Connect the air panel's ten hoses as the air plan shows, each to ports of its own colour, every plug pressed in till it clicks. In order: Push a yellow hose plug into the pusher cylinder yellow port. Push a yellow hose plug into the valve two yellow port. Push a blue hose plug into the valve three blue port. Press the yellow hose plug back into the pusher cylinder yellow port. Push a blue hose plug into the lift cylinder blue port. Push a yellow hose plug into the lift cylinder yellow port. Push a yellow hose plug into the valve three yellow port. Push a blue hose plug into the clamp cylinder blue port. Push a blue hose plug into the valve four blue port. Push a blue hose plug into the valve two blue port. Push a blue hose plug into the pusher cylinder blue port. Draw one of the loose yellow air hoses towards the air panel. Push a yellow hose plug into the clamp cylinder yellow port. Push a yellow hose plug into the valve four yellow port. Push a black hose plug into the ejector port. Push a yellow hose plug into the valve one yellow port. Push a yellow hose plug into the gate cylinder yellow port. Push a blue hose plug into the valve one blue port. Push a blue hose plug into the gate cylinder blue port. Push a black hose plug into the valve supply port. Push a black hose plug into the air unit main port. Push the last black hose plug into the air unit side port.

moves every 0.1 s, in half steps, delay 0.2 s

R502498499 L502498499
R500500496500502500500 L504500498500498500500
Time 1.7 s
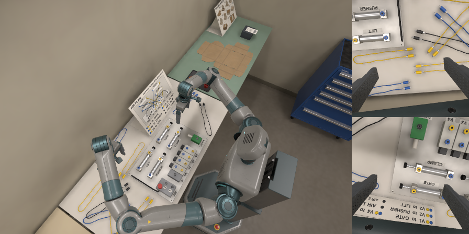C558 R520780425500600500455500411128e569750484 L427769337500600500455500411128e460734265

R494502492497504499493e496494497 L503500496501496497493e500496500
R484506481493510499500e494486496 L501504488502490495500e504490494
R472510469489516496491e490478494 L498508481502484490491e507484486
R460516457485522496500e483474488 L495516476503478488500e507486481
R447518448482526495493e480466485 L492518473506474484492e508486479
R442522443480528494500e474476482 L493524470505470482500e507490477
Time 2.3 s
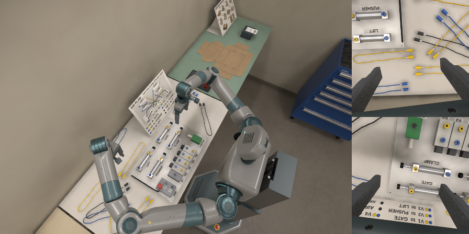C558 R517782422502600496449497414114e567746483 L427770335504600501461502408114e461732263

R440522440478530495494 L493524470507468481493e507492477
R440522440478532495500 L493522470505468482500
R440522440478532495493 L490522469505468482493
R440522440478532495500 L491522471505470482500
R439520441480530494493 L491524471505470482493
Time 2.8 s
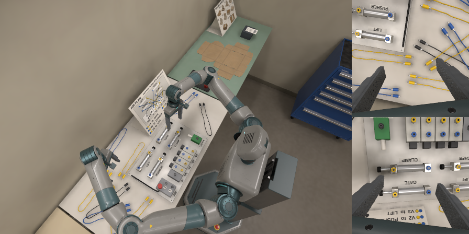C558 R504786409504598480431488428094e560745478 L425775329516598507483510402092e463731257

R438520443480530494500 L492524469505468482500
R438518443480530494493 L491522471505468482493
R439518445479532497500 L491522471505468482500
R440518444479532497494 L493524470507470481493
R440518444478532495500 L493522470505468482500
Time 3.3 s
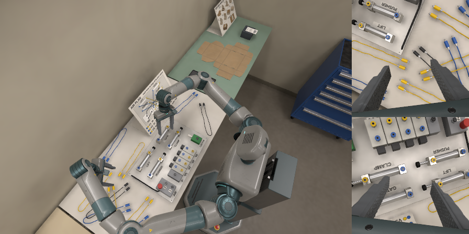C558 R492791398503594467418484445080e553750473 L422780323526596515505514401078e463735253

R438518443478532495493e470528474 L491522471505468482492
R436518444478532495500 L490520469505468482500
R438518443480532494493 L491520471505470482493
R440520442480530494500 L491520471505470482500
R438520443478530495493 L490520474505468482493
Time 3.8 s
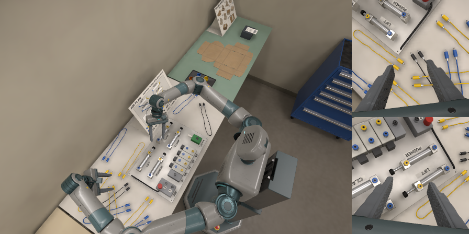C558 R477795385497587451406481472060e545757467 L419786316535590527532515407056e464741247

R438522443478532495500 L488522475506468484500
R437522446478532495493 L488524475505468482493
R439522445479532497500 L489522472505470482500
R438522448479532497494 L489522472505470482493
R437520446480532494500 L489520472505468482500e505518487
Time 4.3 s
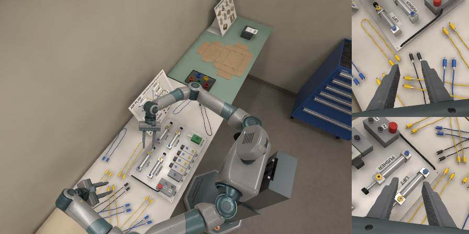C558 R463800372489579439401484497046e539765460 L416791310539584539555513417042e465746242

R438518448480532494493 L489520472505468482493
R437518446480530494500 L489520472507468481500
R435518447478532495493 L489518472507468481494
R435518447478532495500 L488518475506470484500
R436518448478532495495 L489516476504472485500
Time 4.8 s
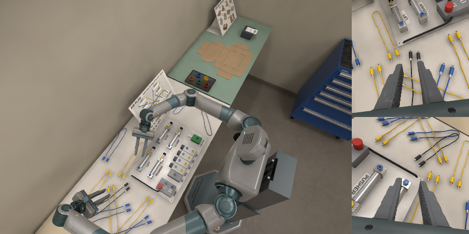C558 R449805361478570432403490521026e534773452 L413796304539576551574507433022e467751238

R437522450480530496500 L493514481503478488500
R438528452482528495500 L496508486503484492500
R441540450486522498500 L498504492
R446556450 L501502497501496497503
R455566451
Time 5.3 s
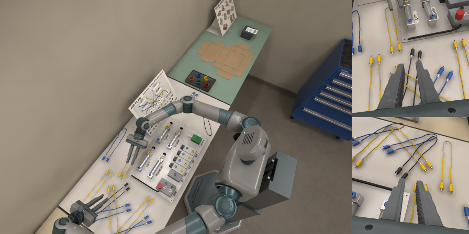C558 R436810351466561429409498541021e530779445 L411800299537571560584501446022e468753235

R462566456
R470556465 L503496501500500500496
R480538476
R491522486500502500500
R497510495 L505496502
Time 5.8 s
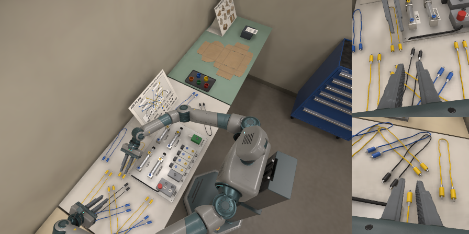C558 R425822341463559428411500546021e525787431 L410800299537570561585500448021e468754235

hold
hold
hold
hold
hold
hold
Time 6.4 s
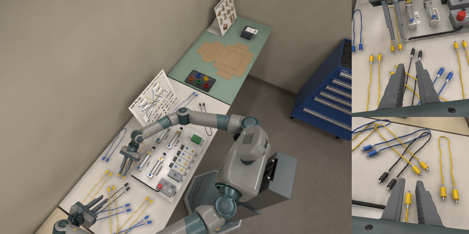C558 R424826339462559428412500547021e524788428 L410800299537570561585500448021e468754234

hold
R504494500 L505496502
R507494501 L508494503
hold
R505496502
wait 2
R503502501
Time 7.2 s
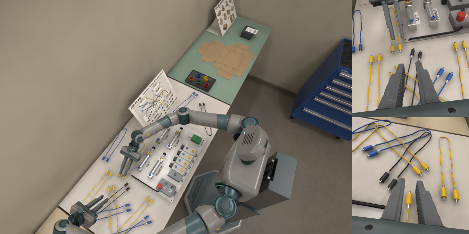C558 R424825339462559428412500547021e524788429 L411800299537570561585500448021e468754234

R502508499
R502522499500498500500
R500532500
R500540500501498502500
R497542499501498502500
R500532500
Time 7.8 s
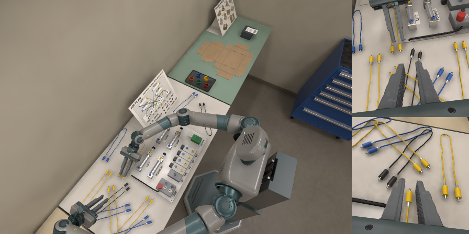C558 R424831339463559428411500546021e525791427 L411800299537570561585500448021e468754234

R500522500
hold
R503504501
hold
hold
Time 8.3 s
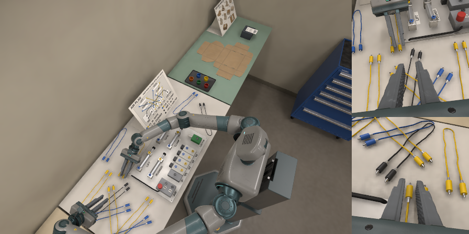C558 R423836339463559428411500545021e525794425 L411800299537570561585500448021e468754234

hold
R503498501
R501500502
R501502502
R503504501
hold
R502504499
R502504499498498501500
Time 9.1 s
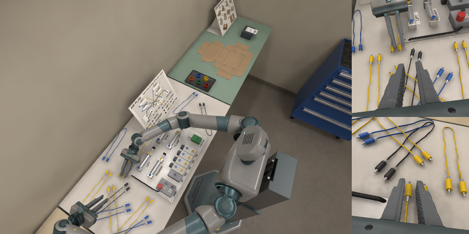C558 R423837339463559428411500545021e525794425 L411800299537570561585500448021e468754234

R502504499
R502502499
R503502501500500500500
R504504500
R503504501
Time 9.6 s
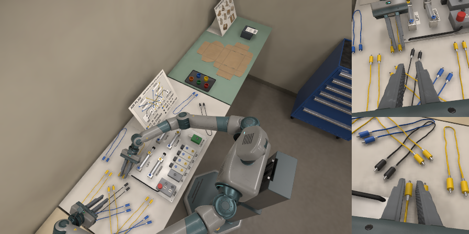C558 R422838339464558427410500544021e525795424 L411800299537570561585500448021e468754234

R502504499
R502504499
R504504498
R504498500
hold
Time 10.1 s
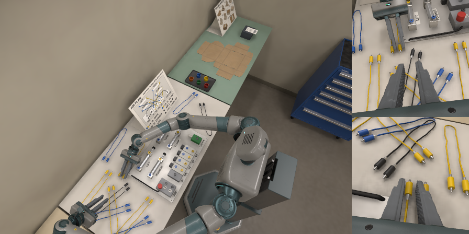C558 R422839338464558427410500544021e525796423 L411800299537570561585500448021e468754234

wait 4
R504496500
R506496499500500500479
hold
hold
hold
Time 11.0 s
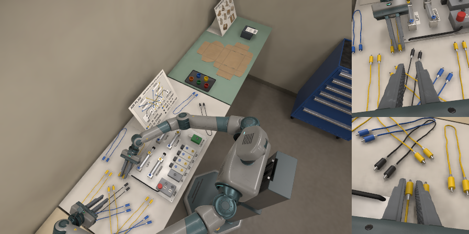C558 R423839338464558427410500545013e525795423 L411800299537570561585500448021e468754234

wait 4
R503488501
R503478501
R503458501
R504440500
R504420500
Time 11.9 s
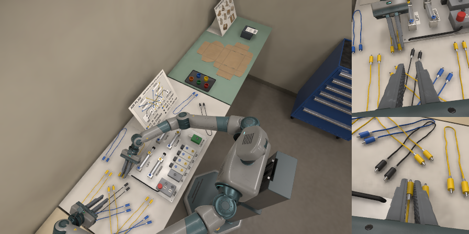C558 R423837338464558427411500545013e525795424 L411800299537570561585500448021e468754234

R507410501499502498500
R509416505499504494500
R514430507499510489500
R519452508499516483500
R526470512498520477500
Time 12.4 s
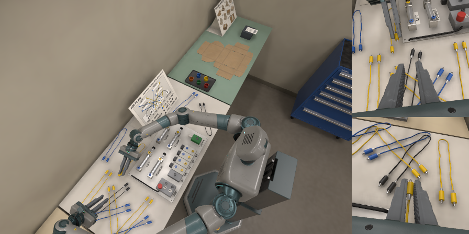C558 R423821339464559428411502546013e523786428 L411800299537570561585500448021e468754234

R531484519500524471500
R534490520499526470500
R536494520499528470500
R536494520499528470500
R538494520500528467500
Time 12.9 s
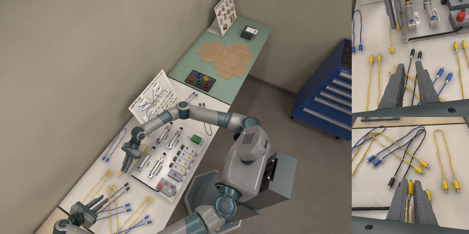C558 R428816341464565434422518560013e524778434 L411800299537570561585500448021e468754234

R536492520500528467500
R536492520500528467500
R538494520499528470500
R540492519499528470500
R539494521499528470500
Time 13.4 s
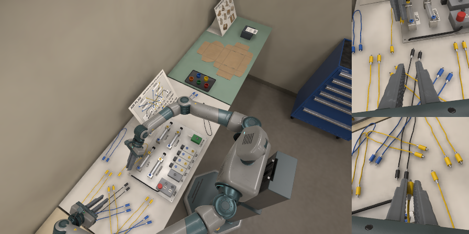C558 R436815346467573441443534575013e525771439 L411800299537570561585500448021e468754234

R539494521500528467500
R538494520500528467500
R540494519500528467500
R540494519499528470500
R542494518499528470500
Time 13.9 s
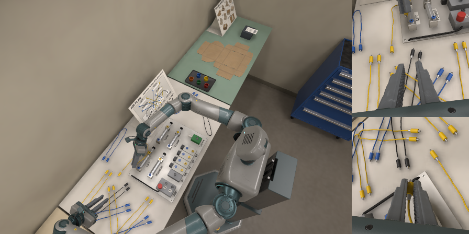C558 R444814350473581447472546584013e526764443 L411800299537570561585500448021e468754234

R543494520499528470500
R541492521500528467500
R540494519500528467500
R541492516500528467500
R541494516499528470500
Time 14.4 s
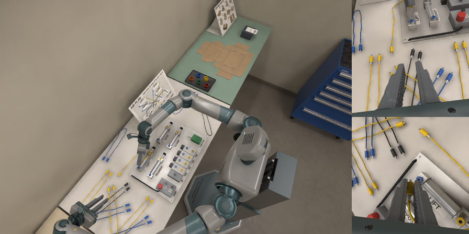C558 R452814354482586451502550587013e527760445 L411800299537570561585500448021e468754234

R539492517499528470500
R540494519498528468500
R538494520500528467500
R538494520500528467500
R537492518501528469500
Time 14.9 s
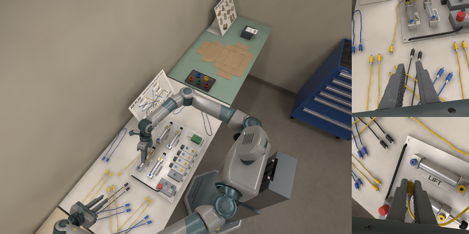C558 R459813357491588453528547583013e528757446 L411800299537570561585500448021e468754234

R539492517499528470500
R539492517499528470500
R541492516498528468500
R541490516498528468500
R541490516500528467500
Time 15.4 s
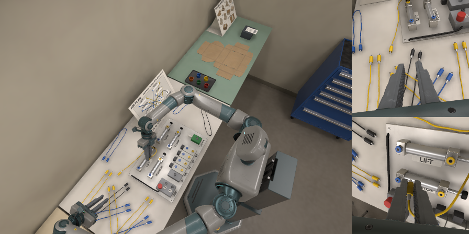C558 R467812361502589454555538574013e529755449 L411800299537570561585500448021e468754234

R541490516501528469500
R540490514499528470500
R540490514499528470500
R538492515498528468500
R538494515498528468500
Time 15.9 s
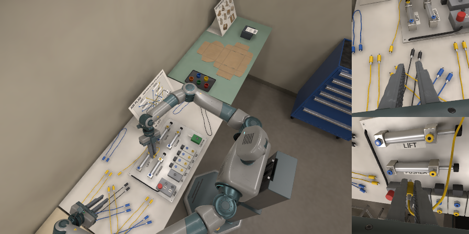C558 R476810365513586451579521558013e532753452 L411800299537570561585500448021e468754234

R535498514499526470500
R532510511499522474500
R527526510500518480500
R519544507499512485500
R511554504500508491500
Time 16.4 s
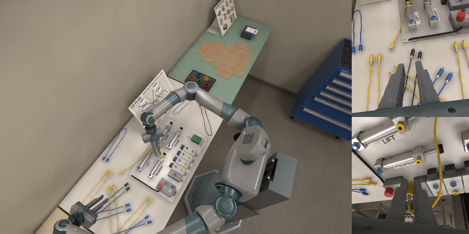C558 R482810367521582447590505544013e534754455 L411800299537570561585500448021e468754234

R505550502
R503536501
R503520501
R503508501
hold
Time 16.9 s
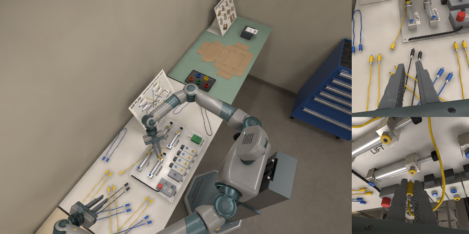C558 R483820368523581446592500539013e535760456 L411800299537570561585500448021e468754234

hold
hold
R503500501
R504502500
R505504502
R505506502
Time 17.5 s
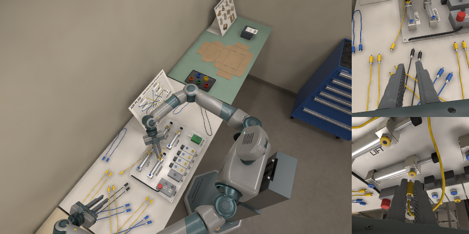C558 R483821368523581446592500539013e535761456 L411800299537570561585500448021e468754234

R505508502
R504508500
R504506500
R504504500
hold
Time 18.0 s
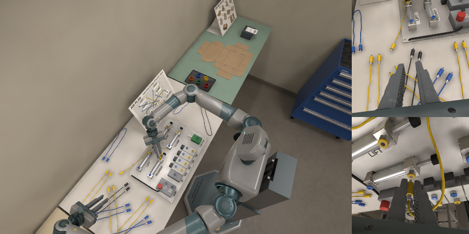C558 R484823368523581446592500539013e535762456 L411800299537570561585500448021e468754234

hold
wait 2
R503500501
R503502501
R503504501
R503504501
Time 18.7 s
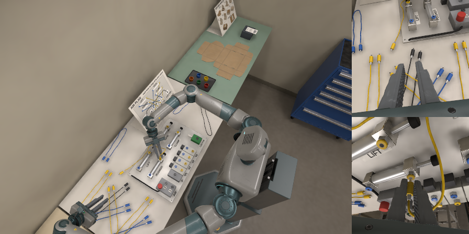C558 R484823368523581446592500539013e535762456 L411800299537570561585500448021e468754234

hold
R503502501
R503502501
R503504501501500502500
R503504501
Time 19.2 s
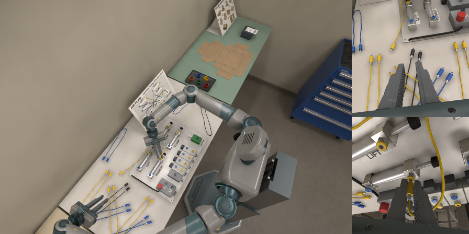C558 R484825368523581446592500539013e535763456 L411800299537570561585500448021e468754234

R501504502
R501504502
R503504501
R503506501
hold
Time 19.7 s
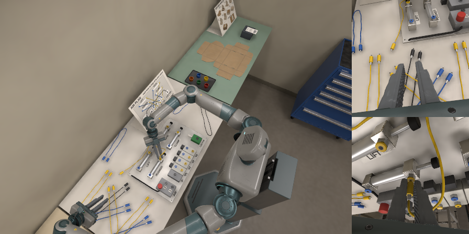C558 R484825368523581446592500539013e536763456 L411800299537570561585500448021e468754234

R503508501
hold
R504508503
R504510503
hold
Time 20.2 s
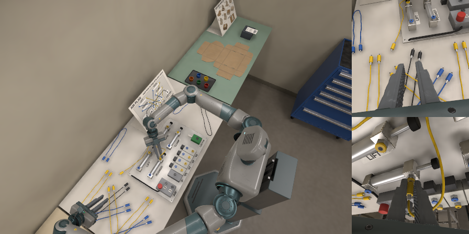C558 R484826368523581446592501539013e536764456 L411800299537570561585500448021e468754234

R503510501
R503512501
hold
R503512501
R503510501
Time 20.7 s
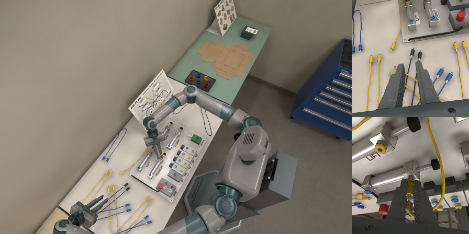C558 R484826368523581446592501539013e536764456 L411800299537570561585500448021e468754234

R503510501
R503512501
hold
hold
R501498502
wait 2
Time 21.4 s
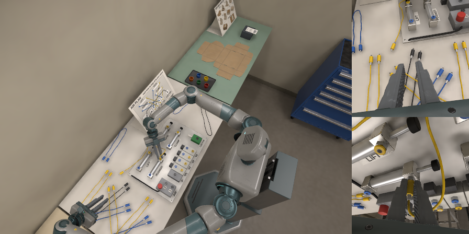C558 R484827368523581445592501539013e536765456 L411800299537570561585500448021e468754234

hold
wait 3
R504498503
R504496503
hold
hold
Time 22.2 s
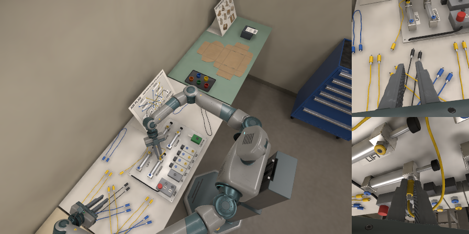C558 R484827367523581446592500539013e536764456 L411800299537570561585500448021e468754234

hold
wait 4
R504496503500500500515
R502498504500500500511
hold
R503498501
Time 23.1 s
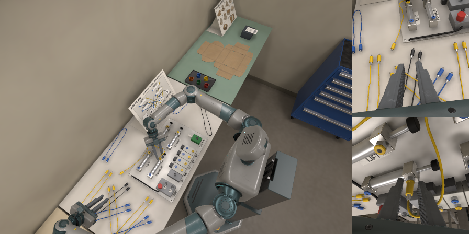C558 R484827368522581446592501539024e536764457 L411800299537570561585500448021e468754234

R502492504
R498482510
R492466521
R489450532
R487436542
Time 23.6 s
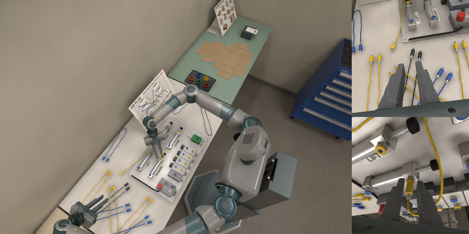C558 R483825369522581446592500539024e536763457 L411800299537570561585500448021e468754234

R484432545501496502500
R480438536502492508500
R474454521505486515500
R471472505507480523500
R468486493508476527500
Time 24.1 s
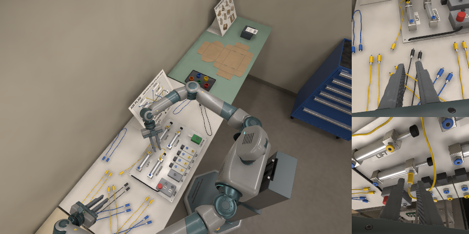C558 R479813377522582447591503541024e537757458 L411800299537570561585500448021e468754234

R465494488507472530500
R464496484508472531500
R463498482509472533500
R463498482509472533500
R465498481509472533500
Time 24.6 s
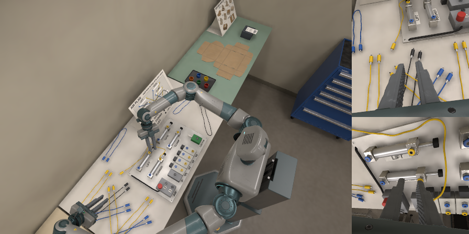C558 R470810375512589456578519560024e533752453 L411800299537570561585500448021e468754234

R465496483509472533500
R465496483509472533500
R464496484509470533500
R464496484509470533500
R463496482507472534500
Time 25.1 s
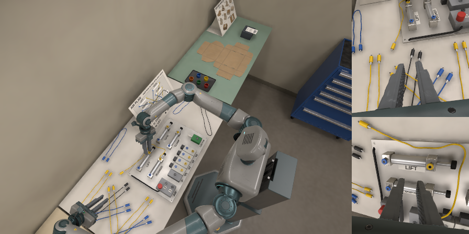C558 R463810371500593463559530575024e530750450 L411800299537570561585500448021e468754234

R465494481506472532500
R465494481506472532500
R464494480509472533500
R462494480509472533500
R462492480509472533500
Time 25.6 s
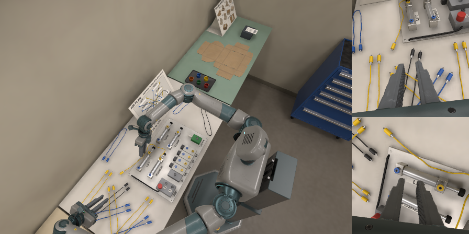C558 R454810367484593467531536588024e528749446 L411800299537570561585500448021e468754234

R465492481509472533500
R465494481509472533500
R466494479508470531500
R465494477508470531500
R464492475506472532500
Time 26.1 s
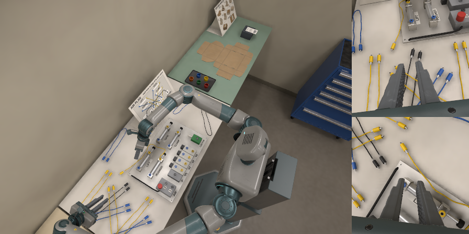C558 R446809363470590469506535594024e527749445 L411800299537570561585500448021e468754234

R463490478507472534500
R464490480507472534500
R464490480509472533500
R466492479509472533500
R466492479509472533500
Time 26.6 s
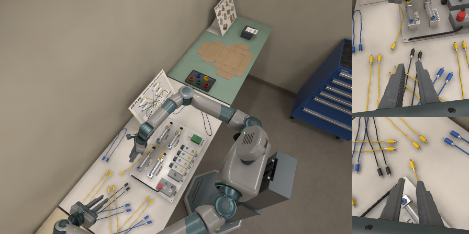C558 R437807357455582465475526593024e526751443 L411800299537570561585500448021e468754234

R466492479509470533500
R464490480507472534500
R466492479506472532500
R467498478507474530500
R469508477507476528500
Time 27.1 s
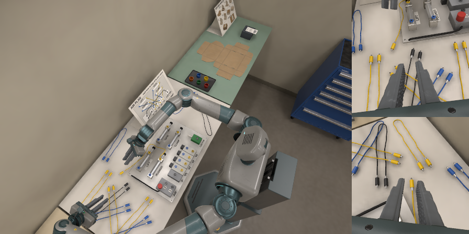C558 R429806353444573460451511587024e525755442 L411800299537570561585500448021e468754234

R473530480506482522500
R474550483502488514500e489542476
R479570483
R480580485
R484584485
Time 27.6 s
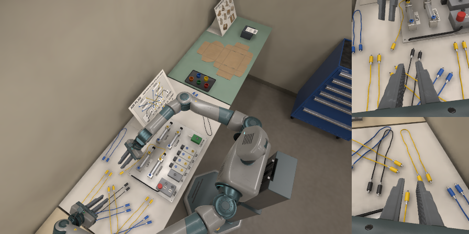C558 R422812348440566455440501580024e524761439 L411800299537570561585500448021e468754234

R485578487
R490560489
R495540494
R499518498
hold
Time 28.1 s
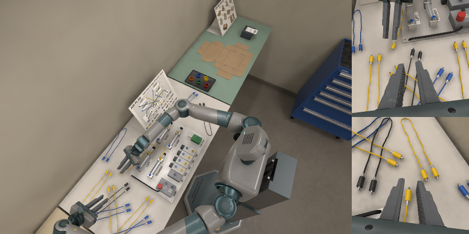C558 R419828345440566454440501580024e522772433 L411800299537570561585500448021e468754234

hold
hold
R502502499
R502508499501500502500
R502518499
R503528501
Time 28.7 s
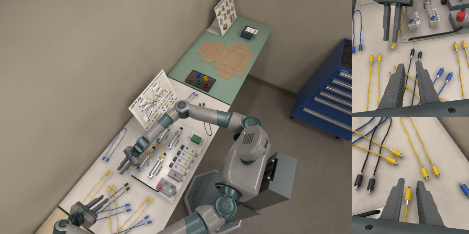C558 R418830345440566454440500580024e522774432 L411800299537570561585500448021e468754234

R503534501
R503536501
R503528501e497514488
R502518499
R503508501
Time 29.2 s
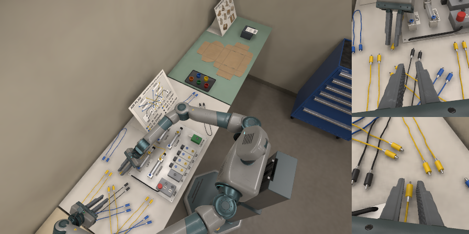C558 R418837345440566455440500580024e522778431 L411800299537570561585500448021e468754234

hold
hold
R503498501500500500476
hold
hold
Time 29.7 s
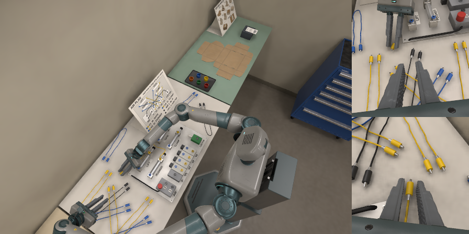C558 R418839345440565455440500580024e522778431 L411800299537570561585500448021e468754234

hold
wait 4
R504488500
R504476500
R504454500
R504436498
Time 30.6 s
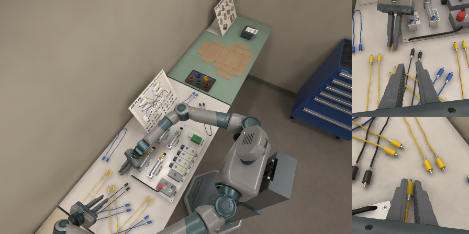C558 R418838345440566455440500580013e522778431 L411800299537570561585500448021e468754234

R504418498
R503406501
R504402505499502498500
R509406509500504496500e496438506
R522424523497508488500
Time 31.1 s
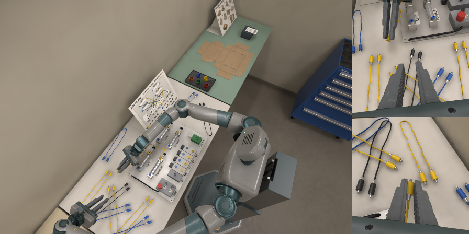C558 R418823345440566455440500580013e522771433 L411800299537570561585500448021e468754234

R536442534494514483500
R551464547493520475500
R561480553491524471500
R563486559490526469500
R566490560489528468500
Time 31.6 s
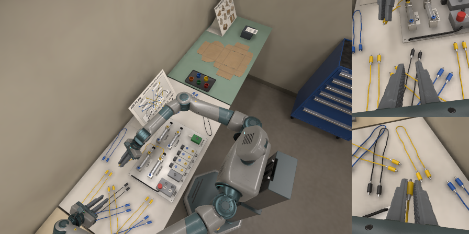C558 R425810352444572459450511586013e524758440 L411800299537570561585500448021e468754234

R567490561491528467500
R567490561491528467500e525474539 Le494500512
R567490561491526467500
R567488561491526467500
R567488561491526467500
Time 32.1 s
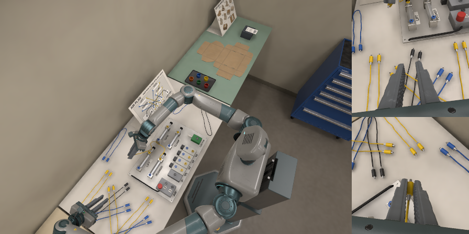C558 R438808365454581463473526593013e530753450 L411800299537570561585500448021e468753234

R566488560489528468500
R568490559489528468500
R568488559489528468500
R568488559491526467500
R569488556491526467500
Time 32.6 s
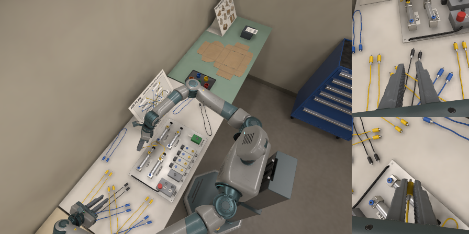C558 R451806377465587465497536593013e536750457 L411800299537570561585500448021e468753234

R569490552491526467500
R572490545491528467500
R578494529489528468500e531488528
R585496515489528468500
R591500501489526468500
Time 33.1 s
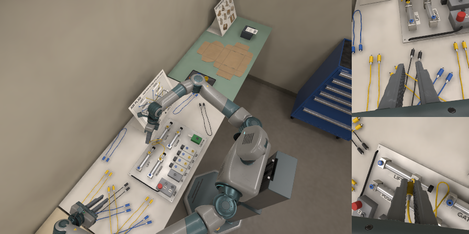C558 R466804388481591464528541587013e545747467 L411800299537570561585500448021e468753234

R594502493491526467500
R595502490490526465500
R597502490488526466500
R597502490489528468500
R597502490489528468500
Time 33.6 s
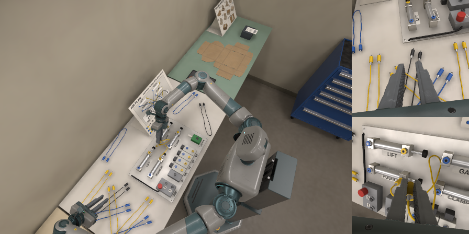C558 R486805387495591459554537576013e552746472 L411800299537570561585500448021e468754234

R593504487491526467500
R591504481488526466500
R585506469489526468500
R581506455489528468500
R576508440489528468500
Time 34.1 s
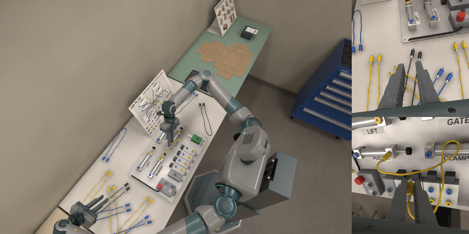C558 R505806384507588452576527560013e559748478 L411800299537570561585500448021e468754234

R571508431489526468500
R568508424489526468500e481510489
R566510425489526468500 Le495502509
R559520432491524471500
R550532443491520476500
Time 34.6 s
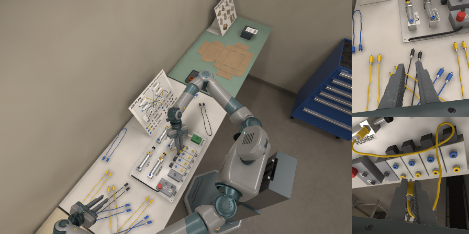C558 R518808371516582444589512543013e558749477 L411800299537570561585500448021e468754234

R532542460494514483500
R519550475495508489500
R510546489
R505538496499502498500
R504528500
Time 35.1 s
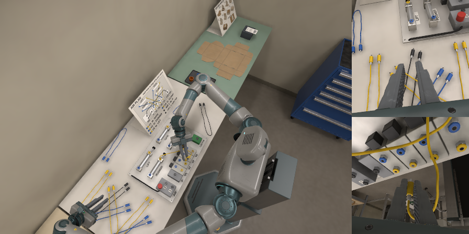C558 R526817361521576438595500532013e555757475 L411800299537570561585500448021e468754234

R503522501
R502518499
R502514499
hold
R503504501
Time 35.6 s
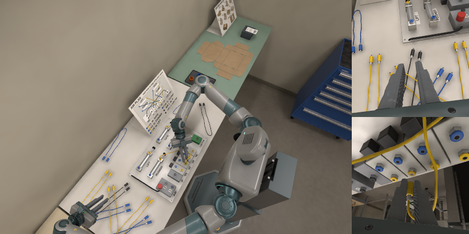C558 R526822360521576438595500531013e555760475 L411800299537570561585500448021e468754234

hold
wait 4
R504500500
R506502499498502501500
R507506501
R505506502
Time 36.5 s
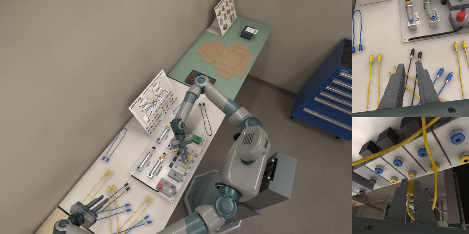C558 R526823360521576438595500531013e555761475 L411800299537570561585500448021e468754234

R504506500
R503504501
R502504499
R503504501
R503504501
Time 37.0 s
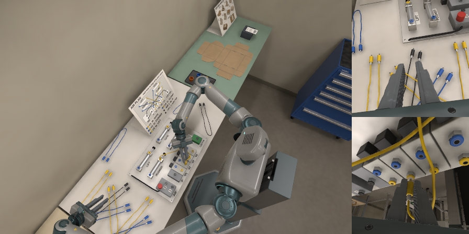C558 R527824360520575438595500531013e555762475 L411800299537570561585500448021e468754234

R505506502
R504506503
R503508501
R503508501
R503510501
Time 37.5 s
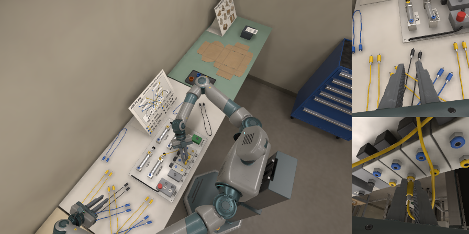C558 R527825360520575437595501530013e556763475 L411800299537570561585500448021e468754234

R503510501
R503512501
R503512501
R503512501503500501500
R504512500
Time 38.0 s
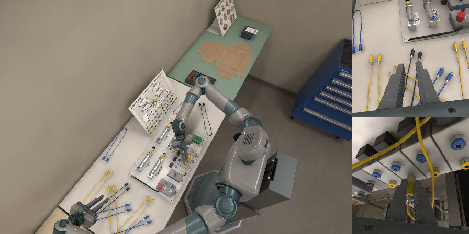C558 R527826360520575437595500531013e556764475 L411800299537570561585500448021e468754234

hold
R504510500
R504512500
R504514500
R503498501500500500500
R503498501503500501500
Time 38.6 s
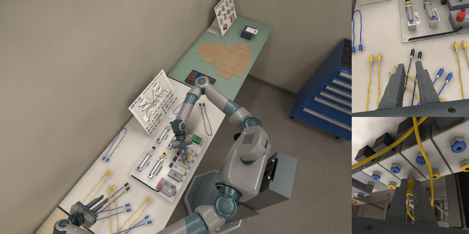C558 R527827360520575437595501531013e556764475 L411800299537570561585500448021e468754234

hold
hold
hold
hold
hold
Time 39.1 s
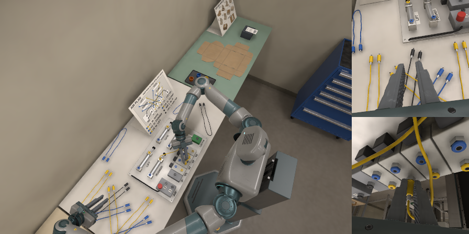C558 R527827360520575437595500531013e555764475 L411800299537570561585500448021e468754234

R505498502
R504496503
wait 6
R503496501500500500515
R504498500500500500511
hold
R503498501
R501492506 L504500505498500501500
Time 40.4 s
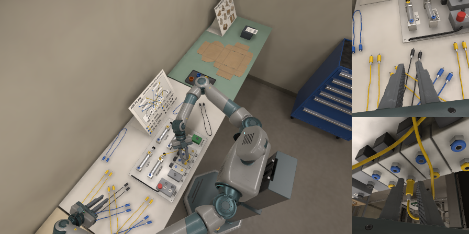C558 R527827360519576437595501530024e556763475 L411800299537570561585500448021e468754234

R498484514 L504502509495500503500
R494468525 L504502518488500508500
R489452538 L504504527483500510500
R487438553 L504506536478500515500
R487430566502500499500 L504510540475498516500
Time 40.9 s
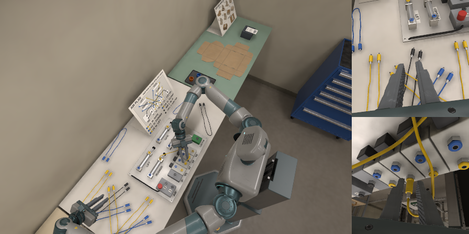C558 R526825362520576437595501530024e557762476 L411800300536573559585500448021e468753234

R493432574508504498500 L503510543473498517500
R500438580514508498500 L501510544473498517500
R512448585521512497500 L501508544473500517500
R520458594525516497500 L501510544471500518500
R522464598530518497500 L503508545470500516500
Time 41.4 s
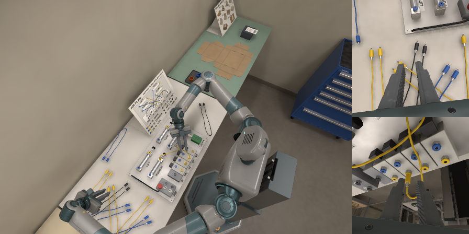C558 R524811376518578440596499528024e565753482 L411803309527586544586500448021e467749237

R523466600531520496500 L503508545471498518500
R521468601531520496500 L503508543471498518500
R522474602531520496500 L500508542471498518500
R527480604531520494500e557458513 L501508544473500517500
R532486604531518494500 L500506547473500517500e482472570
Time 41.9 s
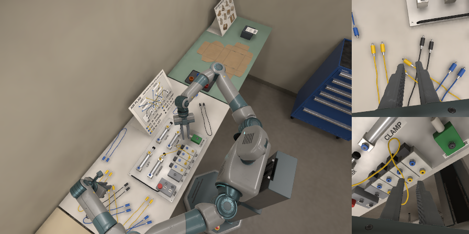C558 R527803396513588455599492514024e578741487 L411805318515596525586499449021e464744244

R539494606529518495500 L501506544472500515500
R543502606530518497500 L498504543470498516500
R547506604530518497500 L500504542471498518500
R548508601531518494500 L500506542471500518500
R545508600531518494500e555494509 L501506539471500518500
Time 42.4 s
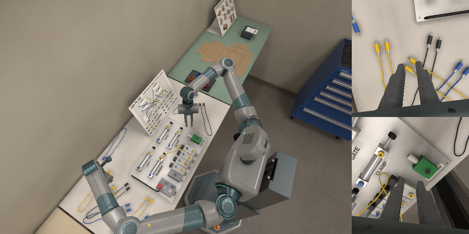C558 R535801421510596475599488496024e596734491 L410808328502600502586499450021e461738261

R545508600529518495500 L501506539473500517500
R544508603530518497500 L501504539473498517500
R545506605530518497500 L502502541473498517500
R544506603530518497500e549504506 L502502541471500518500
R543506601531518494500 L500502542471500518500
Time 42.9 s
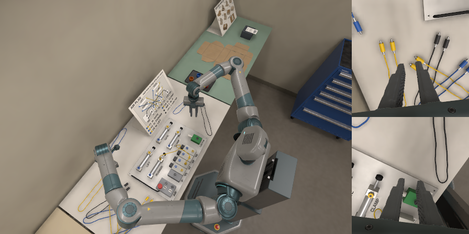C558 R544803443511599494597488480024e610735493 L410809337490598481587499450021e459735278

R543506601531518494500 L499502540470500516500
R543504601529518495500 L499504540472500515500
R545504600530518497500 L499502540473500517500
R545504600530518497503 L500502542471500518500
R546504598531518496500e538512500 L500502542471500518500
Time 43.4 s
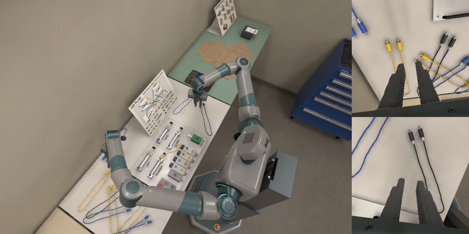C558 R552805463514598511594490466024e618736494 L410810345480590462587499451021e460734295

R544502597529518495495 L500502542471498518500
R540500589527516496500 L500500538475498516500
R536498580525514497500 L500500533478500515500
R528498560521512497500 L500498524483500510500
R519498540514508498500 L501498515488500508500
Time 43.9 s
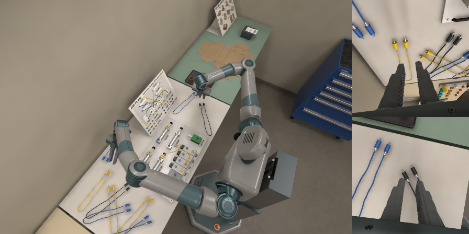C558 R562806486520594529587497452022e630741494 L409811356469576443588500452021e466738320

R509498520
hold
hold
L503498496
hold
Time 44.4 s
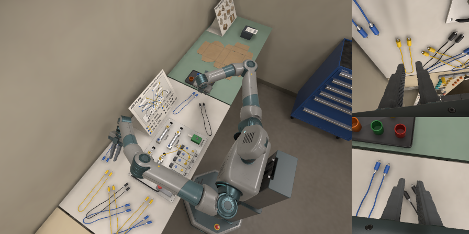C558 R565806494522591536585500448022e632742494 L409811359466571438588500452021e468740326

hold
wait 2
R499498494 L499500494
L498500492
R499498494
hold
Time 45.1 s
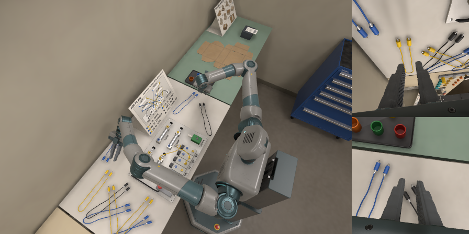C558 R565806494522591536585500448022e631742494 L409811359466571438588500452021e468740326

hold
hold
B503500500
B513500500
B526500500
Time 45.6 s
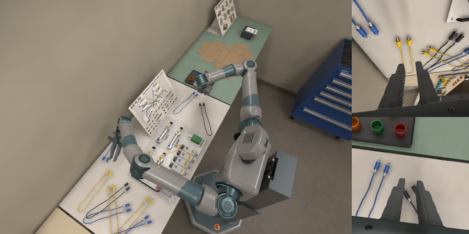C558 R565806493522591536585500448022e631742495 L409811358466571438588500452021e467740325

B534500500
B535500500
B528500500
B516500500
hold
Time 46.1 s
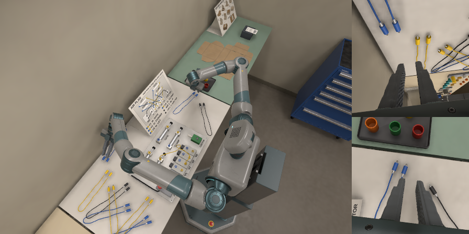C558 R549807501523591535585499448022e616742502 L393812366466571438588499452021e453740333

hold
hold
hold
hold
hold
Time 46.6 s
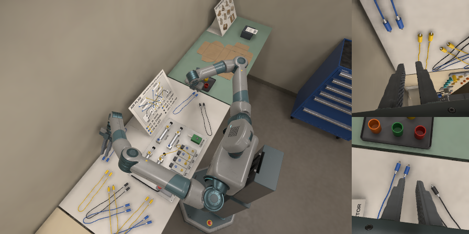C558 R550806501522591536585500448022e616742502 L394810366466571438588500452021e452739333

hold
hold
hold
hold
R499498498
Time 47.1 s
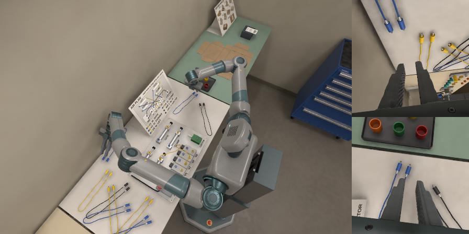C558 R550806501522591536585500448022e616742502 L393811366466571438588500452021e452740333

hold
hold
L501504497
L497514499
L494530501
L489546501
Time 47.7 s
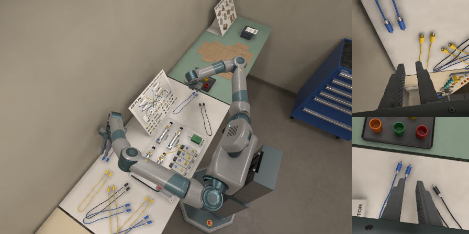C558 R549806501522591536585500448022e615742502 L393811366466571438588500452021e452740333

L487560502
L489572501500502500500
L494572501
L497566499
L501550497
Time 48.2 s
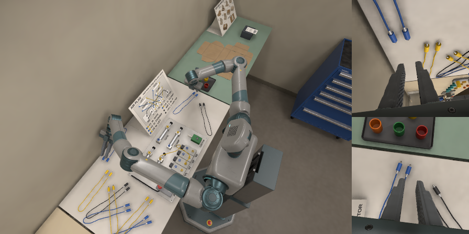C558 R549806501522591536585500448022e615742502 L391823367466571438588500452021e452750337

L503532496
L503516496
hold
L501500497
hold
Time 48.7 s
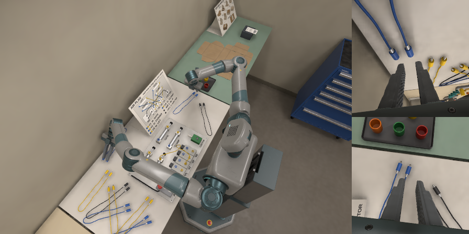C558 R549806501522591536585500448022e615742502 L391832367466571438587500451021e453755338

hold
L503502496
L503506496
L505514497
L505522497
L505528497
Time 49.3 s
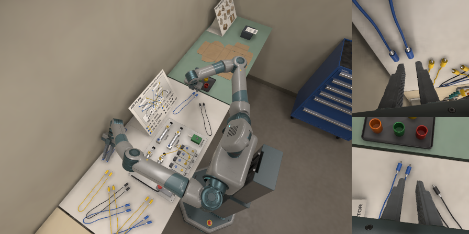C558 R549806501522591536585500448022e615742502 L391833367466571438587500451021e453755338

L504530498
L503524496
L503516496
L503508496
hold
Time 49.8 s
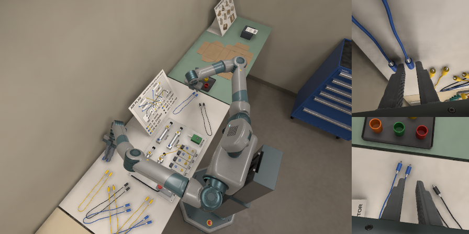C558 R549806501522591536585500448022e615742502 L391839367466571438587500451021e453760339

hold
L501500497500500500479
hold
hold
hold
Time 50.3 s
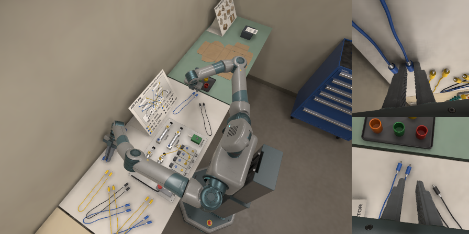C558 R549806501522591536585500448022e615742502 L391839367466571438587500451013e454760340

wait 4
L503490496
L503480496
L501458497
L501440497
L500422496
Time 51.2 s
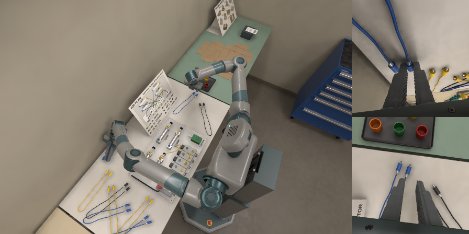C558 R549806501522591536585500448022e615742502 L391837367466571438587500451013e453758339

L500410496
L501404493
L507406492501500497500
L521416492504500494500
L536430492508502489500
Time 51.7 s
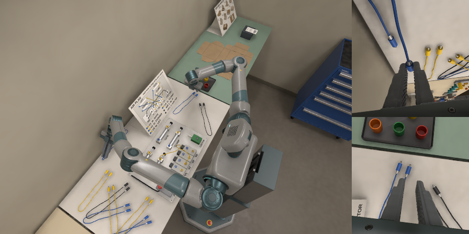C558 R549806501522591536585500448022e615742502 L391819367465571438587500451013e452746335

L556452491516506483500
L575472491522508476500
L590482489525510473500
L597486490528510469500
L599488489529512468500
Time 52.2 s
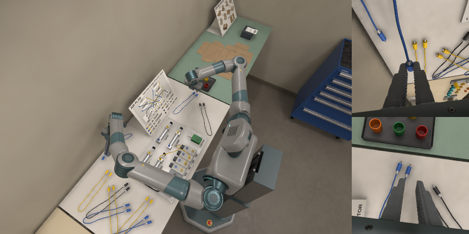C558 R549806501522591536585500448022e615742502 L401809366470580447585496447013e449736325

L601490490529512468500
L603490489529512468500
L603488489528510467500e490496418
L604488491528510467500
L605488492528510467500
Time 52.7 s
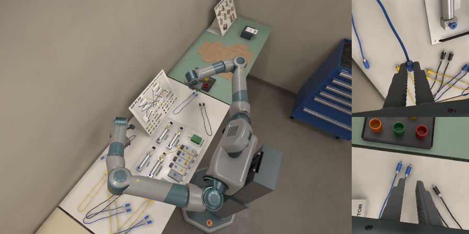C558 R549806501522591536585500448022e616742502 L424807364487594469577490437013e445731301

L605490492529512468500
L602490492529512468500
L603490493529512468500
L602490496528512467500
L603492498528512469500e499528445
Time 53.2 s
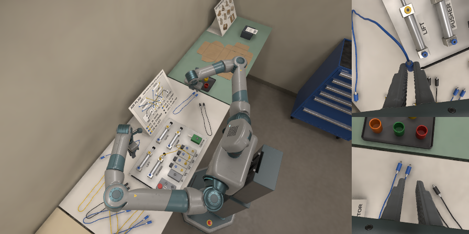C558 R549806501522591536585500448022e616742502 L446804363507599490569488428013e444733284

L603494502526510470500
L604498509525510473500
L604502515523510474500
L604502519521510475500
L603502522522508476500e497534495
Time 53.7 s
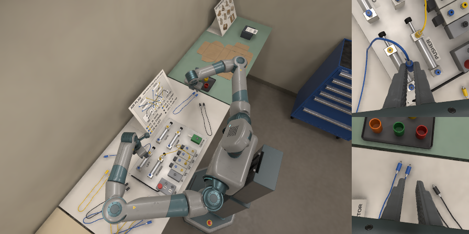C558 R549806501522591536585500448022e615741502 L465804364524597505561489422013e444737275

L605502521522508476500
L605502521522508476500
L604502519522510476500
L603504517522510476500
L603504517522510476500e497542504
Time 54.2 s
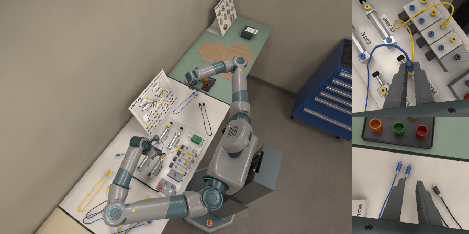C558 R549806501522591536585500448022e615742502 L487804368541590518554492416013e443745273

L602502518522508476500
L602502518520508477500
L598506516520508477500
L586518514517508481500
L573532514515506484500
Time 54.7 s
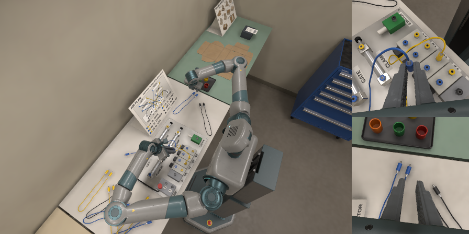C558 R549806501522591536585500448022e615742502 L511806373557577528547497412013e442755275

L553548510
L537556507
L521548503
L512536503502500499500e502522508
L506530499
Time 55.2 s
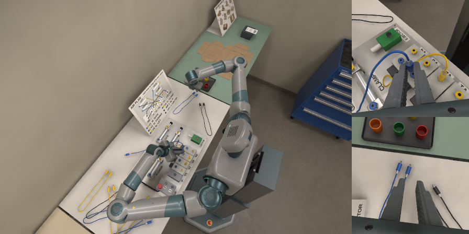C558 R549806501522591536585500448022e615742502 L521814376563571531544500410013e442765278

L503528496
L503524496
L503518496
L503510496
hold
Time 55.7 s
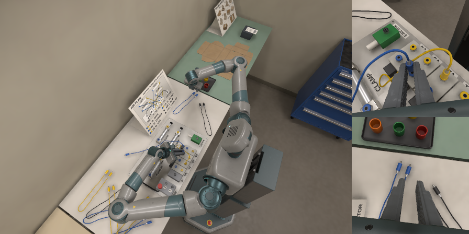C558 R549806501522591536585500448022e615742502 L523821376564571531544500410013e443769279

hold
hold
L501500497
L501502497
L501504497502500499500
L504506498503500496500
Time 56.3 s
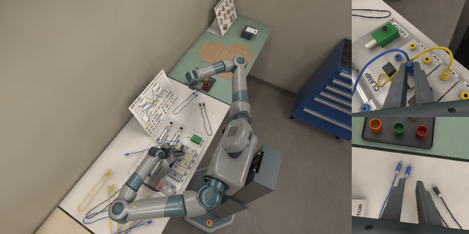C558 R549806501522591536585500448022e615742502 L523822376564571531544500410013e443770279

L504506498
L504506498503500496500
L502506499
L502506499
hold
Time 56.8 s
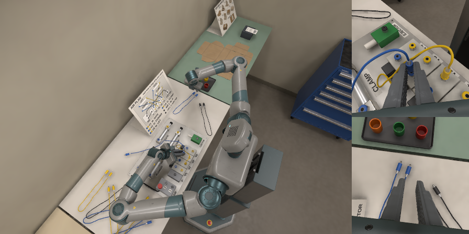C558 R549806501522591536585500448022e615742502 L523823376565569532544500410013e443773278

hold
hold
hold
L501500497501502497500
hold
L502502499
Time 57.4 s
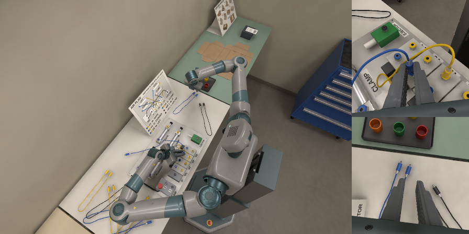C558 R549806501522591536585500448022e615742502 L523824376565569532544500410013e444773278

L502504499
hold
L501504497
L502504499
L502506499
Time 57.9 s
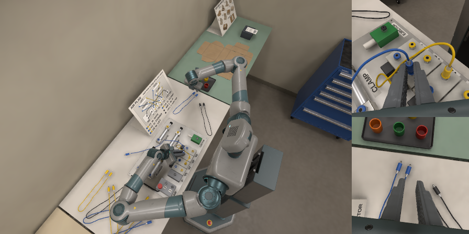C558 R549806501522591536585500448022e615742502 L523825376566568532543500410013e444775278

L502506499
L502508499
L502508499
L502508499
L502510499
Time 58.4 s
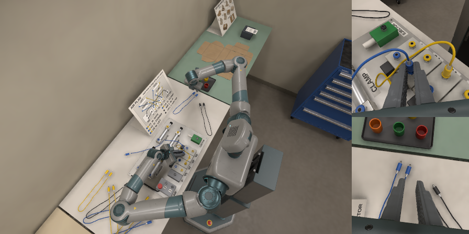C558 R549806501522591536585500448022e615742502 L523825376567568532543500410013e444775277

L502510499
L502512499
L502514499
L502512499
L502512499
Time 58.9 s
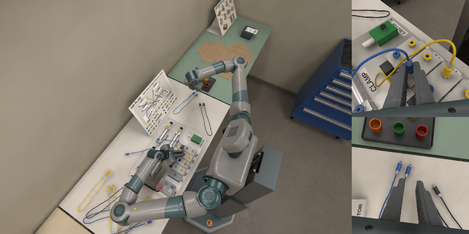C558 R549806501522591536585500448022e615742502 L523826376567567532543500410013e444776277

L502512499
L503514501
L502498499
hold
hold
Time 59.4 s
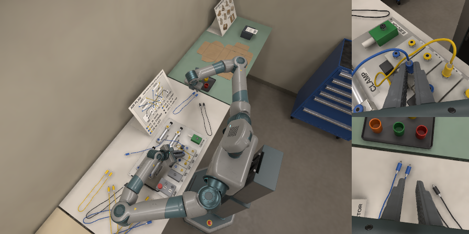C558 R549806501522591536585500448022e615742502 L523827376567567532543500410013e444777277

hold
hold
L502500499502500499500
L502498499
hold
L502496499
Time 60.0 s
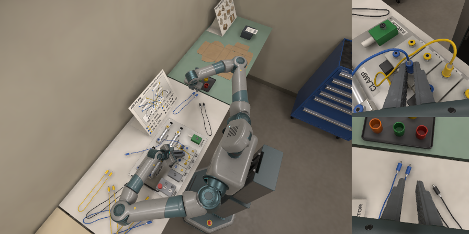C558 R549806501522591536585500448022e615742502 L523827376566568532543500410013e444776278

hold
L502494499
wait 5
L502496499502500499514
L502498499502500499511
hold
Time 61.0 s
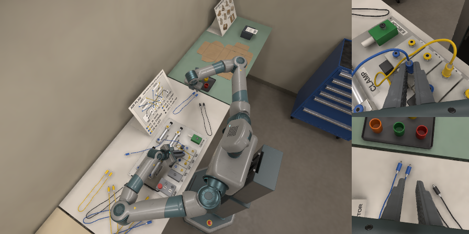C558 R549806501522591536585500448022e615742502 L523827376566568532543500410013e444776278

hold
L495494494
L487486491
L473472486
L461460479
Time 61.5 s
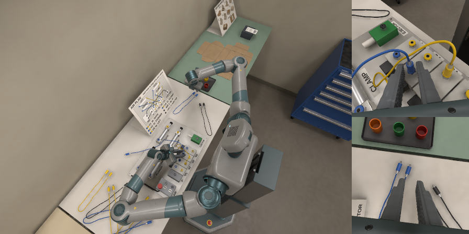C558 R549806501522591536585500448022e615742502 L523826376567568532543500410024e444776277

L450450473499500503500
L442444470
L437450474496500511500
L434460482493502519500
L430476493490504527500e492436515
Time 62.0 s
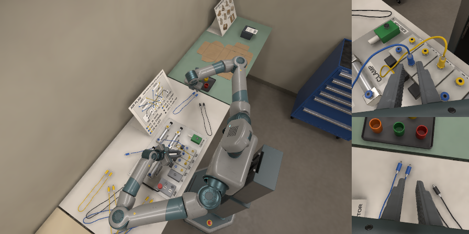C558 R549806501522591536585500448022e615742502 L513817372565569532543501410024e444769268

L426488502487504533500
L425494505485504538500
L423496505486504540500
L425496505487504542500
L423494505487504542504
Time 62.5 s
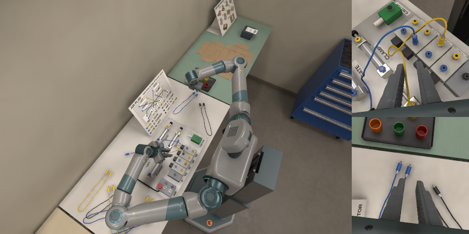C558 R549806501522591536585500448022e615742502 L498813371550583524541502409024e443756273

L424492507485504543500
L422490508485504543497
L420490509486504540500e502442552
L419490507486504540500
L418488508487504542500
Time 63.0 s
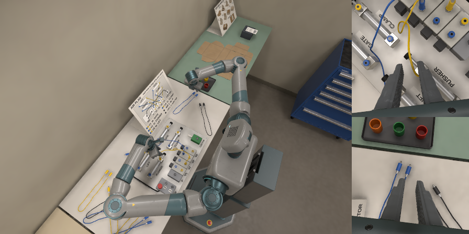C558 R549806501522591536585500448022e615742502 L483812373526595515537504407025e442746281

L415488507486504544500
L413486508486504544500
L415488507486504544500
L415486507487504544500
L413486508487504544500
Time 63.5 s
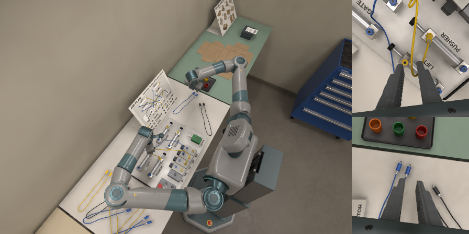C558 R550806501522591536585500448022e615742502 L465811375495600502533504406025e444735293

L415484507486506544500e512464549
L421488506485506543500
L423486505485504543500
L425484505487504542500
L426482506487504542500
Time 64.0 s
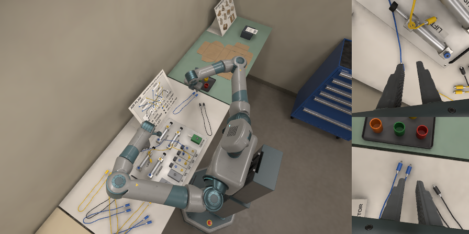C558 R549806501522591536585500448022e615742502 L448809377468595494529503404025e445729301

L427482506486504540504
L432492506487504537500
L438510505489504532497
L449538500492502521500
L460562495495502513500
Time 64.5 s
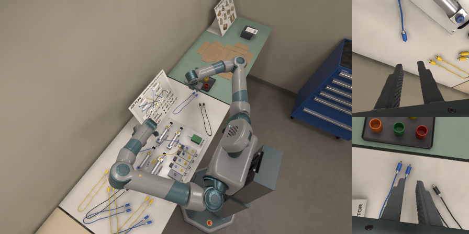C558 R549806501522591536585500448022e615742502 L432806379442580485526501403029e448726311

L470580492
L479590492
L488588494e492554515
L496580497
L502560499
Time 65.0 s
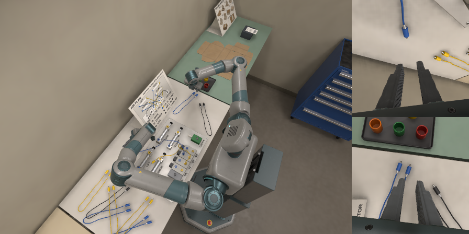C558 R549806501522591536585500448022e615742502 L423821378434573483525500403026e446737316

L504540500
L504520498
hold
hold
hold
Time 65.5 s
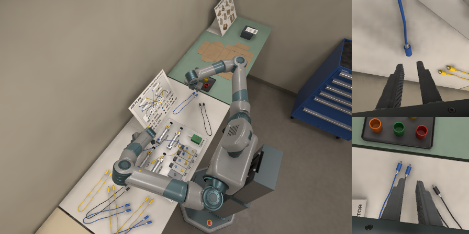C558 R549806501522591536585500448022e615741502 L423831379434573483525500403026e446742318

hold
L505492496
L509482496500500500497
L515464495500500500507
L521448492500500500497
L526434490502500499500
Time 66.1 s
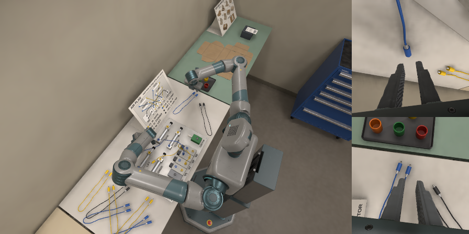C558 R549806501522591536585500448022e615741502 L424829378434573483524500403023e446740318

L532430489501498497500
L544438486500498491500
L559454483499496485500
L571474482500494476500
L579488480500492471500
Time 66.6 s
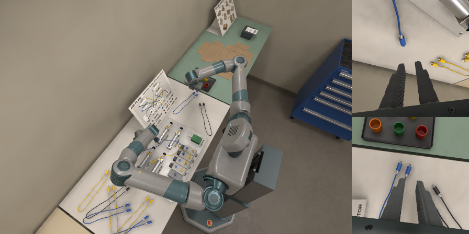C558 R549806501522591536585500448022e615741502 L431817377436575484525500403020e447733315

L584496482500492467500
L589498482502492466500
L590498484502494466500
L590498484500494467500e498502492
L588498485499492465500
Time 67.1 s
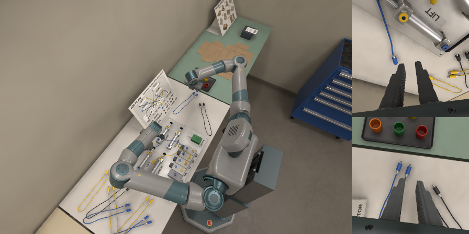C558 R549806501522591536585500448022e615741502 L448815373455587481529494404020e446731312

L588498485499492465500
L585500484500492467500
L578506483501494469500
L559522481501494475500
L541542479500496482500
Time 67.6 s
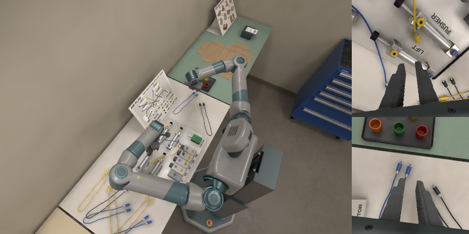C558 R549806501522591536585500448022e615741502 L466815371478595479532487406020e446732310

L519556480
L505558482
L498548486
L497532488
L497518495
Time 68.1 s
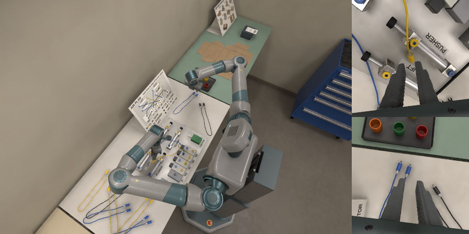C558 R549806501522591536585500448022e615741502 L472826367488597479532484407020e444741307

hold
hold
L501498497
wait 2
L500500496
L500502496
L500506496
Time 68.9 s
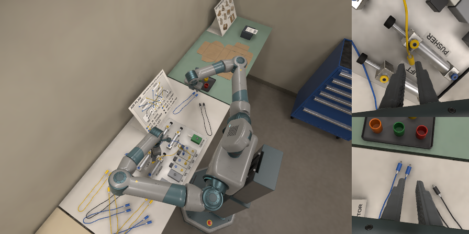C558 R549806501522591536585500448022e615741502 L472828367488597479532484407020e443743306

L499508494499498503500e501500506
L499510494
L499510494499498503500
L499510494499498503500
L498512492499498503500
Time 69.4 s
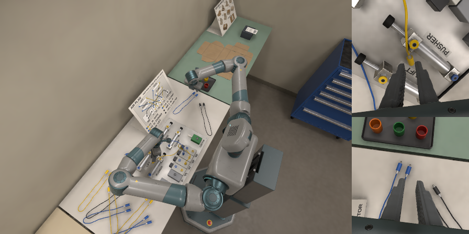C558 R549806501522591536585500448022e615741502 L472829366487597479533484407020e443743307

L498512492499498503500
L500512491
L499512494499500503500
L499514494
L499514494
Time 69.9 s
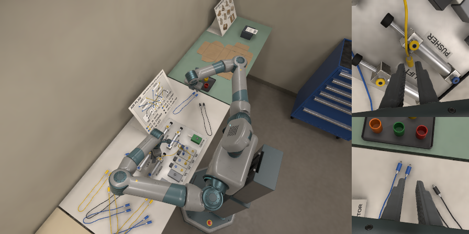C558 R549806501522591536585500448022e615741502 L471832365486596478534484408020e443745307

L499512494
L497512495
L497512495
L497510495
L500508496
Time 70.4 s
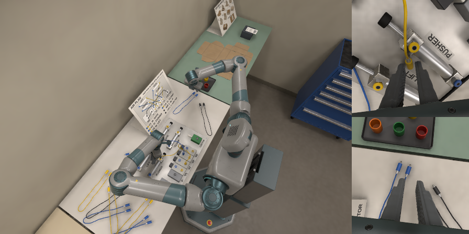C558 R549806501522591536585500448022e615741502 L471836364485596477534484408020e443747307

L500506496
hold
hold
hold
L502498499500500500480
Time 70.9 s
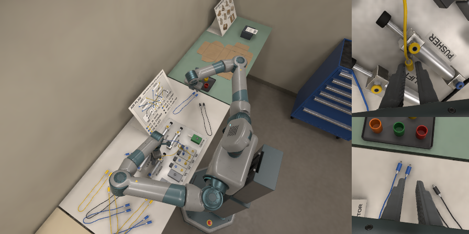C558 R549806501522591536585500448022e615741502 L470837364485596477534484408020e443748307

L503498501
hold
hold
hold
hold
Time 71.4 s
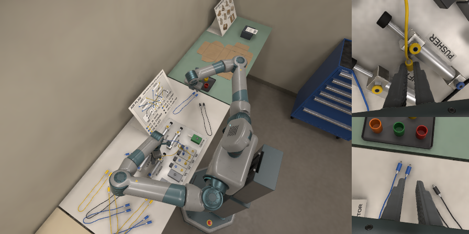C558 R549806501522591536585500448022e615741502 L471837364485596477534483408012e443748307

L502492499
L505482502
L507466506
L509452509
L510438511501500497500
L511432510502498495500
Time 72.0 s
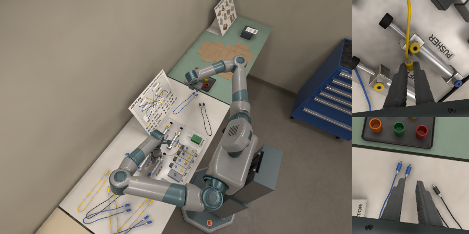C558 R549806501522591536585500448022e615741502 L471833365485596477534484408012e443745308

L512440507506496490500
L513454505509496487500e499478470
L514468502515494480500
L513478500518492474500
L514482498520492468500
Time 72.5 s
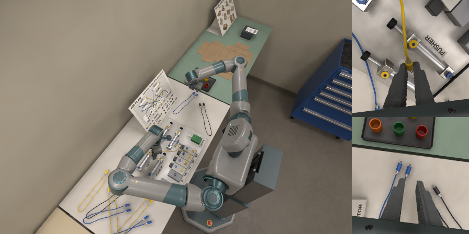C558 R549806501522591536585500448022e615741502 L474822367491598481535485408012e444740306

L514488496520492468500
L515488495520490468500
L514488498520490468500
L514488498522490467500
L514486498522490467500
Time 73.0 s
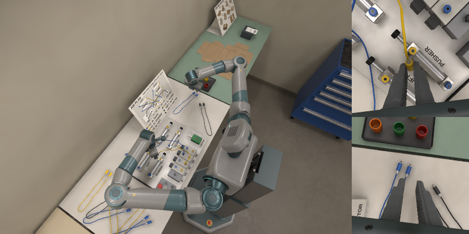C558 R549806501522591536585500448022e615742502 L477819367514599495538490408012e442744291

L514486496523490469500
L514484496523492469500
L514484496523492469500
L514484496522492467500e509536436
L514484496520490468500
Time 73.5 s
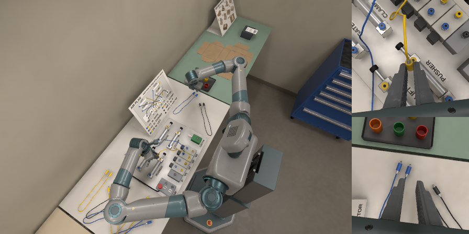C558 R549806501522591536585500448022e616742502 L480816367538591514543496410012e443754273

L514484496520490468500
L512482497520490468500
L512486497521492470500
L510498498518492474500
L508512498516494477500
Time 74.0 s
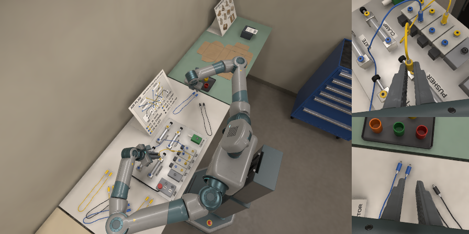C558 R549806501522591536585500448022e616742502 L482813367555579529548499412012e445760263

L506528499510496484500
L504538498506498490500
L504536498
L503528496
L501522497
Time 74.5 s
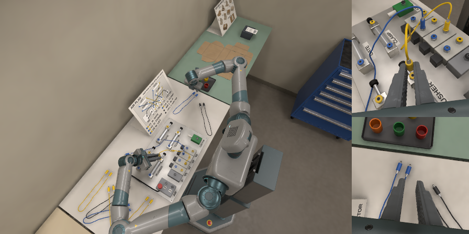C558 R549806501522591536585500448022e615742502 L483817367563568538551500414012e447769257

L501522497
L502518499
L502514499
hold
hold
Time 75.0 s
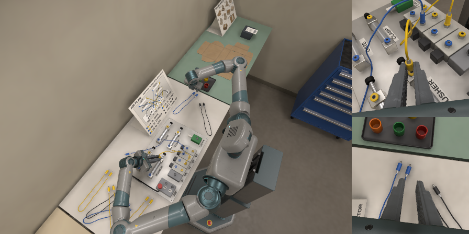C558 R549806501522591536585500448022e615742502 L483823367563567538551500414012e448773256

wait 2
L503500496
L503502496501498502500
L505504497
L504504498
L504504498
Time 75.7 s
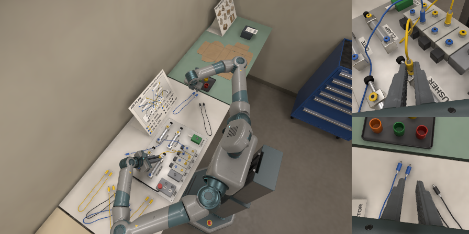C558 R549806501522591536585500448022e615742502 L484824367563568538552500415012e448773256

L501504497
L501504497
L501504497
L503504496
L503506496
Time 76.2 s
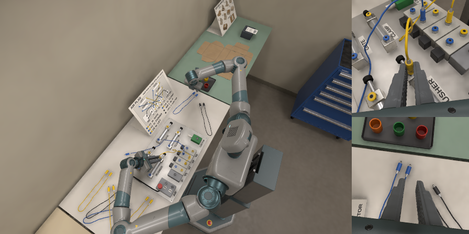C558 R549806501522591536585500448022e615742502 L484825367563568539552501415012e448774256

L503506496
L503506496
L503506496
L503506496
L503508496
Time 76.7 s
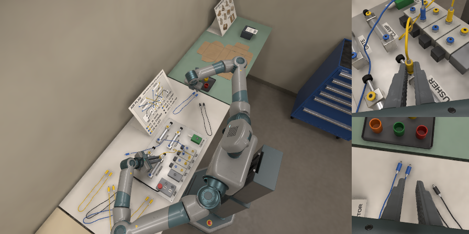C558 R549806501522591536585500448022e615742502 L484826367562568539552501415012e449774256

L503510496
L503510496
L503512496
L503512496
L503514496
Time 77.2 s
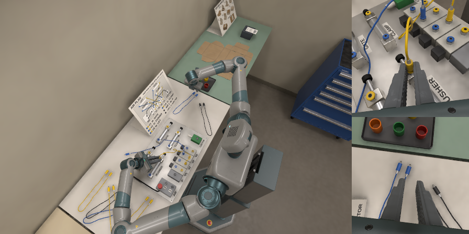C558 R549806501522591536585500448022e615742502 L484826367563567539552501415012e449775255

L503512496
L503512496
L503514496
L501498497500500500500
L503500496498500501500
hold
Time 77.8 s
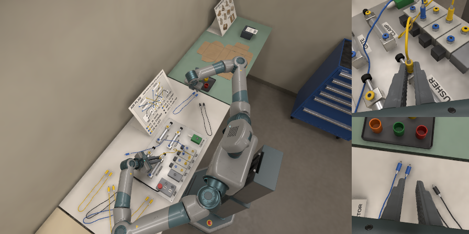C558 R549806501522591536585500448022e615742502 L484827367563567540552501415012e449776255

hold
hold
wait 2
L503500496497502504500
L503502496495504504500
L503504496
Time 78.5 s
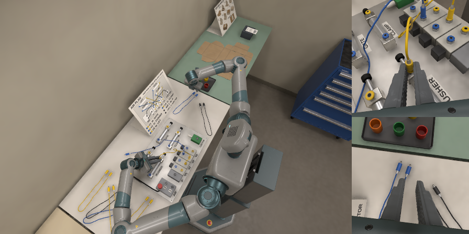C558 R549806501522591536585500448022e615742502 L484827367563567539552501415012e449775255

L503506496
hold
L502508495
L502510495
L502512495
hold
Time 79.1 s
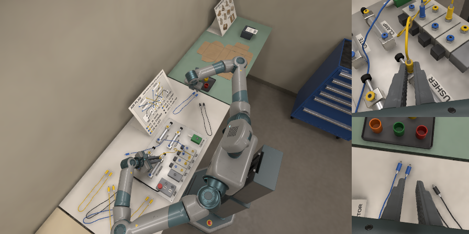C558 R549806501522591536585500448022e615742502 L484827367562569538551501414012e448775257

L502514495
L502516495
hold
L502518495
L502520495
L502522495
L502524495
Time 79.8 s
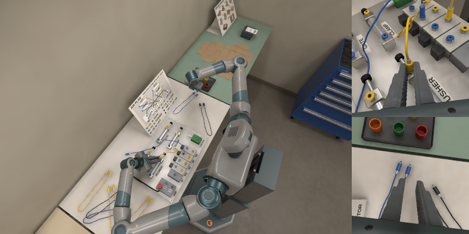C558 R549806501522591536585500448022e615742502 L484827367563568538551501414012e449775256

L501500497498500501500
hold
hold
hold
L501500497499500503500
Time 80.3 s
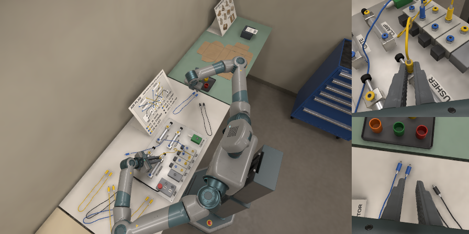C558 R549806501522591536585500448022e615742502 L484827367563568538551500414012e449776256

hold
L500500496497500504500
L502498495
hold
L501496497
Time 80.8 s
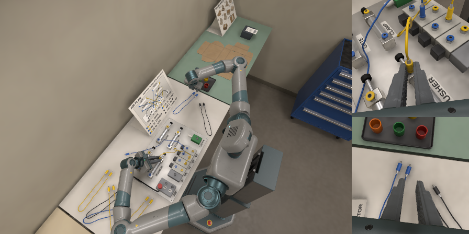C558 R549806501522591536585500448022e615742502 L484827367562569537551500414012e448775257

hold
hold
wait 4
L501498497500502500515
L503500496500502500512
hold
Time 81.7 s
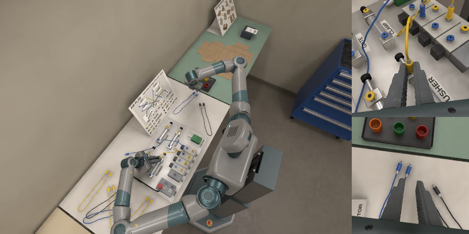C558 R549806501522591536585500448022e615742502 L484827367562569537551500414012e448775257

L501500497
L496494495
L487486491
L474472483
L464458475
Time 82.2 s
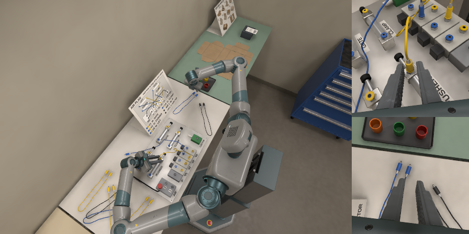C558 R549806501522591536585500448022e615742502 L483827366562569536551500414024e448775257

L453444471
L447436468
L443434467501500502500
L443440469498500505500
L446452479494502512500e495458503
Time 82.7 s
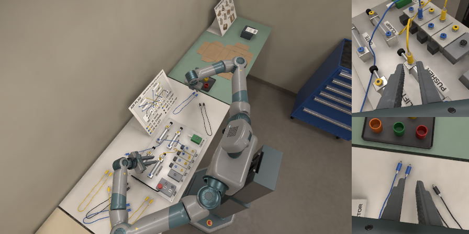C558 R549806501522591536585500448022e615742502 L473815360562570537551500414024e449769253

L451466490492504519500
L457480503489504527500
L461490512486504535500
L462496518483506539500
L462496518483506539500
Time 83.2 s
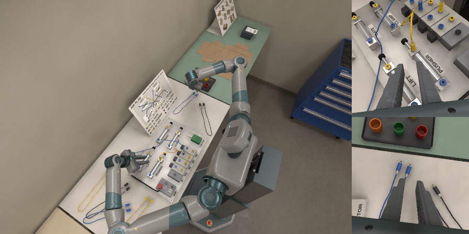C558 R549806501522591536585500448022e615742502 L463808359553578532549502413024e448762254

L462496518484506541500
L461496516484506541500
L462496518484506541500
L460494519484506541500
L460494519484506541500
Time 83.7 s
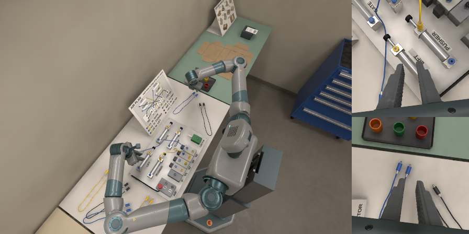C558 R549806501522591536585500448022e615742502 L455808363530594519544505410024e445753264

L460494519484506541500
L460494519483506539500
L458492520483506539500e497460563
L458490520486506540500
L458490520486506540504
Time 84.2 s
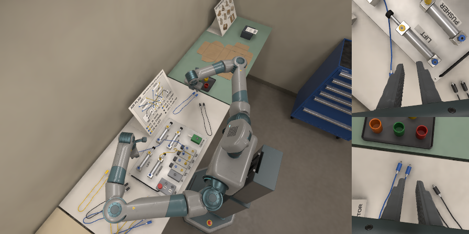C558 R549806501522591536585500448022e615742502 L446807367502600507538505408024e443745276

L463490520484506541500
L463488520484506541497
L464488522484506541500
L463488520484506541500
L460486519484506541500
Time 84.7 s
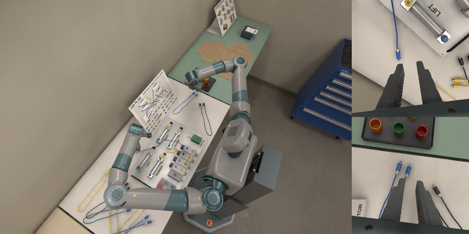C558 R549806501522591536585500448022e615742502 L436805372470595494532504405025e443736292

L460486519486506540500
L463486520485506538500
L465490519485506538500
L467506515487504533500
L472526511490504527500
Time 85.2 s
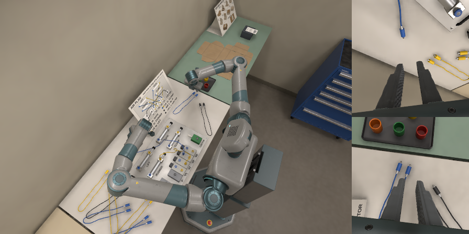C558 R549806501522591536585500448022e615742502 L428803377444582486527502404025e445732306

L481554507494502516500
L488574503
L493590499500500504500
L496596497
L499592498
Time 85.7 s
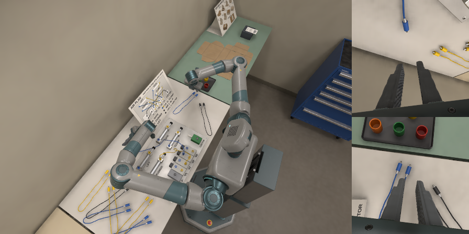C558 R549806501522591536585500448022e615742502 L424813379435574482526500403025e446736312

L501580497
L501560497
L501540497
L501520497
hold
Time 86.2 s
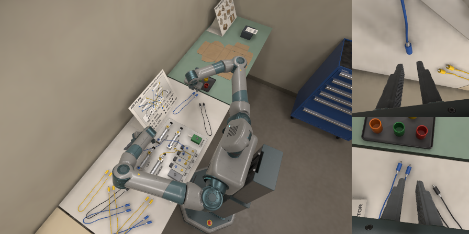C558 R549806501522591536585500448022e615742502 L423831379434573483526500403025e445749316

hold
hold
L501502497
L500506496
L500514496497500499500
L500522496
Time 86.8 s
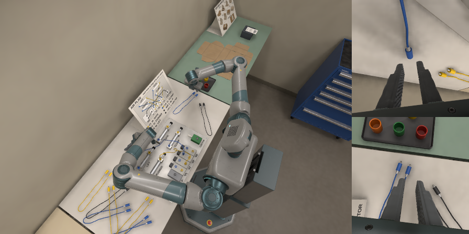C558 R549806501522591536585500448022e615742502 L423832379434573483526500403025e445750316

L503526496
R501498497 L501528497
L501522497
L501516497
hold
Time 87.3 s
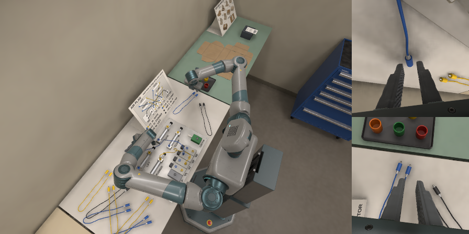C558 R549806501522591536585500448022e615742502 L423838379434573482526499403025e445754317

L502502499
hold
L501498497500500500475
L501498497
hold
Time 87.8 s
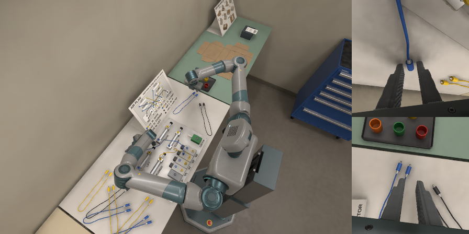C558 R549806501522591536585500448022e615742502 L423839379434573482526499403024e445754317

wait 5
L501490497
L501480497
L501460497
L503440496
L503424496502500499500e501446488
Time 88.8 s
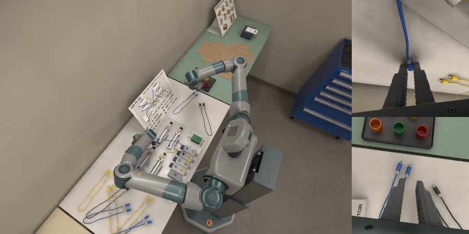C558 R549806501522591536585500448022e615742502 L423836379434573482526499403013e445753317

L504418494502498495500
L506420488505498487500
L510428484508496479500
L511438477511496473500
L512446474513496467500
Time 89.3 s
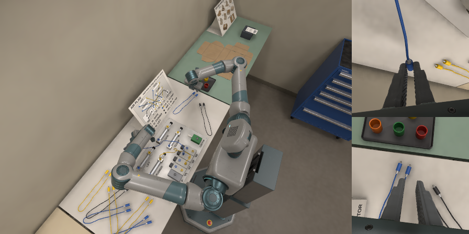C558 R549806501522591536585500448022e615742502 L424822378438576483526500403013e445743313

L513448476514496465500
L514448478515496462500
L515446480515496462500
L515446480515494462500
L517446479515494462500
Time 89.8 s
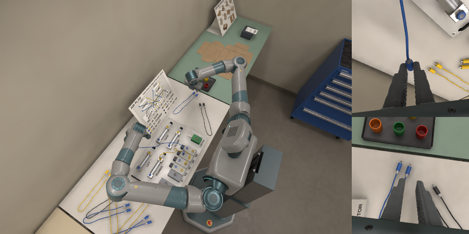C558 R549806501522591536585500448022e615742502 L427810374459591490529502404013e444737299

L516444477515496462500
L518442476516496464500
L518442478516496464500
L518442478515496462500
L518442476515496462500
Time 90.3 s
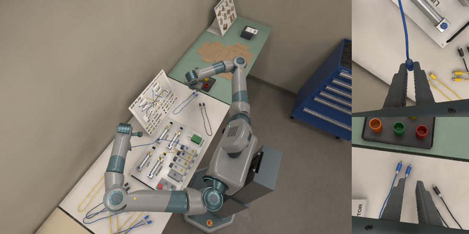C558 R549806501522591536585500448022e616742502 L430797369488599501534505406013e444735284

L517444479514496465500
L515450480512496470500
L511462486509496478500
L508474489506498484500
hold
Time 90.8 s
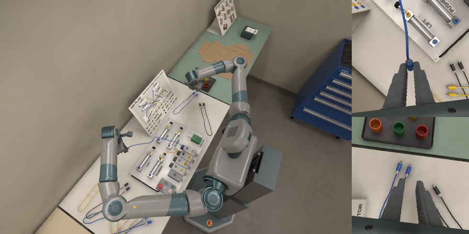C558 R549806501522591536585500448022e616742502 L433787366511599510537505407013e444735278

hold
hold
hold
hold
L498502492501500497500
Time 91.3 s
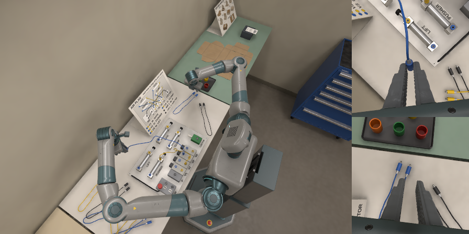C558 R549806501522591536585500448022e616742502 L434785365516598511538505408013e444736276

L495506485502498495500
L491512471506498488500e500514476
L484518457508498483500
L478524444509498478500
L473528438510496475500
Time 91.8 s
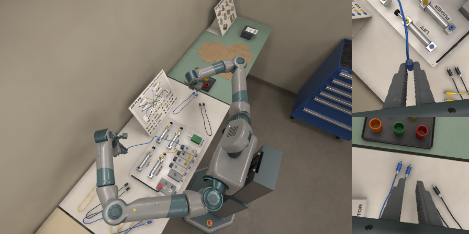C558 R549806501522591536585500448022e616742502 L433786362520597513539504408013e444737274

L471532434511496473500
L470534432510496471500
L470534432510496471500
L470534432511496473500
L469532430511496473500
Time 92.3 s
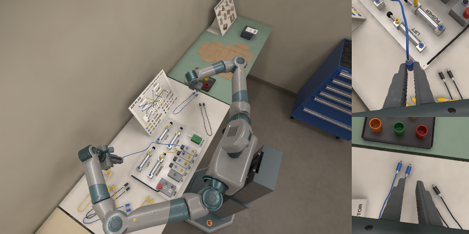C558 R549806501522591536585500448022e616742502 L427793349538590521542504409013e445745264

L469532430511496473500
L468530431510496471500
L469530435511496473500
L477528442510496473500
L491526453508498479500
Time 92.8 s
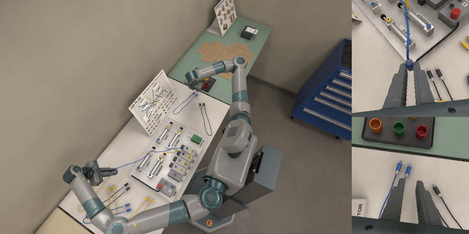C558 R549806501522591536585500448022e616742502 L419801334557576531546502411013e446756259

L515524480506500484500e502520499
L537520507503500492500
L557516531
L567514544
L572512550
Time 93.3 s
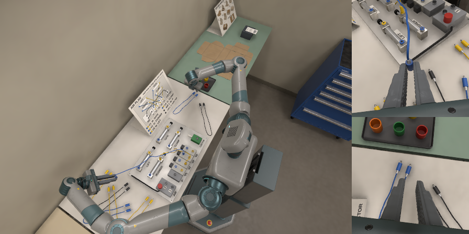C558 R549806501522591536585500448022e616742502 L421806330564569534547500412013e447760257

L573512552
L573514552
L572516550
L567522548e501512502
L561528544
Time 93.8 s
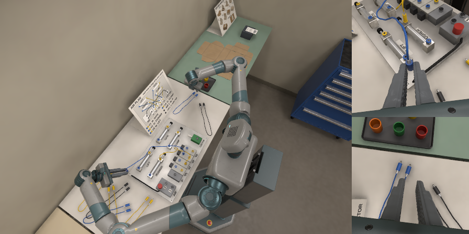C558 R549806501522591536585500448022e615742502 L436809340564569534547500412013e448763253

L549538539
L537544531
L524538522
L516530515
L508522507
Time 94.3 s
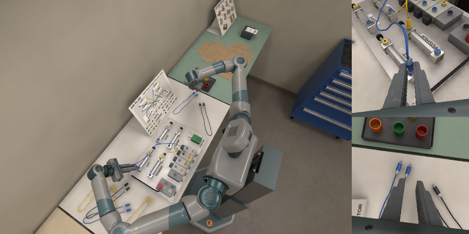C558 R549806501522591536585500448022e615742502 L447818350565568534547500412013e448767254

L505520502
L502516499
L501512497
hold
hold
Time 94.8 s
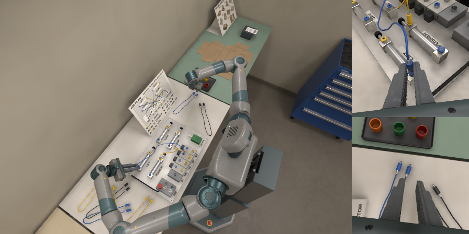C558 R549806501522591536585500448022e615742502 L448822351564568534547500412013e448770255

hold
hold
hold
L502500499502500499500
L503500501
L504502500
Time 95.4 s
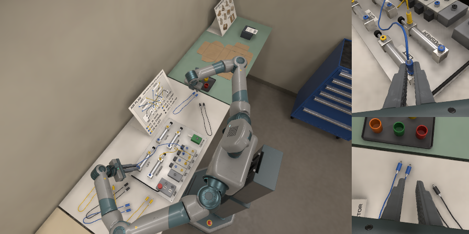C558 R549806501522591536585500448022e615742502 L448823351564568534547500412013e448770255

L504502500
L504504498
L501504497
L501504497
L501506497
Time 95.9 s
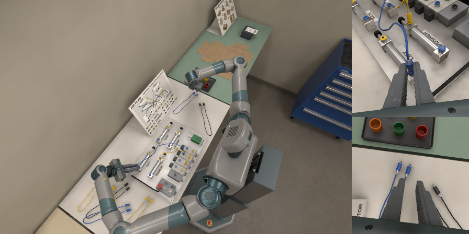C558 R549806501522591536585500448022e615742502 L448823351565568535547501412013e448770255

L502506499
L502506499
L502506499
L502506499
L502508499
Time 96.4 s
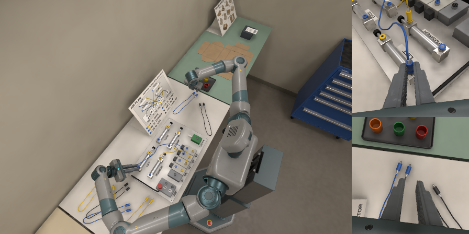C558 R549806501522591536585500448022e615742502 L448824351565568535547501412013e448771255

L502508499
L502508499
L502510499
hold
L502512499
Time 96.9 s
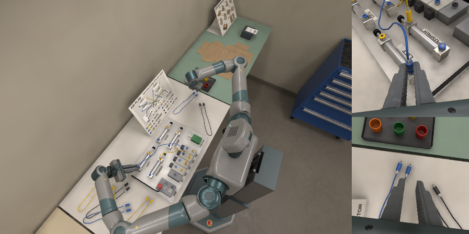C558 R549806501522591536585500448022e615742502 L448825351565567535547501412013e448771255

L502514499
hold
L502512499
L502512499
L502512499
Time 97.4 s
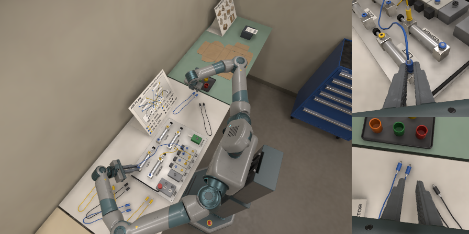C558 R549806501522591536585500448022e615742502 L448826351565567535547501412013e448772255

L502514499
L502516499
L502518499
L502520499e496500506
hold
L499500498498500501500
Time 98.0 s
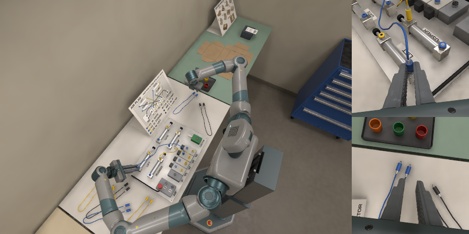C558 R549806501522591536585500448022e615742502 L448826351566566535547501412013e448772256

hold
hold
L500500500
hold
hold
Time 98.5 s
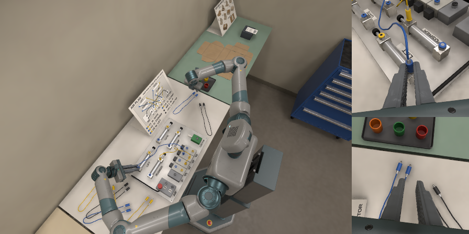C558 R549806501522591536585500448022e615742502 L448826351566566535546500411013e448772256

L502500499499498503500
L502498499
hold
L502496499
hold
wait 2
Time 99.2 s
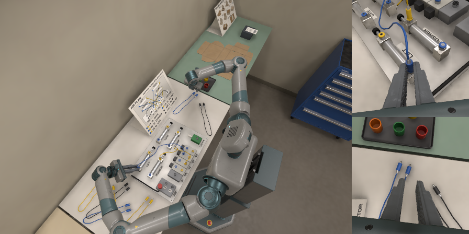C558 R549806501522591536585500448022e615742502 L448826351565568535547500412013e448771255

hold
hold
L501498497500500500514
L501498497500500500511
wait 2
L498496496
L490488494
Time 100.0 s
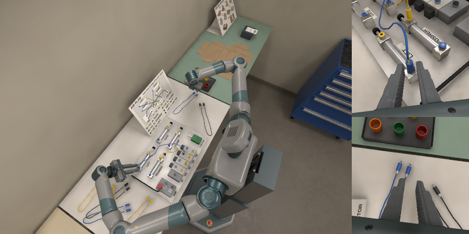C558 R549806501522591536585500448022e616742502 L448826351565568535547500412024e448771255

L479476488
L468464484
L457456478
L449452476500498500500
L442458476502492499500
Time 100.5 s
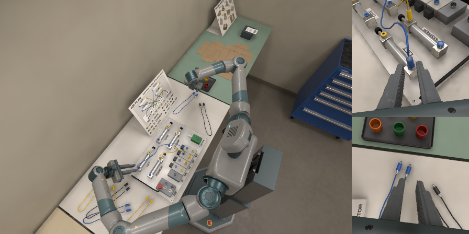C558 R549806501522591536585500448022e615742502 L443821349565568535547500412024e448769255

L435466480502484499500
L428480488504476498500
L421490493503468496503
L416498495503464496500
L412502497503462496496
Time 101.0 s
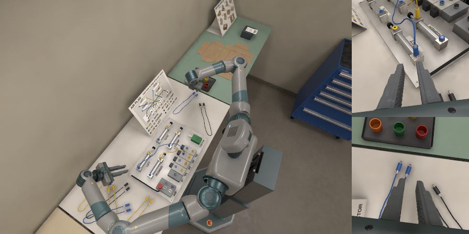C558 R549806501522591536585500448022e616742502 L428815345561566544558501419026e448767255

L412504497505462497500
L413504499505462497500
L420510498504464498500
L428520498504466498500
L448536498502474499500
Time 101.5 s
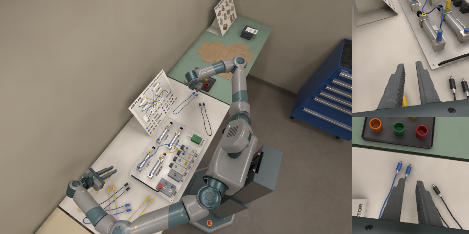C558 R549806501522591536585500448022e616742502 L411816345550563560576501435022e448768256

L466550498502482499500
L482558500
L492558502
L498546501
L502532499e498510514
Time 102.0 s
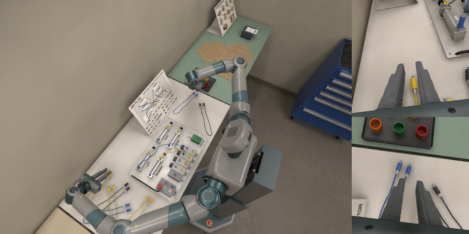C558 R549806501522591536585500448022e616742502 L401826345541561567585500448022e448774258

L502516499
hold
hold
hold
hold
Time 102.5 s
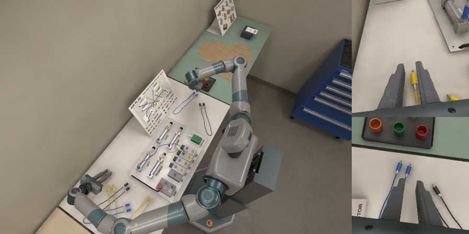C558 R549806501522591536585500448022e615742502 L401831345541562567585501448022e448775259

hold
hold
hold
L503496501
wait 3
L504504498
L503510496
L505520496
L504526494
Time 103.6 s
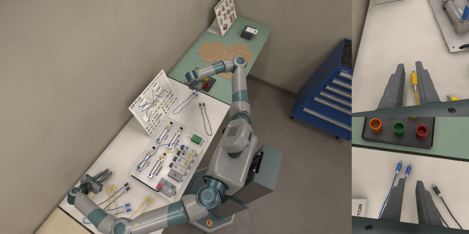C558 R549806501522591536585500448022e615742502 L401830345541562567585501448022e448775259

L505532496
L503532496
L503528496
L503520496
hold
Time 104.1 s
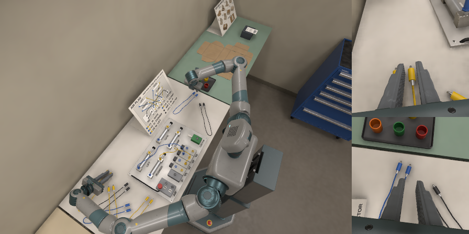C558 R549806501522591536585500448022e615742502 L402836345541562567585501448022e448778260

hold
hold
L502498499500500500478
hold
hold
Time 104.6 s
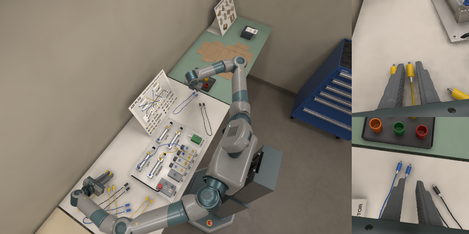C558 R549806501522591536585500448022e615742502 L402839344541562567585501448021e448780260

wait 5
L502492499
L504482498
L503460496
L503440496
L504422498
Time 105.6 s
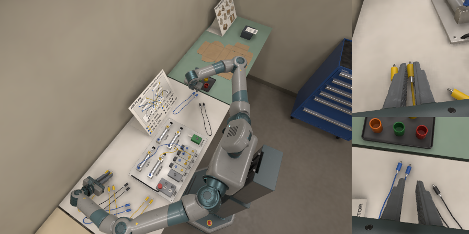C558 R549806501522591536585500448022e615742502 L402838344541562567585500448013e448779259

L504414500497500499500
L507416506496500500500
L512428512490498502500
L523448520483496506500
L530464526475492507500e495448494
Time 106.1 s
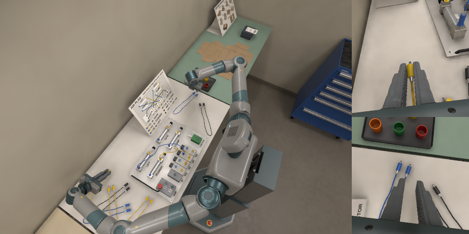C558 R549806501522591536585500448022e615742502 L403822345541563566585500448013e448771256

L536478529469490508500
L540486532465490510500
L541488536463490511500
L542490538461490512500
L542488538460490510500
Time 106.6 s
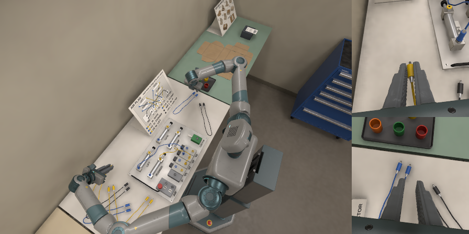C558 R549806501522591536585500448022e615742502 L408816350534576556588495453013e448762254

L541488536460488510500
L542488533463488511500
L541488531463490511500
L541486531463490511500
L542486533461490512500
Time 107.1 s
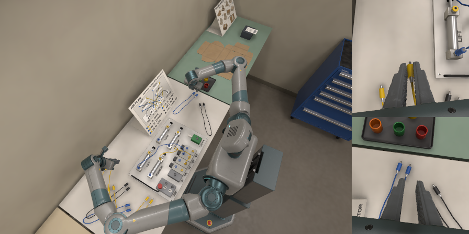C558 R549806501522591536585500448022e615742502 L418814359523592531593489464013e445749265

L544488532461488512500
L543486530461488512500
L541486531463490511500
L540486532463490511500
L540484534463490511500
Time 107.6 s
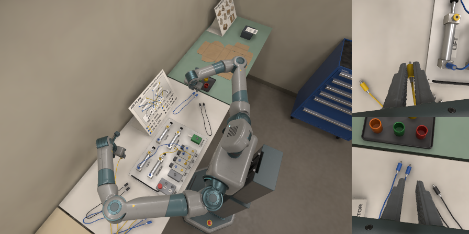C558 R549806501522591536585500448022e615742502 L426811366513599506596488475013e443739283

L544482532461488512500
L548480532461490512500
L556484529460490510500
L565488525462490509500e528474615
L573494519463490511500
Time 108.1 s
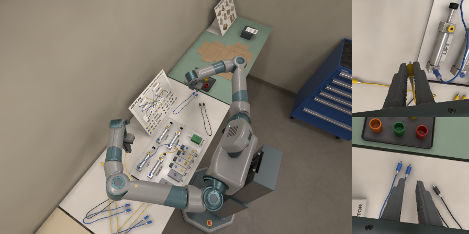C558 R549806501522591536585500448022e615742502 L434809373507598481598490485013e444733302

L581496517465490510500e535480607
L587498516465490510500e543474610
L589498515465490510500
L586504514467490509500e553482608
L572518508472492507500e549490594
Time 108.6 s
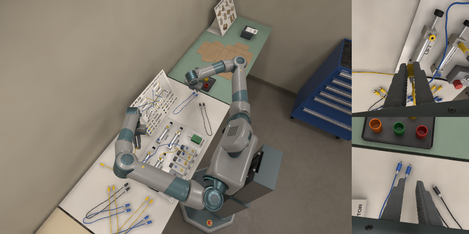C558 R549806501522591536585500448022e615742502 L450807378502590456600495494013e451728325

L554532501478492506500
L534548493
L518556487494498501500
L507548486
L503536492500500500500
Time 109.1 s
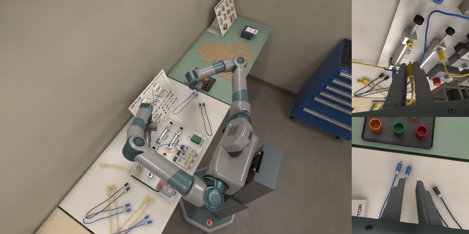C558 R549806501522591536585500448022e615741502 L464814380501579439600500501013e459728343

L505526496
L504522498
L504518498
L501514497
hold
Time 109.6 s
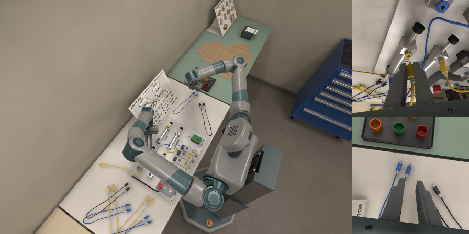C558 R549806501522591536585500448022e615741502 L465821379501579438600500501013e459731343

L501502497
hold
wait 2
L498500496501498502500
L498502496
L498504496
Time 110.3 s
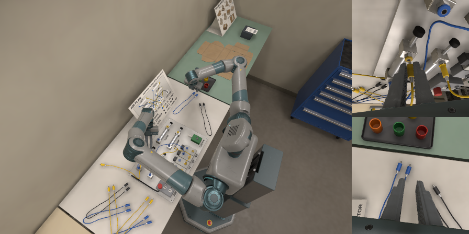C558 R549806501522591536585500448022e615741502 L465823379501579438600500501013e458733344

hold
L501504497
L501504497
L501504497
L501504497500500500500
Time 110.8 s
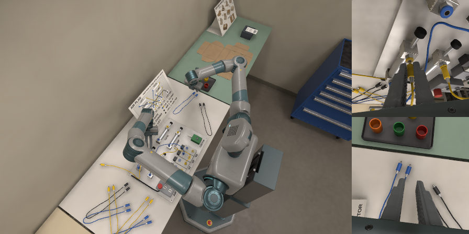C558 R549806501522591536585500448022e615741502 L465824379501579439600500502013e458733343

R501498497 L501504497
L501506497
L501506497
L502506499
L502508499
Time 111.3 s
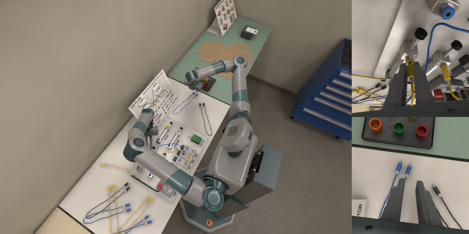C558 R549806501522591536585500448022e615741502 L465825379501578438600500502013e458734344

L502510499
L502510499
L502512499
L501512497
L501514497
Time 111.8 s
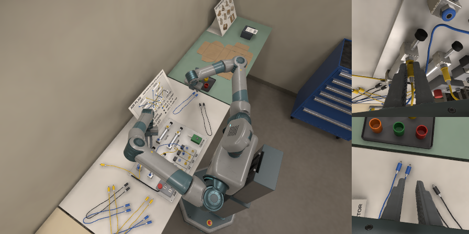C558 R549806501522591536585500448022e615741502 L465825379501578437600501502013e459735345

L501512497
L501512497
L501512497
L501514497
L502516499
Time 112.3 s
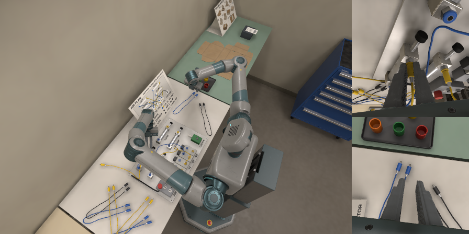C558 R549806501522591536585500448022e615741502 L465826379501578437600501502013e459736345

hold
L502518499
L501500497502500499500
hold
hold
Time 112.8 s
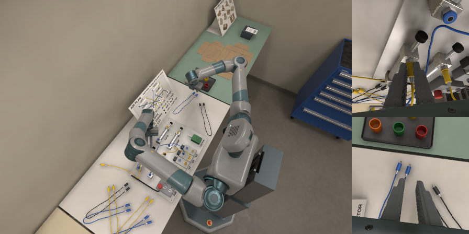C558 R549806501522591536585500448022e615741502 L465826379501577436600501502013e459736346

hold
L501500497503500501500
hold
L502500499504500500500
hold
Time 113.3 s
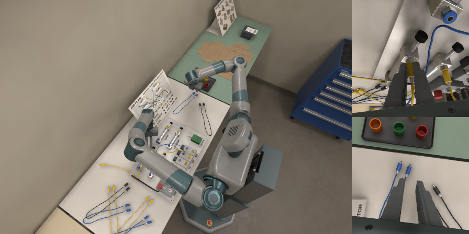C558 R549806501522591536585500448022e615741502 L465826379501577437600500502013e459736345

L502498499
hold
L502496499
hold
hold
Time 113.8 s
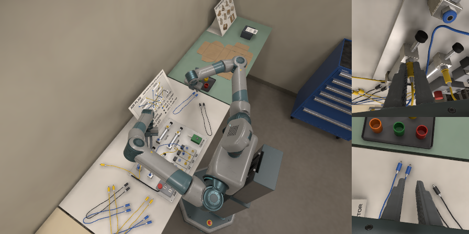C558 R549806501522591536585500448022e615741502 L465826379501578438600501502013e458735344

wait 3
L502498499502500499515
L502498499502500499511
hold
L501498497500500500500
L501492502
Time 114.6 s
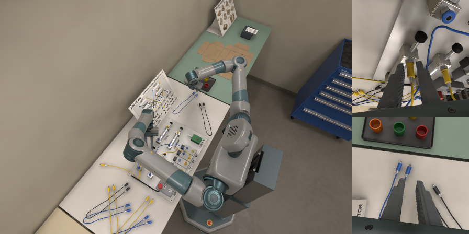C558 R549806501522591536585500448022e615741502 L465826379501579438600500502024e458735344

L500484509
L500466522
L501450535
L499436545
L496430548501498502500
L488436541505494506500
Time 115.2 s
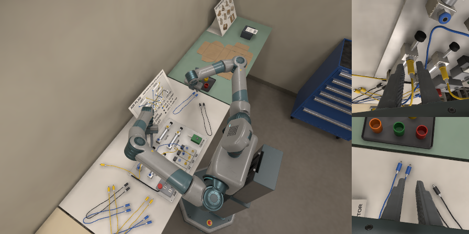C558 R549806501522591536585500448022e615741502 L465820384501579438600500502024e461732348

L478448528511490510500
L465464510518484516500
L453476498523480520504
L446486488526476523500
L444490484526476523497
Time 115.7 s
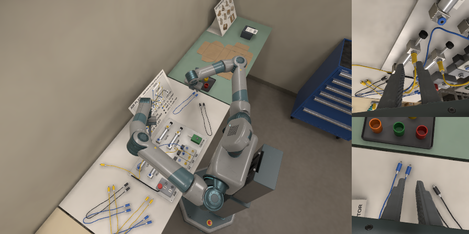C558 R549806501522591536585500448022e615741502 L461810391500582443600505507024e463727348

L443490483528476522500
L441488483529476524500
L441488484527474525500e483466437
L441488484527474525500
L441488484527476525500
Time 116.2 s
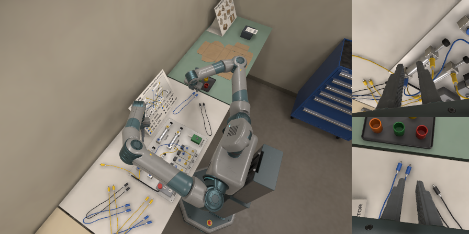C558 R549806501522591536585500448022e615741502 L448807388493592461594519529025e457718332

L439488483527476525504
L439488483529476524500
L440490482528476522500
L439492478528476522497
L439498474526474523500
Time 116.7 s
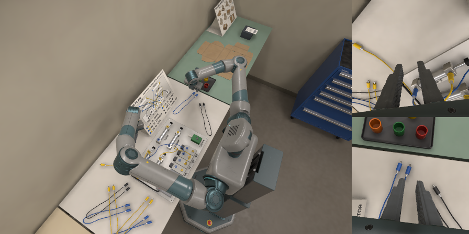C558 R549806501522591536585500448022e615741502 L436805386483596476583527548029e455713321

L434502469527474525500
L435504466527474525500
L437506466527476525500
L437506466527476525500
L437504466529476524500
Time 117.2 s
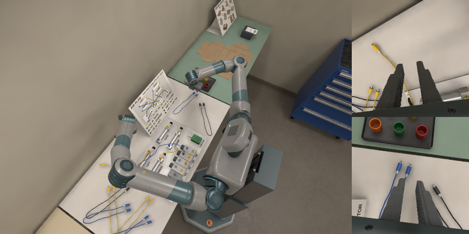C558 R549806501522591536585500448022e615741502 L421805380468594492565528570026e452711304

L436504464529476524500e483530435
L436504464529476524500
L436506464527476525500
L434504463527474525500
L435502465527474525500e485542450
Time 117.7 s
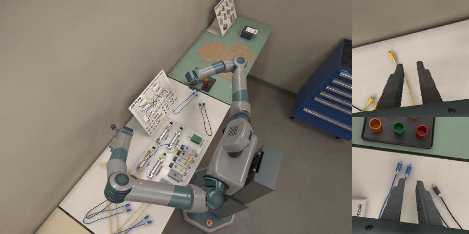C558 R549806501522591536585500448022e615741502 L407807373452588504547522586026e449715291

L435500465527476525500e483556446
L436500462526476523500
L436504462526476523500
L441508464526476523500
L453524471521480521500
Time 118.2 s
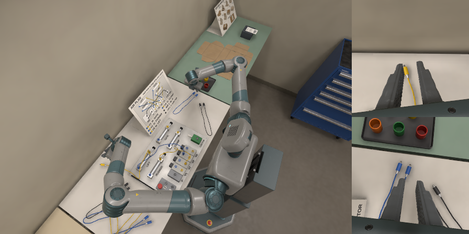C558 R549806501522591536585500448022e615741502 L393808365437577509527510596026e446725279

L466544479516486515500
L481568487509492509500
L491584491e486558513
L499590494504498503500
L502582495
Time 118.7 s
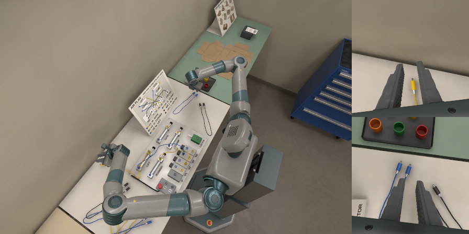C558 R549806501522591536585500448022e615741502 L384816361427568510515500599026e444736277

L503562496
L501540497e496526515
L499520498
L501508497
hold
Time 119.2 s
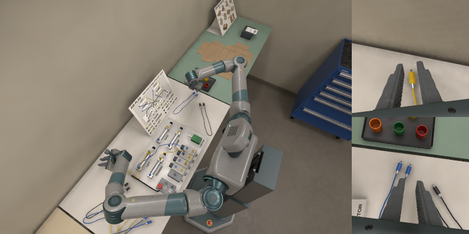C558 R549806501522591536585500448022e615741502 L384830360427567511514499599026e443744279

hold
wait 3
L501502497
L501506497
L499516498498500501500
L499522498
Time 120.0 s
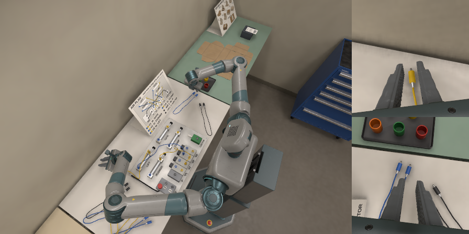C558 R549806501522591536585500448022e615742502 L384832360427567511514499599026e442744279

L498530496
L500530496
L501524497
L501518497
hold
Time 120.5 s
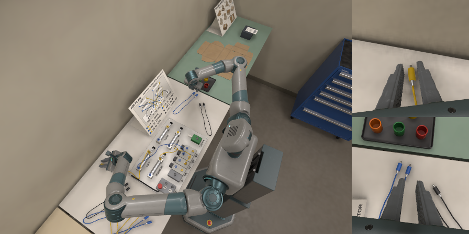C558 R549806501522591536585500448022e615742502 L383837360426567510514501599026e442748280

hold
hold
L502498499500500500474
hold
hold
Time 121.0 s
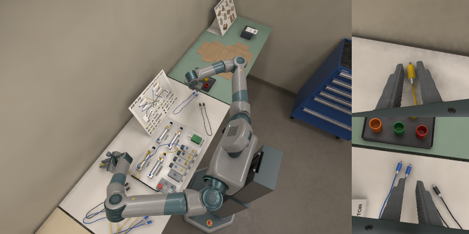C558 R549806501522591536585500448022e615742502 L383839360426567510514500599023e442750281

L501498497
hold
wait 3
L504490498
L507478497e501484502
L513458494
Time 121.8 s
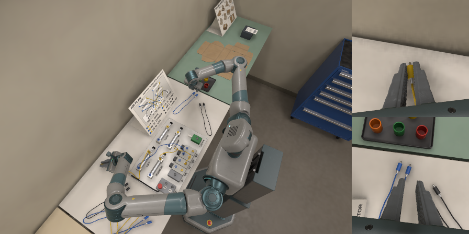C558 R549806501522591536585500448022e615742502 L384839360427567510514501599013e442749281

L519440489
L524424484e507450477
L528412480499500498500
L531410477496504497500
L537412476493506494500e518436467
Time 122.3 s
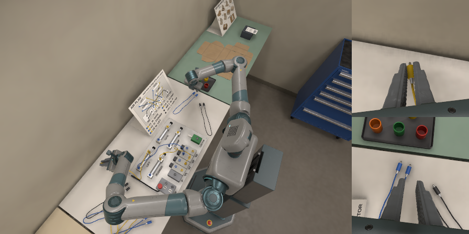C558 R549806501522591536585500448022e615741502 L387828359426567510514500599013e443743278

L544416471487510491500
L552420464483512488500
L556424460480516485500
L560426458479516483500e530432459
L562426458478518482500
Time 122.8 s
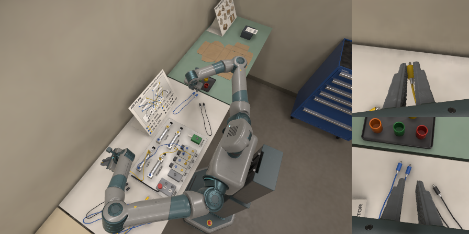C558 R549806501522591536585500448022e615742502 L397809352432572510522508597013e448727267

L563424455478518482500
L563426455479518483500e534440460
L564428457479518483500
L565432460479518483500
L570440465478518482500
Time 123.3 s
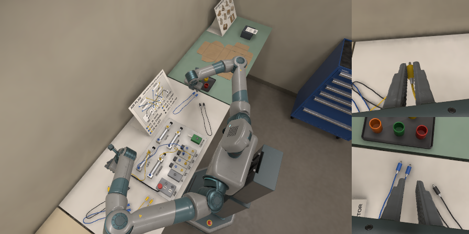C558 R549806501522591536585500448022e615741502 L410793343442581506537519591013e455713257

L578454474477518480500e524458495
L587470483475520481500
L597482494475520481500
L604492504475522479500e507460543
L607498511475522479500
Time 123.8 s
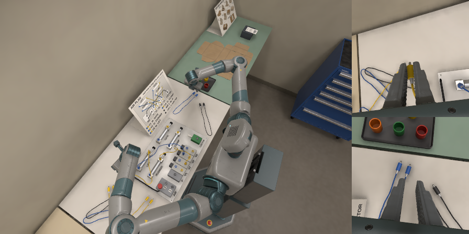C558 R549806501522591536585500448022e615741502 L424785338452588501550527582013e460706255

L610500512475522479500
L610502512475520479500
L610502512475520479500
L609504510475522479500e504470573
L610502508475522479500
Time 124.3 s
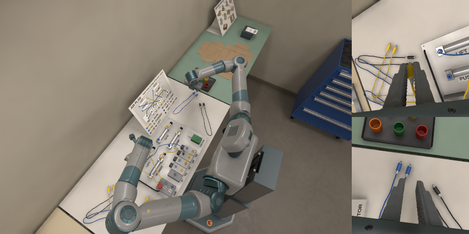C558 R549806501522591536585500448022e615741502 L447784341464593490567533567013e461698264

L610502508475522479500
L608502509475520479500
L604506515475520479500
L600510519477520480500e505488599
L597514527477520480500
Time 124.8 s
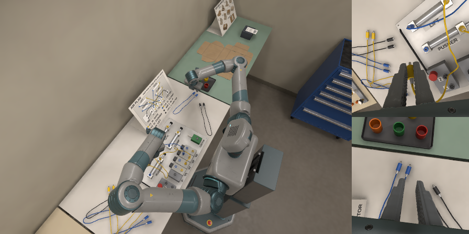C558 R549806501522591536585500448022e615741502 L470785343475594477581533549013e462692280

L595518533478520482500
L594520535478518482500
L592520536481518483500
L592520536480518481500
L591520534480520481500e522522616
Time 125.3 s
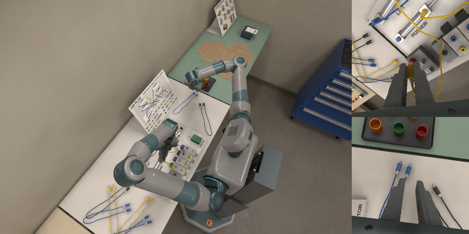C558 R549806501522591536585500448022e615741502 L490788350483592464591529531013e464690304

L592520536478518482500
L593520538479518483500
L593520538479518483500
L592520536481518483500
L593520533480518481500
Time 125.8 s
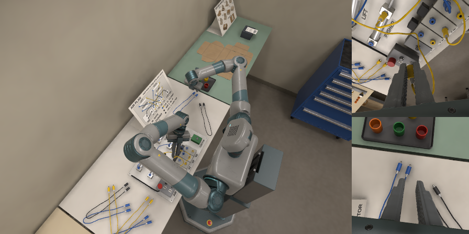C558 R549806501522591536585500448022e615741502 L510793359489587452597520514013e469695329

L593520533480518481500
L591520534479518483500
L587524534479518483500
L576532530482516486500
L563542526485514487500
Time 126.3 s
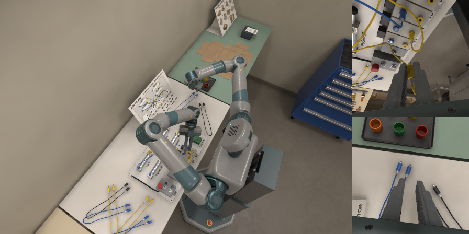C558 R549806501522591536585500448022e615741502 L529797367492579440600508498013e478705353

L543552515491510491500
L525556506
L511550499498502496500
L505536497
L503522496
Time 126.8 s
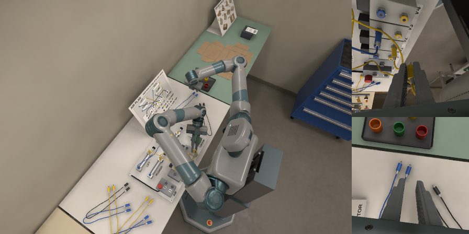C558 R549806501522591536585500448022e615741502 L539807371493574433599501490013e485718368

hold
L501502497
hold
hold
hold
hold
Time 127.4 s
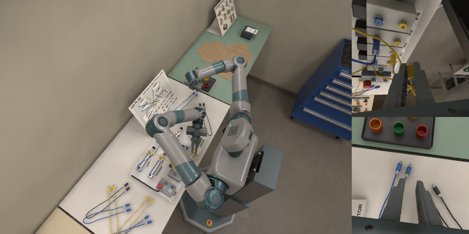C558 R549806501522591536585500448022e615741502 L540811371493574433599500490013e485722370

L500498496
hold
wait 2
L503502496
L505508496
L506516493
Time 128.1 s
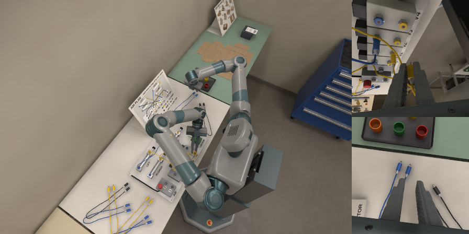C558 R549806501522591536585500448022e615741502 L540811371493574433599500490013e485721370

L506524493
L506530493
L505534496e499534512
L504534498503500501500e494544510
L502534499
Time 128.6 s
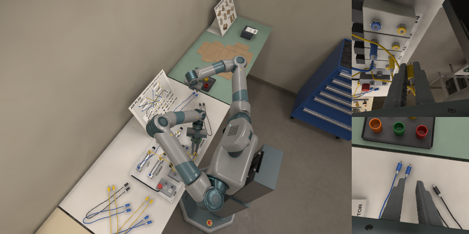C558 R549806501522591536585500448022e615741502 L541816370493574433599500490013e486725371

L499532498e491542504
L495528498
L486520498
L476510500
L470502501
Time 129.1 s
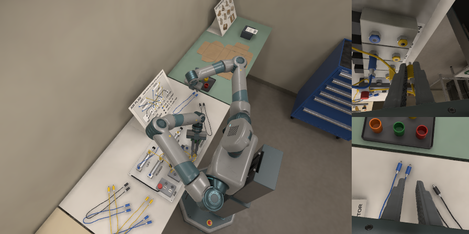C558 R549806501522591536585500448022e615742502 L540823371493574433599500490013e483733372

L469500499
L475500499
L482500500
L491500500
hold
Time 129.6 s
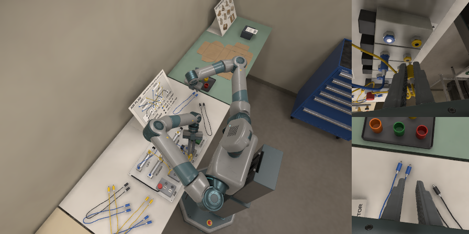C558 R549806501522591536585500448022e615742502 L534824371493574434599500490013e480733369

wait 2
L500500496
L502502495497500499500
L502502495
L502504495
L501504497
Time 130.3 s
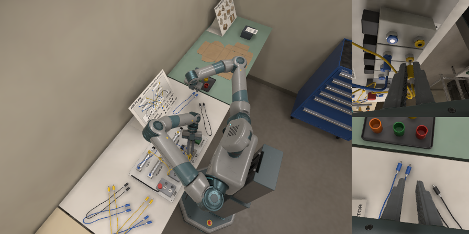C558 R549806501522591536585500448022e615742502 L533824371493574433599500490013e480733369

L501504497
L502504499
L499504498
L499504498
L501504497
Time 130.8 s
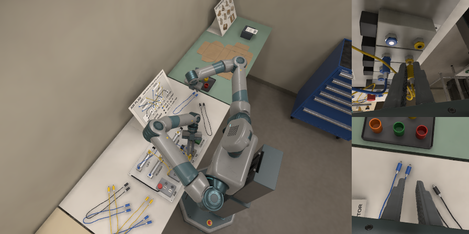C558 R549806501522591536585500448022e615742502 L534825371493573432599500490013e480734370

L501506497
L501506497
L501508497
L501508497
L501510497
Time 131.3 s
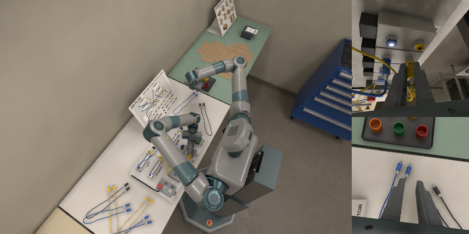C558 R549806501522591536585500448022e615742502 L534826371493573432599500490013e480735370

hold
L501510497
L501512497
hold
L501510497
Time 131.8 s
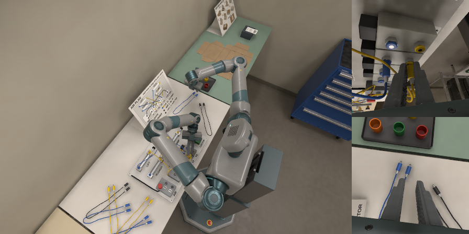C558 R549806501522591536585500448022e615742502 L534827371493573432599500490013e481736370

L501510497
L501512497e493518499
L501514497e488528497
L501516497e484534494
hold
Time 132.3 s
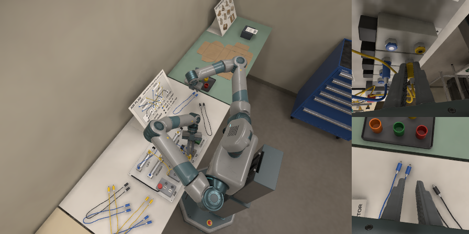C558 R549806501522591536585500448022e615741502 L534827371493572431599500489013e481737371

L501500497503500501500e502492499
L501500497504500500500
hold
hold
hold
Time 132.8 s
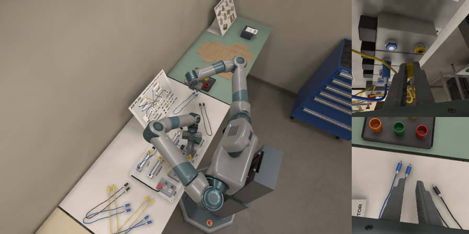C558 R549806501522591536585500448022e615741502 L534827371493573432599500489013e480738370

hold
hold
L501498497504500498500
hold
L501496497
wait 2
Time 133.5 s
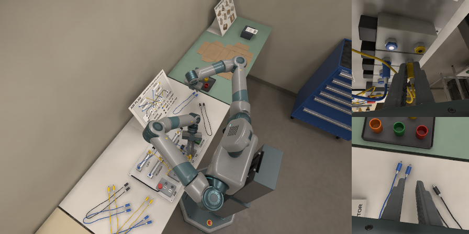C558 R549806501522591536585500448022e615741502 L534827371493574433599499489013e479737370

hold
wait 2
L501498497498500501515
L501500497498500501506
hold
L502500499
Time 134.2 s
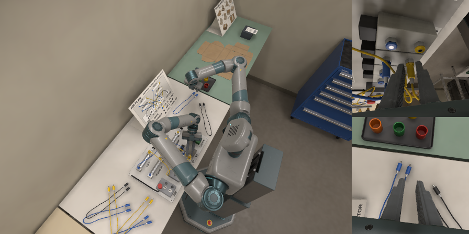C558 R549806501522591536585500448022e615741502 L534827371493574433599499489028e479737370

L502494504
L502484513
L503466525
L504450540
L506434555
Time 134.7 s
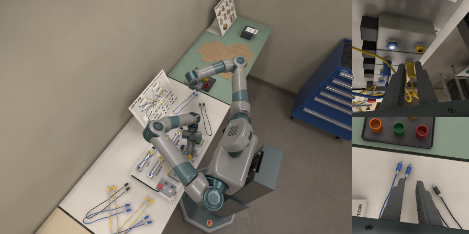C558 R549806501522591536585500448022e615741502 L534825373493574433599500489019e480736370

L508422565
L507418567
L503418563503502501500
L491428542508502498500
L474438515512504497500
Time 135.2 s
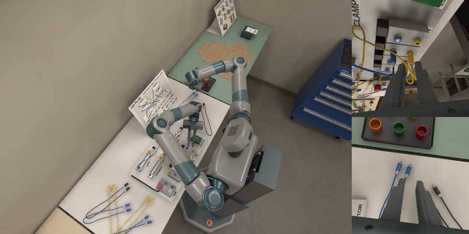C558 R549806501522591536585500448022e615741502 L535811386493574433599500489019e485730372

L450454479517506494500
L435468451523508492500
L425474434524510491500
L419474428526512490505
L421474427526512490500e411472372
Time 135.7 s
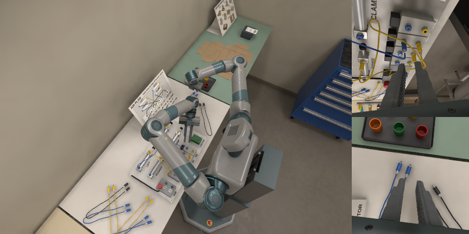C558 R549806501522591536585500448022e615741502 L526800385493581442599497485019e479722365

L422474428525510488497
L423474430525510488500
L422476433526510490500
L420482429526510490500
L421488427524510491500
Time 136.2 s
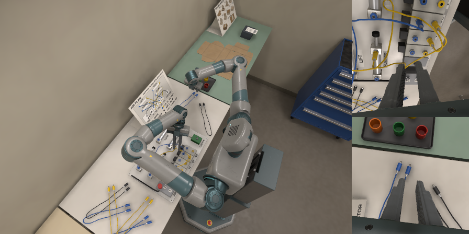C558 R549806501522591536585500448022e615741502 L507795369497592462597493475020e457716330

L422498424524510491500e453526334
L425502425524510491500
L427506424524510491500
L427508424524510491500
L423510426524510491500
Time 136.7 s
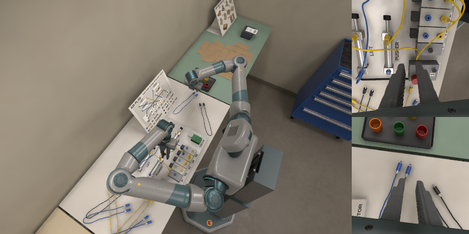C558 R549806501522591536585500448022e615741502 L492794355501598478594491467020e448720301

L418512426523510492500e507556333
L418510426523510492500
L420508425523510492500
L424506423524510491500
L423506421524510491500
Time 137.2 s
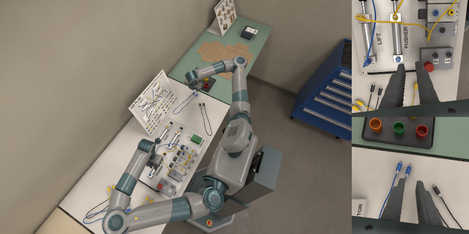C558 R549806501522591536585500448022e615741502 L473796338509600498590491458020e449734257

L423506421525508493500
L421506422525508493500e561542385
L420506425523510493500
L421506427523510492500
L421506427523510492500
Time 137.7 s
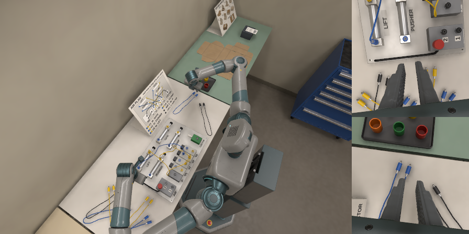C558 R549806501522591536585500448022e615741502 L456798322516598515586493450020e461745229

L422506424524510491500
L424506423525510492500
L425506425525508493500
L429504430523508493500
L438504439519508493500e514506487
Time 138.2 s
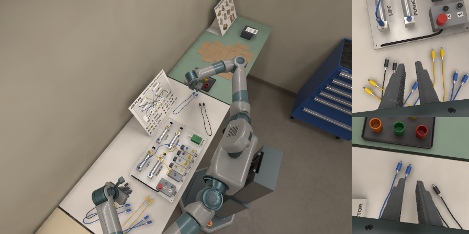C558 R549806501522591536585500448022e615741502 L441799308524592530583497444020e469750218

L453502452514506496500
L469502468510504498500
L485500483
hold
hold
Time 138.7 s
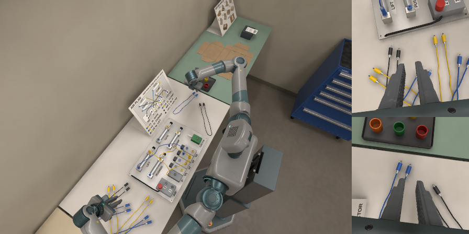C558 R549806501522591536585500448022e615742502 L430800297530587540580500440020e473752214

hold
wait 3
L502496504
hold
hold
L502498499
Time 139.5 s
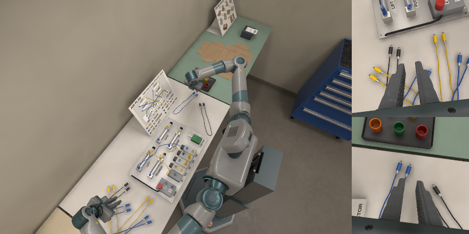C558 R549806501522591536585500448022e615742502 L429800297530587540580501440020e473752214

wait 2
B496500500
B483500500
B468500500
B458500500
B456500500
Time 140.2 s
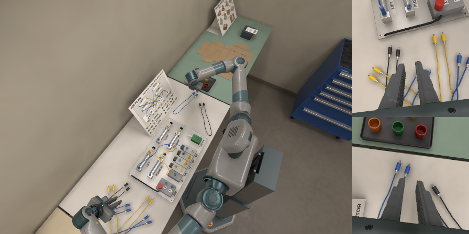C558 R552807499523591536585499448022e622742499 L432801295530587539580500440020e479752211

B462500500
B477500500
hold
hold
hold
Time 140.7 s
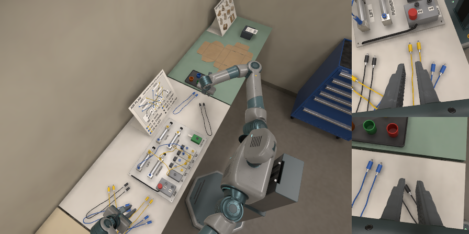C558 R571806490522591536585501448022e636742492 L451799285529587540580501440020e493752204

hold
hold
hold
hold
hold
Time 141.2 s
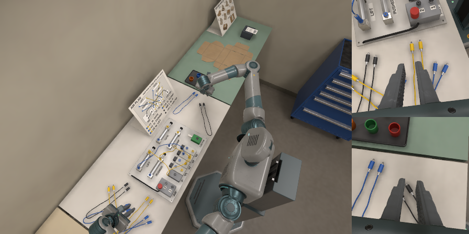C558 R569806491522591536585500448022e636742492 L450800287530587540580501440020e493752204

hold
hold
hold
R500500504502502499500
R496504511505502497500
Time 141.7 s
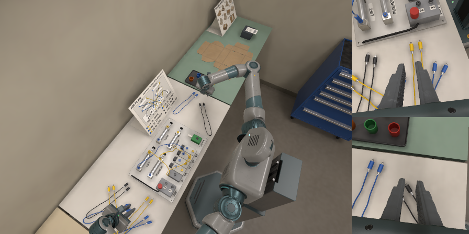C558 R569806491522591536585500448022e636742492 L449800287530587540580501440020e493752204

R488510521510504493500
R482514533513506490500
R478518542518510487500
R476522547520512486500
R473524550524512484500
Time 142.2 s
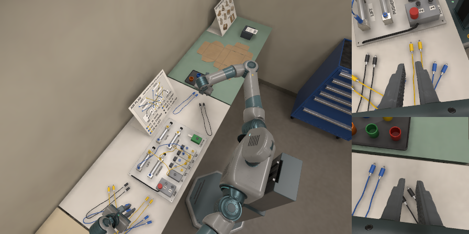C558 R568808494526588539584499446022e631741493 L450800286529587540580501440020e493752204

R473524555523512483500
R473524555523512483500
R473526555524512484500
R474528552524510484500e418508490
R478532548522510485500
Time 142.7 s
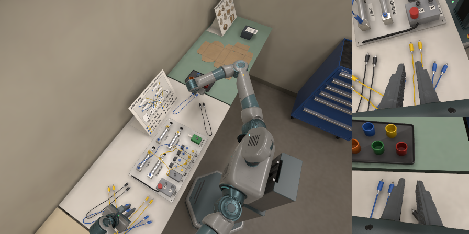C558 R562813505541577549578498438022e615742492 L450800287529587540580501440020e493752204

R484544536517508490500
R490554525512504492500
R495560513
R498558505
R501546502501500502500
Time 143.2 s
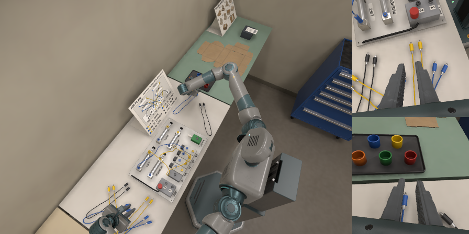C558 R557823514552565556573499432022e598747490 L449800286529587540580501440020e493752204

R504532500
R502516499
R502508499
hold
hold
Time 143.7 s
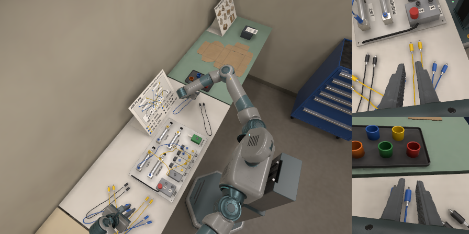C558 R557831515552564556573500432022e597750490 L450800286529587540580501440020e493752204

hold
hold
hold
R503498501
R504498503
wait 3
R502504499
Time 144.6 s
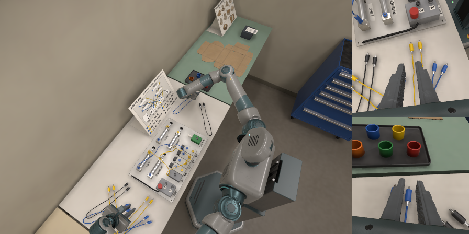C558 R557831515552564556573500432022e597750490 L450800286530587540580501440020e493752204

R501508497
R501518497
R500526496
R503532496e480512496
R503532496 Le495498504
R502526499
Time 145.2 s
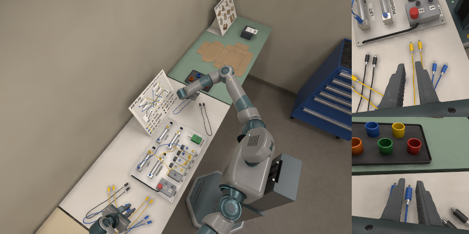C558 R557834515552564556573500432022e596752490 L450800286530587540580501440020e493752204

R504520498
hold
R502502499
hold
R503500501500500500478
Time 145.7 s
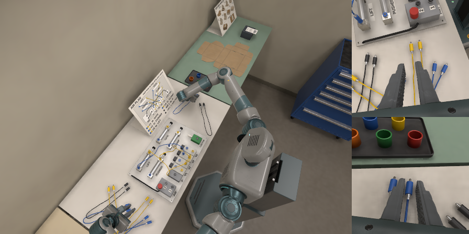C558 R557839514552564556573500432022e595754490 L450800286530587540580501440020e493752204

hold
hold
hold
hold
hold
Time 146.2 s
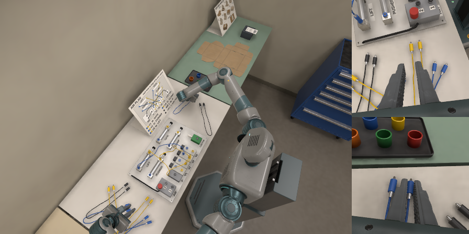C558 R557839514552564556573500432012e595754490 L450800286530587540580501440020e493752204

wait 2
R501492497
R500480496
R499458494
R498438492e502468499
R495420489
R494408487500500500500
R491408482496500502500
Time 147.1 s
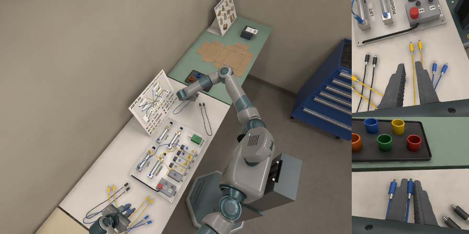C558 R556832513552565556574500432012e596749490 L450800287530587540580501440020e493752204

R489416472493498503500
R483436459485498510500e507458497
R478454444478496515500e506450495
R473470433472496520500
R469478426468496522500
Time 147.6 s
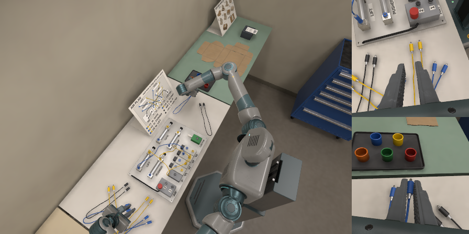C558 R554816509549568554574499433012e599742490 L450800286530587540580501440020e493752204

R467484425466494523500
R466486423466494521500e513488500
R464486424466494523500
R463484422466494523500
R465484421465494523500
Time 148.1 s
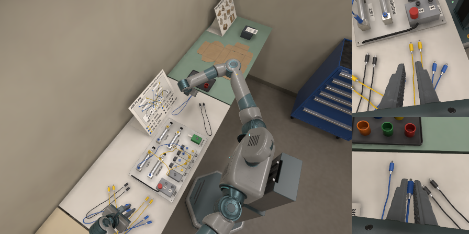C558 R547811493536585539577496437012e603736490 L450800286530587540580501440020e493752204

R465484421465494523500
R465484421465494523500
R465482421466494523500e512500501
R465480421466494523500
R465480421466494523500
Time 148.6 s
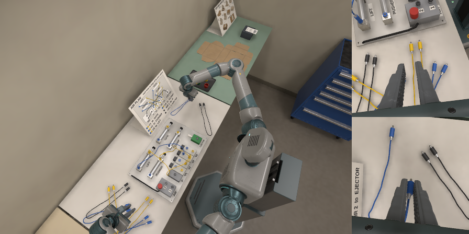C558 R538808477520597517581494442013e606736491 L450800286530587540580501440020e493752204

R463482418465494523500
R463486413466494523500
R460488406466494523500
R457488401468494522500e489510501
R456492397467494520500
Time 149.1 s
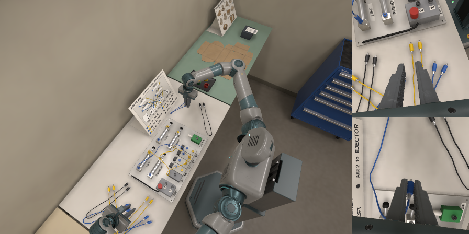C558 R530805459503600494585494447013e609737491 L450800286530587540580501440020e493753204

R453494396469494519500
R453494396470496521500
R453494396470496521500
R454492398468494522500
R453492401468494522500e472524498
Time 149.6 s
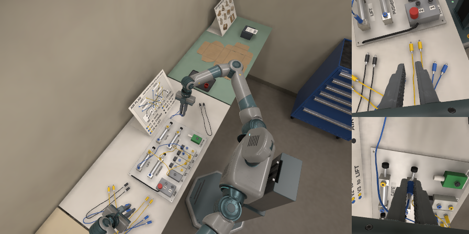C558 R520803438490595472588495452013e605740491 L450800286530587540580501440020e493752204

R456490402468494522500
R457492401470496521500
R462504405473496517500
R463518413478496515500
R468534429485498511500
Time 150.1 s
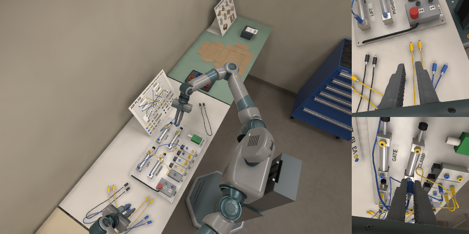C558 R509802414477583449590498456013e598746490 L450800286530587540580501440020e493752204

R475544443
R486542460495500504500
R493532477
R498518490
hold
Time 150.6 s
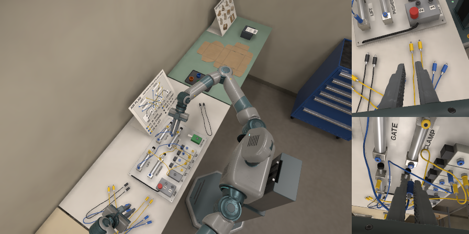C558 R503808401473577442591500458013e591752489 L449800286530587540580501440020e493752204

hold
hold
hold
R502502499
R503506496 L503498501
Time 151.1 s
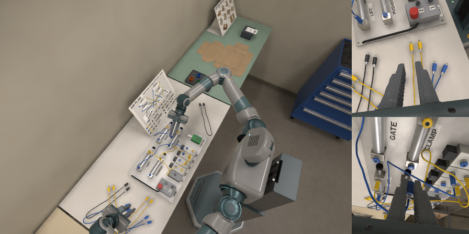C558 R503811400473577442591500458013e590753489 L449800286530587540580501440020e493752204

R502516495
R502524495500498500500
R503530496
R502532499
R503532501e495510498
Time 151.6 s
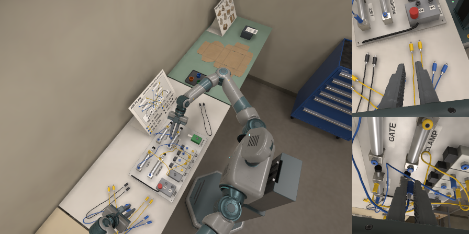C558 R503815399473577442591500458013e589755488 L449800286530587540580501440020e493752204

R502532499
R501530497
R499526494
R496516486
R492508477
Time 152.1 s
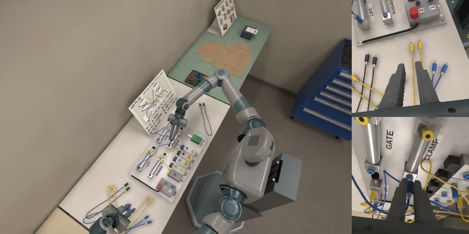C558 R502822399473577442591500459013e588758488 L449800286530587540580501440020e493752204

R489502472
R489500472
R492498477
R495500485
R498498492
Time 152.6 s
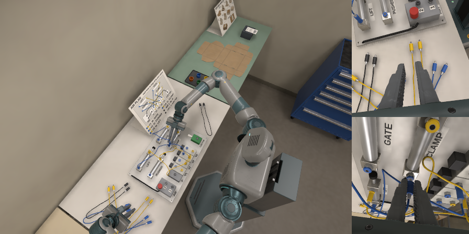C558 R500823394473577442591500459013e584758486 L449800286530587540580501440020e493752204

hold
R502498499
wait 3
R502500499500502500500
R500502500
R500504500
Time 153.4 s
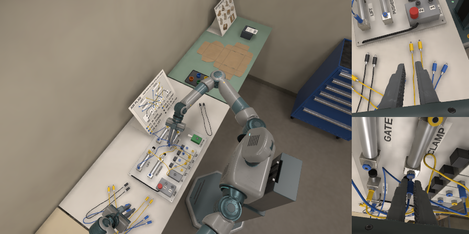C558 R499823392473577442591500458013e582758486 L449800286530587540580501440020e493752204

R500504500
R502504499
R503504501
R505504502
R505506502
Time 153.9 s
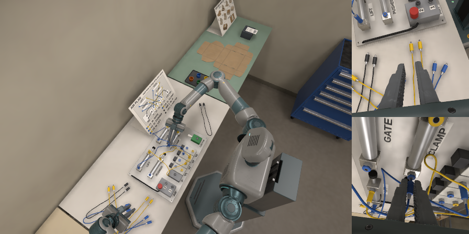C558 R499824392473577442591500458013e582759485 L449800286530587540580501440020e493752204

R503506501
R503506501
R503508501
R503508501
R503510501
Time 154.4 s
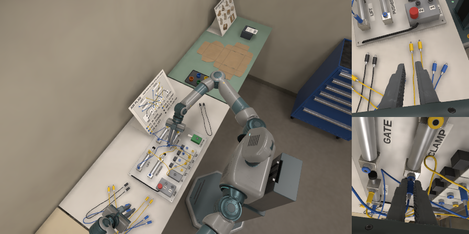C558 R499825392473576442591500458013e582759485 L450800286530587540580501440020e493752204

R502510499
R502512499
R502514499
R502514499
R502514499
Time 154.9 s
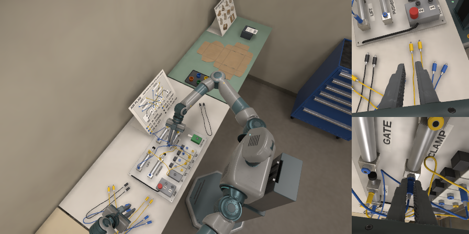C558 R499825392472576441591500458013e582760485 L450800286529587540580501440020e493752204

R502512499
R502512499
R502514499
R502516499
R502518499
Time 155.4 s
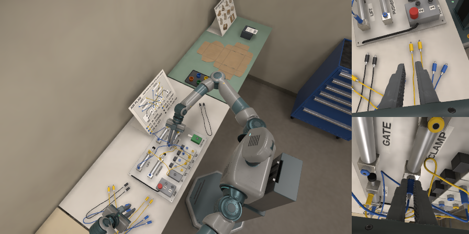C558 R499826392472576441591501458013e582760485 L450800286529587540580501440020e493752204

hold
hold
hold
R502516499
hold
R502514499
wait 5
R502510499
R501506497
R503500496
R504498498
R504496498
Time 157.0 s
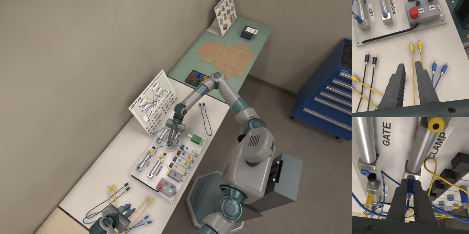C558 R499826392472576441591500458013e582760485 L450800286530587540580501440020e493752204

R504494498
hold
R502492499
hold
hold
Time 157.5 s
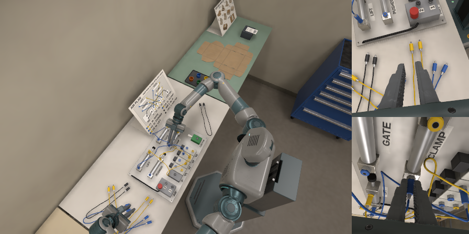C558 R499826392473577442591500458013e582760485 L449800286530587540580501440020e493752204

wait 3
R502496499498500501514
R502498499498500501508
R502500499
R503498501
R504492505
R510484511
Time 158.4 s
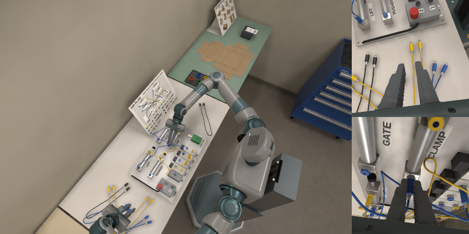C558 R499826392473577443591500458013e581759485 L450800286530587540580501440020e493752204

R516472525
R522456538
R527438547
R531428552
R531424556502500499500
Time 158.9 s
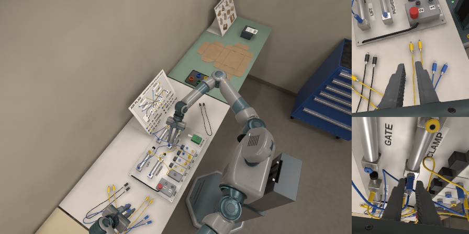C558 R501820397473577442591500458021e587757488 L449800286530587540580501440020e493752204

R527430558505500497500
R523448558512502492500
R519470555518502487504e506454499
R515488555527504483500
R512500554533504480497
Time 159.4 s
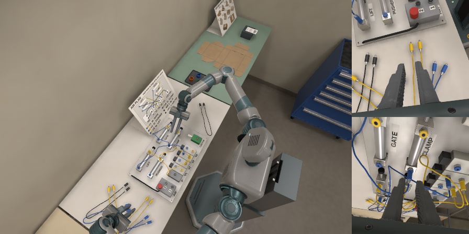C558 R506807409474580446590500457021e596749490 L450800286530587540580501440020e493752204

R511504557534504479500
R512508558536506478500
R512506558535506477500
R512506558536506478500
R512506558536506478500
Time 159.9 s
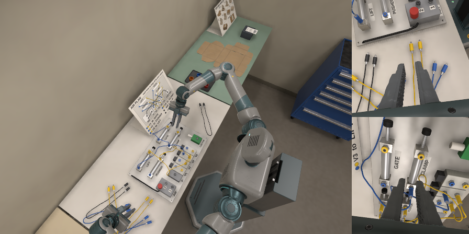C558 R509807420485593466589497454021e590739487 L449800286530587540580501440020e493752204

R515506559538506478500
R515504559538504478505
R515504559535504477500
R515502559536506478497
R514502558536506478500
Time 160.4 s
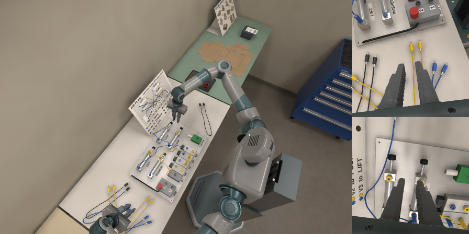C558 R511809433501600492586496449026e582732482 L449800286530587540580501440020e493752204

R514500558536506478500
R514498558536504478500
R514498558536504478500e450476464
R514498558536504478500
R515496559536506478505
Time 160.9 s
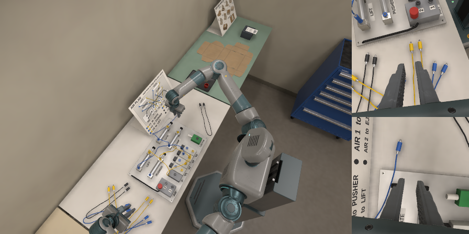C558 R513809444515598515583495445023e574728478 L449800286530587540580501440020e493752204

R514494558536506478500
R514494558536506478500
R515496555536504478497
R515498555536504478500
R515502550534504479500
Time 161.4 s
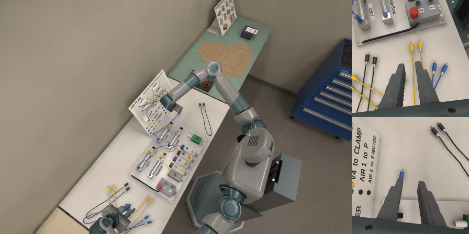C558 R515809456532587539580497441028e565725471 L449800286530587540580501440020e493752204

R512520543529504482500
R508540531523504487500
R505566520
R503582507507500497500
R503588501
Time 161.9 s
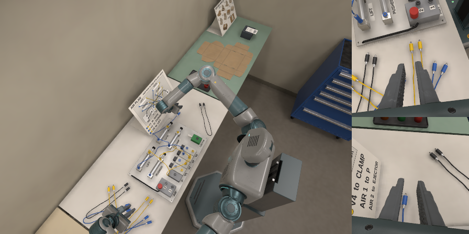C558 R518812466545570555578500437025e556728465 L449800286530587540580501440020e493752204

R502580499
R502562499
R502542499
R503522501
R503508501
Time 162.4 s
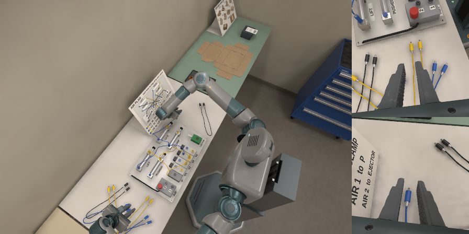C558 R518828467546567558578500437025e551739464 L449800286530587540580501440020e493752204

hold
hold
hold
R503502501
R504508500
R504518500500502500500
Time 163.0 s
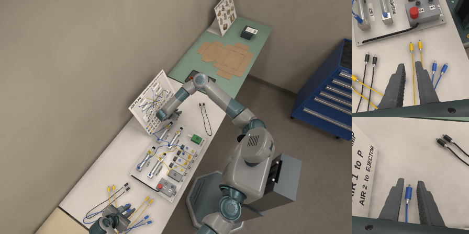C558 R518831467546568558578500437025e550741464 L449800286530587540580501440020e493752204

R504526500
R503532501499502498500e486520489
R503532501
R501526502
R501518502
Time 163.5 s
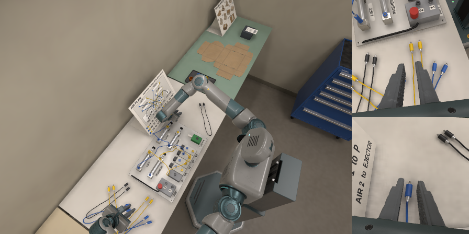C558 R518836467547567557577500437025e549744463 L449800286530587540580501440020e493753204

hold
hold
R503500501
R503500501500500500475
hold
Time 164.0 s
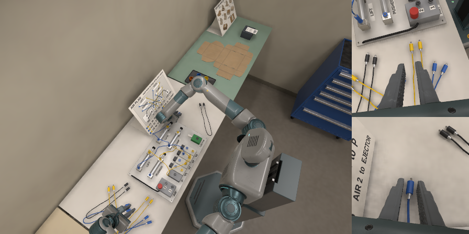C558 R518839467547567557577499437025e548746462 L449800286530587540580501440020e493753204

hold
R504500500
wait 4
R502492499
R502480499
R500460496
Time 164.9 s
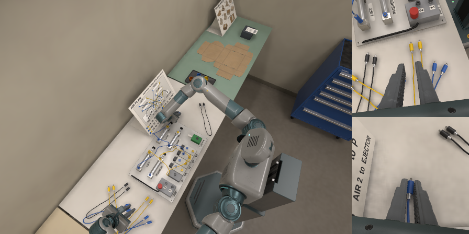C558 R518839467547567557577499436013e548746462 L449800286530587540580501440020e493753204

R499440494
R498422492
R498410492
R498412492495500503500
R498416490491498504500
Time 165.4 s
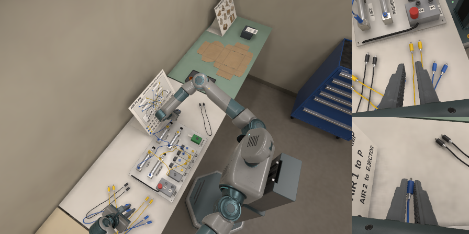C558 R517829466547567557577499437013e549740463 L449800286530587540580501440020e493753204

R498428486482496509500
R497438479476494511500
R500446476469492515500
R498450472467490515500
R498452472466490516500
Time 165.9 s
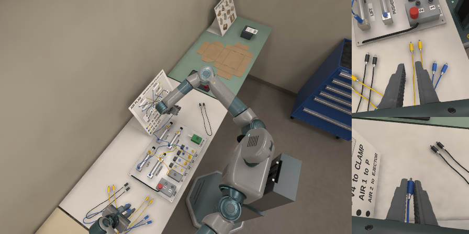C558 R516813463542576551579497439013e556729466 L449800286530587540580501440020e493753204

R498452472463490515500
R500452471463490515500
R502454468463490515500
R509460463466490516500e554488530
R514468456466490516500
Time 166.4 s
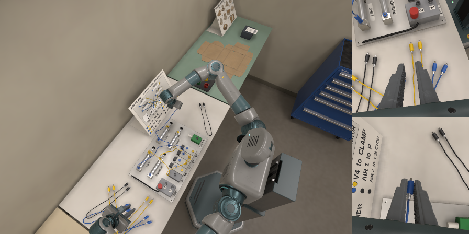C558 R515803456529590532584491447013e569724473 L449800286530587540580501440020e493753204

R524482444464490517500
R530494437463490515500
R536500432463490515500
R539502428463490515500
R542502425463490515500
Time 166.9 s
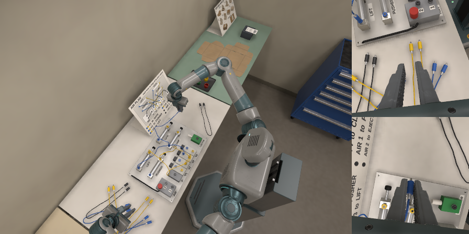C558 R519798445516598509589490456013e581723480 L450800286530587540580501440020e493752204

R542502425463490515500
R542502425463490515500
R540502426463490515500
R540502426463490515500
R537502425463490515500
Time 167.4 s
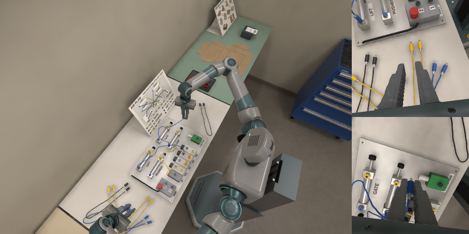C558 R528799428504598481594490467013e596731487 L449800286530587540580501440020e493752204

R534506422463490515500e548538517
R528512418463490515500
R514518414464490517500
R504524410464490517500
R495528410464490517500
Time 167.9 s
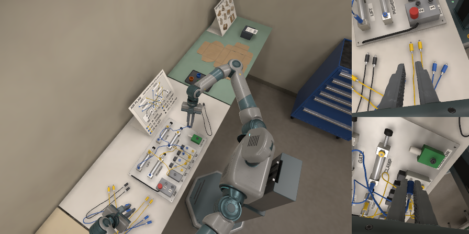C558 R534801411495590456597494477013e605739491 L450800286529587540580501440020e493753204

R489534412465492514500
R487542422470492512500
R485552436476494511500
R489560454484496508500
R492562469
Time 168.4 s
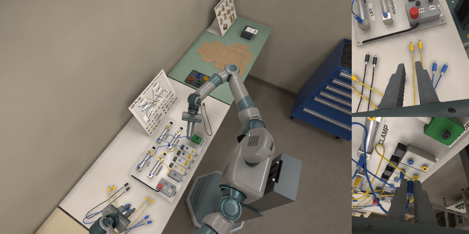C558 R531809393491577437599499484013e602751491 L449800286530587540580501440020e493753204

R496552482e484526499
R500538491
R502528495501500502500
R503524496
R504520498
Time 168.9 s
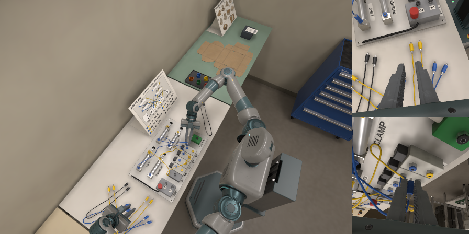C558 R530819389490574433599500485013e599757491 L449800286530587540580501440020e493753204

R502514499
hold
hold
hold
hold
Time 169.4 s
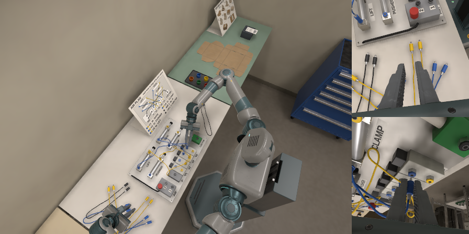C558 R530823388490574434599500485013e598759491 L449800286530587540580501440020e493753204

hold
R504502500498500501500
R506504499
R506506499
R504504498
R502504499
R502506499
R503506501
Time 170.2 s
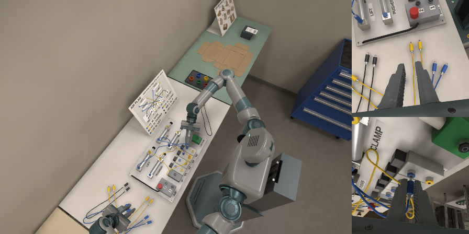C558 R530824388489574433599500485013e598760491 L449800286530587540580501440020e493753204

R503506501
R503504501
R503506501
hold
R503506501
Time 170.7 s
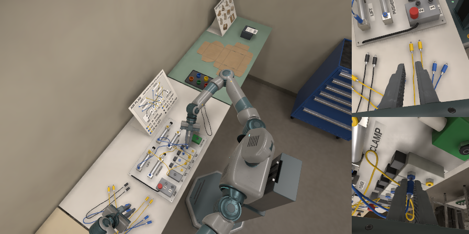C558 R530825388489573433599500485013e599760491 L450800286530587540580501440020e493753204

R503506501
R503508501
R503510501
R503510501
R502512499
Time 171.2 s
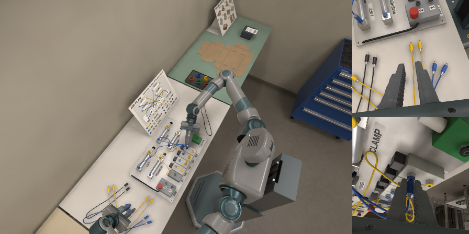C558 R530825388489573433599500485013e599761491 L450800286530587540580501440020e493753204

R502512499
R502514499
R502512499
hold
R503512501
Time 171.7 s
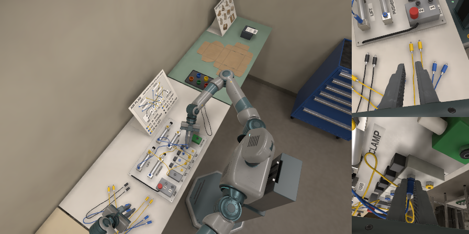C558 R530827388489573433599500485013e598762491 L450800286530587540580501440020e493753204

hold
R503514501
R503516501
R503518501
R503520501
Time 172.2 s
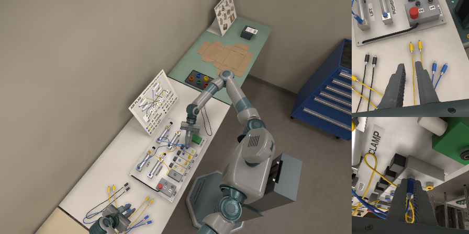C558 R530827388489573432599501485013e599762491 L450800286529587540580501440020e493753204

R503500501502500499500
hold
hold
hold
hold
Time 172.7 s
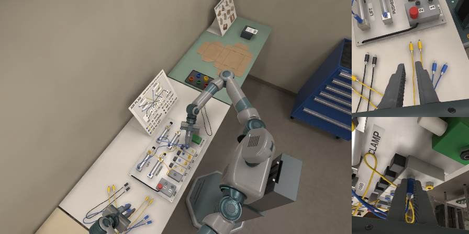C558 R530827388489572432599500485013e599762491 L449800286530587540580501440020e493753204

hold
hold
R503498501
hold
R503496501
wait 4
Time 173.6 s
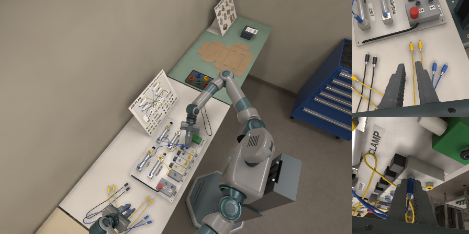C558 R530827388489573433599500485013e599762491 L449800286530587540580501440020e493753204

hold
R503496501500500500514 L506500499502502499500
R503498501500500500508 L510504498
L515510495505506496500
R503500501 L522516494506510493500
R503494505 L527522492509512491500
R504486514 L532526489510514489500
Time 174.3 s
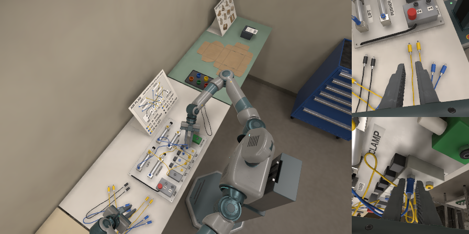C558 R530826388489573433599500485021e599762491 L451802286533585541578500437020e494754203

R508470527 L533528486512514488500
R510456540 L536528487512516488500
R511442552 L536530487512516488500
R513436560 L536530487512516488500
R516432566 L533528486512516488500
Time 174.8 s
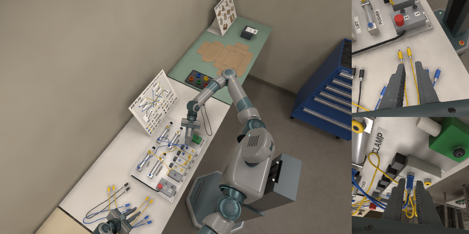C558 R531821393489573433599500485021e602760492 L457807283543579543571500430020e495756202

R516432567502500499500 L533528486510516489500
R518438571506500499500 L533530486510516489500
R521448576513500498500 L532532487510514489500
R529464584519498498500 L526538490509512491500
R536480591525498497500 L521542492506510493500
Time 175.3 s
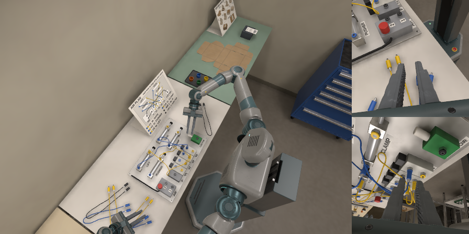C558 R534808407489575434599500484021e614754493 L464814280555571544562500422020e496759201

R541492596531498494500e542474500 L515550495
R543498599532500494500 L510556498
R542498598532500494500 L506556499e491510509
R542496598533498495500 L503550501
R543496599535498495500 L503536501
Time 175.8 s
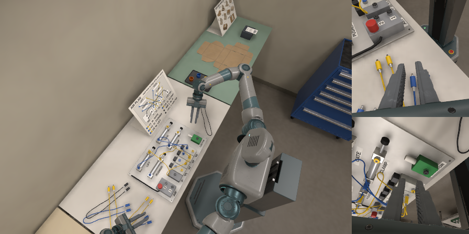C558 R542804429492587452599501485021e627749493 L467826279560567543558500419020e495763202

R541494600535498495500 L500524500
R542496602535498495500 L502512499501500502500
R542496602533498495500e531490496
R543498601533500495500 L502500499
R543496601535500495500
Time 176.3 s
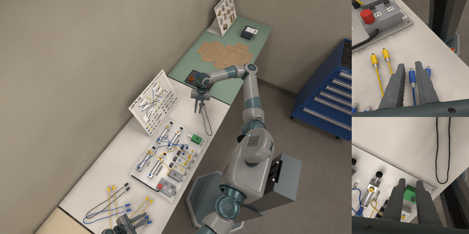C558 R551803451495596474599501486021e635747493 L467831279560567543558500419020e494763203

R544496603535500495500
R542494604535498495500
R542492604533498495500
R543492601533498495500
R542492593531500494500
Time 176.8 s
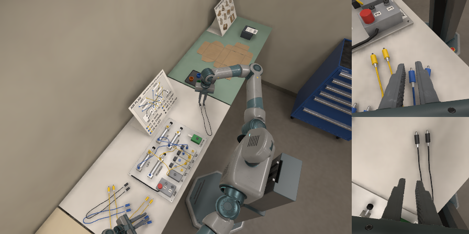C558 R559802473499600498599501487021e643748492 L467832279560567543558500419020e494763203

R537492582529500495500
R527494562522500496500
R519496540516500497500
R512498521
hold
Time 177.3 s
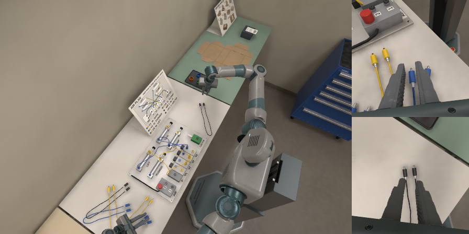C558 R566801488502599515599500488021e647749491 L467831279560567543558500419020e494763203

hold
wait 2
L502502499
L503508501
L503516501502500499500
L501524502
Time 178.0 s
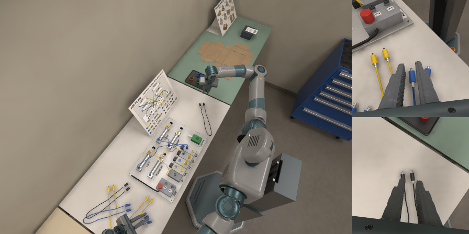C558 R567801490502598517599500488021e648749491 L467832279560567543558500419020e494763203

L501528502
L500530500
L502524499
L502516499500502500500
L502508499
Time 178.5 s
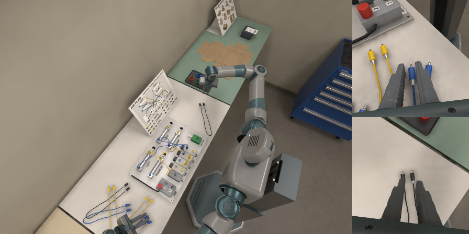C558 R567801490502598517599500488021e648749491 L467837280560567544558501419020e493765204

hold
hold
L502500499500500500480
hold
L503498501
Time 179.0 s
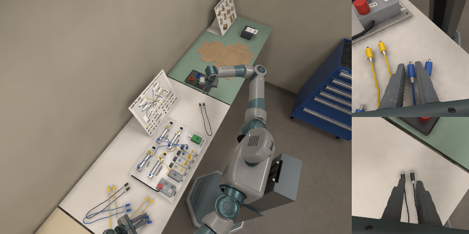C558 R567801490502598517599500488021e648749491 L467839280561567543557501418020e492766205

hold
hold
L502498499
hold
hold
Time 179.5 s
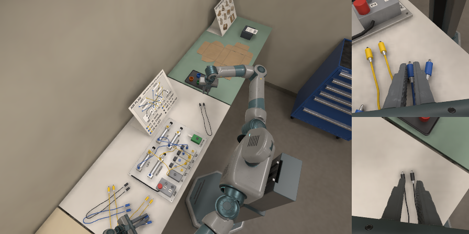C558 R567801490502598517599500488021e648749491 L467839280561567543557500418012e492766205

hold
L502492499
L500484500
L497470499
L496456500
L493442499
L491434500
L491430500499498498500
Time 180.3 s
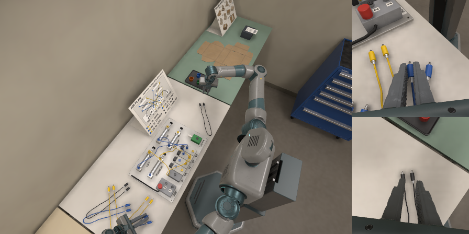C558 R567801490502598517599500488021e648749491 L466833280561567543558501418012e493764204

L488430503499494498500
L486434509498490496500
L484438514497484493500
L482442517494478492500
L479448521493474490500
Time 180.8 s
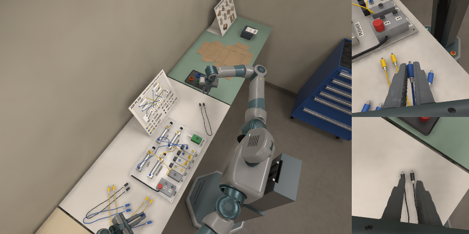C558 R567801490502598517599500488021e648749491 L464820280560566545561499421012e493762204

L478450524493472490500
L477450526493470490500
L477450526493468490500
L475450523492468488500
L476452520492468488500
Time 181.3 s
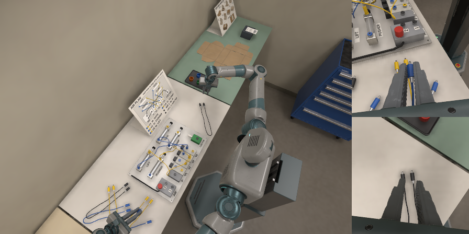C558 R567801490502598517599500488021e648749491 L458808286554565554576489436012e493759204

L476452520492468488500e496484502
L477454522493468490500
R502500499 L477456522493470490500
L475456523493470490500
L474454524492468488500
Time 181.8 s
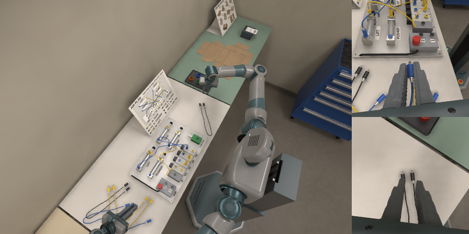C558 R567801490502598517599500488021e648749491 L453799290547564561587480454012e493757203

L472454524492468488500
L474454524493468490500
L474456525495470489500
L475456527496470486500
L473458533498470486500
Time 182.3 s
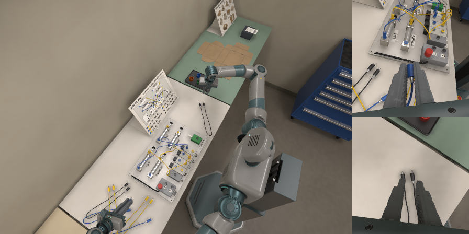C558 R567801490502598517599500488021e648749491 L447790295538564567593470477012e493754204

L473460537498470486500
L471460538499470485500
L471460538499470483500e486484518
Re500498500 L471460538500470482500
L472460540500470482500
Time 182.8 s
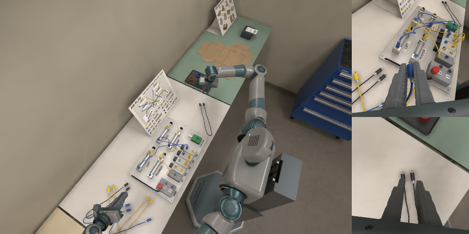C558 R567801490502598518599500488021e648749491 L440781303528562573591458500012e491752206

L472460540499470485500
L471462538499470485500
L471462538499470485500
L471462538499470485500
L471462538501470484500
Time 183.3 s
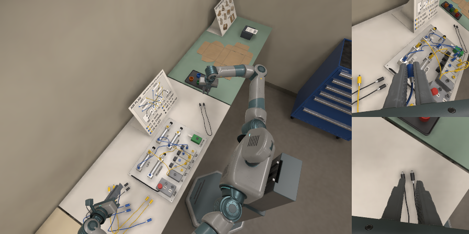C558 R567801490502598518599500488021e648748491 L434774311520559578584448518012e489749209

L471464536500470482500
L471466536500470482500
R502498499 L469466537499470485500
L472466533499472485500
L476470529498476487500
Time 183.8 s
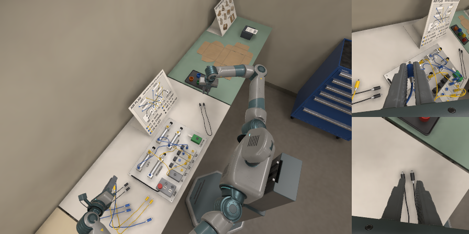C558 R567801490502598518599500488021e648748490 L427766320509557581569437536012e486745213

L482476522500482491500
L489482514499486494500
hold
hold
hold
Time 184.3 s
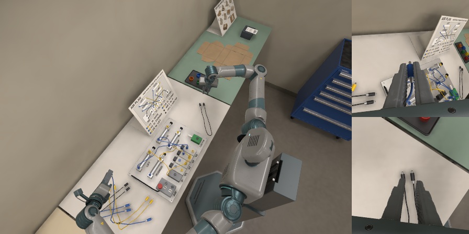C558 R567801490502598517599500488021e648748490 L423761324503558582559433545012e484743215

L502498499
hold
hold
L500494500
L498488501501498497500
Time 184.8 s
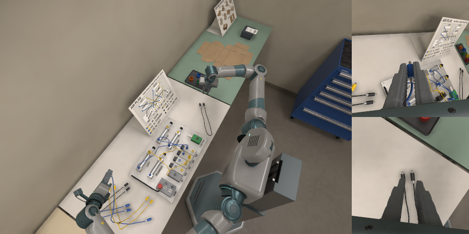C558 R567801490502598517599500488021e648748490 L422761325502558582559433546012e484742215

L495478504502496495500
L492468506503494492500
L488460508503492492500
L486454509504490489500
L485452510504488489500
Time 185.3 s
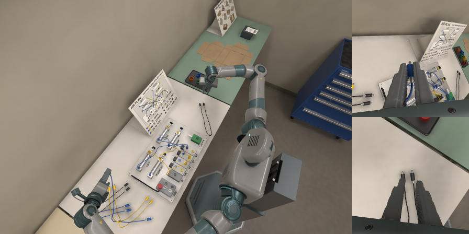C558 R567801490502598517599500488021e648748490 L421757326502557582555430546012e483741217

L485454510503488488500
L483454510503488488500
L482452509506488488500
L482452509506488488500
L482450509506490488500
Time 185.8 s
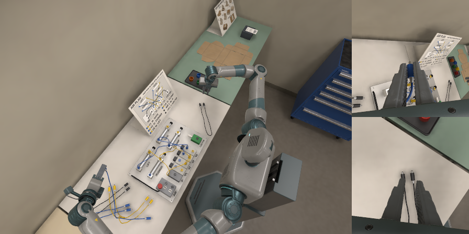C558 R567801490502598517599500488021e648748490 L417747328500554584544425549012e481737221

L483450510504490489500
L483450510504488489500
L483452510503488488500
L482452509503488488500
L482452513503488488500
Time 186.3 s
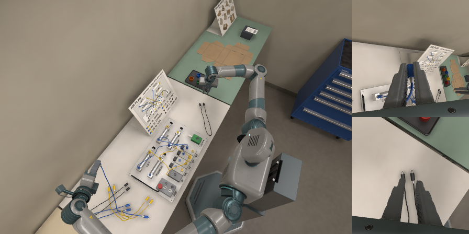C558 R567801490502598517599500488021e648748491 L413738330498552585534420549012e479734225

L484454517504488489500
L487462524504488489500
L490468529503488488500
L491474537503488488500e489476534
L492478544503488488500
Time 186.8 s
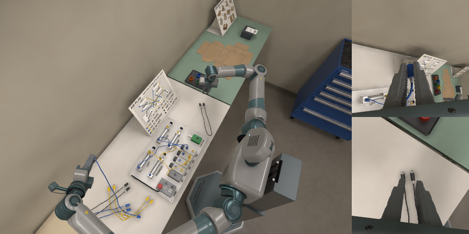C558 R567801490502598517599500488021e648748490 L409729334495550586523416550012e477729231

L491482546501486488500
L494482547501486488500
L493480545501488488500
L493482545503488488500
L493482545502488486500
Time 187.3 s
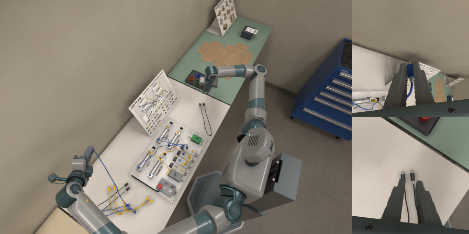C558 R567801490502598517599500488021e648748490 L407725343492550586510414551012e476725237

L493484545501486488500
L494486543501488488500
L494488538502490490500
L495490527501492493500
L497492517500494496500
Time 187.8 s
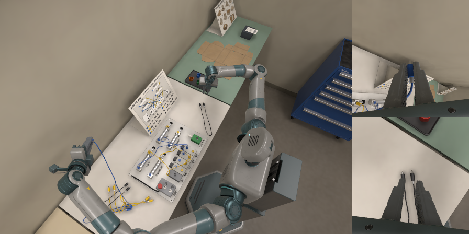C558 R567801490502598517599500488021e648748490 L405722354489550586497413550012e474720246

hold
hold
L502496499
hold
hold
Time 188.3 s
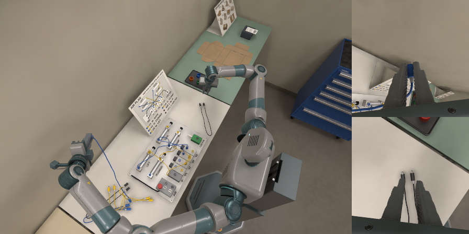C558 R567801490502598517599500488021e648748490 L404721356488550586494414550012e473719248

hold
hold
L505498496
hold
L502498495
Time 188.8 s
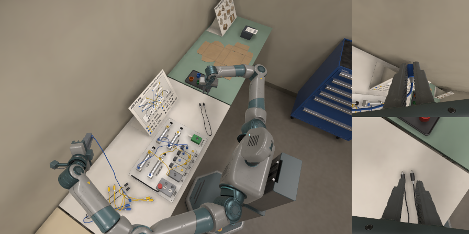C558 R567801490502598517599500487021e648748490 L404721357488550586494413550012e473719248

hold
hold
hold
hold
L502494499502500499500
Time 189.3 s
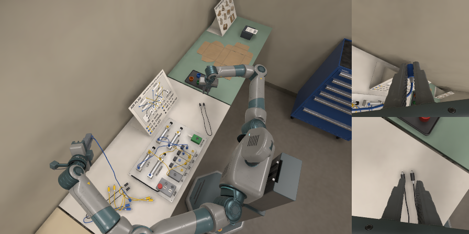C558 R567801490502598517599500488021e648748490 L404721356488550586494413550012e473719248

L502490499
L499484503504498498500
L498476505505496497500
L497470508507494497500
L495466509507494497500
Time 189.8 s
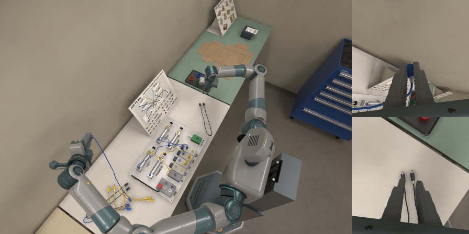C558 R567801490502598517599500488021e648748490 L403719357488549586492413548012e473719249

L494464510507494497500
L494464510507494497500
L494464510509492496500
L493464508509492496500
L493464508509492496500
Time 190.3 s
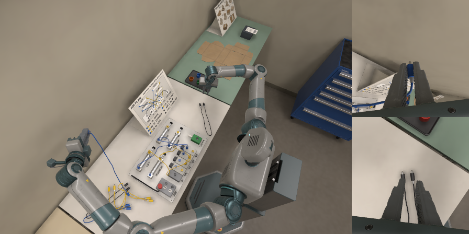C558 R567801490502598517599500488021e648748490 L402712359485544588488411543012e473717251

L493464508509494496500
L494464510509494496500
L495464509507494497500
L495464509507492497500
L493462508507492497500
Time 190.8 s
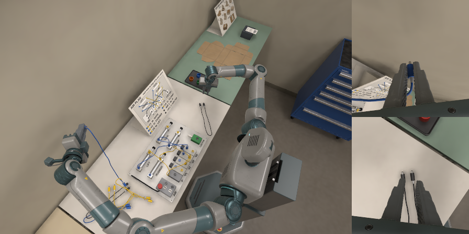C558 R567801490502598517599500488021e648748490 L400705362482539590483409537012e473715254

L493462508509492496500
L494464510509494496500
L494464510509494496500
L493464508509494496500
L493466508508494498500
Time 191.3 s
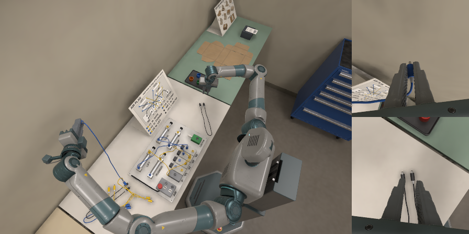C558 R567801490502598517599500488021e648748490 L398698364479535591478407531012e474713256

L494470507508494498500
L495476504
L499484503504496498500e502488513
hold
hold
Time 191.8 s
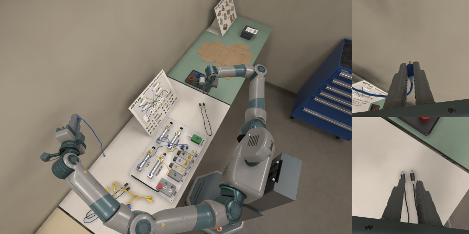C558 R567801490502598517599500488021e648748490 L396692366476531592476406525012e474711259

L503496496
hold
hold
hold
hold
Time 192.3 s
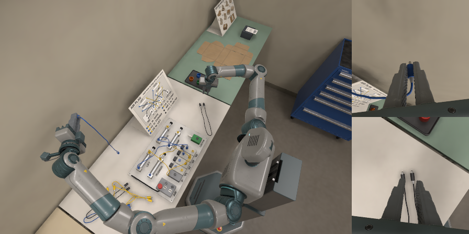C558 R567801490502598517599500488021e648748490 L396691366475531592475406525012e474710259

hold
hold
hold
hold
hold
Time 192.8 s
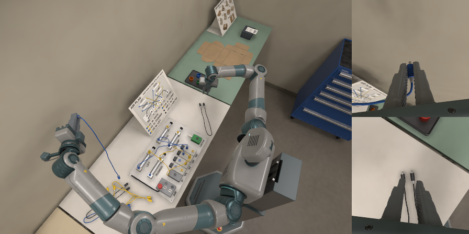C558 R567801490502598517599500488021e648748490 L396691366475531592475406525012e474710259

hold
hold
hold
hold
hold
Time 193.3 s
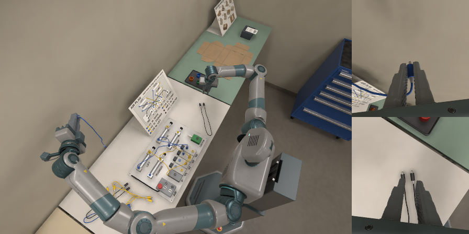C558 R567801490502598517599500488021e648748490 L396691366475531592475406525012e474710259

hold
hold
hold
hold
hold
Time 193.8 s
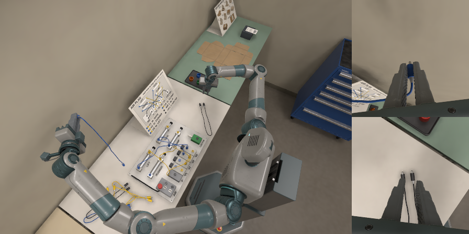C558 R567801490502598517599500488021e648748490 L396691366475531592475406525012e474710259

hold
hold
hold
hold
hold
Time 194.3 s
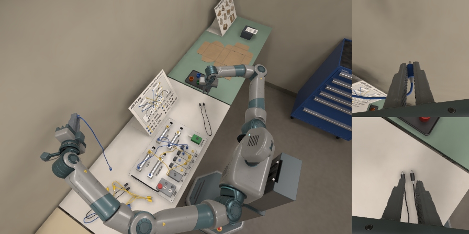C558 R567801490502598517599500488021e648748490 L396691366475531592475406525012e474710259

hold
hold
hold
hold
hold
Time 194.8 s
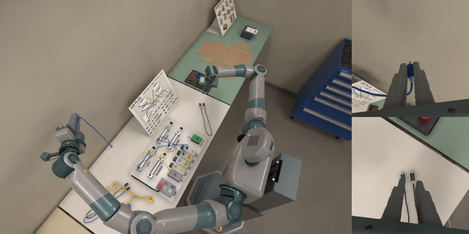C558 R567801490502598517599500488021e648748490 L396691366475531592475406525012e474710259

hold
hold
hold
hold
hold
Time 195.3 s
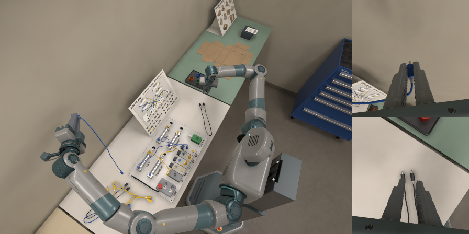C558 R567801490502598517599500488021e648748490 L396691366475531592475406525012e474710259

hold
hold
hold
hold
hold
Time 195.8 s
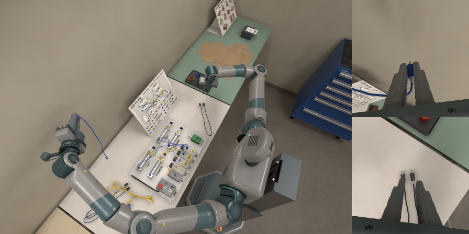C558 R567801490502598517599500488021e648748490 L396691366475531592475406525012e474710259

hold
hold
hold
hold
hold
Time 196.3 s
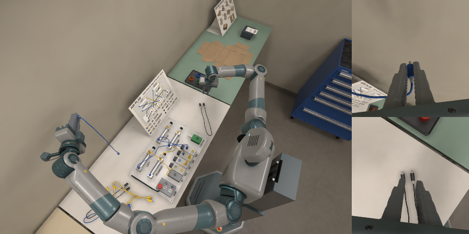C558 R567801490502598517599500488021e648748490 L396691366475531592475406525012e474710259

hold
hold
hold
hold
hold
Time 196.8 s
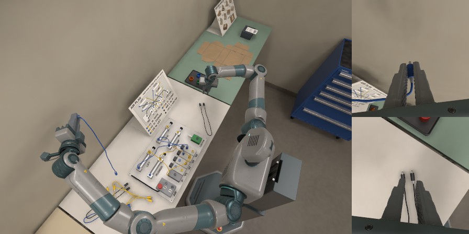C558 R567801490502598517599500488021e648748490 L396691366475531592475406525012e474710259

hold
hold
hold
hold
hold
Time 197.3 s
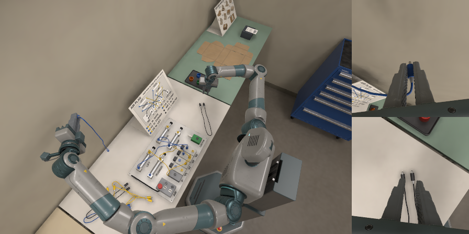C558 R567801490502598517599500488021e648748490 L396691366475531592475406525012e474710259

hold
hold
hold
hold
hold
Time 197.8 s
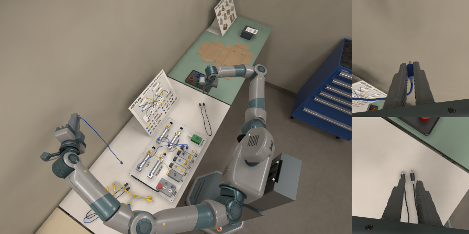C558 R567801490502598517599500488021e648748490 L396691366475531592475406525012e474710259

hold
hold
hold
hold
hold
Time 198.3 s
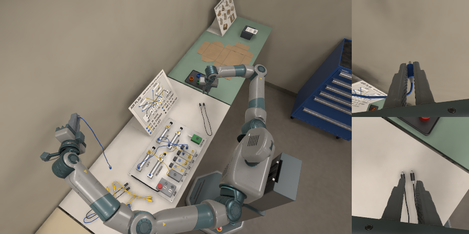C558 R567801490502598517599500488021e648748490 L396691366475531592475406525012e474710259

hold
hold
hold
hold
hold
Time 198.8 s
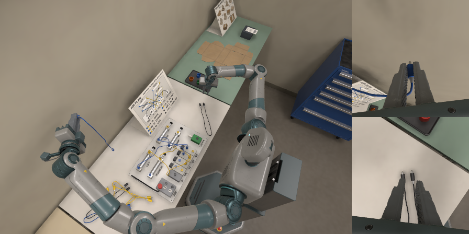C558 R567801490502598517599500488021e648748490 L396691366475531592475406525012e474710259

hold
hold
hold
hold
hold
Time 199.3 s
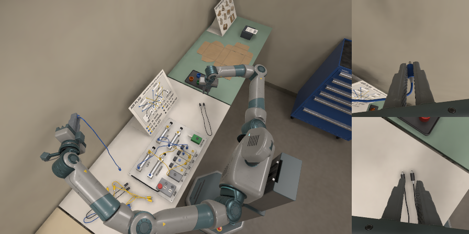C558 R567801490502598517599500488021e648748490 L396691366475531592475406525012e474710259

hold
hold
hold
hold
hold
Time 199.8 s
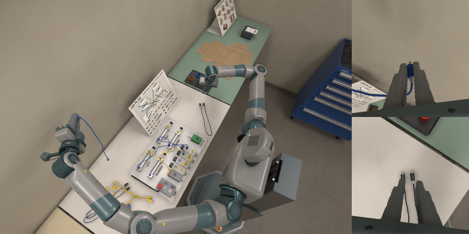C558 R567801490502598517599500488021e648748490 L396691366475531592475406525012e474710259

hold
hold
hold
hold
hold
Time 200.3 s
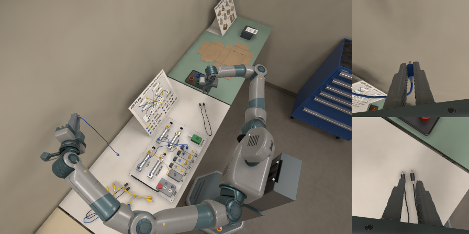C558 R567801490502598517599500488021e648748490 L396691366475531592475406525012e474710259

hold
hold
hold
hold
hold
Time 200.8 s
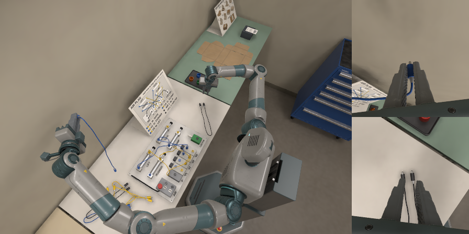C558 R567801490502598517599500488021e648748490 L396691366475531592475406525012e474710259

hold
hold
hold
hold
hold
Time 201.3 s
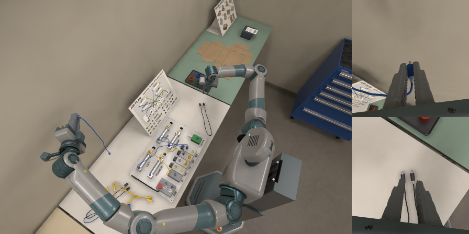C558 R567801490502598517599500488021e648748490 L396691366475531592475406525012e474710259

hold
hold
hold
hold
hold
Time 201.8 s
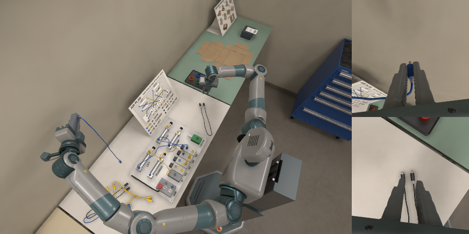C558 R567801490502598517599500488021e648748490 L396691366475531592475406525012e474710259

hold
hold
hold
hold
hold
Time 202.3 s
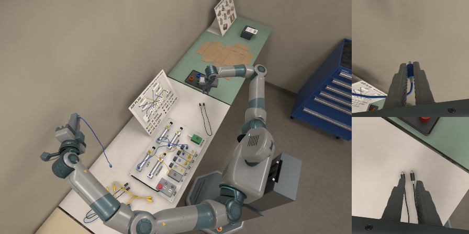C558 R567801490502598517599500488021e648748490 L396691366475531592475406525012e474710259

hold
hold
hold
hold
hold
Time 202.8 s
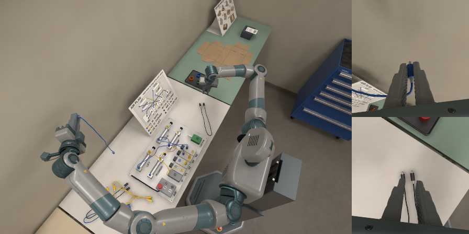C558 R567801490502598517599500488021e648748490 L396691366475531592475406525012e474710259

hold
hold
hold
hold
hold
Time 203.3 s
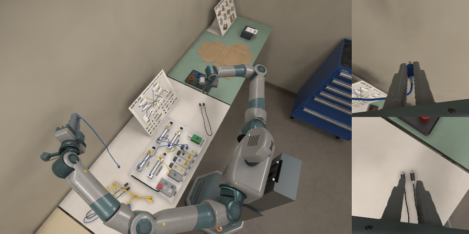C558 R567801490502598517599500488021e648748490 L396691366475531592475406525012e474710259

hold
hold
hold
hold
hold
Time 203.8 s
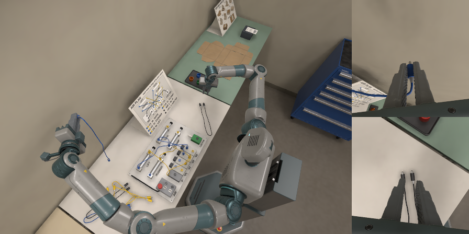C558 R567801490502598517599500488021e648748490 L396691366475531592475406525012e474710259

hold
hold
hold
hold
hold
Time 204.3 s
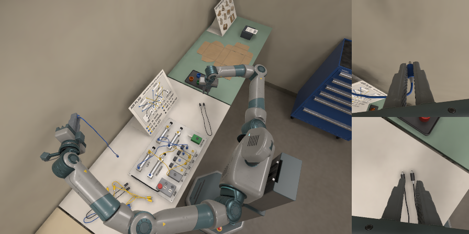C558 R567801490502598517599500488021e648748490 L396691366475531592475406525012e474710259

hold
hold
hold
hold
hold
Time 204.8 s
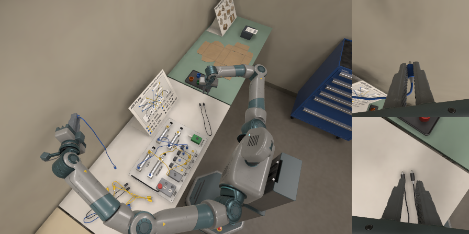C558 R567801490502598517599500488021e648748490 L396691366475531592475406525012e474710259

hold
hold
hold
hold
hold
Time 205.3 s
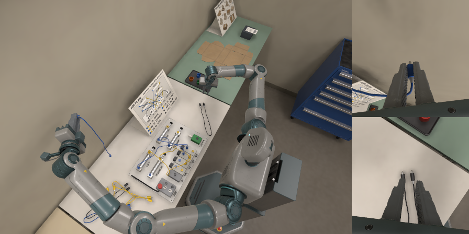C558 R567801490502598517599500488021e648748490 L396691366475531592475406525012e474710259

hold
hold
hold
hold
hold
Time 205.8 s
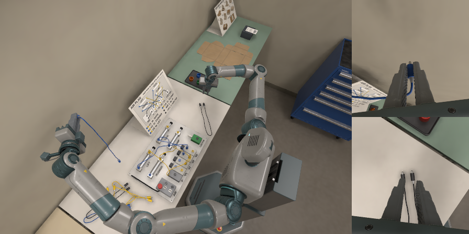C558 R567801490502598517599500488021e648748490 L396691366475531592475406525012e474710259

hold
hold
hold
hold
hold
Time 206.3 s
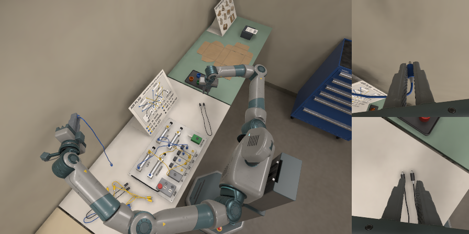C558 R567801490502598517599500488021e648748490 L396691366475531592475406525012e474710259

hold
hold
hold
hold
hold
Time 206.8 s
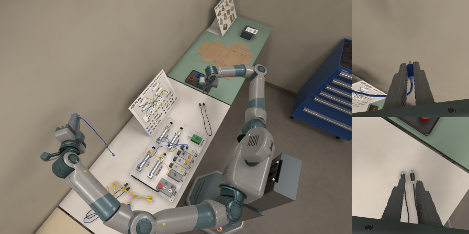C558 R567801490502598517599500488021e648748490 L396691366475531592475406525012e474710259

hold
hold
hold
hold
hold
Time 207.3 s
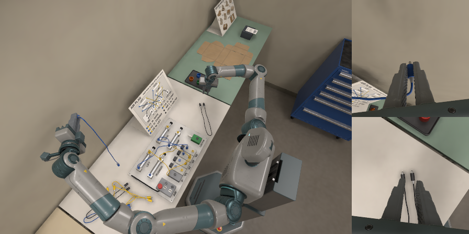C558 R567801490502598517599500488021e648748490 L396691366475531592475406525012e474710259

hold
hold
hold
hold
hold
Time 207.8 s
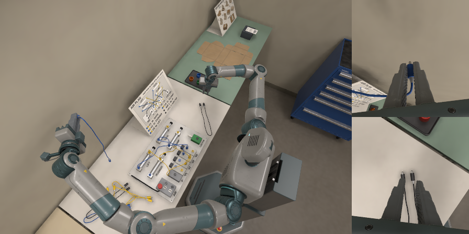C558 R567801490502598517599500488021e648748490 L396691366475531592475406525012e474710259

hold
hold
hold
hold
hold
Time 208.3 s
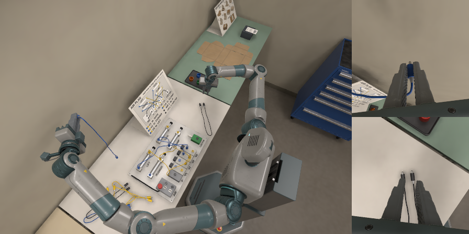C558 R567801490502598517599500488021e648748490 L396691366475531592475406525012e474710259

hold
hold
hold
hold
hold
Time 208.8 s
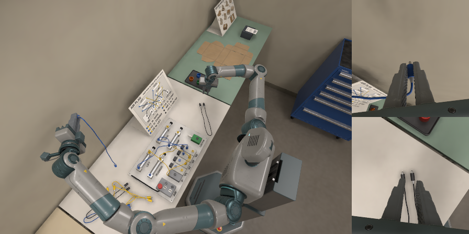C558 R567801490502598517599500488021e648748490 L396691366475531592475406525012e474710259

hold
hold
hold
hold
hold
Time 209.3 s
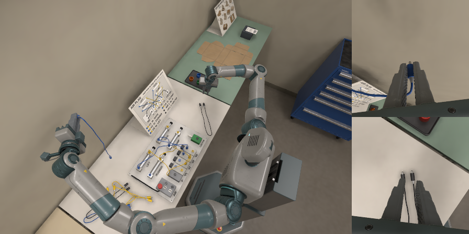C558 R567801490502598517599500488021e648748490 L396691366475531592475406525012e474710259

hold
hold
hold
hold
hold
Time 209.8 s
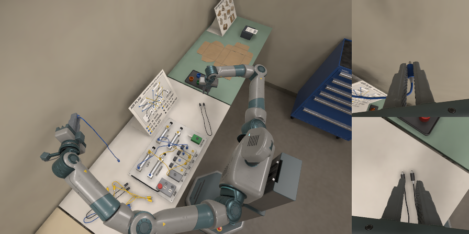C558 R567801490502598517599500488021e648748490 L396691366475531592475406525012e474710259

hold
hold
hold
hold
hold
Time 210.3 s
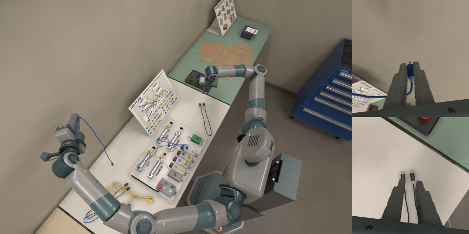C558 R567801490502598517599500488021e648748490 L396691366475531592475406525012e474710259

hold
hold
hold
hold
hold
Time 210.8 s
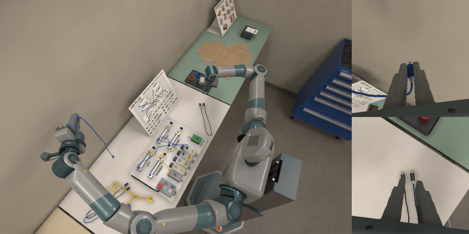C558 R567801490502598517599500488021e648748490 L396691366475531592475406525012e474710259

hold
hold
hold
hold
hold
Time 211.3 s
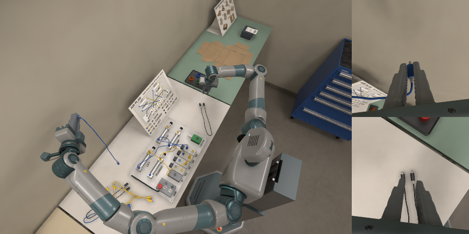C558 R567801490502598517599500488021e648748490 L396691366475531592475406525012e474710259

hold
hold
hold
hold
hold
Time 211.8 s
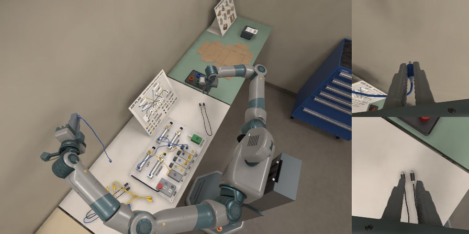C558 R567801490502598517599500488021e648748490 L396691366475531592475406525012e474710259

hold
hold
hold
hold
hold
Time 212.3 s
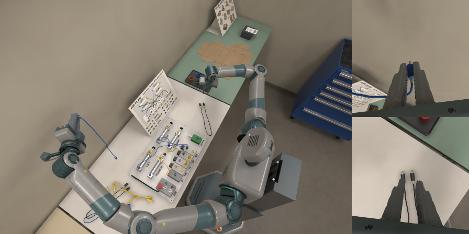C558 R567801490502598517599500488021e648748490 L396691366475531592475406525012e474710259

hold
hold
hold
hold
hold
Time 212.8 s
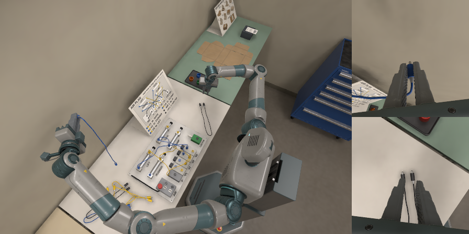C558 R567801490502598517599500488021e648748490 L396691366475531592475406525012e474710259

hold
hold
L503504496499500498500
L503514496498500496500
L504530498497502493500
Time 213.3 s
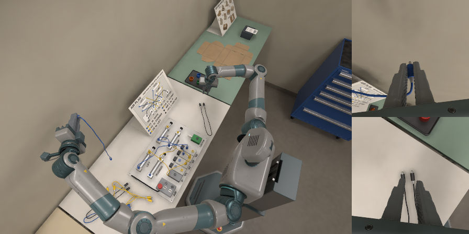C558 R567801490502598517599500488021e648748490 L396692366475531592475406525012e474710259

L506544499496502491500
L506558499494502487500
L507568497493502486500
L507574497492502484500
L509576496492502484500
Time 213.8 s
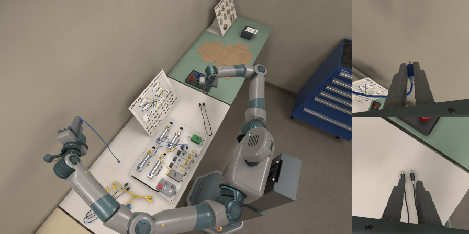C558 R567801490502598517599500488021e648748490 L397701366479536591469409528012e473713258

L509574496492502484500
L510574498492502484500
L510574498492500484500
L514572498492500484500
L522566496492502484500
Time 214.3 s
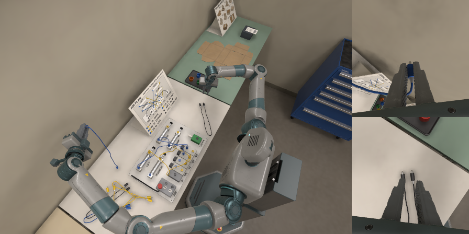C558 R567801490502598517599500488021e648748490 L398718366485543589458416533012e472718256

L532558494492502484500
L545546492492502484500
L557538491492504484500
L566530489494504483500
L572528488493504481500e512494470
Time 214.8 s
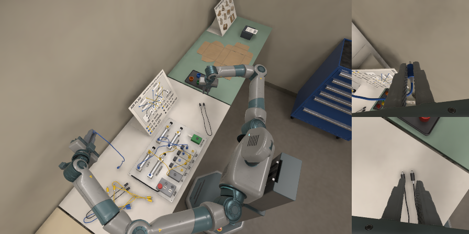C558 R567801490502598517599500488021e648748490 L404730366490549587450422538012e471721252

L573528490493504481500
L574528489491504482500
L574528489491504482500
L574528487493504481500
L574528487493504481500
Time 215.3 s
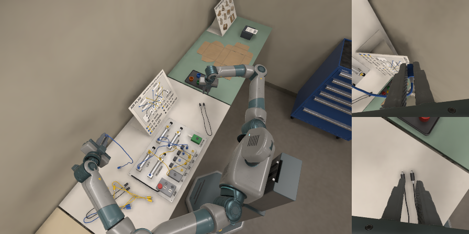C558 R567801490502598517599500488021e648748490 L420737364499554584440432543012e475720244

L574526489494504483500
L574524489494504483500
L574526489492504484500
L573530490492504484500
L570534489492504484500
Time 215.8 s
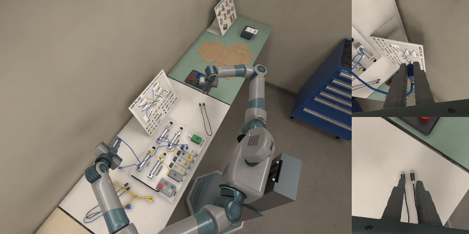C558 R567801490502598517599500488021e648748490 L434742362507557582434442547012e477720238

L566538491490506485500
L565538493491506486500
L565540496490506487500
L565542498490506489500
L565544498490506489500e500496500
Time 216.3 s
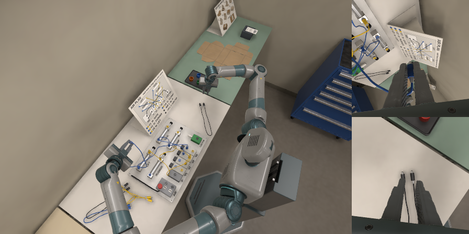C558 R567801490502598517599500488021e648748490 L448750361516561578429452552012e478721235

L565544498490506489500
L565542496490506489500
L566544495488506488500
L566544495488506488500
L566544495490506489500
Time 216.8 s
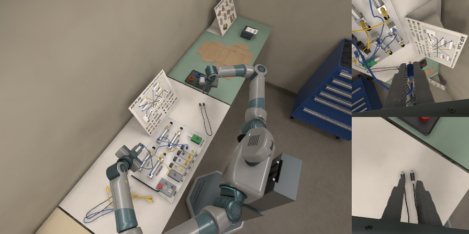C558 R567801490502598517599500488021e648748490 L462760361525565572428462558012e479721233

L565544496490506489500
L564544494490504489500
L565544496490504489500
L565544496490506489500
L565544498490506489500
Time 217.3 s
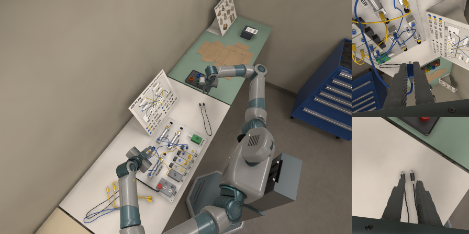C558 R567801490502598517599500488021e648748490 L475770360532568566428473563012e478722234

L564544499490506487500
L564544499489506490500
L562544500489506492500
L561544502490506494500
L560546505490506494500
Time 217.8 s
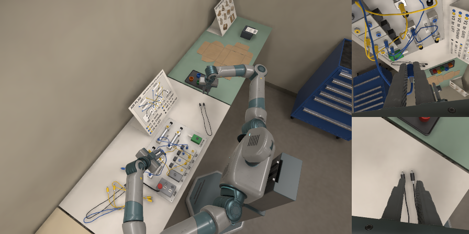C558 R567801490502598517599500488021e648748490 L489779360541570559429484568012e476723236

L560548505489508496500
L558548506489508496500
L558546506489508496500e487492544
L558546506491506495500
L556546507492506497500
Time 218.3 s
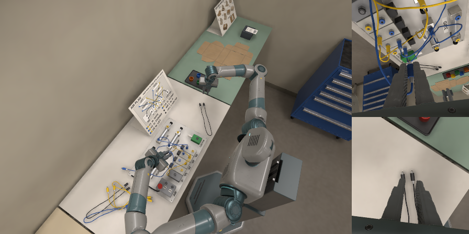C558 R567801490502598517599500488021e648748490 L501790362546572551432492573012e474723243

L554546507492506497500
L547552506492506497500
L539556504492506497500
L526558503
L513552500
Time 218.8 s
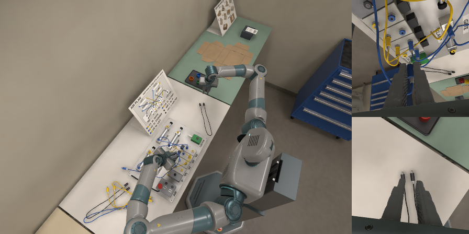C558 R567801490502598517599500488021e648749490 L512800364550574544435498576012e471722253

L506540499
L503528496
L501516497
hold
hold
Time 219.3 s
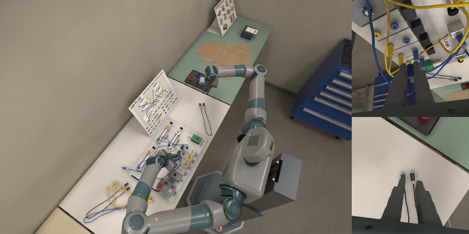C558 R567801490502598517599500488021e648749490 L515810364551575543436500577012e468726258

hold
L501500497
L503504496
L505512497
L506520499
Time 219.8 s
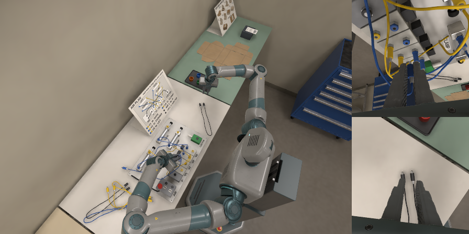C558 R567801490502598517599500488021e648749490 L515811365551575543436500577012e468726259

L506526499
L506530499
L506530499
L505530497
L504528498
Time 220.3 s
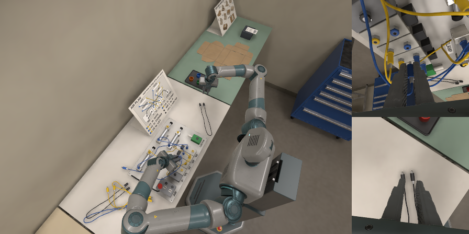C558 R567802490502598517599500488021e648749490 L516816365551575543436500577012e467728260

L501528497
L501522497
L501516497
L501508497
hold
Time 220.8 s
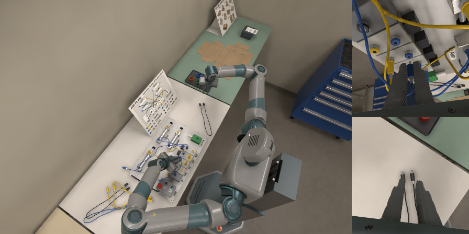C558 R567801490502598517599500488021e648749491 L516822365551575542436500577012e466731263

L501500497
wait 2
L501500497
hold
L501502497
L501504497
L503506496
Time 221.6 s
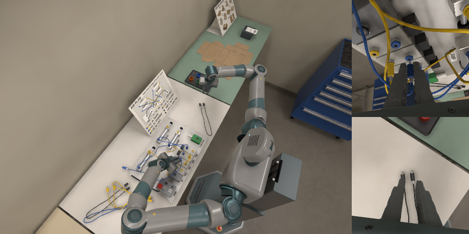C558 R567801490502598517599500488021e648749490 L516823365551575543436500577012e466732263

L503506496
hold
L501504497
L501504497
L501504497
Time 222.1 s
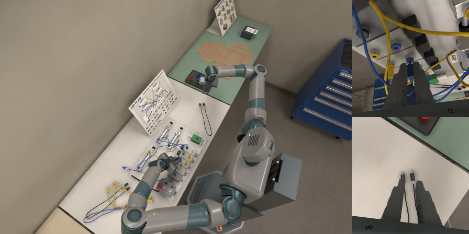C558 R567801490502598517599500488021e648749490 L516824365551575543436500577012e466732263

L501504497
L499506498
L499508498
L501508497
L501508497
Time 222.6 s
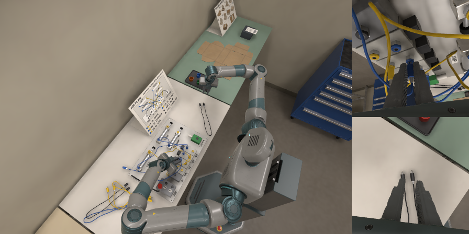C558 R567801490502598517599500488021e648748490 L516825365552574543436500577012e465734263

L501510497
L501510497
L501510497
L501512497
L501512497
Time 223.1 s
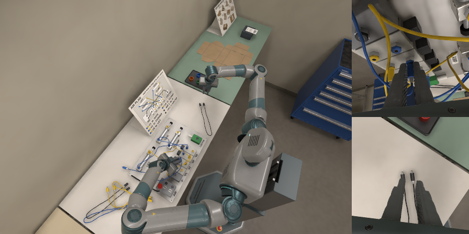C558 R567801490502598517599500488021e648748490 L516826365552574543436500577012e465734263

L501512497
L499512498
hold
L499514498499498503500
L499516498
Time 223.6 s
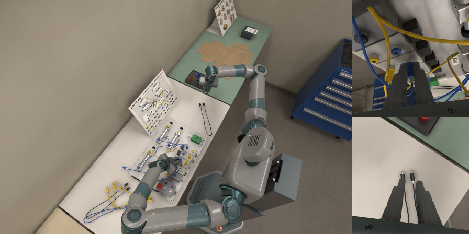C558 R567801490502598517599500488021e648748490 L516827365552574543436500577012e465735264

L499518498
L499500498500500500500
L499500498498500501500
hold
hold
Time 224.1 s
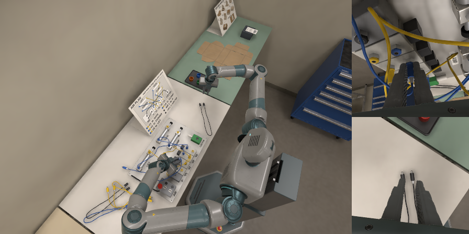C558 R567802490502598517599500488021e648749491 L516827365552573543436500577012e465736263

hold
hold
L499498498500500504500
hold
L499496498
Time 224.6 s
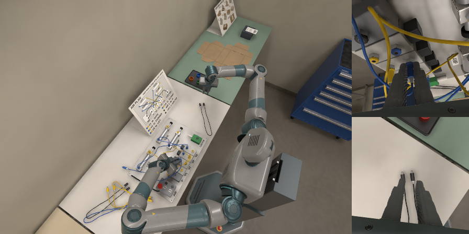C558 R567801490502598517599500488021e648749491 L516827365552574543436500577012e465735264

hold
hold
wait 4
L499496498500500500514
L501498497500500500508
hold
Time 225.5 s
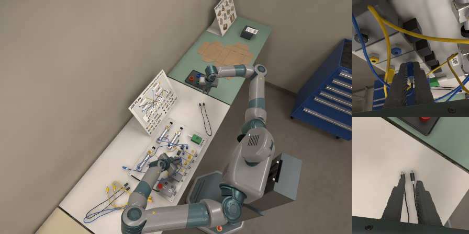C558 R567801490502598517599500488021e648748490 L516827365551575542436500577012e465734264

L500498496
L497494495
L493486490
L484472481
L474458473
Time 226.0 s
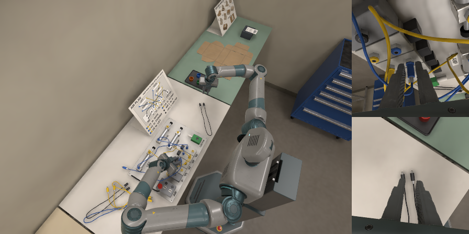C558 R567801490502598517599500488021e648748490 L516826365551575542436500577020e465733264

L463444464
L457434461
L455428457
L452426459
L450428460500500500500
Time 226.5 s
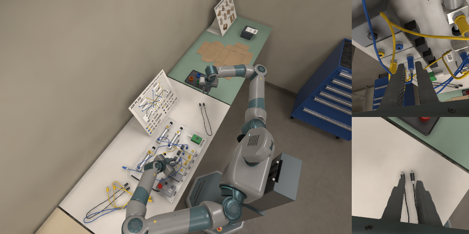C558 R567801490502598517599500488021e648749490 L510818359551575543436500577020e468731254

L450430460
L452440463500502504500
L452450468497506508500
L449466477493510514500
L448478483490512520500
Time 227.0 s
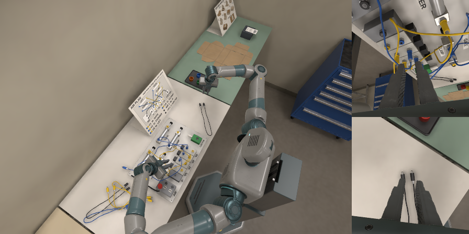C558 R567801490502598517599500488021e648749490 L499803351550575543436499577020e473728241

L444490489490514525500
L443494492489514527500
L444496493490516529500
L444496493490516529504
L443496492490516529500
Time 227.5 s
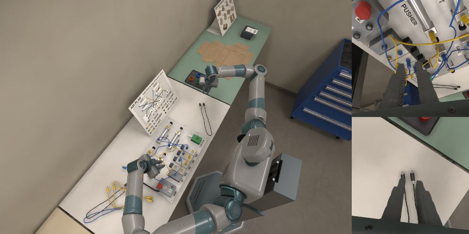C558 R567801490502598517599500488021e648749491 L488798348542584534443495582020e474722243

L443496492489516527497e502466537
L441494492489516527500
L439494493489514527500
L441494492490514529500
L441494492490514529500
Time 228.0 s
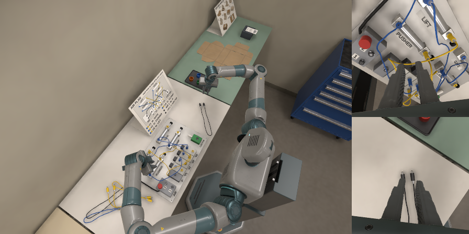C558 R567801490502598517599500488021e648749490 L474797347526594522456492589021e475714251

L441494492490516529500
L440494491490516529500
L438492491490516529504
L441490492489516527500
L439490493489516527500
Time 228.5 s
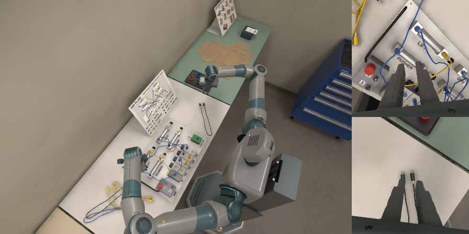C558 R567801490502598517599500488021e648749490 L461796345507599512468491594021e475709257

L439490493489516527500
L441492492490516529500e494502520
L441492492490514529500
L441492492490514529500
L440490495490514529503
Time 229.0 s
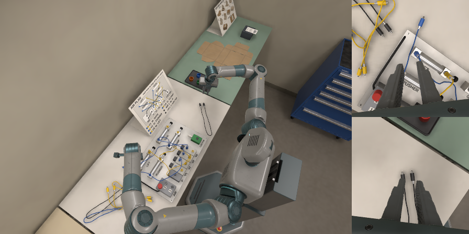C558 R567801490502598517599500488021e648749490 L449795345490599505480493598025e476707261

L445490497490514527500
L453490498491514524495
L465492497493510519500
L476494496495506513500e494510505
L487496495
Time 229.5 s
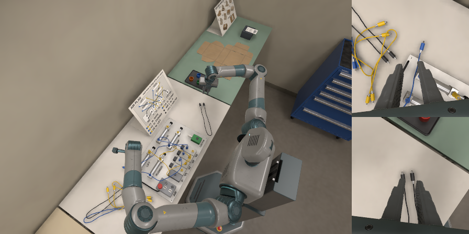C558 R567802490502598517599500488021e648748490 L437793344471596499492498600023e476706264

hold
hold
hold
hold
hold
hold
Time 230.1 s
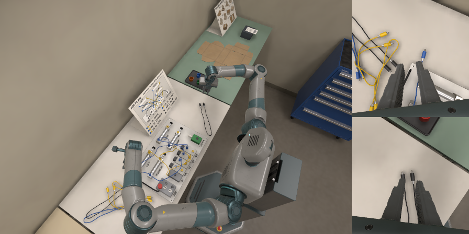C558 R567801490502598517599500488021e648748490 L434793344466594498494500600023e475707264

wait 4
L496504497500504500500
L496510500501506502500
L491520504502512504500
L488528508503518505504
L484538512502524508500
L481544516502528510497
L479546521502532510500
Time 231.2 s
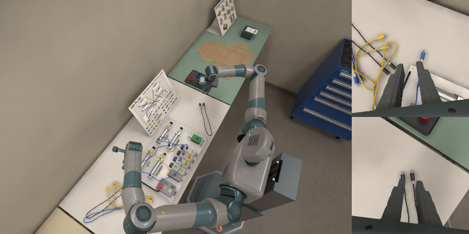C558 R567801490502598517599500488021e648748490 L432796345464593501500499600027e474709264

L477548522502532510500e480548494
L477548522502532510500e478560491
L479548521502532510500
L481548520503532512500
L481548520503530512500
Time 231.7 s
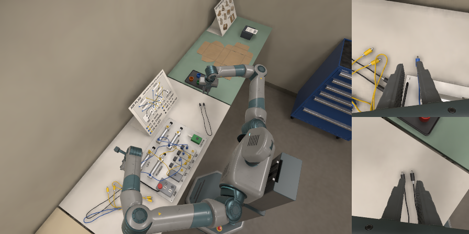C558 R567801490502598517599500488021e648748490 L427806349459591510522499597024e470717263

L483552519502526510500
L485556516503522507500
L490562511503516505500
L496566506
L501564502e488538512
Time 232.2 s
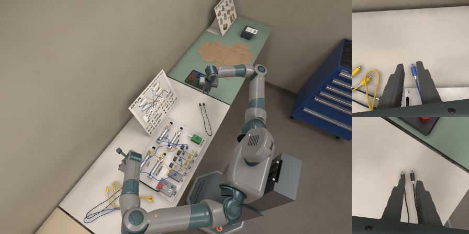C558 R567801490502598517599500488021e648749490 L423818354456587521543500590024e467729262

L504558498
L501544497
L501532497
L501516497
hold
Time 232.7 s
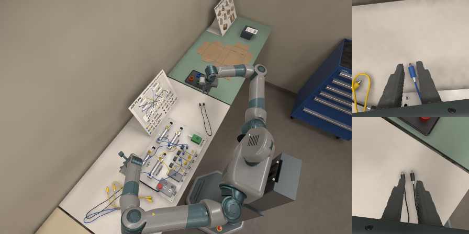C558 R567801490502598517599500488021e648748490 L422831355456587523546500589024e465736264

hold
L501498497
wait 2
L501502497
L501508497
L504518498
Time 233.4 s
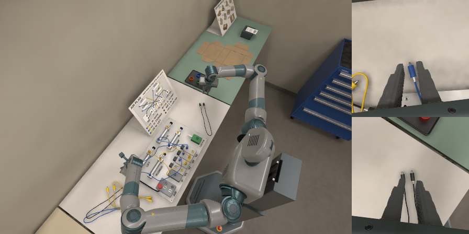C558 R567801490502598517599500488021e648748490 L422832355456587523546500589024e465737264

L504524498
L504530498
L502530499
L502526499e496532500
L502518499
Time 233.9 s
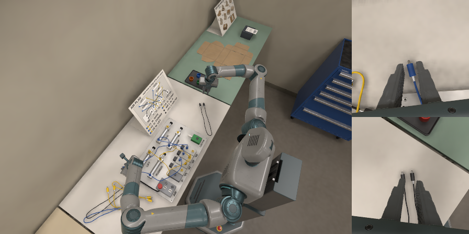C558 R567801490502598517599500488021e648748490 L423838355456587523546500589024e464740265

L501510497
hold
L499502498500500500476
hold
hold
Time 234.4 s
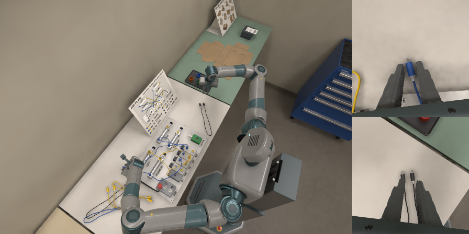C558 R567801490502598517599500488021e648749490 L423840355456587523546500589014e464743264

hold
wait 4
L500494496
L498482496
L497462495
L497440495
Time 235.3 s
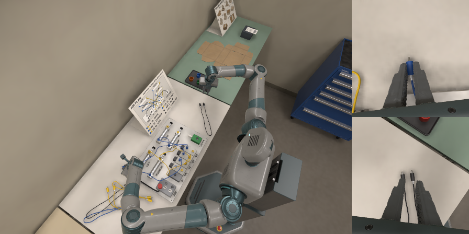C558 R567802490502598517599500488021e648749490 L423840355456587522546500589012e464743264

L495422494
L493414494
L493414494501500497500
L494420492502496495500
L495430485504492489500e512466483
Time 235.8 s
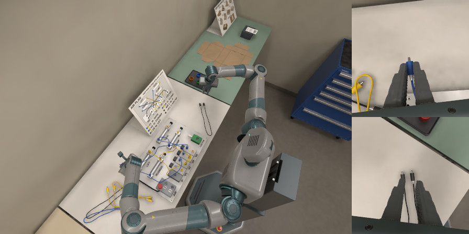C558 R567801490502598517599500488021e648749490 L421826354456587523546500589012e465737261

L498440481508486483500
L500452476509482478500
L502458472510478473500
L502462471510478471500
L501462473512476470500
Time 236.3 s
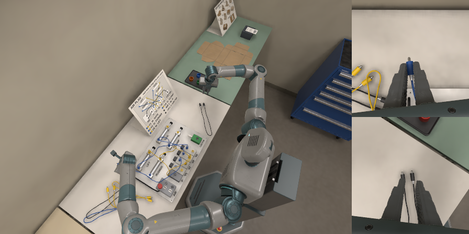C558 R567801490502598517599500488021e648749490 L421812351465591523536490593012e468730255

L502464472511476468500
L503462474511476468500
L505462473511478468500
L503462474512478470500
L505464473510476471500
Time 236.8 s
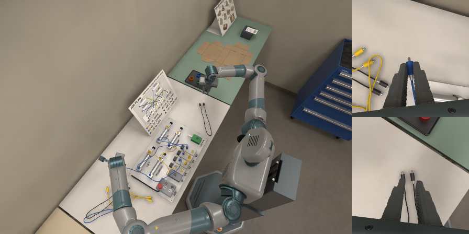C558 R567801490502598517599500488021e648749490 L421805346480595526517477596012e469730251

L505466473510476471500e503498488
L513472476510476471500
L521480479512476470500
L532488483511476468500
L537494485511476468500
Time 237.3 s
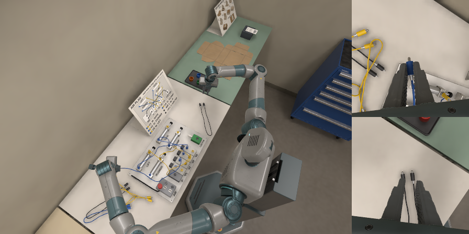C558 R567801490502598517599500488021e648748490 L423798340498595532492467594012e470730246

L541496487510478471500
L542500487510478471500
L542500487512478470500
L543500488511476468500
L542500487511476468500
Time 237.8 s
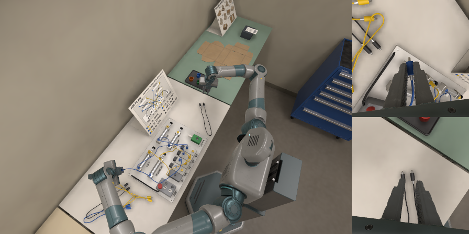C558 R567801490502598517599500488021e648748490 L431798338512590541469464588012e472734240

L543498488511476468500
L542496487512476470500
L543496488512478470500
L542498487511478468500
L542498487511478468500
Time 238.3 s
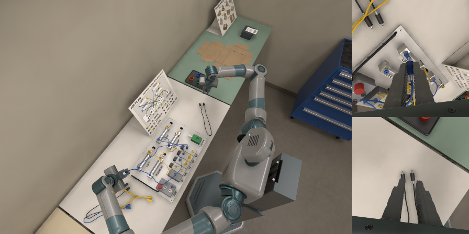C558 R567801490502598517599500488021e648748490 L438798336522583551448467578012e474738234

L541496489511476468500
L540496490512476470500
L540498490512476470500
L542500491512476470500
L546504494511476468500
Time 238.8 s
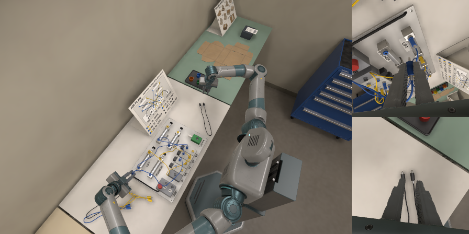C558 R567801490502598517599500488021e648748490 L447798334530572562428475565012e478743225

L549508501511478468500
L554512506512478470500
L556516511510478471500e519520471
L556524516511478473500
L552532517510480475500
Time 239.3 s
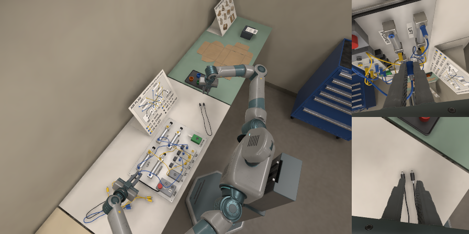C558 R567801490502598517599500488021e648748490 L457799334534559573414488549012e483748216

L541542516507486481500
L529544515505490487500
L517538512
L511528508
L506516504
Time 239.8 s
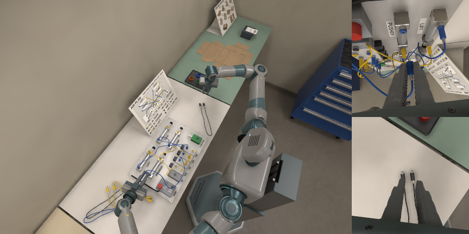C558 R567801490502598517599500488021e648748490 L466808338533550580408500538012e486754212

hold
hold
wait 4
L503498501
hold
hold
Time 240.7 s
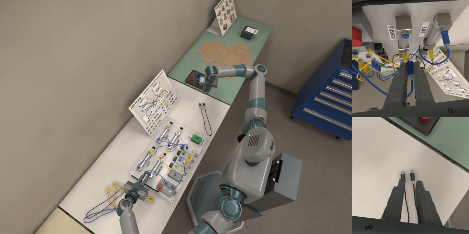C558 R567801490502598517599500488021e648748490 L466810338533550580408500538012e485755212

hold
L502500499
L503504501
L506514504
L508522507500498500500
L509528509
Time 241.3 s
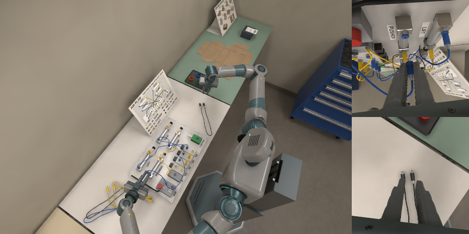C558 R567801490502598517599500488021e648748490 L467811339533550580408500538012e485755213

L508532507
L506532504
L503532501
L502526499
L501516497
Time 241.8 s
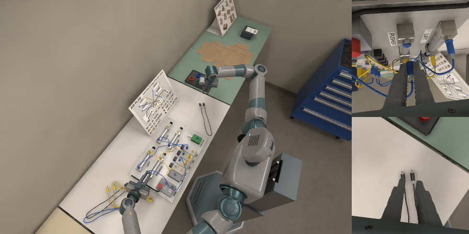C558 R567801490502598517599500488021e648748490 L468818340532550581407500537012e484758214

L504508498
L502502499
hold
hold
hold
L502500499
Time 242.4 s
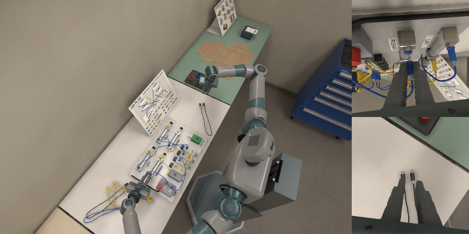C558 R567801490502598517599500488021e648748490 L468821340532550581407500537012e484759215

L504504498
hold
L502504499
L502504499
L502504499
L502504499
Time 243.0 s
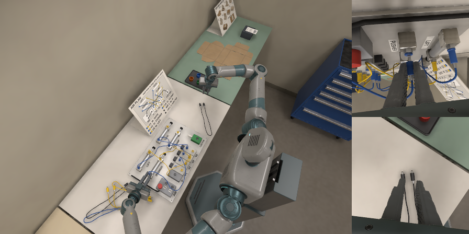C558 R567801490502598517599500488021e648748490 L468822340532550581407500537012e483759215

L502504499
L502506499
L501506497
L501506497
L501506497
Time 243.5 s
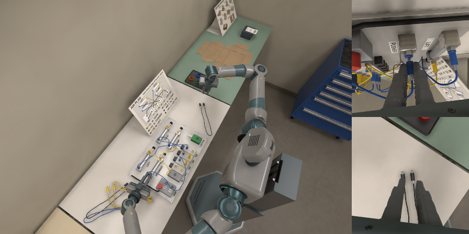C558 R567801490502598517599500488021e648748490 L468823340532549581407500537012e483760215

L501508497
L501508497
L501510497
L501510497
L501512497
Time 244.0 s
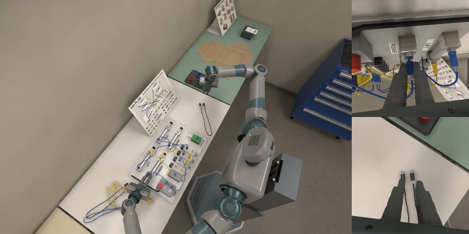C558 R567801490502598517599500488021e648748491 L468824340532549581407499537012e483760215

L501514497
L501514497
L501514497
L501512497
L501512497
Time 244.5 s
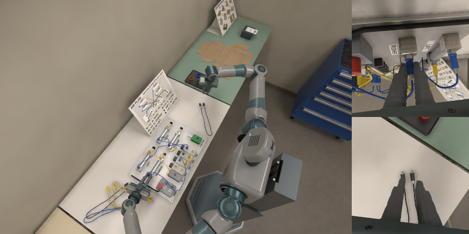C558 R567801490502598517599500488021e648748491 L468825340532549581407499537012e483761215

L501514497
L501518497
hold
L501520497
L501524497
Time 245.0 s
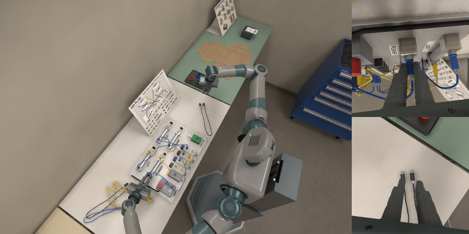C558 R567801490502598517599500488021e648748491 L468825340533548581407499537012e483761215

L499500498498500501500
hold
hold
L501500497498500501500
hold
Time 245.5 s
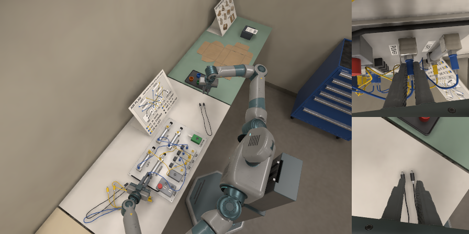C558 R567802490502598517599500488021e648748491 L468825340533548581407500538012e483762215

hold
L501498497496500502500
hold
L502496499
L502494499
hold
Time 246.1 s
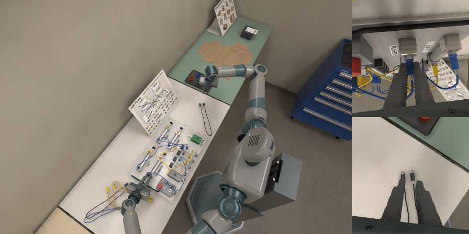C558 R567801490502598517599500488021e648748491 L468825340533549581407500538012e483761215

hold
hold
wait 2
L501496497502500499514
L501496497502500499513
hold
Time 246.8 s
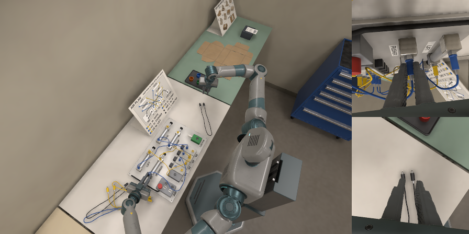C558 R567801490502598517599500488021e648748490 L468825340533550580407500538012e483760215

L503500496
L500496491
L496490482
L489478468
L482468453501500502500
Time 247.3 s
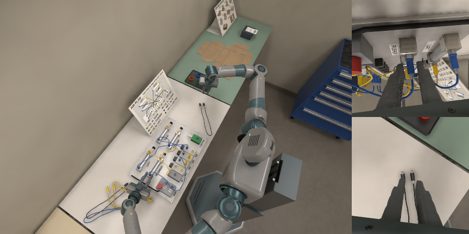C558 R567801490502598517599500488021e648748490 L468824340533549580407500538025e484760214

L476460445501502506500
L474456444500506513500
L472456451500512522500
L471456458501514530500
L472456464502516537500
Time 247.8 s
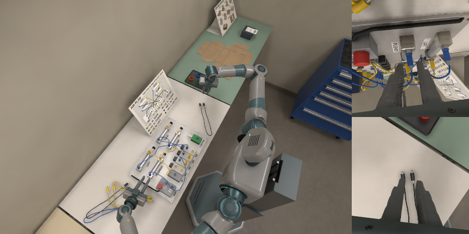C558 R567801490502598517599500488021e648748490 L463817330532551580408495539025e489758208

L471456467503518539500
L471456472501518539500
L469458472501518539500
L471466476501518539500
L470470479503520539500
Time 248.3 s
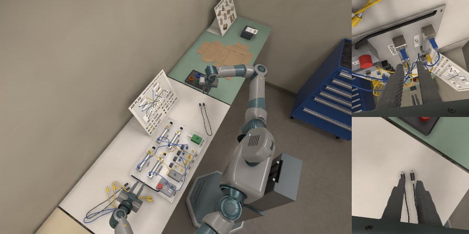C558 R567801490502598517599500488021e648748491 L457808323527558577418471550025e492755205

L470480483503520539500
L471484485503520539500
L469488486503520539500
L469490486505522538500
L470490488504522536500
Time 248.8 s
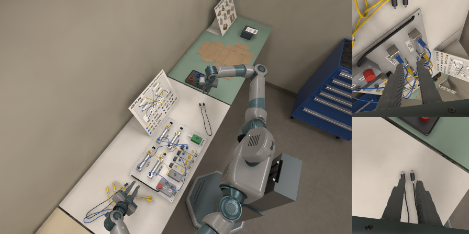C558 R567801490502598517599500488021e648748491 L450803319520563575438449560025e493753204

L470492488502522537500e497492504
L470492488503522539500
L470490488503522539500
L470490488505520538500
L467490487505520538500
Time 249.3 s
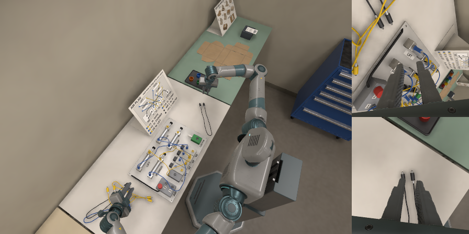C558 R567801490502598517599500488021e648748491 L444802316515566573462435566025e492753205

L467490487505520538500
L467488487503522539500
L467488487502522537500
L467488487502522537500
L467490487503520539500
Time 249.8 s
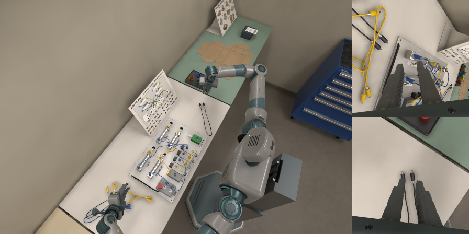C558 R567801490502598517599500488021e648748490 L437800314508567574492427568025e492753204

L468490489503520539500
L468490489503520539500
L469490490502522537500
L469496495499524536500
L468500498497524535500
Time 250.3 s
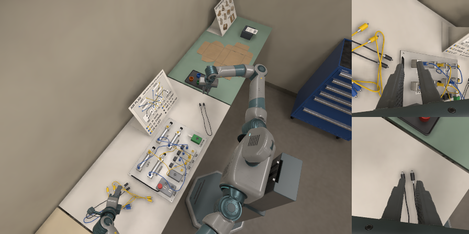C558 R567801490502598517599500488021e648748490 L429798311501567574523428565025e492753204

L469504499495524536500
L469506499495522536500
L468506498495522536500
L468506498493524537500e487496515
L468504498493524537500
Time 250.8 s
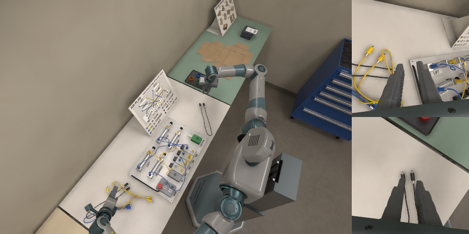C558 R567801490502598517599500488021e648748490 L421798310495568573555441559025e490754207

L467504500493524537500
L469506499493522537500
L470506501493522537500
L469504499495524536500
L467504500495524536500
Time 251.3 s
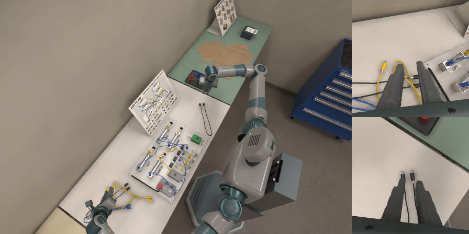C558 R567801490502598517599500488021e648747490 L415800310490570571576459551025e488754209

L465504501495524536500
L467504500493522537500
L470504501494520534500
L476504500494518529500
L483504501497514521500
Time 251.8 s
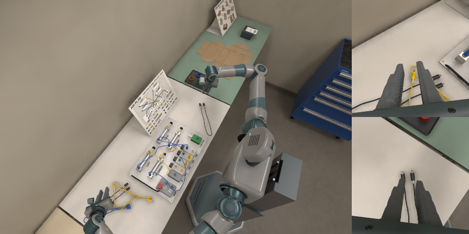C558 R567801490502598517599500488021e648747490 L407801310483570570592486536025e486755212

L489502501498510514500
hold
L499498498500502504500
hold
hold
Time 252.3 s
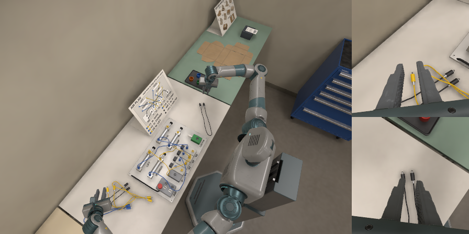C558 R567801490502598517599500488021e648747490 L403802311481569570596499528025e485756213

hold
L504500503497498499500
L506504508495494498503
L510512517488488494500
L516518524485482492493
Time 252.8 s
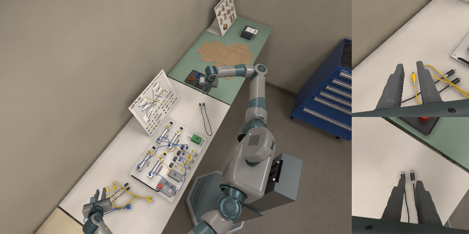C558 R567801490502598517599500488021e649747490 L403803311480569569596500528025e485756213

Re496500500 L521526530479476488500e480476527
L523528535476472487500
L525530539473468486500
L525528539473468486497
L525528539474468488507
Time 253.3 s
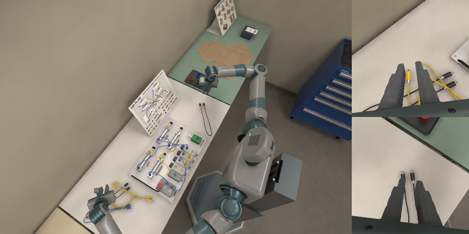C558 R567801490502598518599500487021e648747490 L407808317476579556590497543021e481751218

L525530539474468488500
L525536535473468486500
L524540533475468485497
L523554525476470482500e464488579
L519564517478472482500
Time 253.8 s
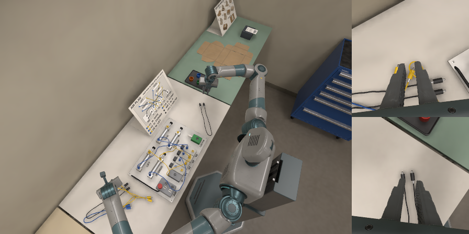C558 R567801490502598517599500488021e648747490 L412815325474591533577499563018e473747232

L516570510481474483500
L512566507484476485500
L510552506488482488500
L509536505492488493503
hold
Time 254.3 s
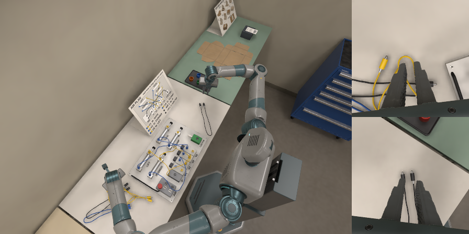C558 R567801490502598517599500488021e648748490 L415827329480597516564500577015e468748244

L504508500499498498496
hold
hold
hold
hold
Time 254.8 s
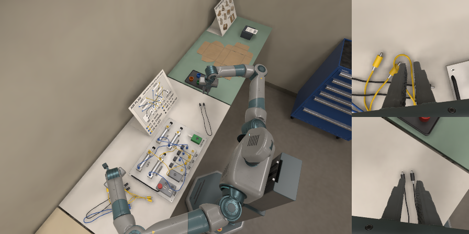C558 R567801490502598517599500488021e649748490 L416832330483598512560500580014e467749248

hold
L501502497499500498500
L503508496496500495500
L505520496493502490500
L508528494491502486500
L508534494491502486500
L509534496493502490500
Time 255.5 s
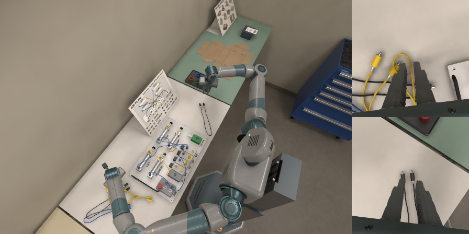C558 R567801490502598517599500488021e649748490 L416835329487599510561500579014e466750249

L505528496495502494500
L504520498
hold
hold
hold
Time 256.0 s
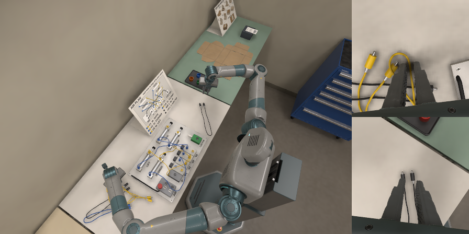C558 R567801490502598517599500488021e649748490 L417841329493600505562500579014e465753254

L501500497500500500486
hold
hold
hold
hold
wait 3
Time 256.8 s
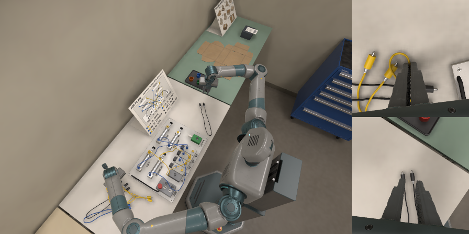C558 R567801490502598517599500488021e649748490 L417841329493600505562500579003e465753254

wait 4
L500494500501500502500
L499490503
L494480505502500504500
L488472508504500505500
L481466511506500508500
L474464515510500511500
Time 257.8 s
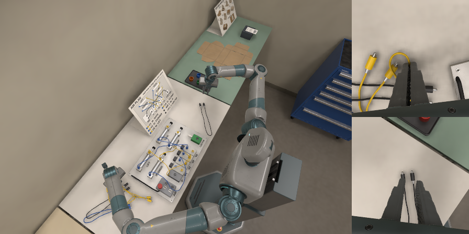C558 R567801490502598517599500488021e649748490 L416839330492599506562500579003e465752254

L467466520510500513500
L463468524511500515500
L459472526511500515500e497490512
L458474529511500515500
L459472526511500515500
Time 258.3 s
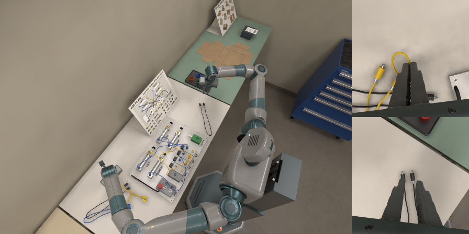C558 R567801490502598517599500488021e649748490 L409832334483598513562500579003e465750254

L462472522511500515500
L466466521510500513500
L469462519510500513500
L471458518508500512500
L470456516508500512500
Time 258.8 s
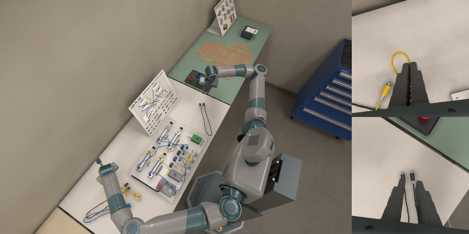C558 R567801490502598517599500488021e649748490 L401827339475595520562500579003e465749255

L472456515510500511500
L472456515510500511500
L472456515510500511500
L472456515508500512500
L475458516507500510500
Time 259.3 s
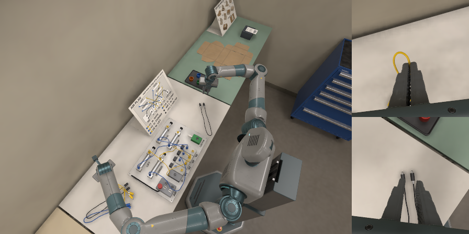C558 R567801490502598517599500488021e649748490 L394817344466590526562500579003e465747255

L478464515506500508500
L483472510505500506500
L489482505504500505500
L495488503
hold
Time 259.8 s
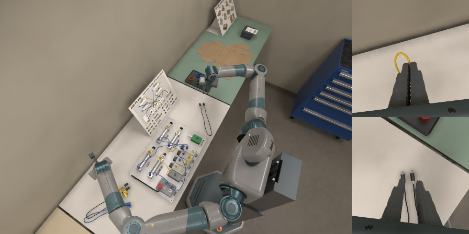C558 R567801490502598517599500488021e649748490 L389811347461587530562500579003e465745256

hold
L502498499
hold
hold
hold
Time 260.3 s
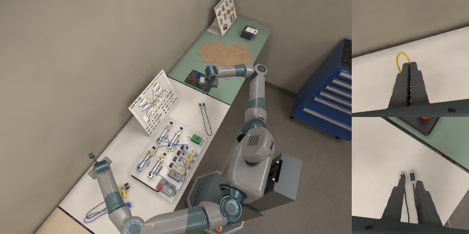C558 R567801490502598517599500488021e649748490 L389810347461587531562500579003e465745256

hold
L502494499
L502490499
L504478500
L507470501
L509460500499498498500
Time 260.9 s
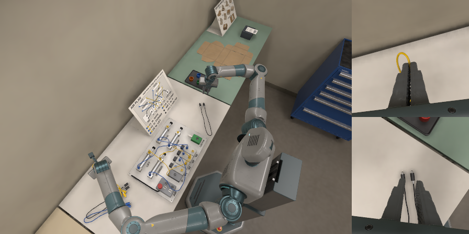C558 R567801490502598517599500488021e649748490 L389809347461587531562500579003e465745256

L509456500
L509452500
L507452501497500499500
L507452501496500497500e502472514
L509452500
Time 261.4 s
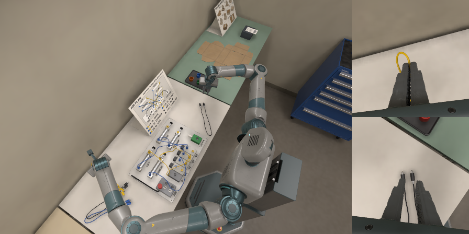C558 R567801490502598517599500488021e649748490 L391800348461587530561500579003e465741257

L511450499498500496500
L515452495496502497500
L519452493496502495500
L521454492495502494500
L521454492495502494500
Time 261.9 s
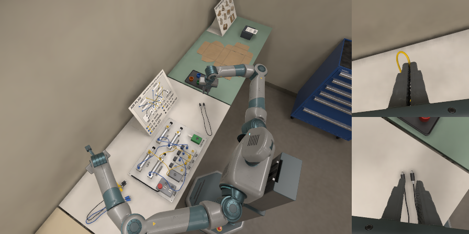C558 R567801490502598517599500488021e649747490 L393791348463589528562501579003e466736258

L521452492495504494500
L523454492495504494500
L523454492495504494500
L523454492495502494500
L523456492495502494500
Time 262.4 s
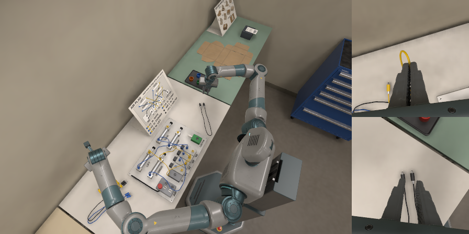C558 R567801490502598517599500488021e649747490 L397780346469592525564501577003e467730260

L520458491495502494500
L518462491495502494500
L514472493
L511480495498502496500
hold
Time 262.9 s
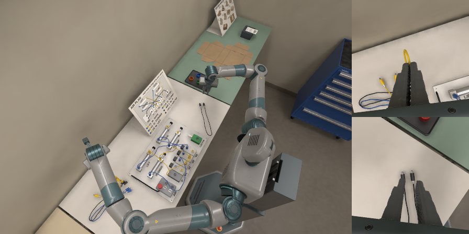C558 R567801490502598517599500488021e649747490 L401773345473594522565501576003e468726261

hold
hold
hold
hold
hold
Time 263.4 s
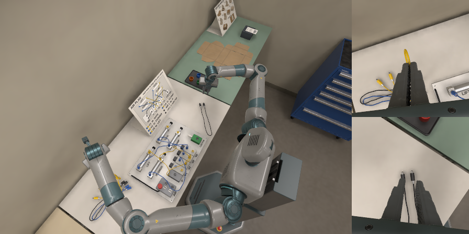C558 R567801490502598517599500488021e649747490 L402771345474594522565500576003e468725262

hold
hold
hold
hold
hold
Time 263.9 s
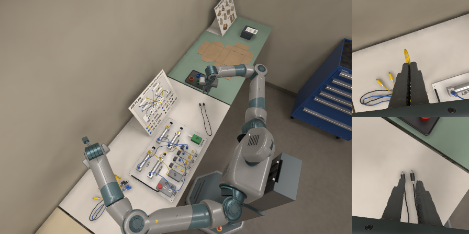C558 R567801490502598517599500488021e649747490 L402771345474594522565500576003e468725262

hold
L503496492
L504494485
L506490471
L509488458499500498500
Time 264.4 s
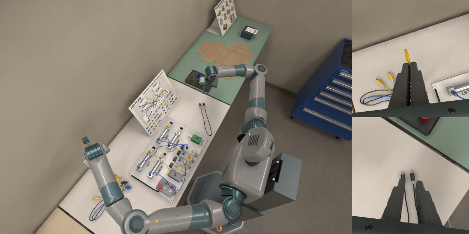C558 R567801490502598517599500488021e649747490 L402771345474594522565500576003e468725261

L510484447498500496500
L513484439e512492464
L513482434496502497500
L514480431496502497500
L517478432
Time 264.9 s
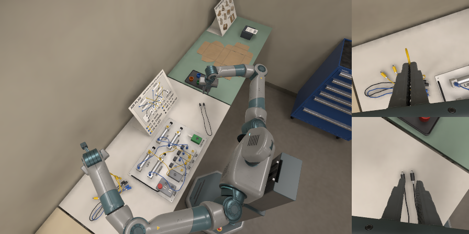C558 R567802490502598517599500487021e649747490 L403769335475595521565500576003e469724255

L518478434
L518476436
L517476437
L516476441
L515480447
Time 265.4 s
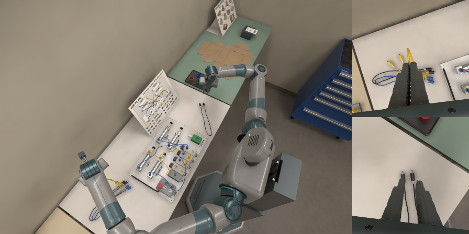C558 R567801490502598517599500488021e649748490 L407764320476595520566500575003e474723242

L511486462
L507488472
hold
hold
hold
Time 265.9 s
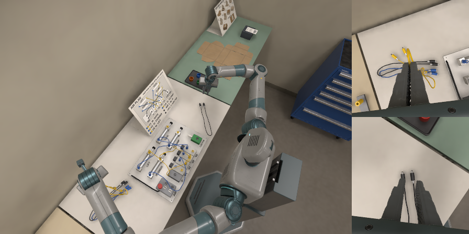C558 R567801490502598517599500488021e649748490 L409761313477595520566500575003e476723237

hold
hold
hold
hold
hold
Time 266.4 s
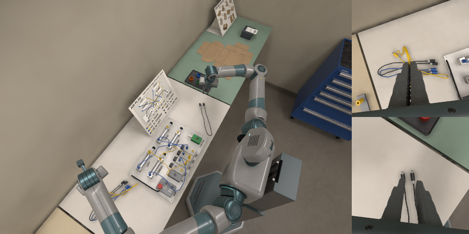C558 R567801490502598517599500488021e648748490 L409761312477595520566500575003e476723236

hold
hold
hold
hold
hold
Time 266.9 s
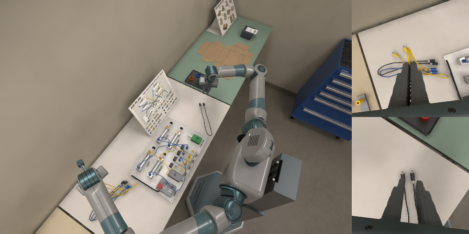C558 R567801490502598517599500488021e648748490 L409761312477595520566500575003e476723236

hold
hold
hold
hold
hold
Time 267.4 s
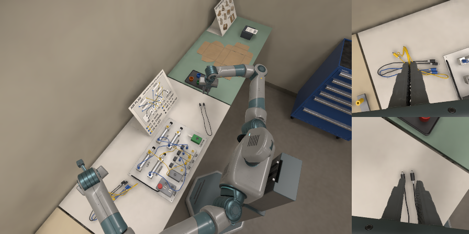C558 R567801490502598517599500488021e649748490 L409761312477595520566500575003e476723236

hold
hold
hold
hold
hold
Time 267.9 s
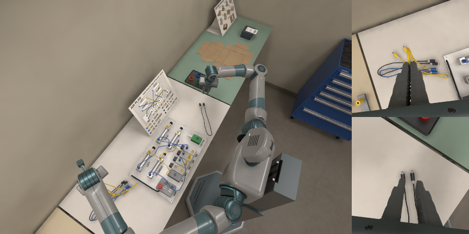C558 R567801490502598517599500488021e649748490 L409761312477595520566500575003e476723236

hold
hold
hold
hold
hold
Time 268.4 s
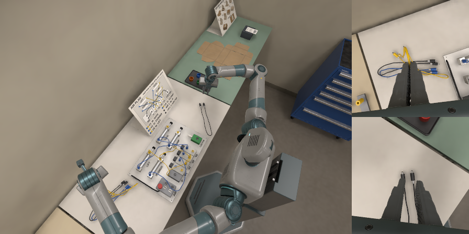C558 R567801490502598517599500488021e649748490 L409761312477595520566500575003e476723236

hold
hold
hold
hold
hold
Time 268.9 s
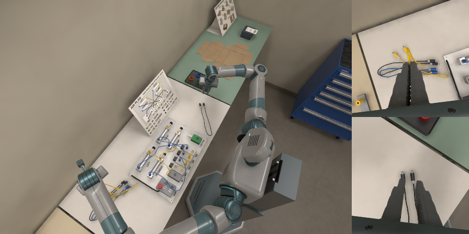C558 R567801490502598517599500488021e649748490 L409761312477595520566500575003e476723236

hold
hold
hold
hold
hold
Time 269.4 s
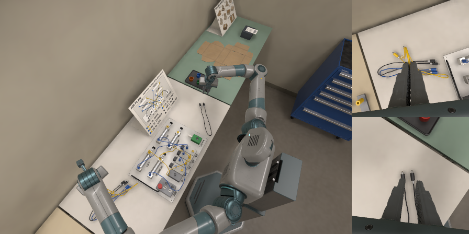C558 R567801490502598517599500488021e648748490 L409761312477595520566500575003e476723236

hold
hold
hold
hold
hold
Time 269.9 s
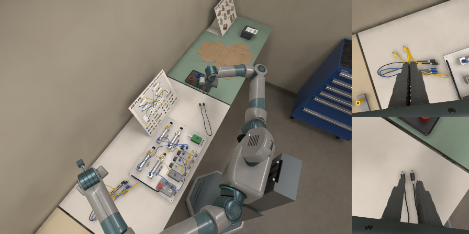C558 R567801490502598517599500488021e649748490 L409761312477595520566500575003e476723236

hold
hold
hold
hold
hold
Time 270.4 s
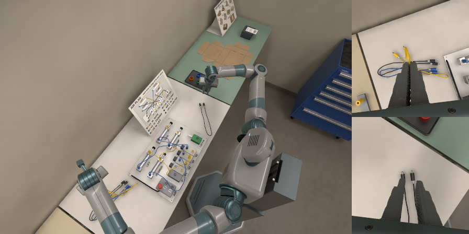C558 R567801490502598517599500488021e649748490 L409761312477595520566500575003e476723236

hold
hold
hold
hold
hold
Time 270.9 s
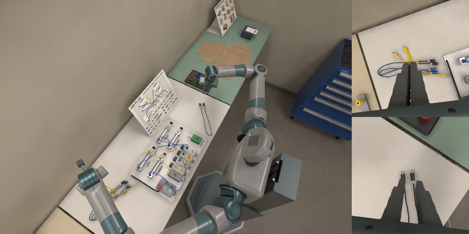C558 R567801490502598517599500488021e649748490 L409761312477595520566500575003e476723236

hold
hold
hold
hold
hold
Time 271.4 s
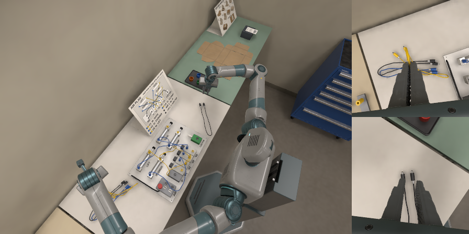C558 R567801490502598517599500488021e649748490 L409761312477595520566500575003e476723236

hold
hold
hold
hold
hold
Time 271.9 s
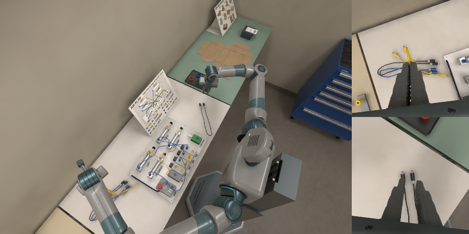C558 R567801490502598517599500488021e649748490 L409761312477595520566500575003e476723236

hold
hold
hold
hold
hold
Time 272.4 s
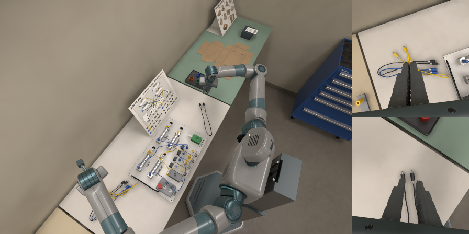C558 R567801490502598517599500488021e648748490 L409761312477595520566500575003e476723236

hold
hold
hold
hold
hold
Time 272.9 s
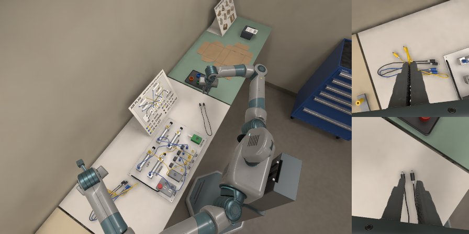C558 R567801490502598517599500488021e649748490 L409761312477595520566500575003e476723236

hold
hold
hold
hold
hold
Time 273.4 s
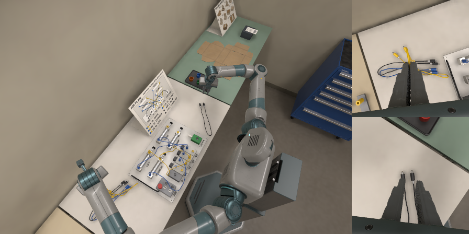C558 R567801490502598517599500488021e649748490 L409761312477595520566500575003e476723236

hold
hold
hold
hold
hold
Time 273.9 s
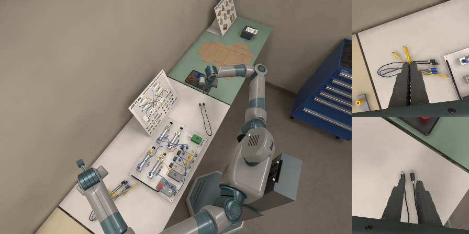C558 R567801490502598517599500488021e649748490 L409761312477595520566500575003e476723236

hold
hold
hold
hold
hold
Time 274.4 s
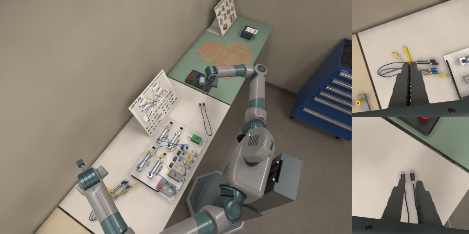C558 R567801490502598517599500488021e649748490 L409761312477595520566500575003e476723236

hold
hold
hold
hold
hold
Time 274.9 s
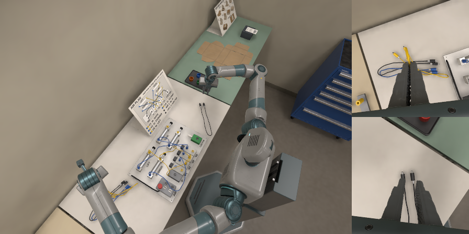C558 R567801490502598517599500488021e649748490 L409761312477595520566500575003e476723236

hold
hold
hold
hold
hold
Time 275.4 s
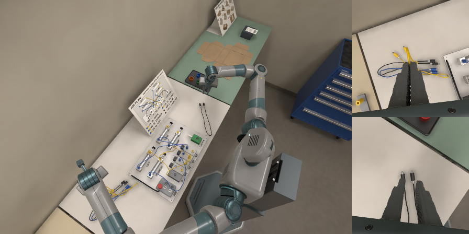C558 R567801490502598517599500488021e649748490 L409761312477595520566500575003e476723236

hold
hold
hold
hold
hold
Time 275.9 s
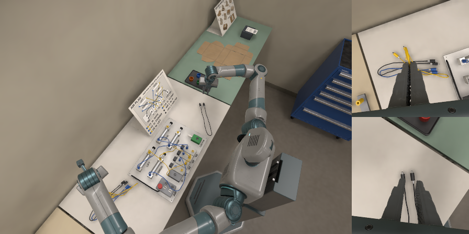C558 R567801490502598517599500488021e649748490 L409761312477595520566500575003e476723236

hold
hold
hold
hold
hold
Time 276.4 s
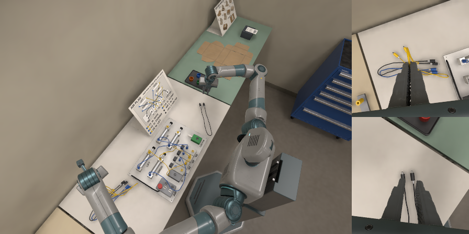C558 R567801490502598517599500488021e649748490 L409761312477595520566500575003e476723236

hold
hold
hold
hold
hold
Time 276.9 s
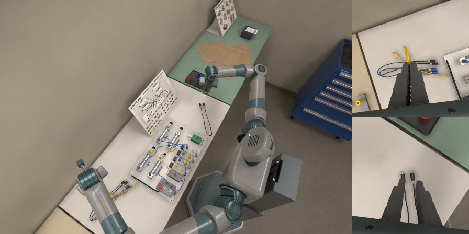C558 R567801490502598517599500488021e649748490 L409761312477595520566500575003e476723236

hold
hold
hold
hold
hold
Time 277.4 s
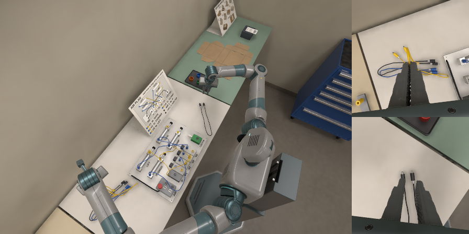C558 R567801490502598517599500488021e649748490 L409761312477595520566500575003e476723236

hold
hold
hold
hold
hold
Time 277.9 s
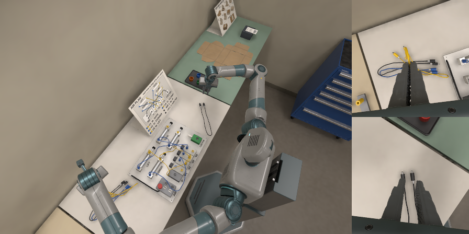C558 R567801490502598517599500488021e649748490 L409761312477595520566500575003e476723236

hold
hold
hold
hold
hold
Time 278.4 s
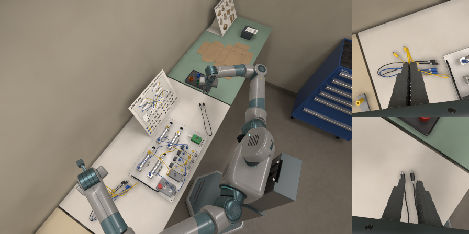C558 R567801490502598517599500488021e649748490 L409761312477595520566500575003e476723236

hold
hold
hold
hold
hold
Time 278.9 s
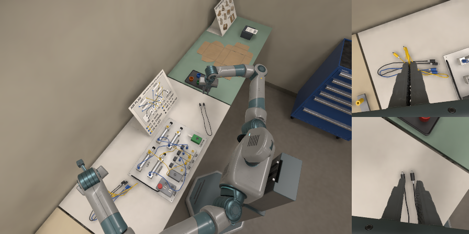C558 R567801490502598517599500488021e649748490 L409761312477595520566500575003e476723236

hold
hold
hold
hold
hold
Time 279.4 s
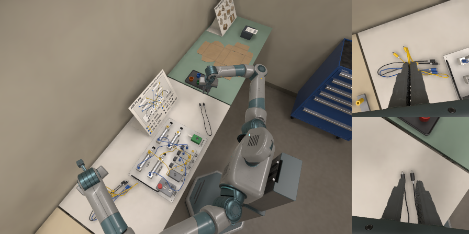C558 R567801490502598517599500488021e649748490 L409761312477595520566500575003e476723236

hold
hold
hold
hold
hold
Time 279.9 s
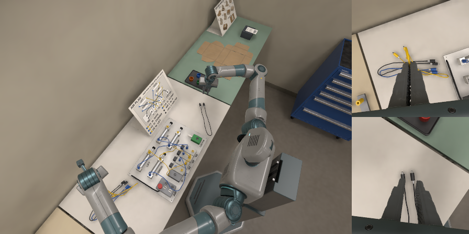C558 R567801490502598517599500488021e649748490 L409761312477595520566500575003e476723236

hold
hold
hold
hold
hold
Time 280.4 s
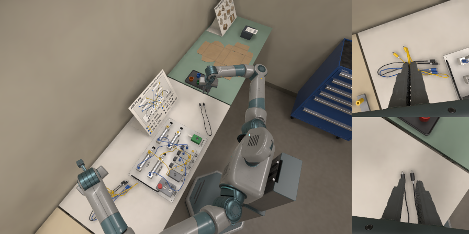C558 R567801490502598517599500488021e648748490 L409761312477595520566500575003e476723236

hold
hold
hold
hold
hold
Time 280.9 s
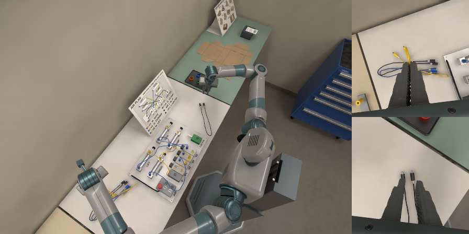C558 R567801490502598517599500488021e649748490 L409761312477595520566500575003e476723236

hold
hold
hold
hold
hold
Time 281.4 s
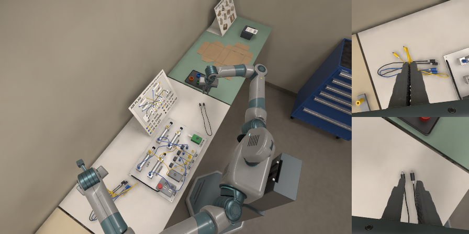C558 R567801490502598517599500488021e649748490 L409761312477595520566500575003e476723236

hold
hold
hold
hold
hold
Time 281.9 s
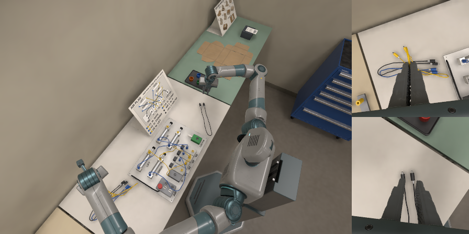C558 R567801490502598517599500488021e649748490 L409761312477595520566500575003e476723236

hold
hold
hold
hold
hold
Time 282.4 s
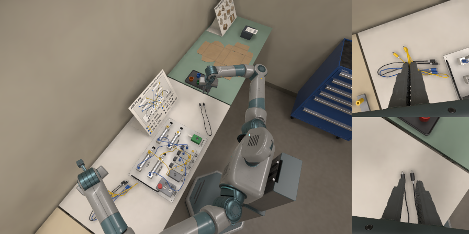C558 R567801490502598517599500488021e649748490 L409761312477595520566500575003e476723236

hold
hold
hold
hold
hold
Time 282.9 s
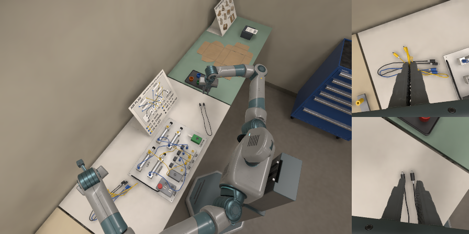C558 R567801490502598517599500488021e649748490 L409761312477595520566500575003e476723236

hold
hold
hold
hold
hold
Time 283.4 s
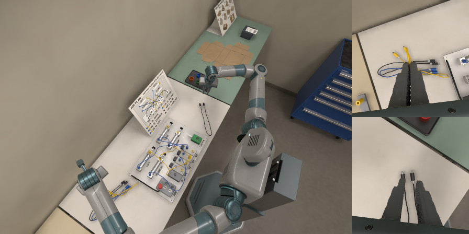C558 R567801490502598517599500488021e649748490 L409761312477595520566500575003e476723236

hold
hold
hold
hold
hold
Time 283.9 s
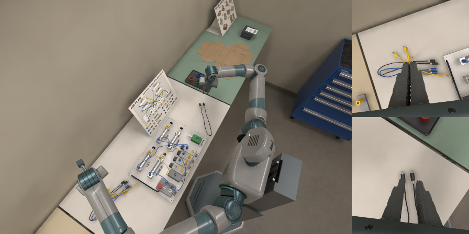C558 R567801490502598517599500488021e649748490 L409761312477595520566500575003e476723236

hold
hold
hold
hold
hold
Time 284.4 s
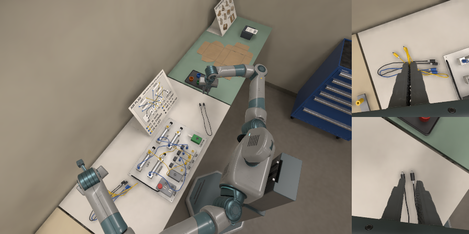C558 R567801490502598517599500488021e648748490 L409761312477595520566500575003e476723236

R504498503 L502494499501500502500
R506496508503498501500 L503490501
R508494516504494500500 L504480503503504505500
R512492525507492501504 L503472507504506509500
R517488536509488500500 L505462511504508514500
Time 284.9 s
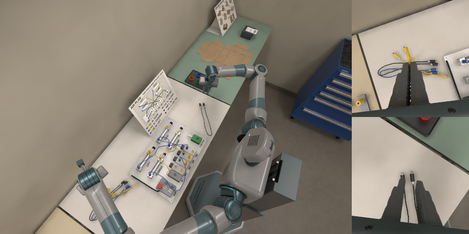C558 R567801491502598518599500489021e649748490 L409760313476595521566501575003e477723236

R523484544511486499497 L507454514505510515500
R526480554512484501500 L509442518507514519500
R528480560513482500500 L508432521508516521500e511482490
R528480564514482502500 L509420524509518524500
R530478563516480501500 L509410529511520528500
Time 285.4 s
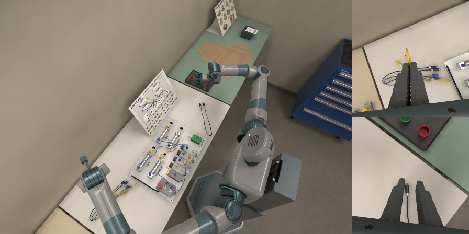C558 R571799500500597525600501498022e654749489 L410751316468591526571505570003e478721234

R529478561516480501500 L512406534512524530500
R529478561516480501500 L514406540511526532500
R528480560515482499500 L521416545508526531500
R525480557513484500500 L532424553508526531500
R522484547512486501500 L544440565505528529500e505486502
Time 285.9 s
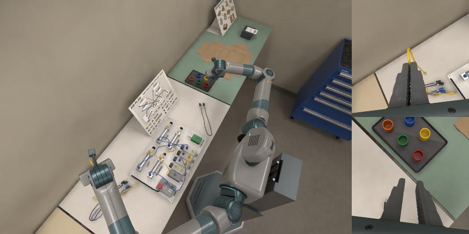C558 R577795514494594534599501513022e662752486 L411733323455580539580517558003e481718232

R518486538510488502500 L552454573504530527500
R513490527507492501500 L560464580500530524500
R509494518504494500500 L564472585500530522500
L568476587498530523500
L569480589498532523500e493484532
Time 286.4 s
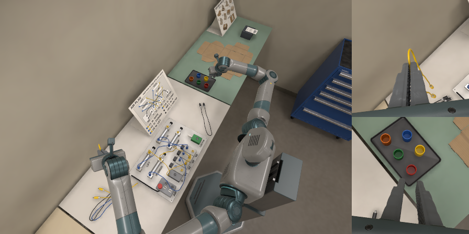C558 R581792523490591540598500522022e668754484 L423721340449569552585534540003e481714234

R502496499 L572482592498532523500
L575480593498532523500
L575480593498530523500
L570482593498530523500
L569486594498530523500e489478552
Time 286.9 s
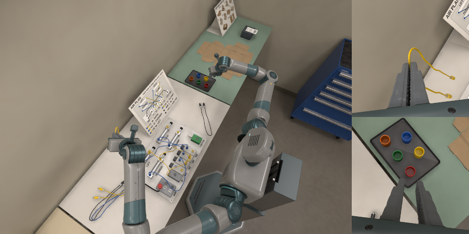C558 R581792524490591540597500523022e668755484 L436717358450562561585548521003e480711240

L568490592498530523500
L565494591497530521500
L566496593499530521500
L564498594499528521500
L564496594499528521500e492488568
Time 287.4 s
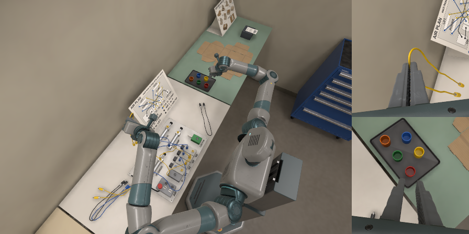C558 R581792524490591540597500523022e668754484 L450715379454556570578562501003e478707251

L564496594499528521500
L564496594500528522500
L566498593500528522500e495490573
L566500593500528522500
L568500592500528520500
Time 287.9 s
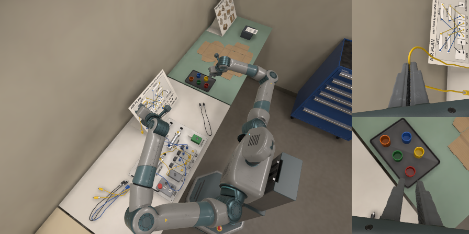C558 R581792524490591541597500523022e668755484 L465715402462550578565575484003e476704268

L569500594499530521500
L570498593499528521500e504494582
L569498594499528521500
L566500593500526520500
L565506591501526517500e509502584
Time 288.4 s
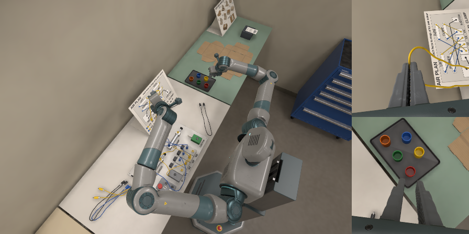C558 R581792524490591541597500523022e668754484 L478715421471546584550582472003e476702282

L561510593502524514500
L559512592503522512500
L558514594504520509500
L555516593506518508500
L555522593505516506500e518522589
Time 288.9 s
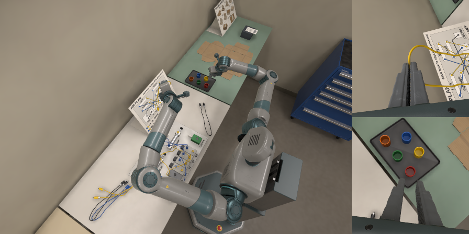C558 R581792524490591541597500523022e668754484 L491718441481543588534587465003e478702300

L556524591506516504500
L556524591506516504500
L556526591506514504500
L558526590506514504500
L561528591506514504500e533532588
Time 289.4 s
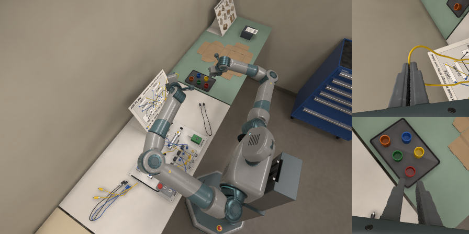C558 R581792524490591541597500523022e668755484 L503723462491540591526589464003e481707318

L561528591506516504500
L558530590506514504500
L552536586505512502500
L548542579505512502500
L541552569504510500500
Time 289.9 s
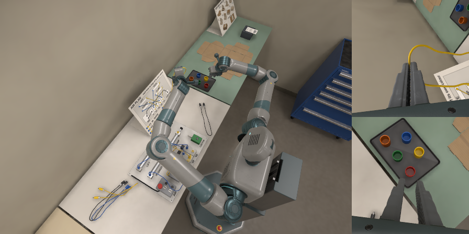C558 R581792524490591541597500523022e668754484 L515730482500537593520591464003e488714337

L535560561504508500500
L528564551504504498500
L526562541
L523556534501502497500
L519550526e523532534
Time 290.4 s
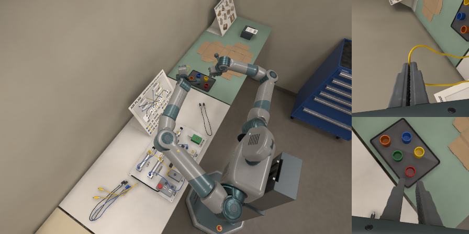C558 R581792524490591540597500523022e668754484 L522742497506534594518592465003e495724351

L514540520501502497500
L513530514
L509522509
L506512504
L504506500
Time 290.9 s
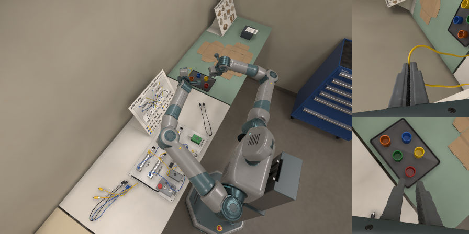C558 R581792524490591540597500523022e668754484 L526752503508534594519592465003e499732357

hold
hold
hold
hold
hold
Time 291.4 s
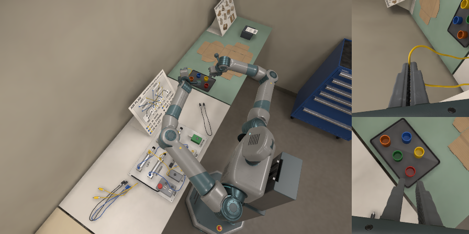C558 R581792524490591540597500523022e668754484 L526753504508534594519592465003e499733358

R499496494
L501498493
R499496494
hold
L502496495
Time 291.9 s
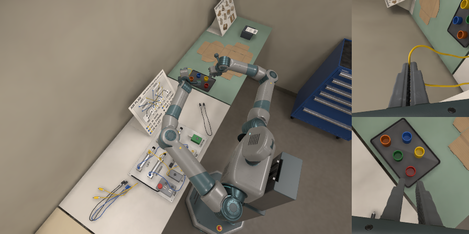C558 R581792524490591541597500523022e668754484 L526753504508534594519592465003e499733358

hold
hold
hold
hold
hold
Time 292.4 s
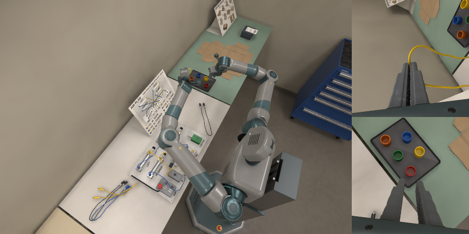C558 R581792523490591540597500523022e668754484 L526753504508534594519592465003e499733358

L503498496
hold
hold
hold
hold
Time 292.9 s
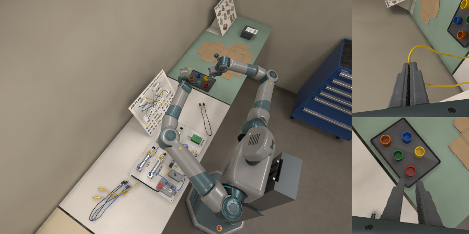C558 R581792523490591540597500523022e668754484 L526753504508534594519592465003e499733358

hold
hold
hold
hold
hold
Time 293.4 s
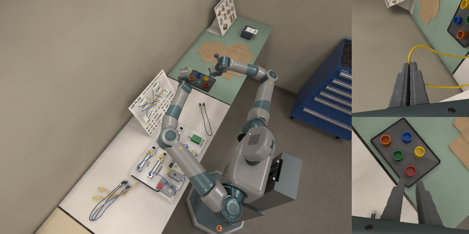C558 R581792523490591540597500523022e668754484 L526753504508534594519592465003e499733358

hold
hold
hold
hold
hold
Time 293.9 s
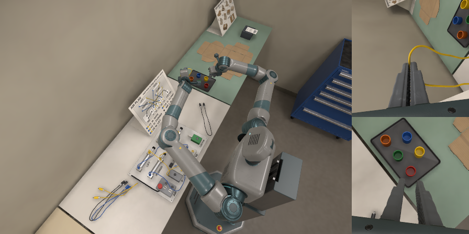C558 R581792523490591540597500523022e668754484 L526753504508534594519592465003e499733358

hold
hold
hold
hold
hold
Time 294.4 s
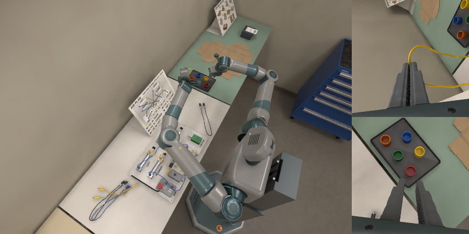C558 R581792523490591540597500523022e668754484 L526753504508534594519592465003e499733358

hold
hold
hold
hold
hold
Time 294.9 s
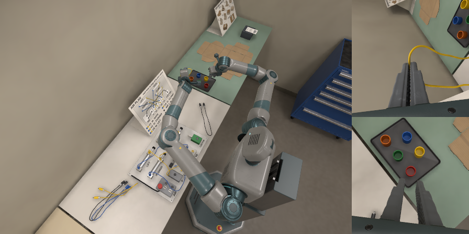C558 R581792523490591540597500523022e668754484 L526753504508534594519592465003e499733358

hold
hold
hold
hold
hold
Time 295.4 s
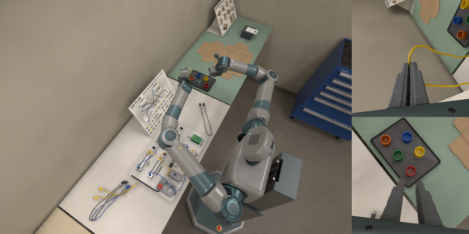C558 R581792523490591540597500523022e668754484 L526753504508534594519592465003e499733358

hold
hold
hold
hold
hold
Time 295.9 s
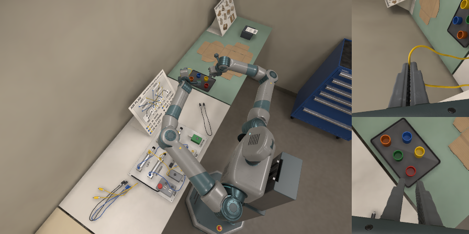C558 R581792523490591540597500523022e668754484 L526753504508534594519592465003e499733358

hold
hold
hold
hold
hold
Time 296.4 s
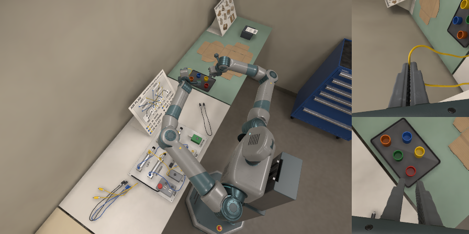C558 R581792523490591540597500523022e668754484 L526753504508534594519592465003e499733358

hold
hold
hold
hold
hold
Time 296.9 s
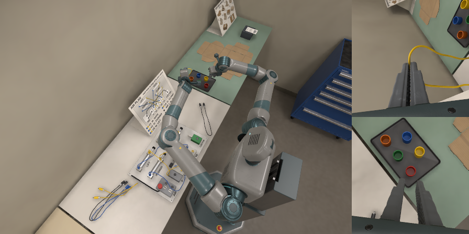C558 R581792523490591540597500523022e668754484 L526753504508534594519592465003e499733358

hold
hold
hold
hold
hold
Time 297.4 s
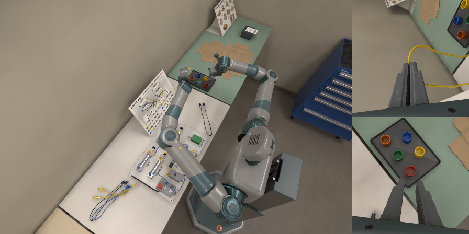C558 R581792523490591540597500523022e668754484 L526753504508534594519592465003e499733358

hold
hold
hold
hold
hold
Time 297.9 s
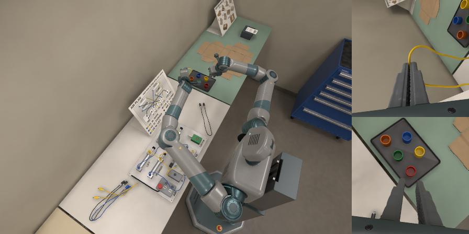C558 R581792523490591540597500523022e668754484 L526753504508534594519592465003e499733358

L502502495498500501500
L501510493
L505522491496500500500
L506536488493500499500
L507548486491500500500
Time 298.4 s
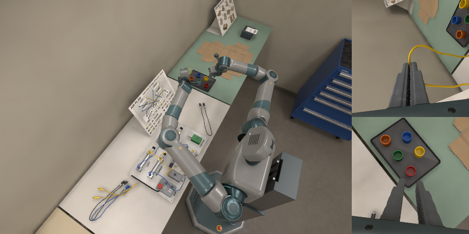C558 R581792523490591540597500523022e668754484 L526755503508535593519591464003e499733358

L507560481489502501500
L509566476487502502500
L510570471486500502500
L514568465483500501500
L515564457483500501500
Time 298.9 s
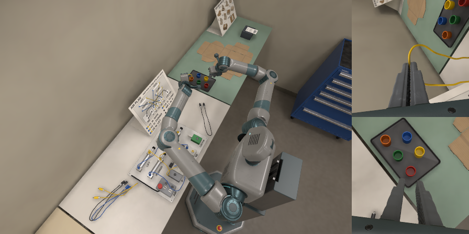C558 R581792523490591540597500523022e668754484 L527766501508542591519589458003e498736358

L514562454483500501500
L513562452483500501500
L514560451483500501500e495500494
L516560450481500502500
L515558448481500502500
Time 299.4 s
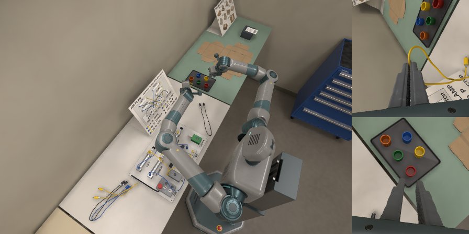C558 R581792523490591540597500523022e668754484 L530782491507553584518582446003e495738355

L514556449481500502500
L513556447479500503500
L513556447479500503500
L515554447478500504500
L516554446478500504500
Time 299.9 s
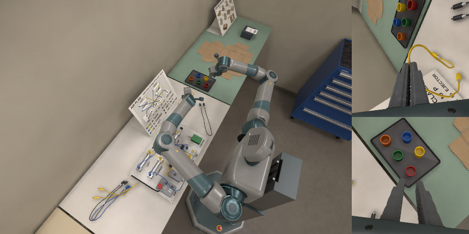C558 R581792523490591540597500523022e667755484 L533794481506565576516575435003e493738353

L516554444476498505500
L516552441478498504500
L516552440478498506500
L515554438477500507500
L512554437476498505500
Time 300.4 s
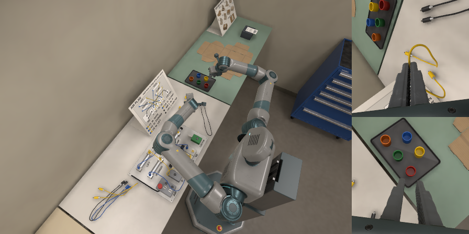C558 R581792523490591540597500523022e667755484 L536806470503576565515564424003e493736353

L513552439476498505500e509494509
L513552439476498505500
L513550439476500505500
L515550438475500503500
L516550435472500502500
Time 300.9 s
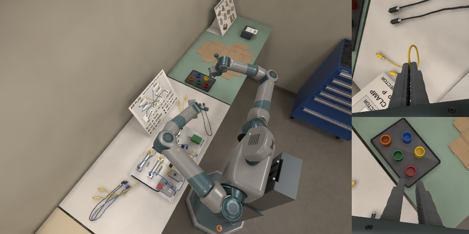C558 R581792523490591540597500523022e668754484 L539818457499586551514550415003e495735355

L518548434470500501500
L518546436470500501500
L518544436470500501500
L517542437472498502500
L513538443476498500500
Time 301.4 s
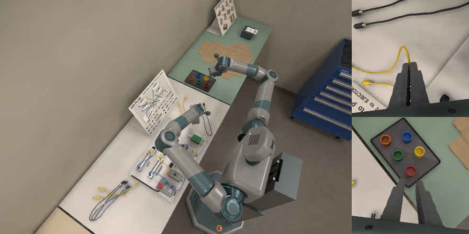C558 R581792523490591540597500523022e668754484 L542829444498595532513531406003e497737357

L511532453480500500500
L509524467485500501500
L507516477489500501500
hold
hold
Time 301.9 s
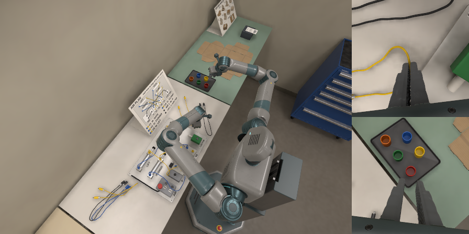C558 R581792523490591540597500523022e668754484 L544835435498598518514518403003e498739359

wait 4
L500498500
hold
hold
hold
L500502496500500500515
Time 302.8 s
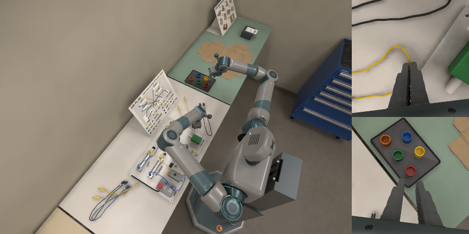C558 R581792523490591540597500523022e668754484 L544836435498599517514517402003e499740359

L500506496500500500521
hold
L501500497
L501490497
L501476497
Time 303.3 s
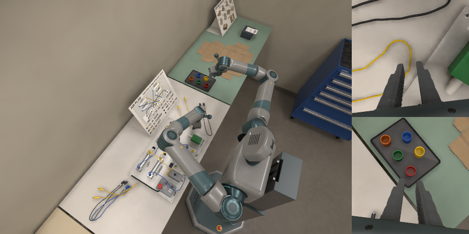C558 R581792523490591540597500523022e668754484 L544837435498599517514517402024e499740359

L501452497
L497428495503498501500
L490408487504496500500e490440474
L480398476509492500500
L467398467514488498500
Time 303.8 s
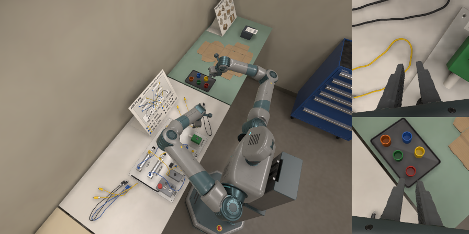C558 R581792524490591540597500523022e668754484 L544830435498599517514517402024e498736358

L456404459521484497500
L446410452523482498500
L442412448525480497500
L439416445523480498500
L435424442522478496500
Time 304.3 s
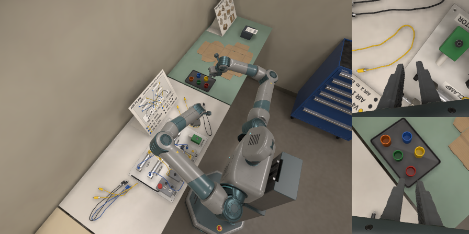C558 R580792523490591540597500523022e668754484 L535808427496595530524530408024e488719340

L430436436520474495500e456468393
L425450429514470493500
L420464425512466492500
L416474420509462491500
L414482417506462490500e467498394
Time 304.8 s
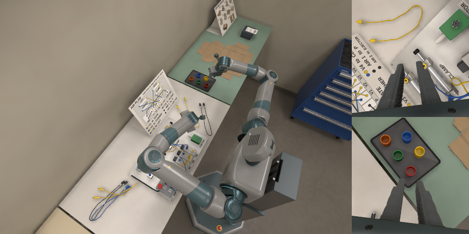C558 R581792523490591540597500523022e668755484 L521794415492590543542542419024e477713316

L415484414506462490500
R497498493503500501500 L415484414506462490500
R489500490504500500500 L413484415506460490500
R474504482507500501500 L411484414506460490500e486508391
R458506476507500501500 L411484414506460490500
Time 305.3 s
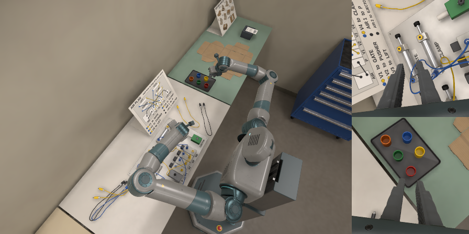C558 R580792523490591541597500523022e668754484 L504790399487588545563543435024e472713296

R445510468510500502500 L412484413506462490500
R436512462512500503505 L413482415507462492500
R431514457512500503500 L413482415507462492500e505512398
R430514456512500503497 L413482415506460490500
R432514455512500503500 L413484415506460490500
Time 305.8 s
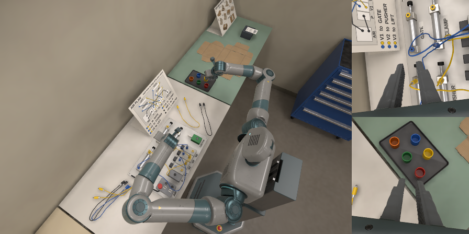C558 R571794519489588546597500523027e662752487 L485787381480587545582540458024e470716272

R432512455513500505500 L413486415506460490500
R430512456513500505500 L415492414507460492500e514524414
R430512456512498503500e419480516 L416498416509460491500
R431514457512498503500 L419504419512460492500
R429512458512500503504 L421508422514460491500
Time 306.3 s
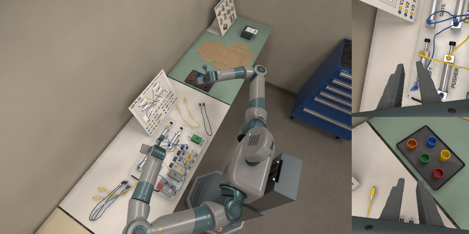C558 R556797510487583555597500522024e647749491 L466784364474586543593535486024e472720251

R431518457512500503500 L423512426514458491500e518532434
R434524458512500503500 L422512429514458491500
R440532458512500503497 L424512428514458491500
R442538457512500503500 L425514425514458491500
R445542458512500503500 L423512421512458492500
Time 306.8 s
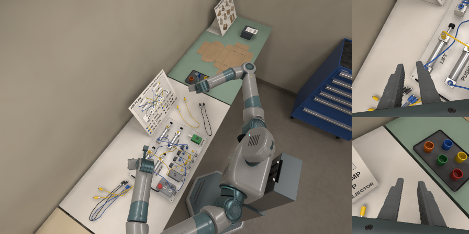C558 R541801501486577562597500523028e629746493 L449786348467584542594528518024e476727234

R448544460512500503500e409512494 L423512421512458492500e521526455
R451548461511500504500 L422510424514458491500
R453548460511500504500 L424508428514458491500
R454548458511500504500 L423508426514458493500
R454550458511500504500 L424508423514458493500
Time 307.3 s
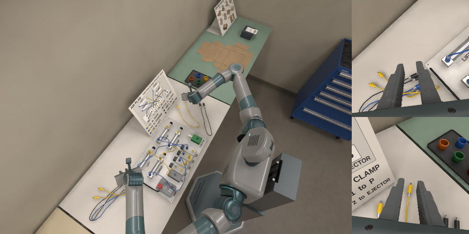C558 R528812492485570569598500522025e606750492 L430790330459583539584517551024e481734221

R457554461510500502500 L426510422514458491500e514516473
R464556466508500503500e420522476 L429510425514460491500
R472556473505500502500e430508478 L434510431512462492500
R482554480 L442508439511466495500
R491544486 L456506454507474497500
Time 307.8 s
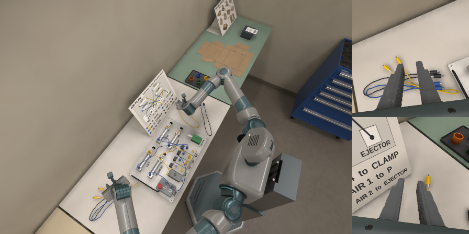C558 R519822484484565574598500522025e591755489 L416792316454582535568507573024e484738216

R498530492500500500500 L472504469505482497500
R502514495 L488500484
R504506498
hold
hold
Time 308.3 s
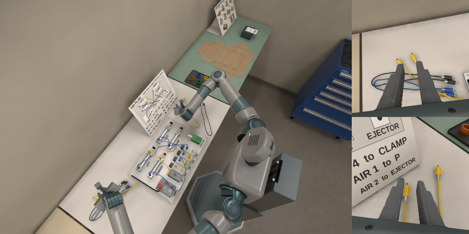C558 R517831481484564575598500522025e584758486 L406794306451582531553500584024e486740214

hold
hold
hold
R504500503 L504498505
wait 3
R503498501
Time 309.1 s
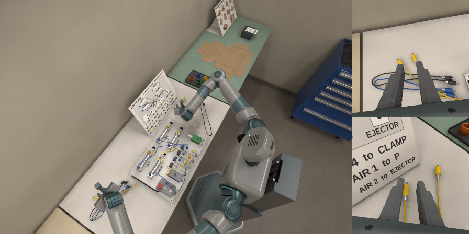C558 R517831481484564575598500522025e585758486 L406794307451582531553500585024e485740214

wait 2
R501502502
R499508503500498500500
R496518506
R493526508498496501500
R494532510498494501500e496510497
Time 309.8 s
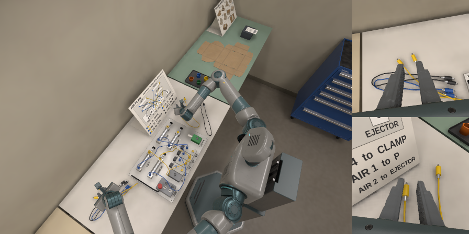C558 R517832482483564575598500522025e585758487 L406794307451582531553500585024e485740214

R495532509
R498526505
R501518502
hold
hold
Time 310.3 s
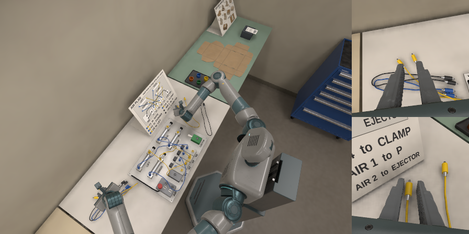C558 R515838483481564574597500525025e585760486 L406794307451582531553500585024e485740214

hold
R502500499500500500475
hold
hold
hold
hold
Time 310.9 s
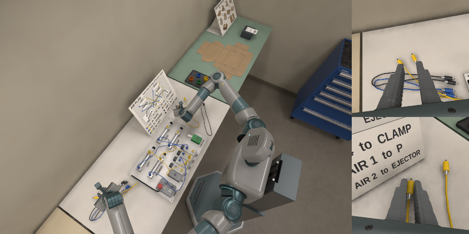C558 R515839483481564574597500525013e584761486 L406794307451582531553500585024e485740214

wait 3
R503492496497500499500
R506484493494500501500
R508466485487502500500
R511452477482504500500
R511444466473506499500
R512448459468508498500
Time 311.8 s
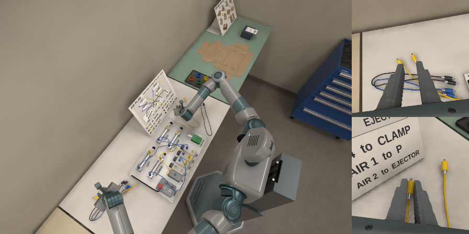C558 R516836482482568571597501524012e586760487 L406794307451582531553500585024e485740214

R509456454463508497500
R507466446462508498500e519472507
R506470442460508499500
R506472442457508498500
R503474441457508498500
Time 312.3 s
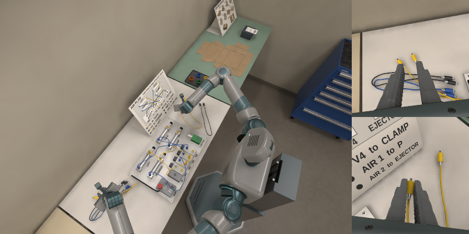C558 R517826471486585551598505518012e592752489 L406794307451582531553500585024e485740214

R503474441457508498500
R502474439459508497500
R502474439457508498500
R503474441457508498500
R503474441457508498500
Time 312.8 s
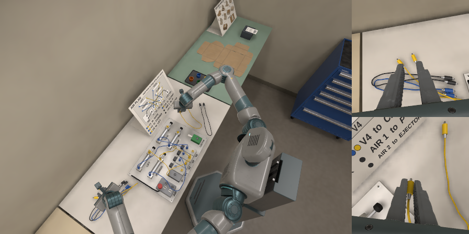C558 R518821458490597523599508509012e595750490 L406794307451582531553500585024e485740214

R503476441459508497500e510498502
R501480442459508497500
R498484444457508498500
R496488444457510498500
R499492445457510498500
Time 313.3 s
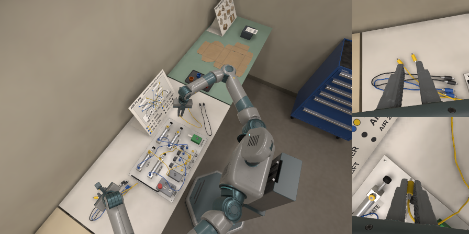C558 R518817447492600497600508502012e597750490 L406794307451582531553500585024e485740214

R499492447458508500500
R499494447458508500500
R498492448458508500500
R497492446459508497500
R496492449459508497500
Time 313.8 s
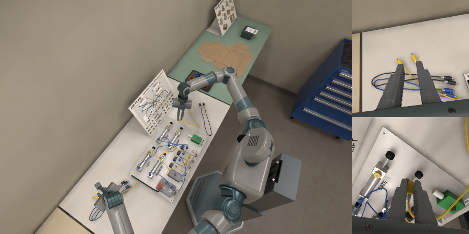C558 R517815434492593464600505493012e601756491 L406794307451582531553500585024e485741214

R496494449460508499500
R495500452464508499500
R494512454471506500500
R496524460479504499500
R497526470
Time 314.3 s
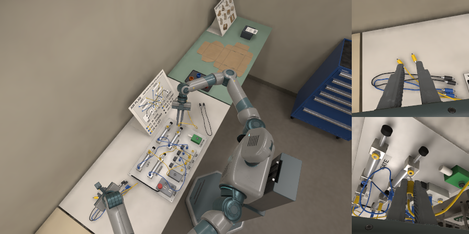C558 R516815424491581442599501487012e602761492 L406794307451582531553500585024e485741214

R498522481494502501500
R499520489
R502520495
R503518496
R504514498
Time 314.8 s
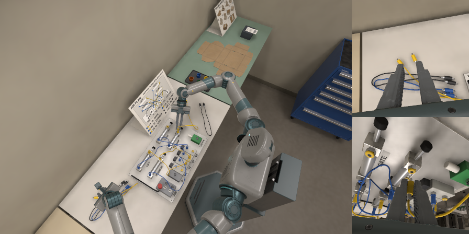C558 R515820419490577436599500485012e601766491 L406794307451582531553500585024e485741214

R502508499
hold
hold
hold
hold
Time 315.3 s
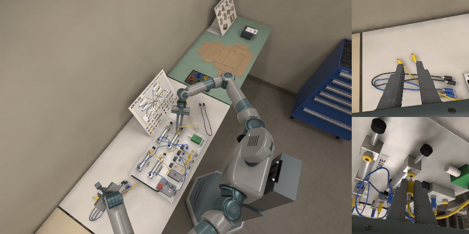C558 R515823419490576436599500485012e602767491 L406794307451582531553500585024e485741214

R502500499
R502502499
hold
R500504500
hold
R502504499
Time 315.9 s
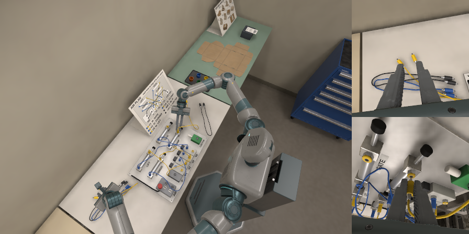C558 R515823419490577436599500485012e601768491 L406794307451582531553500585024e485741214

R503504501
R504504500
R503504501
R503506501500500500500
R503506501
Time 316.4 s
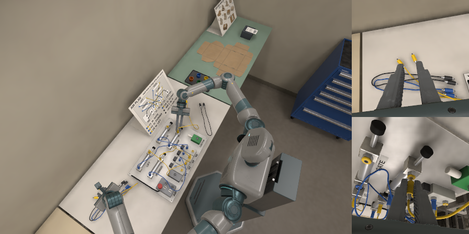C558 R514824419490576436599500485012e601768491 L406794307451582531553500585024e485741214

R503506501
R503506501
R504508503
R504508503
R504510503
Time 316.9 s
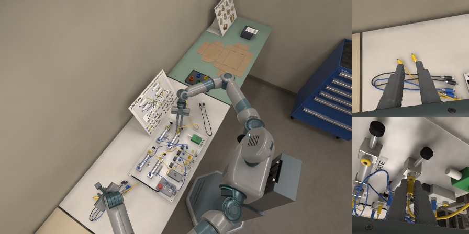C558 R514825419490576436599500485012e601769491 L406794307451582531553500585024e485741214

R504510503
R504512503
R503514501
R503514501
R503514501
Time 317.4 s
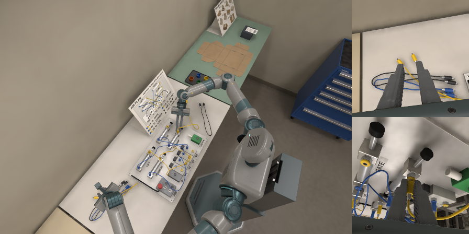C558 R514825419490575435599500485012e602769491 L406794307451582531553500585024e485741214

R503514501e495498498
hold
R503516501
hold
R503518501
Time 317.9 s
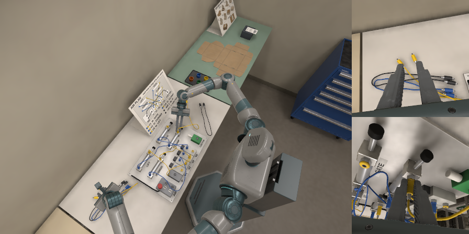C558 R514826419490575435599501485012e602769491 L407793307451582531553500585024e485740214

R503520501
R503522501
R501500502502500499500
hold
hold
hold
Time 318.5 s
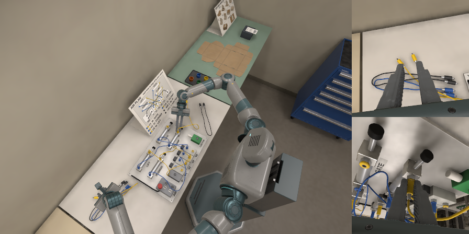C558 R514826419490575435599500485012e601769491 L406794307451582531553500585024e485740214

hold
hold
R503500501502502499500
R503498501
hold
R503496501
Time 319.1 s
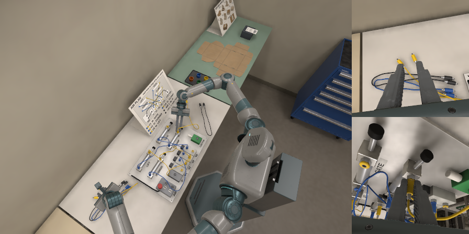C558 R514826419490575435599500485012e601769491 L406794307451582531553500585024e485740214

hold
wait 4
R503496501500500500515
R503498501500500500511
hold
R503500501
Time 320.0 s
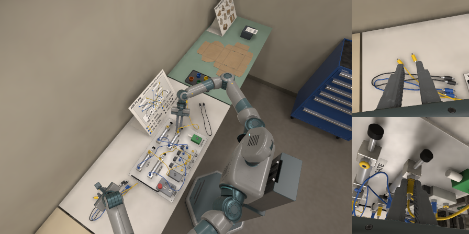C558 R514826419490576436599500484018e601769491 L406794307451582531553500585024e485740214

R503494505
R503486512
R505468524
R508454536
R511442548503500501500
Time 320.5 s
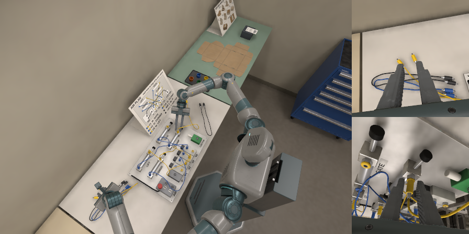C558 R515824421490576436599500484023e602768491 L406794307451582531553500585024e485740214

R513442556507498501500
R516450561516498501500
R516464561526496499500
R518478562533494500500
R520488561539494499500
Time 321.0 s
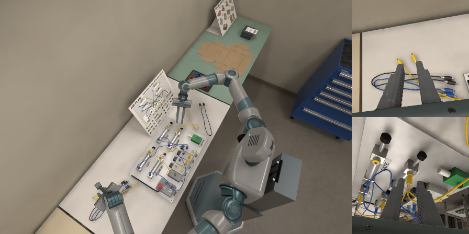C558 R517814431490579440599501485023e606763492 L406794307451582531553500585024e485740214

R522490565541494498500
R520490566544494499500
R520490566544494499500
R519490564544494499500
R519488564542494500500
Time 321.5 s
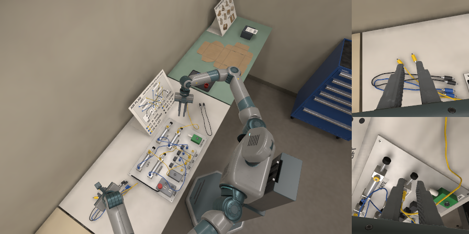C558 R521811447493594468599505491023e607754493 L406794307451582531553500585024e485740214

R517486565542494500500e499468498
R519488564542494500500
R519490564544494499504
R518496562544494499500
R517506563543494497500
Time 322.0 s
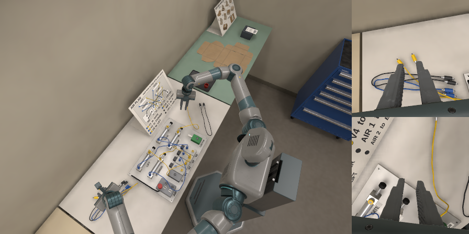C558 R525809460493600498600507497027e608748492 L406794307451582531553500585024e485741214

R517516563544494499500
R519524564542494500500
R519528564542494500500
R519528564542494500503
R519526564544494499500
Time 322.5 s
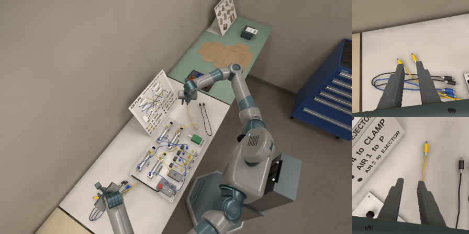C558 R528812473493596525600506503027e608748492 L406794307451582531553500585024e485740214

R519528564544494499496e498510501
R519528564544494499500
R518528562542494500500
R517532559542494500500
R515536555540494501500
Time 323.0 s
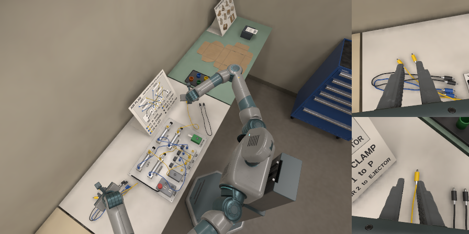C558 R531819488492582556600503509025e609751493 L406794307451582531553500585024e485740214

R512542543536494501500
R509544533529496500500
R506538522520498500500
R503530512513498500500
R503516505
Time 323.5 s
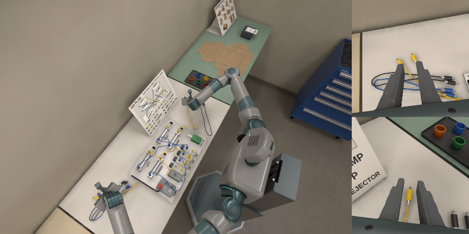C558 R533827497490567573599501513025e608757493 L406794307451582531553500585024e485740214

hold
hold
hold
R502504499
R504510498
R504518498500502500500
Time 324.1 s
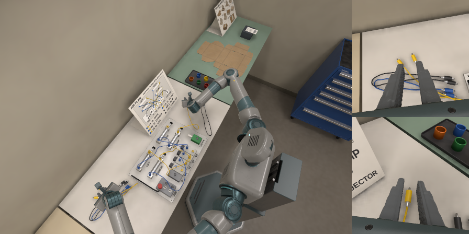C558 R534830498489564576599500514025e607760492 L406794307451582531553500585024e485740214

R504526498
R504532498499504498500
R503534496e483512497
R501528497
R502520499
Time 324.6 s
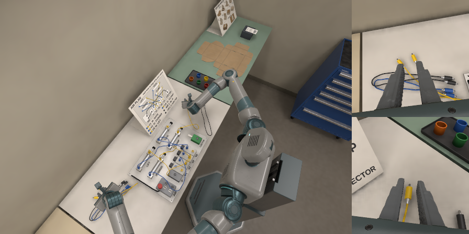C558 R534835498491564576599500512025e605763492 L406794307451582531553500585024e485740214

R503512501
hold
R502500499
hold
R502498499498500501475
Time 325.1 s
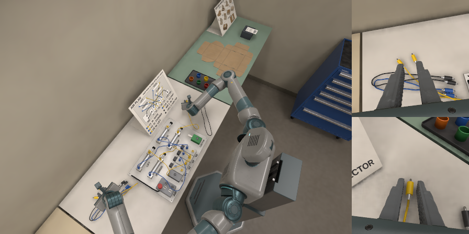C558 R534839497491564576599499512025e604764492 L406794307451582531553500585024e485740214

hold
hold
hold
hold
hold
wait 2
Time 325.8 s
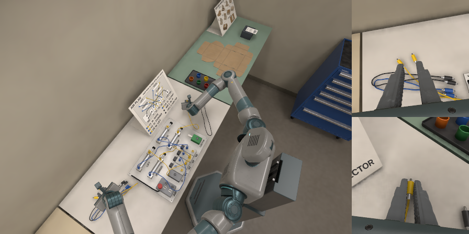C558 R534839497491565576599500512013e604764492 L406794307451582531553500585024e485740214

R504492498
R505482496496500500500
R506466488489502501500
R507452481483504501500
R510442469475504503500
R512438459470506503500
R514444445465506501500e522462505
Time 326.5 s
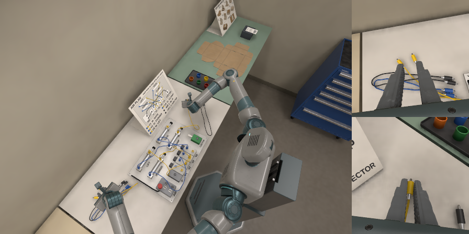C558 R535832495492571570599501510013e608760493 L406794307451582531553500585024e485740214

R512454432461506503500
R513462421459508502500
R513466414457508503500
R513466410456508501500
R512466408456508501500e509476500
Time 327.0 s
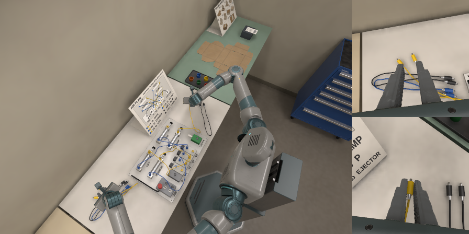C558 R537822480493587548600505504013e613753493 L406794307451582531553500585024e485740214

R512466408457508503500
R513466410457506503500
R511464411455506503500
R512466408454508502500
R511466406454508502500
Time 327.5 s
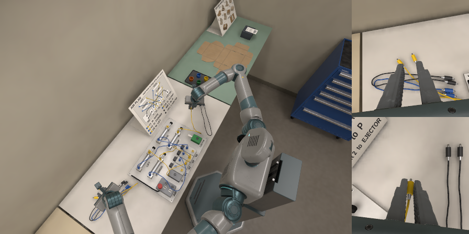C558 R539816463493597522600507498013e615750493 L406794307451582531553500585024e485741214

R511466406456508501500
R511470406457506503500
R510478404459506502500
R507488402461506503500e500506500
R503498399463506502500
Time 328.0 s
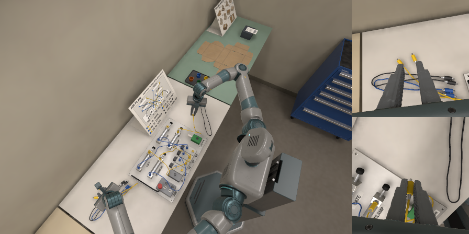C558 R541809443492599491599507491013e619749493 L406794307451582531553500585024e485741214

R500502398466506503500
R501504400466506503500
R501504400466506503500
R501504400466506503500
R503504399466506503500
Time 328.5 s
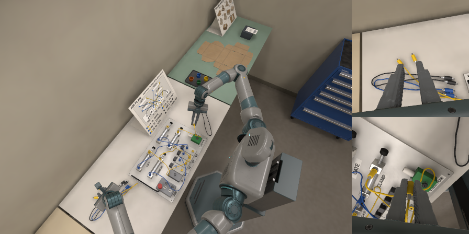C558 R542809422490594467599505484013e618751494 L406794307451582531553500585024e485740214

R504504401468504502500e485522501
R504504401468504502500
R505508403470504501500
R501518409474504501500
R498528417478504501500
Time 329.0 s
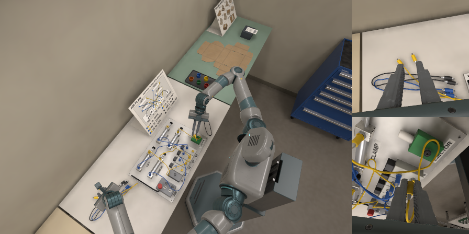C558 R542810401487583446598502480013e614756493 L406794307451582531553500585024e485740214

R495536429
R494538441
R494532459
R496526473
R500524487
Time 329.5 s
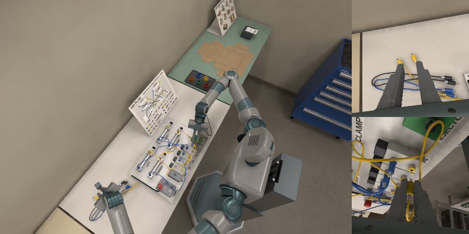C558 R540818384486577437598500478013e604765492 L406794307451582531553500585024e485740214

R504524494
R504520498
R502514499
R502508499
hold
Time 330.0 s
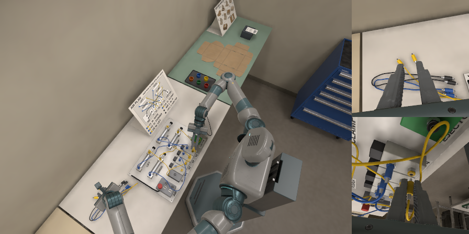C558 R540823382486577437597500478013e603768491 L406794307451582531553500585024e485740214

hold
hold
R503500501498500501500
hold
R503502501
R503504501498500501500
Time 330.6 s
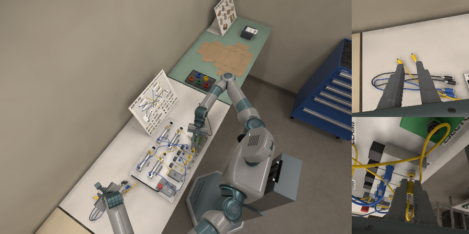C558 R540823382485576437598500478013e603768491 L406794307451582531553500585024e485740214

hold
R502504499
R502504499
R502504499
R503504501
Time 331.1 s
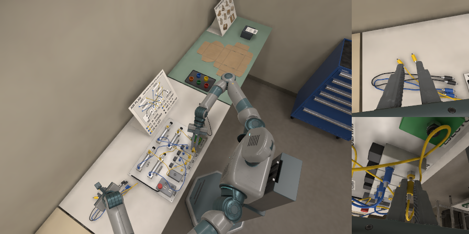C558 R540824382485576436598500478013e604769491 L406794307451582531553500585024e485740214

R503506501
R503506501e500498500
R503508501
R503508501
R503510501
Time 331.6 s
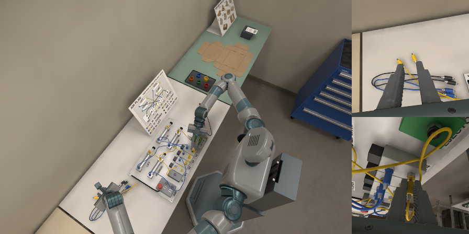C558 R540825382485575436598501478013e604769491 L406793307451582531553500585024e485739214

hold
R503510501
R502510499
R502512499
R502512499
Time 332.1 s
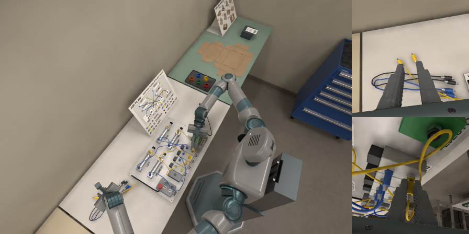C558 R540826382485575436598501478013e604770491 L406794307451582531553500585024e485739214

R502512499
R502512499
hold
R502512499
R502516499
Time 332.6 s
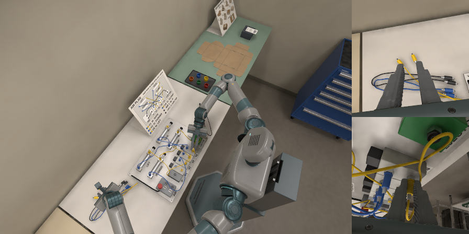C558 R540827382485575436598501478013e604770491 L406794307451582531553500585024e485739214

R500518500
R500500500500500500500
R500500500502500499500
hold
hold
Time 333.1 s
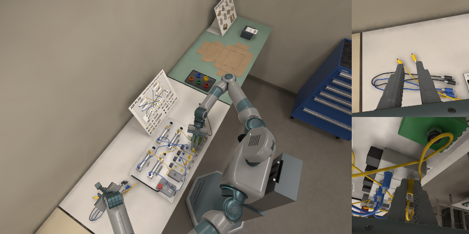C558 R540827382485575435598500478013e605771491 L406794307451582531553500585024e485740214

hold
hold
R502498499503502501500
hold
hold
R502496499
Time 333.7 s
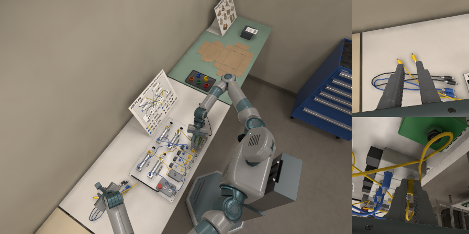C558 R540827382485575436598500478013e604770491 L406794307451582531553500585024e485739214

hold
hold
hold
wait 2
R502498499498500501514 L501502502501498502500
R501498502498500501508 L497508504
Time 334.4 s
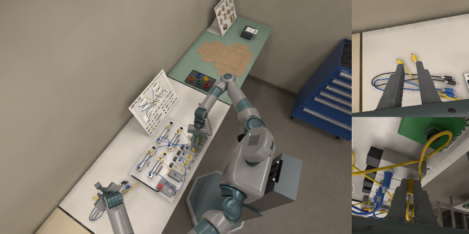C558 R540827382485576437597500477013e603770491 L406794307451582531553500585024e485739214

R503500501 L492520511503494505500
R503500501 L485528516504492509500
R505494506 L481540520505488511500
R506486513 L477546522506486513500
R509470524 L475548523507484514500
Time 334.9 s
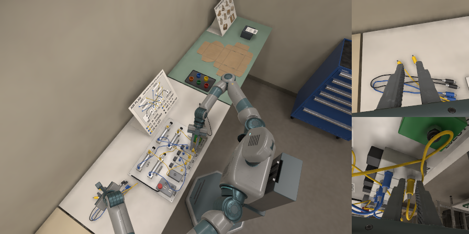C558 R540827382485576436597500477021e604770491 L404797309447580530550500587024e484741216

R511456537 L474548524508486516504
R514444553502498499500 L474548524508484516500
R517440565504498500500 L474548524507484514497e474526534
R519450577511498499500 L474548524507486514500
R520464588518496500500 L473548522507486514500
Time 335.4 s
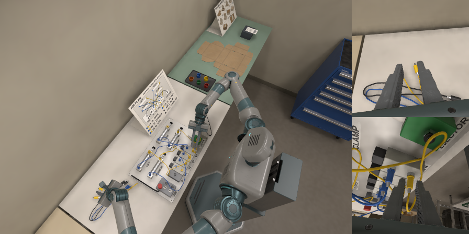C558 R542819390485576437597501478021e613764493 L398808313436572527540501592027e479747221

R519480597526494499500 L474550521506488513500
R517488602530492499500 L476552520503490512500
R517494607534492497500 L480554514e480530534
R517496607537492498504 L484556512502496504500
R518498609537494498500 L486552509
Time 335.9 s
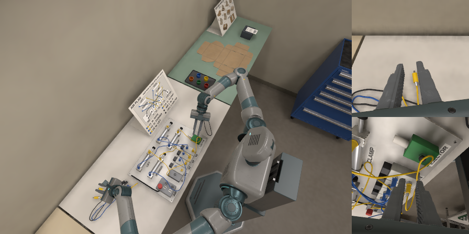C558 R545813407487584447598503481021e622758494 L393818318429566524532500595025e476753226

R518500609537494498500 L490548507
R516498610537492498500 L491534504
R514496609539492497504 L495522503
R512498605539492499497e511482499 L498512501e495506509
R513502602539492499500
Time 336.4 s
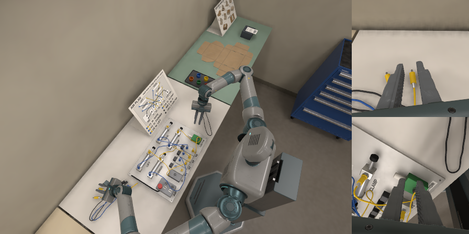C558 R549813433490595472599507488025e630754494 L389830320427565523530500595025e473759232

R518510595541492498500
R521516587541492498500
R520522579543492497500
R519524573544492499500
R518526571544492499500
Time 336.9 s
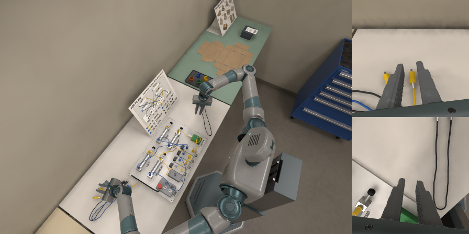C558 R552814454492600499600508496022e633752493 L389831320427565523530500595025e473759232

R518526571544492499500
R518526571544492499500
R518524571544492499500
R517522569544490499500
R519522568543490497500e500512500
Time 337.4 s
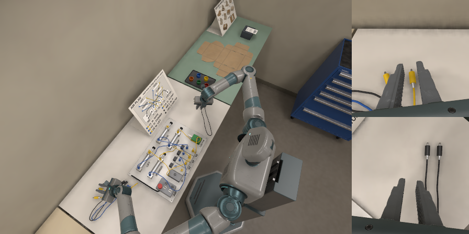C558 R555820468492596527600507504022e633754493 L389831320427565523530500595025e473759232

R518524567543492497500
R519526564544492499500
R516530557539492499500
R515532546535492499500
R510528531526494499500
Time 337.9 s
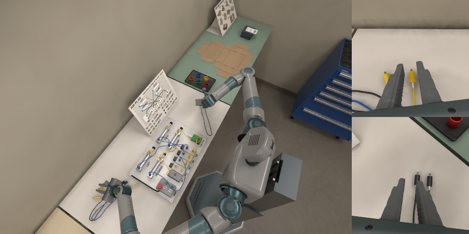C558 R559826484490581557599503513022e635759493 L389831320427565523530500595025e473759232

R509522518518496500500
hold
R504504505
R503500501503500501500
hold
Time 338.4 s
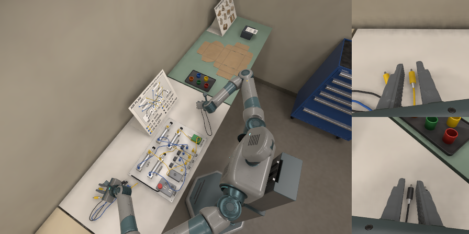C558 R561831490488572569599500517022e634762493 L389831320427565523530500595025e473759232

hold
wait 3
L501498497
hold
hold
R502502499
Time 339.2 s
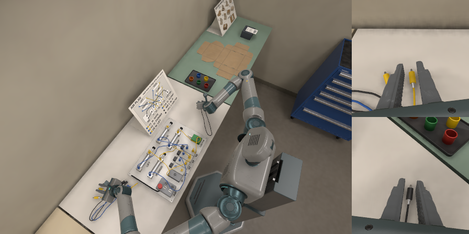C558 R561831490488571569599500516022e634762493 L389831320427565523530500595025e473759232

R504508498
R506518499
R506524499
R506530499
R504530500502500499500
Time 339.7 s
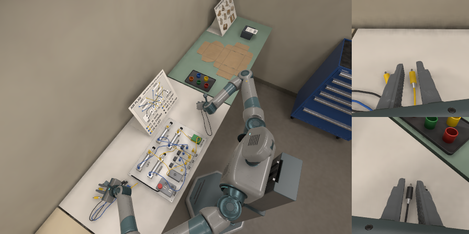C558 R561834490488571569599500516022e634764493 L389831320427565523530500595025e473759232

R504526500
R502518499
R502510499
hold
hold
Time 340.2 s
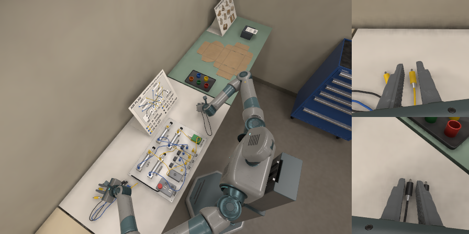C558 R562839490489571570599500516022e633766493 L389831320427565523530500595025e473759232

hold
R502498499500500500478
hold
hold
hold
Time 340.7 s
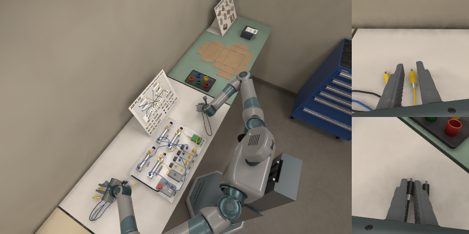C558 R562839490489571570599500516013e633766493 L389831320427565523530500595025e473759232

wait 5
R501494497496500500500
R500488496491502500500
R500476491484502499500
R498464486476504500500
R497454479469504499500
R496452473462504500500e528460498
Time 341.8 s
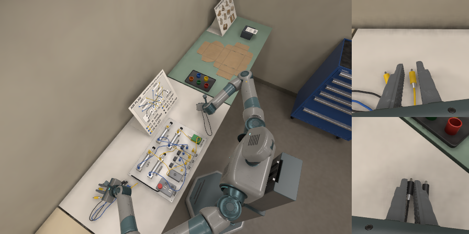C558 R561836489490576564599500515013e636763493 L389831320427565523530500595025e473759232

R495456462460504499500
R495462452460506499500
R493468443459506497500
R492472437459504497500
R492474435457504498500
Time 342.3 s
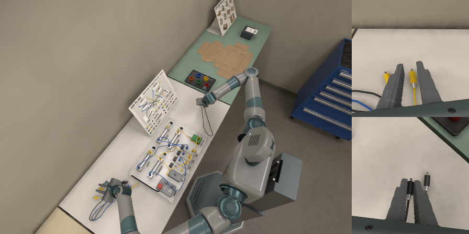C558 R560828481492591541599503511013e640756492 L389831320427565523530500595025e473759232

R492474435458506500500
R493474433458506500500
R493472433458506500500
R490470432457504498500
R490470432459504497500
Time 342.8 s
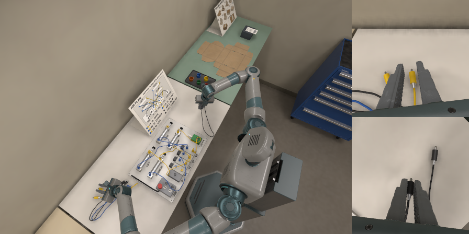C558 R558823468494599514600505506013e640755492 L389831320427565523530500595025e473759232

R488470428459504497500
R490472427460506499500
R489476421458506500500e491496500
R489480417458506500500
R489484410458504500500
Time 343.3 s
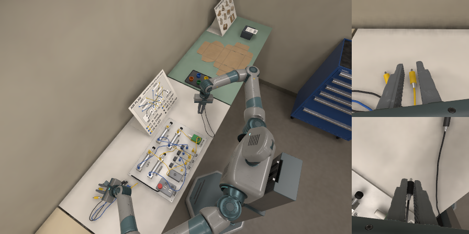C558 R556817452496598481600505501013e639754493 L389831320427565523530500595025e473759232

R489488406460504499500
R490488403460504499500
R491488400459506497500
R489488401459506497500
R489488401460506499500e479512503
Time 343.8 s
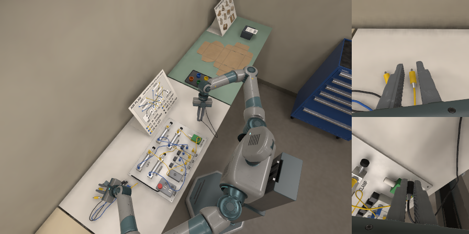C558 R553814432496588454600503496013e636755493 L389831320427565523530500595025e473758232

R490488409462504500500
R492488422467504500500
R494490441473504499500
R498494459482502500500
R500498478489502501500
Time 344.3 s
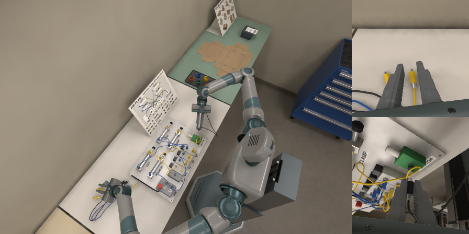C558 R551812415495575434600501493013e633757493 L389831320427565523530500595025e473759232

hold
hold
R502498499
hold
hold
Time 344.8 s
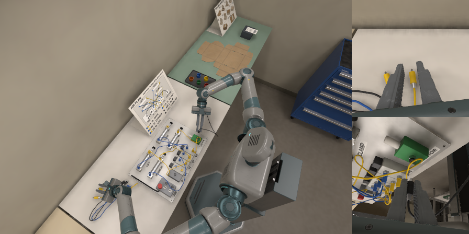C558 R550812411494570429600500491013e632759493 L389831320427565523530500595025e473759232

L500502500
L500506500
L500516500
L502524499e496510511
L502532499
L502532499499498503500
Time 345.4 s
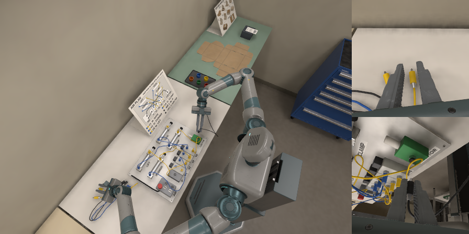C558 R550812411494570429600500491013e632759493 L388832320427565523530500595025e473760232

L504528498
L502518499
hold
hold
hold
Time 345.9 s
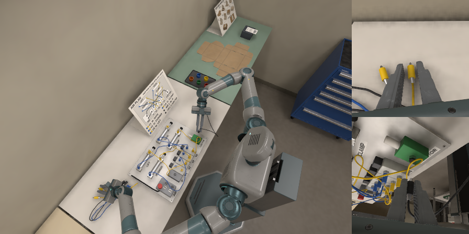C558 R550812411494570429600500491013e632758493 L389839320426564522529501596025e472763234

L503498501500500500475
hold
hold
L502498499
hold
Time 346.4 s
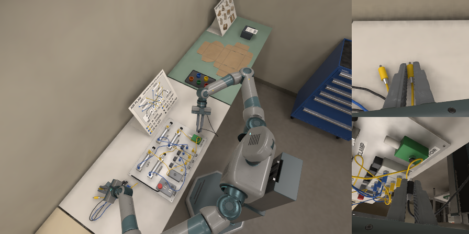C558 R550812411494570429600500491013e632758493 L389839320426564522529501596012e472763234

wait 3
L502494499
L504486498
L504472500
L504456500
L505444502
L508436503500502500500
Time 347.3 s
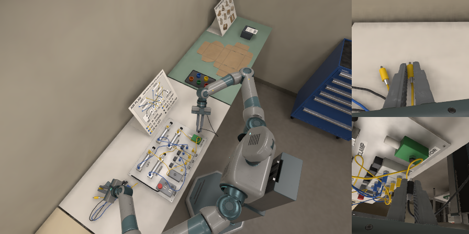C558 R550812411494570429600500491013e632758493 L389837320426564522529501596012e472762233

L510434506501504502500e504470489
L511432508504508503500
L510432513502510504500
L511432515503512505500
Re494500501 L510432517503512505500e506472488
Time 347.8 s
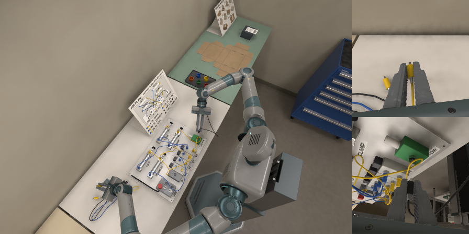C558 R550812411494570429600500491013e632757493 L390823321426563525532500595012e473757231

L509430520503514505500
L510430522503514505500
L510430522503514505500
L512432521505512506500
L512432521505512506500e506474493
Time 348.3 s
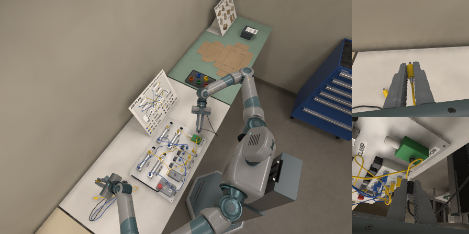C558 R550812411494570429600500491013e632757493 L392808326427559533542500591012e475750227

L512432521503512507500
L511430519503512507500
L511432519503512505500
L510430517505512506500
L511430519505512506500
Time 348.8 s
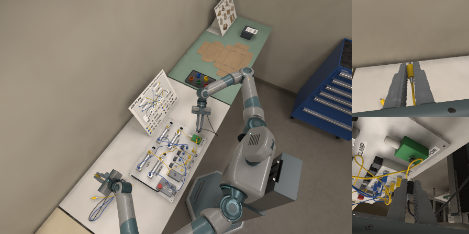C558 R550812411494570429600500491013e632757493 L394794331427555541550500587012e477745225

L511430519505510506500e504478498
L511430519505510506500
L509432518503510507500
L508436516503510507500
L508444512503510505500
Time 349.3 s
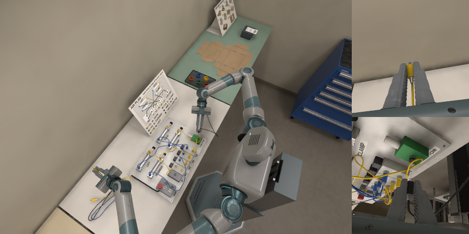C558 R550812411494570429600500491013e632757493 L396781334428551548556499583012e478742224

L506456508
L505468506504504503500
L504482505
L504492503501502502500
hold
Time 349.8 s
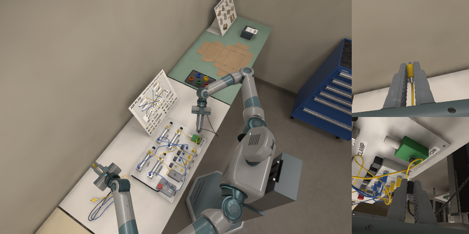C558 R550812411494570429600500491013e632757493 L397771337430547553560500580012e479739223

hold
hold
hold
hold
hold
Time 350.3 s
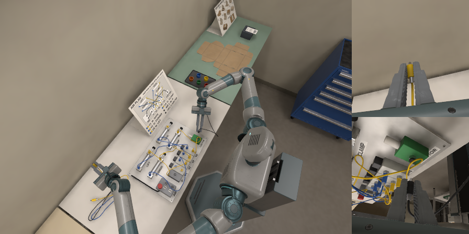C558 R550812411494570429600500491013e632757493 L397771337430547554561500580012e479739223

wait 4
L504492498502500499500e499490503
Re496504500 L503484496505498497500
L504470494508498494500
L502460490512498492500
L503446488515498490500
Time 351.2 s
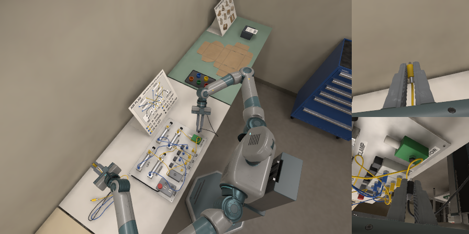C558 R550812411494570429600500491013e632757493 L397769337430547554560497580012e480738222

L504438485519498489500e511486486
L504432485522498490500
L504432485524498489500
L502434486523496487500
L502434486523496487500
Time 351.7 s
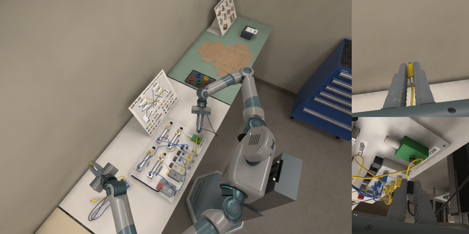C558 R550812411494570429600500491013e632757493 L398758334432545559558484580012e482736220

L501432484521498488500e511484490
L502432481521498488500
L504430480521498488500
L505430482523496487500
L506432484523496487500
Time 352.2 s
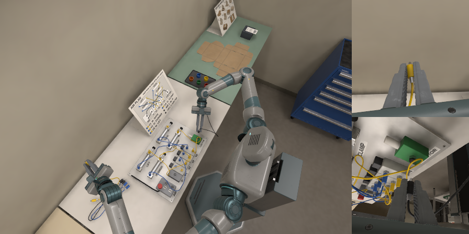C558 R550812411494570429600500491013e632757493 L398744331435541564554466577012e484734217

L507434486522496485500
L507434486521498483500
L508434485522498481500
L508434483521498479500
L509434482521498479500e503482501
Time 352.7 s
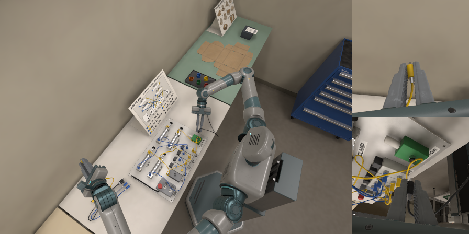C558 R550812411494570429600500491013e632757493 L398729327439537569546446570012e486732215

Re496506500 L509436482521498479500
L509436482521498479500e504482503
L511436481521498479500
L508434481519498480500
L508434481522498481500
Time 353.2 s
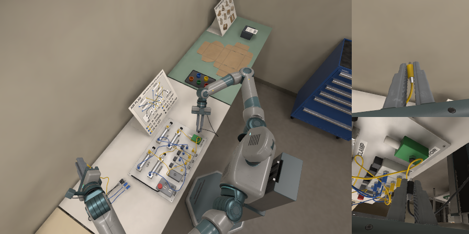C558 R550812411494570429600500491013e632757493 L400716324443536574535429561012e487728215

L509434482522498481500
L508438483520498482500
L508444485516498483500
L508456489512498488500
L507470492509498491500
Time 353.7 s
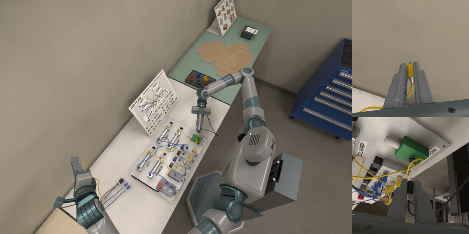C558 R550812411494570429600500491013e632757493 L401702320447532579524417550012e488726215

L505484496
hold
hold
hold
hold
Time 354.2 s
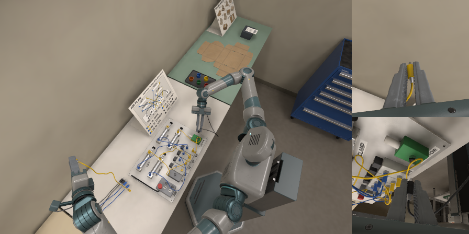C558 R550812411494570429600500491013e632757493 L401699319448531579520414547012e488725216

hold
hold
hold
hold
hold
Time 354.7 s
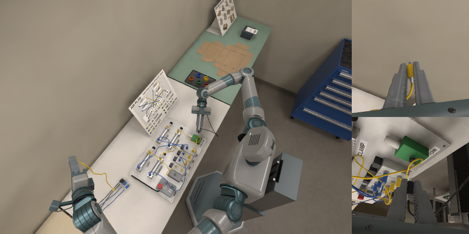C558 R550812411494570429600500491013e632757493 L401699319448531579520414547012e488725216

hold
hold
hold
hold
hold
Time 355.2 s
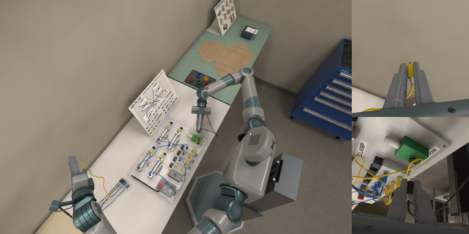C558 R550812411494570429600500491013e632757493 L401699319448531579520414547012e488725216

hold
hold
hold
hold
hold
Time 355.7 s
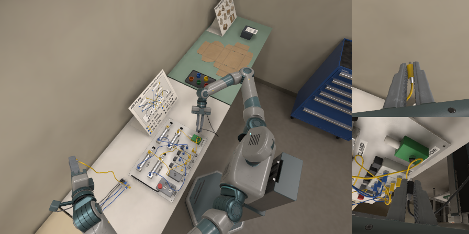C558 R550812411494570429600500491013e632757493 L401699319448531579520414547012e488725216

hold
hold
hold
hold
hold
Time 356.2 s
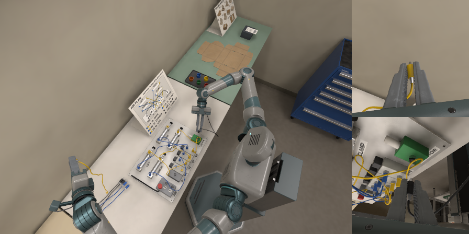C558 R550812411494570429600500491013e632757493 L401699319448531579520414547012e488725216

hold
hold
hold
hold
hold
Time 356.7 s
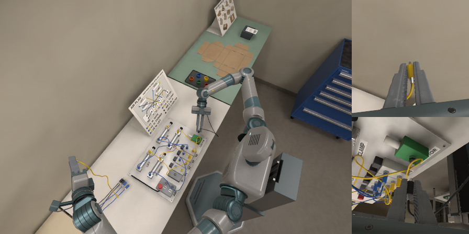C558 R550812411494570429600500491013e632757493 L401699319448531579520414547012e488725216

hold
hold
hold
hold
hold
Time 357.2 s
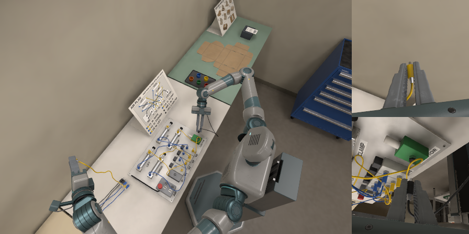C558 R550812411494570429600500491013e632757493 L401699319448531579520414547012e488725216

hold
hold
hold
hold
hold
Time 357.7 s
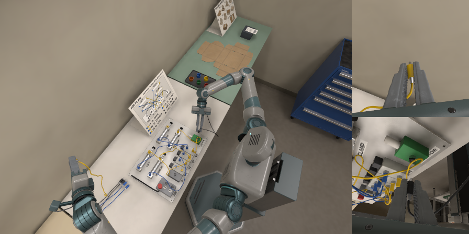C558 R550812411494570429600500491013e632757493 L401699319448531579520414547012e488725216

hold
hold
hold
hold
hold
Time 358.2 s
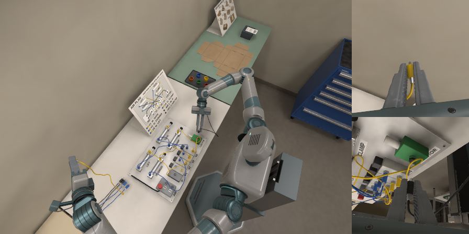C558 R550812411494570429600500491013e632757493 L401699319448531579520414547012e488725216

hold
hold
hold
hold
hold
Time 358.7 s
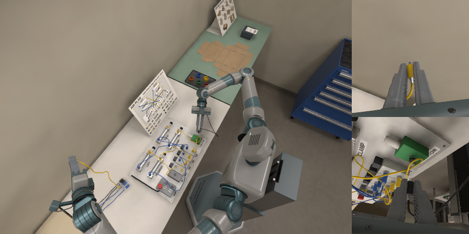C558 R550812411494570429600500491013e632757493 L401699319448531579520414547012e488725216

hold
hold
hold
hold
hold
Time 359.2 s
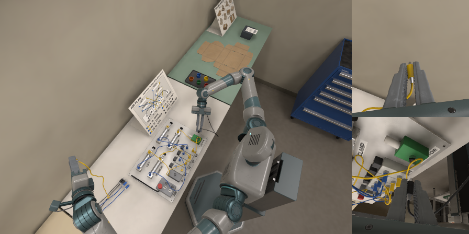C558 R550812411494570429600500491013e632757493 L401699319448531579520414547012e488725216

hold
hold
hold
hold
hold
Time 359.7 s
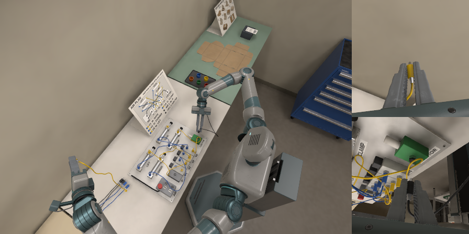C558 R550812411494570429600500491013e632757493 L401699319448531579520414547012e488725216

hold
hold
hold
hold
hold
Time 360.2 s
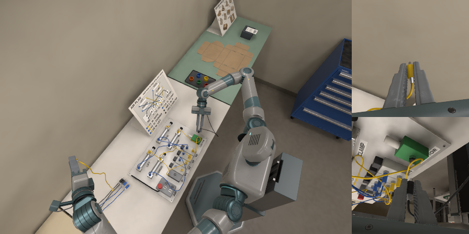C558 R550812411494570429600500491013e632757493 L401699319448531579520414547012e488725216

hold
hold
hold
hold
hold
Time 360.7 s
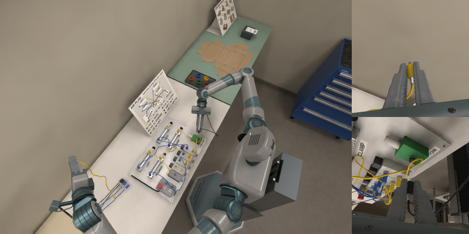C558 R550812411494570429600500491013e632757493 L401699319448531579520414547012e488725216

hold
hold
hold
hold
hold
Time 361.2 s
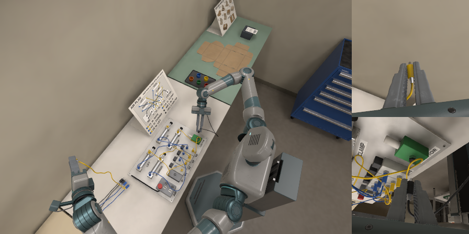C558 R550812411494570429600500491013e632757493 L401699319448531579520414547012e488725216

hold
hold
L505496497500502500500
L511496495501502497500
L520496491502502495500
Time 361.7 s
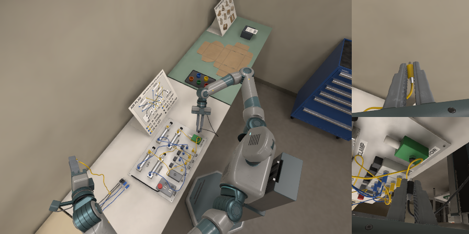C558 R550812411494570429600500491013e632757493 L401699319448531579520414547012e488725216

L527494487505502491500
L537494480506504490500
L545494474507504488500
L556492469508506485500
L566492467510506480500
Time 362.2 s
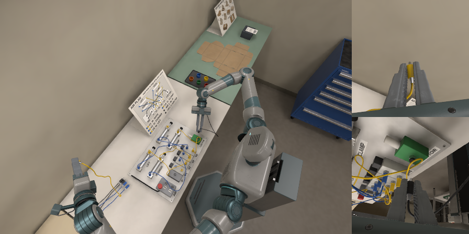C558 R550812411494570429600500491013e632757493 L406698317451531581516412544012e489726214

L575492462511508477500e529512464
L581494460512510474500
L583500461513512472500
L585506464512512470500
L585514469511512468500
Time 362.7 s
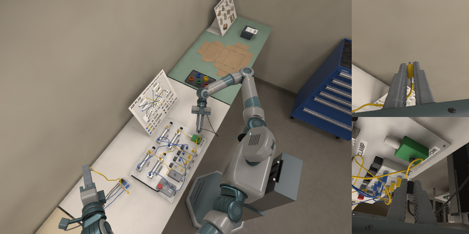C558 R550812411494570429600500491013e632757493 L420697309459531586504407536012e495729206

L582524472511514466500
L576536477509514467500
L568546485505514469500
L559558494503512470500
L553566499499512470500
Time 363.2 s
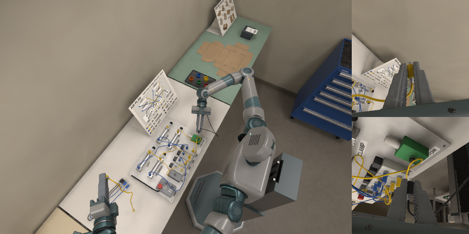C558 R550812411494570429600500491013e632757493 L438703303476532592483406528012e502737197

L548574504497512470500
L548574508495510471500
L549578510493510470500
L551578514493508470500
L552578515491508471500
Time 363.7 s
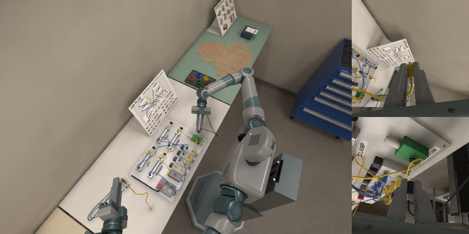C558 R550812411494571429600500491013e632757493 L448719303491537592465412532012e506742193

L553578515491508471500
L553578513491510471500
L553576513491510471500
L553576513489510472500
L552574511489508472500
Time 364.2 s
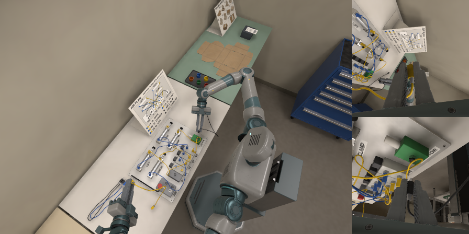C558 R550812411494571429600500491013e632757493 L458735306504543590451422539012e508746192

L553574513487508473500
L552572515485506474500
L551570520484506476500
L553568524483506479500e489494510
L555566527480506481500
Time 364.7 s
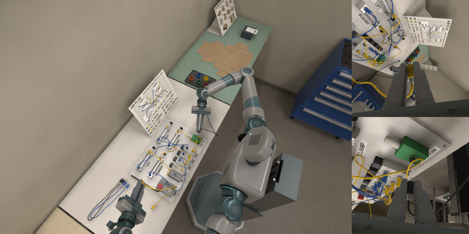C558 R550812411494571429600500491013e632757493 L469752310519549585438439549012e508748191

L556564529478506482500
L556564529478506482500
L554564530479506483500
L551564529479504483500
L551564529479504483500
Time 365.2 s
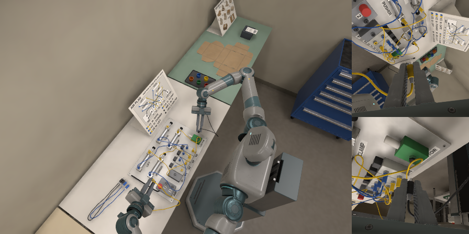C558 R550812411494570429600500491013e632757493 L480767316530558576433456560012e504747194

L553564528479504483500e466486531
L552564526477506484500
L554562530477506484500
L555564532478504486500
L554562534481504489500
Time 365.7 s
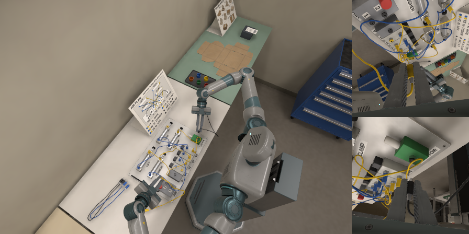C558 R550812411494571429600500491013e632757493 L491781323540565565431475568012e497745201

L553560537482502491500
L552556540484502494500
L553556541485502496500
L554554543487502500500
L552554544487502500500
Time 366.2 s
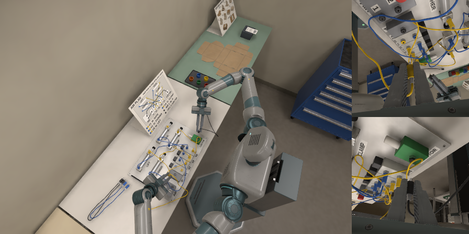C558 R550812411494571429600500491013e632757493 L501793330546570556431488571012e489743208

L548552541487500500500
L547548538487500500500e456486567
L540542534489500501500
L536534529491502500500
L529526524493502499500
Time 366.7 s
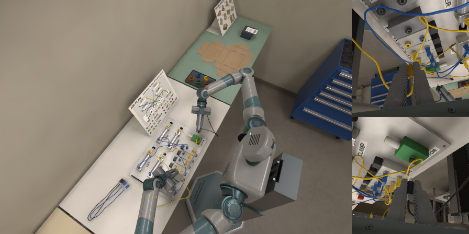C558 R550812411494570429600500491013e632758493 L512805340547575547432497573012e478741224

L524522518
L519516513496500500500
L512510507
L508504503
hold
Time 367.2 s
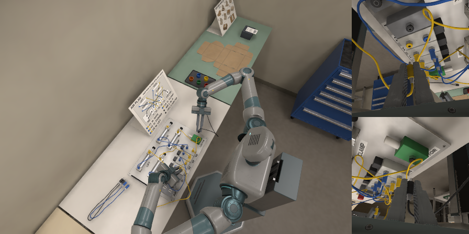C558 R550812411494570429600500491013e632758493 L516810344547577544432500574012e474740232

hold
hold
L505502502
L509506505
L512512506
L514520507501498502500
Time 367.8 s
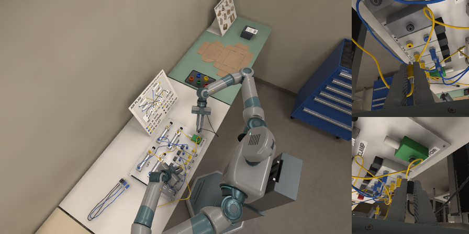C558 R550812411494570429600500491013e632758493 L517811345547577543432500574012e473740234

L511528504
L507534501
L502536499
L502538499
L502534504
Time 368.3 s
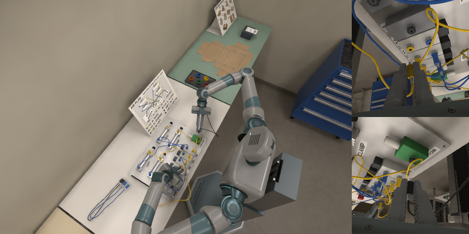C558 R550812411494570429600500491013e632758493 L519817346546577544432500573012e472743236

L503528507
L504518509
L504510509e492498519
hold
hold
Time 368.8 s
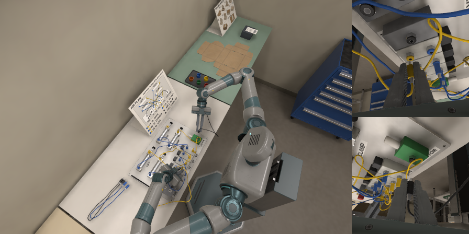C558 R550812411494570429600500491013e632757493 L519823347546577544432500573012e470745239

hold
hold
hold
L504500498501500497500
L504502498503502496500
L504504498
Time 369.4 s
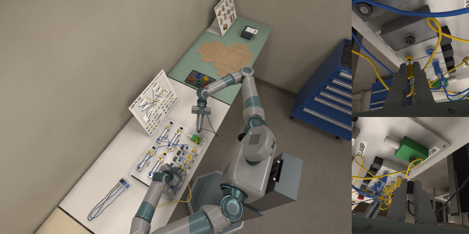C558 R550812411494570429600500491013e632757493 L520823348547577544432500573012e470745240

L502504499
L502504499
L502504499
L502504499
L501504497
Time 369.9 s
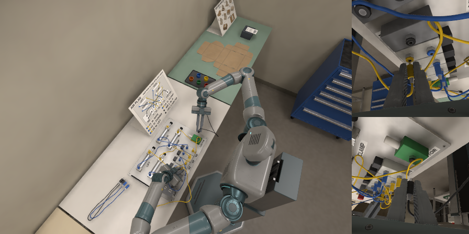C558 R550812411494570429600500491013e632757493 L520824348548576544432500574012e470746239

L501504497
L502506499
L503506496
L503506496
L503506496
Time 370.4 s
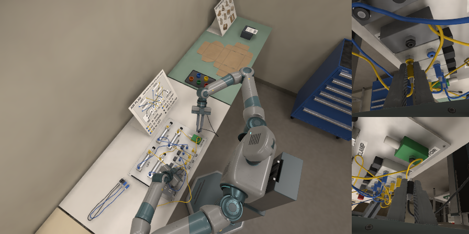C558 R550812412494570429600500491013e632757493 L520825348548576545432500574012e470747239

L503508496
L503508496
L504510498
L502510499
L502512499
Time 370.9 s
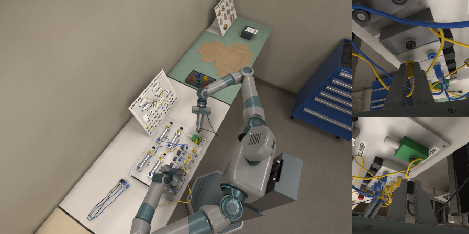C558 R550812411494570429600500491013e632757493 L520826348548575545432499573012e470748239

L502512499
L502512499
L503510496
L503510496
L503512496
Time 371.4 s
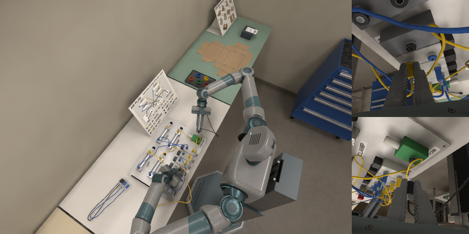C558 R550812411494570429600500491013e632757493 L520827348548575545432500573012e469748239

L503514496498500501500
L503516496
L503518496
L502500499500500500500
L501500497498500501500
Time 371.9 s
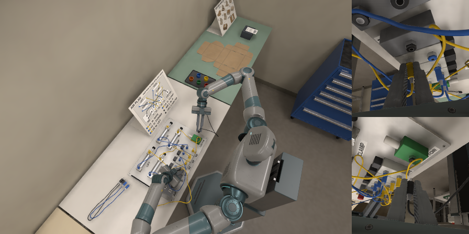C558 R551812411494570429600500491013e632757493 L520827348549574546432499573012e470749239

hold
hold
hold
hold
L503498496498500501500
hold
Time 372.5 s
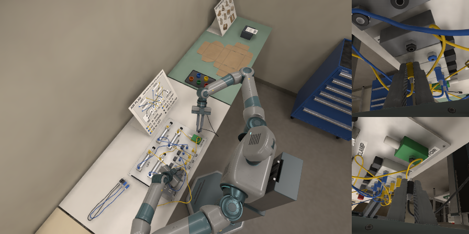C558 R550812412494570429600500491013e632757493 L520827348549575545432500573012e470749239

L503496496
L503494496
hold
hold
hold
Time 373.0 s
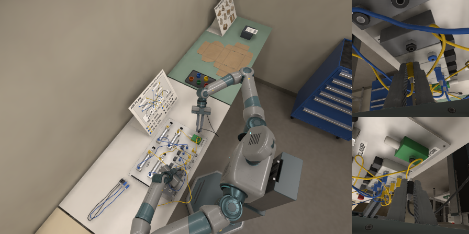C558 R550812412494570429600500491013e632757493 L520827348548575545432500573012e470748239

hold
hold
L503496496500500500514
L503496496500500500509
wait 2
L496494497
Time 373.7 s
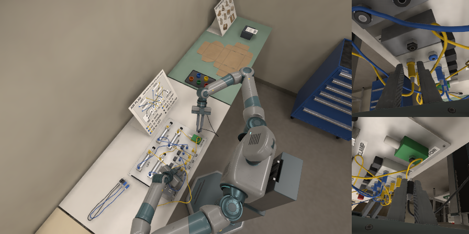C558 R550812411494570429600500491013e632757493 L520827348548576545432500573021e470748239

L491486491
L481468483
L473452471
L464440462
L456434454497502504500
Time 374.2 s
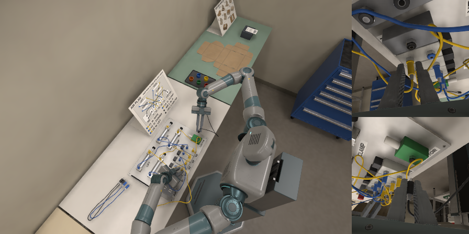C558 R550812412494570429600500491013e632757493 L518824346548576545432500573021e471747237

L448434447495504509500
L442440443492506517505
L438450439487508524500
L432458437483510530500e520454477
L429466434480510534500
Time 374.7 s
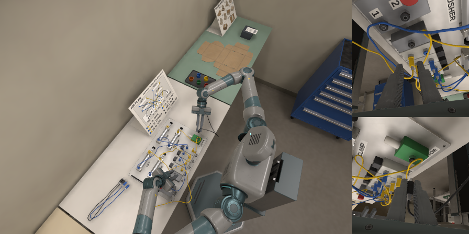C558 R550812411494570429600500491013e632757493 L507811336544580542433498574026e477742225

L427474430480512536500
L429484430479512539500
L430490431479512539503
L433496432479510539500
L433498434480510536495e514482487
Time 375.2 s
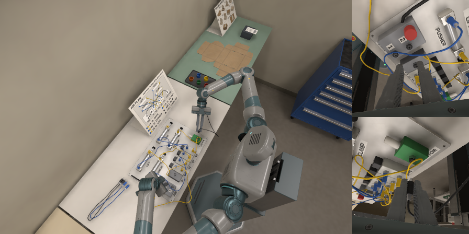C558 R550812411494570429600500491013e632756493 L490804320523594526442492581029e483734218

L440498438481510535500
L447498443483510530500
L461500454487508524500
L472500469490504516500
L485500483494502510500
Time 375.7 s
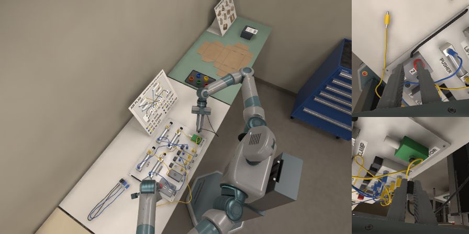C558 R550812411494570429600500491013e632757493 L479804309503599514449489585024e486732215

L494498492
hold
hold
hold
L500500500
R498498501 L498500501 B498500500
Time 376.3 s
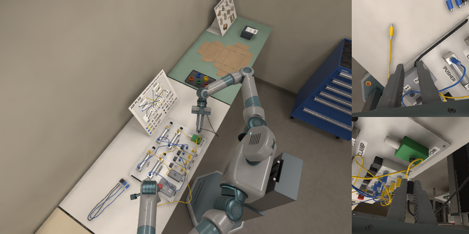C558 R550812411494570429600500491013e632757493 L476804306497599510451490587024e486732214

R493498503 L495500503 B496500500
R489498505 L491498504 B494500500
R486498507 L486496507 B492500500
R480498509 L481498511 B490500500
R476498511 L477498513 B488500500
R475498512 L473498513 B487500500
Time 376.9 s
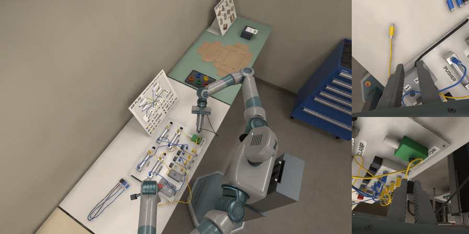C558 R551812411494570429600500491013e633757492 L476804305497599510451490587024e488731214

R471498514 L471498514 B486500500
R470498516 L469498515e488490521 B485500499
R467500518 L468498517 B485500499
R467498518 L468498517 B485500500
R466498516 L467498518 B485500500
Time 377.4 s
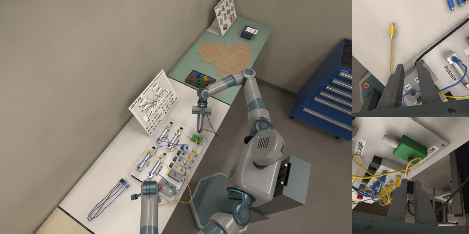C558 R552812411494570429600500491013e635758488 L477804305498599510451490587024e493730215

R466498516 L466500516 B485500500
R469500515 L467498515 B485500500
R469500515 L469498515 B486500500
R474498515 L474498515 B487500500
R475498512 L475498512 B488500500
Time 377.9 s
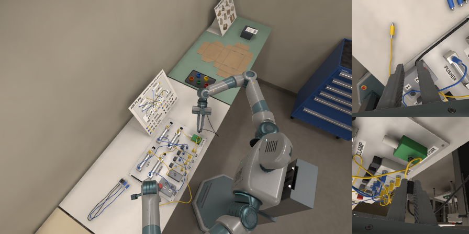C558 R551812411494570429600500491013e636758485 L477804305498599510451490587024e497729215

R478498510 L478498510 B490500500
R482498509 L482498509 B492500500
R486498507 L486500509 B494500500
R491498504 L491500504 B496500500
R495498503 L495498503
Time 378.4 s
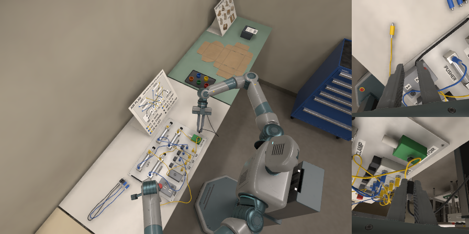C558 R551812411494570429600500491013e637758482 L477804305497599510451490587024e500729216

hold
hold
hold
hold
L501502497499500503500
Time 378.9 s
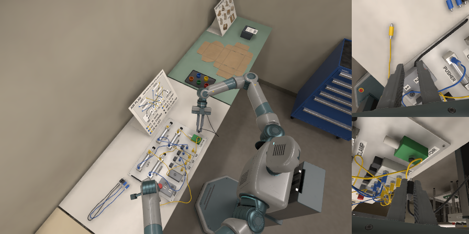C558 R551812411494570429600500491013e637758482 L476804306497599510451490587024e500729217

L497506495496502506500
L492514488492504515500
L489522481488508521500
L483528473485510529500
L481534469482510533500
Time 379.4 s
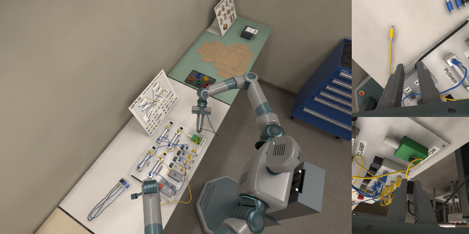C558 R551812411494570429600500491013e637758482 L475806305494599508452490587024e500729217

L478534468481510535500
L478534468482512537500
L477534471482512537500
L477534471480512538500e487510519
L477534471480512538500
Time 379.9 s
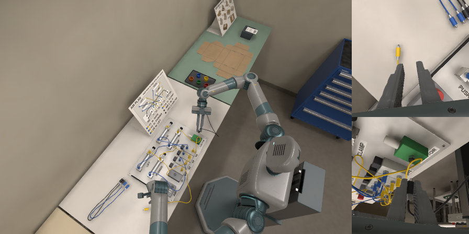C558 R551812411494570429600500491013e637758482 L470814298468595496462491592024e499731218

L477534471480512538500
L481540474481510535500e480540523
L484548476482510533500e478558524
L488550479484510532500
L491548482487508528500
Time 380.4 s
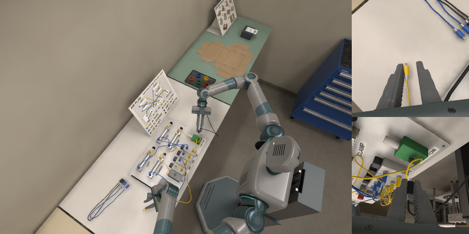C558 R551812411494570429600500491013e637759482 L465822292444582487472496596024e496737222

L497538488490506520500
L498526492493504514500
hold
L501506497
L501500497
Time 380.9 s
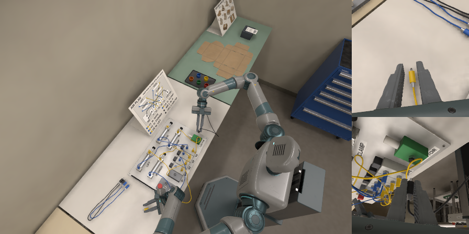C558 R551812411494570429600500491013e637758482 L464831290431570484478500597024e493746227

hold
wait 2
L502504499
L500510500499500503500
L500518500498500505500
L500526500499500507500
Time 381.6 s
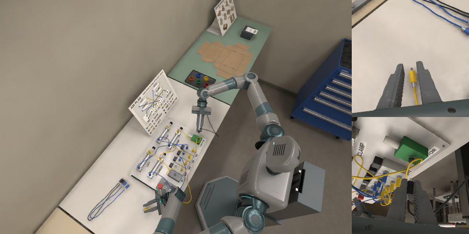C558 R551812411494570429600500491013e637758482 L464832290430569484478500597024e492746227

L503530501499500507500
L503532501
L503526501500500504500e492516520
L503518501
L503508501
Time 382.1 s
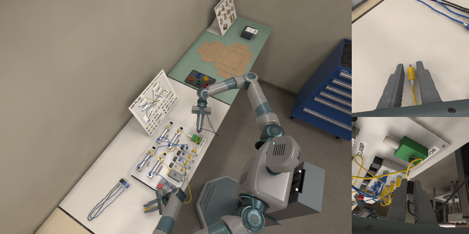C558 R551812411494570429600500491013e637758482 L463838290427566483477500597024e491752231

hold
hold
hold
L501500497500500500476
hold
L502500499
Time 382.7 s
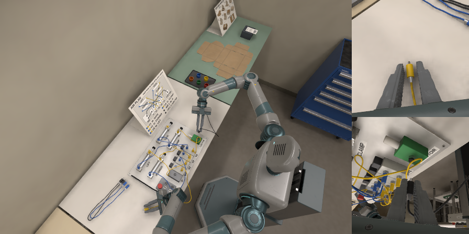C558 R551812411494570429600500491013e637758482 L464839290426566483477500597024e490752232

L502500499
hold
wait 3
L502492499501500497500
L502480499
L500458500504498494500
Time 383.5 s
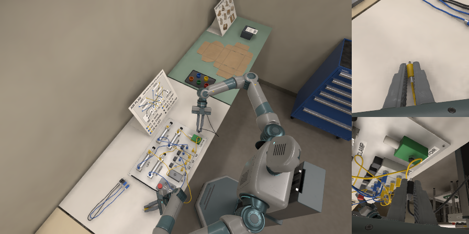C558 R551812411494570429600500491013e637758482 L464839290426566483477500597013e490752232

L501438502507496492500
L502420504510492489500e516446468
L505408506513490485500
L505402511516488482500
L504400514518488478500e526436466
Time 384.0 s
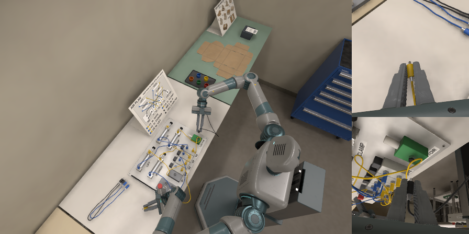C558 R551812411494570429600500491013e637759482 L464829291431570484475497597013e493743226

L506400517519486475500
L508400521521486474500
L510400522521486474500
L511400523521486474500
L511402523520486473500e517454490
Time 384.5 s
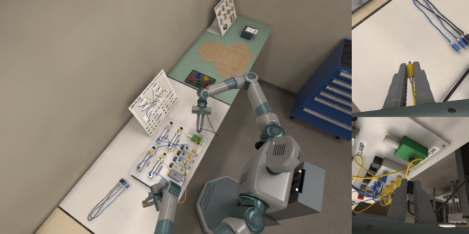C558 R551812411494570429600500491013e637758482 L465808294445583488464489593013e499731218

L512404525520484473500
L516406534521486474500
L521410545519486475500
L527416556520486477500
L529422566518486478500
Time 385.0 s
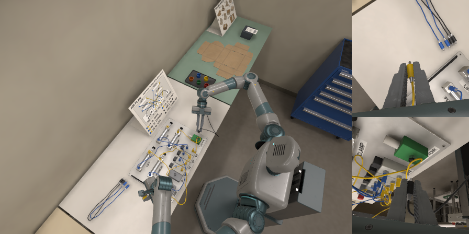C558 R551812411494570429600500491013e637758482 L467789299462592496453484587013e501724217

L532426571518488478500e492460548
L533430575518488478500
L534430577518488478500
L536432576518488478500
L536432576518488478500
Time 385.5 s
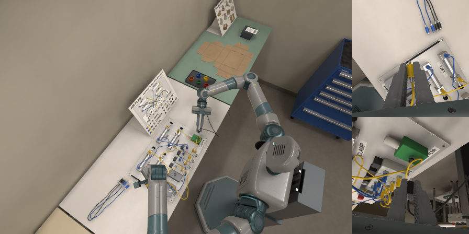C558 R551812411494570429600500491013e637759482 L473771315479598507441482578013e500714227

L538432575518488478500
L538430575518488478500
L536430576518488478500
L537434578518488478500e496472553
L536440580517488479500
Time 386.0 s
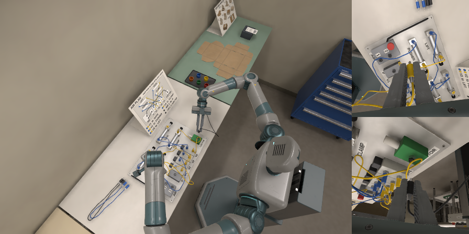C558 R551812411494570429600500491013e637759482 L480758330493598517432482571013e499710236

L538452584517488481500
L537466587516488482500
L537484591516490482500
L534494595516490483500
L534500599516492483500
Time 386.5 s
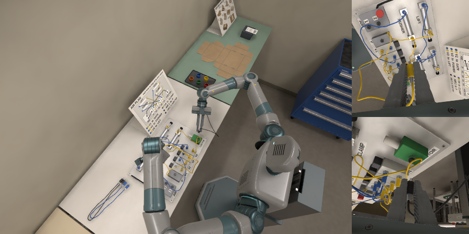C558 R551812411494570429600500491013e637758482 L487747347505596529423485563013e498705247

L535502601515490484500
L536504600515490484500
L538506599515490484500
L536506598515492484500
L533506597515492484500
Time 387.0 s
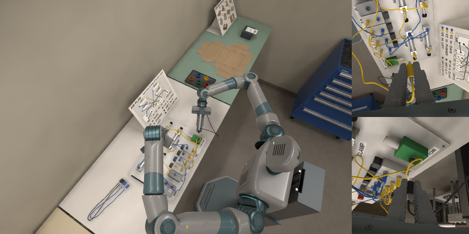C558 R551812412494570429600500491013e637758482 L494747369515591539418489556013e495706260

L530512596513492485500
L527520594513492485500
L519534586512492488500
L510548577511494490500
L502562570509494491500
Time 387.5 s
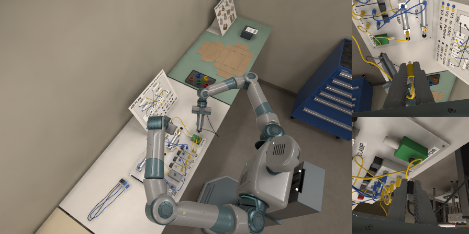C558 R551812412494570429600500491013e637758482 L501750392523584549413495549013e493711277

L497572563
L492576562506496495500
L492578562506496495500
L492578562506496495500
L493578559506496495500
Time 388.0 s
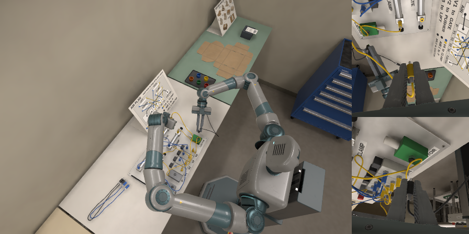C558 R551812412494570429600500491013e637758482 L501763406526581553411497546013e491718286

L493580559506496495500
L493582559506496495500
L490582553505496496500
L488584545
L489590534504498498500
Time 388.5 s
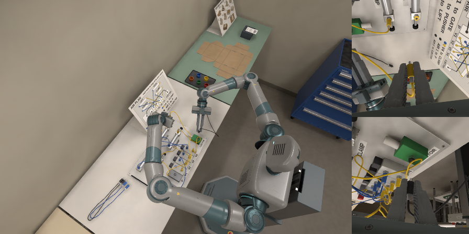C558 R551812412494570429600500491013e637758482 L499782421528577557410500544013e490733299

L490594525
L491600518502498499500
L489598514
L491594509
L494582505
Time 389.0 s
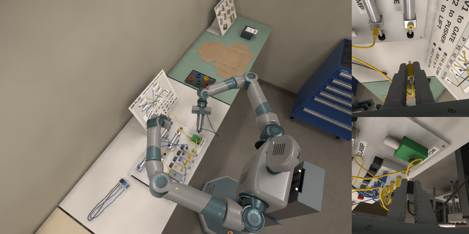C558 R551812412494570429600500491013e637758482 L497800428529576559410501543013e491744304

L496562502
L497542499
L498532496
L500530496
L500526496
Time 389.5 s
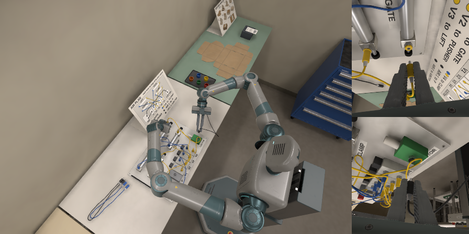C558 R551812412494570429600500491013e637758482 L495817430528576559410501543013e491754306

L501518497
L501510497
hold
hold
hold
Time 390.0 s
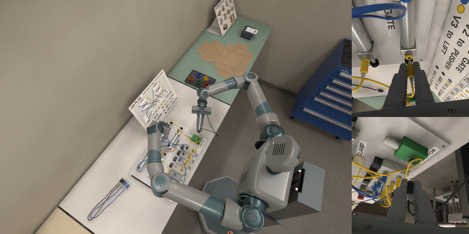C558 R551812412494570429600500491013e637758482 L495822430528576559410501543013e491758307

hold
hold
L500496496
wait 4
L503498496503500501500
L502500495
L502502495
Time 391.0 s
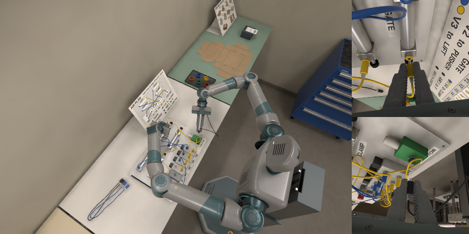C558 R551812412494570429600500491013e637758482 L495822430528576559410501543013e491758307

L503504496
L501504497502500499500
L502504499
L501502497
L501502497
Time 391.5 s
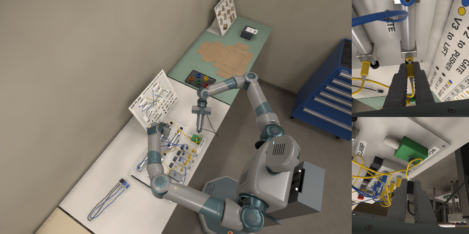C558 R551812412494570429600500491013e637758482 L495823429528575560410500543013e491759306

L501502497
L501504497
L503504496
L503504496
L502506495
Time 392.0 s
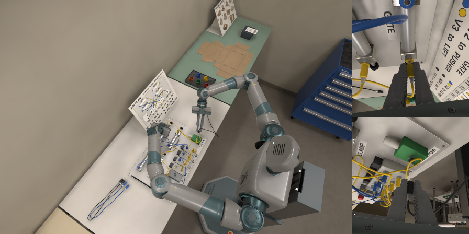C558 R551812412494570429600500491013e637758482 L495824429528575560410500543013e491760306

L502508495
L502508495
L502508495498500501500
L502510495
L502510495
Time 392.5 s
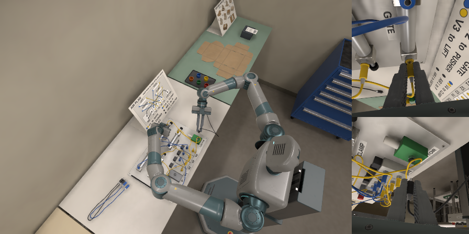C558 R551812412494570429600500491013e637758482 L495825430528574561409500542013e491760305

L502512495
L500514496
L500514496
L500516496
L500518496
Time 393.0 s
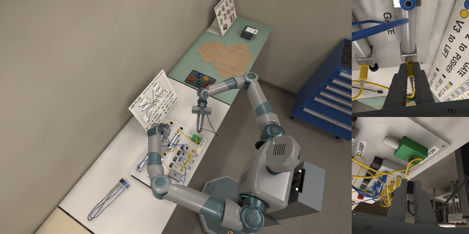C558 R551812411494570429600500491013e637758482 L495825430528574561409500542013e491761305

hold
L501514497
L503514496
L503516496
L502518495
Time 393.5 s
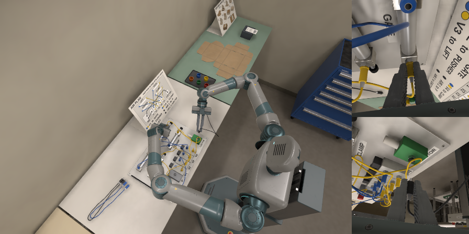C558 R551812411494570429600500491013e637758482 L495826430528574561409500542013e491762306

L502520495
L502522495
L502524495
L502526495
L502528495
L501500497498500501500
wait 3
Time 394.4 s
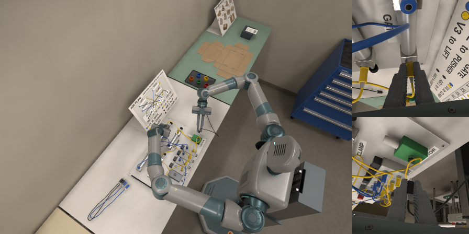C558 R551812412494570429600500491013e637759482 L495826430528573562409499542013e491762305

hold
hold
L502500495496500502500
L502498495
hold
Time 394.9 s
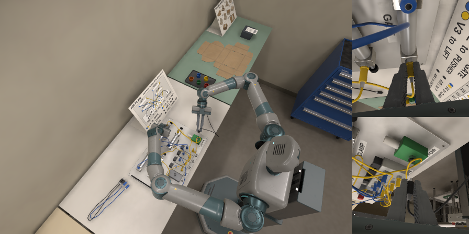C558 R551812412494570429600500491013e637758482 L495826430528574561409500542013e491762305

L502496495
hold
hold
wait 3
L502498495500500500515
L502500495500500500509
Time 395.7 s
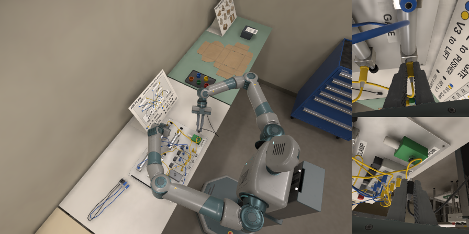C558 R551812412494570429600500491013e637758482 L495826430528575560409500542013e491761306

hold
L500498496
L499492494
L498484487
L493470477
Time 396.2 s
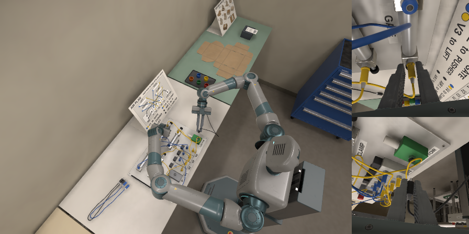C558 R551812412494570429600500491013e637758482 L495826429528575560409500542022e491761305

L488458466
L484444457
L484436452498502501503
L497436451495502503500
L513442454491502504491
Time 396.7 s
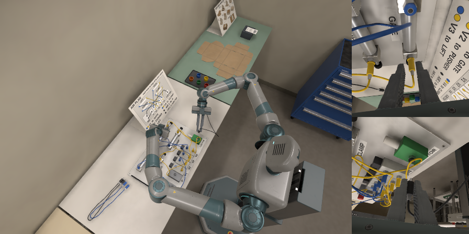C558 R551812412494570429600500491013e637758482 L492818422527575560409499542025e488755298

L535448457486502507500
L553454457482502509489
L564458458478504510500
L570460460477504508497
L572462461477504508500
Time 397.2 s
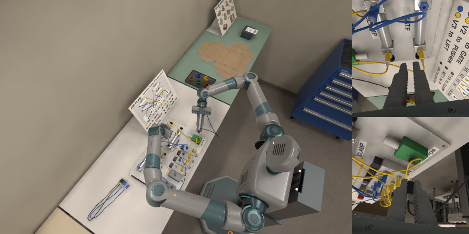C558 R551812412494570429600500491013e637758482 L499807414524582552410499544012e488740294

L571466462478502510500
L574474469478502510500
L577484475480502509500
L581498484482502509500
L583508489482502509493
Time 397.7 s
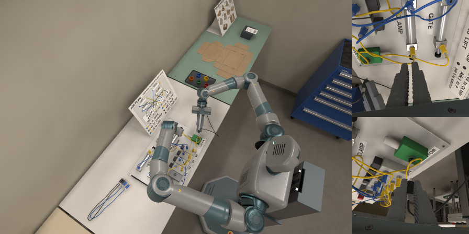C558 R551812412494570429600500491013e637758482 L515801407519591538411499545007e492724298

L584514491484502508500e537458560
L587516492484502508500e557428568
L584520491486500507500e577402574
L577524490487500506500e592398578
L563538488489500505500e584422571
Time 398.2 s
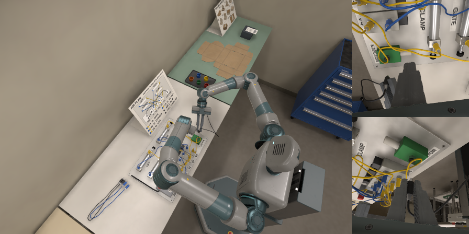C558 R551812412494570429600500491013e637758482 L533804406513595527411500546000e503710311

L546552489493500503500e570454564
L531562492e552482557
L520562495
L514548496e520510537
L507534497
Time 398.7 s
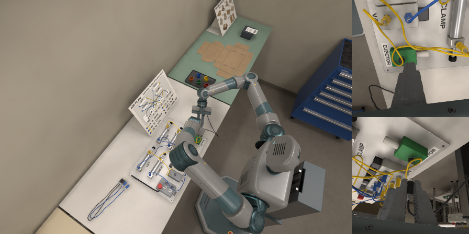C558 R551812412494570429600500491013e637758482 L542813405511597522411500546000e516698322

L504526498500500500500
L501528497
L501530497e505516520
L503532496
L503532496
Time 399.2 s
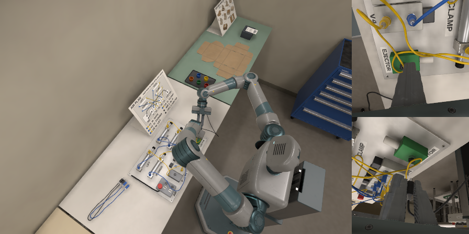C558 R551812412494570429600500491013e637758482 L543821405511597521411500546000e519700327

L505530496
L503526496
L500518496
L498510496
L501504497
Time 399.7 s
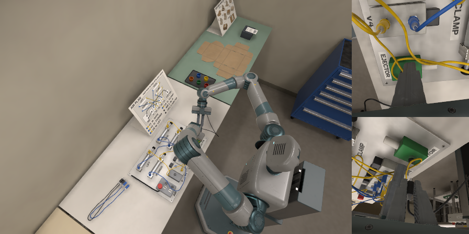C558 R551812412494570429600500491013e637758482 L544828404511597521411500546000e520702331

L505500496e505500506
L506500493
L508498489
L511500486e514492507
L514498487
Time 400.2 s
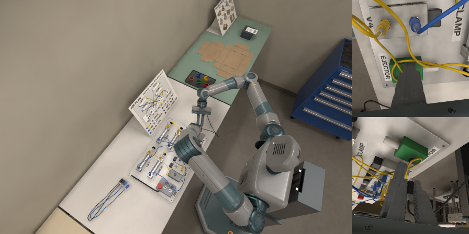C558 R551812412494570429600500491013e637758482 L544829404511597521411500546000e521702332

L515498486
L515498484e515488508
L512498483
L511498486
L512500488
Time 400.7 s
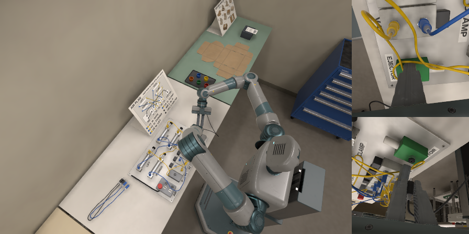C558 R551812412494570429600500491013e637758482 L546829401511597521411500546000e525699333

hold
hold
hold
R499500494
R499502489
R499508483
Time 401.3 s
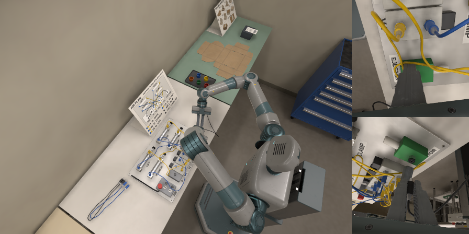C558 R551812412494570429600500491013e637758482 L548830400511597521411500546000e527697334

R500514480
R499522483
R499530489
R499534494
R500536496503500501500
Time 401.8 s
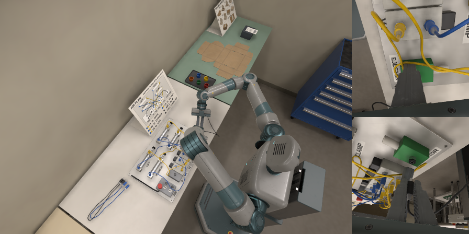C558 R550815409494570429600500491013e635759482 L548830400511597521411500546000e527697334

R502534495
R501530493
R500522491
R498512492
R499504494
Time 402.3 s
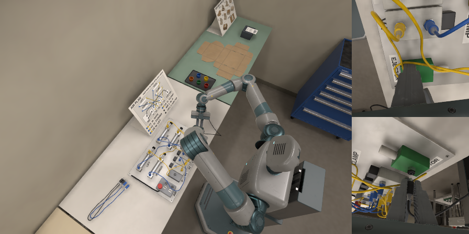C558 R550823408494571430600500491013e635762481 L548830400511597521411500546000e527697334

hold
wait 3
R500498496
hold
R499498494
hold
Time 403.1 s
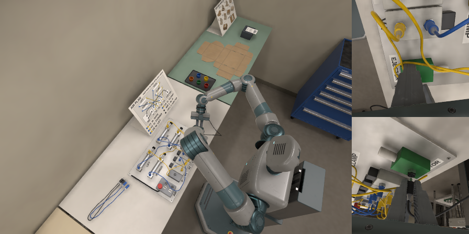C558 R550824407493571430600501491013e634763481 L548830400511597521411500546000e527697334

hold
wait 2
R502498499
R502500499497500499500
R502502499
hold
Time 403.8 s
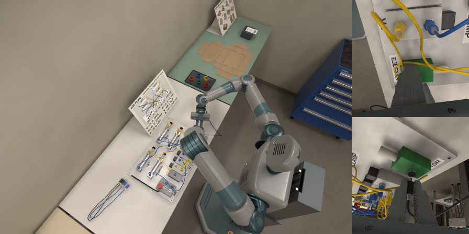C558 R550824407494571430600500491013e634763481 L548830400511597521411500546000e527697334

R501504497
R501504497
R501504497
R501504497
R501504497
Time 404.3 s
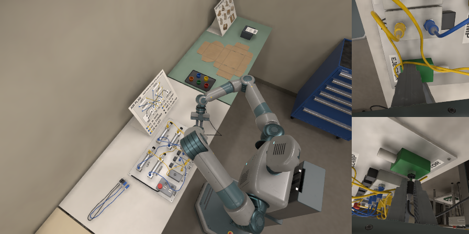C558 R550825407494570429600500491013e634764481 L548830400511597521411500546000e527697334

R501504497
R501504497
R499504498
R502506499 L501498497
R502506499
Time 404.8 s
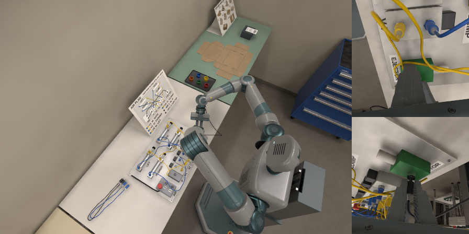C558 R550826407494570429600500491013e634765481 L548830400511597521411500546000e527697334

R502508499503500501500
R502510499
hold
R501510497
R501512497
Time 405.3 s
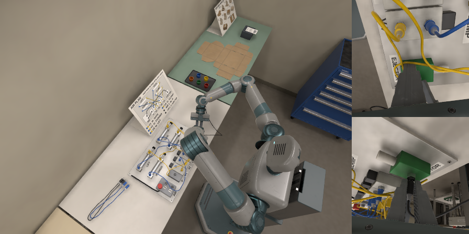C558 R550827407493570429600500491013e634765481 L548829400511597521411500546000e527697334

hold
R501512497
R501512497
R501512497
R501512497
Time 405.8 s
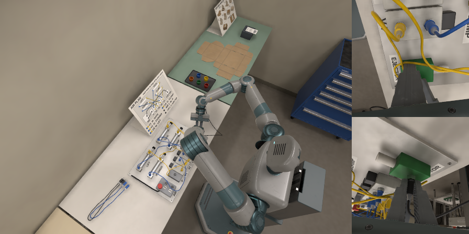C558 R550828407494570429600500491013e634765481 L548830400511597521411500546000e527697334

R499514498
R499516498
R499518498
R499520498
R499500498502500499500
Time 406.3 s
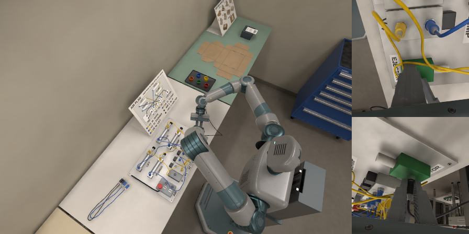C558 R550828407494569428600500492013e633766481 L548829400511597521411500546000e527697334

hold
hold
R499500498503500501500
hold
hold
R499498498503500501500
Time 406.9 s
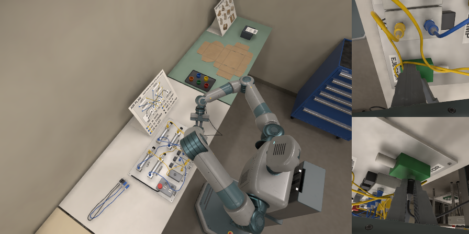C558 R550828407494569428600500492013e633766481 L548830400511597521411500546000e527697334

hold
R499496498
hold
R499494498
hold
hold
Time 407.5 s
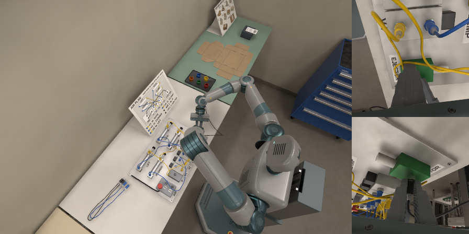C558 R550828407495570429600500492013e633765481 L548830400511597521411500546000e527697334

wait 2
R499496498501500502514 L501490497
R499496498500500500509 L498478496
L496456495
L492436493502502499500
R504494503 L484416490504506500500
R504486509 L480404485509512500500
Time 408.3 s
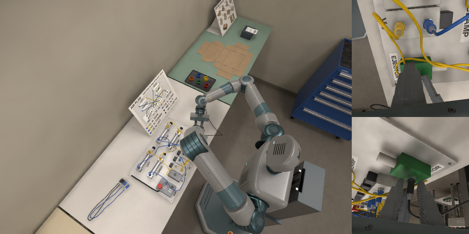C558 R549828407494570429600500492027e633765481 L547825400511597521411500546000e526694330

R505470524501500502505 L474400479512516501500
R507458539 L470402474515522499500
R508446554503500501500 L466414470516526501500
R509444560506500499500 L460428463515530504500
R507450565513500500500 L457450461514532507500e439520405
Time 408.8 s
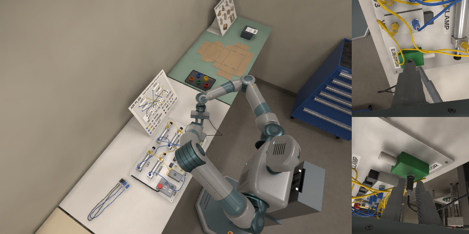C558 R550824411494570429600501492022e635764481 L543807397513596527416496553000e521687316

R510460568522498500504 L454468455515536508500
R510474568531496501500 L453482452514538511500
R511484566538494500497 L450486451514538511514
R512490567540494501500 L451488448515538513507
R513490569543494502500 L451488448515538513500
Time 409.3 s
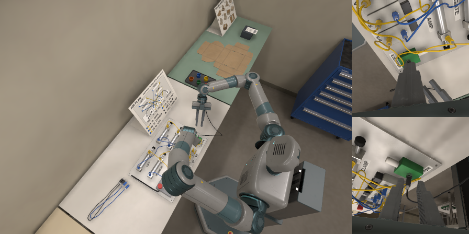C558 R552814427494580440600502493026e640756482 L533796388516593534434484573000e506691291

R514490571543496502500e506466499 L452486450515540513500
R516490570543494502500 L452488450513540514500
R516490570543494502500 L452490450512538512500
R516490570543494502500 L452488450512538512504
R515490568543494502505 L451488448515538513500
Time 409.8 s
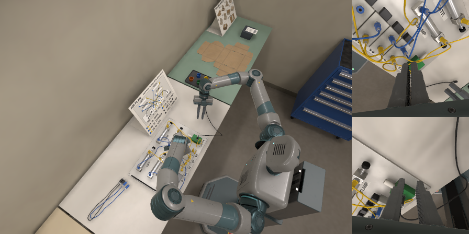C558 R555813442495594466600505499023e642750482 L522794378518590539459471587004e498700272

R517494567543496502500 L452488445515540513500
R518504562543496502497 L452490445515540513500
R522512556545494501500 L453488447515540513503
R523518553545494501500 L454488449513538514500
R522522551543494502500 L454488449513538514500
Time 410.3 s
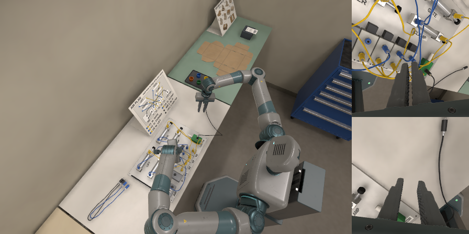C558 R558812456494600493600506503025e644747482 L512792368521588542486460591006e494710257

R522522551543494502500 L454488449513538514500
R525522552543494502500 L451490448514540511500
R525522552544494504500e509508500 L452492450515538513500
R528524553544496504500 L453496452515538513503
R527522552543496502500 L455504457517538516500
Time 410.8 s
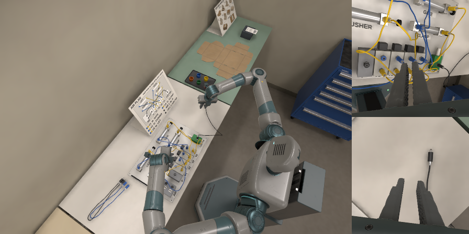C558 R562817468493597525599505510025e646749482 L502790358525586544516451586008e492720243

R528522551543496502500 L457510461517536516500
R526526550543494502500 L459512464518536518500
R523528549541494503500 L459514464518534518500
R520536542538494502500 L460516466519534517500
R518538533534496502500 L460518463518534518500
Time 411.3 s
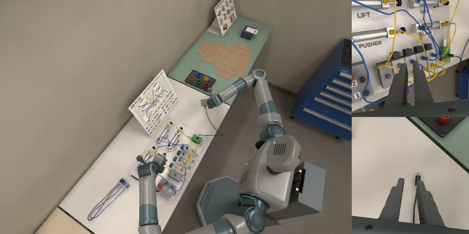C558 R568822479490584553599503515025e649752482 L492791348529583547544445571011e492729234

R513534523528496502500 L460518463518536518505
R509524514519498502500e484516499 L461518465518536518500
R505514506 L461516465519536517500
R501504502 L460516463519534517500
L459516464519534517500
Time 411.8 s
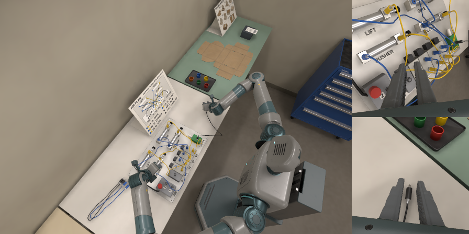C558 R571830486487569571598500518025e648758482 L483795341531580551569444546016e493739226

L460516466519534517500
L457518465518534520500
L458516467518534520503e499522498
L460516466518536518500
L462516467518536518497
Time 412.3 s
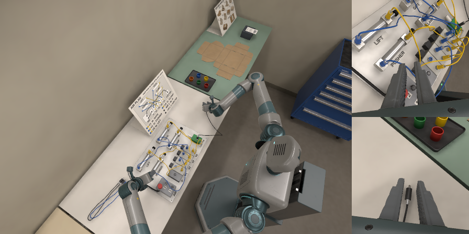C558 R571831487486568572598501518025e648758482 L473799333534577554585450519016e494746223

L460516468518536518500
L460516468519534517500
L460516466519534517500
L460518463520534519500
L461518465518534520500
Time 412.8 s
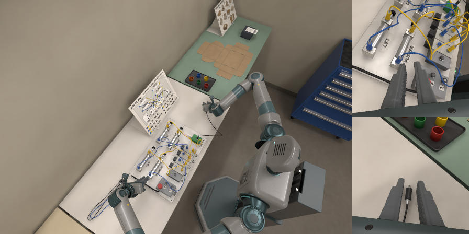C558 R571831487486568572598501518025e648758482 L465802327538575555591460492016e494750224

L463518464518534518500
L465516468517532516504
L468514471514528515500
L479510479510522513500
L486506485506516508497
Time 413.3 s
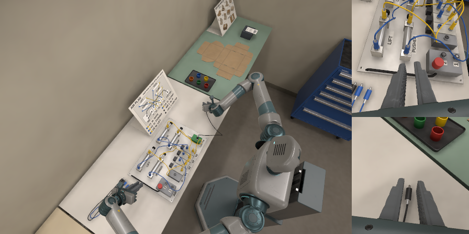C558 R571831487486568572598501518025e648758482 L456806319542572555590476462020e492756227

hold
hold
hold
hold
hold
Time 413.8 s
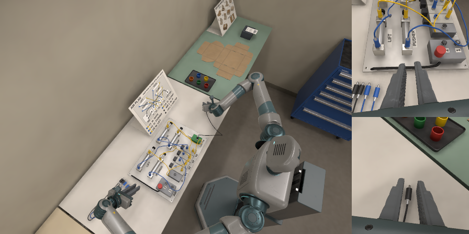C558 R571831487486568572598501518025e648758482 L453808317544572554587482454017e492757229

hold
hold
hold
R503500501502500499500 L503500501
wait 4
R504498498
R507498497 B502500500
R513498494 B506500500
R516498492 B508500500
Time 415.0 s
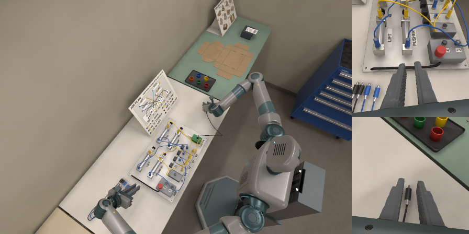C558 R571831487487568572598500518025e648758482 L453808317544572554587482454017e491757229

R520500491 B510500500
R527498487 B512500500
R533498485 L504496498 B514500500
R533498482 B514500500
R534500484 B514500500
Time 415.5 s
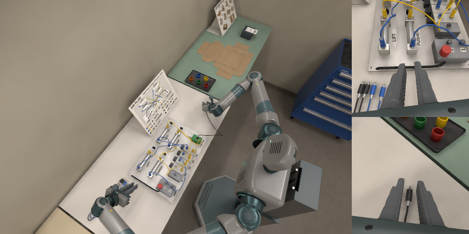C558 R570831487487568572598500518025e646759485 L448808319544572554587482454017e486757232

R533498482 B514500500
R534498484 B514500500
R531498485 B513500500
R527498487 B511500500
R521498488 B508500500
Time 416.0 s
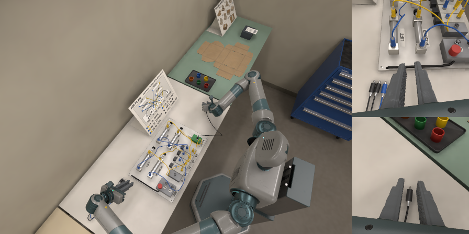C558 R570831487487568572598500518025e644759487 L442808323544572554587482454017e480757235

R518498491 B505500500
R513498494 B503500500
hold
hold
hold
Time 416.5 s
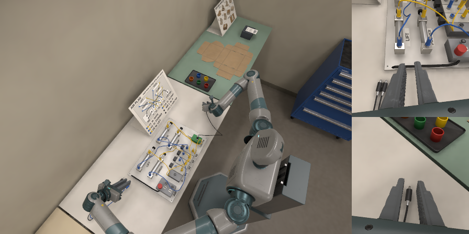C558 R571831487487568572598500518025e643759489 L438808324544572554587482454017e477757236

L500504500503502501500
L497512499505504502500
L493524499509510505500
L488538499512516506500
L485552501517520508500
L481560502520522510500
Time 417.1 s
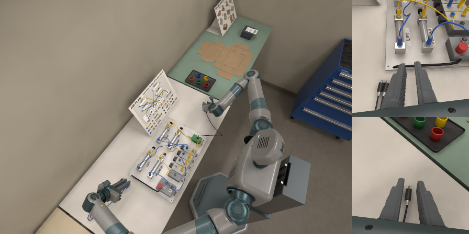C558 R571831487487568572598500518025e643760489 L438810324544571554586484451017e477758237

L480564500520522510500
L482564500518522509500
L488560499512516507500
L493552499
L499540498
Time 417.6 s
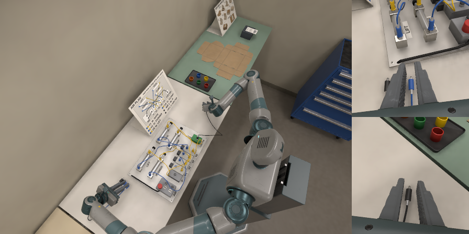C558 R571831487487568572598500518025e643760489 L433824325550566556576498436017e474769248

L501526497
L502514499
L502506499
hold
hold
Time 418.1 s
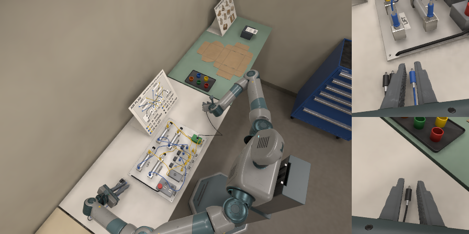C558 R571831487487568572598500518025e643760489 L432831325550566556575500434017e474772250

hold
L504502498
L504508498
L504518498
L504524498
L504530500503500501500
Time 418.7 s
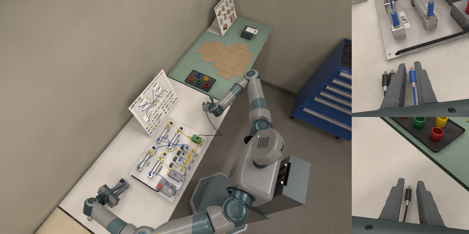C558 R571831487487568572598500518025e643760489 L432832325550566556575500434017e474772250

L506530499
L504524498
L502516499
L502508499
hold
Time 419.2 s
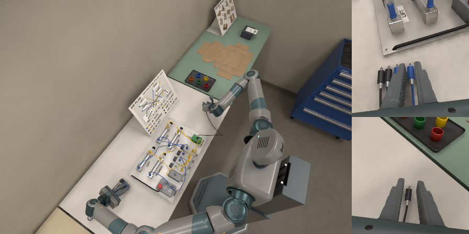C558 R571831487487568572598500518025e643760489 L433838325550565557575501434017e475776251

hold
L504498498500500500483
hold
hold
L502500499
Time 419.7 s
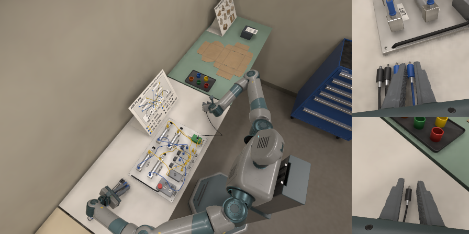C558 R571831487487568572598500518025e643760489 L433839325550565557575501434010e475776251

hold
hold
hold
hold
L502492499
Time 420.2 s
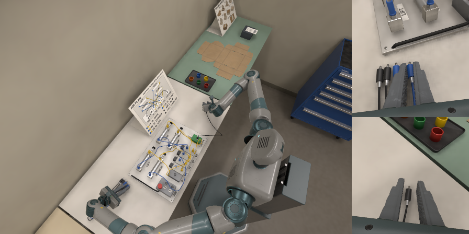C558 R571831487487568572598500518025e643760489 L433839325550565557575501434012e475776251

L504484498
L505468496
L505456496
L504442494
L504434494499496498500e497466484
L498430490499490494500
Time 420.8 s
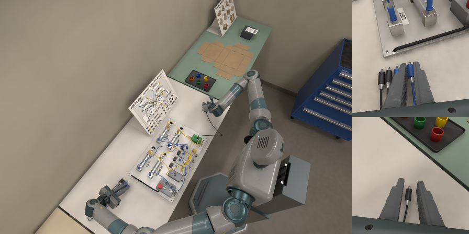C558 R571831487487568572598500518025e643760489 L433834324550566557575501434013e475774249

L494428487499482489500
L489430485498474487500
L483428484498468486500
L480430481497464484500
L477432480499462483500
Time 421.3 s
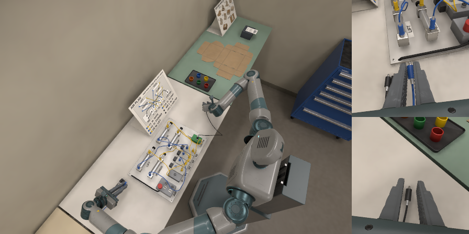C558 R571831487487568572598500518025e643759489 L431818322546563563583494445013e476766241

L477432480498460481500
L478432477498460481500
L480432476498462481500
L481430478499462483500
L482430480500462482500e516468459
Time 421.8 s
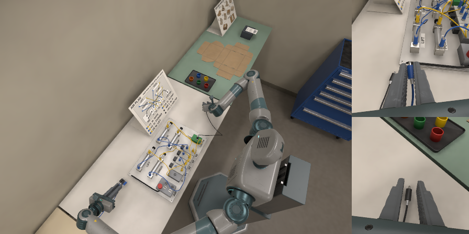C558 R571831487487568572598500518025e643759489 L426804317534560573594481471013e480761231

L482430480500462482500
L481428483501464479500
L481426487503466479500
L481428489505468478500
L482428491506468480500
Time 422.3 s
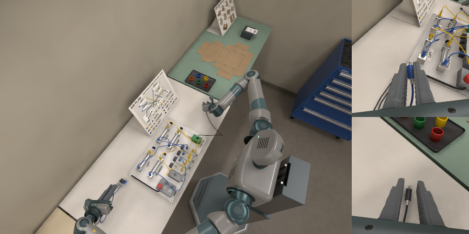C558 R571831487487568572598500518025e643760489 L421789313521556580595468497013e484755222

L482426491506468480500
L483426488506468480500
L483426488506468480500
L485426487506466480500
L485426487508466479500
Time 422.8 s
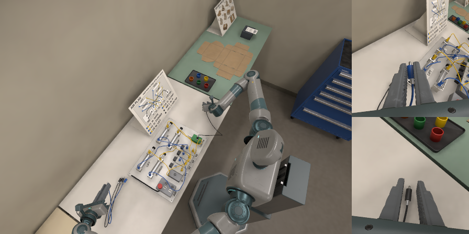C558 R571831487487568572598500518025e643760489 L417774311510550586586453517013e487751217

L487426486508468479500
L486426485508468479500
L485428487505468478500
L486434489506470480500e508472489
L487444491505474482500
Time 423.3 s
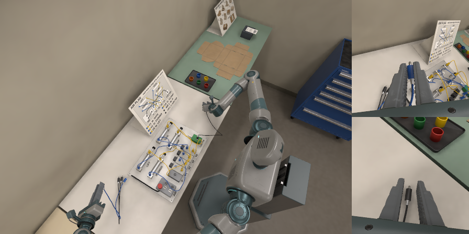C558 R571831487487568572598500518025e643760489 L413759308496545589571439534013e491746211

L489456492503480488500
L493470494503486492500
L498482496
hold
hold
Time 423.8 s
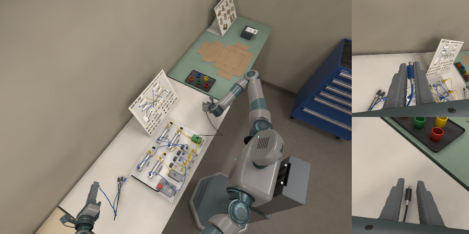C558 R571831487487568572598500518025e643760489 L411751307488544589560432542013e493743209

hold
hold
hold
hold
L503498501499500498500
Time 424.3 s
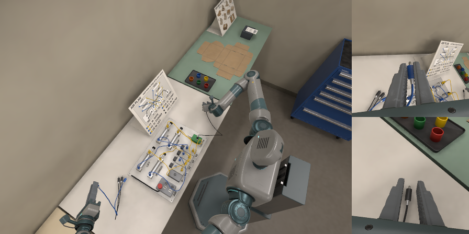C558 R571831487487568572598500518025e643760489 L411750307487544589560432542013e493743209

hold
hold
hold
hold
hold
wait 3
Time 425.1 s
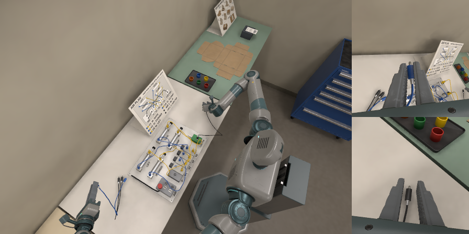C558 R571831487487568572598500518025e643760489 L411750307488544589559431542013e493743210

L502494499500498500500
L500488500502496499500
L500476500503494496500
L499464503504492494500
L498454505505488491500
L496446506506486488500
L494444507507484488500
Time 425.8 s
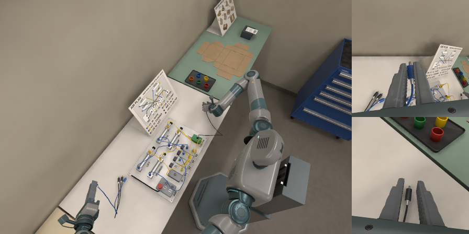C558 R571831487487568572598500518025e643760489 L410747307486543589556429543013e493742210

L494444505507484488500
L492444506507484488500
L494444505506484488500
L494442505507484488500
L493442503507484488500
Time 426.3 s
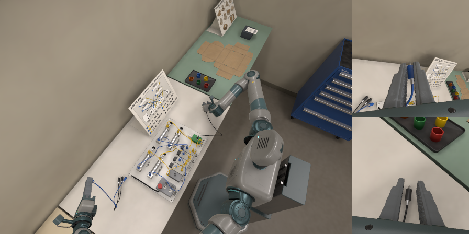C558 R571831487487568572598500518025e643760489 L408734309479540589543422546013e493737211

L495442503507484488500
L495444503506484490500
L497442504506486490500
L500442504508488489500e499470512
L501440506508490489500
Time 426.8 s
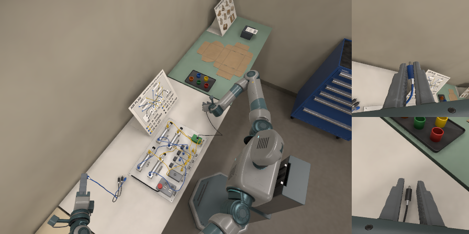C558 R571831487487568572598500518025e643760489 L406722309472538588530416546013e493733212

L501442506508490489500
L501442506506490490500
L503444505507490492500
L503442505507490492500
L503444505509490491500
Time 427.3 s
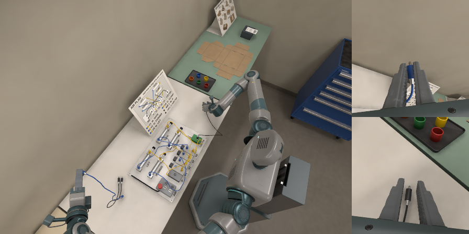C558 R571831487487568572598500518025e644761489 L406712311469536588521412543013e493728214

L503442505508490489500
L503444505508490489500
L503446505507492492500
L502452504507492492500
L504462503
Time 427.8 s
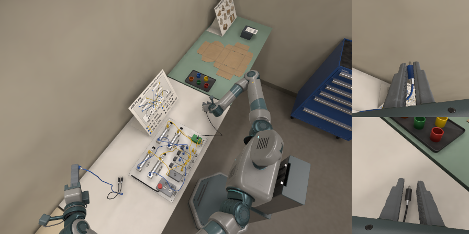C558 R571831487487568572598500518025e644760489 L406700312465533588512409539013e493723216

L504474503505496496500
L503486501
hold
L502496499
hold
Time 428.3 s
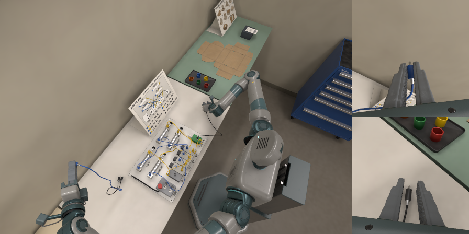C558 R571831487487568572598500518025e644761489 L406694313463532587507407537013e493720218

hold
hold
hold
hold
hold
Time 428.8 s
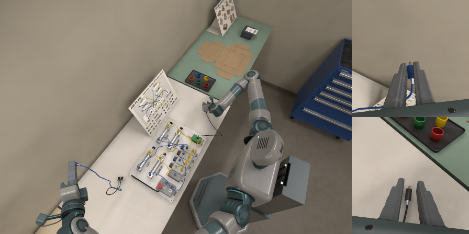C558 R571831487487568572598500518025e644760489 L406694313463531587507407536013e492720218

hold
hold
hold
hold
hold
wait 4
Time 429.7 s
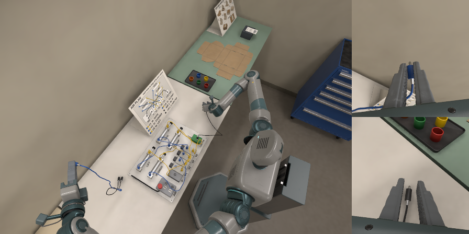C558 R571831487487568572598500518025e644760489 L406694313463531587507407536013e492720218

hold
hold
hold
hold
hold
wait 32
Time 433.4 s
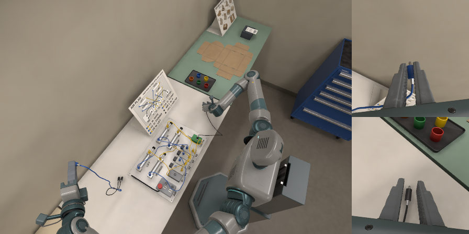C558 R571831487487568572598500518025e644760489 L406694313463531587507407536013e492720218

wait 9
L503496496
L500492491500498500500
L500486482502496499500
L499480474504494498500
L495474467504494498500
L493470461505494497500
L492468460505492497500
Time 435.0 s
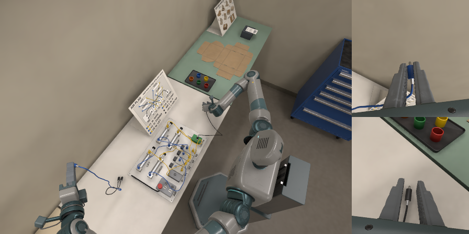C558 R571831487487568572598500518025e644760489 L405693310462531587506407536013e493719218

L493470457505492496500
L493470457505490496500
L495470456505492497500
L496470455504492498500
L499470456504494498500
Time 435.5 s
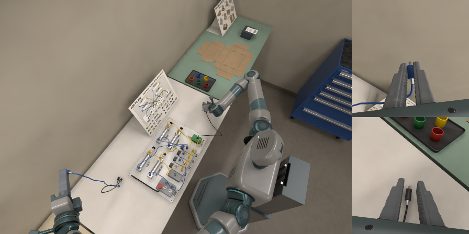C558 R571831487487568572598500518025e644760489 L403687302458529586502405533013e494718217

L503470454504494498500
L505470455504494498500
L507472455504494498500
L507472455504494498500e511488490
L507474455505496497500
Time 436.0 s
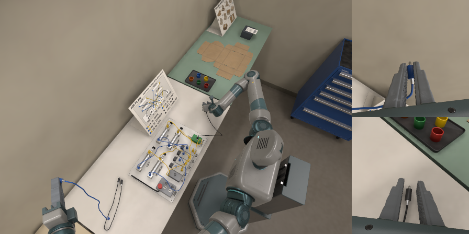C558 R571831487487568572598500518025e644761489 L402680291454527584498404530013e497716215

L508474456505496497500
L507476459504496498500
L508476465502496499500
L506482475502496499500
L504488485
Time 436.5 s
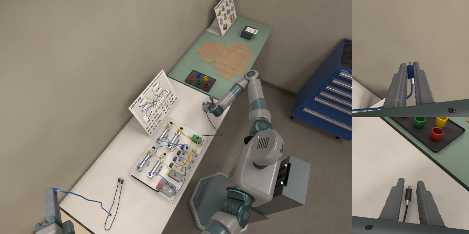C558 R571831487487568572598500518025e643760489 L403675282451525584496404526013e499714213

L503492492
hold
hold
hold
hold
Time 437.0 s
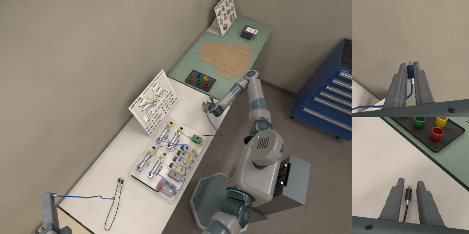C558 R571831487487568572598500518025e643760489 L403673279450525583495404526013e499714212

hold
hold
hold
hold
hold
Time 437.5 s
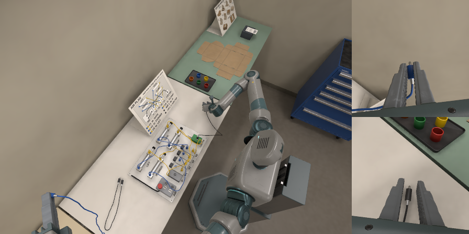C558 R571831487487568572598500518025e643760489 L403673279450525583495403526013e499714212

hold
hold
hold
hold
hold
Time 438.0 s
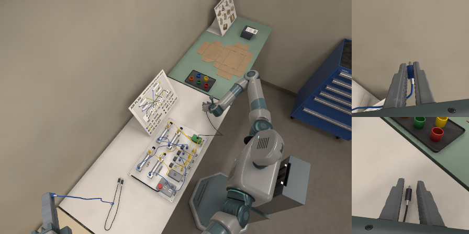C558 R571831487487568572598500518025e643760489 L403673279450525583495403526013e499714212

hold
hold
hold
hold
hold
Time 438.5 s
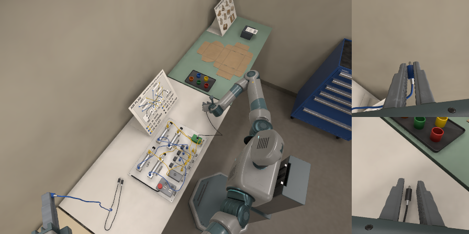C558 R571831487487568572598500518025e643760489 L403673279450525583495403526013e499714212

hold
hold
hold
hold
hold
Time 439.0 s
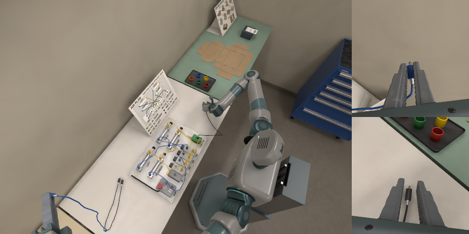C558 R571831487487568572598500518025e643760489 L403673279450525583495403526013e499714212

hold
hold
hold
hold
hold
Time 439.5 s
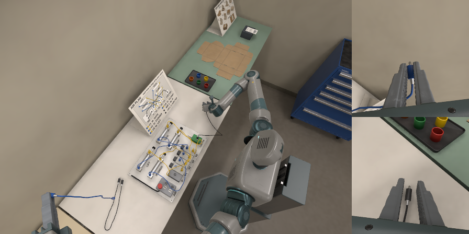C558 R571831487487568572598500518025e643760489 L403673279450525583495403526013e499714212

hold
hold
hold
hold
hold
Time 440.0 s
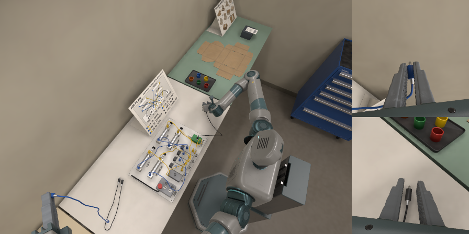C558 R571831487487568572598500518025e643760489 L403673279450525583495403526013e499714212

L506500499
L512502501502502499500
L520506504
L528510509501504497500
L536516511500506496500
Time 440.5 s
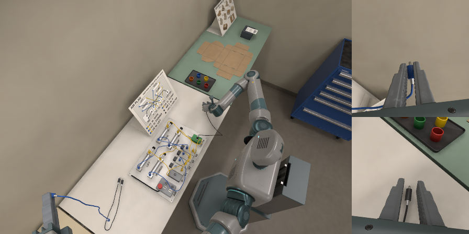C558 R571831487487568572598500518025e643760489 L404674279451524583495403525013e500715211

L544522514501508493500
L555528518501510493500
L563532521502512490500
L571536524502514490500
L574538525503514488500
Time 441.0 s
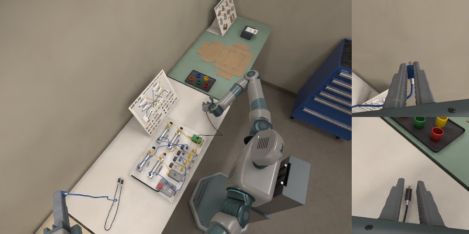C558 R571831487487568572598500518025e643760489 L411678282454525585493403525013e502719207

L572546526502514486500
L567552526502514486500
L565556525501516484500
L562560524501516484500
L557566522500516482500
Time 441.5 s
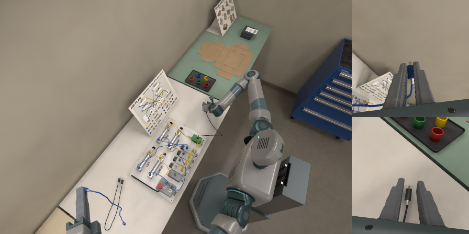C558 R571831487487568572598500518025e643760489 L425687287465527589487404524013e506726200

L551570520500514480500
L547574520499514479500e512524483
L544574519499514479500
L540576519498514477500
L538576520496514478500
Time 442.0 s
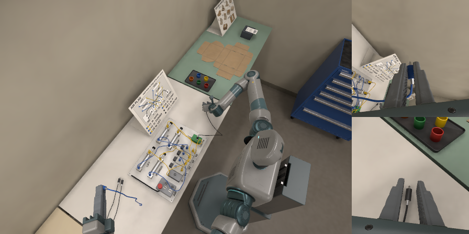C558 R571831487487568572598500518025e643760489 L437703292479531593475407526013e509735194

L538576524493512477500
L539574526492512475500
L541572527492512475500
L542572529491512476500
L542574529490512474500
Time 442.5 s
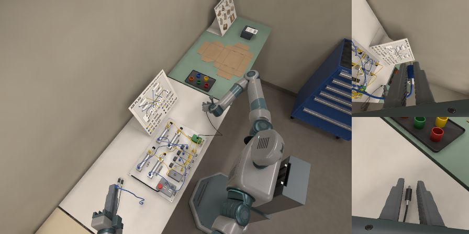C558 R571831487487568572598500518025e643760489 L445720297494537593462413532013e510739193

L543574530488510475500
L543574530488510475500
L542574529488510475500
L542572529490512474500e489498510
L542570529488510475500
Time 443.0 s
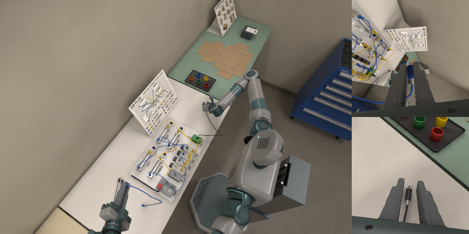C558 R571831487487568572598500518025e643760489 L452734303507543590450423540013e509740194

L543568530487510477500
L546568531485508478500
L547566533482508480500
L550564536480508481500
L551562538479506483500
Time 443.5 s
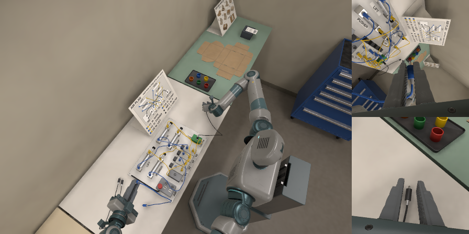C558 R571831487487568572598500518025e643760489 L461750310522548585441437551013e506740196

L549560539479506483500
L548560537477506484500
L548560537477506484500
L549560539477506484500
L549560539478506486500e468484540
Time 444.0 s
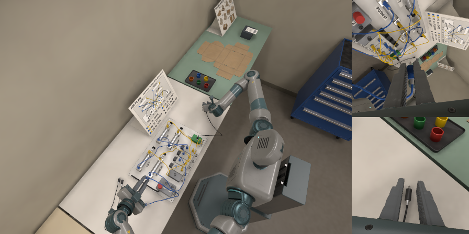C558 R571831487487568572598500518025e643760489 L471764318533557576436454562013e501739201

L548562537478506486500
L547560538478506486500
L548560537480506485500
L549560539481504487500
L548558541482504491500
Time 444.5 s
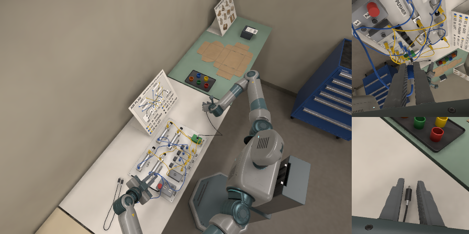C558 R571831487487568572598500518025e643760489 L482779327544565562435474572013e493736211

L547556544484504494500
L546556545485504496500
L546556547486502498500e467488560
L547554548487502500500
L547552548487502500500
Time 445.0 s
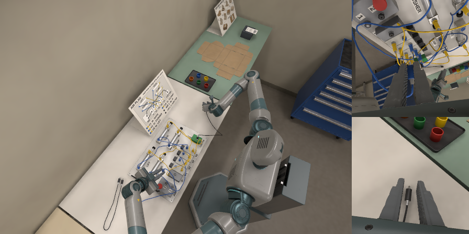C558 R571831487487568572598500518025e643760489 L492791336550569552437488576013e485735222

L545550547488502499500
L541546545488502499500
L537542540491502500500
L532536534492502502500
L526528527494502501500
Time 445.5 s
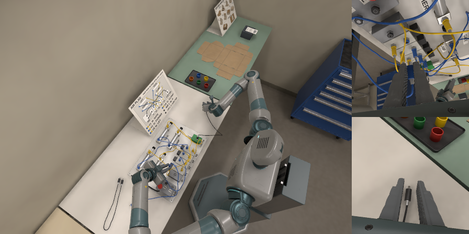C558 R571831487487568572598500518025e643760489 L501803347551573545438496578013e479733236

L521522521494500501500
L517516512
L512510507
hold
hold
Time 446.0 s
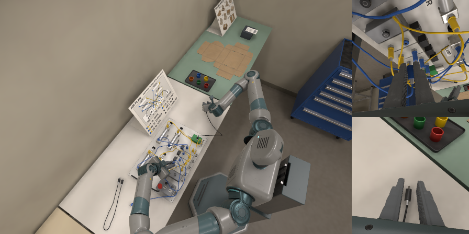C558 R571831487487568572598500518025e644760489 L505808352551576541438499579013e476733243

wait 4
L501498497
hold
hold
L501500502
L503502505
L506506513
L510510517
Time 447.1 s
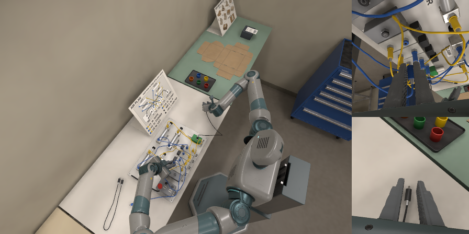C558 R571831487487568572598500518025e644760489 L506809353551576541438499579013e476733244

L510518517500502500500
L508524512
L504528505
L503532501
L502534499500498500500
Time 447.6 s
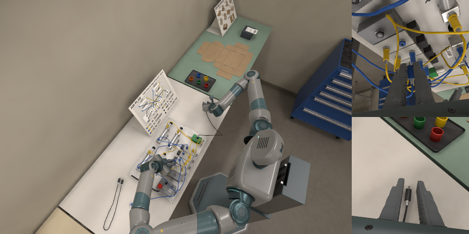C558 R571831487487568572598500518025e644760489 L507813356552576540439500579013e475735248

L499536498
L501534497
L503532496
L509524491
L512516483
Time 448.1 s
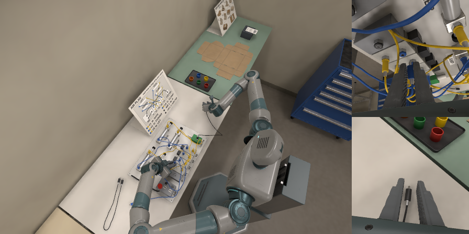C558 R571831487487568572598500518025e644760489 L507821356552576540438500579013e474739250

L513506481
L510502484
L508498489
hold
hold
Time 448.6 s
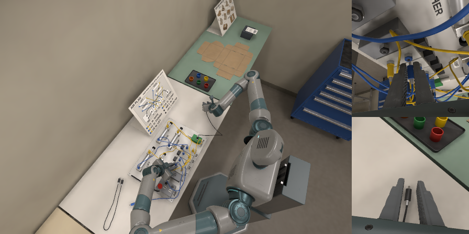C558 R571831487487568572598500518025e644760489 L510823354551576540438500579013e474739248

hold
L501500497501500497500
L501500497504500494500
L501502497508500489500
L499502498511500486500
L499502498512500483500
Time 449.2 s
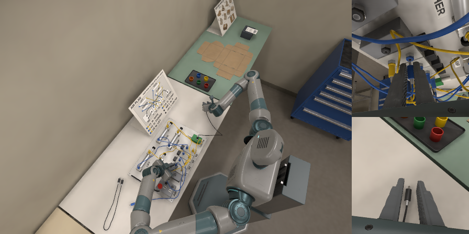C558 R571831487487568572598500518025e644760489 L510823353554573542438500579013e474742246

L500500500513500485500
L501502497511500486500
L501500497508500489500
L501500497506500493500
hold
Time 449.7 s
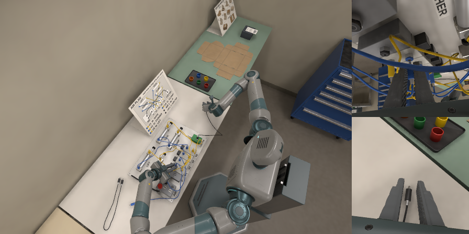C558 R571831487487568572598500518025e644760489 L509824353561565547439500579013e475749243

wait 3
L502500499
L502502499501500502500
L502504499
L502504499
L502504499
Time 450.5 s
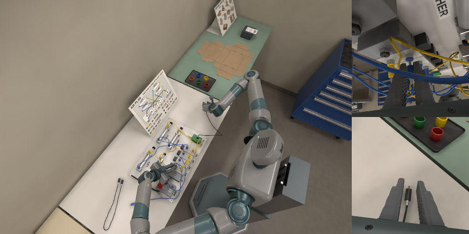C558 R571831487487568572598500518025e644760489 L509824353562562548439500579013e475752242

L502504499
L502506499
hold
L500506500
L500506500
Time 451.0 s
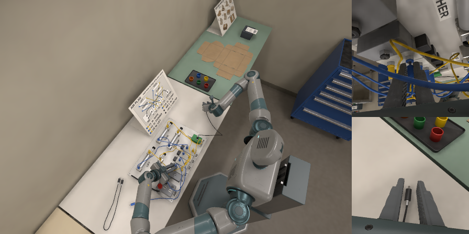C558 R571831487487568572598500518025e644760489 L509825354562562548439500579013e475752242

L500508500
L500508500
L500510500
L500510500
L500512500
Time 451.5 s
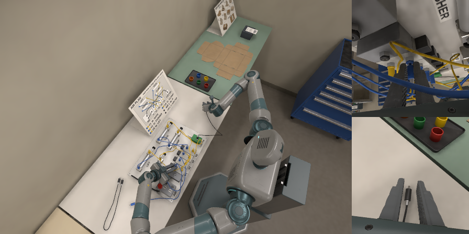C558 R571831487487568572598500518025e643760489 L509826354562562548439500579013e475753242

L500512500
L502514499
L502512499
L502512499
L502512499
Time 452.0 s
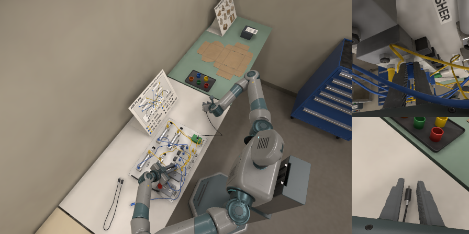C558 R571831487487568572598500518025e643760489 L509827354562562548439500579013e475754242

L502514499
L502516499
L502518499
L501520497
L501500497498500501500
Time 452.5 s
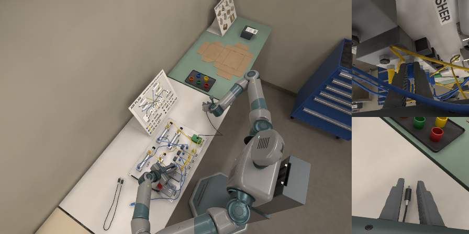C558 R571831487487568572598500518025e643760489 L509827354562561549439500579013e475755242

hold
L501500497497500504500
hold
hold
hold
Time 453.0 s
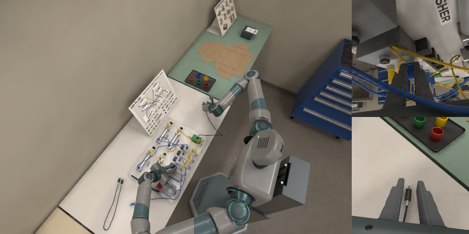C558 R571831487487568572598500518025e644760489 L509827354562561548439500579013e475754242

L501500497499500503500
L501498497
L501496497
L501496497498500501500
hold
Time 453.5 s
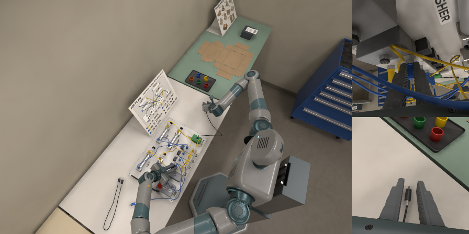C558 R571831487487568572598500518025e644760489 L510827354562562548439499579013e475754242

hold
hold
hold
hold
L501498497
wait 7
L501498497500500500515
L501498497500500500508
hold
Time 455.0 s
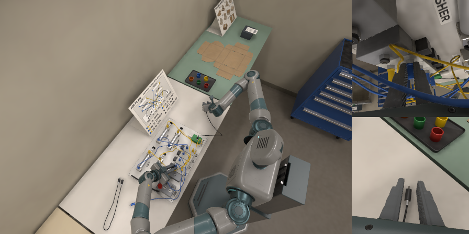C558 R571831487487568572598500518025e644760489 L510827354561563548439500579013e475753242

hold
L498498496
L495492494
L488486488
L476472478
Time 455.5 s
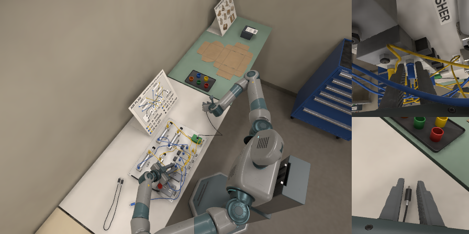C558 R571831487487568572598500518025e644760489 L509827353561563548439500579021e475753242

L465460468
L454448460499500503500
L445444455497502508504
L442444452492504515500
L441446450487504524500
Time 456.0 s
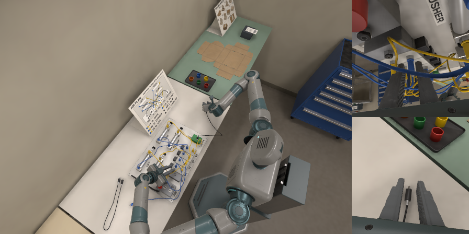C558 R571831487487568572598500518025e644760489 L502820348561563548438500579021e477749235

L440450449483506530500
L439452447481506535500
L439454445480506536500
L439456442480506538503
L442466443480506538500e516440492
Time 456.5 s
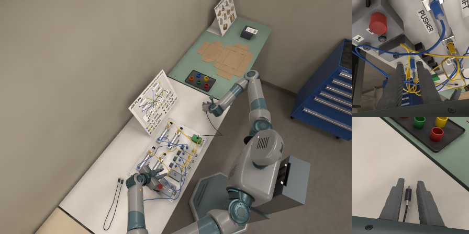C558 R571831487487568572598500518025e644760489 L489809337548578539442496581025e481737231

L445480444479508539497
L448494447479508539500
L448504452479506539500
L449510453479506539500
L448510456480506538500
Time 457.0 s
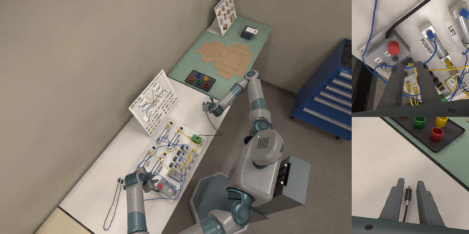C558 R571831487487568572598500518025e643760489 L477804326526594524447492585024e484727228

L449510453480506538500
L449510453480506538500
L449512453479506539500
L447512454479506539500
L450510455479506539500
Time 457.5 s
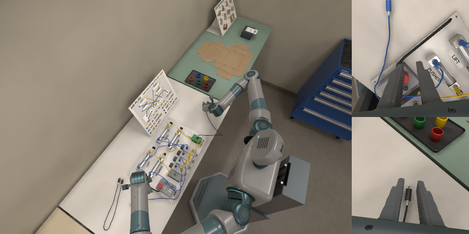C558 R571831487487568572598500518025e643760489 L467807317502599511453491588024e485723228

L450512455480506538500e496510502
L453516458480506538500
L454522460480506538500
L456530463479508539500e485528514
L460536466479508539500e479544517
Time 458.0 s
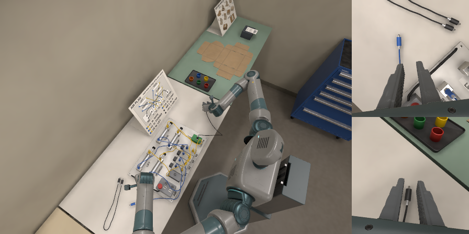C558 R571831487487568572598500518025e644760489 L455810307472596495460493591024e485724229

L463542469480506538500e476560516
L463544469480506538500e477564517
L467548472480506538500
L469550477482506537500
L479552483484506532500
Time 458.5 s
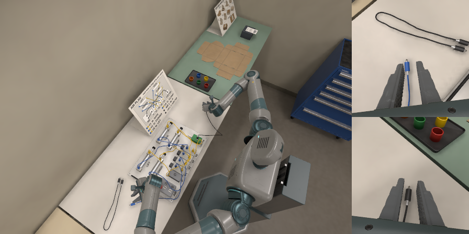C558 R571831487487568572598500518025e644760489 L446819300446583484466497594024e481735232

L486552489488504526500
L494544492491504518500
L497530495494502512500
L500516496
hold
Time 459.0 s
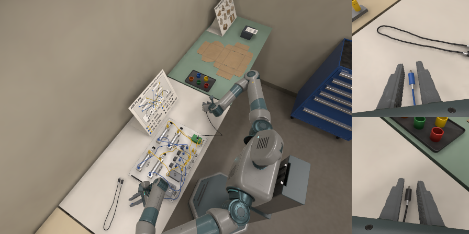C558 R571831487487568572598500518025e644761489 L442829297431569478470500595024e477742237

hold
hold
L503502496501500502500
L504508498499500503500
L505518497e494510516
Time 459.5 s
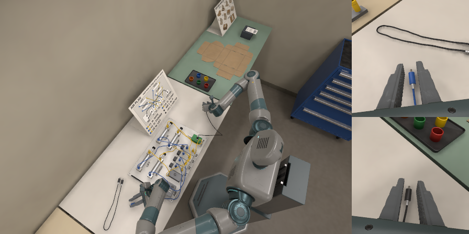C558 R571831487487568572598500518025e644761489 L442831297429567478470500595024e476744239

L504526498498500505500
L503530496
L503532496498500505500
L504526498499500503500
L502518499
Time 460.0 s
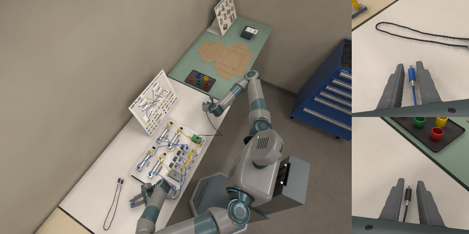C558 R571831487487568572598500518025e644761489 L442837297427565477470500595024e475748242

L502510499
hold
hold
hold
L502500499500500500476
hold
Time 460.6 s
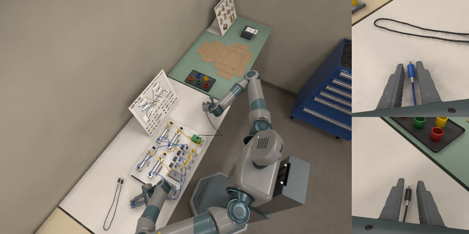C558 R571831487487568572598500518025e644761489 L442839297427564477470500595024e475750243

L501500497
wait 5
L501492497
L501484497501500497500
L502468499502500495500e505472491
L503452501504498494500
L504434500506498490500
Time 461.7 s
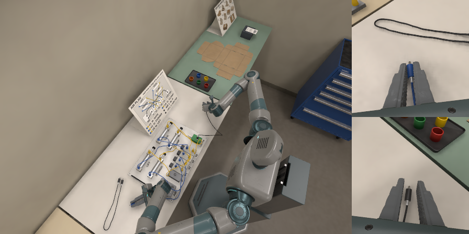C558 R571831487487568572598500518025e644761489 L442839297427564477470500595012e475750242

L504422500507498486500
L509414500508496483500e522440458
L511410504510496480500
L514410507511496477500
L514410507512496474500e527446463
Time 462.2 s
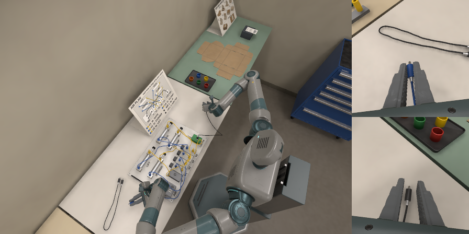C558 R571831487487568572598500518025e644760489 L443825297433571478469499595012e478740235

L515410508512496474500
L513408509512496474500
L516408510512496474500
L516406510512496474500e525458482
L519406511512496474500
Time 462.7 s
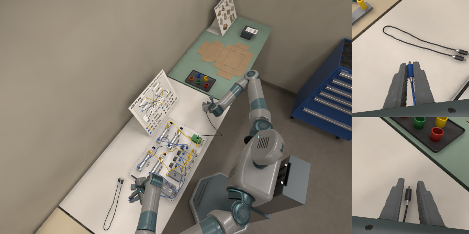C558 R571831487487568572598500518025e643760489 L446804299449585484465497594012e485727226

L521408512512496474500
L525410519512496474500
L525414526512496474500e506462513
L527418538512496474500
L530418545511496477500
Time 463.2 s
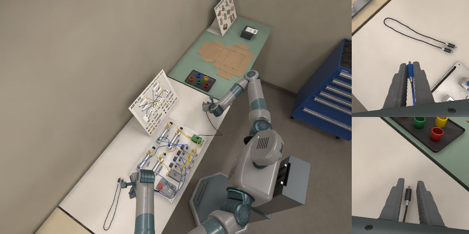C558 R571831487487568572598500518025e644761489 L450785302467594491462495592012e489719225

L534420553511496477500
L538420557511496477500
L538422557511498477500
L539424554511498477500e497462546
L537422551511496477500
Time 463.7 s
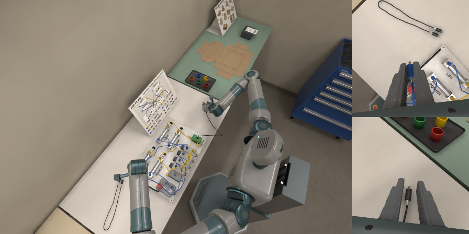C558 R571831487487568572598500518025e643760489 L456768313484599498458495591012e488711233

L539420550511496477500
L538420553511496477500
L540422556511498477500
L536422558511498477500
L535426559511496477500
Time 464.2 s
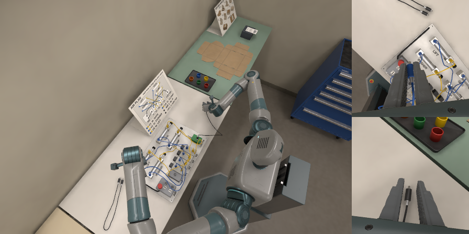C558 R571831487487568572598500518025e644760489 L463753323499600505455495589012e488705240

L534434562511496477500
L534446566511496477500
L531464574512496479500
L528478582512496479500e489494565
L525494590510496480500
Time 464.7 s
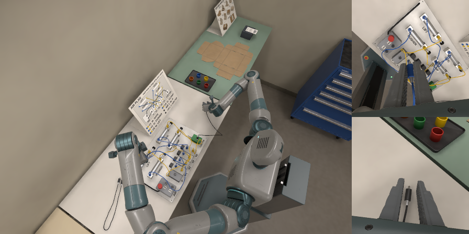C558 R571831487487568572598500518025e644760489 L471737338518597514452496588012e486699254

L525502594510498480500
L523504595510498480500
L522504593512496479500
L520504593512496479500
L520506593512496479500
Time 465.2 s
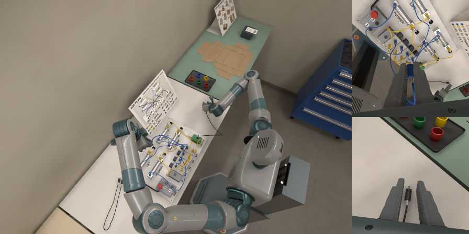C558 R571831487487568572598500518025e644760489 L476736358532592521450498586012e483701269

L519510591510496480500
L518514589511496481500
L514524580509498482500
L509536571508498485500
L501554557506498488500
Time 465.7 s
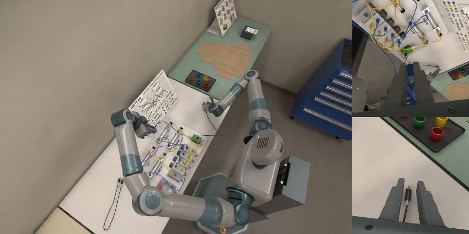C558 R571831487487568572598500518025e644760489 L480739378545585529447499585012e481706284

L494566547506498493500
L488576539505498496500
L485582534505498496500
L486586531
L488586530503498496500
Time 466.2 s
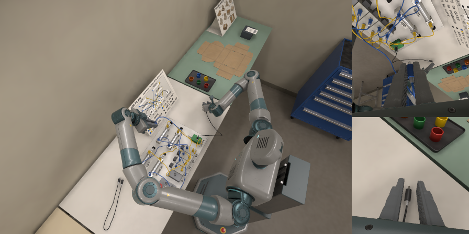C558 R571831487487568572598500518025e644760489 L479750389550580532446500584012e478714291

L489586532503498496500
L486584531503498496500e492552535
L485586529503500496500
L486588527503500496500
L491590518
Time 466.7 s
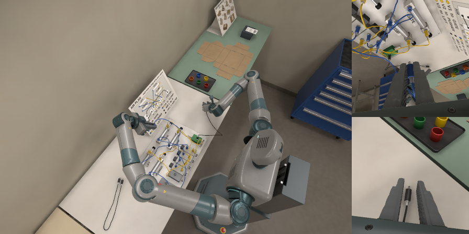C558 R571831487487568572598500518025e644761489 L476769397552578534446500584012e475725296

L494590512
L499588503
L503584501
L504578498
L502566499
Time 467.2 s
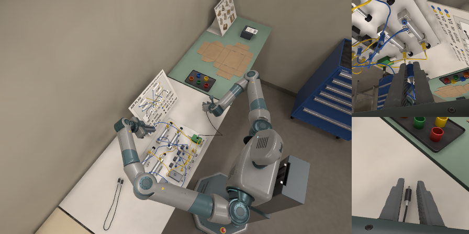C558 R571831487487568572598500518025e644761489 L474790401554577535446500584012e473738300

L504548498
L503532496
L503516496
hold
hold
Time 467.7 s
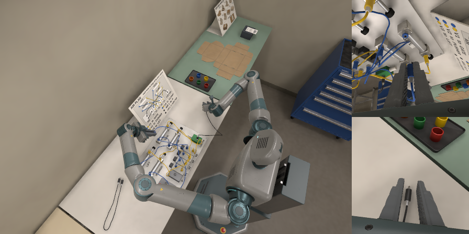C558 R571831487487568572598500518025e644761489 L474802402554577535446500584012e473744300

hold
hold
L500500500
L500502504500502500500
L499508512500504500500
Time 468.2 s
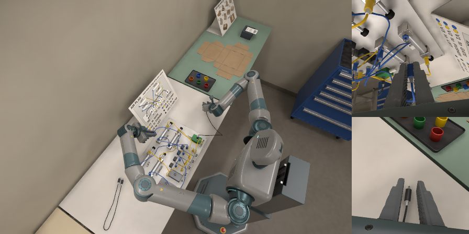C558 R571831487487568572598500518025e644761489 L474802402554577535446500584012e472744300

L499514516502506499500
L498522514
L498526510
L499530503
L499534498
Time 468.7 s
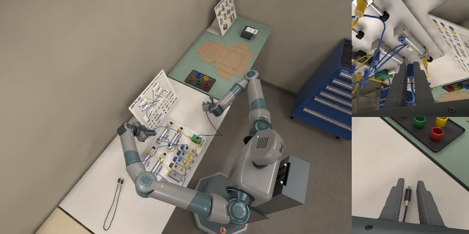C558 R571831487487568572598500518025e644761489 L474806405555576533448500585012e473747305

L501536497
L501536497
L501536497
L501538497
L501538497
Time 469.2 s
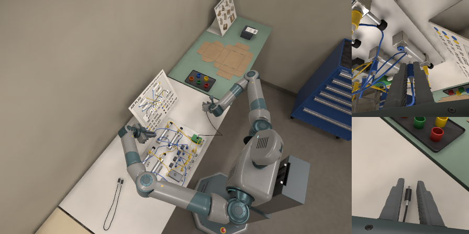C558 R571831487487568572598500518025e644761489 L473814405555576534448500585012e474752306

L501536497
L507532497
L514526493
L521516488
L526508485
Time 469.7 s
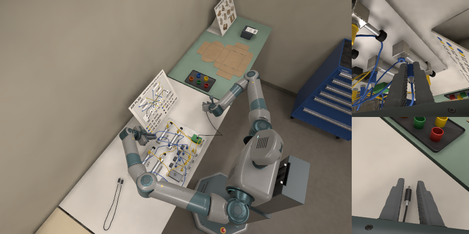C558 R571831487487568572598500518025e644761489 L474822405555576534448500585012e474756306

L524502484
L519498489
L512498492
hold
hold
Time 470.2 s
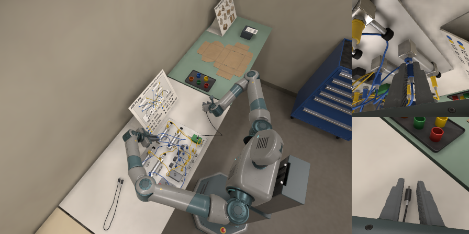C558 R571831487487568572598500518025e644761489 L478823403555577534448500585012e473756302

hold
hold
hold
hold
hold
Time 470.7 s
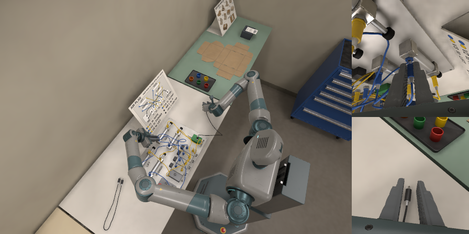C558 R571831487487568572598500518025e644761489 L479823403555576534448500585012e472756302

hold
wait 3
L503498496499502498500
L503500496501502497500
L504502498
hold
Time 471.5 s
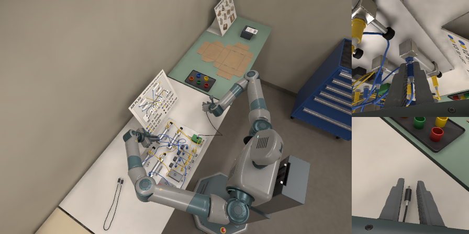C558 R571831487487568572598500518025e644761489 L479823403556576533449500586012e473757302

L501502497e502502508
L501504497
L500504496
L498504496
L498506496
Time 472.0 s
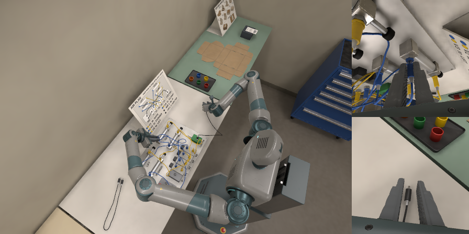C558 R571831487487568572598500518025e644761489 L479824403556576533449500586012e473757302

L498506496
L499508498
hold
L498510496
L498510496
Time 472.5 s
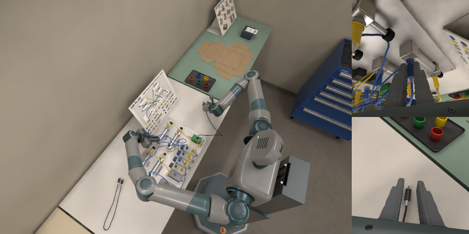C558 R571831487487568572598500518025e644761489 L479825403557575534449500586012e473758303

L498512496
L498514496
L498514496
L498516496
L499514498
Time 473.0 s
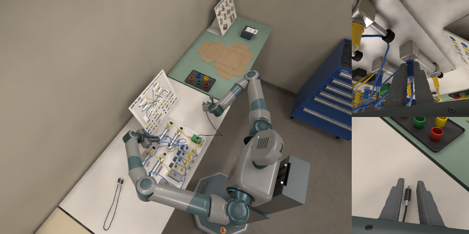C558 R571831487487568572598500518025e644761489 L479825403557575534449500586012e473759303

L499514498
L498514496
hold
L498516496
L498518496
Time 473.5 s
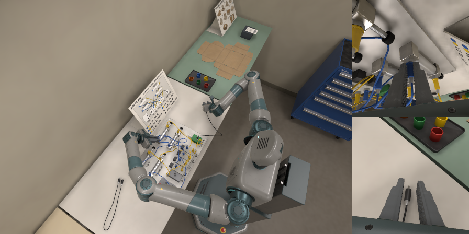C558 R571831487487568572598500518025e644761489 L479826403557575534449500586012e473759303

L500520496
L501522497
L501524497
L499500498500500500500
L501500497499500503500
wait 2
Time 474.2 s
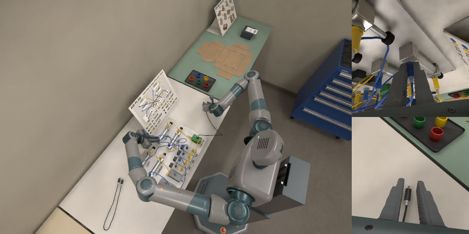C558 R571831487487568572598500518025e644761489 L479826403558574534449500586012e473760303

L501500497499500503500
hold
hold
L501500497499500503500
L501498497
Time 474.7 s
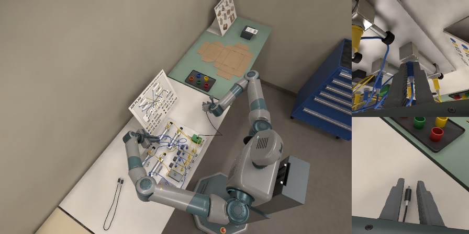C558 R571831487487568572598500518025e644761489 L479826403557575534449500586012e473759303

hold
L501496497
hold
hold
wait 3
L500496496500500500514
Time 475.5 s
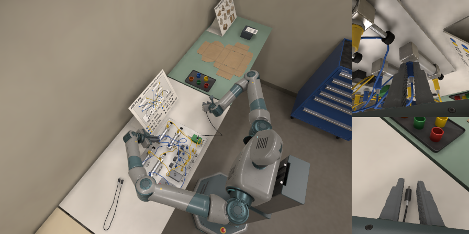C558 R571831487487568572598500518025e644761489 L479826403556576533449500586012e473758303

L500496496500500500509
L502498495
L503500496
hold
L501500497500500500505
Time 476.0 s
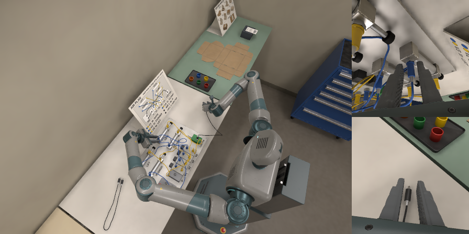C558 R571831487487568572598500518025e644761489 L479826403556576533449500586026e473758302

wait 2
L500496496
L495490494
L489480490
L477464484
L465448477
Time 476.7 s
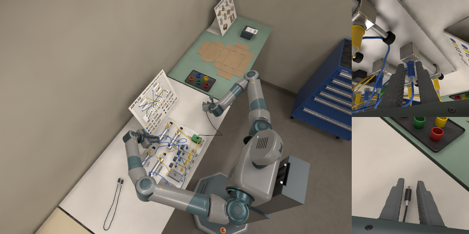C558 R571831487487568572598500518025e644761489 L478825402557576533449500586021e473758302

L454434469501500502500
L452428463504502503500
L452430459508506507500
L455434457514510511500
L458442458521516517500
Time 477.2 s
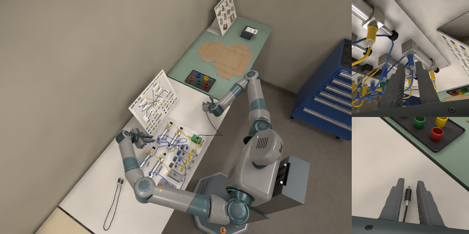C558 R571831487487568572598500518025e644761489 L469812396556576534450498587021e472751298

L462448458526520518500
L465452459528520522500
L467452458531522523500
L466452456531522523500
L464454457531522523500
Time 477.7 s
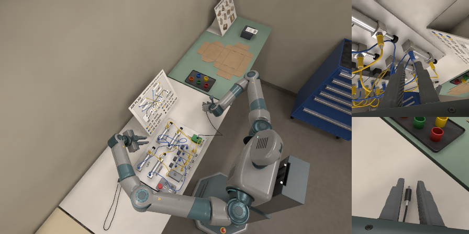C558 R571831487487568572598500518025e644761489 L461802389550577540462478590021e470747289

L465458459529522524500
L467466458527522525500
L472478456525524526500
L473488453522524527500
L476496449521526530500
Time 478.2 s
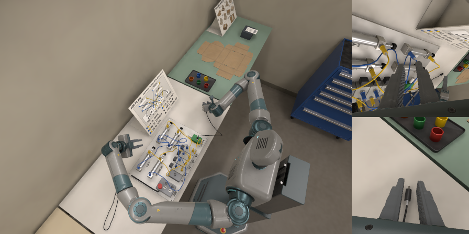C558 R571831487487568572598500518025e644761489 L454794380544575549483454587021e470746276

L478496449521526530500
L478500449519526531500
L477500451519526531500
L477500451519526531500
L477500451519524531500
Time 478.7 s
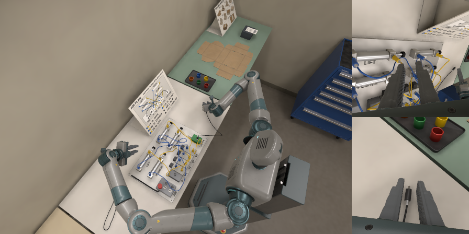C558 R571831487487568572598500518025e644761489 L448793370537577553511440579021e470748264

L478500449519524531500
L478500449519526531500e510508451
L479502450519526531500
L478502453518526529500
L477502451518526529500
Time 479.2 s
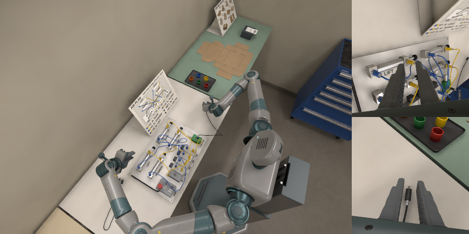C558 R571831487487568572598500518025e644761489 L443794360529576557539436566021e472750253

L476502449521526530500
L476502449521524530500
L477500451519524531500
L480500452519526531500
L480502454519526531500
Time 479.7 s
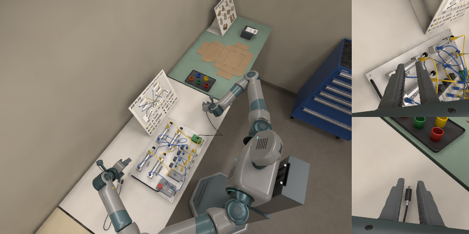C558 R571831487487568572598500518025e644762489 L438794350524574563564439547021e475754242

L479510455517526532500
L478520462515524533500
L477532466514524533500
L476542474512522534500
L477550475512522534500
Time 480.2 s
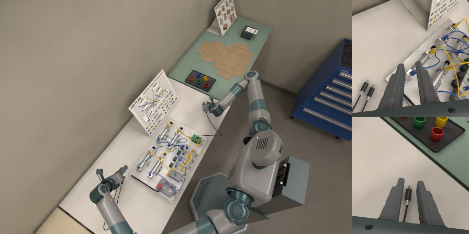C558 R571831487487568572598500518025e644762489 L432798340519570569586454523021e478760233

L476552478511522537500
L477552480511522537500
L477552480511522537500
L476552478511522537500
L478554477510522535500
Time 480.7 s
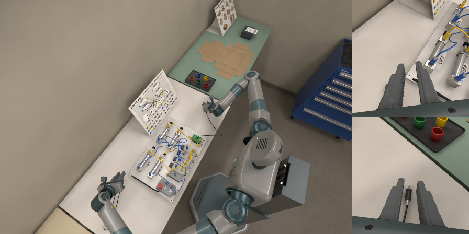C558 R571831487487568572598500518025e644762489 L427809335512569572597477505021e481767229

L482562480508520531500
L486568485508516525500e508532498
L493572490505510515500
L496568495502504510500
L499554498
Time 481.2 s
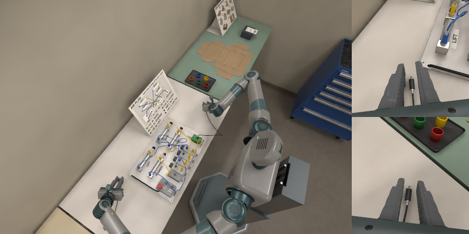C558 R571831487487568572598500518025e644761489 L423821332508566574600498491021e483773227

L499534498
L502518499500500500500
L502506499
hold
hold
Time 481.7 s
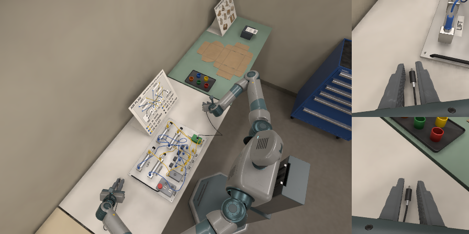C558 R571831487487568572598500518025e644761489 L422830332507566575599500490021e483777228

hold
L503500496
L502502495500500500497
L501506493500500500507
L501508493
L500510491
L500510491
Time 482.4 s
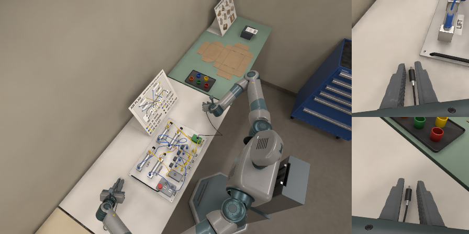C558 R571831487487568572598500518025e644761489 L422831331508566575599500490018e484778227

L500510491
L503510492500498500503
L503510492
L504510494500498500495
L502510495
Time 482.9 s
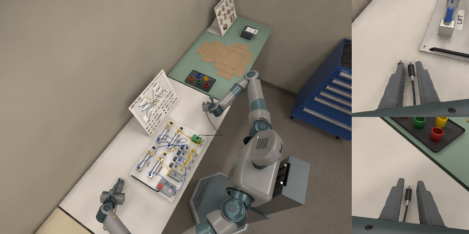C558 R571831487487568572598500518025e644761489 L422834329507566575600500491021e484779227

L503512496
L501512497
L502512499
L502512499
L502510499
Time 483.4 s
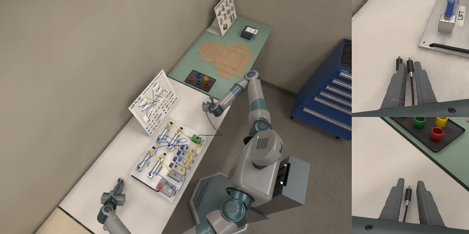C558 R571831487487568572598500518025e644761489 L422837328507566575600500491016e485780227

L502508499
hold
L503502501500500500506
L502500504
L502498508
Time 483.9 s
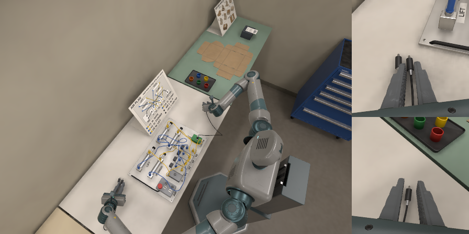C558 R571831487487568572598500518025e644761489 L422839328507566575600500491018e485781227

L502498513
L502498514
L504498514
L504498514
L503500512
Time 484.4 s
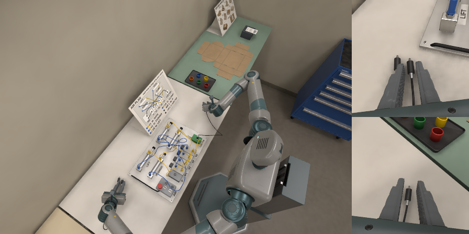C558 R571831487487568572598500518025e644761489 L422839330507566575600500491022e484781228

hold
hold
hold
L501496497501500502478
hold
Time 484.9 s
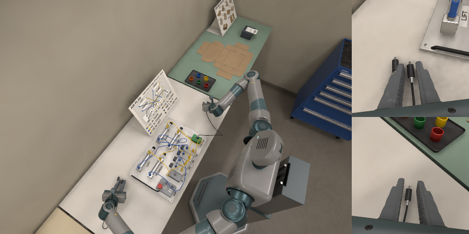C558 R571831487487568572598500518025e644761489 L422839332507566575600500491022e484782229

hold
hold
hold
hold
hold
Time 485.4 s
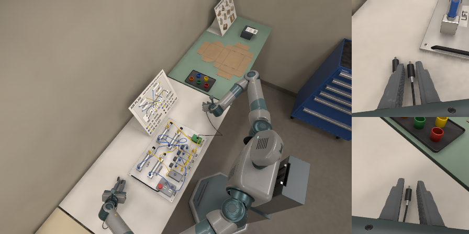C558 R571831487487568572598500518025e644761489 L422839332506566575600500491020e484782229

hold
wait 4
L502492499
L504484498
L502468495
L503454492
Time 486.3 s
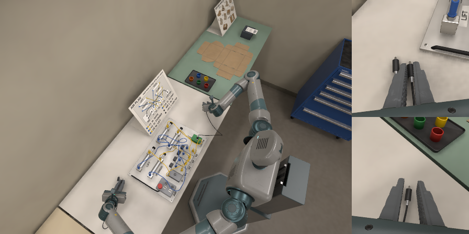C558 R571831487487568572598500518025e644761489 L422839332507566575600500491012e484781229

L501436488499500498500
L502422486500496496500
L502412481502492490500
L500408478505486487500
L501408475506482484500
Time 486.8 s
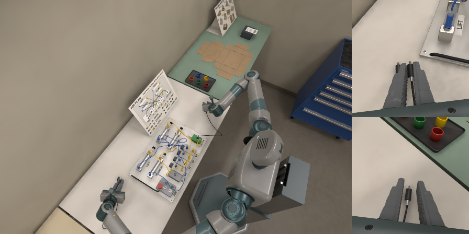C558 R571831487487568572598500518025e644761489 L422829330507566575600499492012e484777226

L500410471507480481500e510462471
L502410472508478479500
L502410472507478477500
L501410471507476477500
L501410469508476479500
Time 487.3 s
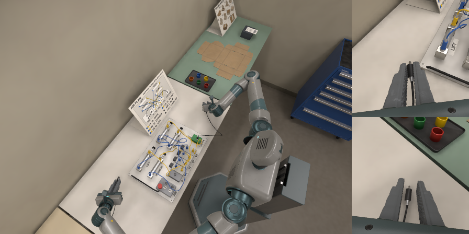C558 R571831487487568572598500518025e644761489 L422808325504562578599486506012e487767218

L502412466508476479500
L500412467508476479500
L501412469507478477500
L500412471507478477500
L501412471507476477500
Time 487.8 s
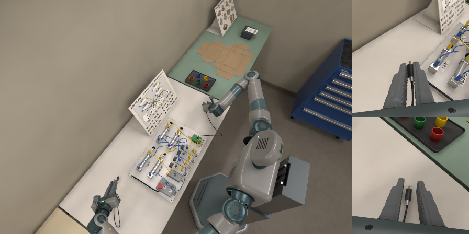C558 R571831487487568572598500518025e644761489 L422791319500558582593471521012e490762213

L501410471508476479500
L506410471509476478500
L509412473509478476500
L513414476509478473500
L514416478510480471500e514474487
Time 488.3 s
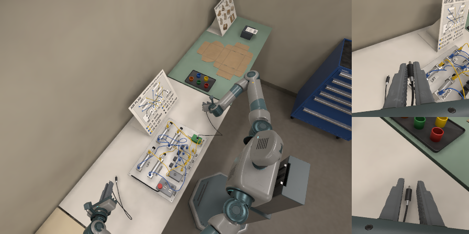C558 R571831487487568572598500518025e644761489 L422771312494553584581453536012e494756207

L516418477512480470500
L517420476514480469500
L517422476513478467500
L515422475511478468500
L515420475511478468500
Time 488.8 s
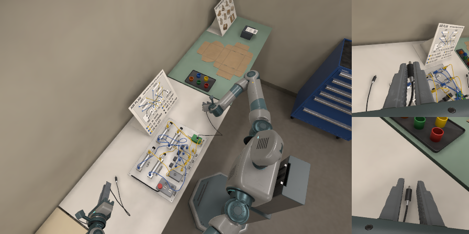C558 R571831487487568572598500518025e644761489 L425754307492548587562434542012e497751203

L516420477512480470500
L516420477514480469500
L516422477514480469500
L517422474513478467500
L516422473511478468500
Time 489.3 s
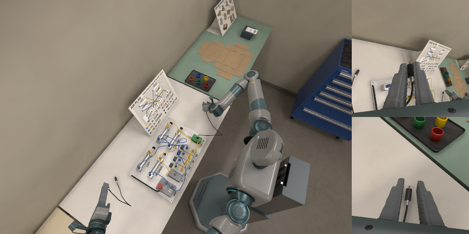C558 R571831487487568572598500518025e644761489 L427739302489543590540419544012e499748201

L517422474512478470500
L517420476512480470500
L518420478512480470500
L521420479513480467500
L526424481513484467500
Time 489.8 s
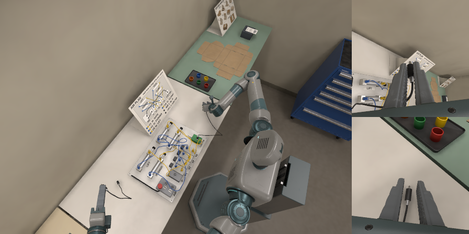C558 R571831487487568572598500518025e644761489 L430721296483537591510409539012e502744199

L531430481513486467500
L533440485513490472500
L532450489510494475500e507484497
L528464493508498483500
L521476497506498488500
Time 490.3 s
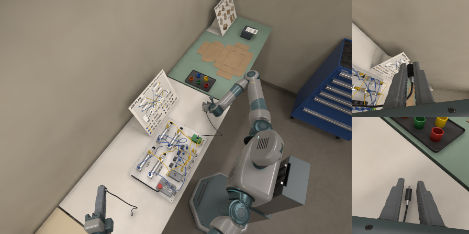C558 R571831487487568572598500518025e644761489 L435707293481533592486406531012e503741199

L513486498
L506492499501500497500
hold
hold
hold
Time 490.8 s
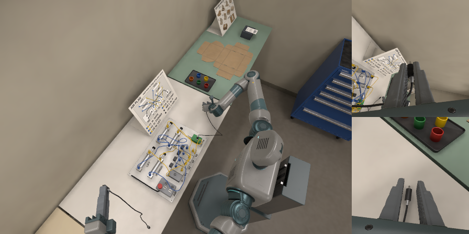C558 R571831487487568572598500518025e644761489 L438703292482531593477406527012e504740198

L504498500
hold
hold
hold
hold
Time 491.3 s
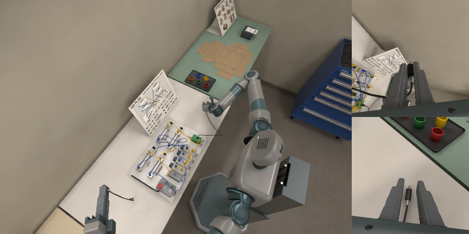C558 R571831487487568572598500518025e644761489 L438703292482531593478406527012e504740198

hold
hold
hold
hold
hold
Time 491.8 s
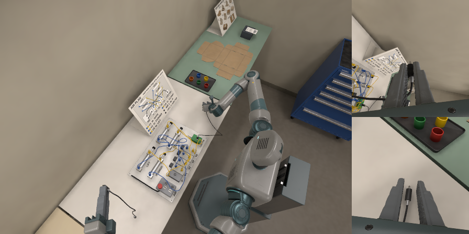C558 R571831487487568572598500518025e644761489 L438703292482531593477406527012e504740198

hold
hold
hold
hold
hold
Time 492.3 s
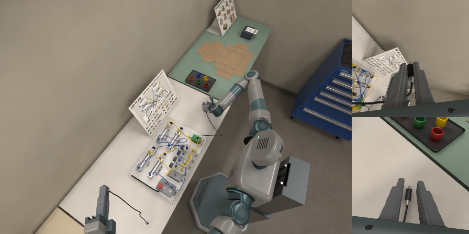C558 R571831487487568572598500518025e644761489 L438703292482531593477406527012e504740198

hold
hold
hold
hold
hold
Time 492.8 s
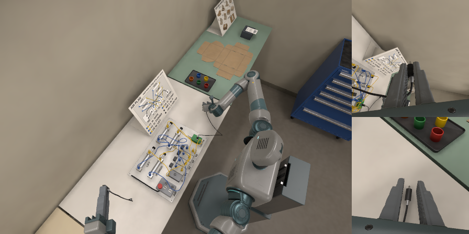C558 R571831487487568572598500518025e644761489 L438703292482531593477406527012e504740198

hold
hold
hold
hold
hold
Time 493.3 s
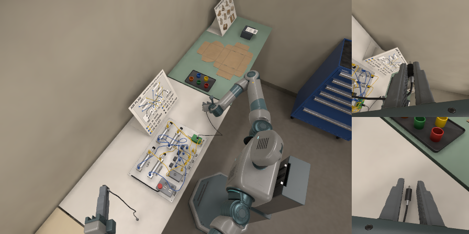C558 R571831487487568572598500518025e644761489 L438703292482531593477406527012e504740198

hold
hold
hold
hold
hold
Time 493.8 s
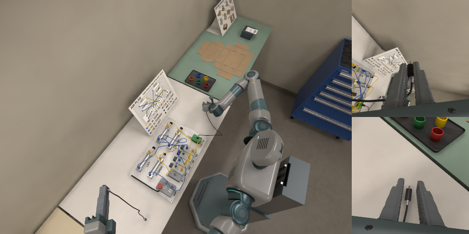C558 R571831487487568572598500518025e644761489 L438703292482531593477406527012e504740198

hold
hold
hold
hold
hold
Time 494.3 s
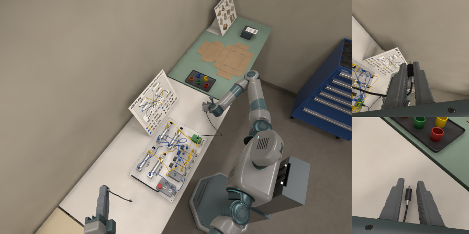C558 R571831487487568572598500518025e644761489 L438703292482531593477406527012e504740198

hold
hold
hold
hold
hold
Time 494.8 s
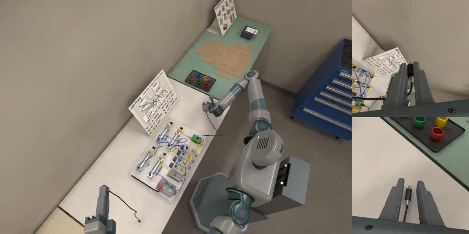C558 R571831487487568572598500518025e644761489 L438703292482531593477406527012e504740198

hold
hold
hold
hold
hold
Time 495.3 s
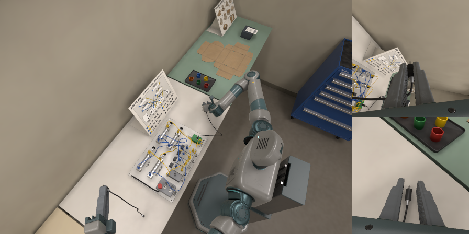C558 R571831487487568572598500518025e644761489 L438703292482531593477406527012e504740198

hold
hold
hold
hold
hold
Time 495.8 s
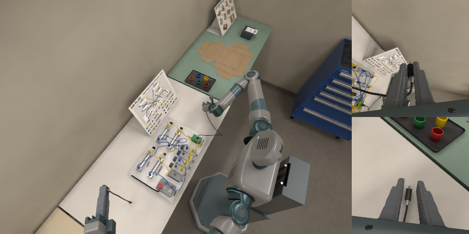C558 R571831487487568572598500518025e644761489 L438703292482531593477406527012e504740198

hold
hold
hold
hold
hold
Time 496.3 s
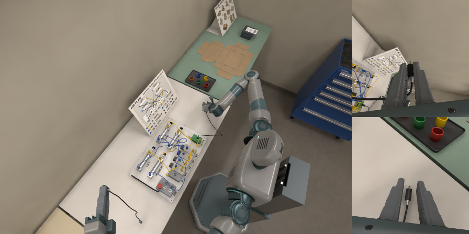C558 R571831487487568572598500518025e644761489 L438703292482531593477406527012e504740198

hold
L503502501499500498500
L501508502501500497500
L502520504499502494500
L500532504500502491500
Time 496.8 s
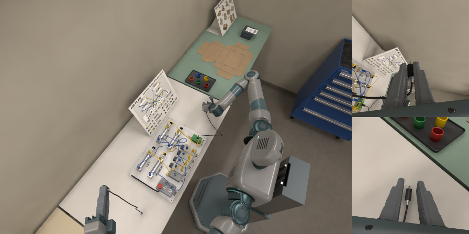C558 R571831487487568572598500518025e644761489 L438703292483532593477407527012e504740198

L503546505498504487500
L504558509499504483500
L513570514497506479500
L519574517495506476500
L530574521492508475500
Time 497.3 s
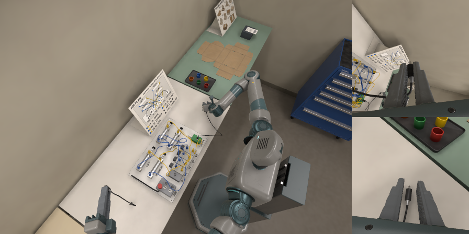C558 R571831487487568572598500518025e644761489 L438711293487533593471409528012e505742197

L537572522491508476500
L542570524490508474500
L545570525490508474500
L546570527490510474500
L548570526490510474500
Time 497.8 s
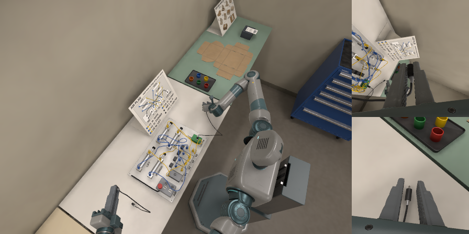C558 R571831487487568572598500518025e644761489 L444728298499540592455418535012e506746196

L549570528490510474500
L548570526488508475500
L549570528489508477500
L549570528487506477500
L549568528485506478500
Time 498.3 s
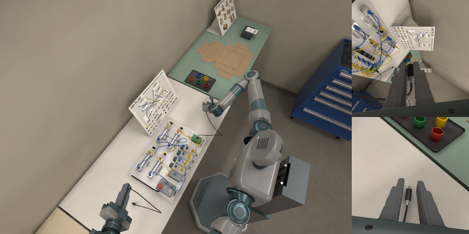C558 R571831487487568572598500518025e644761489 L453742303512545589444429543012e506748196

L550568527483504479500
L550568527482504480500e493500508
L550568527480504481500
L550566527479504483500
L550564527479502483500
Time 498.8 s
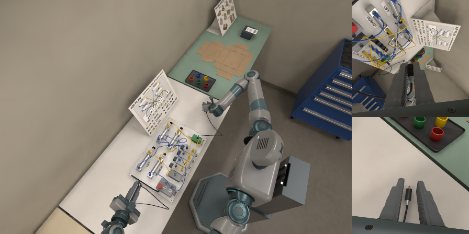C558 R571831487487568572598500518025e644761489 L463757309523551583435444552012e505750196

L551564524479502483500
L551564524479502483500
L551564524479502483500
L551564524479502483500
L551564524479502483500
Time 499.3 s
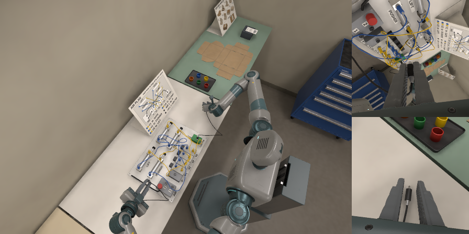C558 R571831487487568572598500518025e644761489 L474773316532561573430464562012e501751200

L553562528482502484500
L552560531482502486500
L551560533483502488500
L552558535483500492500e473500533
L552556535484500494500
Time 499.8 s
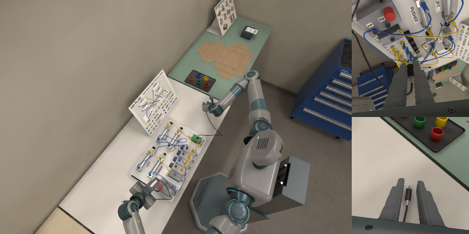C558 R571831487487568572598500518025e644761489 L485787322541566563428481567012e496752205

L553554537488498497500
L553556537488498497500
L551556538488498497500
L548554537488498497500
L546550536488498499500
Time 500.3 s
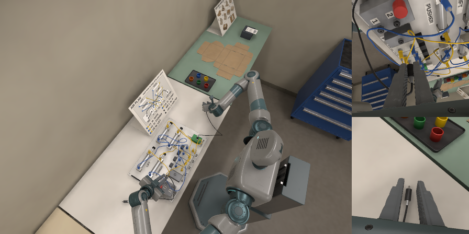C558 R571831487487568572598500518025e644761489 L495798329543571556427491568012e492753210

L542546533490498498500
L536540529491498500500
L531534523493500499500
L523524516
L515516508497500499500
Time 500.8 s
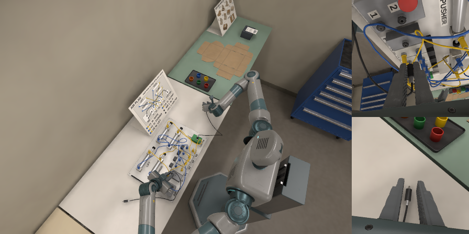C558 R571831487487568572598500518025e644761489 L504809337544574551426498567012e486755218

hold
hold
hold
L504502500
L507506501
L510512502
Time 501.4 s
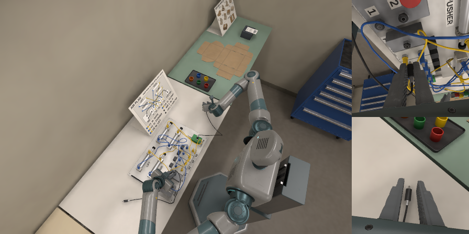C558 R571831487487568572598500518025e644761489 L507813339544575549426500567012e484756222

L512518501
L509526500
L506530499
L504532498
L504530498
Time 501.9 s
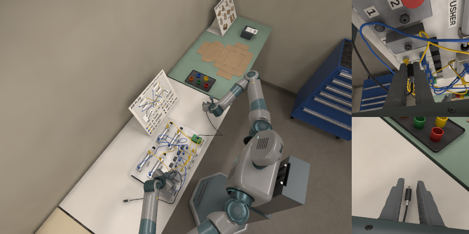C558 R571831487487568572598500518025e644761489 L508816340544575549426500567012e484757222

L504526498
L502516499
L500508500
hold
L502500499
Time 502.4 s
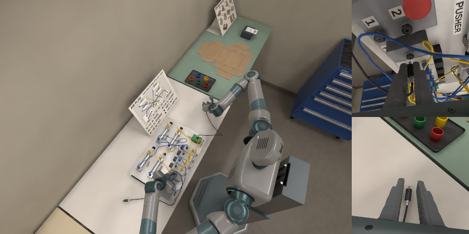C558 R571831487487568572598500518025e644761489 L509822340544575549426500567012e484760223

hold
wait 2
L502500499498500501500
L500502500
L500504500
L499504498
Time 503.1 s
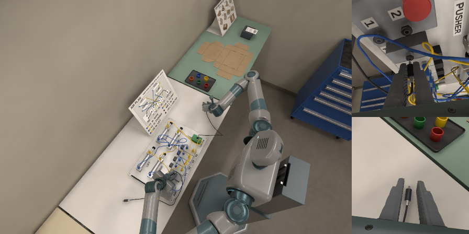C558 R571831487487568572598500518025e644761489 L509823340544576548426500567012e483760223

L501504497e498494501
L501504497
L502504499
L502504499
L502506499
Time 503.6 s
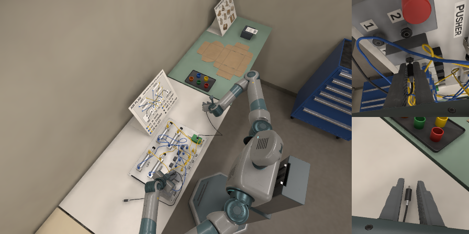C558 R571831487487568572598500518025e644761489 L508824340544576548426500567012e483759223

L502506499
L504508498
L504508498
L502510499
L502510499
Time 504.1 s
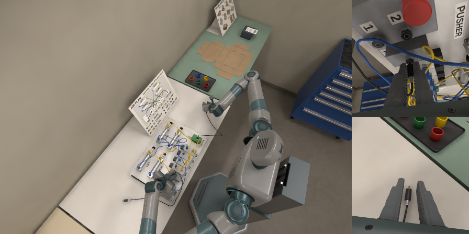C558 R571831487487568572598500518025e644761489 L508825340544576548426500567012e483760223

L502510499
L502510499
L502512499
hold
L503512501
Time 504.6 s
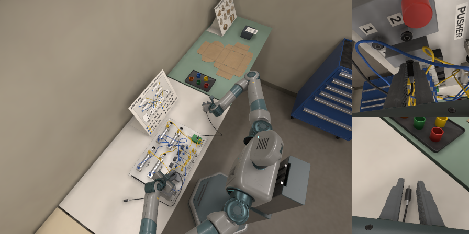C558 R571831487487568572598500518025e644761489 L508826340544575549426500567012e483760223

L503512501
L504512498
L504512498
L502514499
L502516499
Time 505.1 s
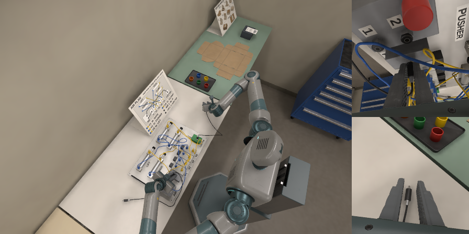C558 R571831487487568572598500518025e644761489 L508827340544575549426500567012e483761223

L502518499
L502520499
L502500499498500501500
hold
hold
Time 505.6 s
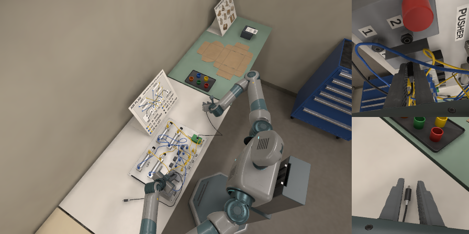C558 R571831487487568572598500518025e644761489 L508827340545575549426500567012e483761223

hold
hold
hold
L502500499499498503500
L502498499
hold
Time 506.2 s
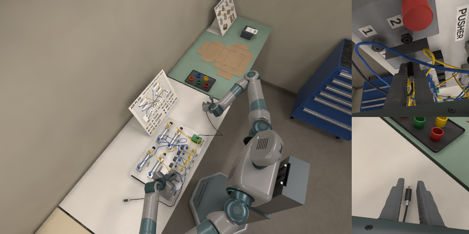C558 R571831487487568572598500518025e644761489 L508827340544575548426500567012e483761224

L502496499
hold
hold
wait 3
L502496499500500500514
L502498499500500500509
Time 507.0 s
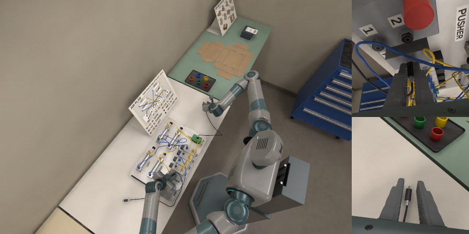C558 R571831487487568572598500518025e644761489 L508827340543576548425500567012e483760224

hold
hold
L502500499
hold
L501496497
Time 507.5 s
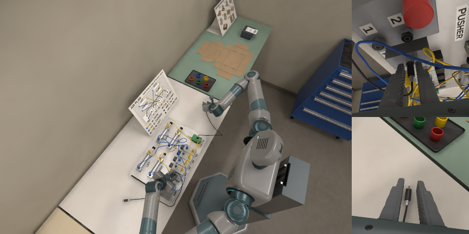C558 R571831487487568572598500518025e644761489 L508826340543576548425500567021e483760224

L497490493
L490476485
L481462474
L470448465501502502500
L463440460499502503500
L458442458495504509500
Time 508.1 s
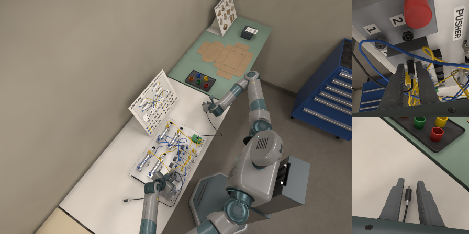C558 R571831487487568572598500518025e644761489 L506822337543576548425500567021e485758220

L453450458492508515500
L450462460489512523500
L447470463485516529500
L446476466484518532505
L446480466483518535500
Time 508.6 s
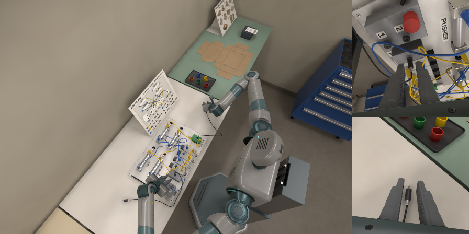C558 R571831487487568572598500518025e644761489 L496812329537582543429496570021e487752217

L447482463481518535497e493462514
L446482461481518535500
L446482461481518535500
L447486463483518535500
L448492465483518535500
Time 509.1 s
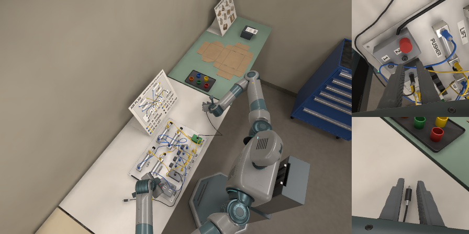C558 R571831487487568572598500518025e644762489 L486808322522593529440489579023e486746219

L451498468483518535500
L453506471481518535500
L454510473481518535500
L454514473481518535500
L455514475483516535500
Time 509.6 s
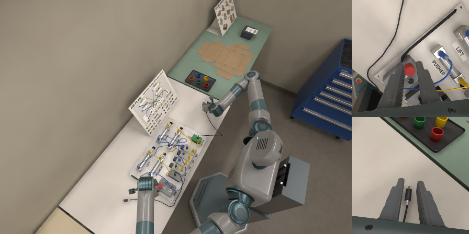C558 R571831487487568572598500518025e644762489 L473807314498599514456487589023e485742221

L455514475483518535500
L455512475483518535500
L456512477483518535504
L456512477483518535500
L454512478484518536500e496502506
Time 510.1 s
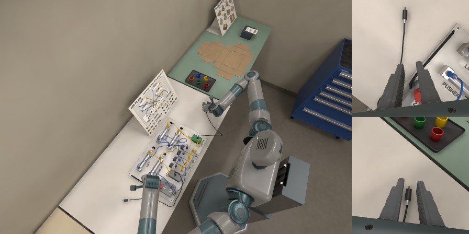C558 R571831487487568572598500518025e644762489 L464810310477597504470489595023e485742222

L454512478482518537500
L457508479483516535500
L461508479486514531500
L470506483488512526503
L478504486491510518500
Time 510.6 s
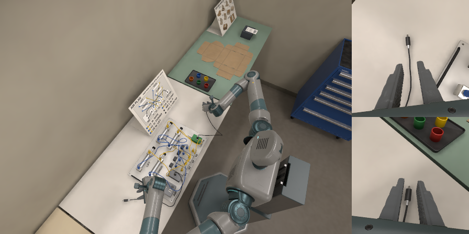C558 R571831487487568572598500518025e644761489 L453813305451587497486496599027e484744223

L488500493494506512496
hold
hold
hold
hold
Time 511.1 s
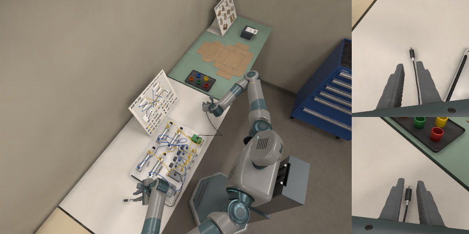C558 R571831487487568572598500518025e644761489 L449814303441581495492500600025e484745222

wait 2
L497502499501500502500
L492508497500500504500
L481516498499500507500
L472524498499498512500
L462532498499498516500
L457536498499498521500
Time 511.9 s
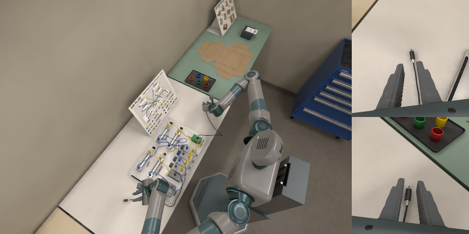C558 R571831487487568572598500518025e644761489 L448816303440580495492500600025e484746223

L453538498497498521500
L453538498497498521500e487528524
L453540498499498521500
L457542498500498518500
L465542497500500513500
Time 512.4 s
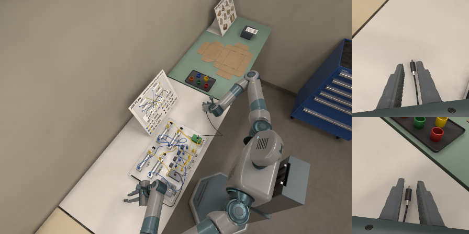C558 R571831487487568572598500518025e644762489 L437824303429570492490501599025e481753227

L477542498499500507500
L488532497
L495522498e496510511
L498518496
L499520498
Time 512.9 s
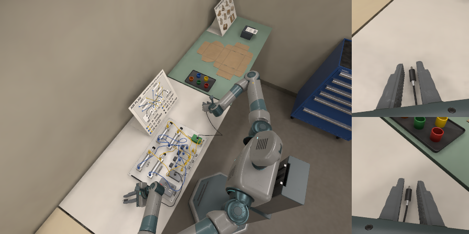C558 R571831487487568572598500518025e644762489 L431833302424565491489500599025e480758229

L500524500
L500524500
L502520499
L502514499
hold
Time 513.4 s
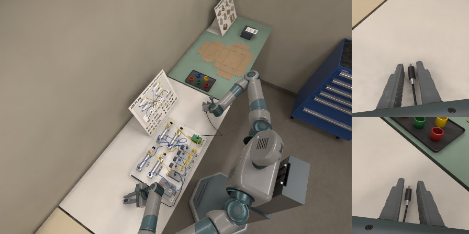C558 R571831487487568572598500518025e644761489 L431837302424565491489500599025e480760230

L502502499
hold
L501500497500500500476
hold
hold
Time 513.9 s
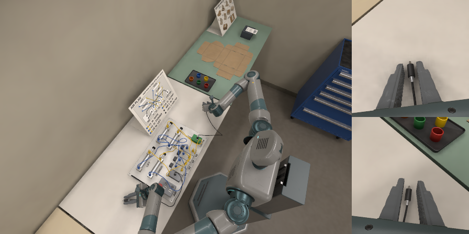C558 R571831487487568572598500518025e644761489 L431839302424565491489500599025e480762230

hold
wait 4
L503494496501500497500
L505486496502498495500
L508470494506496490500e505474487
L511454490508492485500
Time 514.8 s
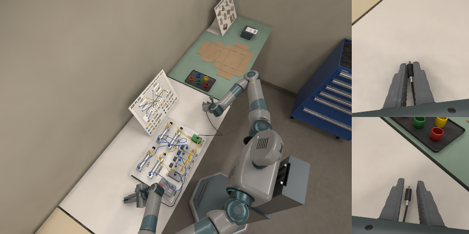C558 R571831487487568572598500518025e644761489 L431839302425566491489500599012e480761229

L516444488512490479500
L523440487514488473500
L531448485516488468500
L535454486518488467500
L541462483517486465500
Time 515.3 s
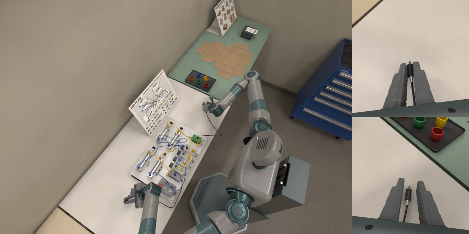C558 R571831487487568572598500518025e644762489 L434829300435575492482495598012e482755225

L543466484519486465500e523472465
L545468483519486465500
L548466484519486465500
L548466484519486465500
L548466484518486463500
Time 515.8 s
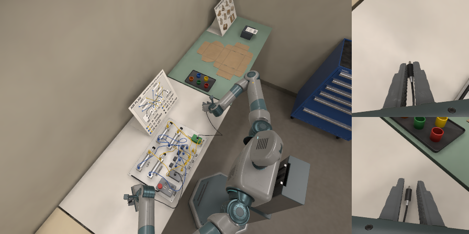C558 R571831487487568572598500518025e644761489 L443821296459591499469487594012e489748215

L547466487518486463500
L548466488518486463500
L553468495519486465500
L558470501519486465500
L567476510519486465500
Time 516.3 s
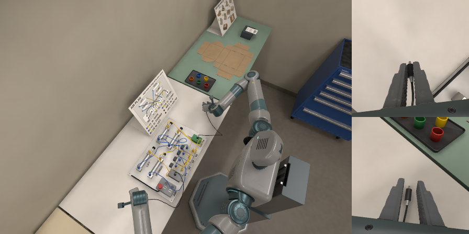C558 R571831487487568572598500518025e644761489 L452815294482598507457485589012e493747209

L574480520519486465500
L582486528518486463500
L586490532518486463500e506502493
L588490536520486462500
L586490537520486464500
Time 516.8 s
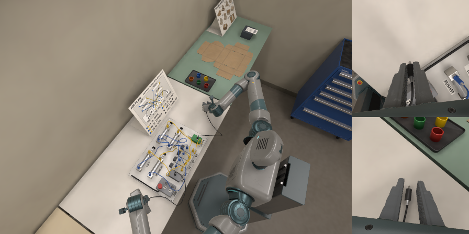C558 R571831487487568572598500518025e644761489 L469811298508597521443487581012e496747205

L587490538520486464500
L587488538519486465500
L585490539519486465500
L581492541517488465500
L576500544515488471500
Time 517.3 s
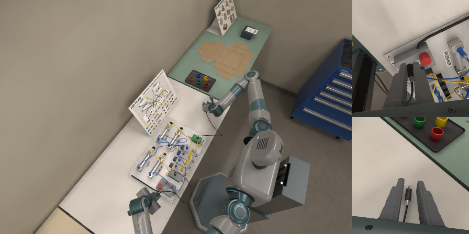C558 R571831487487568572598500518025e644761489 L485809306528589535433492574012e498749203

L569510547513490476500
L560518547511492481500
L547522544508496485500e485506516
L534520535506498490500
L522512523504498494500
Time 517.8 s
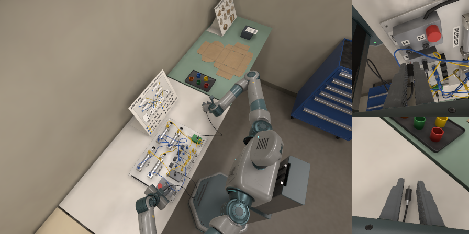C558 R571831487487568572598500518025e644761489 L501811316542578546426499568012e497753204

L512506512
hold
L504500500
hold
hold
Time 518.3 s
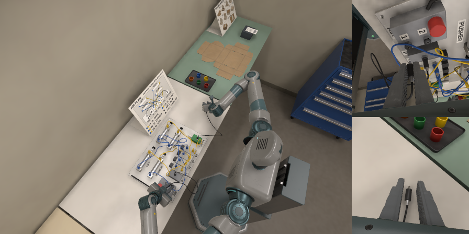C558 R571831487487568572598500518025e644762489 L503813320543576548426500567012e496753205

hold
hold
hold
hold
hold
hold
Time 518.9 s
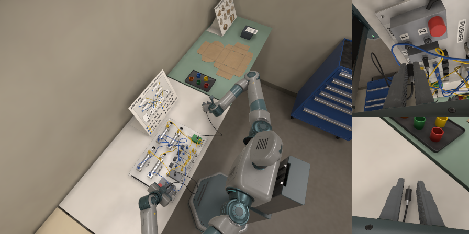C558 R571831487487568572598500518025e644762489 L504813320543576548426500567012e496753205

hold
L503502501
L503508501
L504518503
L504526503
L503532501
L502532499
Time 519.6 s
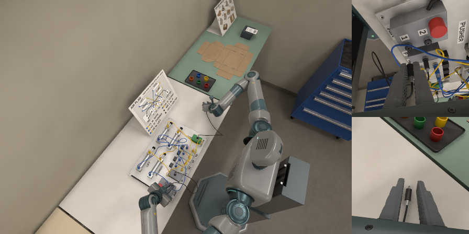C558 R571831487487568572598500518025e644762489 L504815320543576548426500567012e495753206

L502526499
L502518499
hold
hold
hold
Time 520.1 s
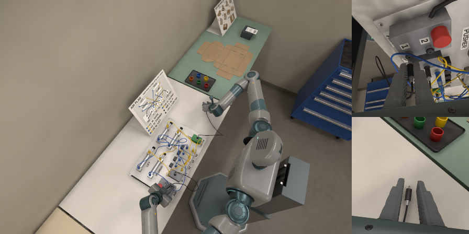C558 R571831487487568572598500518025e644762489 L504821320543576548426500567012e495755206

L502500499
hold
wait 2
L502500499
L502502499
L503504501
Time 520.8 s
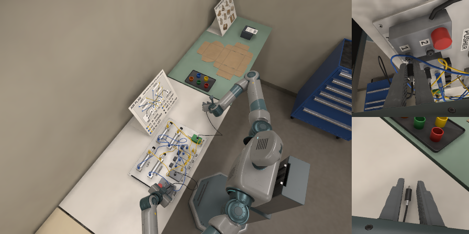C558 R571831487487568572598500518025e644762489 L504822320543576548426500567012e495756206

L502504499
L502504499
L502504499
L504504498
L504504498
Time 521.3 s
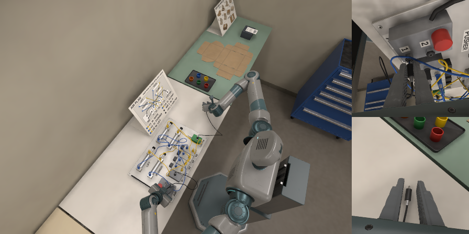C558 R571831487487568572598500518025e644762489 L504823320543576548426500567012e495756207

L502504499
L502504499
L502506499
L502506499
L502506499
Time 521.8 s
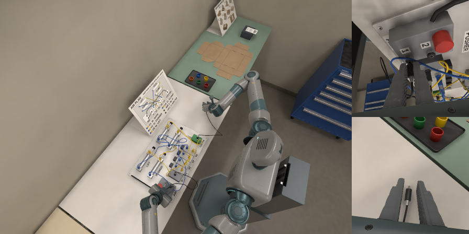C558 R571831487487568572598500518025e644762489 L504824320543576548426500567012e495756206

L500508500
L500510500
L500510500
L500512500
L500512500
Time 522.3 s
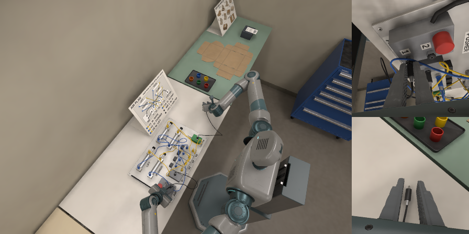C558 R571831487487568572598500518025e644762489 L504824320544576548426500567012e494757207

L502514499
L502512499
L502512499
L502512499
L502514499
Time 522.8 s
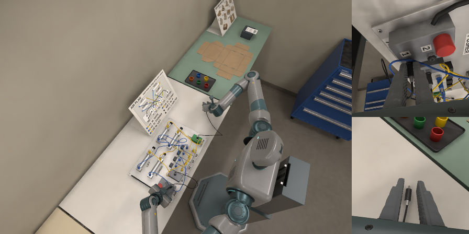C558 R571831487487568572598500518025e644762489 L504825320544576548426500567012e494757207

L502516499
L502518499
L500500500500500500500
L502500499498500501500
hold
hold
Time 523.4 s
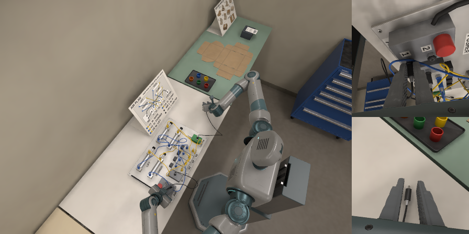C558 R571831487487568572598500518025e644762489 L504825320544575549426500567012e495757207

hold
hold
L502498499499500503500
hold
L502496499
hold
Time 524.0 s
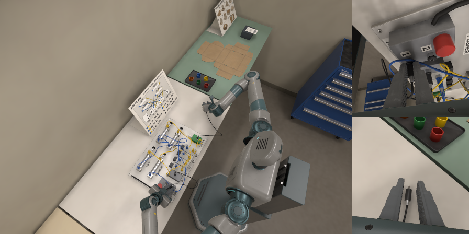C558 R571831487487568572598500518025e644762489 L504825320543576548426500567012e495757207

L501496497
hold
hold
hold
hold
L502498499
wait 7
R502502499 L502496499500500500515
R502508499 L501496497500500500509
R503518496
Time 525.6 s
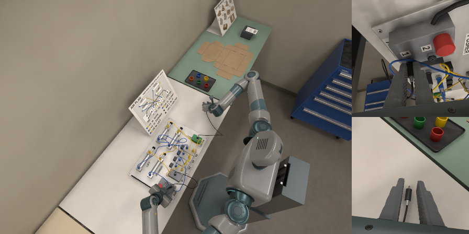C558 R571831487487568572598500518025e644762489 L504825320543576548426500567012e494757207

R503526496 L501496497
R503532496 L498492496
R504532498 L493484490
R502526499498498501500 L484470481
R502518499 L477454471
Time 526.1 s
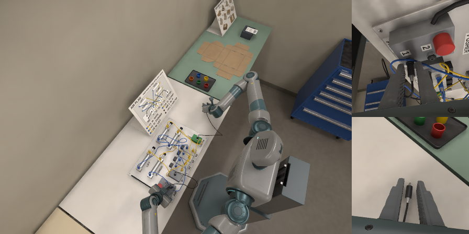C558 R571836487487568572598500518025e642764489 L504824320543576548426500567021e495757206

R502510499 L471440463
R502504499500500500475 L465430455
L462430447
L456430445500500500505
L456434441
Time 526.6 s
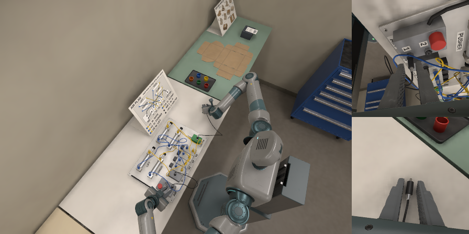C558 R571839487486568572598500519013e643765489 L498813313543576548426499567021e500754200

L456436441
L460444444
L464450448
L475462461
L483474473500500500503
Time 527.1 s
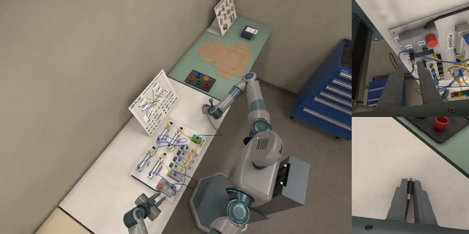C558 R571839487486568572598500519012e643765489 L488800301543576548426499567026e505752196

L491486486
hold
L501498497500500500494
L502498499
hold
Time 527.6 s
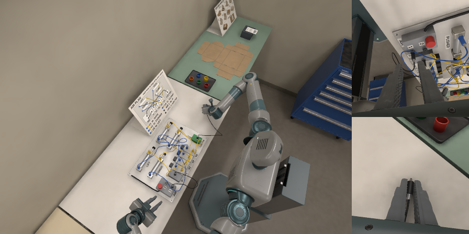C558 R571839487486568572598500519013e643765489 L485796296543576548426500567029e506752195

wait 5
L503498501
hold
hold
hold
R500492500497500499500
R499486498495498498500
R494474496488496494500
R493464494482496491500
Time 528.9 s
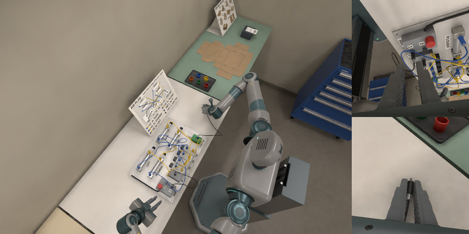C558 R571838487487569571598500519013e643764489 L485796296543576548426500567023e506752195

R487450491474494488500
R482440486469492486500
R479432479464490484500
R477432471463490482500
R476432467463490482500e481458502
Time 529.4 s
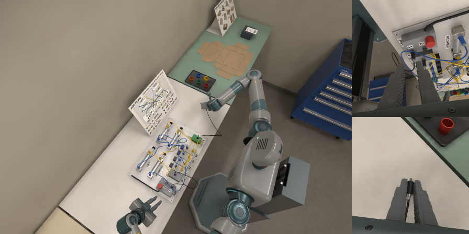C558 R568830485490580559597495523013e646759489 L485796296543576548426500567023e506752195

R473434466463488482500
R475434465461488483500
R476434463461490483500
R475432461461490483500
R472432460463490482500
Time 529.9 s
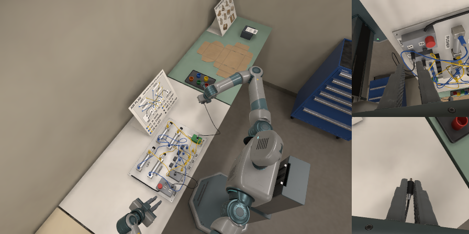C558 R563816479498594533594490533013e643751489 L485796296543576548426500567023e506751195

R472432456465490483500
R472434451469492486500e442468499
R473436444472492489500
R472440436477494489500
R471440430480494490500
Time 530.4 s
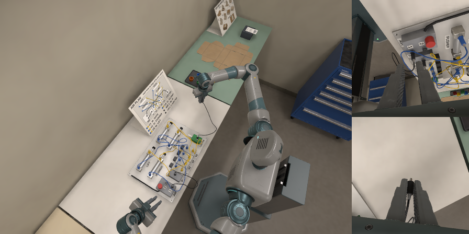C558 R556802469508599508590489542013e633745489 L485796296543576548426500567023e506751195

R469440426480494490500
R470438423480494492500
R471438425480496492500e433466485
R472438427480496492500e436458482
R472438427480496492500e441448477 L504498500
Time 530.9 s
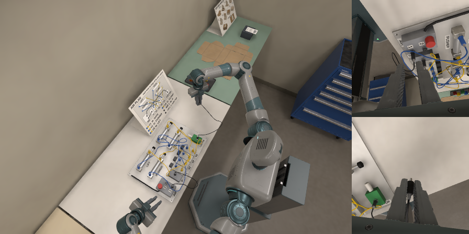C558 R549788453516598492587490548013e617737487 L485796296543576548426500567023e506751195

R471438425480494492500 Le497494504
R471436425480494492500
R471436425480494492500
R471436425480496492500
R471438425480496492500
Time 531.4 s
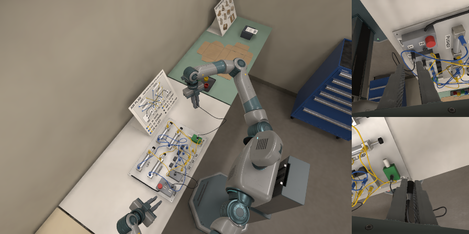C558 R542774437523595480584491553013e604728483 L485796296543576548426500567023e506751195

R468438424480496492500
R468446424483496492500
R468456422483496492500
R468468418486496493500e435484465
R466480414486496493500
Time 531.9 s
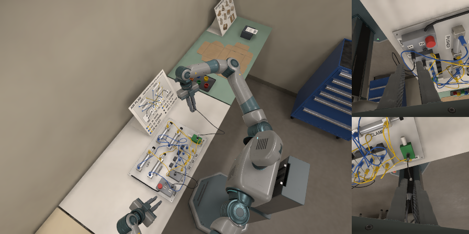C558 R535763421530590469582493557013e590723476 L485796296543576548426500567023e506751195

R467492412487496495500
R467500412488498494500
R464502411489498496500
R464504411489498496500
R462504412489498496500
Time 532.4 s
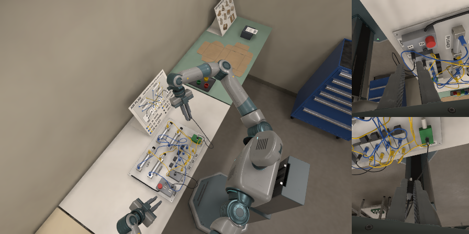C558 R527761402535586462580494560013e576721468 L485796296543576548426500567023e506751195

R463504413489498496500 L503498501
R462506412489498496500
R462506412489498496500e438506448
R462506410489498496500
R462504410489498496500
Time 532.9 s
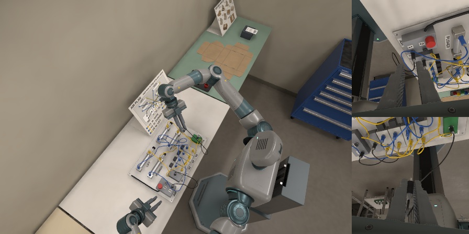C558 R518762383538581456579496562013e562723458 L485796296543576548426500567023e506751195

R462508410490498498500
R464510411490498498500
R464518415492498497500
R466528419492500497500
R467540425495500498500
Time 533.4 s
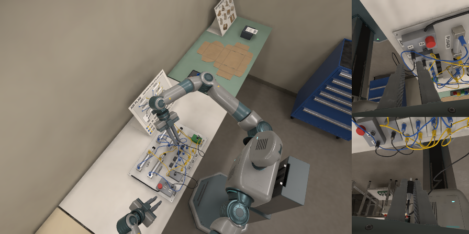C558 R511764365541577452577498563013e552724448 L485796296543576548426500567023e506751195

R467550431496500500500
R469556435496500500500
R472560436
R472560436497500499500
R474560435e460550444
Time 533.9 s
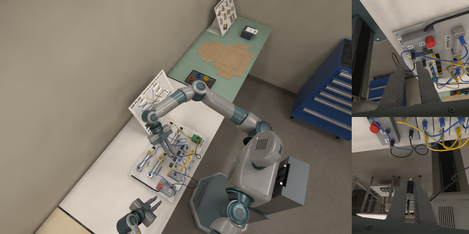C558 R503773350543575450577499564013e542731437 L485796296543576548426500567023e506751195

R473558433497500499500
R473560433
R474562435496500502500
R473566438
R474570446498500501500
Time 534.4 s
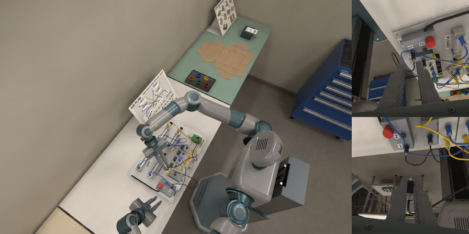C558 R496788334545573449576499564013e532742422 L485796296543576548426500567023e506751195

R479572455
R484568466
R488556475
R492540484
R496526491
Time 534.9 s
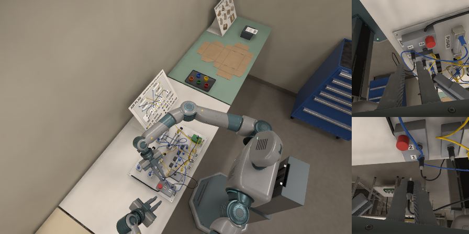C558 R491803324545573448576499565013e528751412 L485796296543576548426500567023e506751195

R500514496
hold
hold
hold
hold
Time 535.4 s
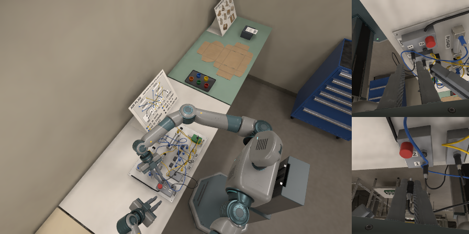C558 R490807323544573448576499565013e527753410 L485796296543576548426500567023e506751195

hold
hold
R504496503
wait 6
R504502500
R504506500
R505512497498500501500
R506518495
R508522494
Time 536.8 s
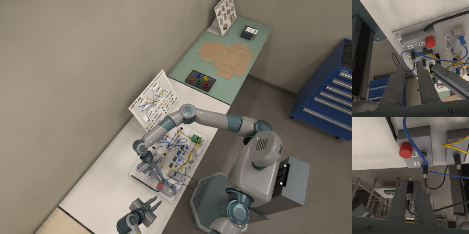C558 R490807323544573448576499565013e527754411 L485796296543576548426500567023e506751195

R506524495
R505524497
R505526497
R504526500
R504528500
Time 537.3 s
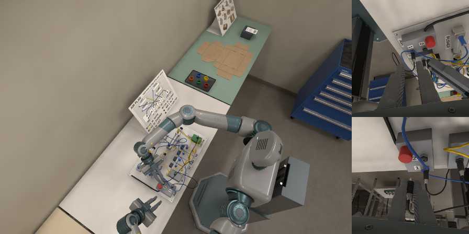C558 R491812322544573448576500565013e527757411 L485796296543576548426500567023e506751195

R503528501
R503528501
R504524505
R508518507
R513512514
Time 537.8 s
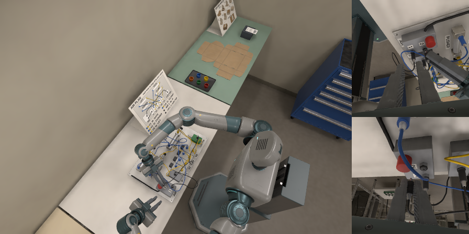C558 R491819322544573448576500565013e528761410 L485796296543576548426500567023e506751195

R517506521
R517504523
R517504523
R515504517
R512504512
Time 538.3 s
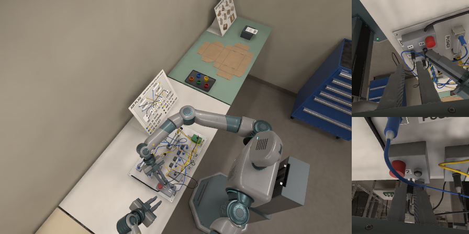C558 R493821325544573447577500564013e529762415 L485796296543576548426500567023e506751195

hold
hold
hold
hold
hold
R504500498
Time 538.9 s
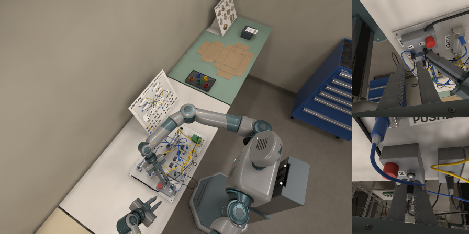C558 R494822327544573448576500565013e530762417 L485796296543576548426500567023e506751195

R504502498
hold
R502502499
R503504501
R504504500
R504504500
R504506500
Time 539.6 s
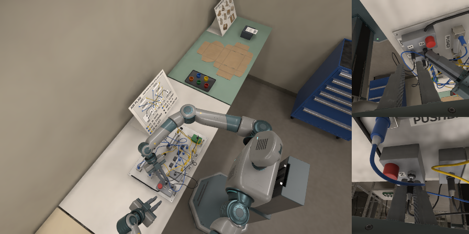C558 R494823327544573448576500565013e530763417 L485796296543576548426500567023e506751195

R504506500
R504506500
R504508500
hold
R504508500
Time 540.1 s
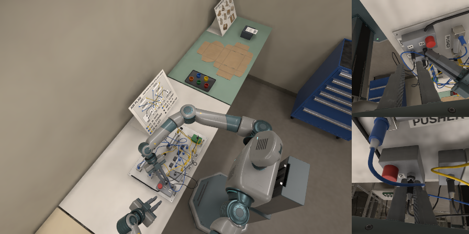C558 R494824327544573447576500564013e530764417 L485796296543576548426500567023e506751195

R504510500
R504512500
R504512498
R504514498
R504514498
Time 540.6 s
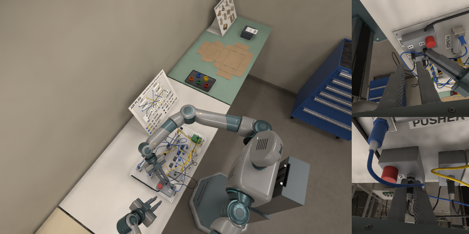C558 R494824327544572447576500564013e530764417 L485796296543576548426500567023e506751195

R504512498
R504512498
R504514498
R504516498
R504518498
R504520498
R503498501500500500500
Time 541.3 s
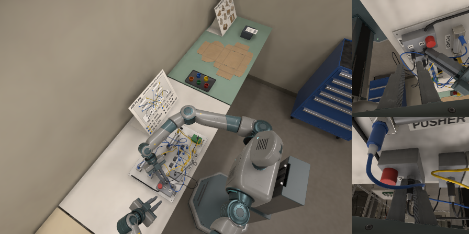C558 R494825327545572447576500565013e530765416 L485796296543576548426499567023e506751195

R503500501501500502500
hold
hold
hold
hold
R504498498
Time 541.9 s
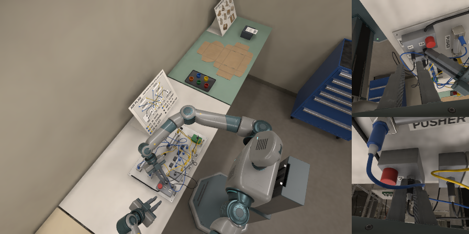C558 R494825327545572447576500565013e530765416 L485796296543576548426500567023e506751195

R504496498
hold
R503494501
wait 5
R503498501500500500500
hold
hold
hold
hold
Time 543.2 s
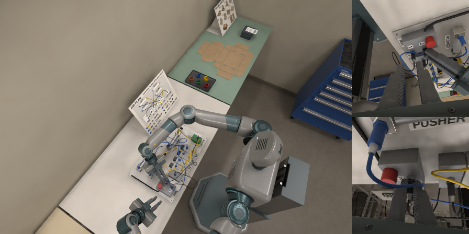C558 R494825327544573448576500565013e530764416 L485796296543576548426500567023e506751195

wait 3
R503498501500500500514
R503496501500500500506
R504496498
R504496498
hold
hold
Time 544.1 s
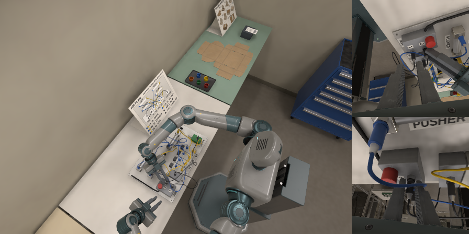C558 R494825327545573448576500565019e530764416 L485796296543576548426500567023e506751195

R502496504
R499492507
R493482512 L503498501500500500505
R484466523 L502496499
R474452534 L501494497
R470438543 L497490495
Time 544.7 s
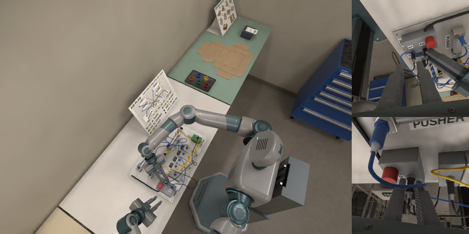C558 R494824327545573448576500565019e530764416 L485796296543576548426500567028e506751195

R468430549501502502505 L495486489500500500507
R472424553501504502500 L491484486
R481422558501504502500 L490482485500500500506
R492420562503506501500 L490480485
R502418565504508503505 L492478484500500500506
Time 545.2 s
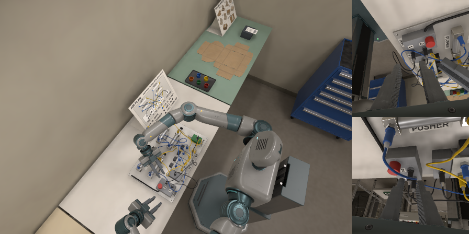C558 R487810337543573447577500564024e530754419 L483794294543576549426500567041e507750194

R509418566504510503500 L491478482
R512420567504510503505 L491478482500500500506
R514420566504510503500 L490480483
R517424567504512503503 L488480484498500501505
R523434571503512501500 L488480484
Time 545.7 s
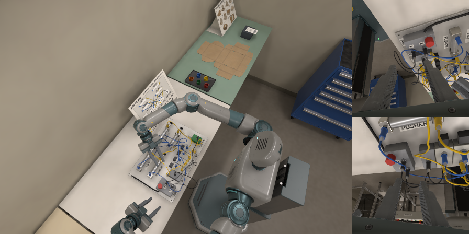C558 R486795350539575446581500559034e535746429 L481790291543576549426500567053e507750194

R532448576503512501500 L488480484498500501506
R541464582504512500500 L490480483
R547474586505512502505 L490480483500500500504
R549482590505512502500 L492480484
R550486591505514502503 L494484487
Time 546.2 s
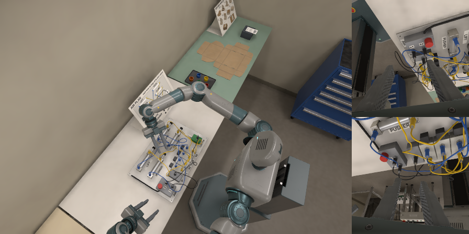C558 R491782365533577445586500552037e544737443 L478787287543576548426500567064e507749194

R550490591504514500500 L496488491
R552490591503514501500 L498490496
R551488589503512501500
R553488588504512503505 L503496501500500500505
R554486590505512502500
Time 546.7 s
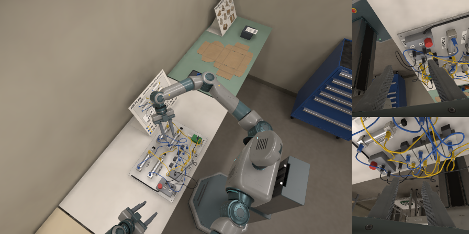C558 R502779386525580445591500541045e563734463 L476784284543576549425500567068e508749194

R554486591504514500503 L502498499501500502497
R554488591504514500500
R554490590504512500500
R553494588505512502500e579496540
R554496585505514502505
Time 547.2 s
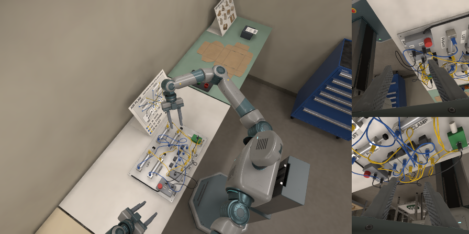C558 R512777403519581445594500533053e577733473 L476784284543576549425499567070e508749193

R556498582503514501500
R560500580502514499500
R562504579502512499500
R565508580502514499504
R565510580503514501500
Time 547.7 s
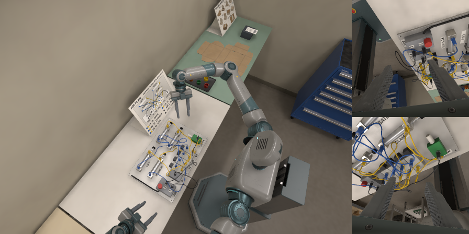C558 R523776421512583445597500523058e595734482 L476784284543576549425499567070e508749193

R565510580503514501500
R565510580502514499500 L504498500
R566512579502514499504e582512514
R567514581502514499500
R567514581502514499500
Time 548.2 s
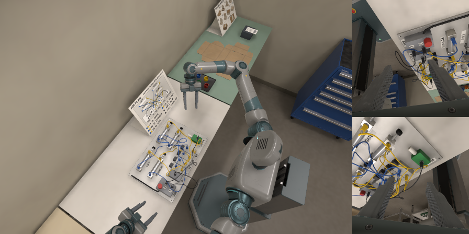C558 R537779440506584445599500511066e618738488 L476784284543576549425499567070e508749193

R570514582502514499500
R568512578503512501504
R563510572503512501500
R554510563502510499500
R538508548502508499500
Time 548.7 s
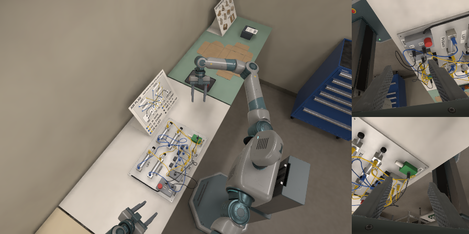C558 R550782456501584446600500502070e633741489 L476784284543576549425499567070e508749193

R524504533502506499500
hold
hold
R503498501
hold
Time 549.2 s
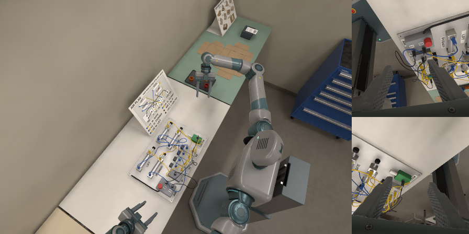C558 R557783466497585447600500496070e642744489 L476784284543576549425499567070e508749193

hold
hold
hold
hold
R501500497
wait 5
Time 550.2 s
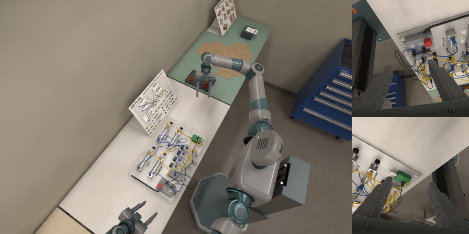C558 R557783466498585447600500496070e642744489 L476784284543576549425499567070e508749193

hold
hold
hold
hold
hold
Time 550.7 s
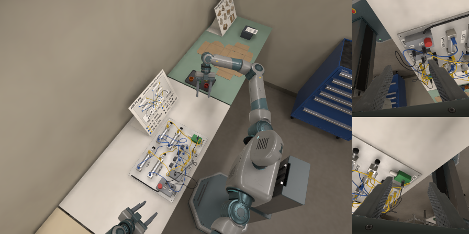C558 R557784466498585447600500496070e642744489 L476784284543576549425499567070e508749193

done
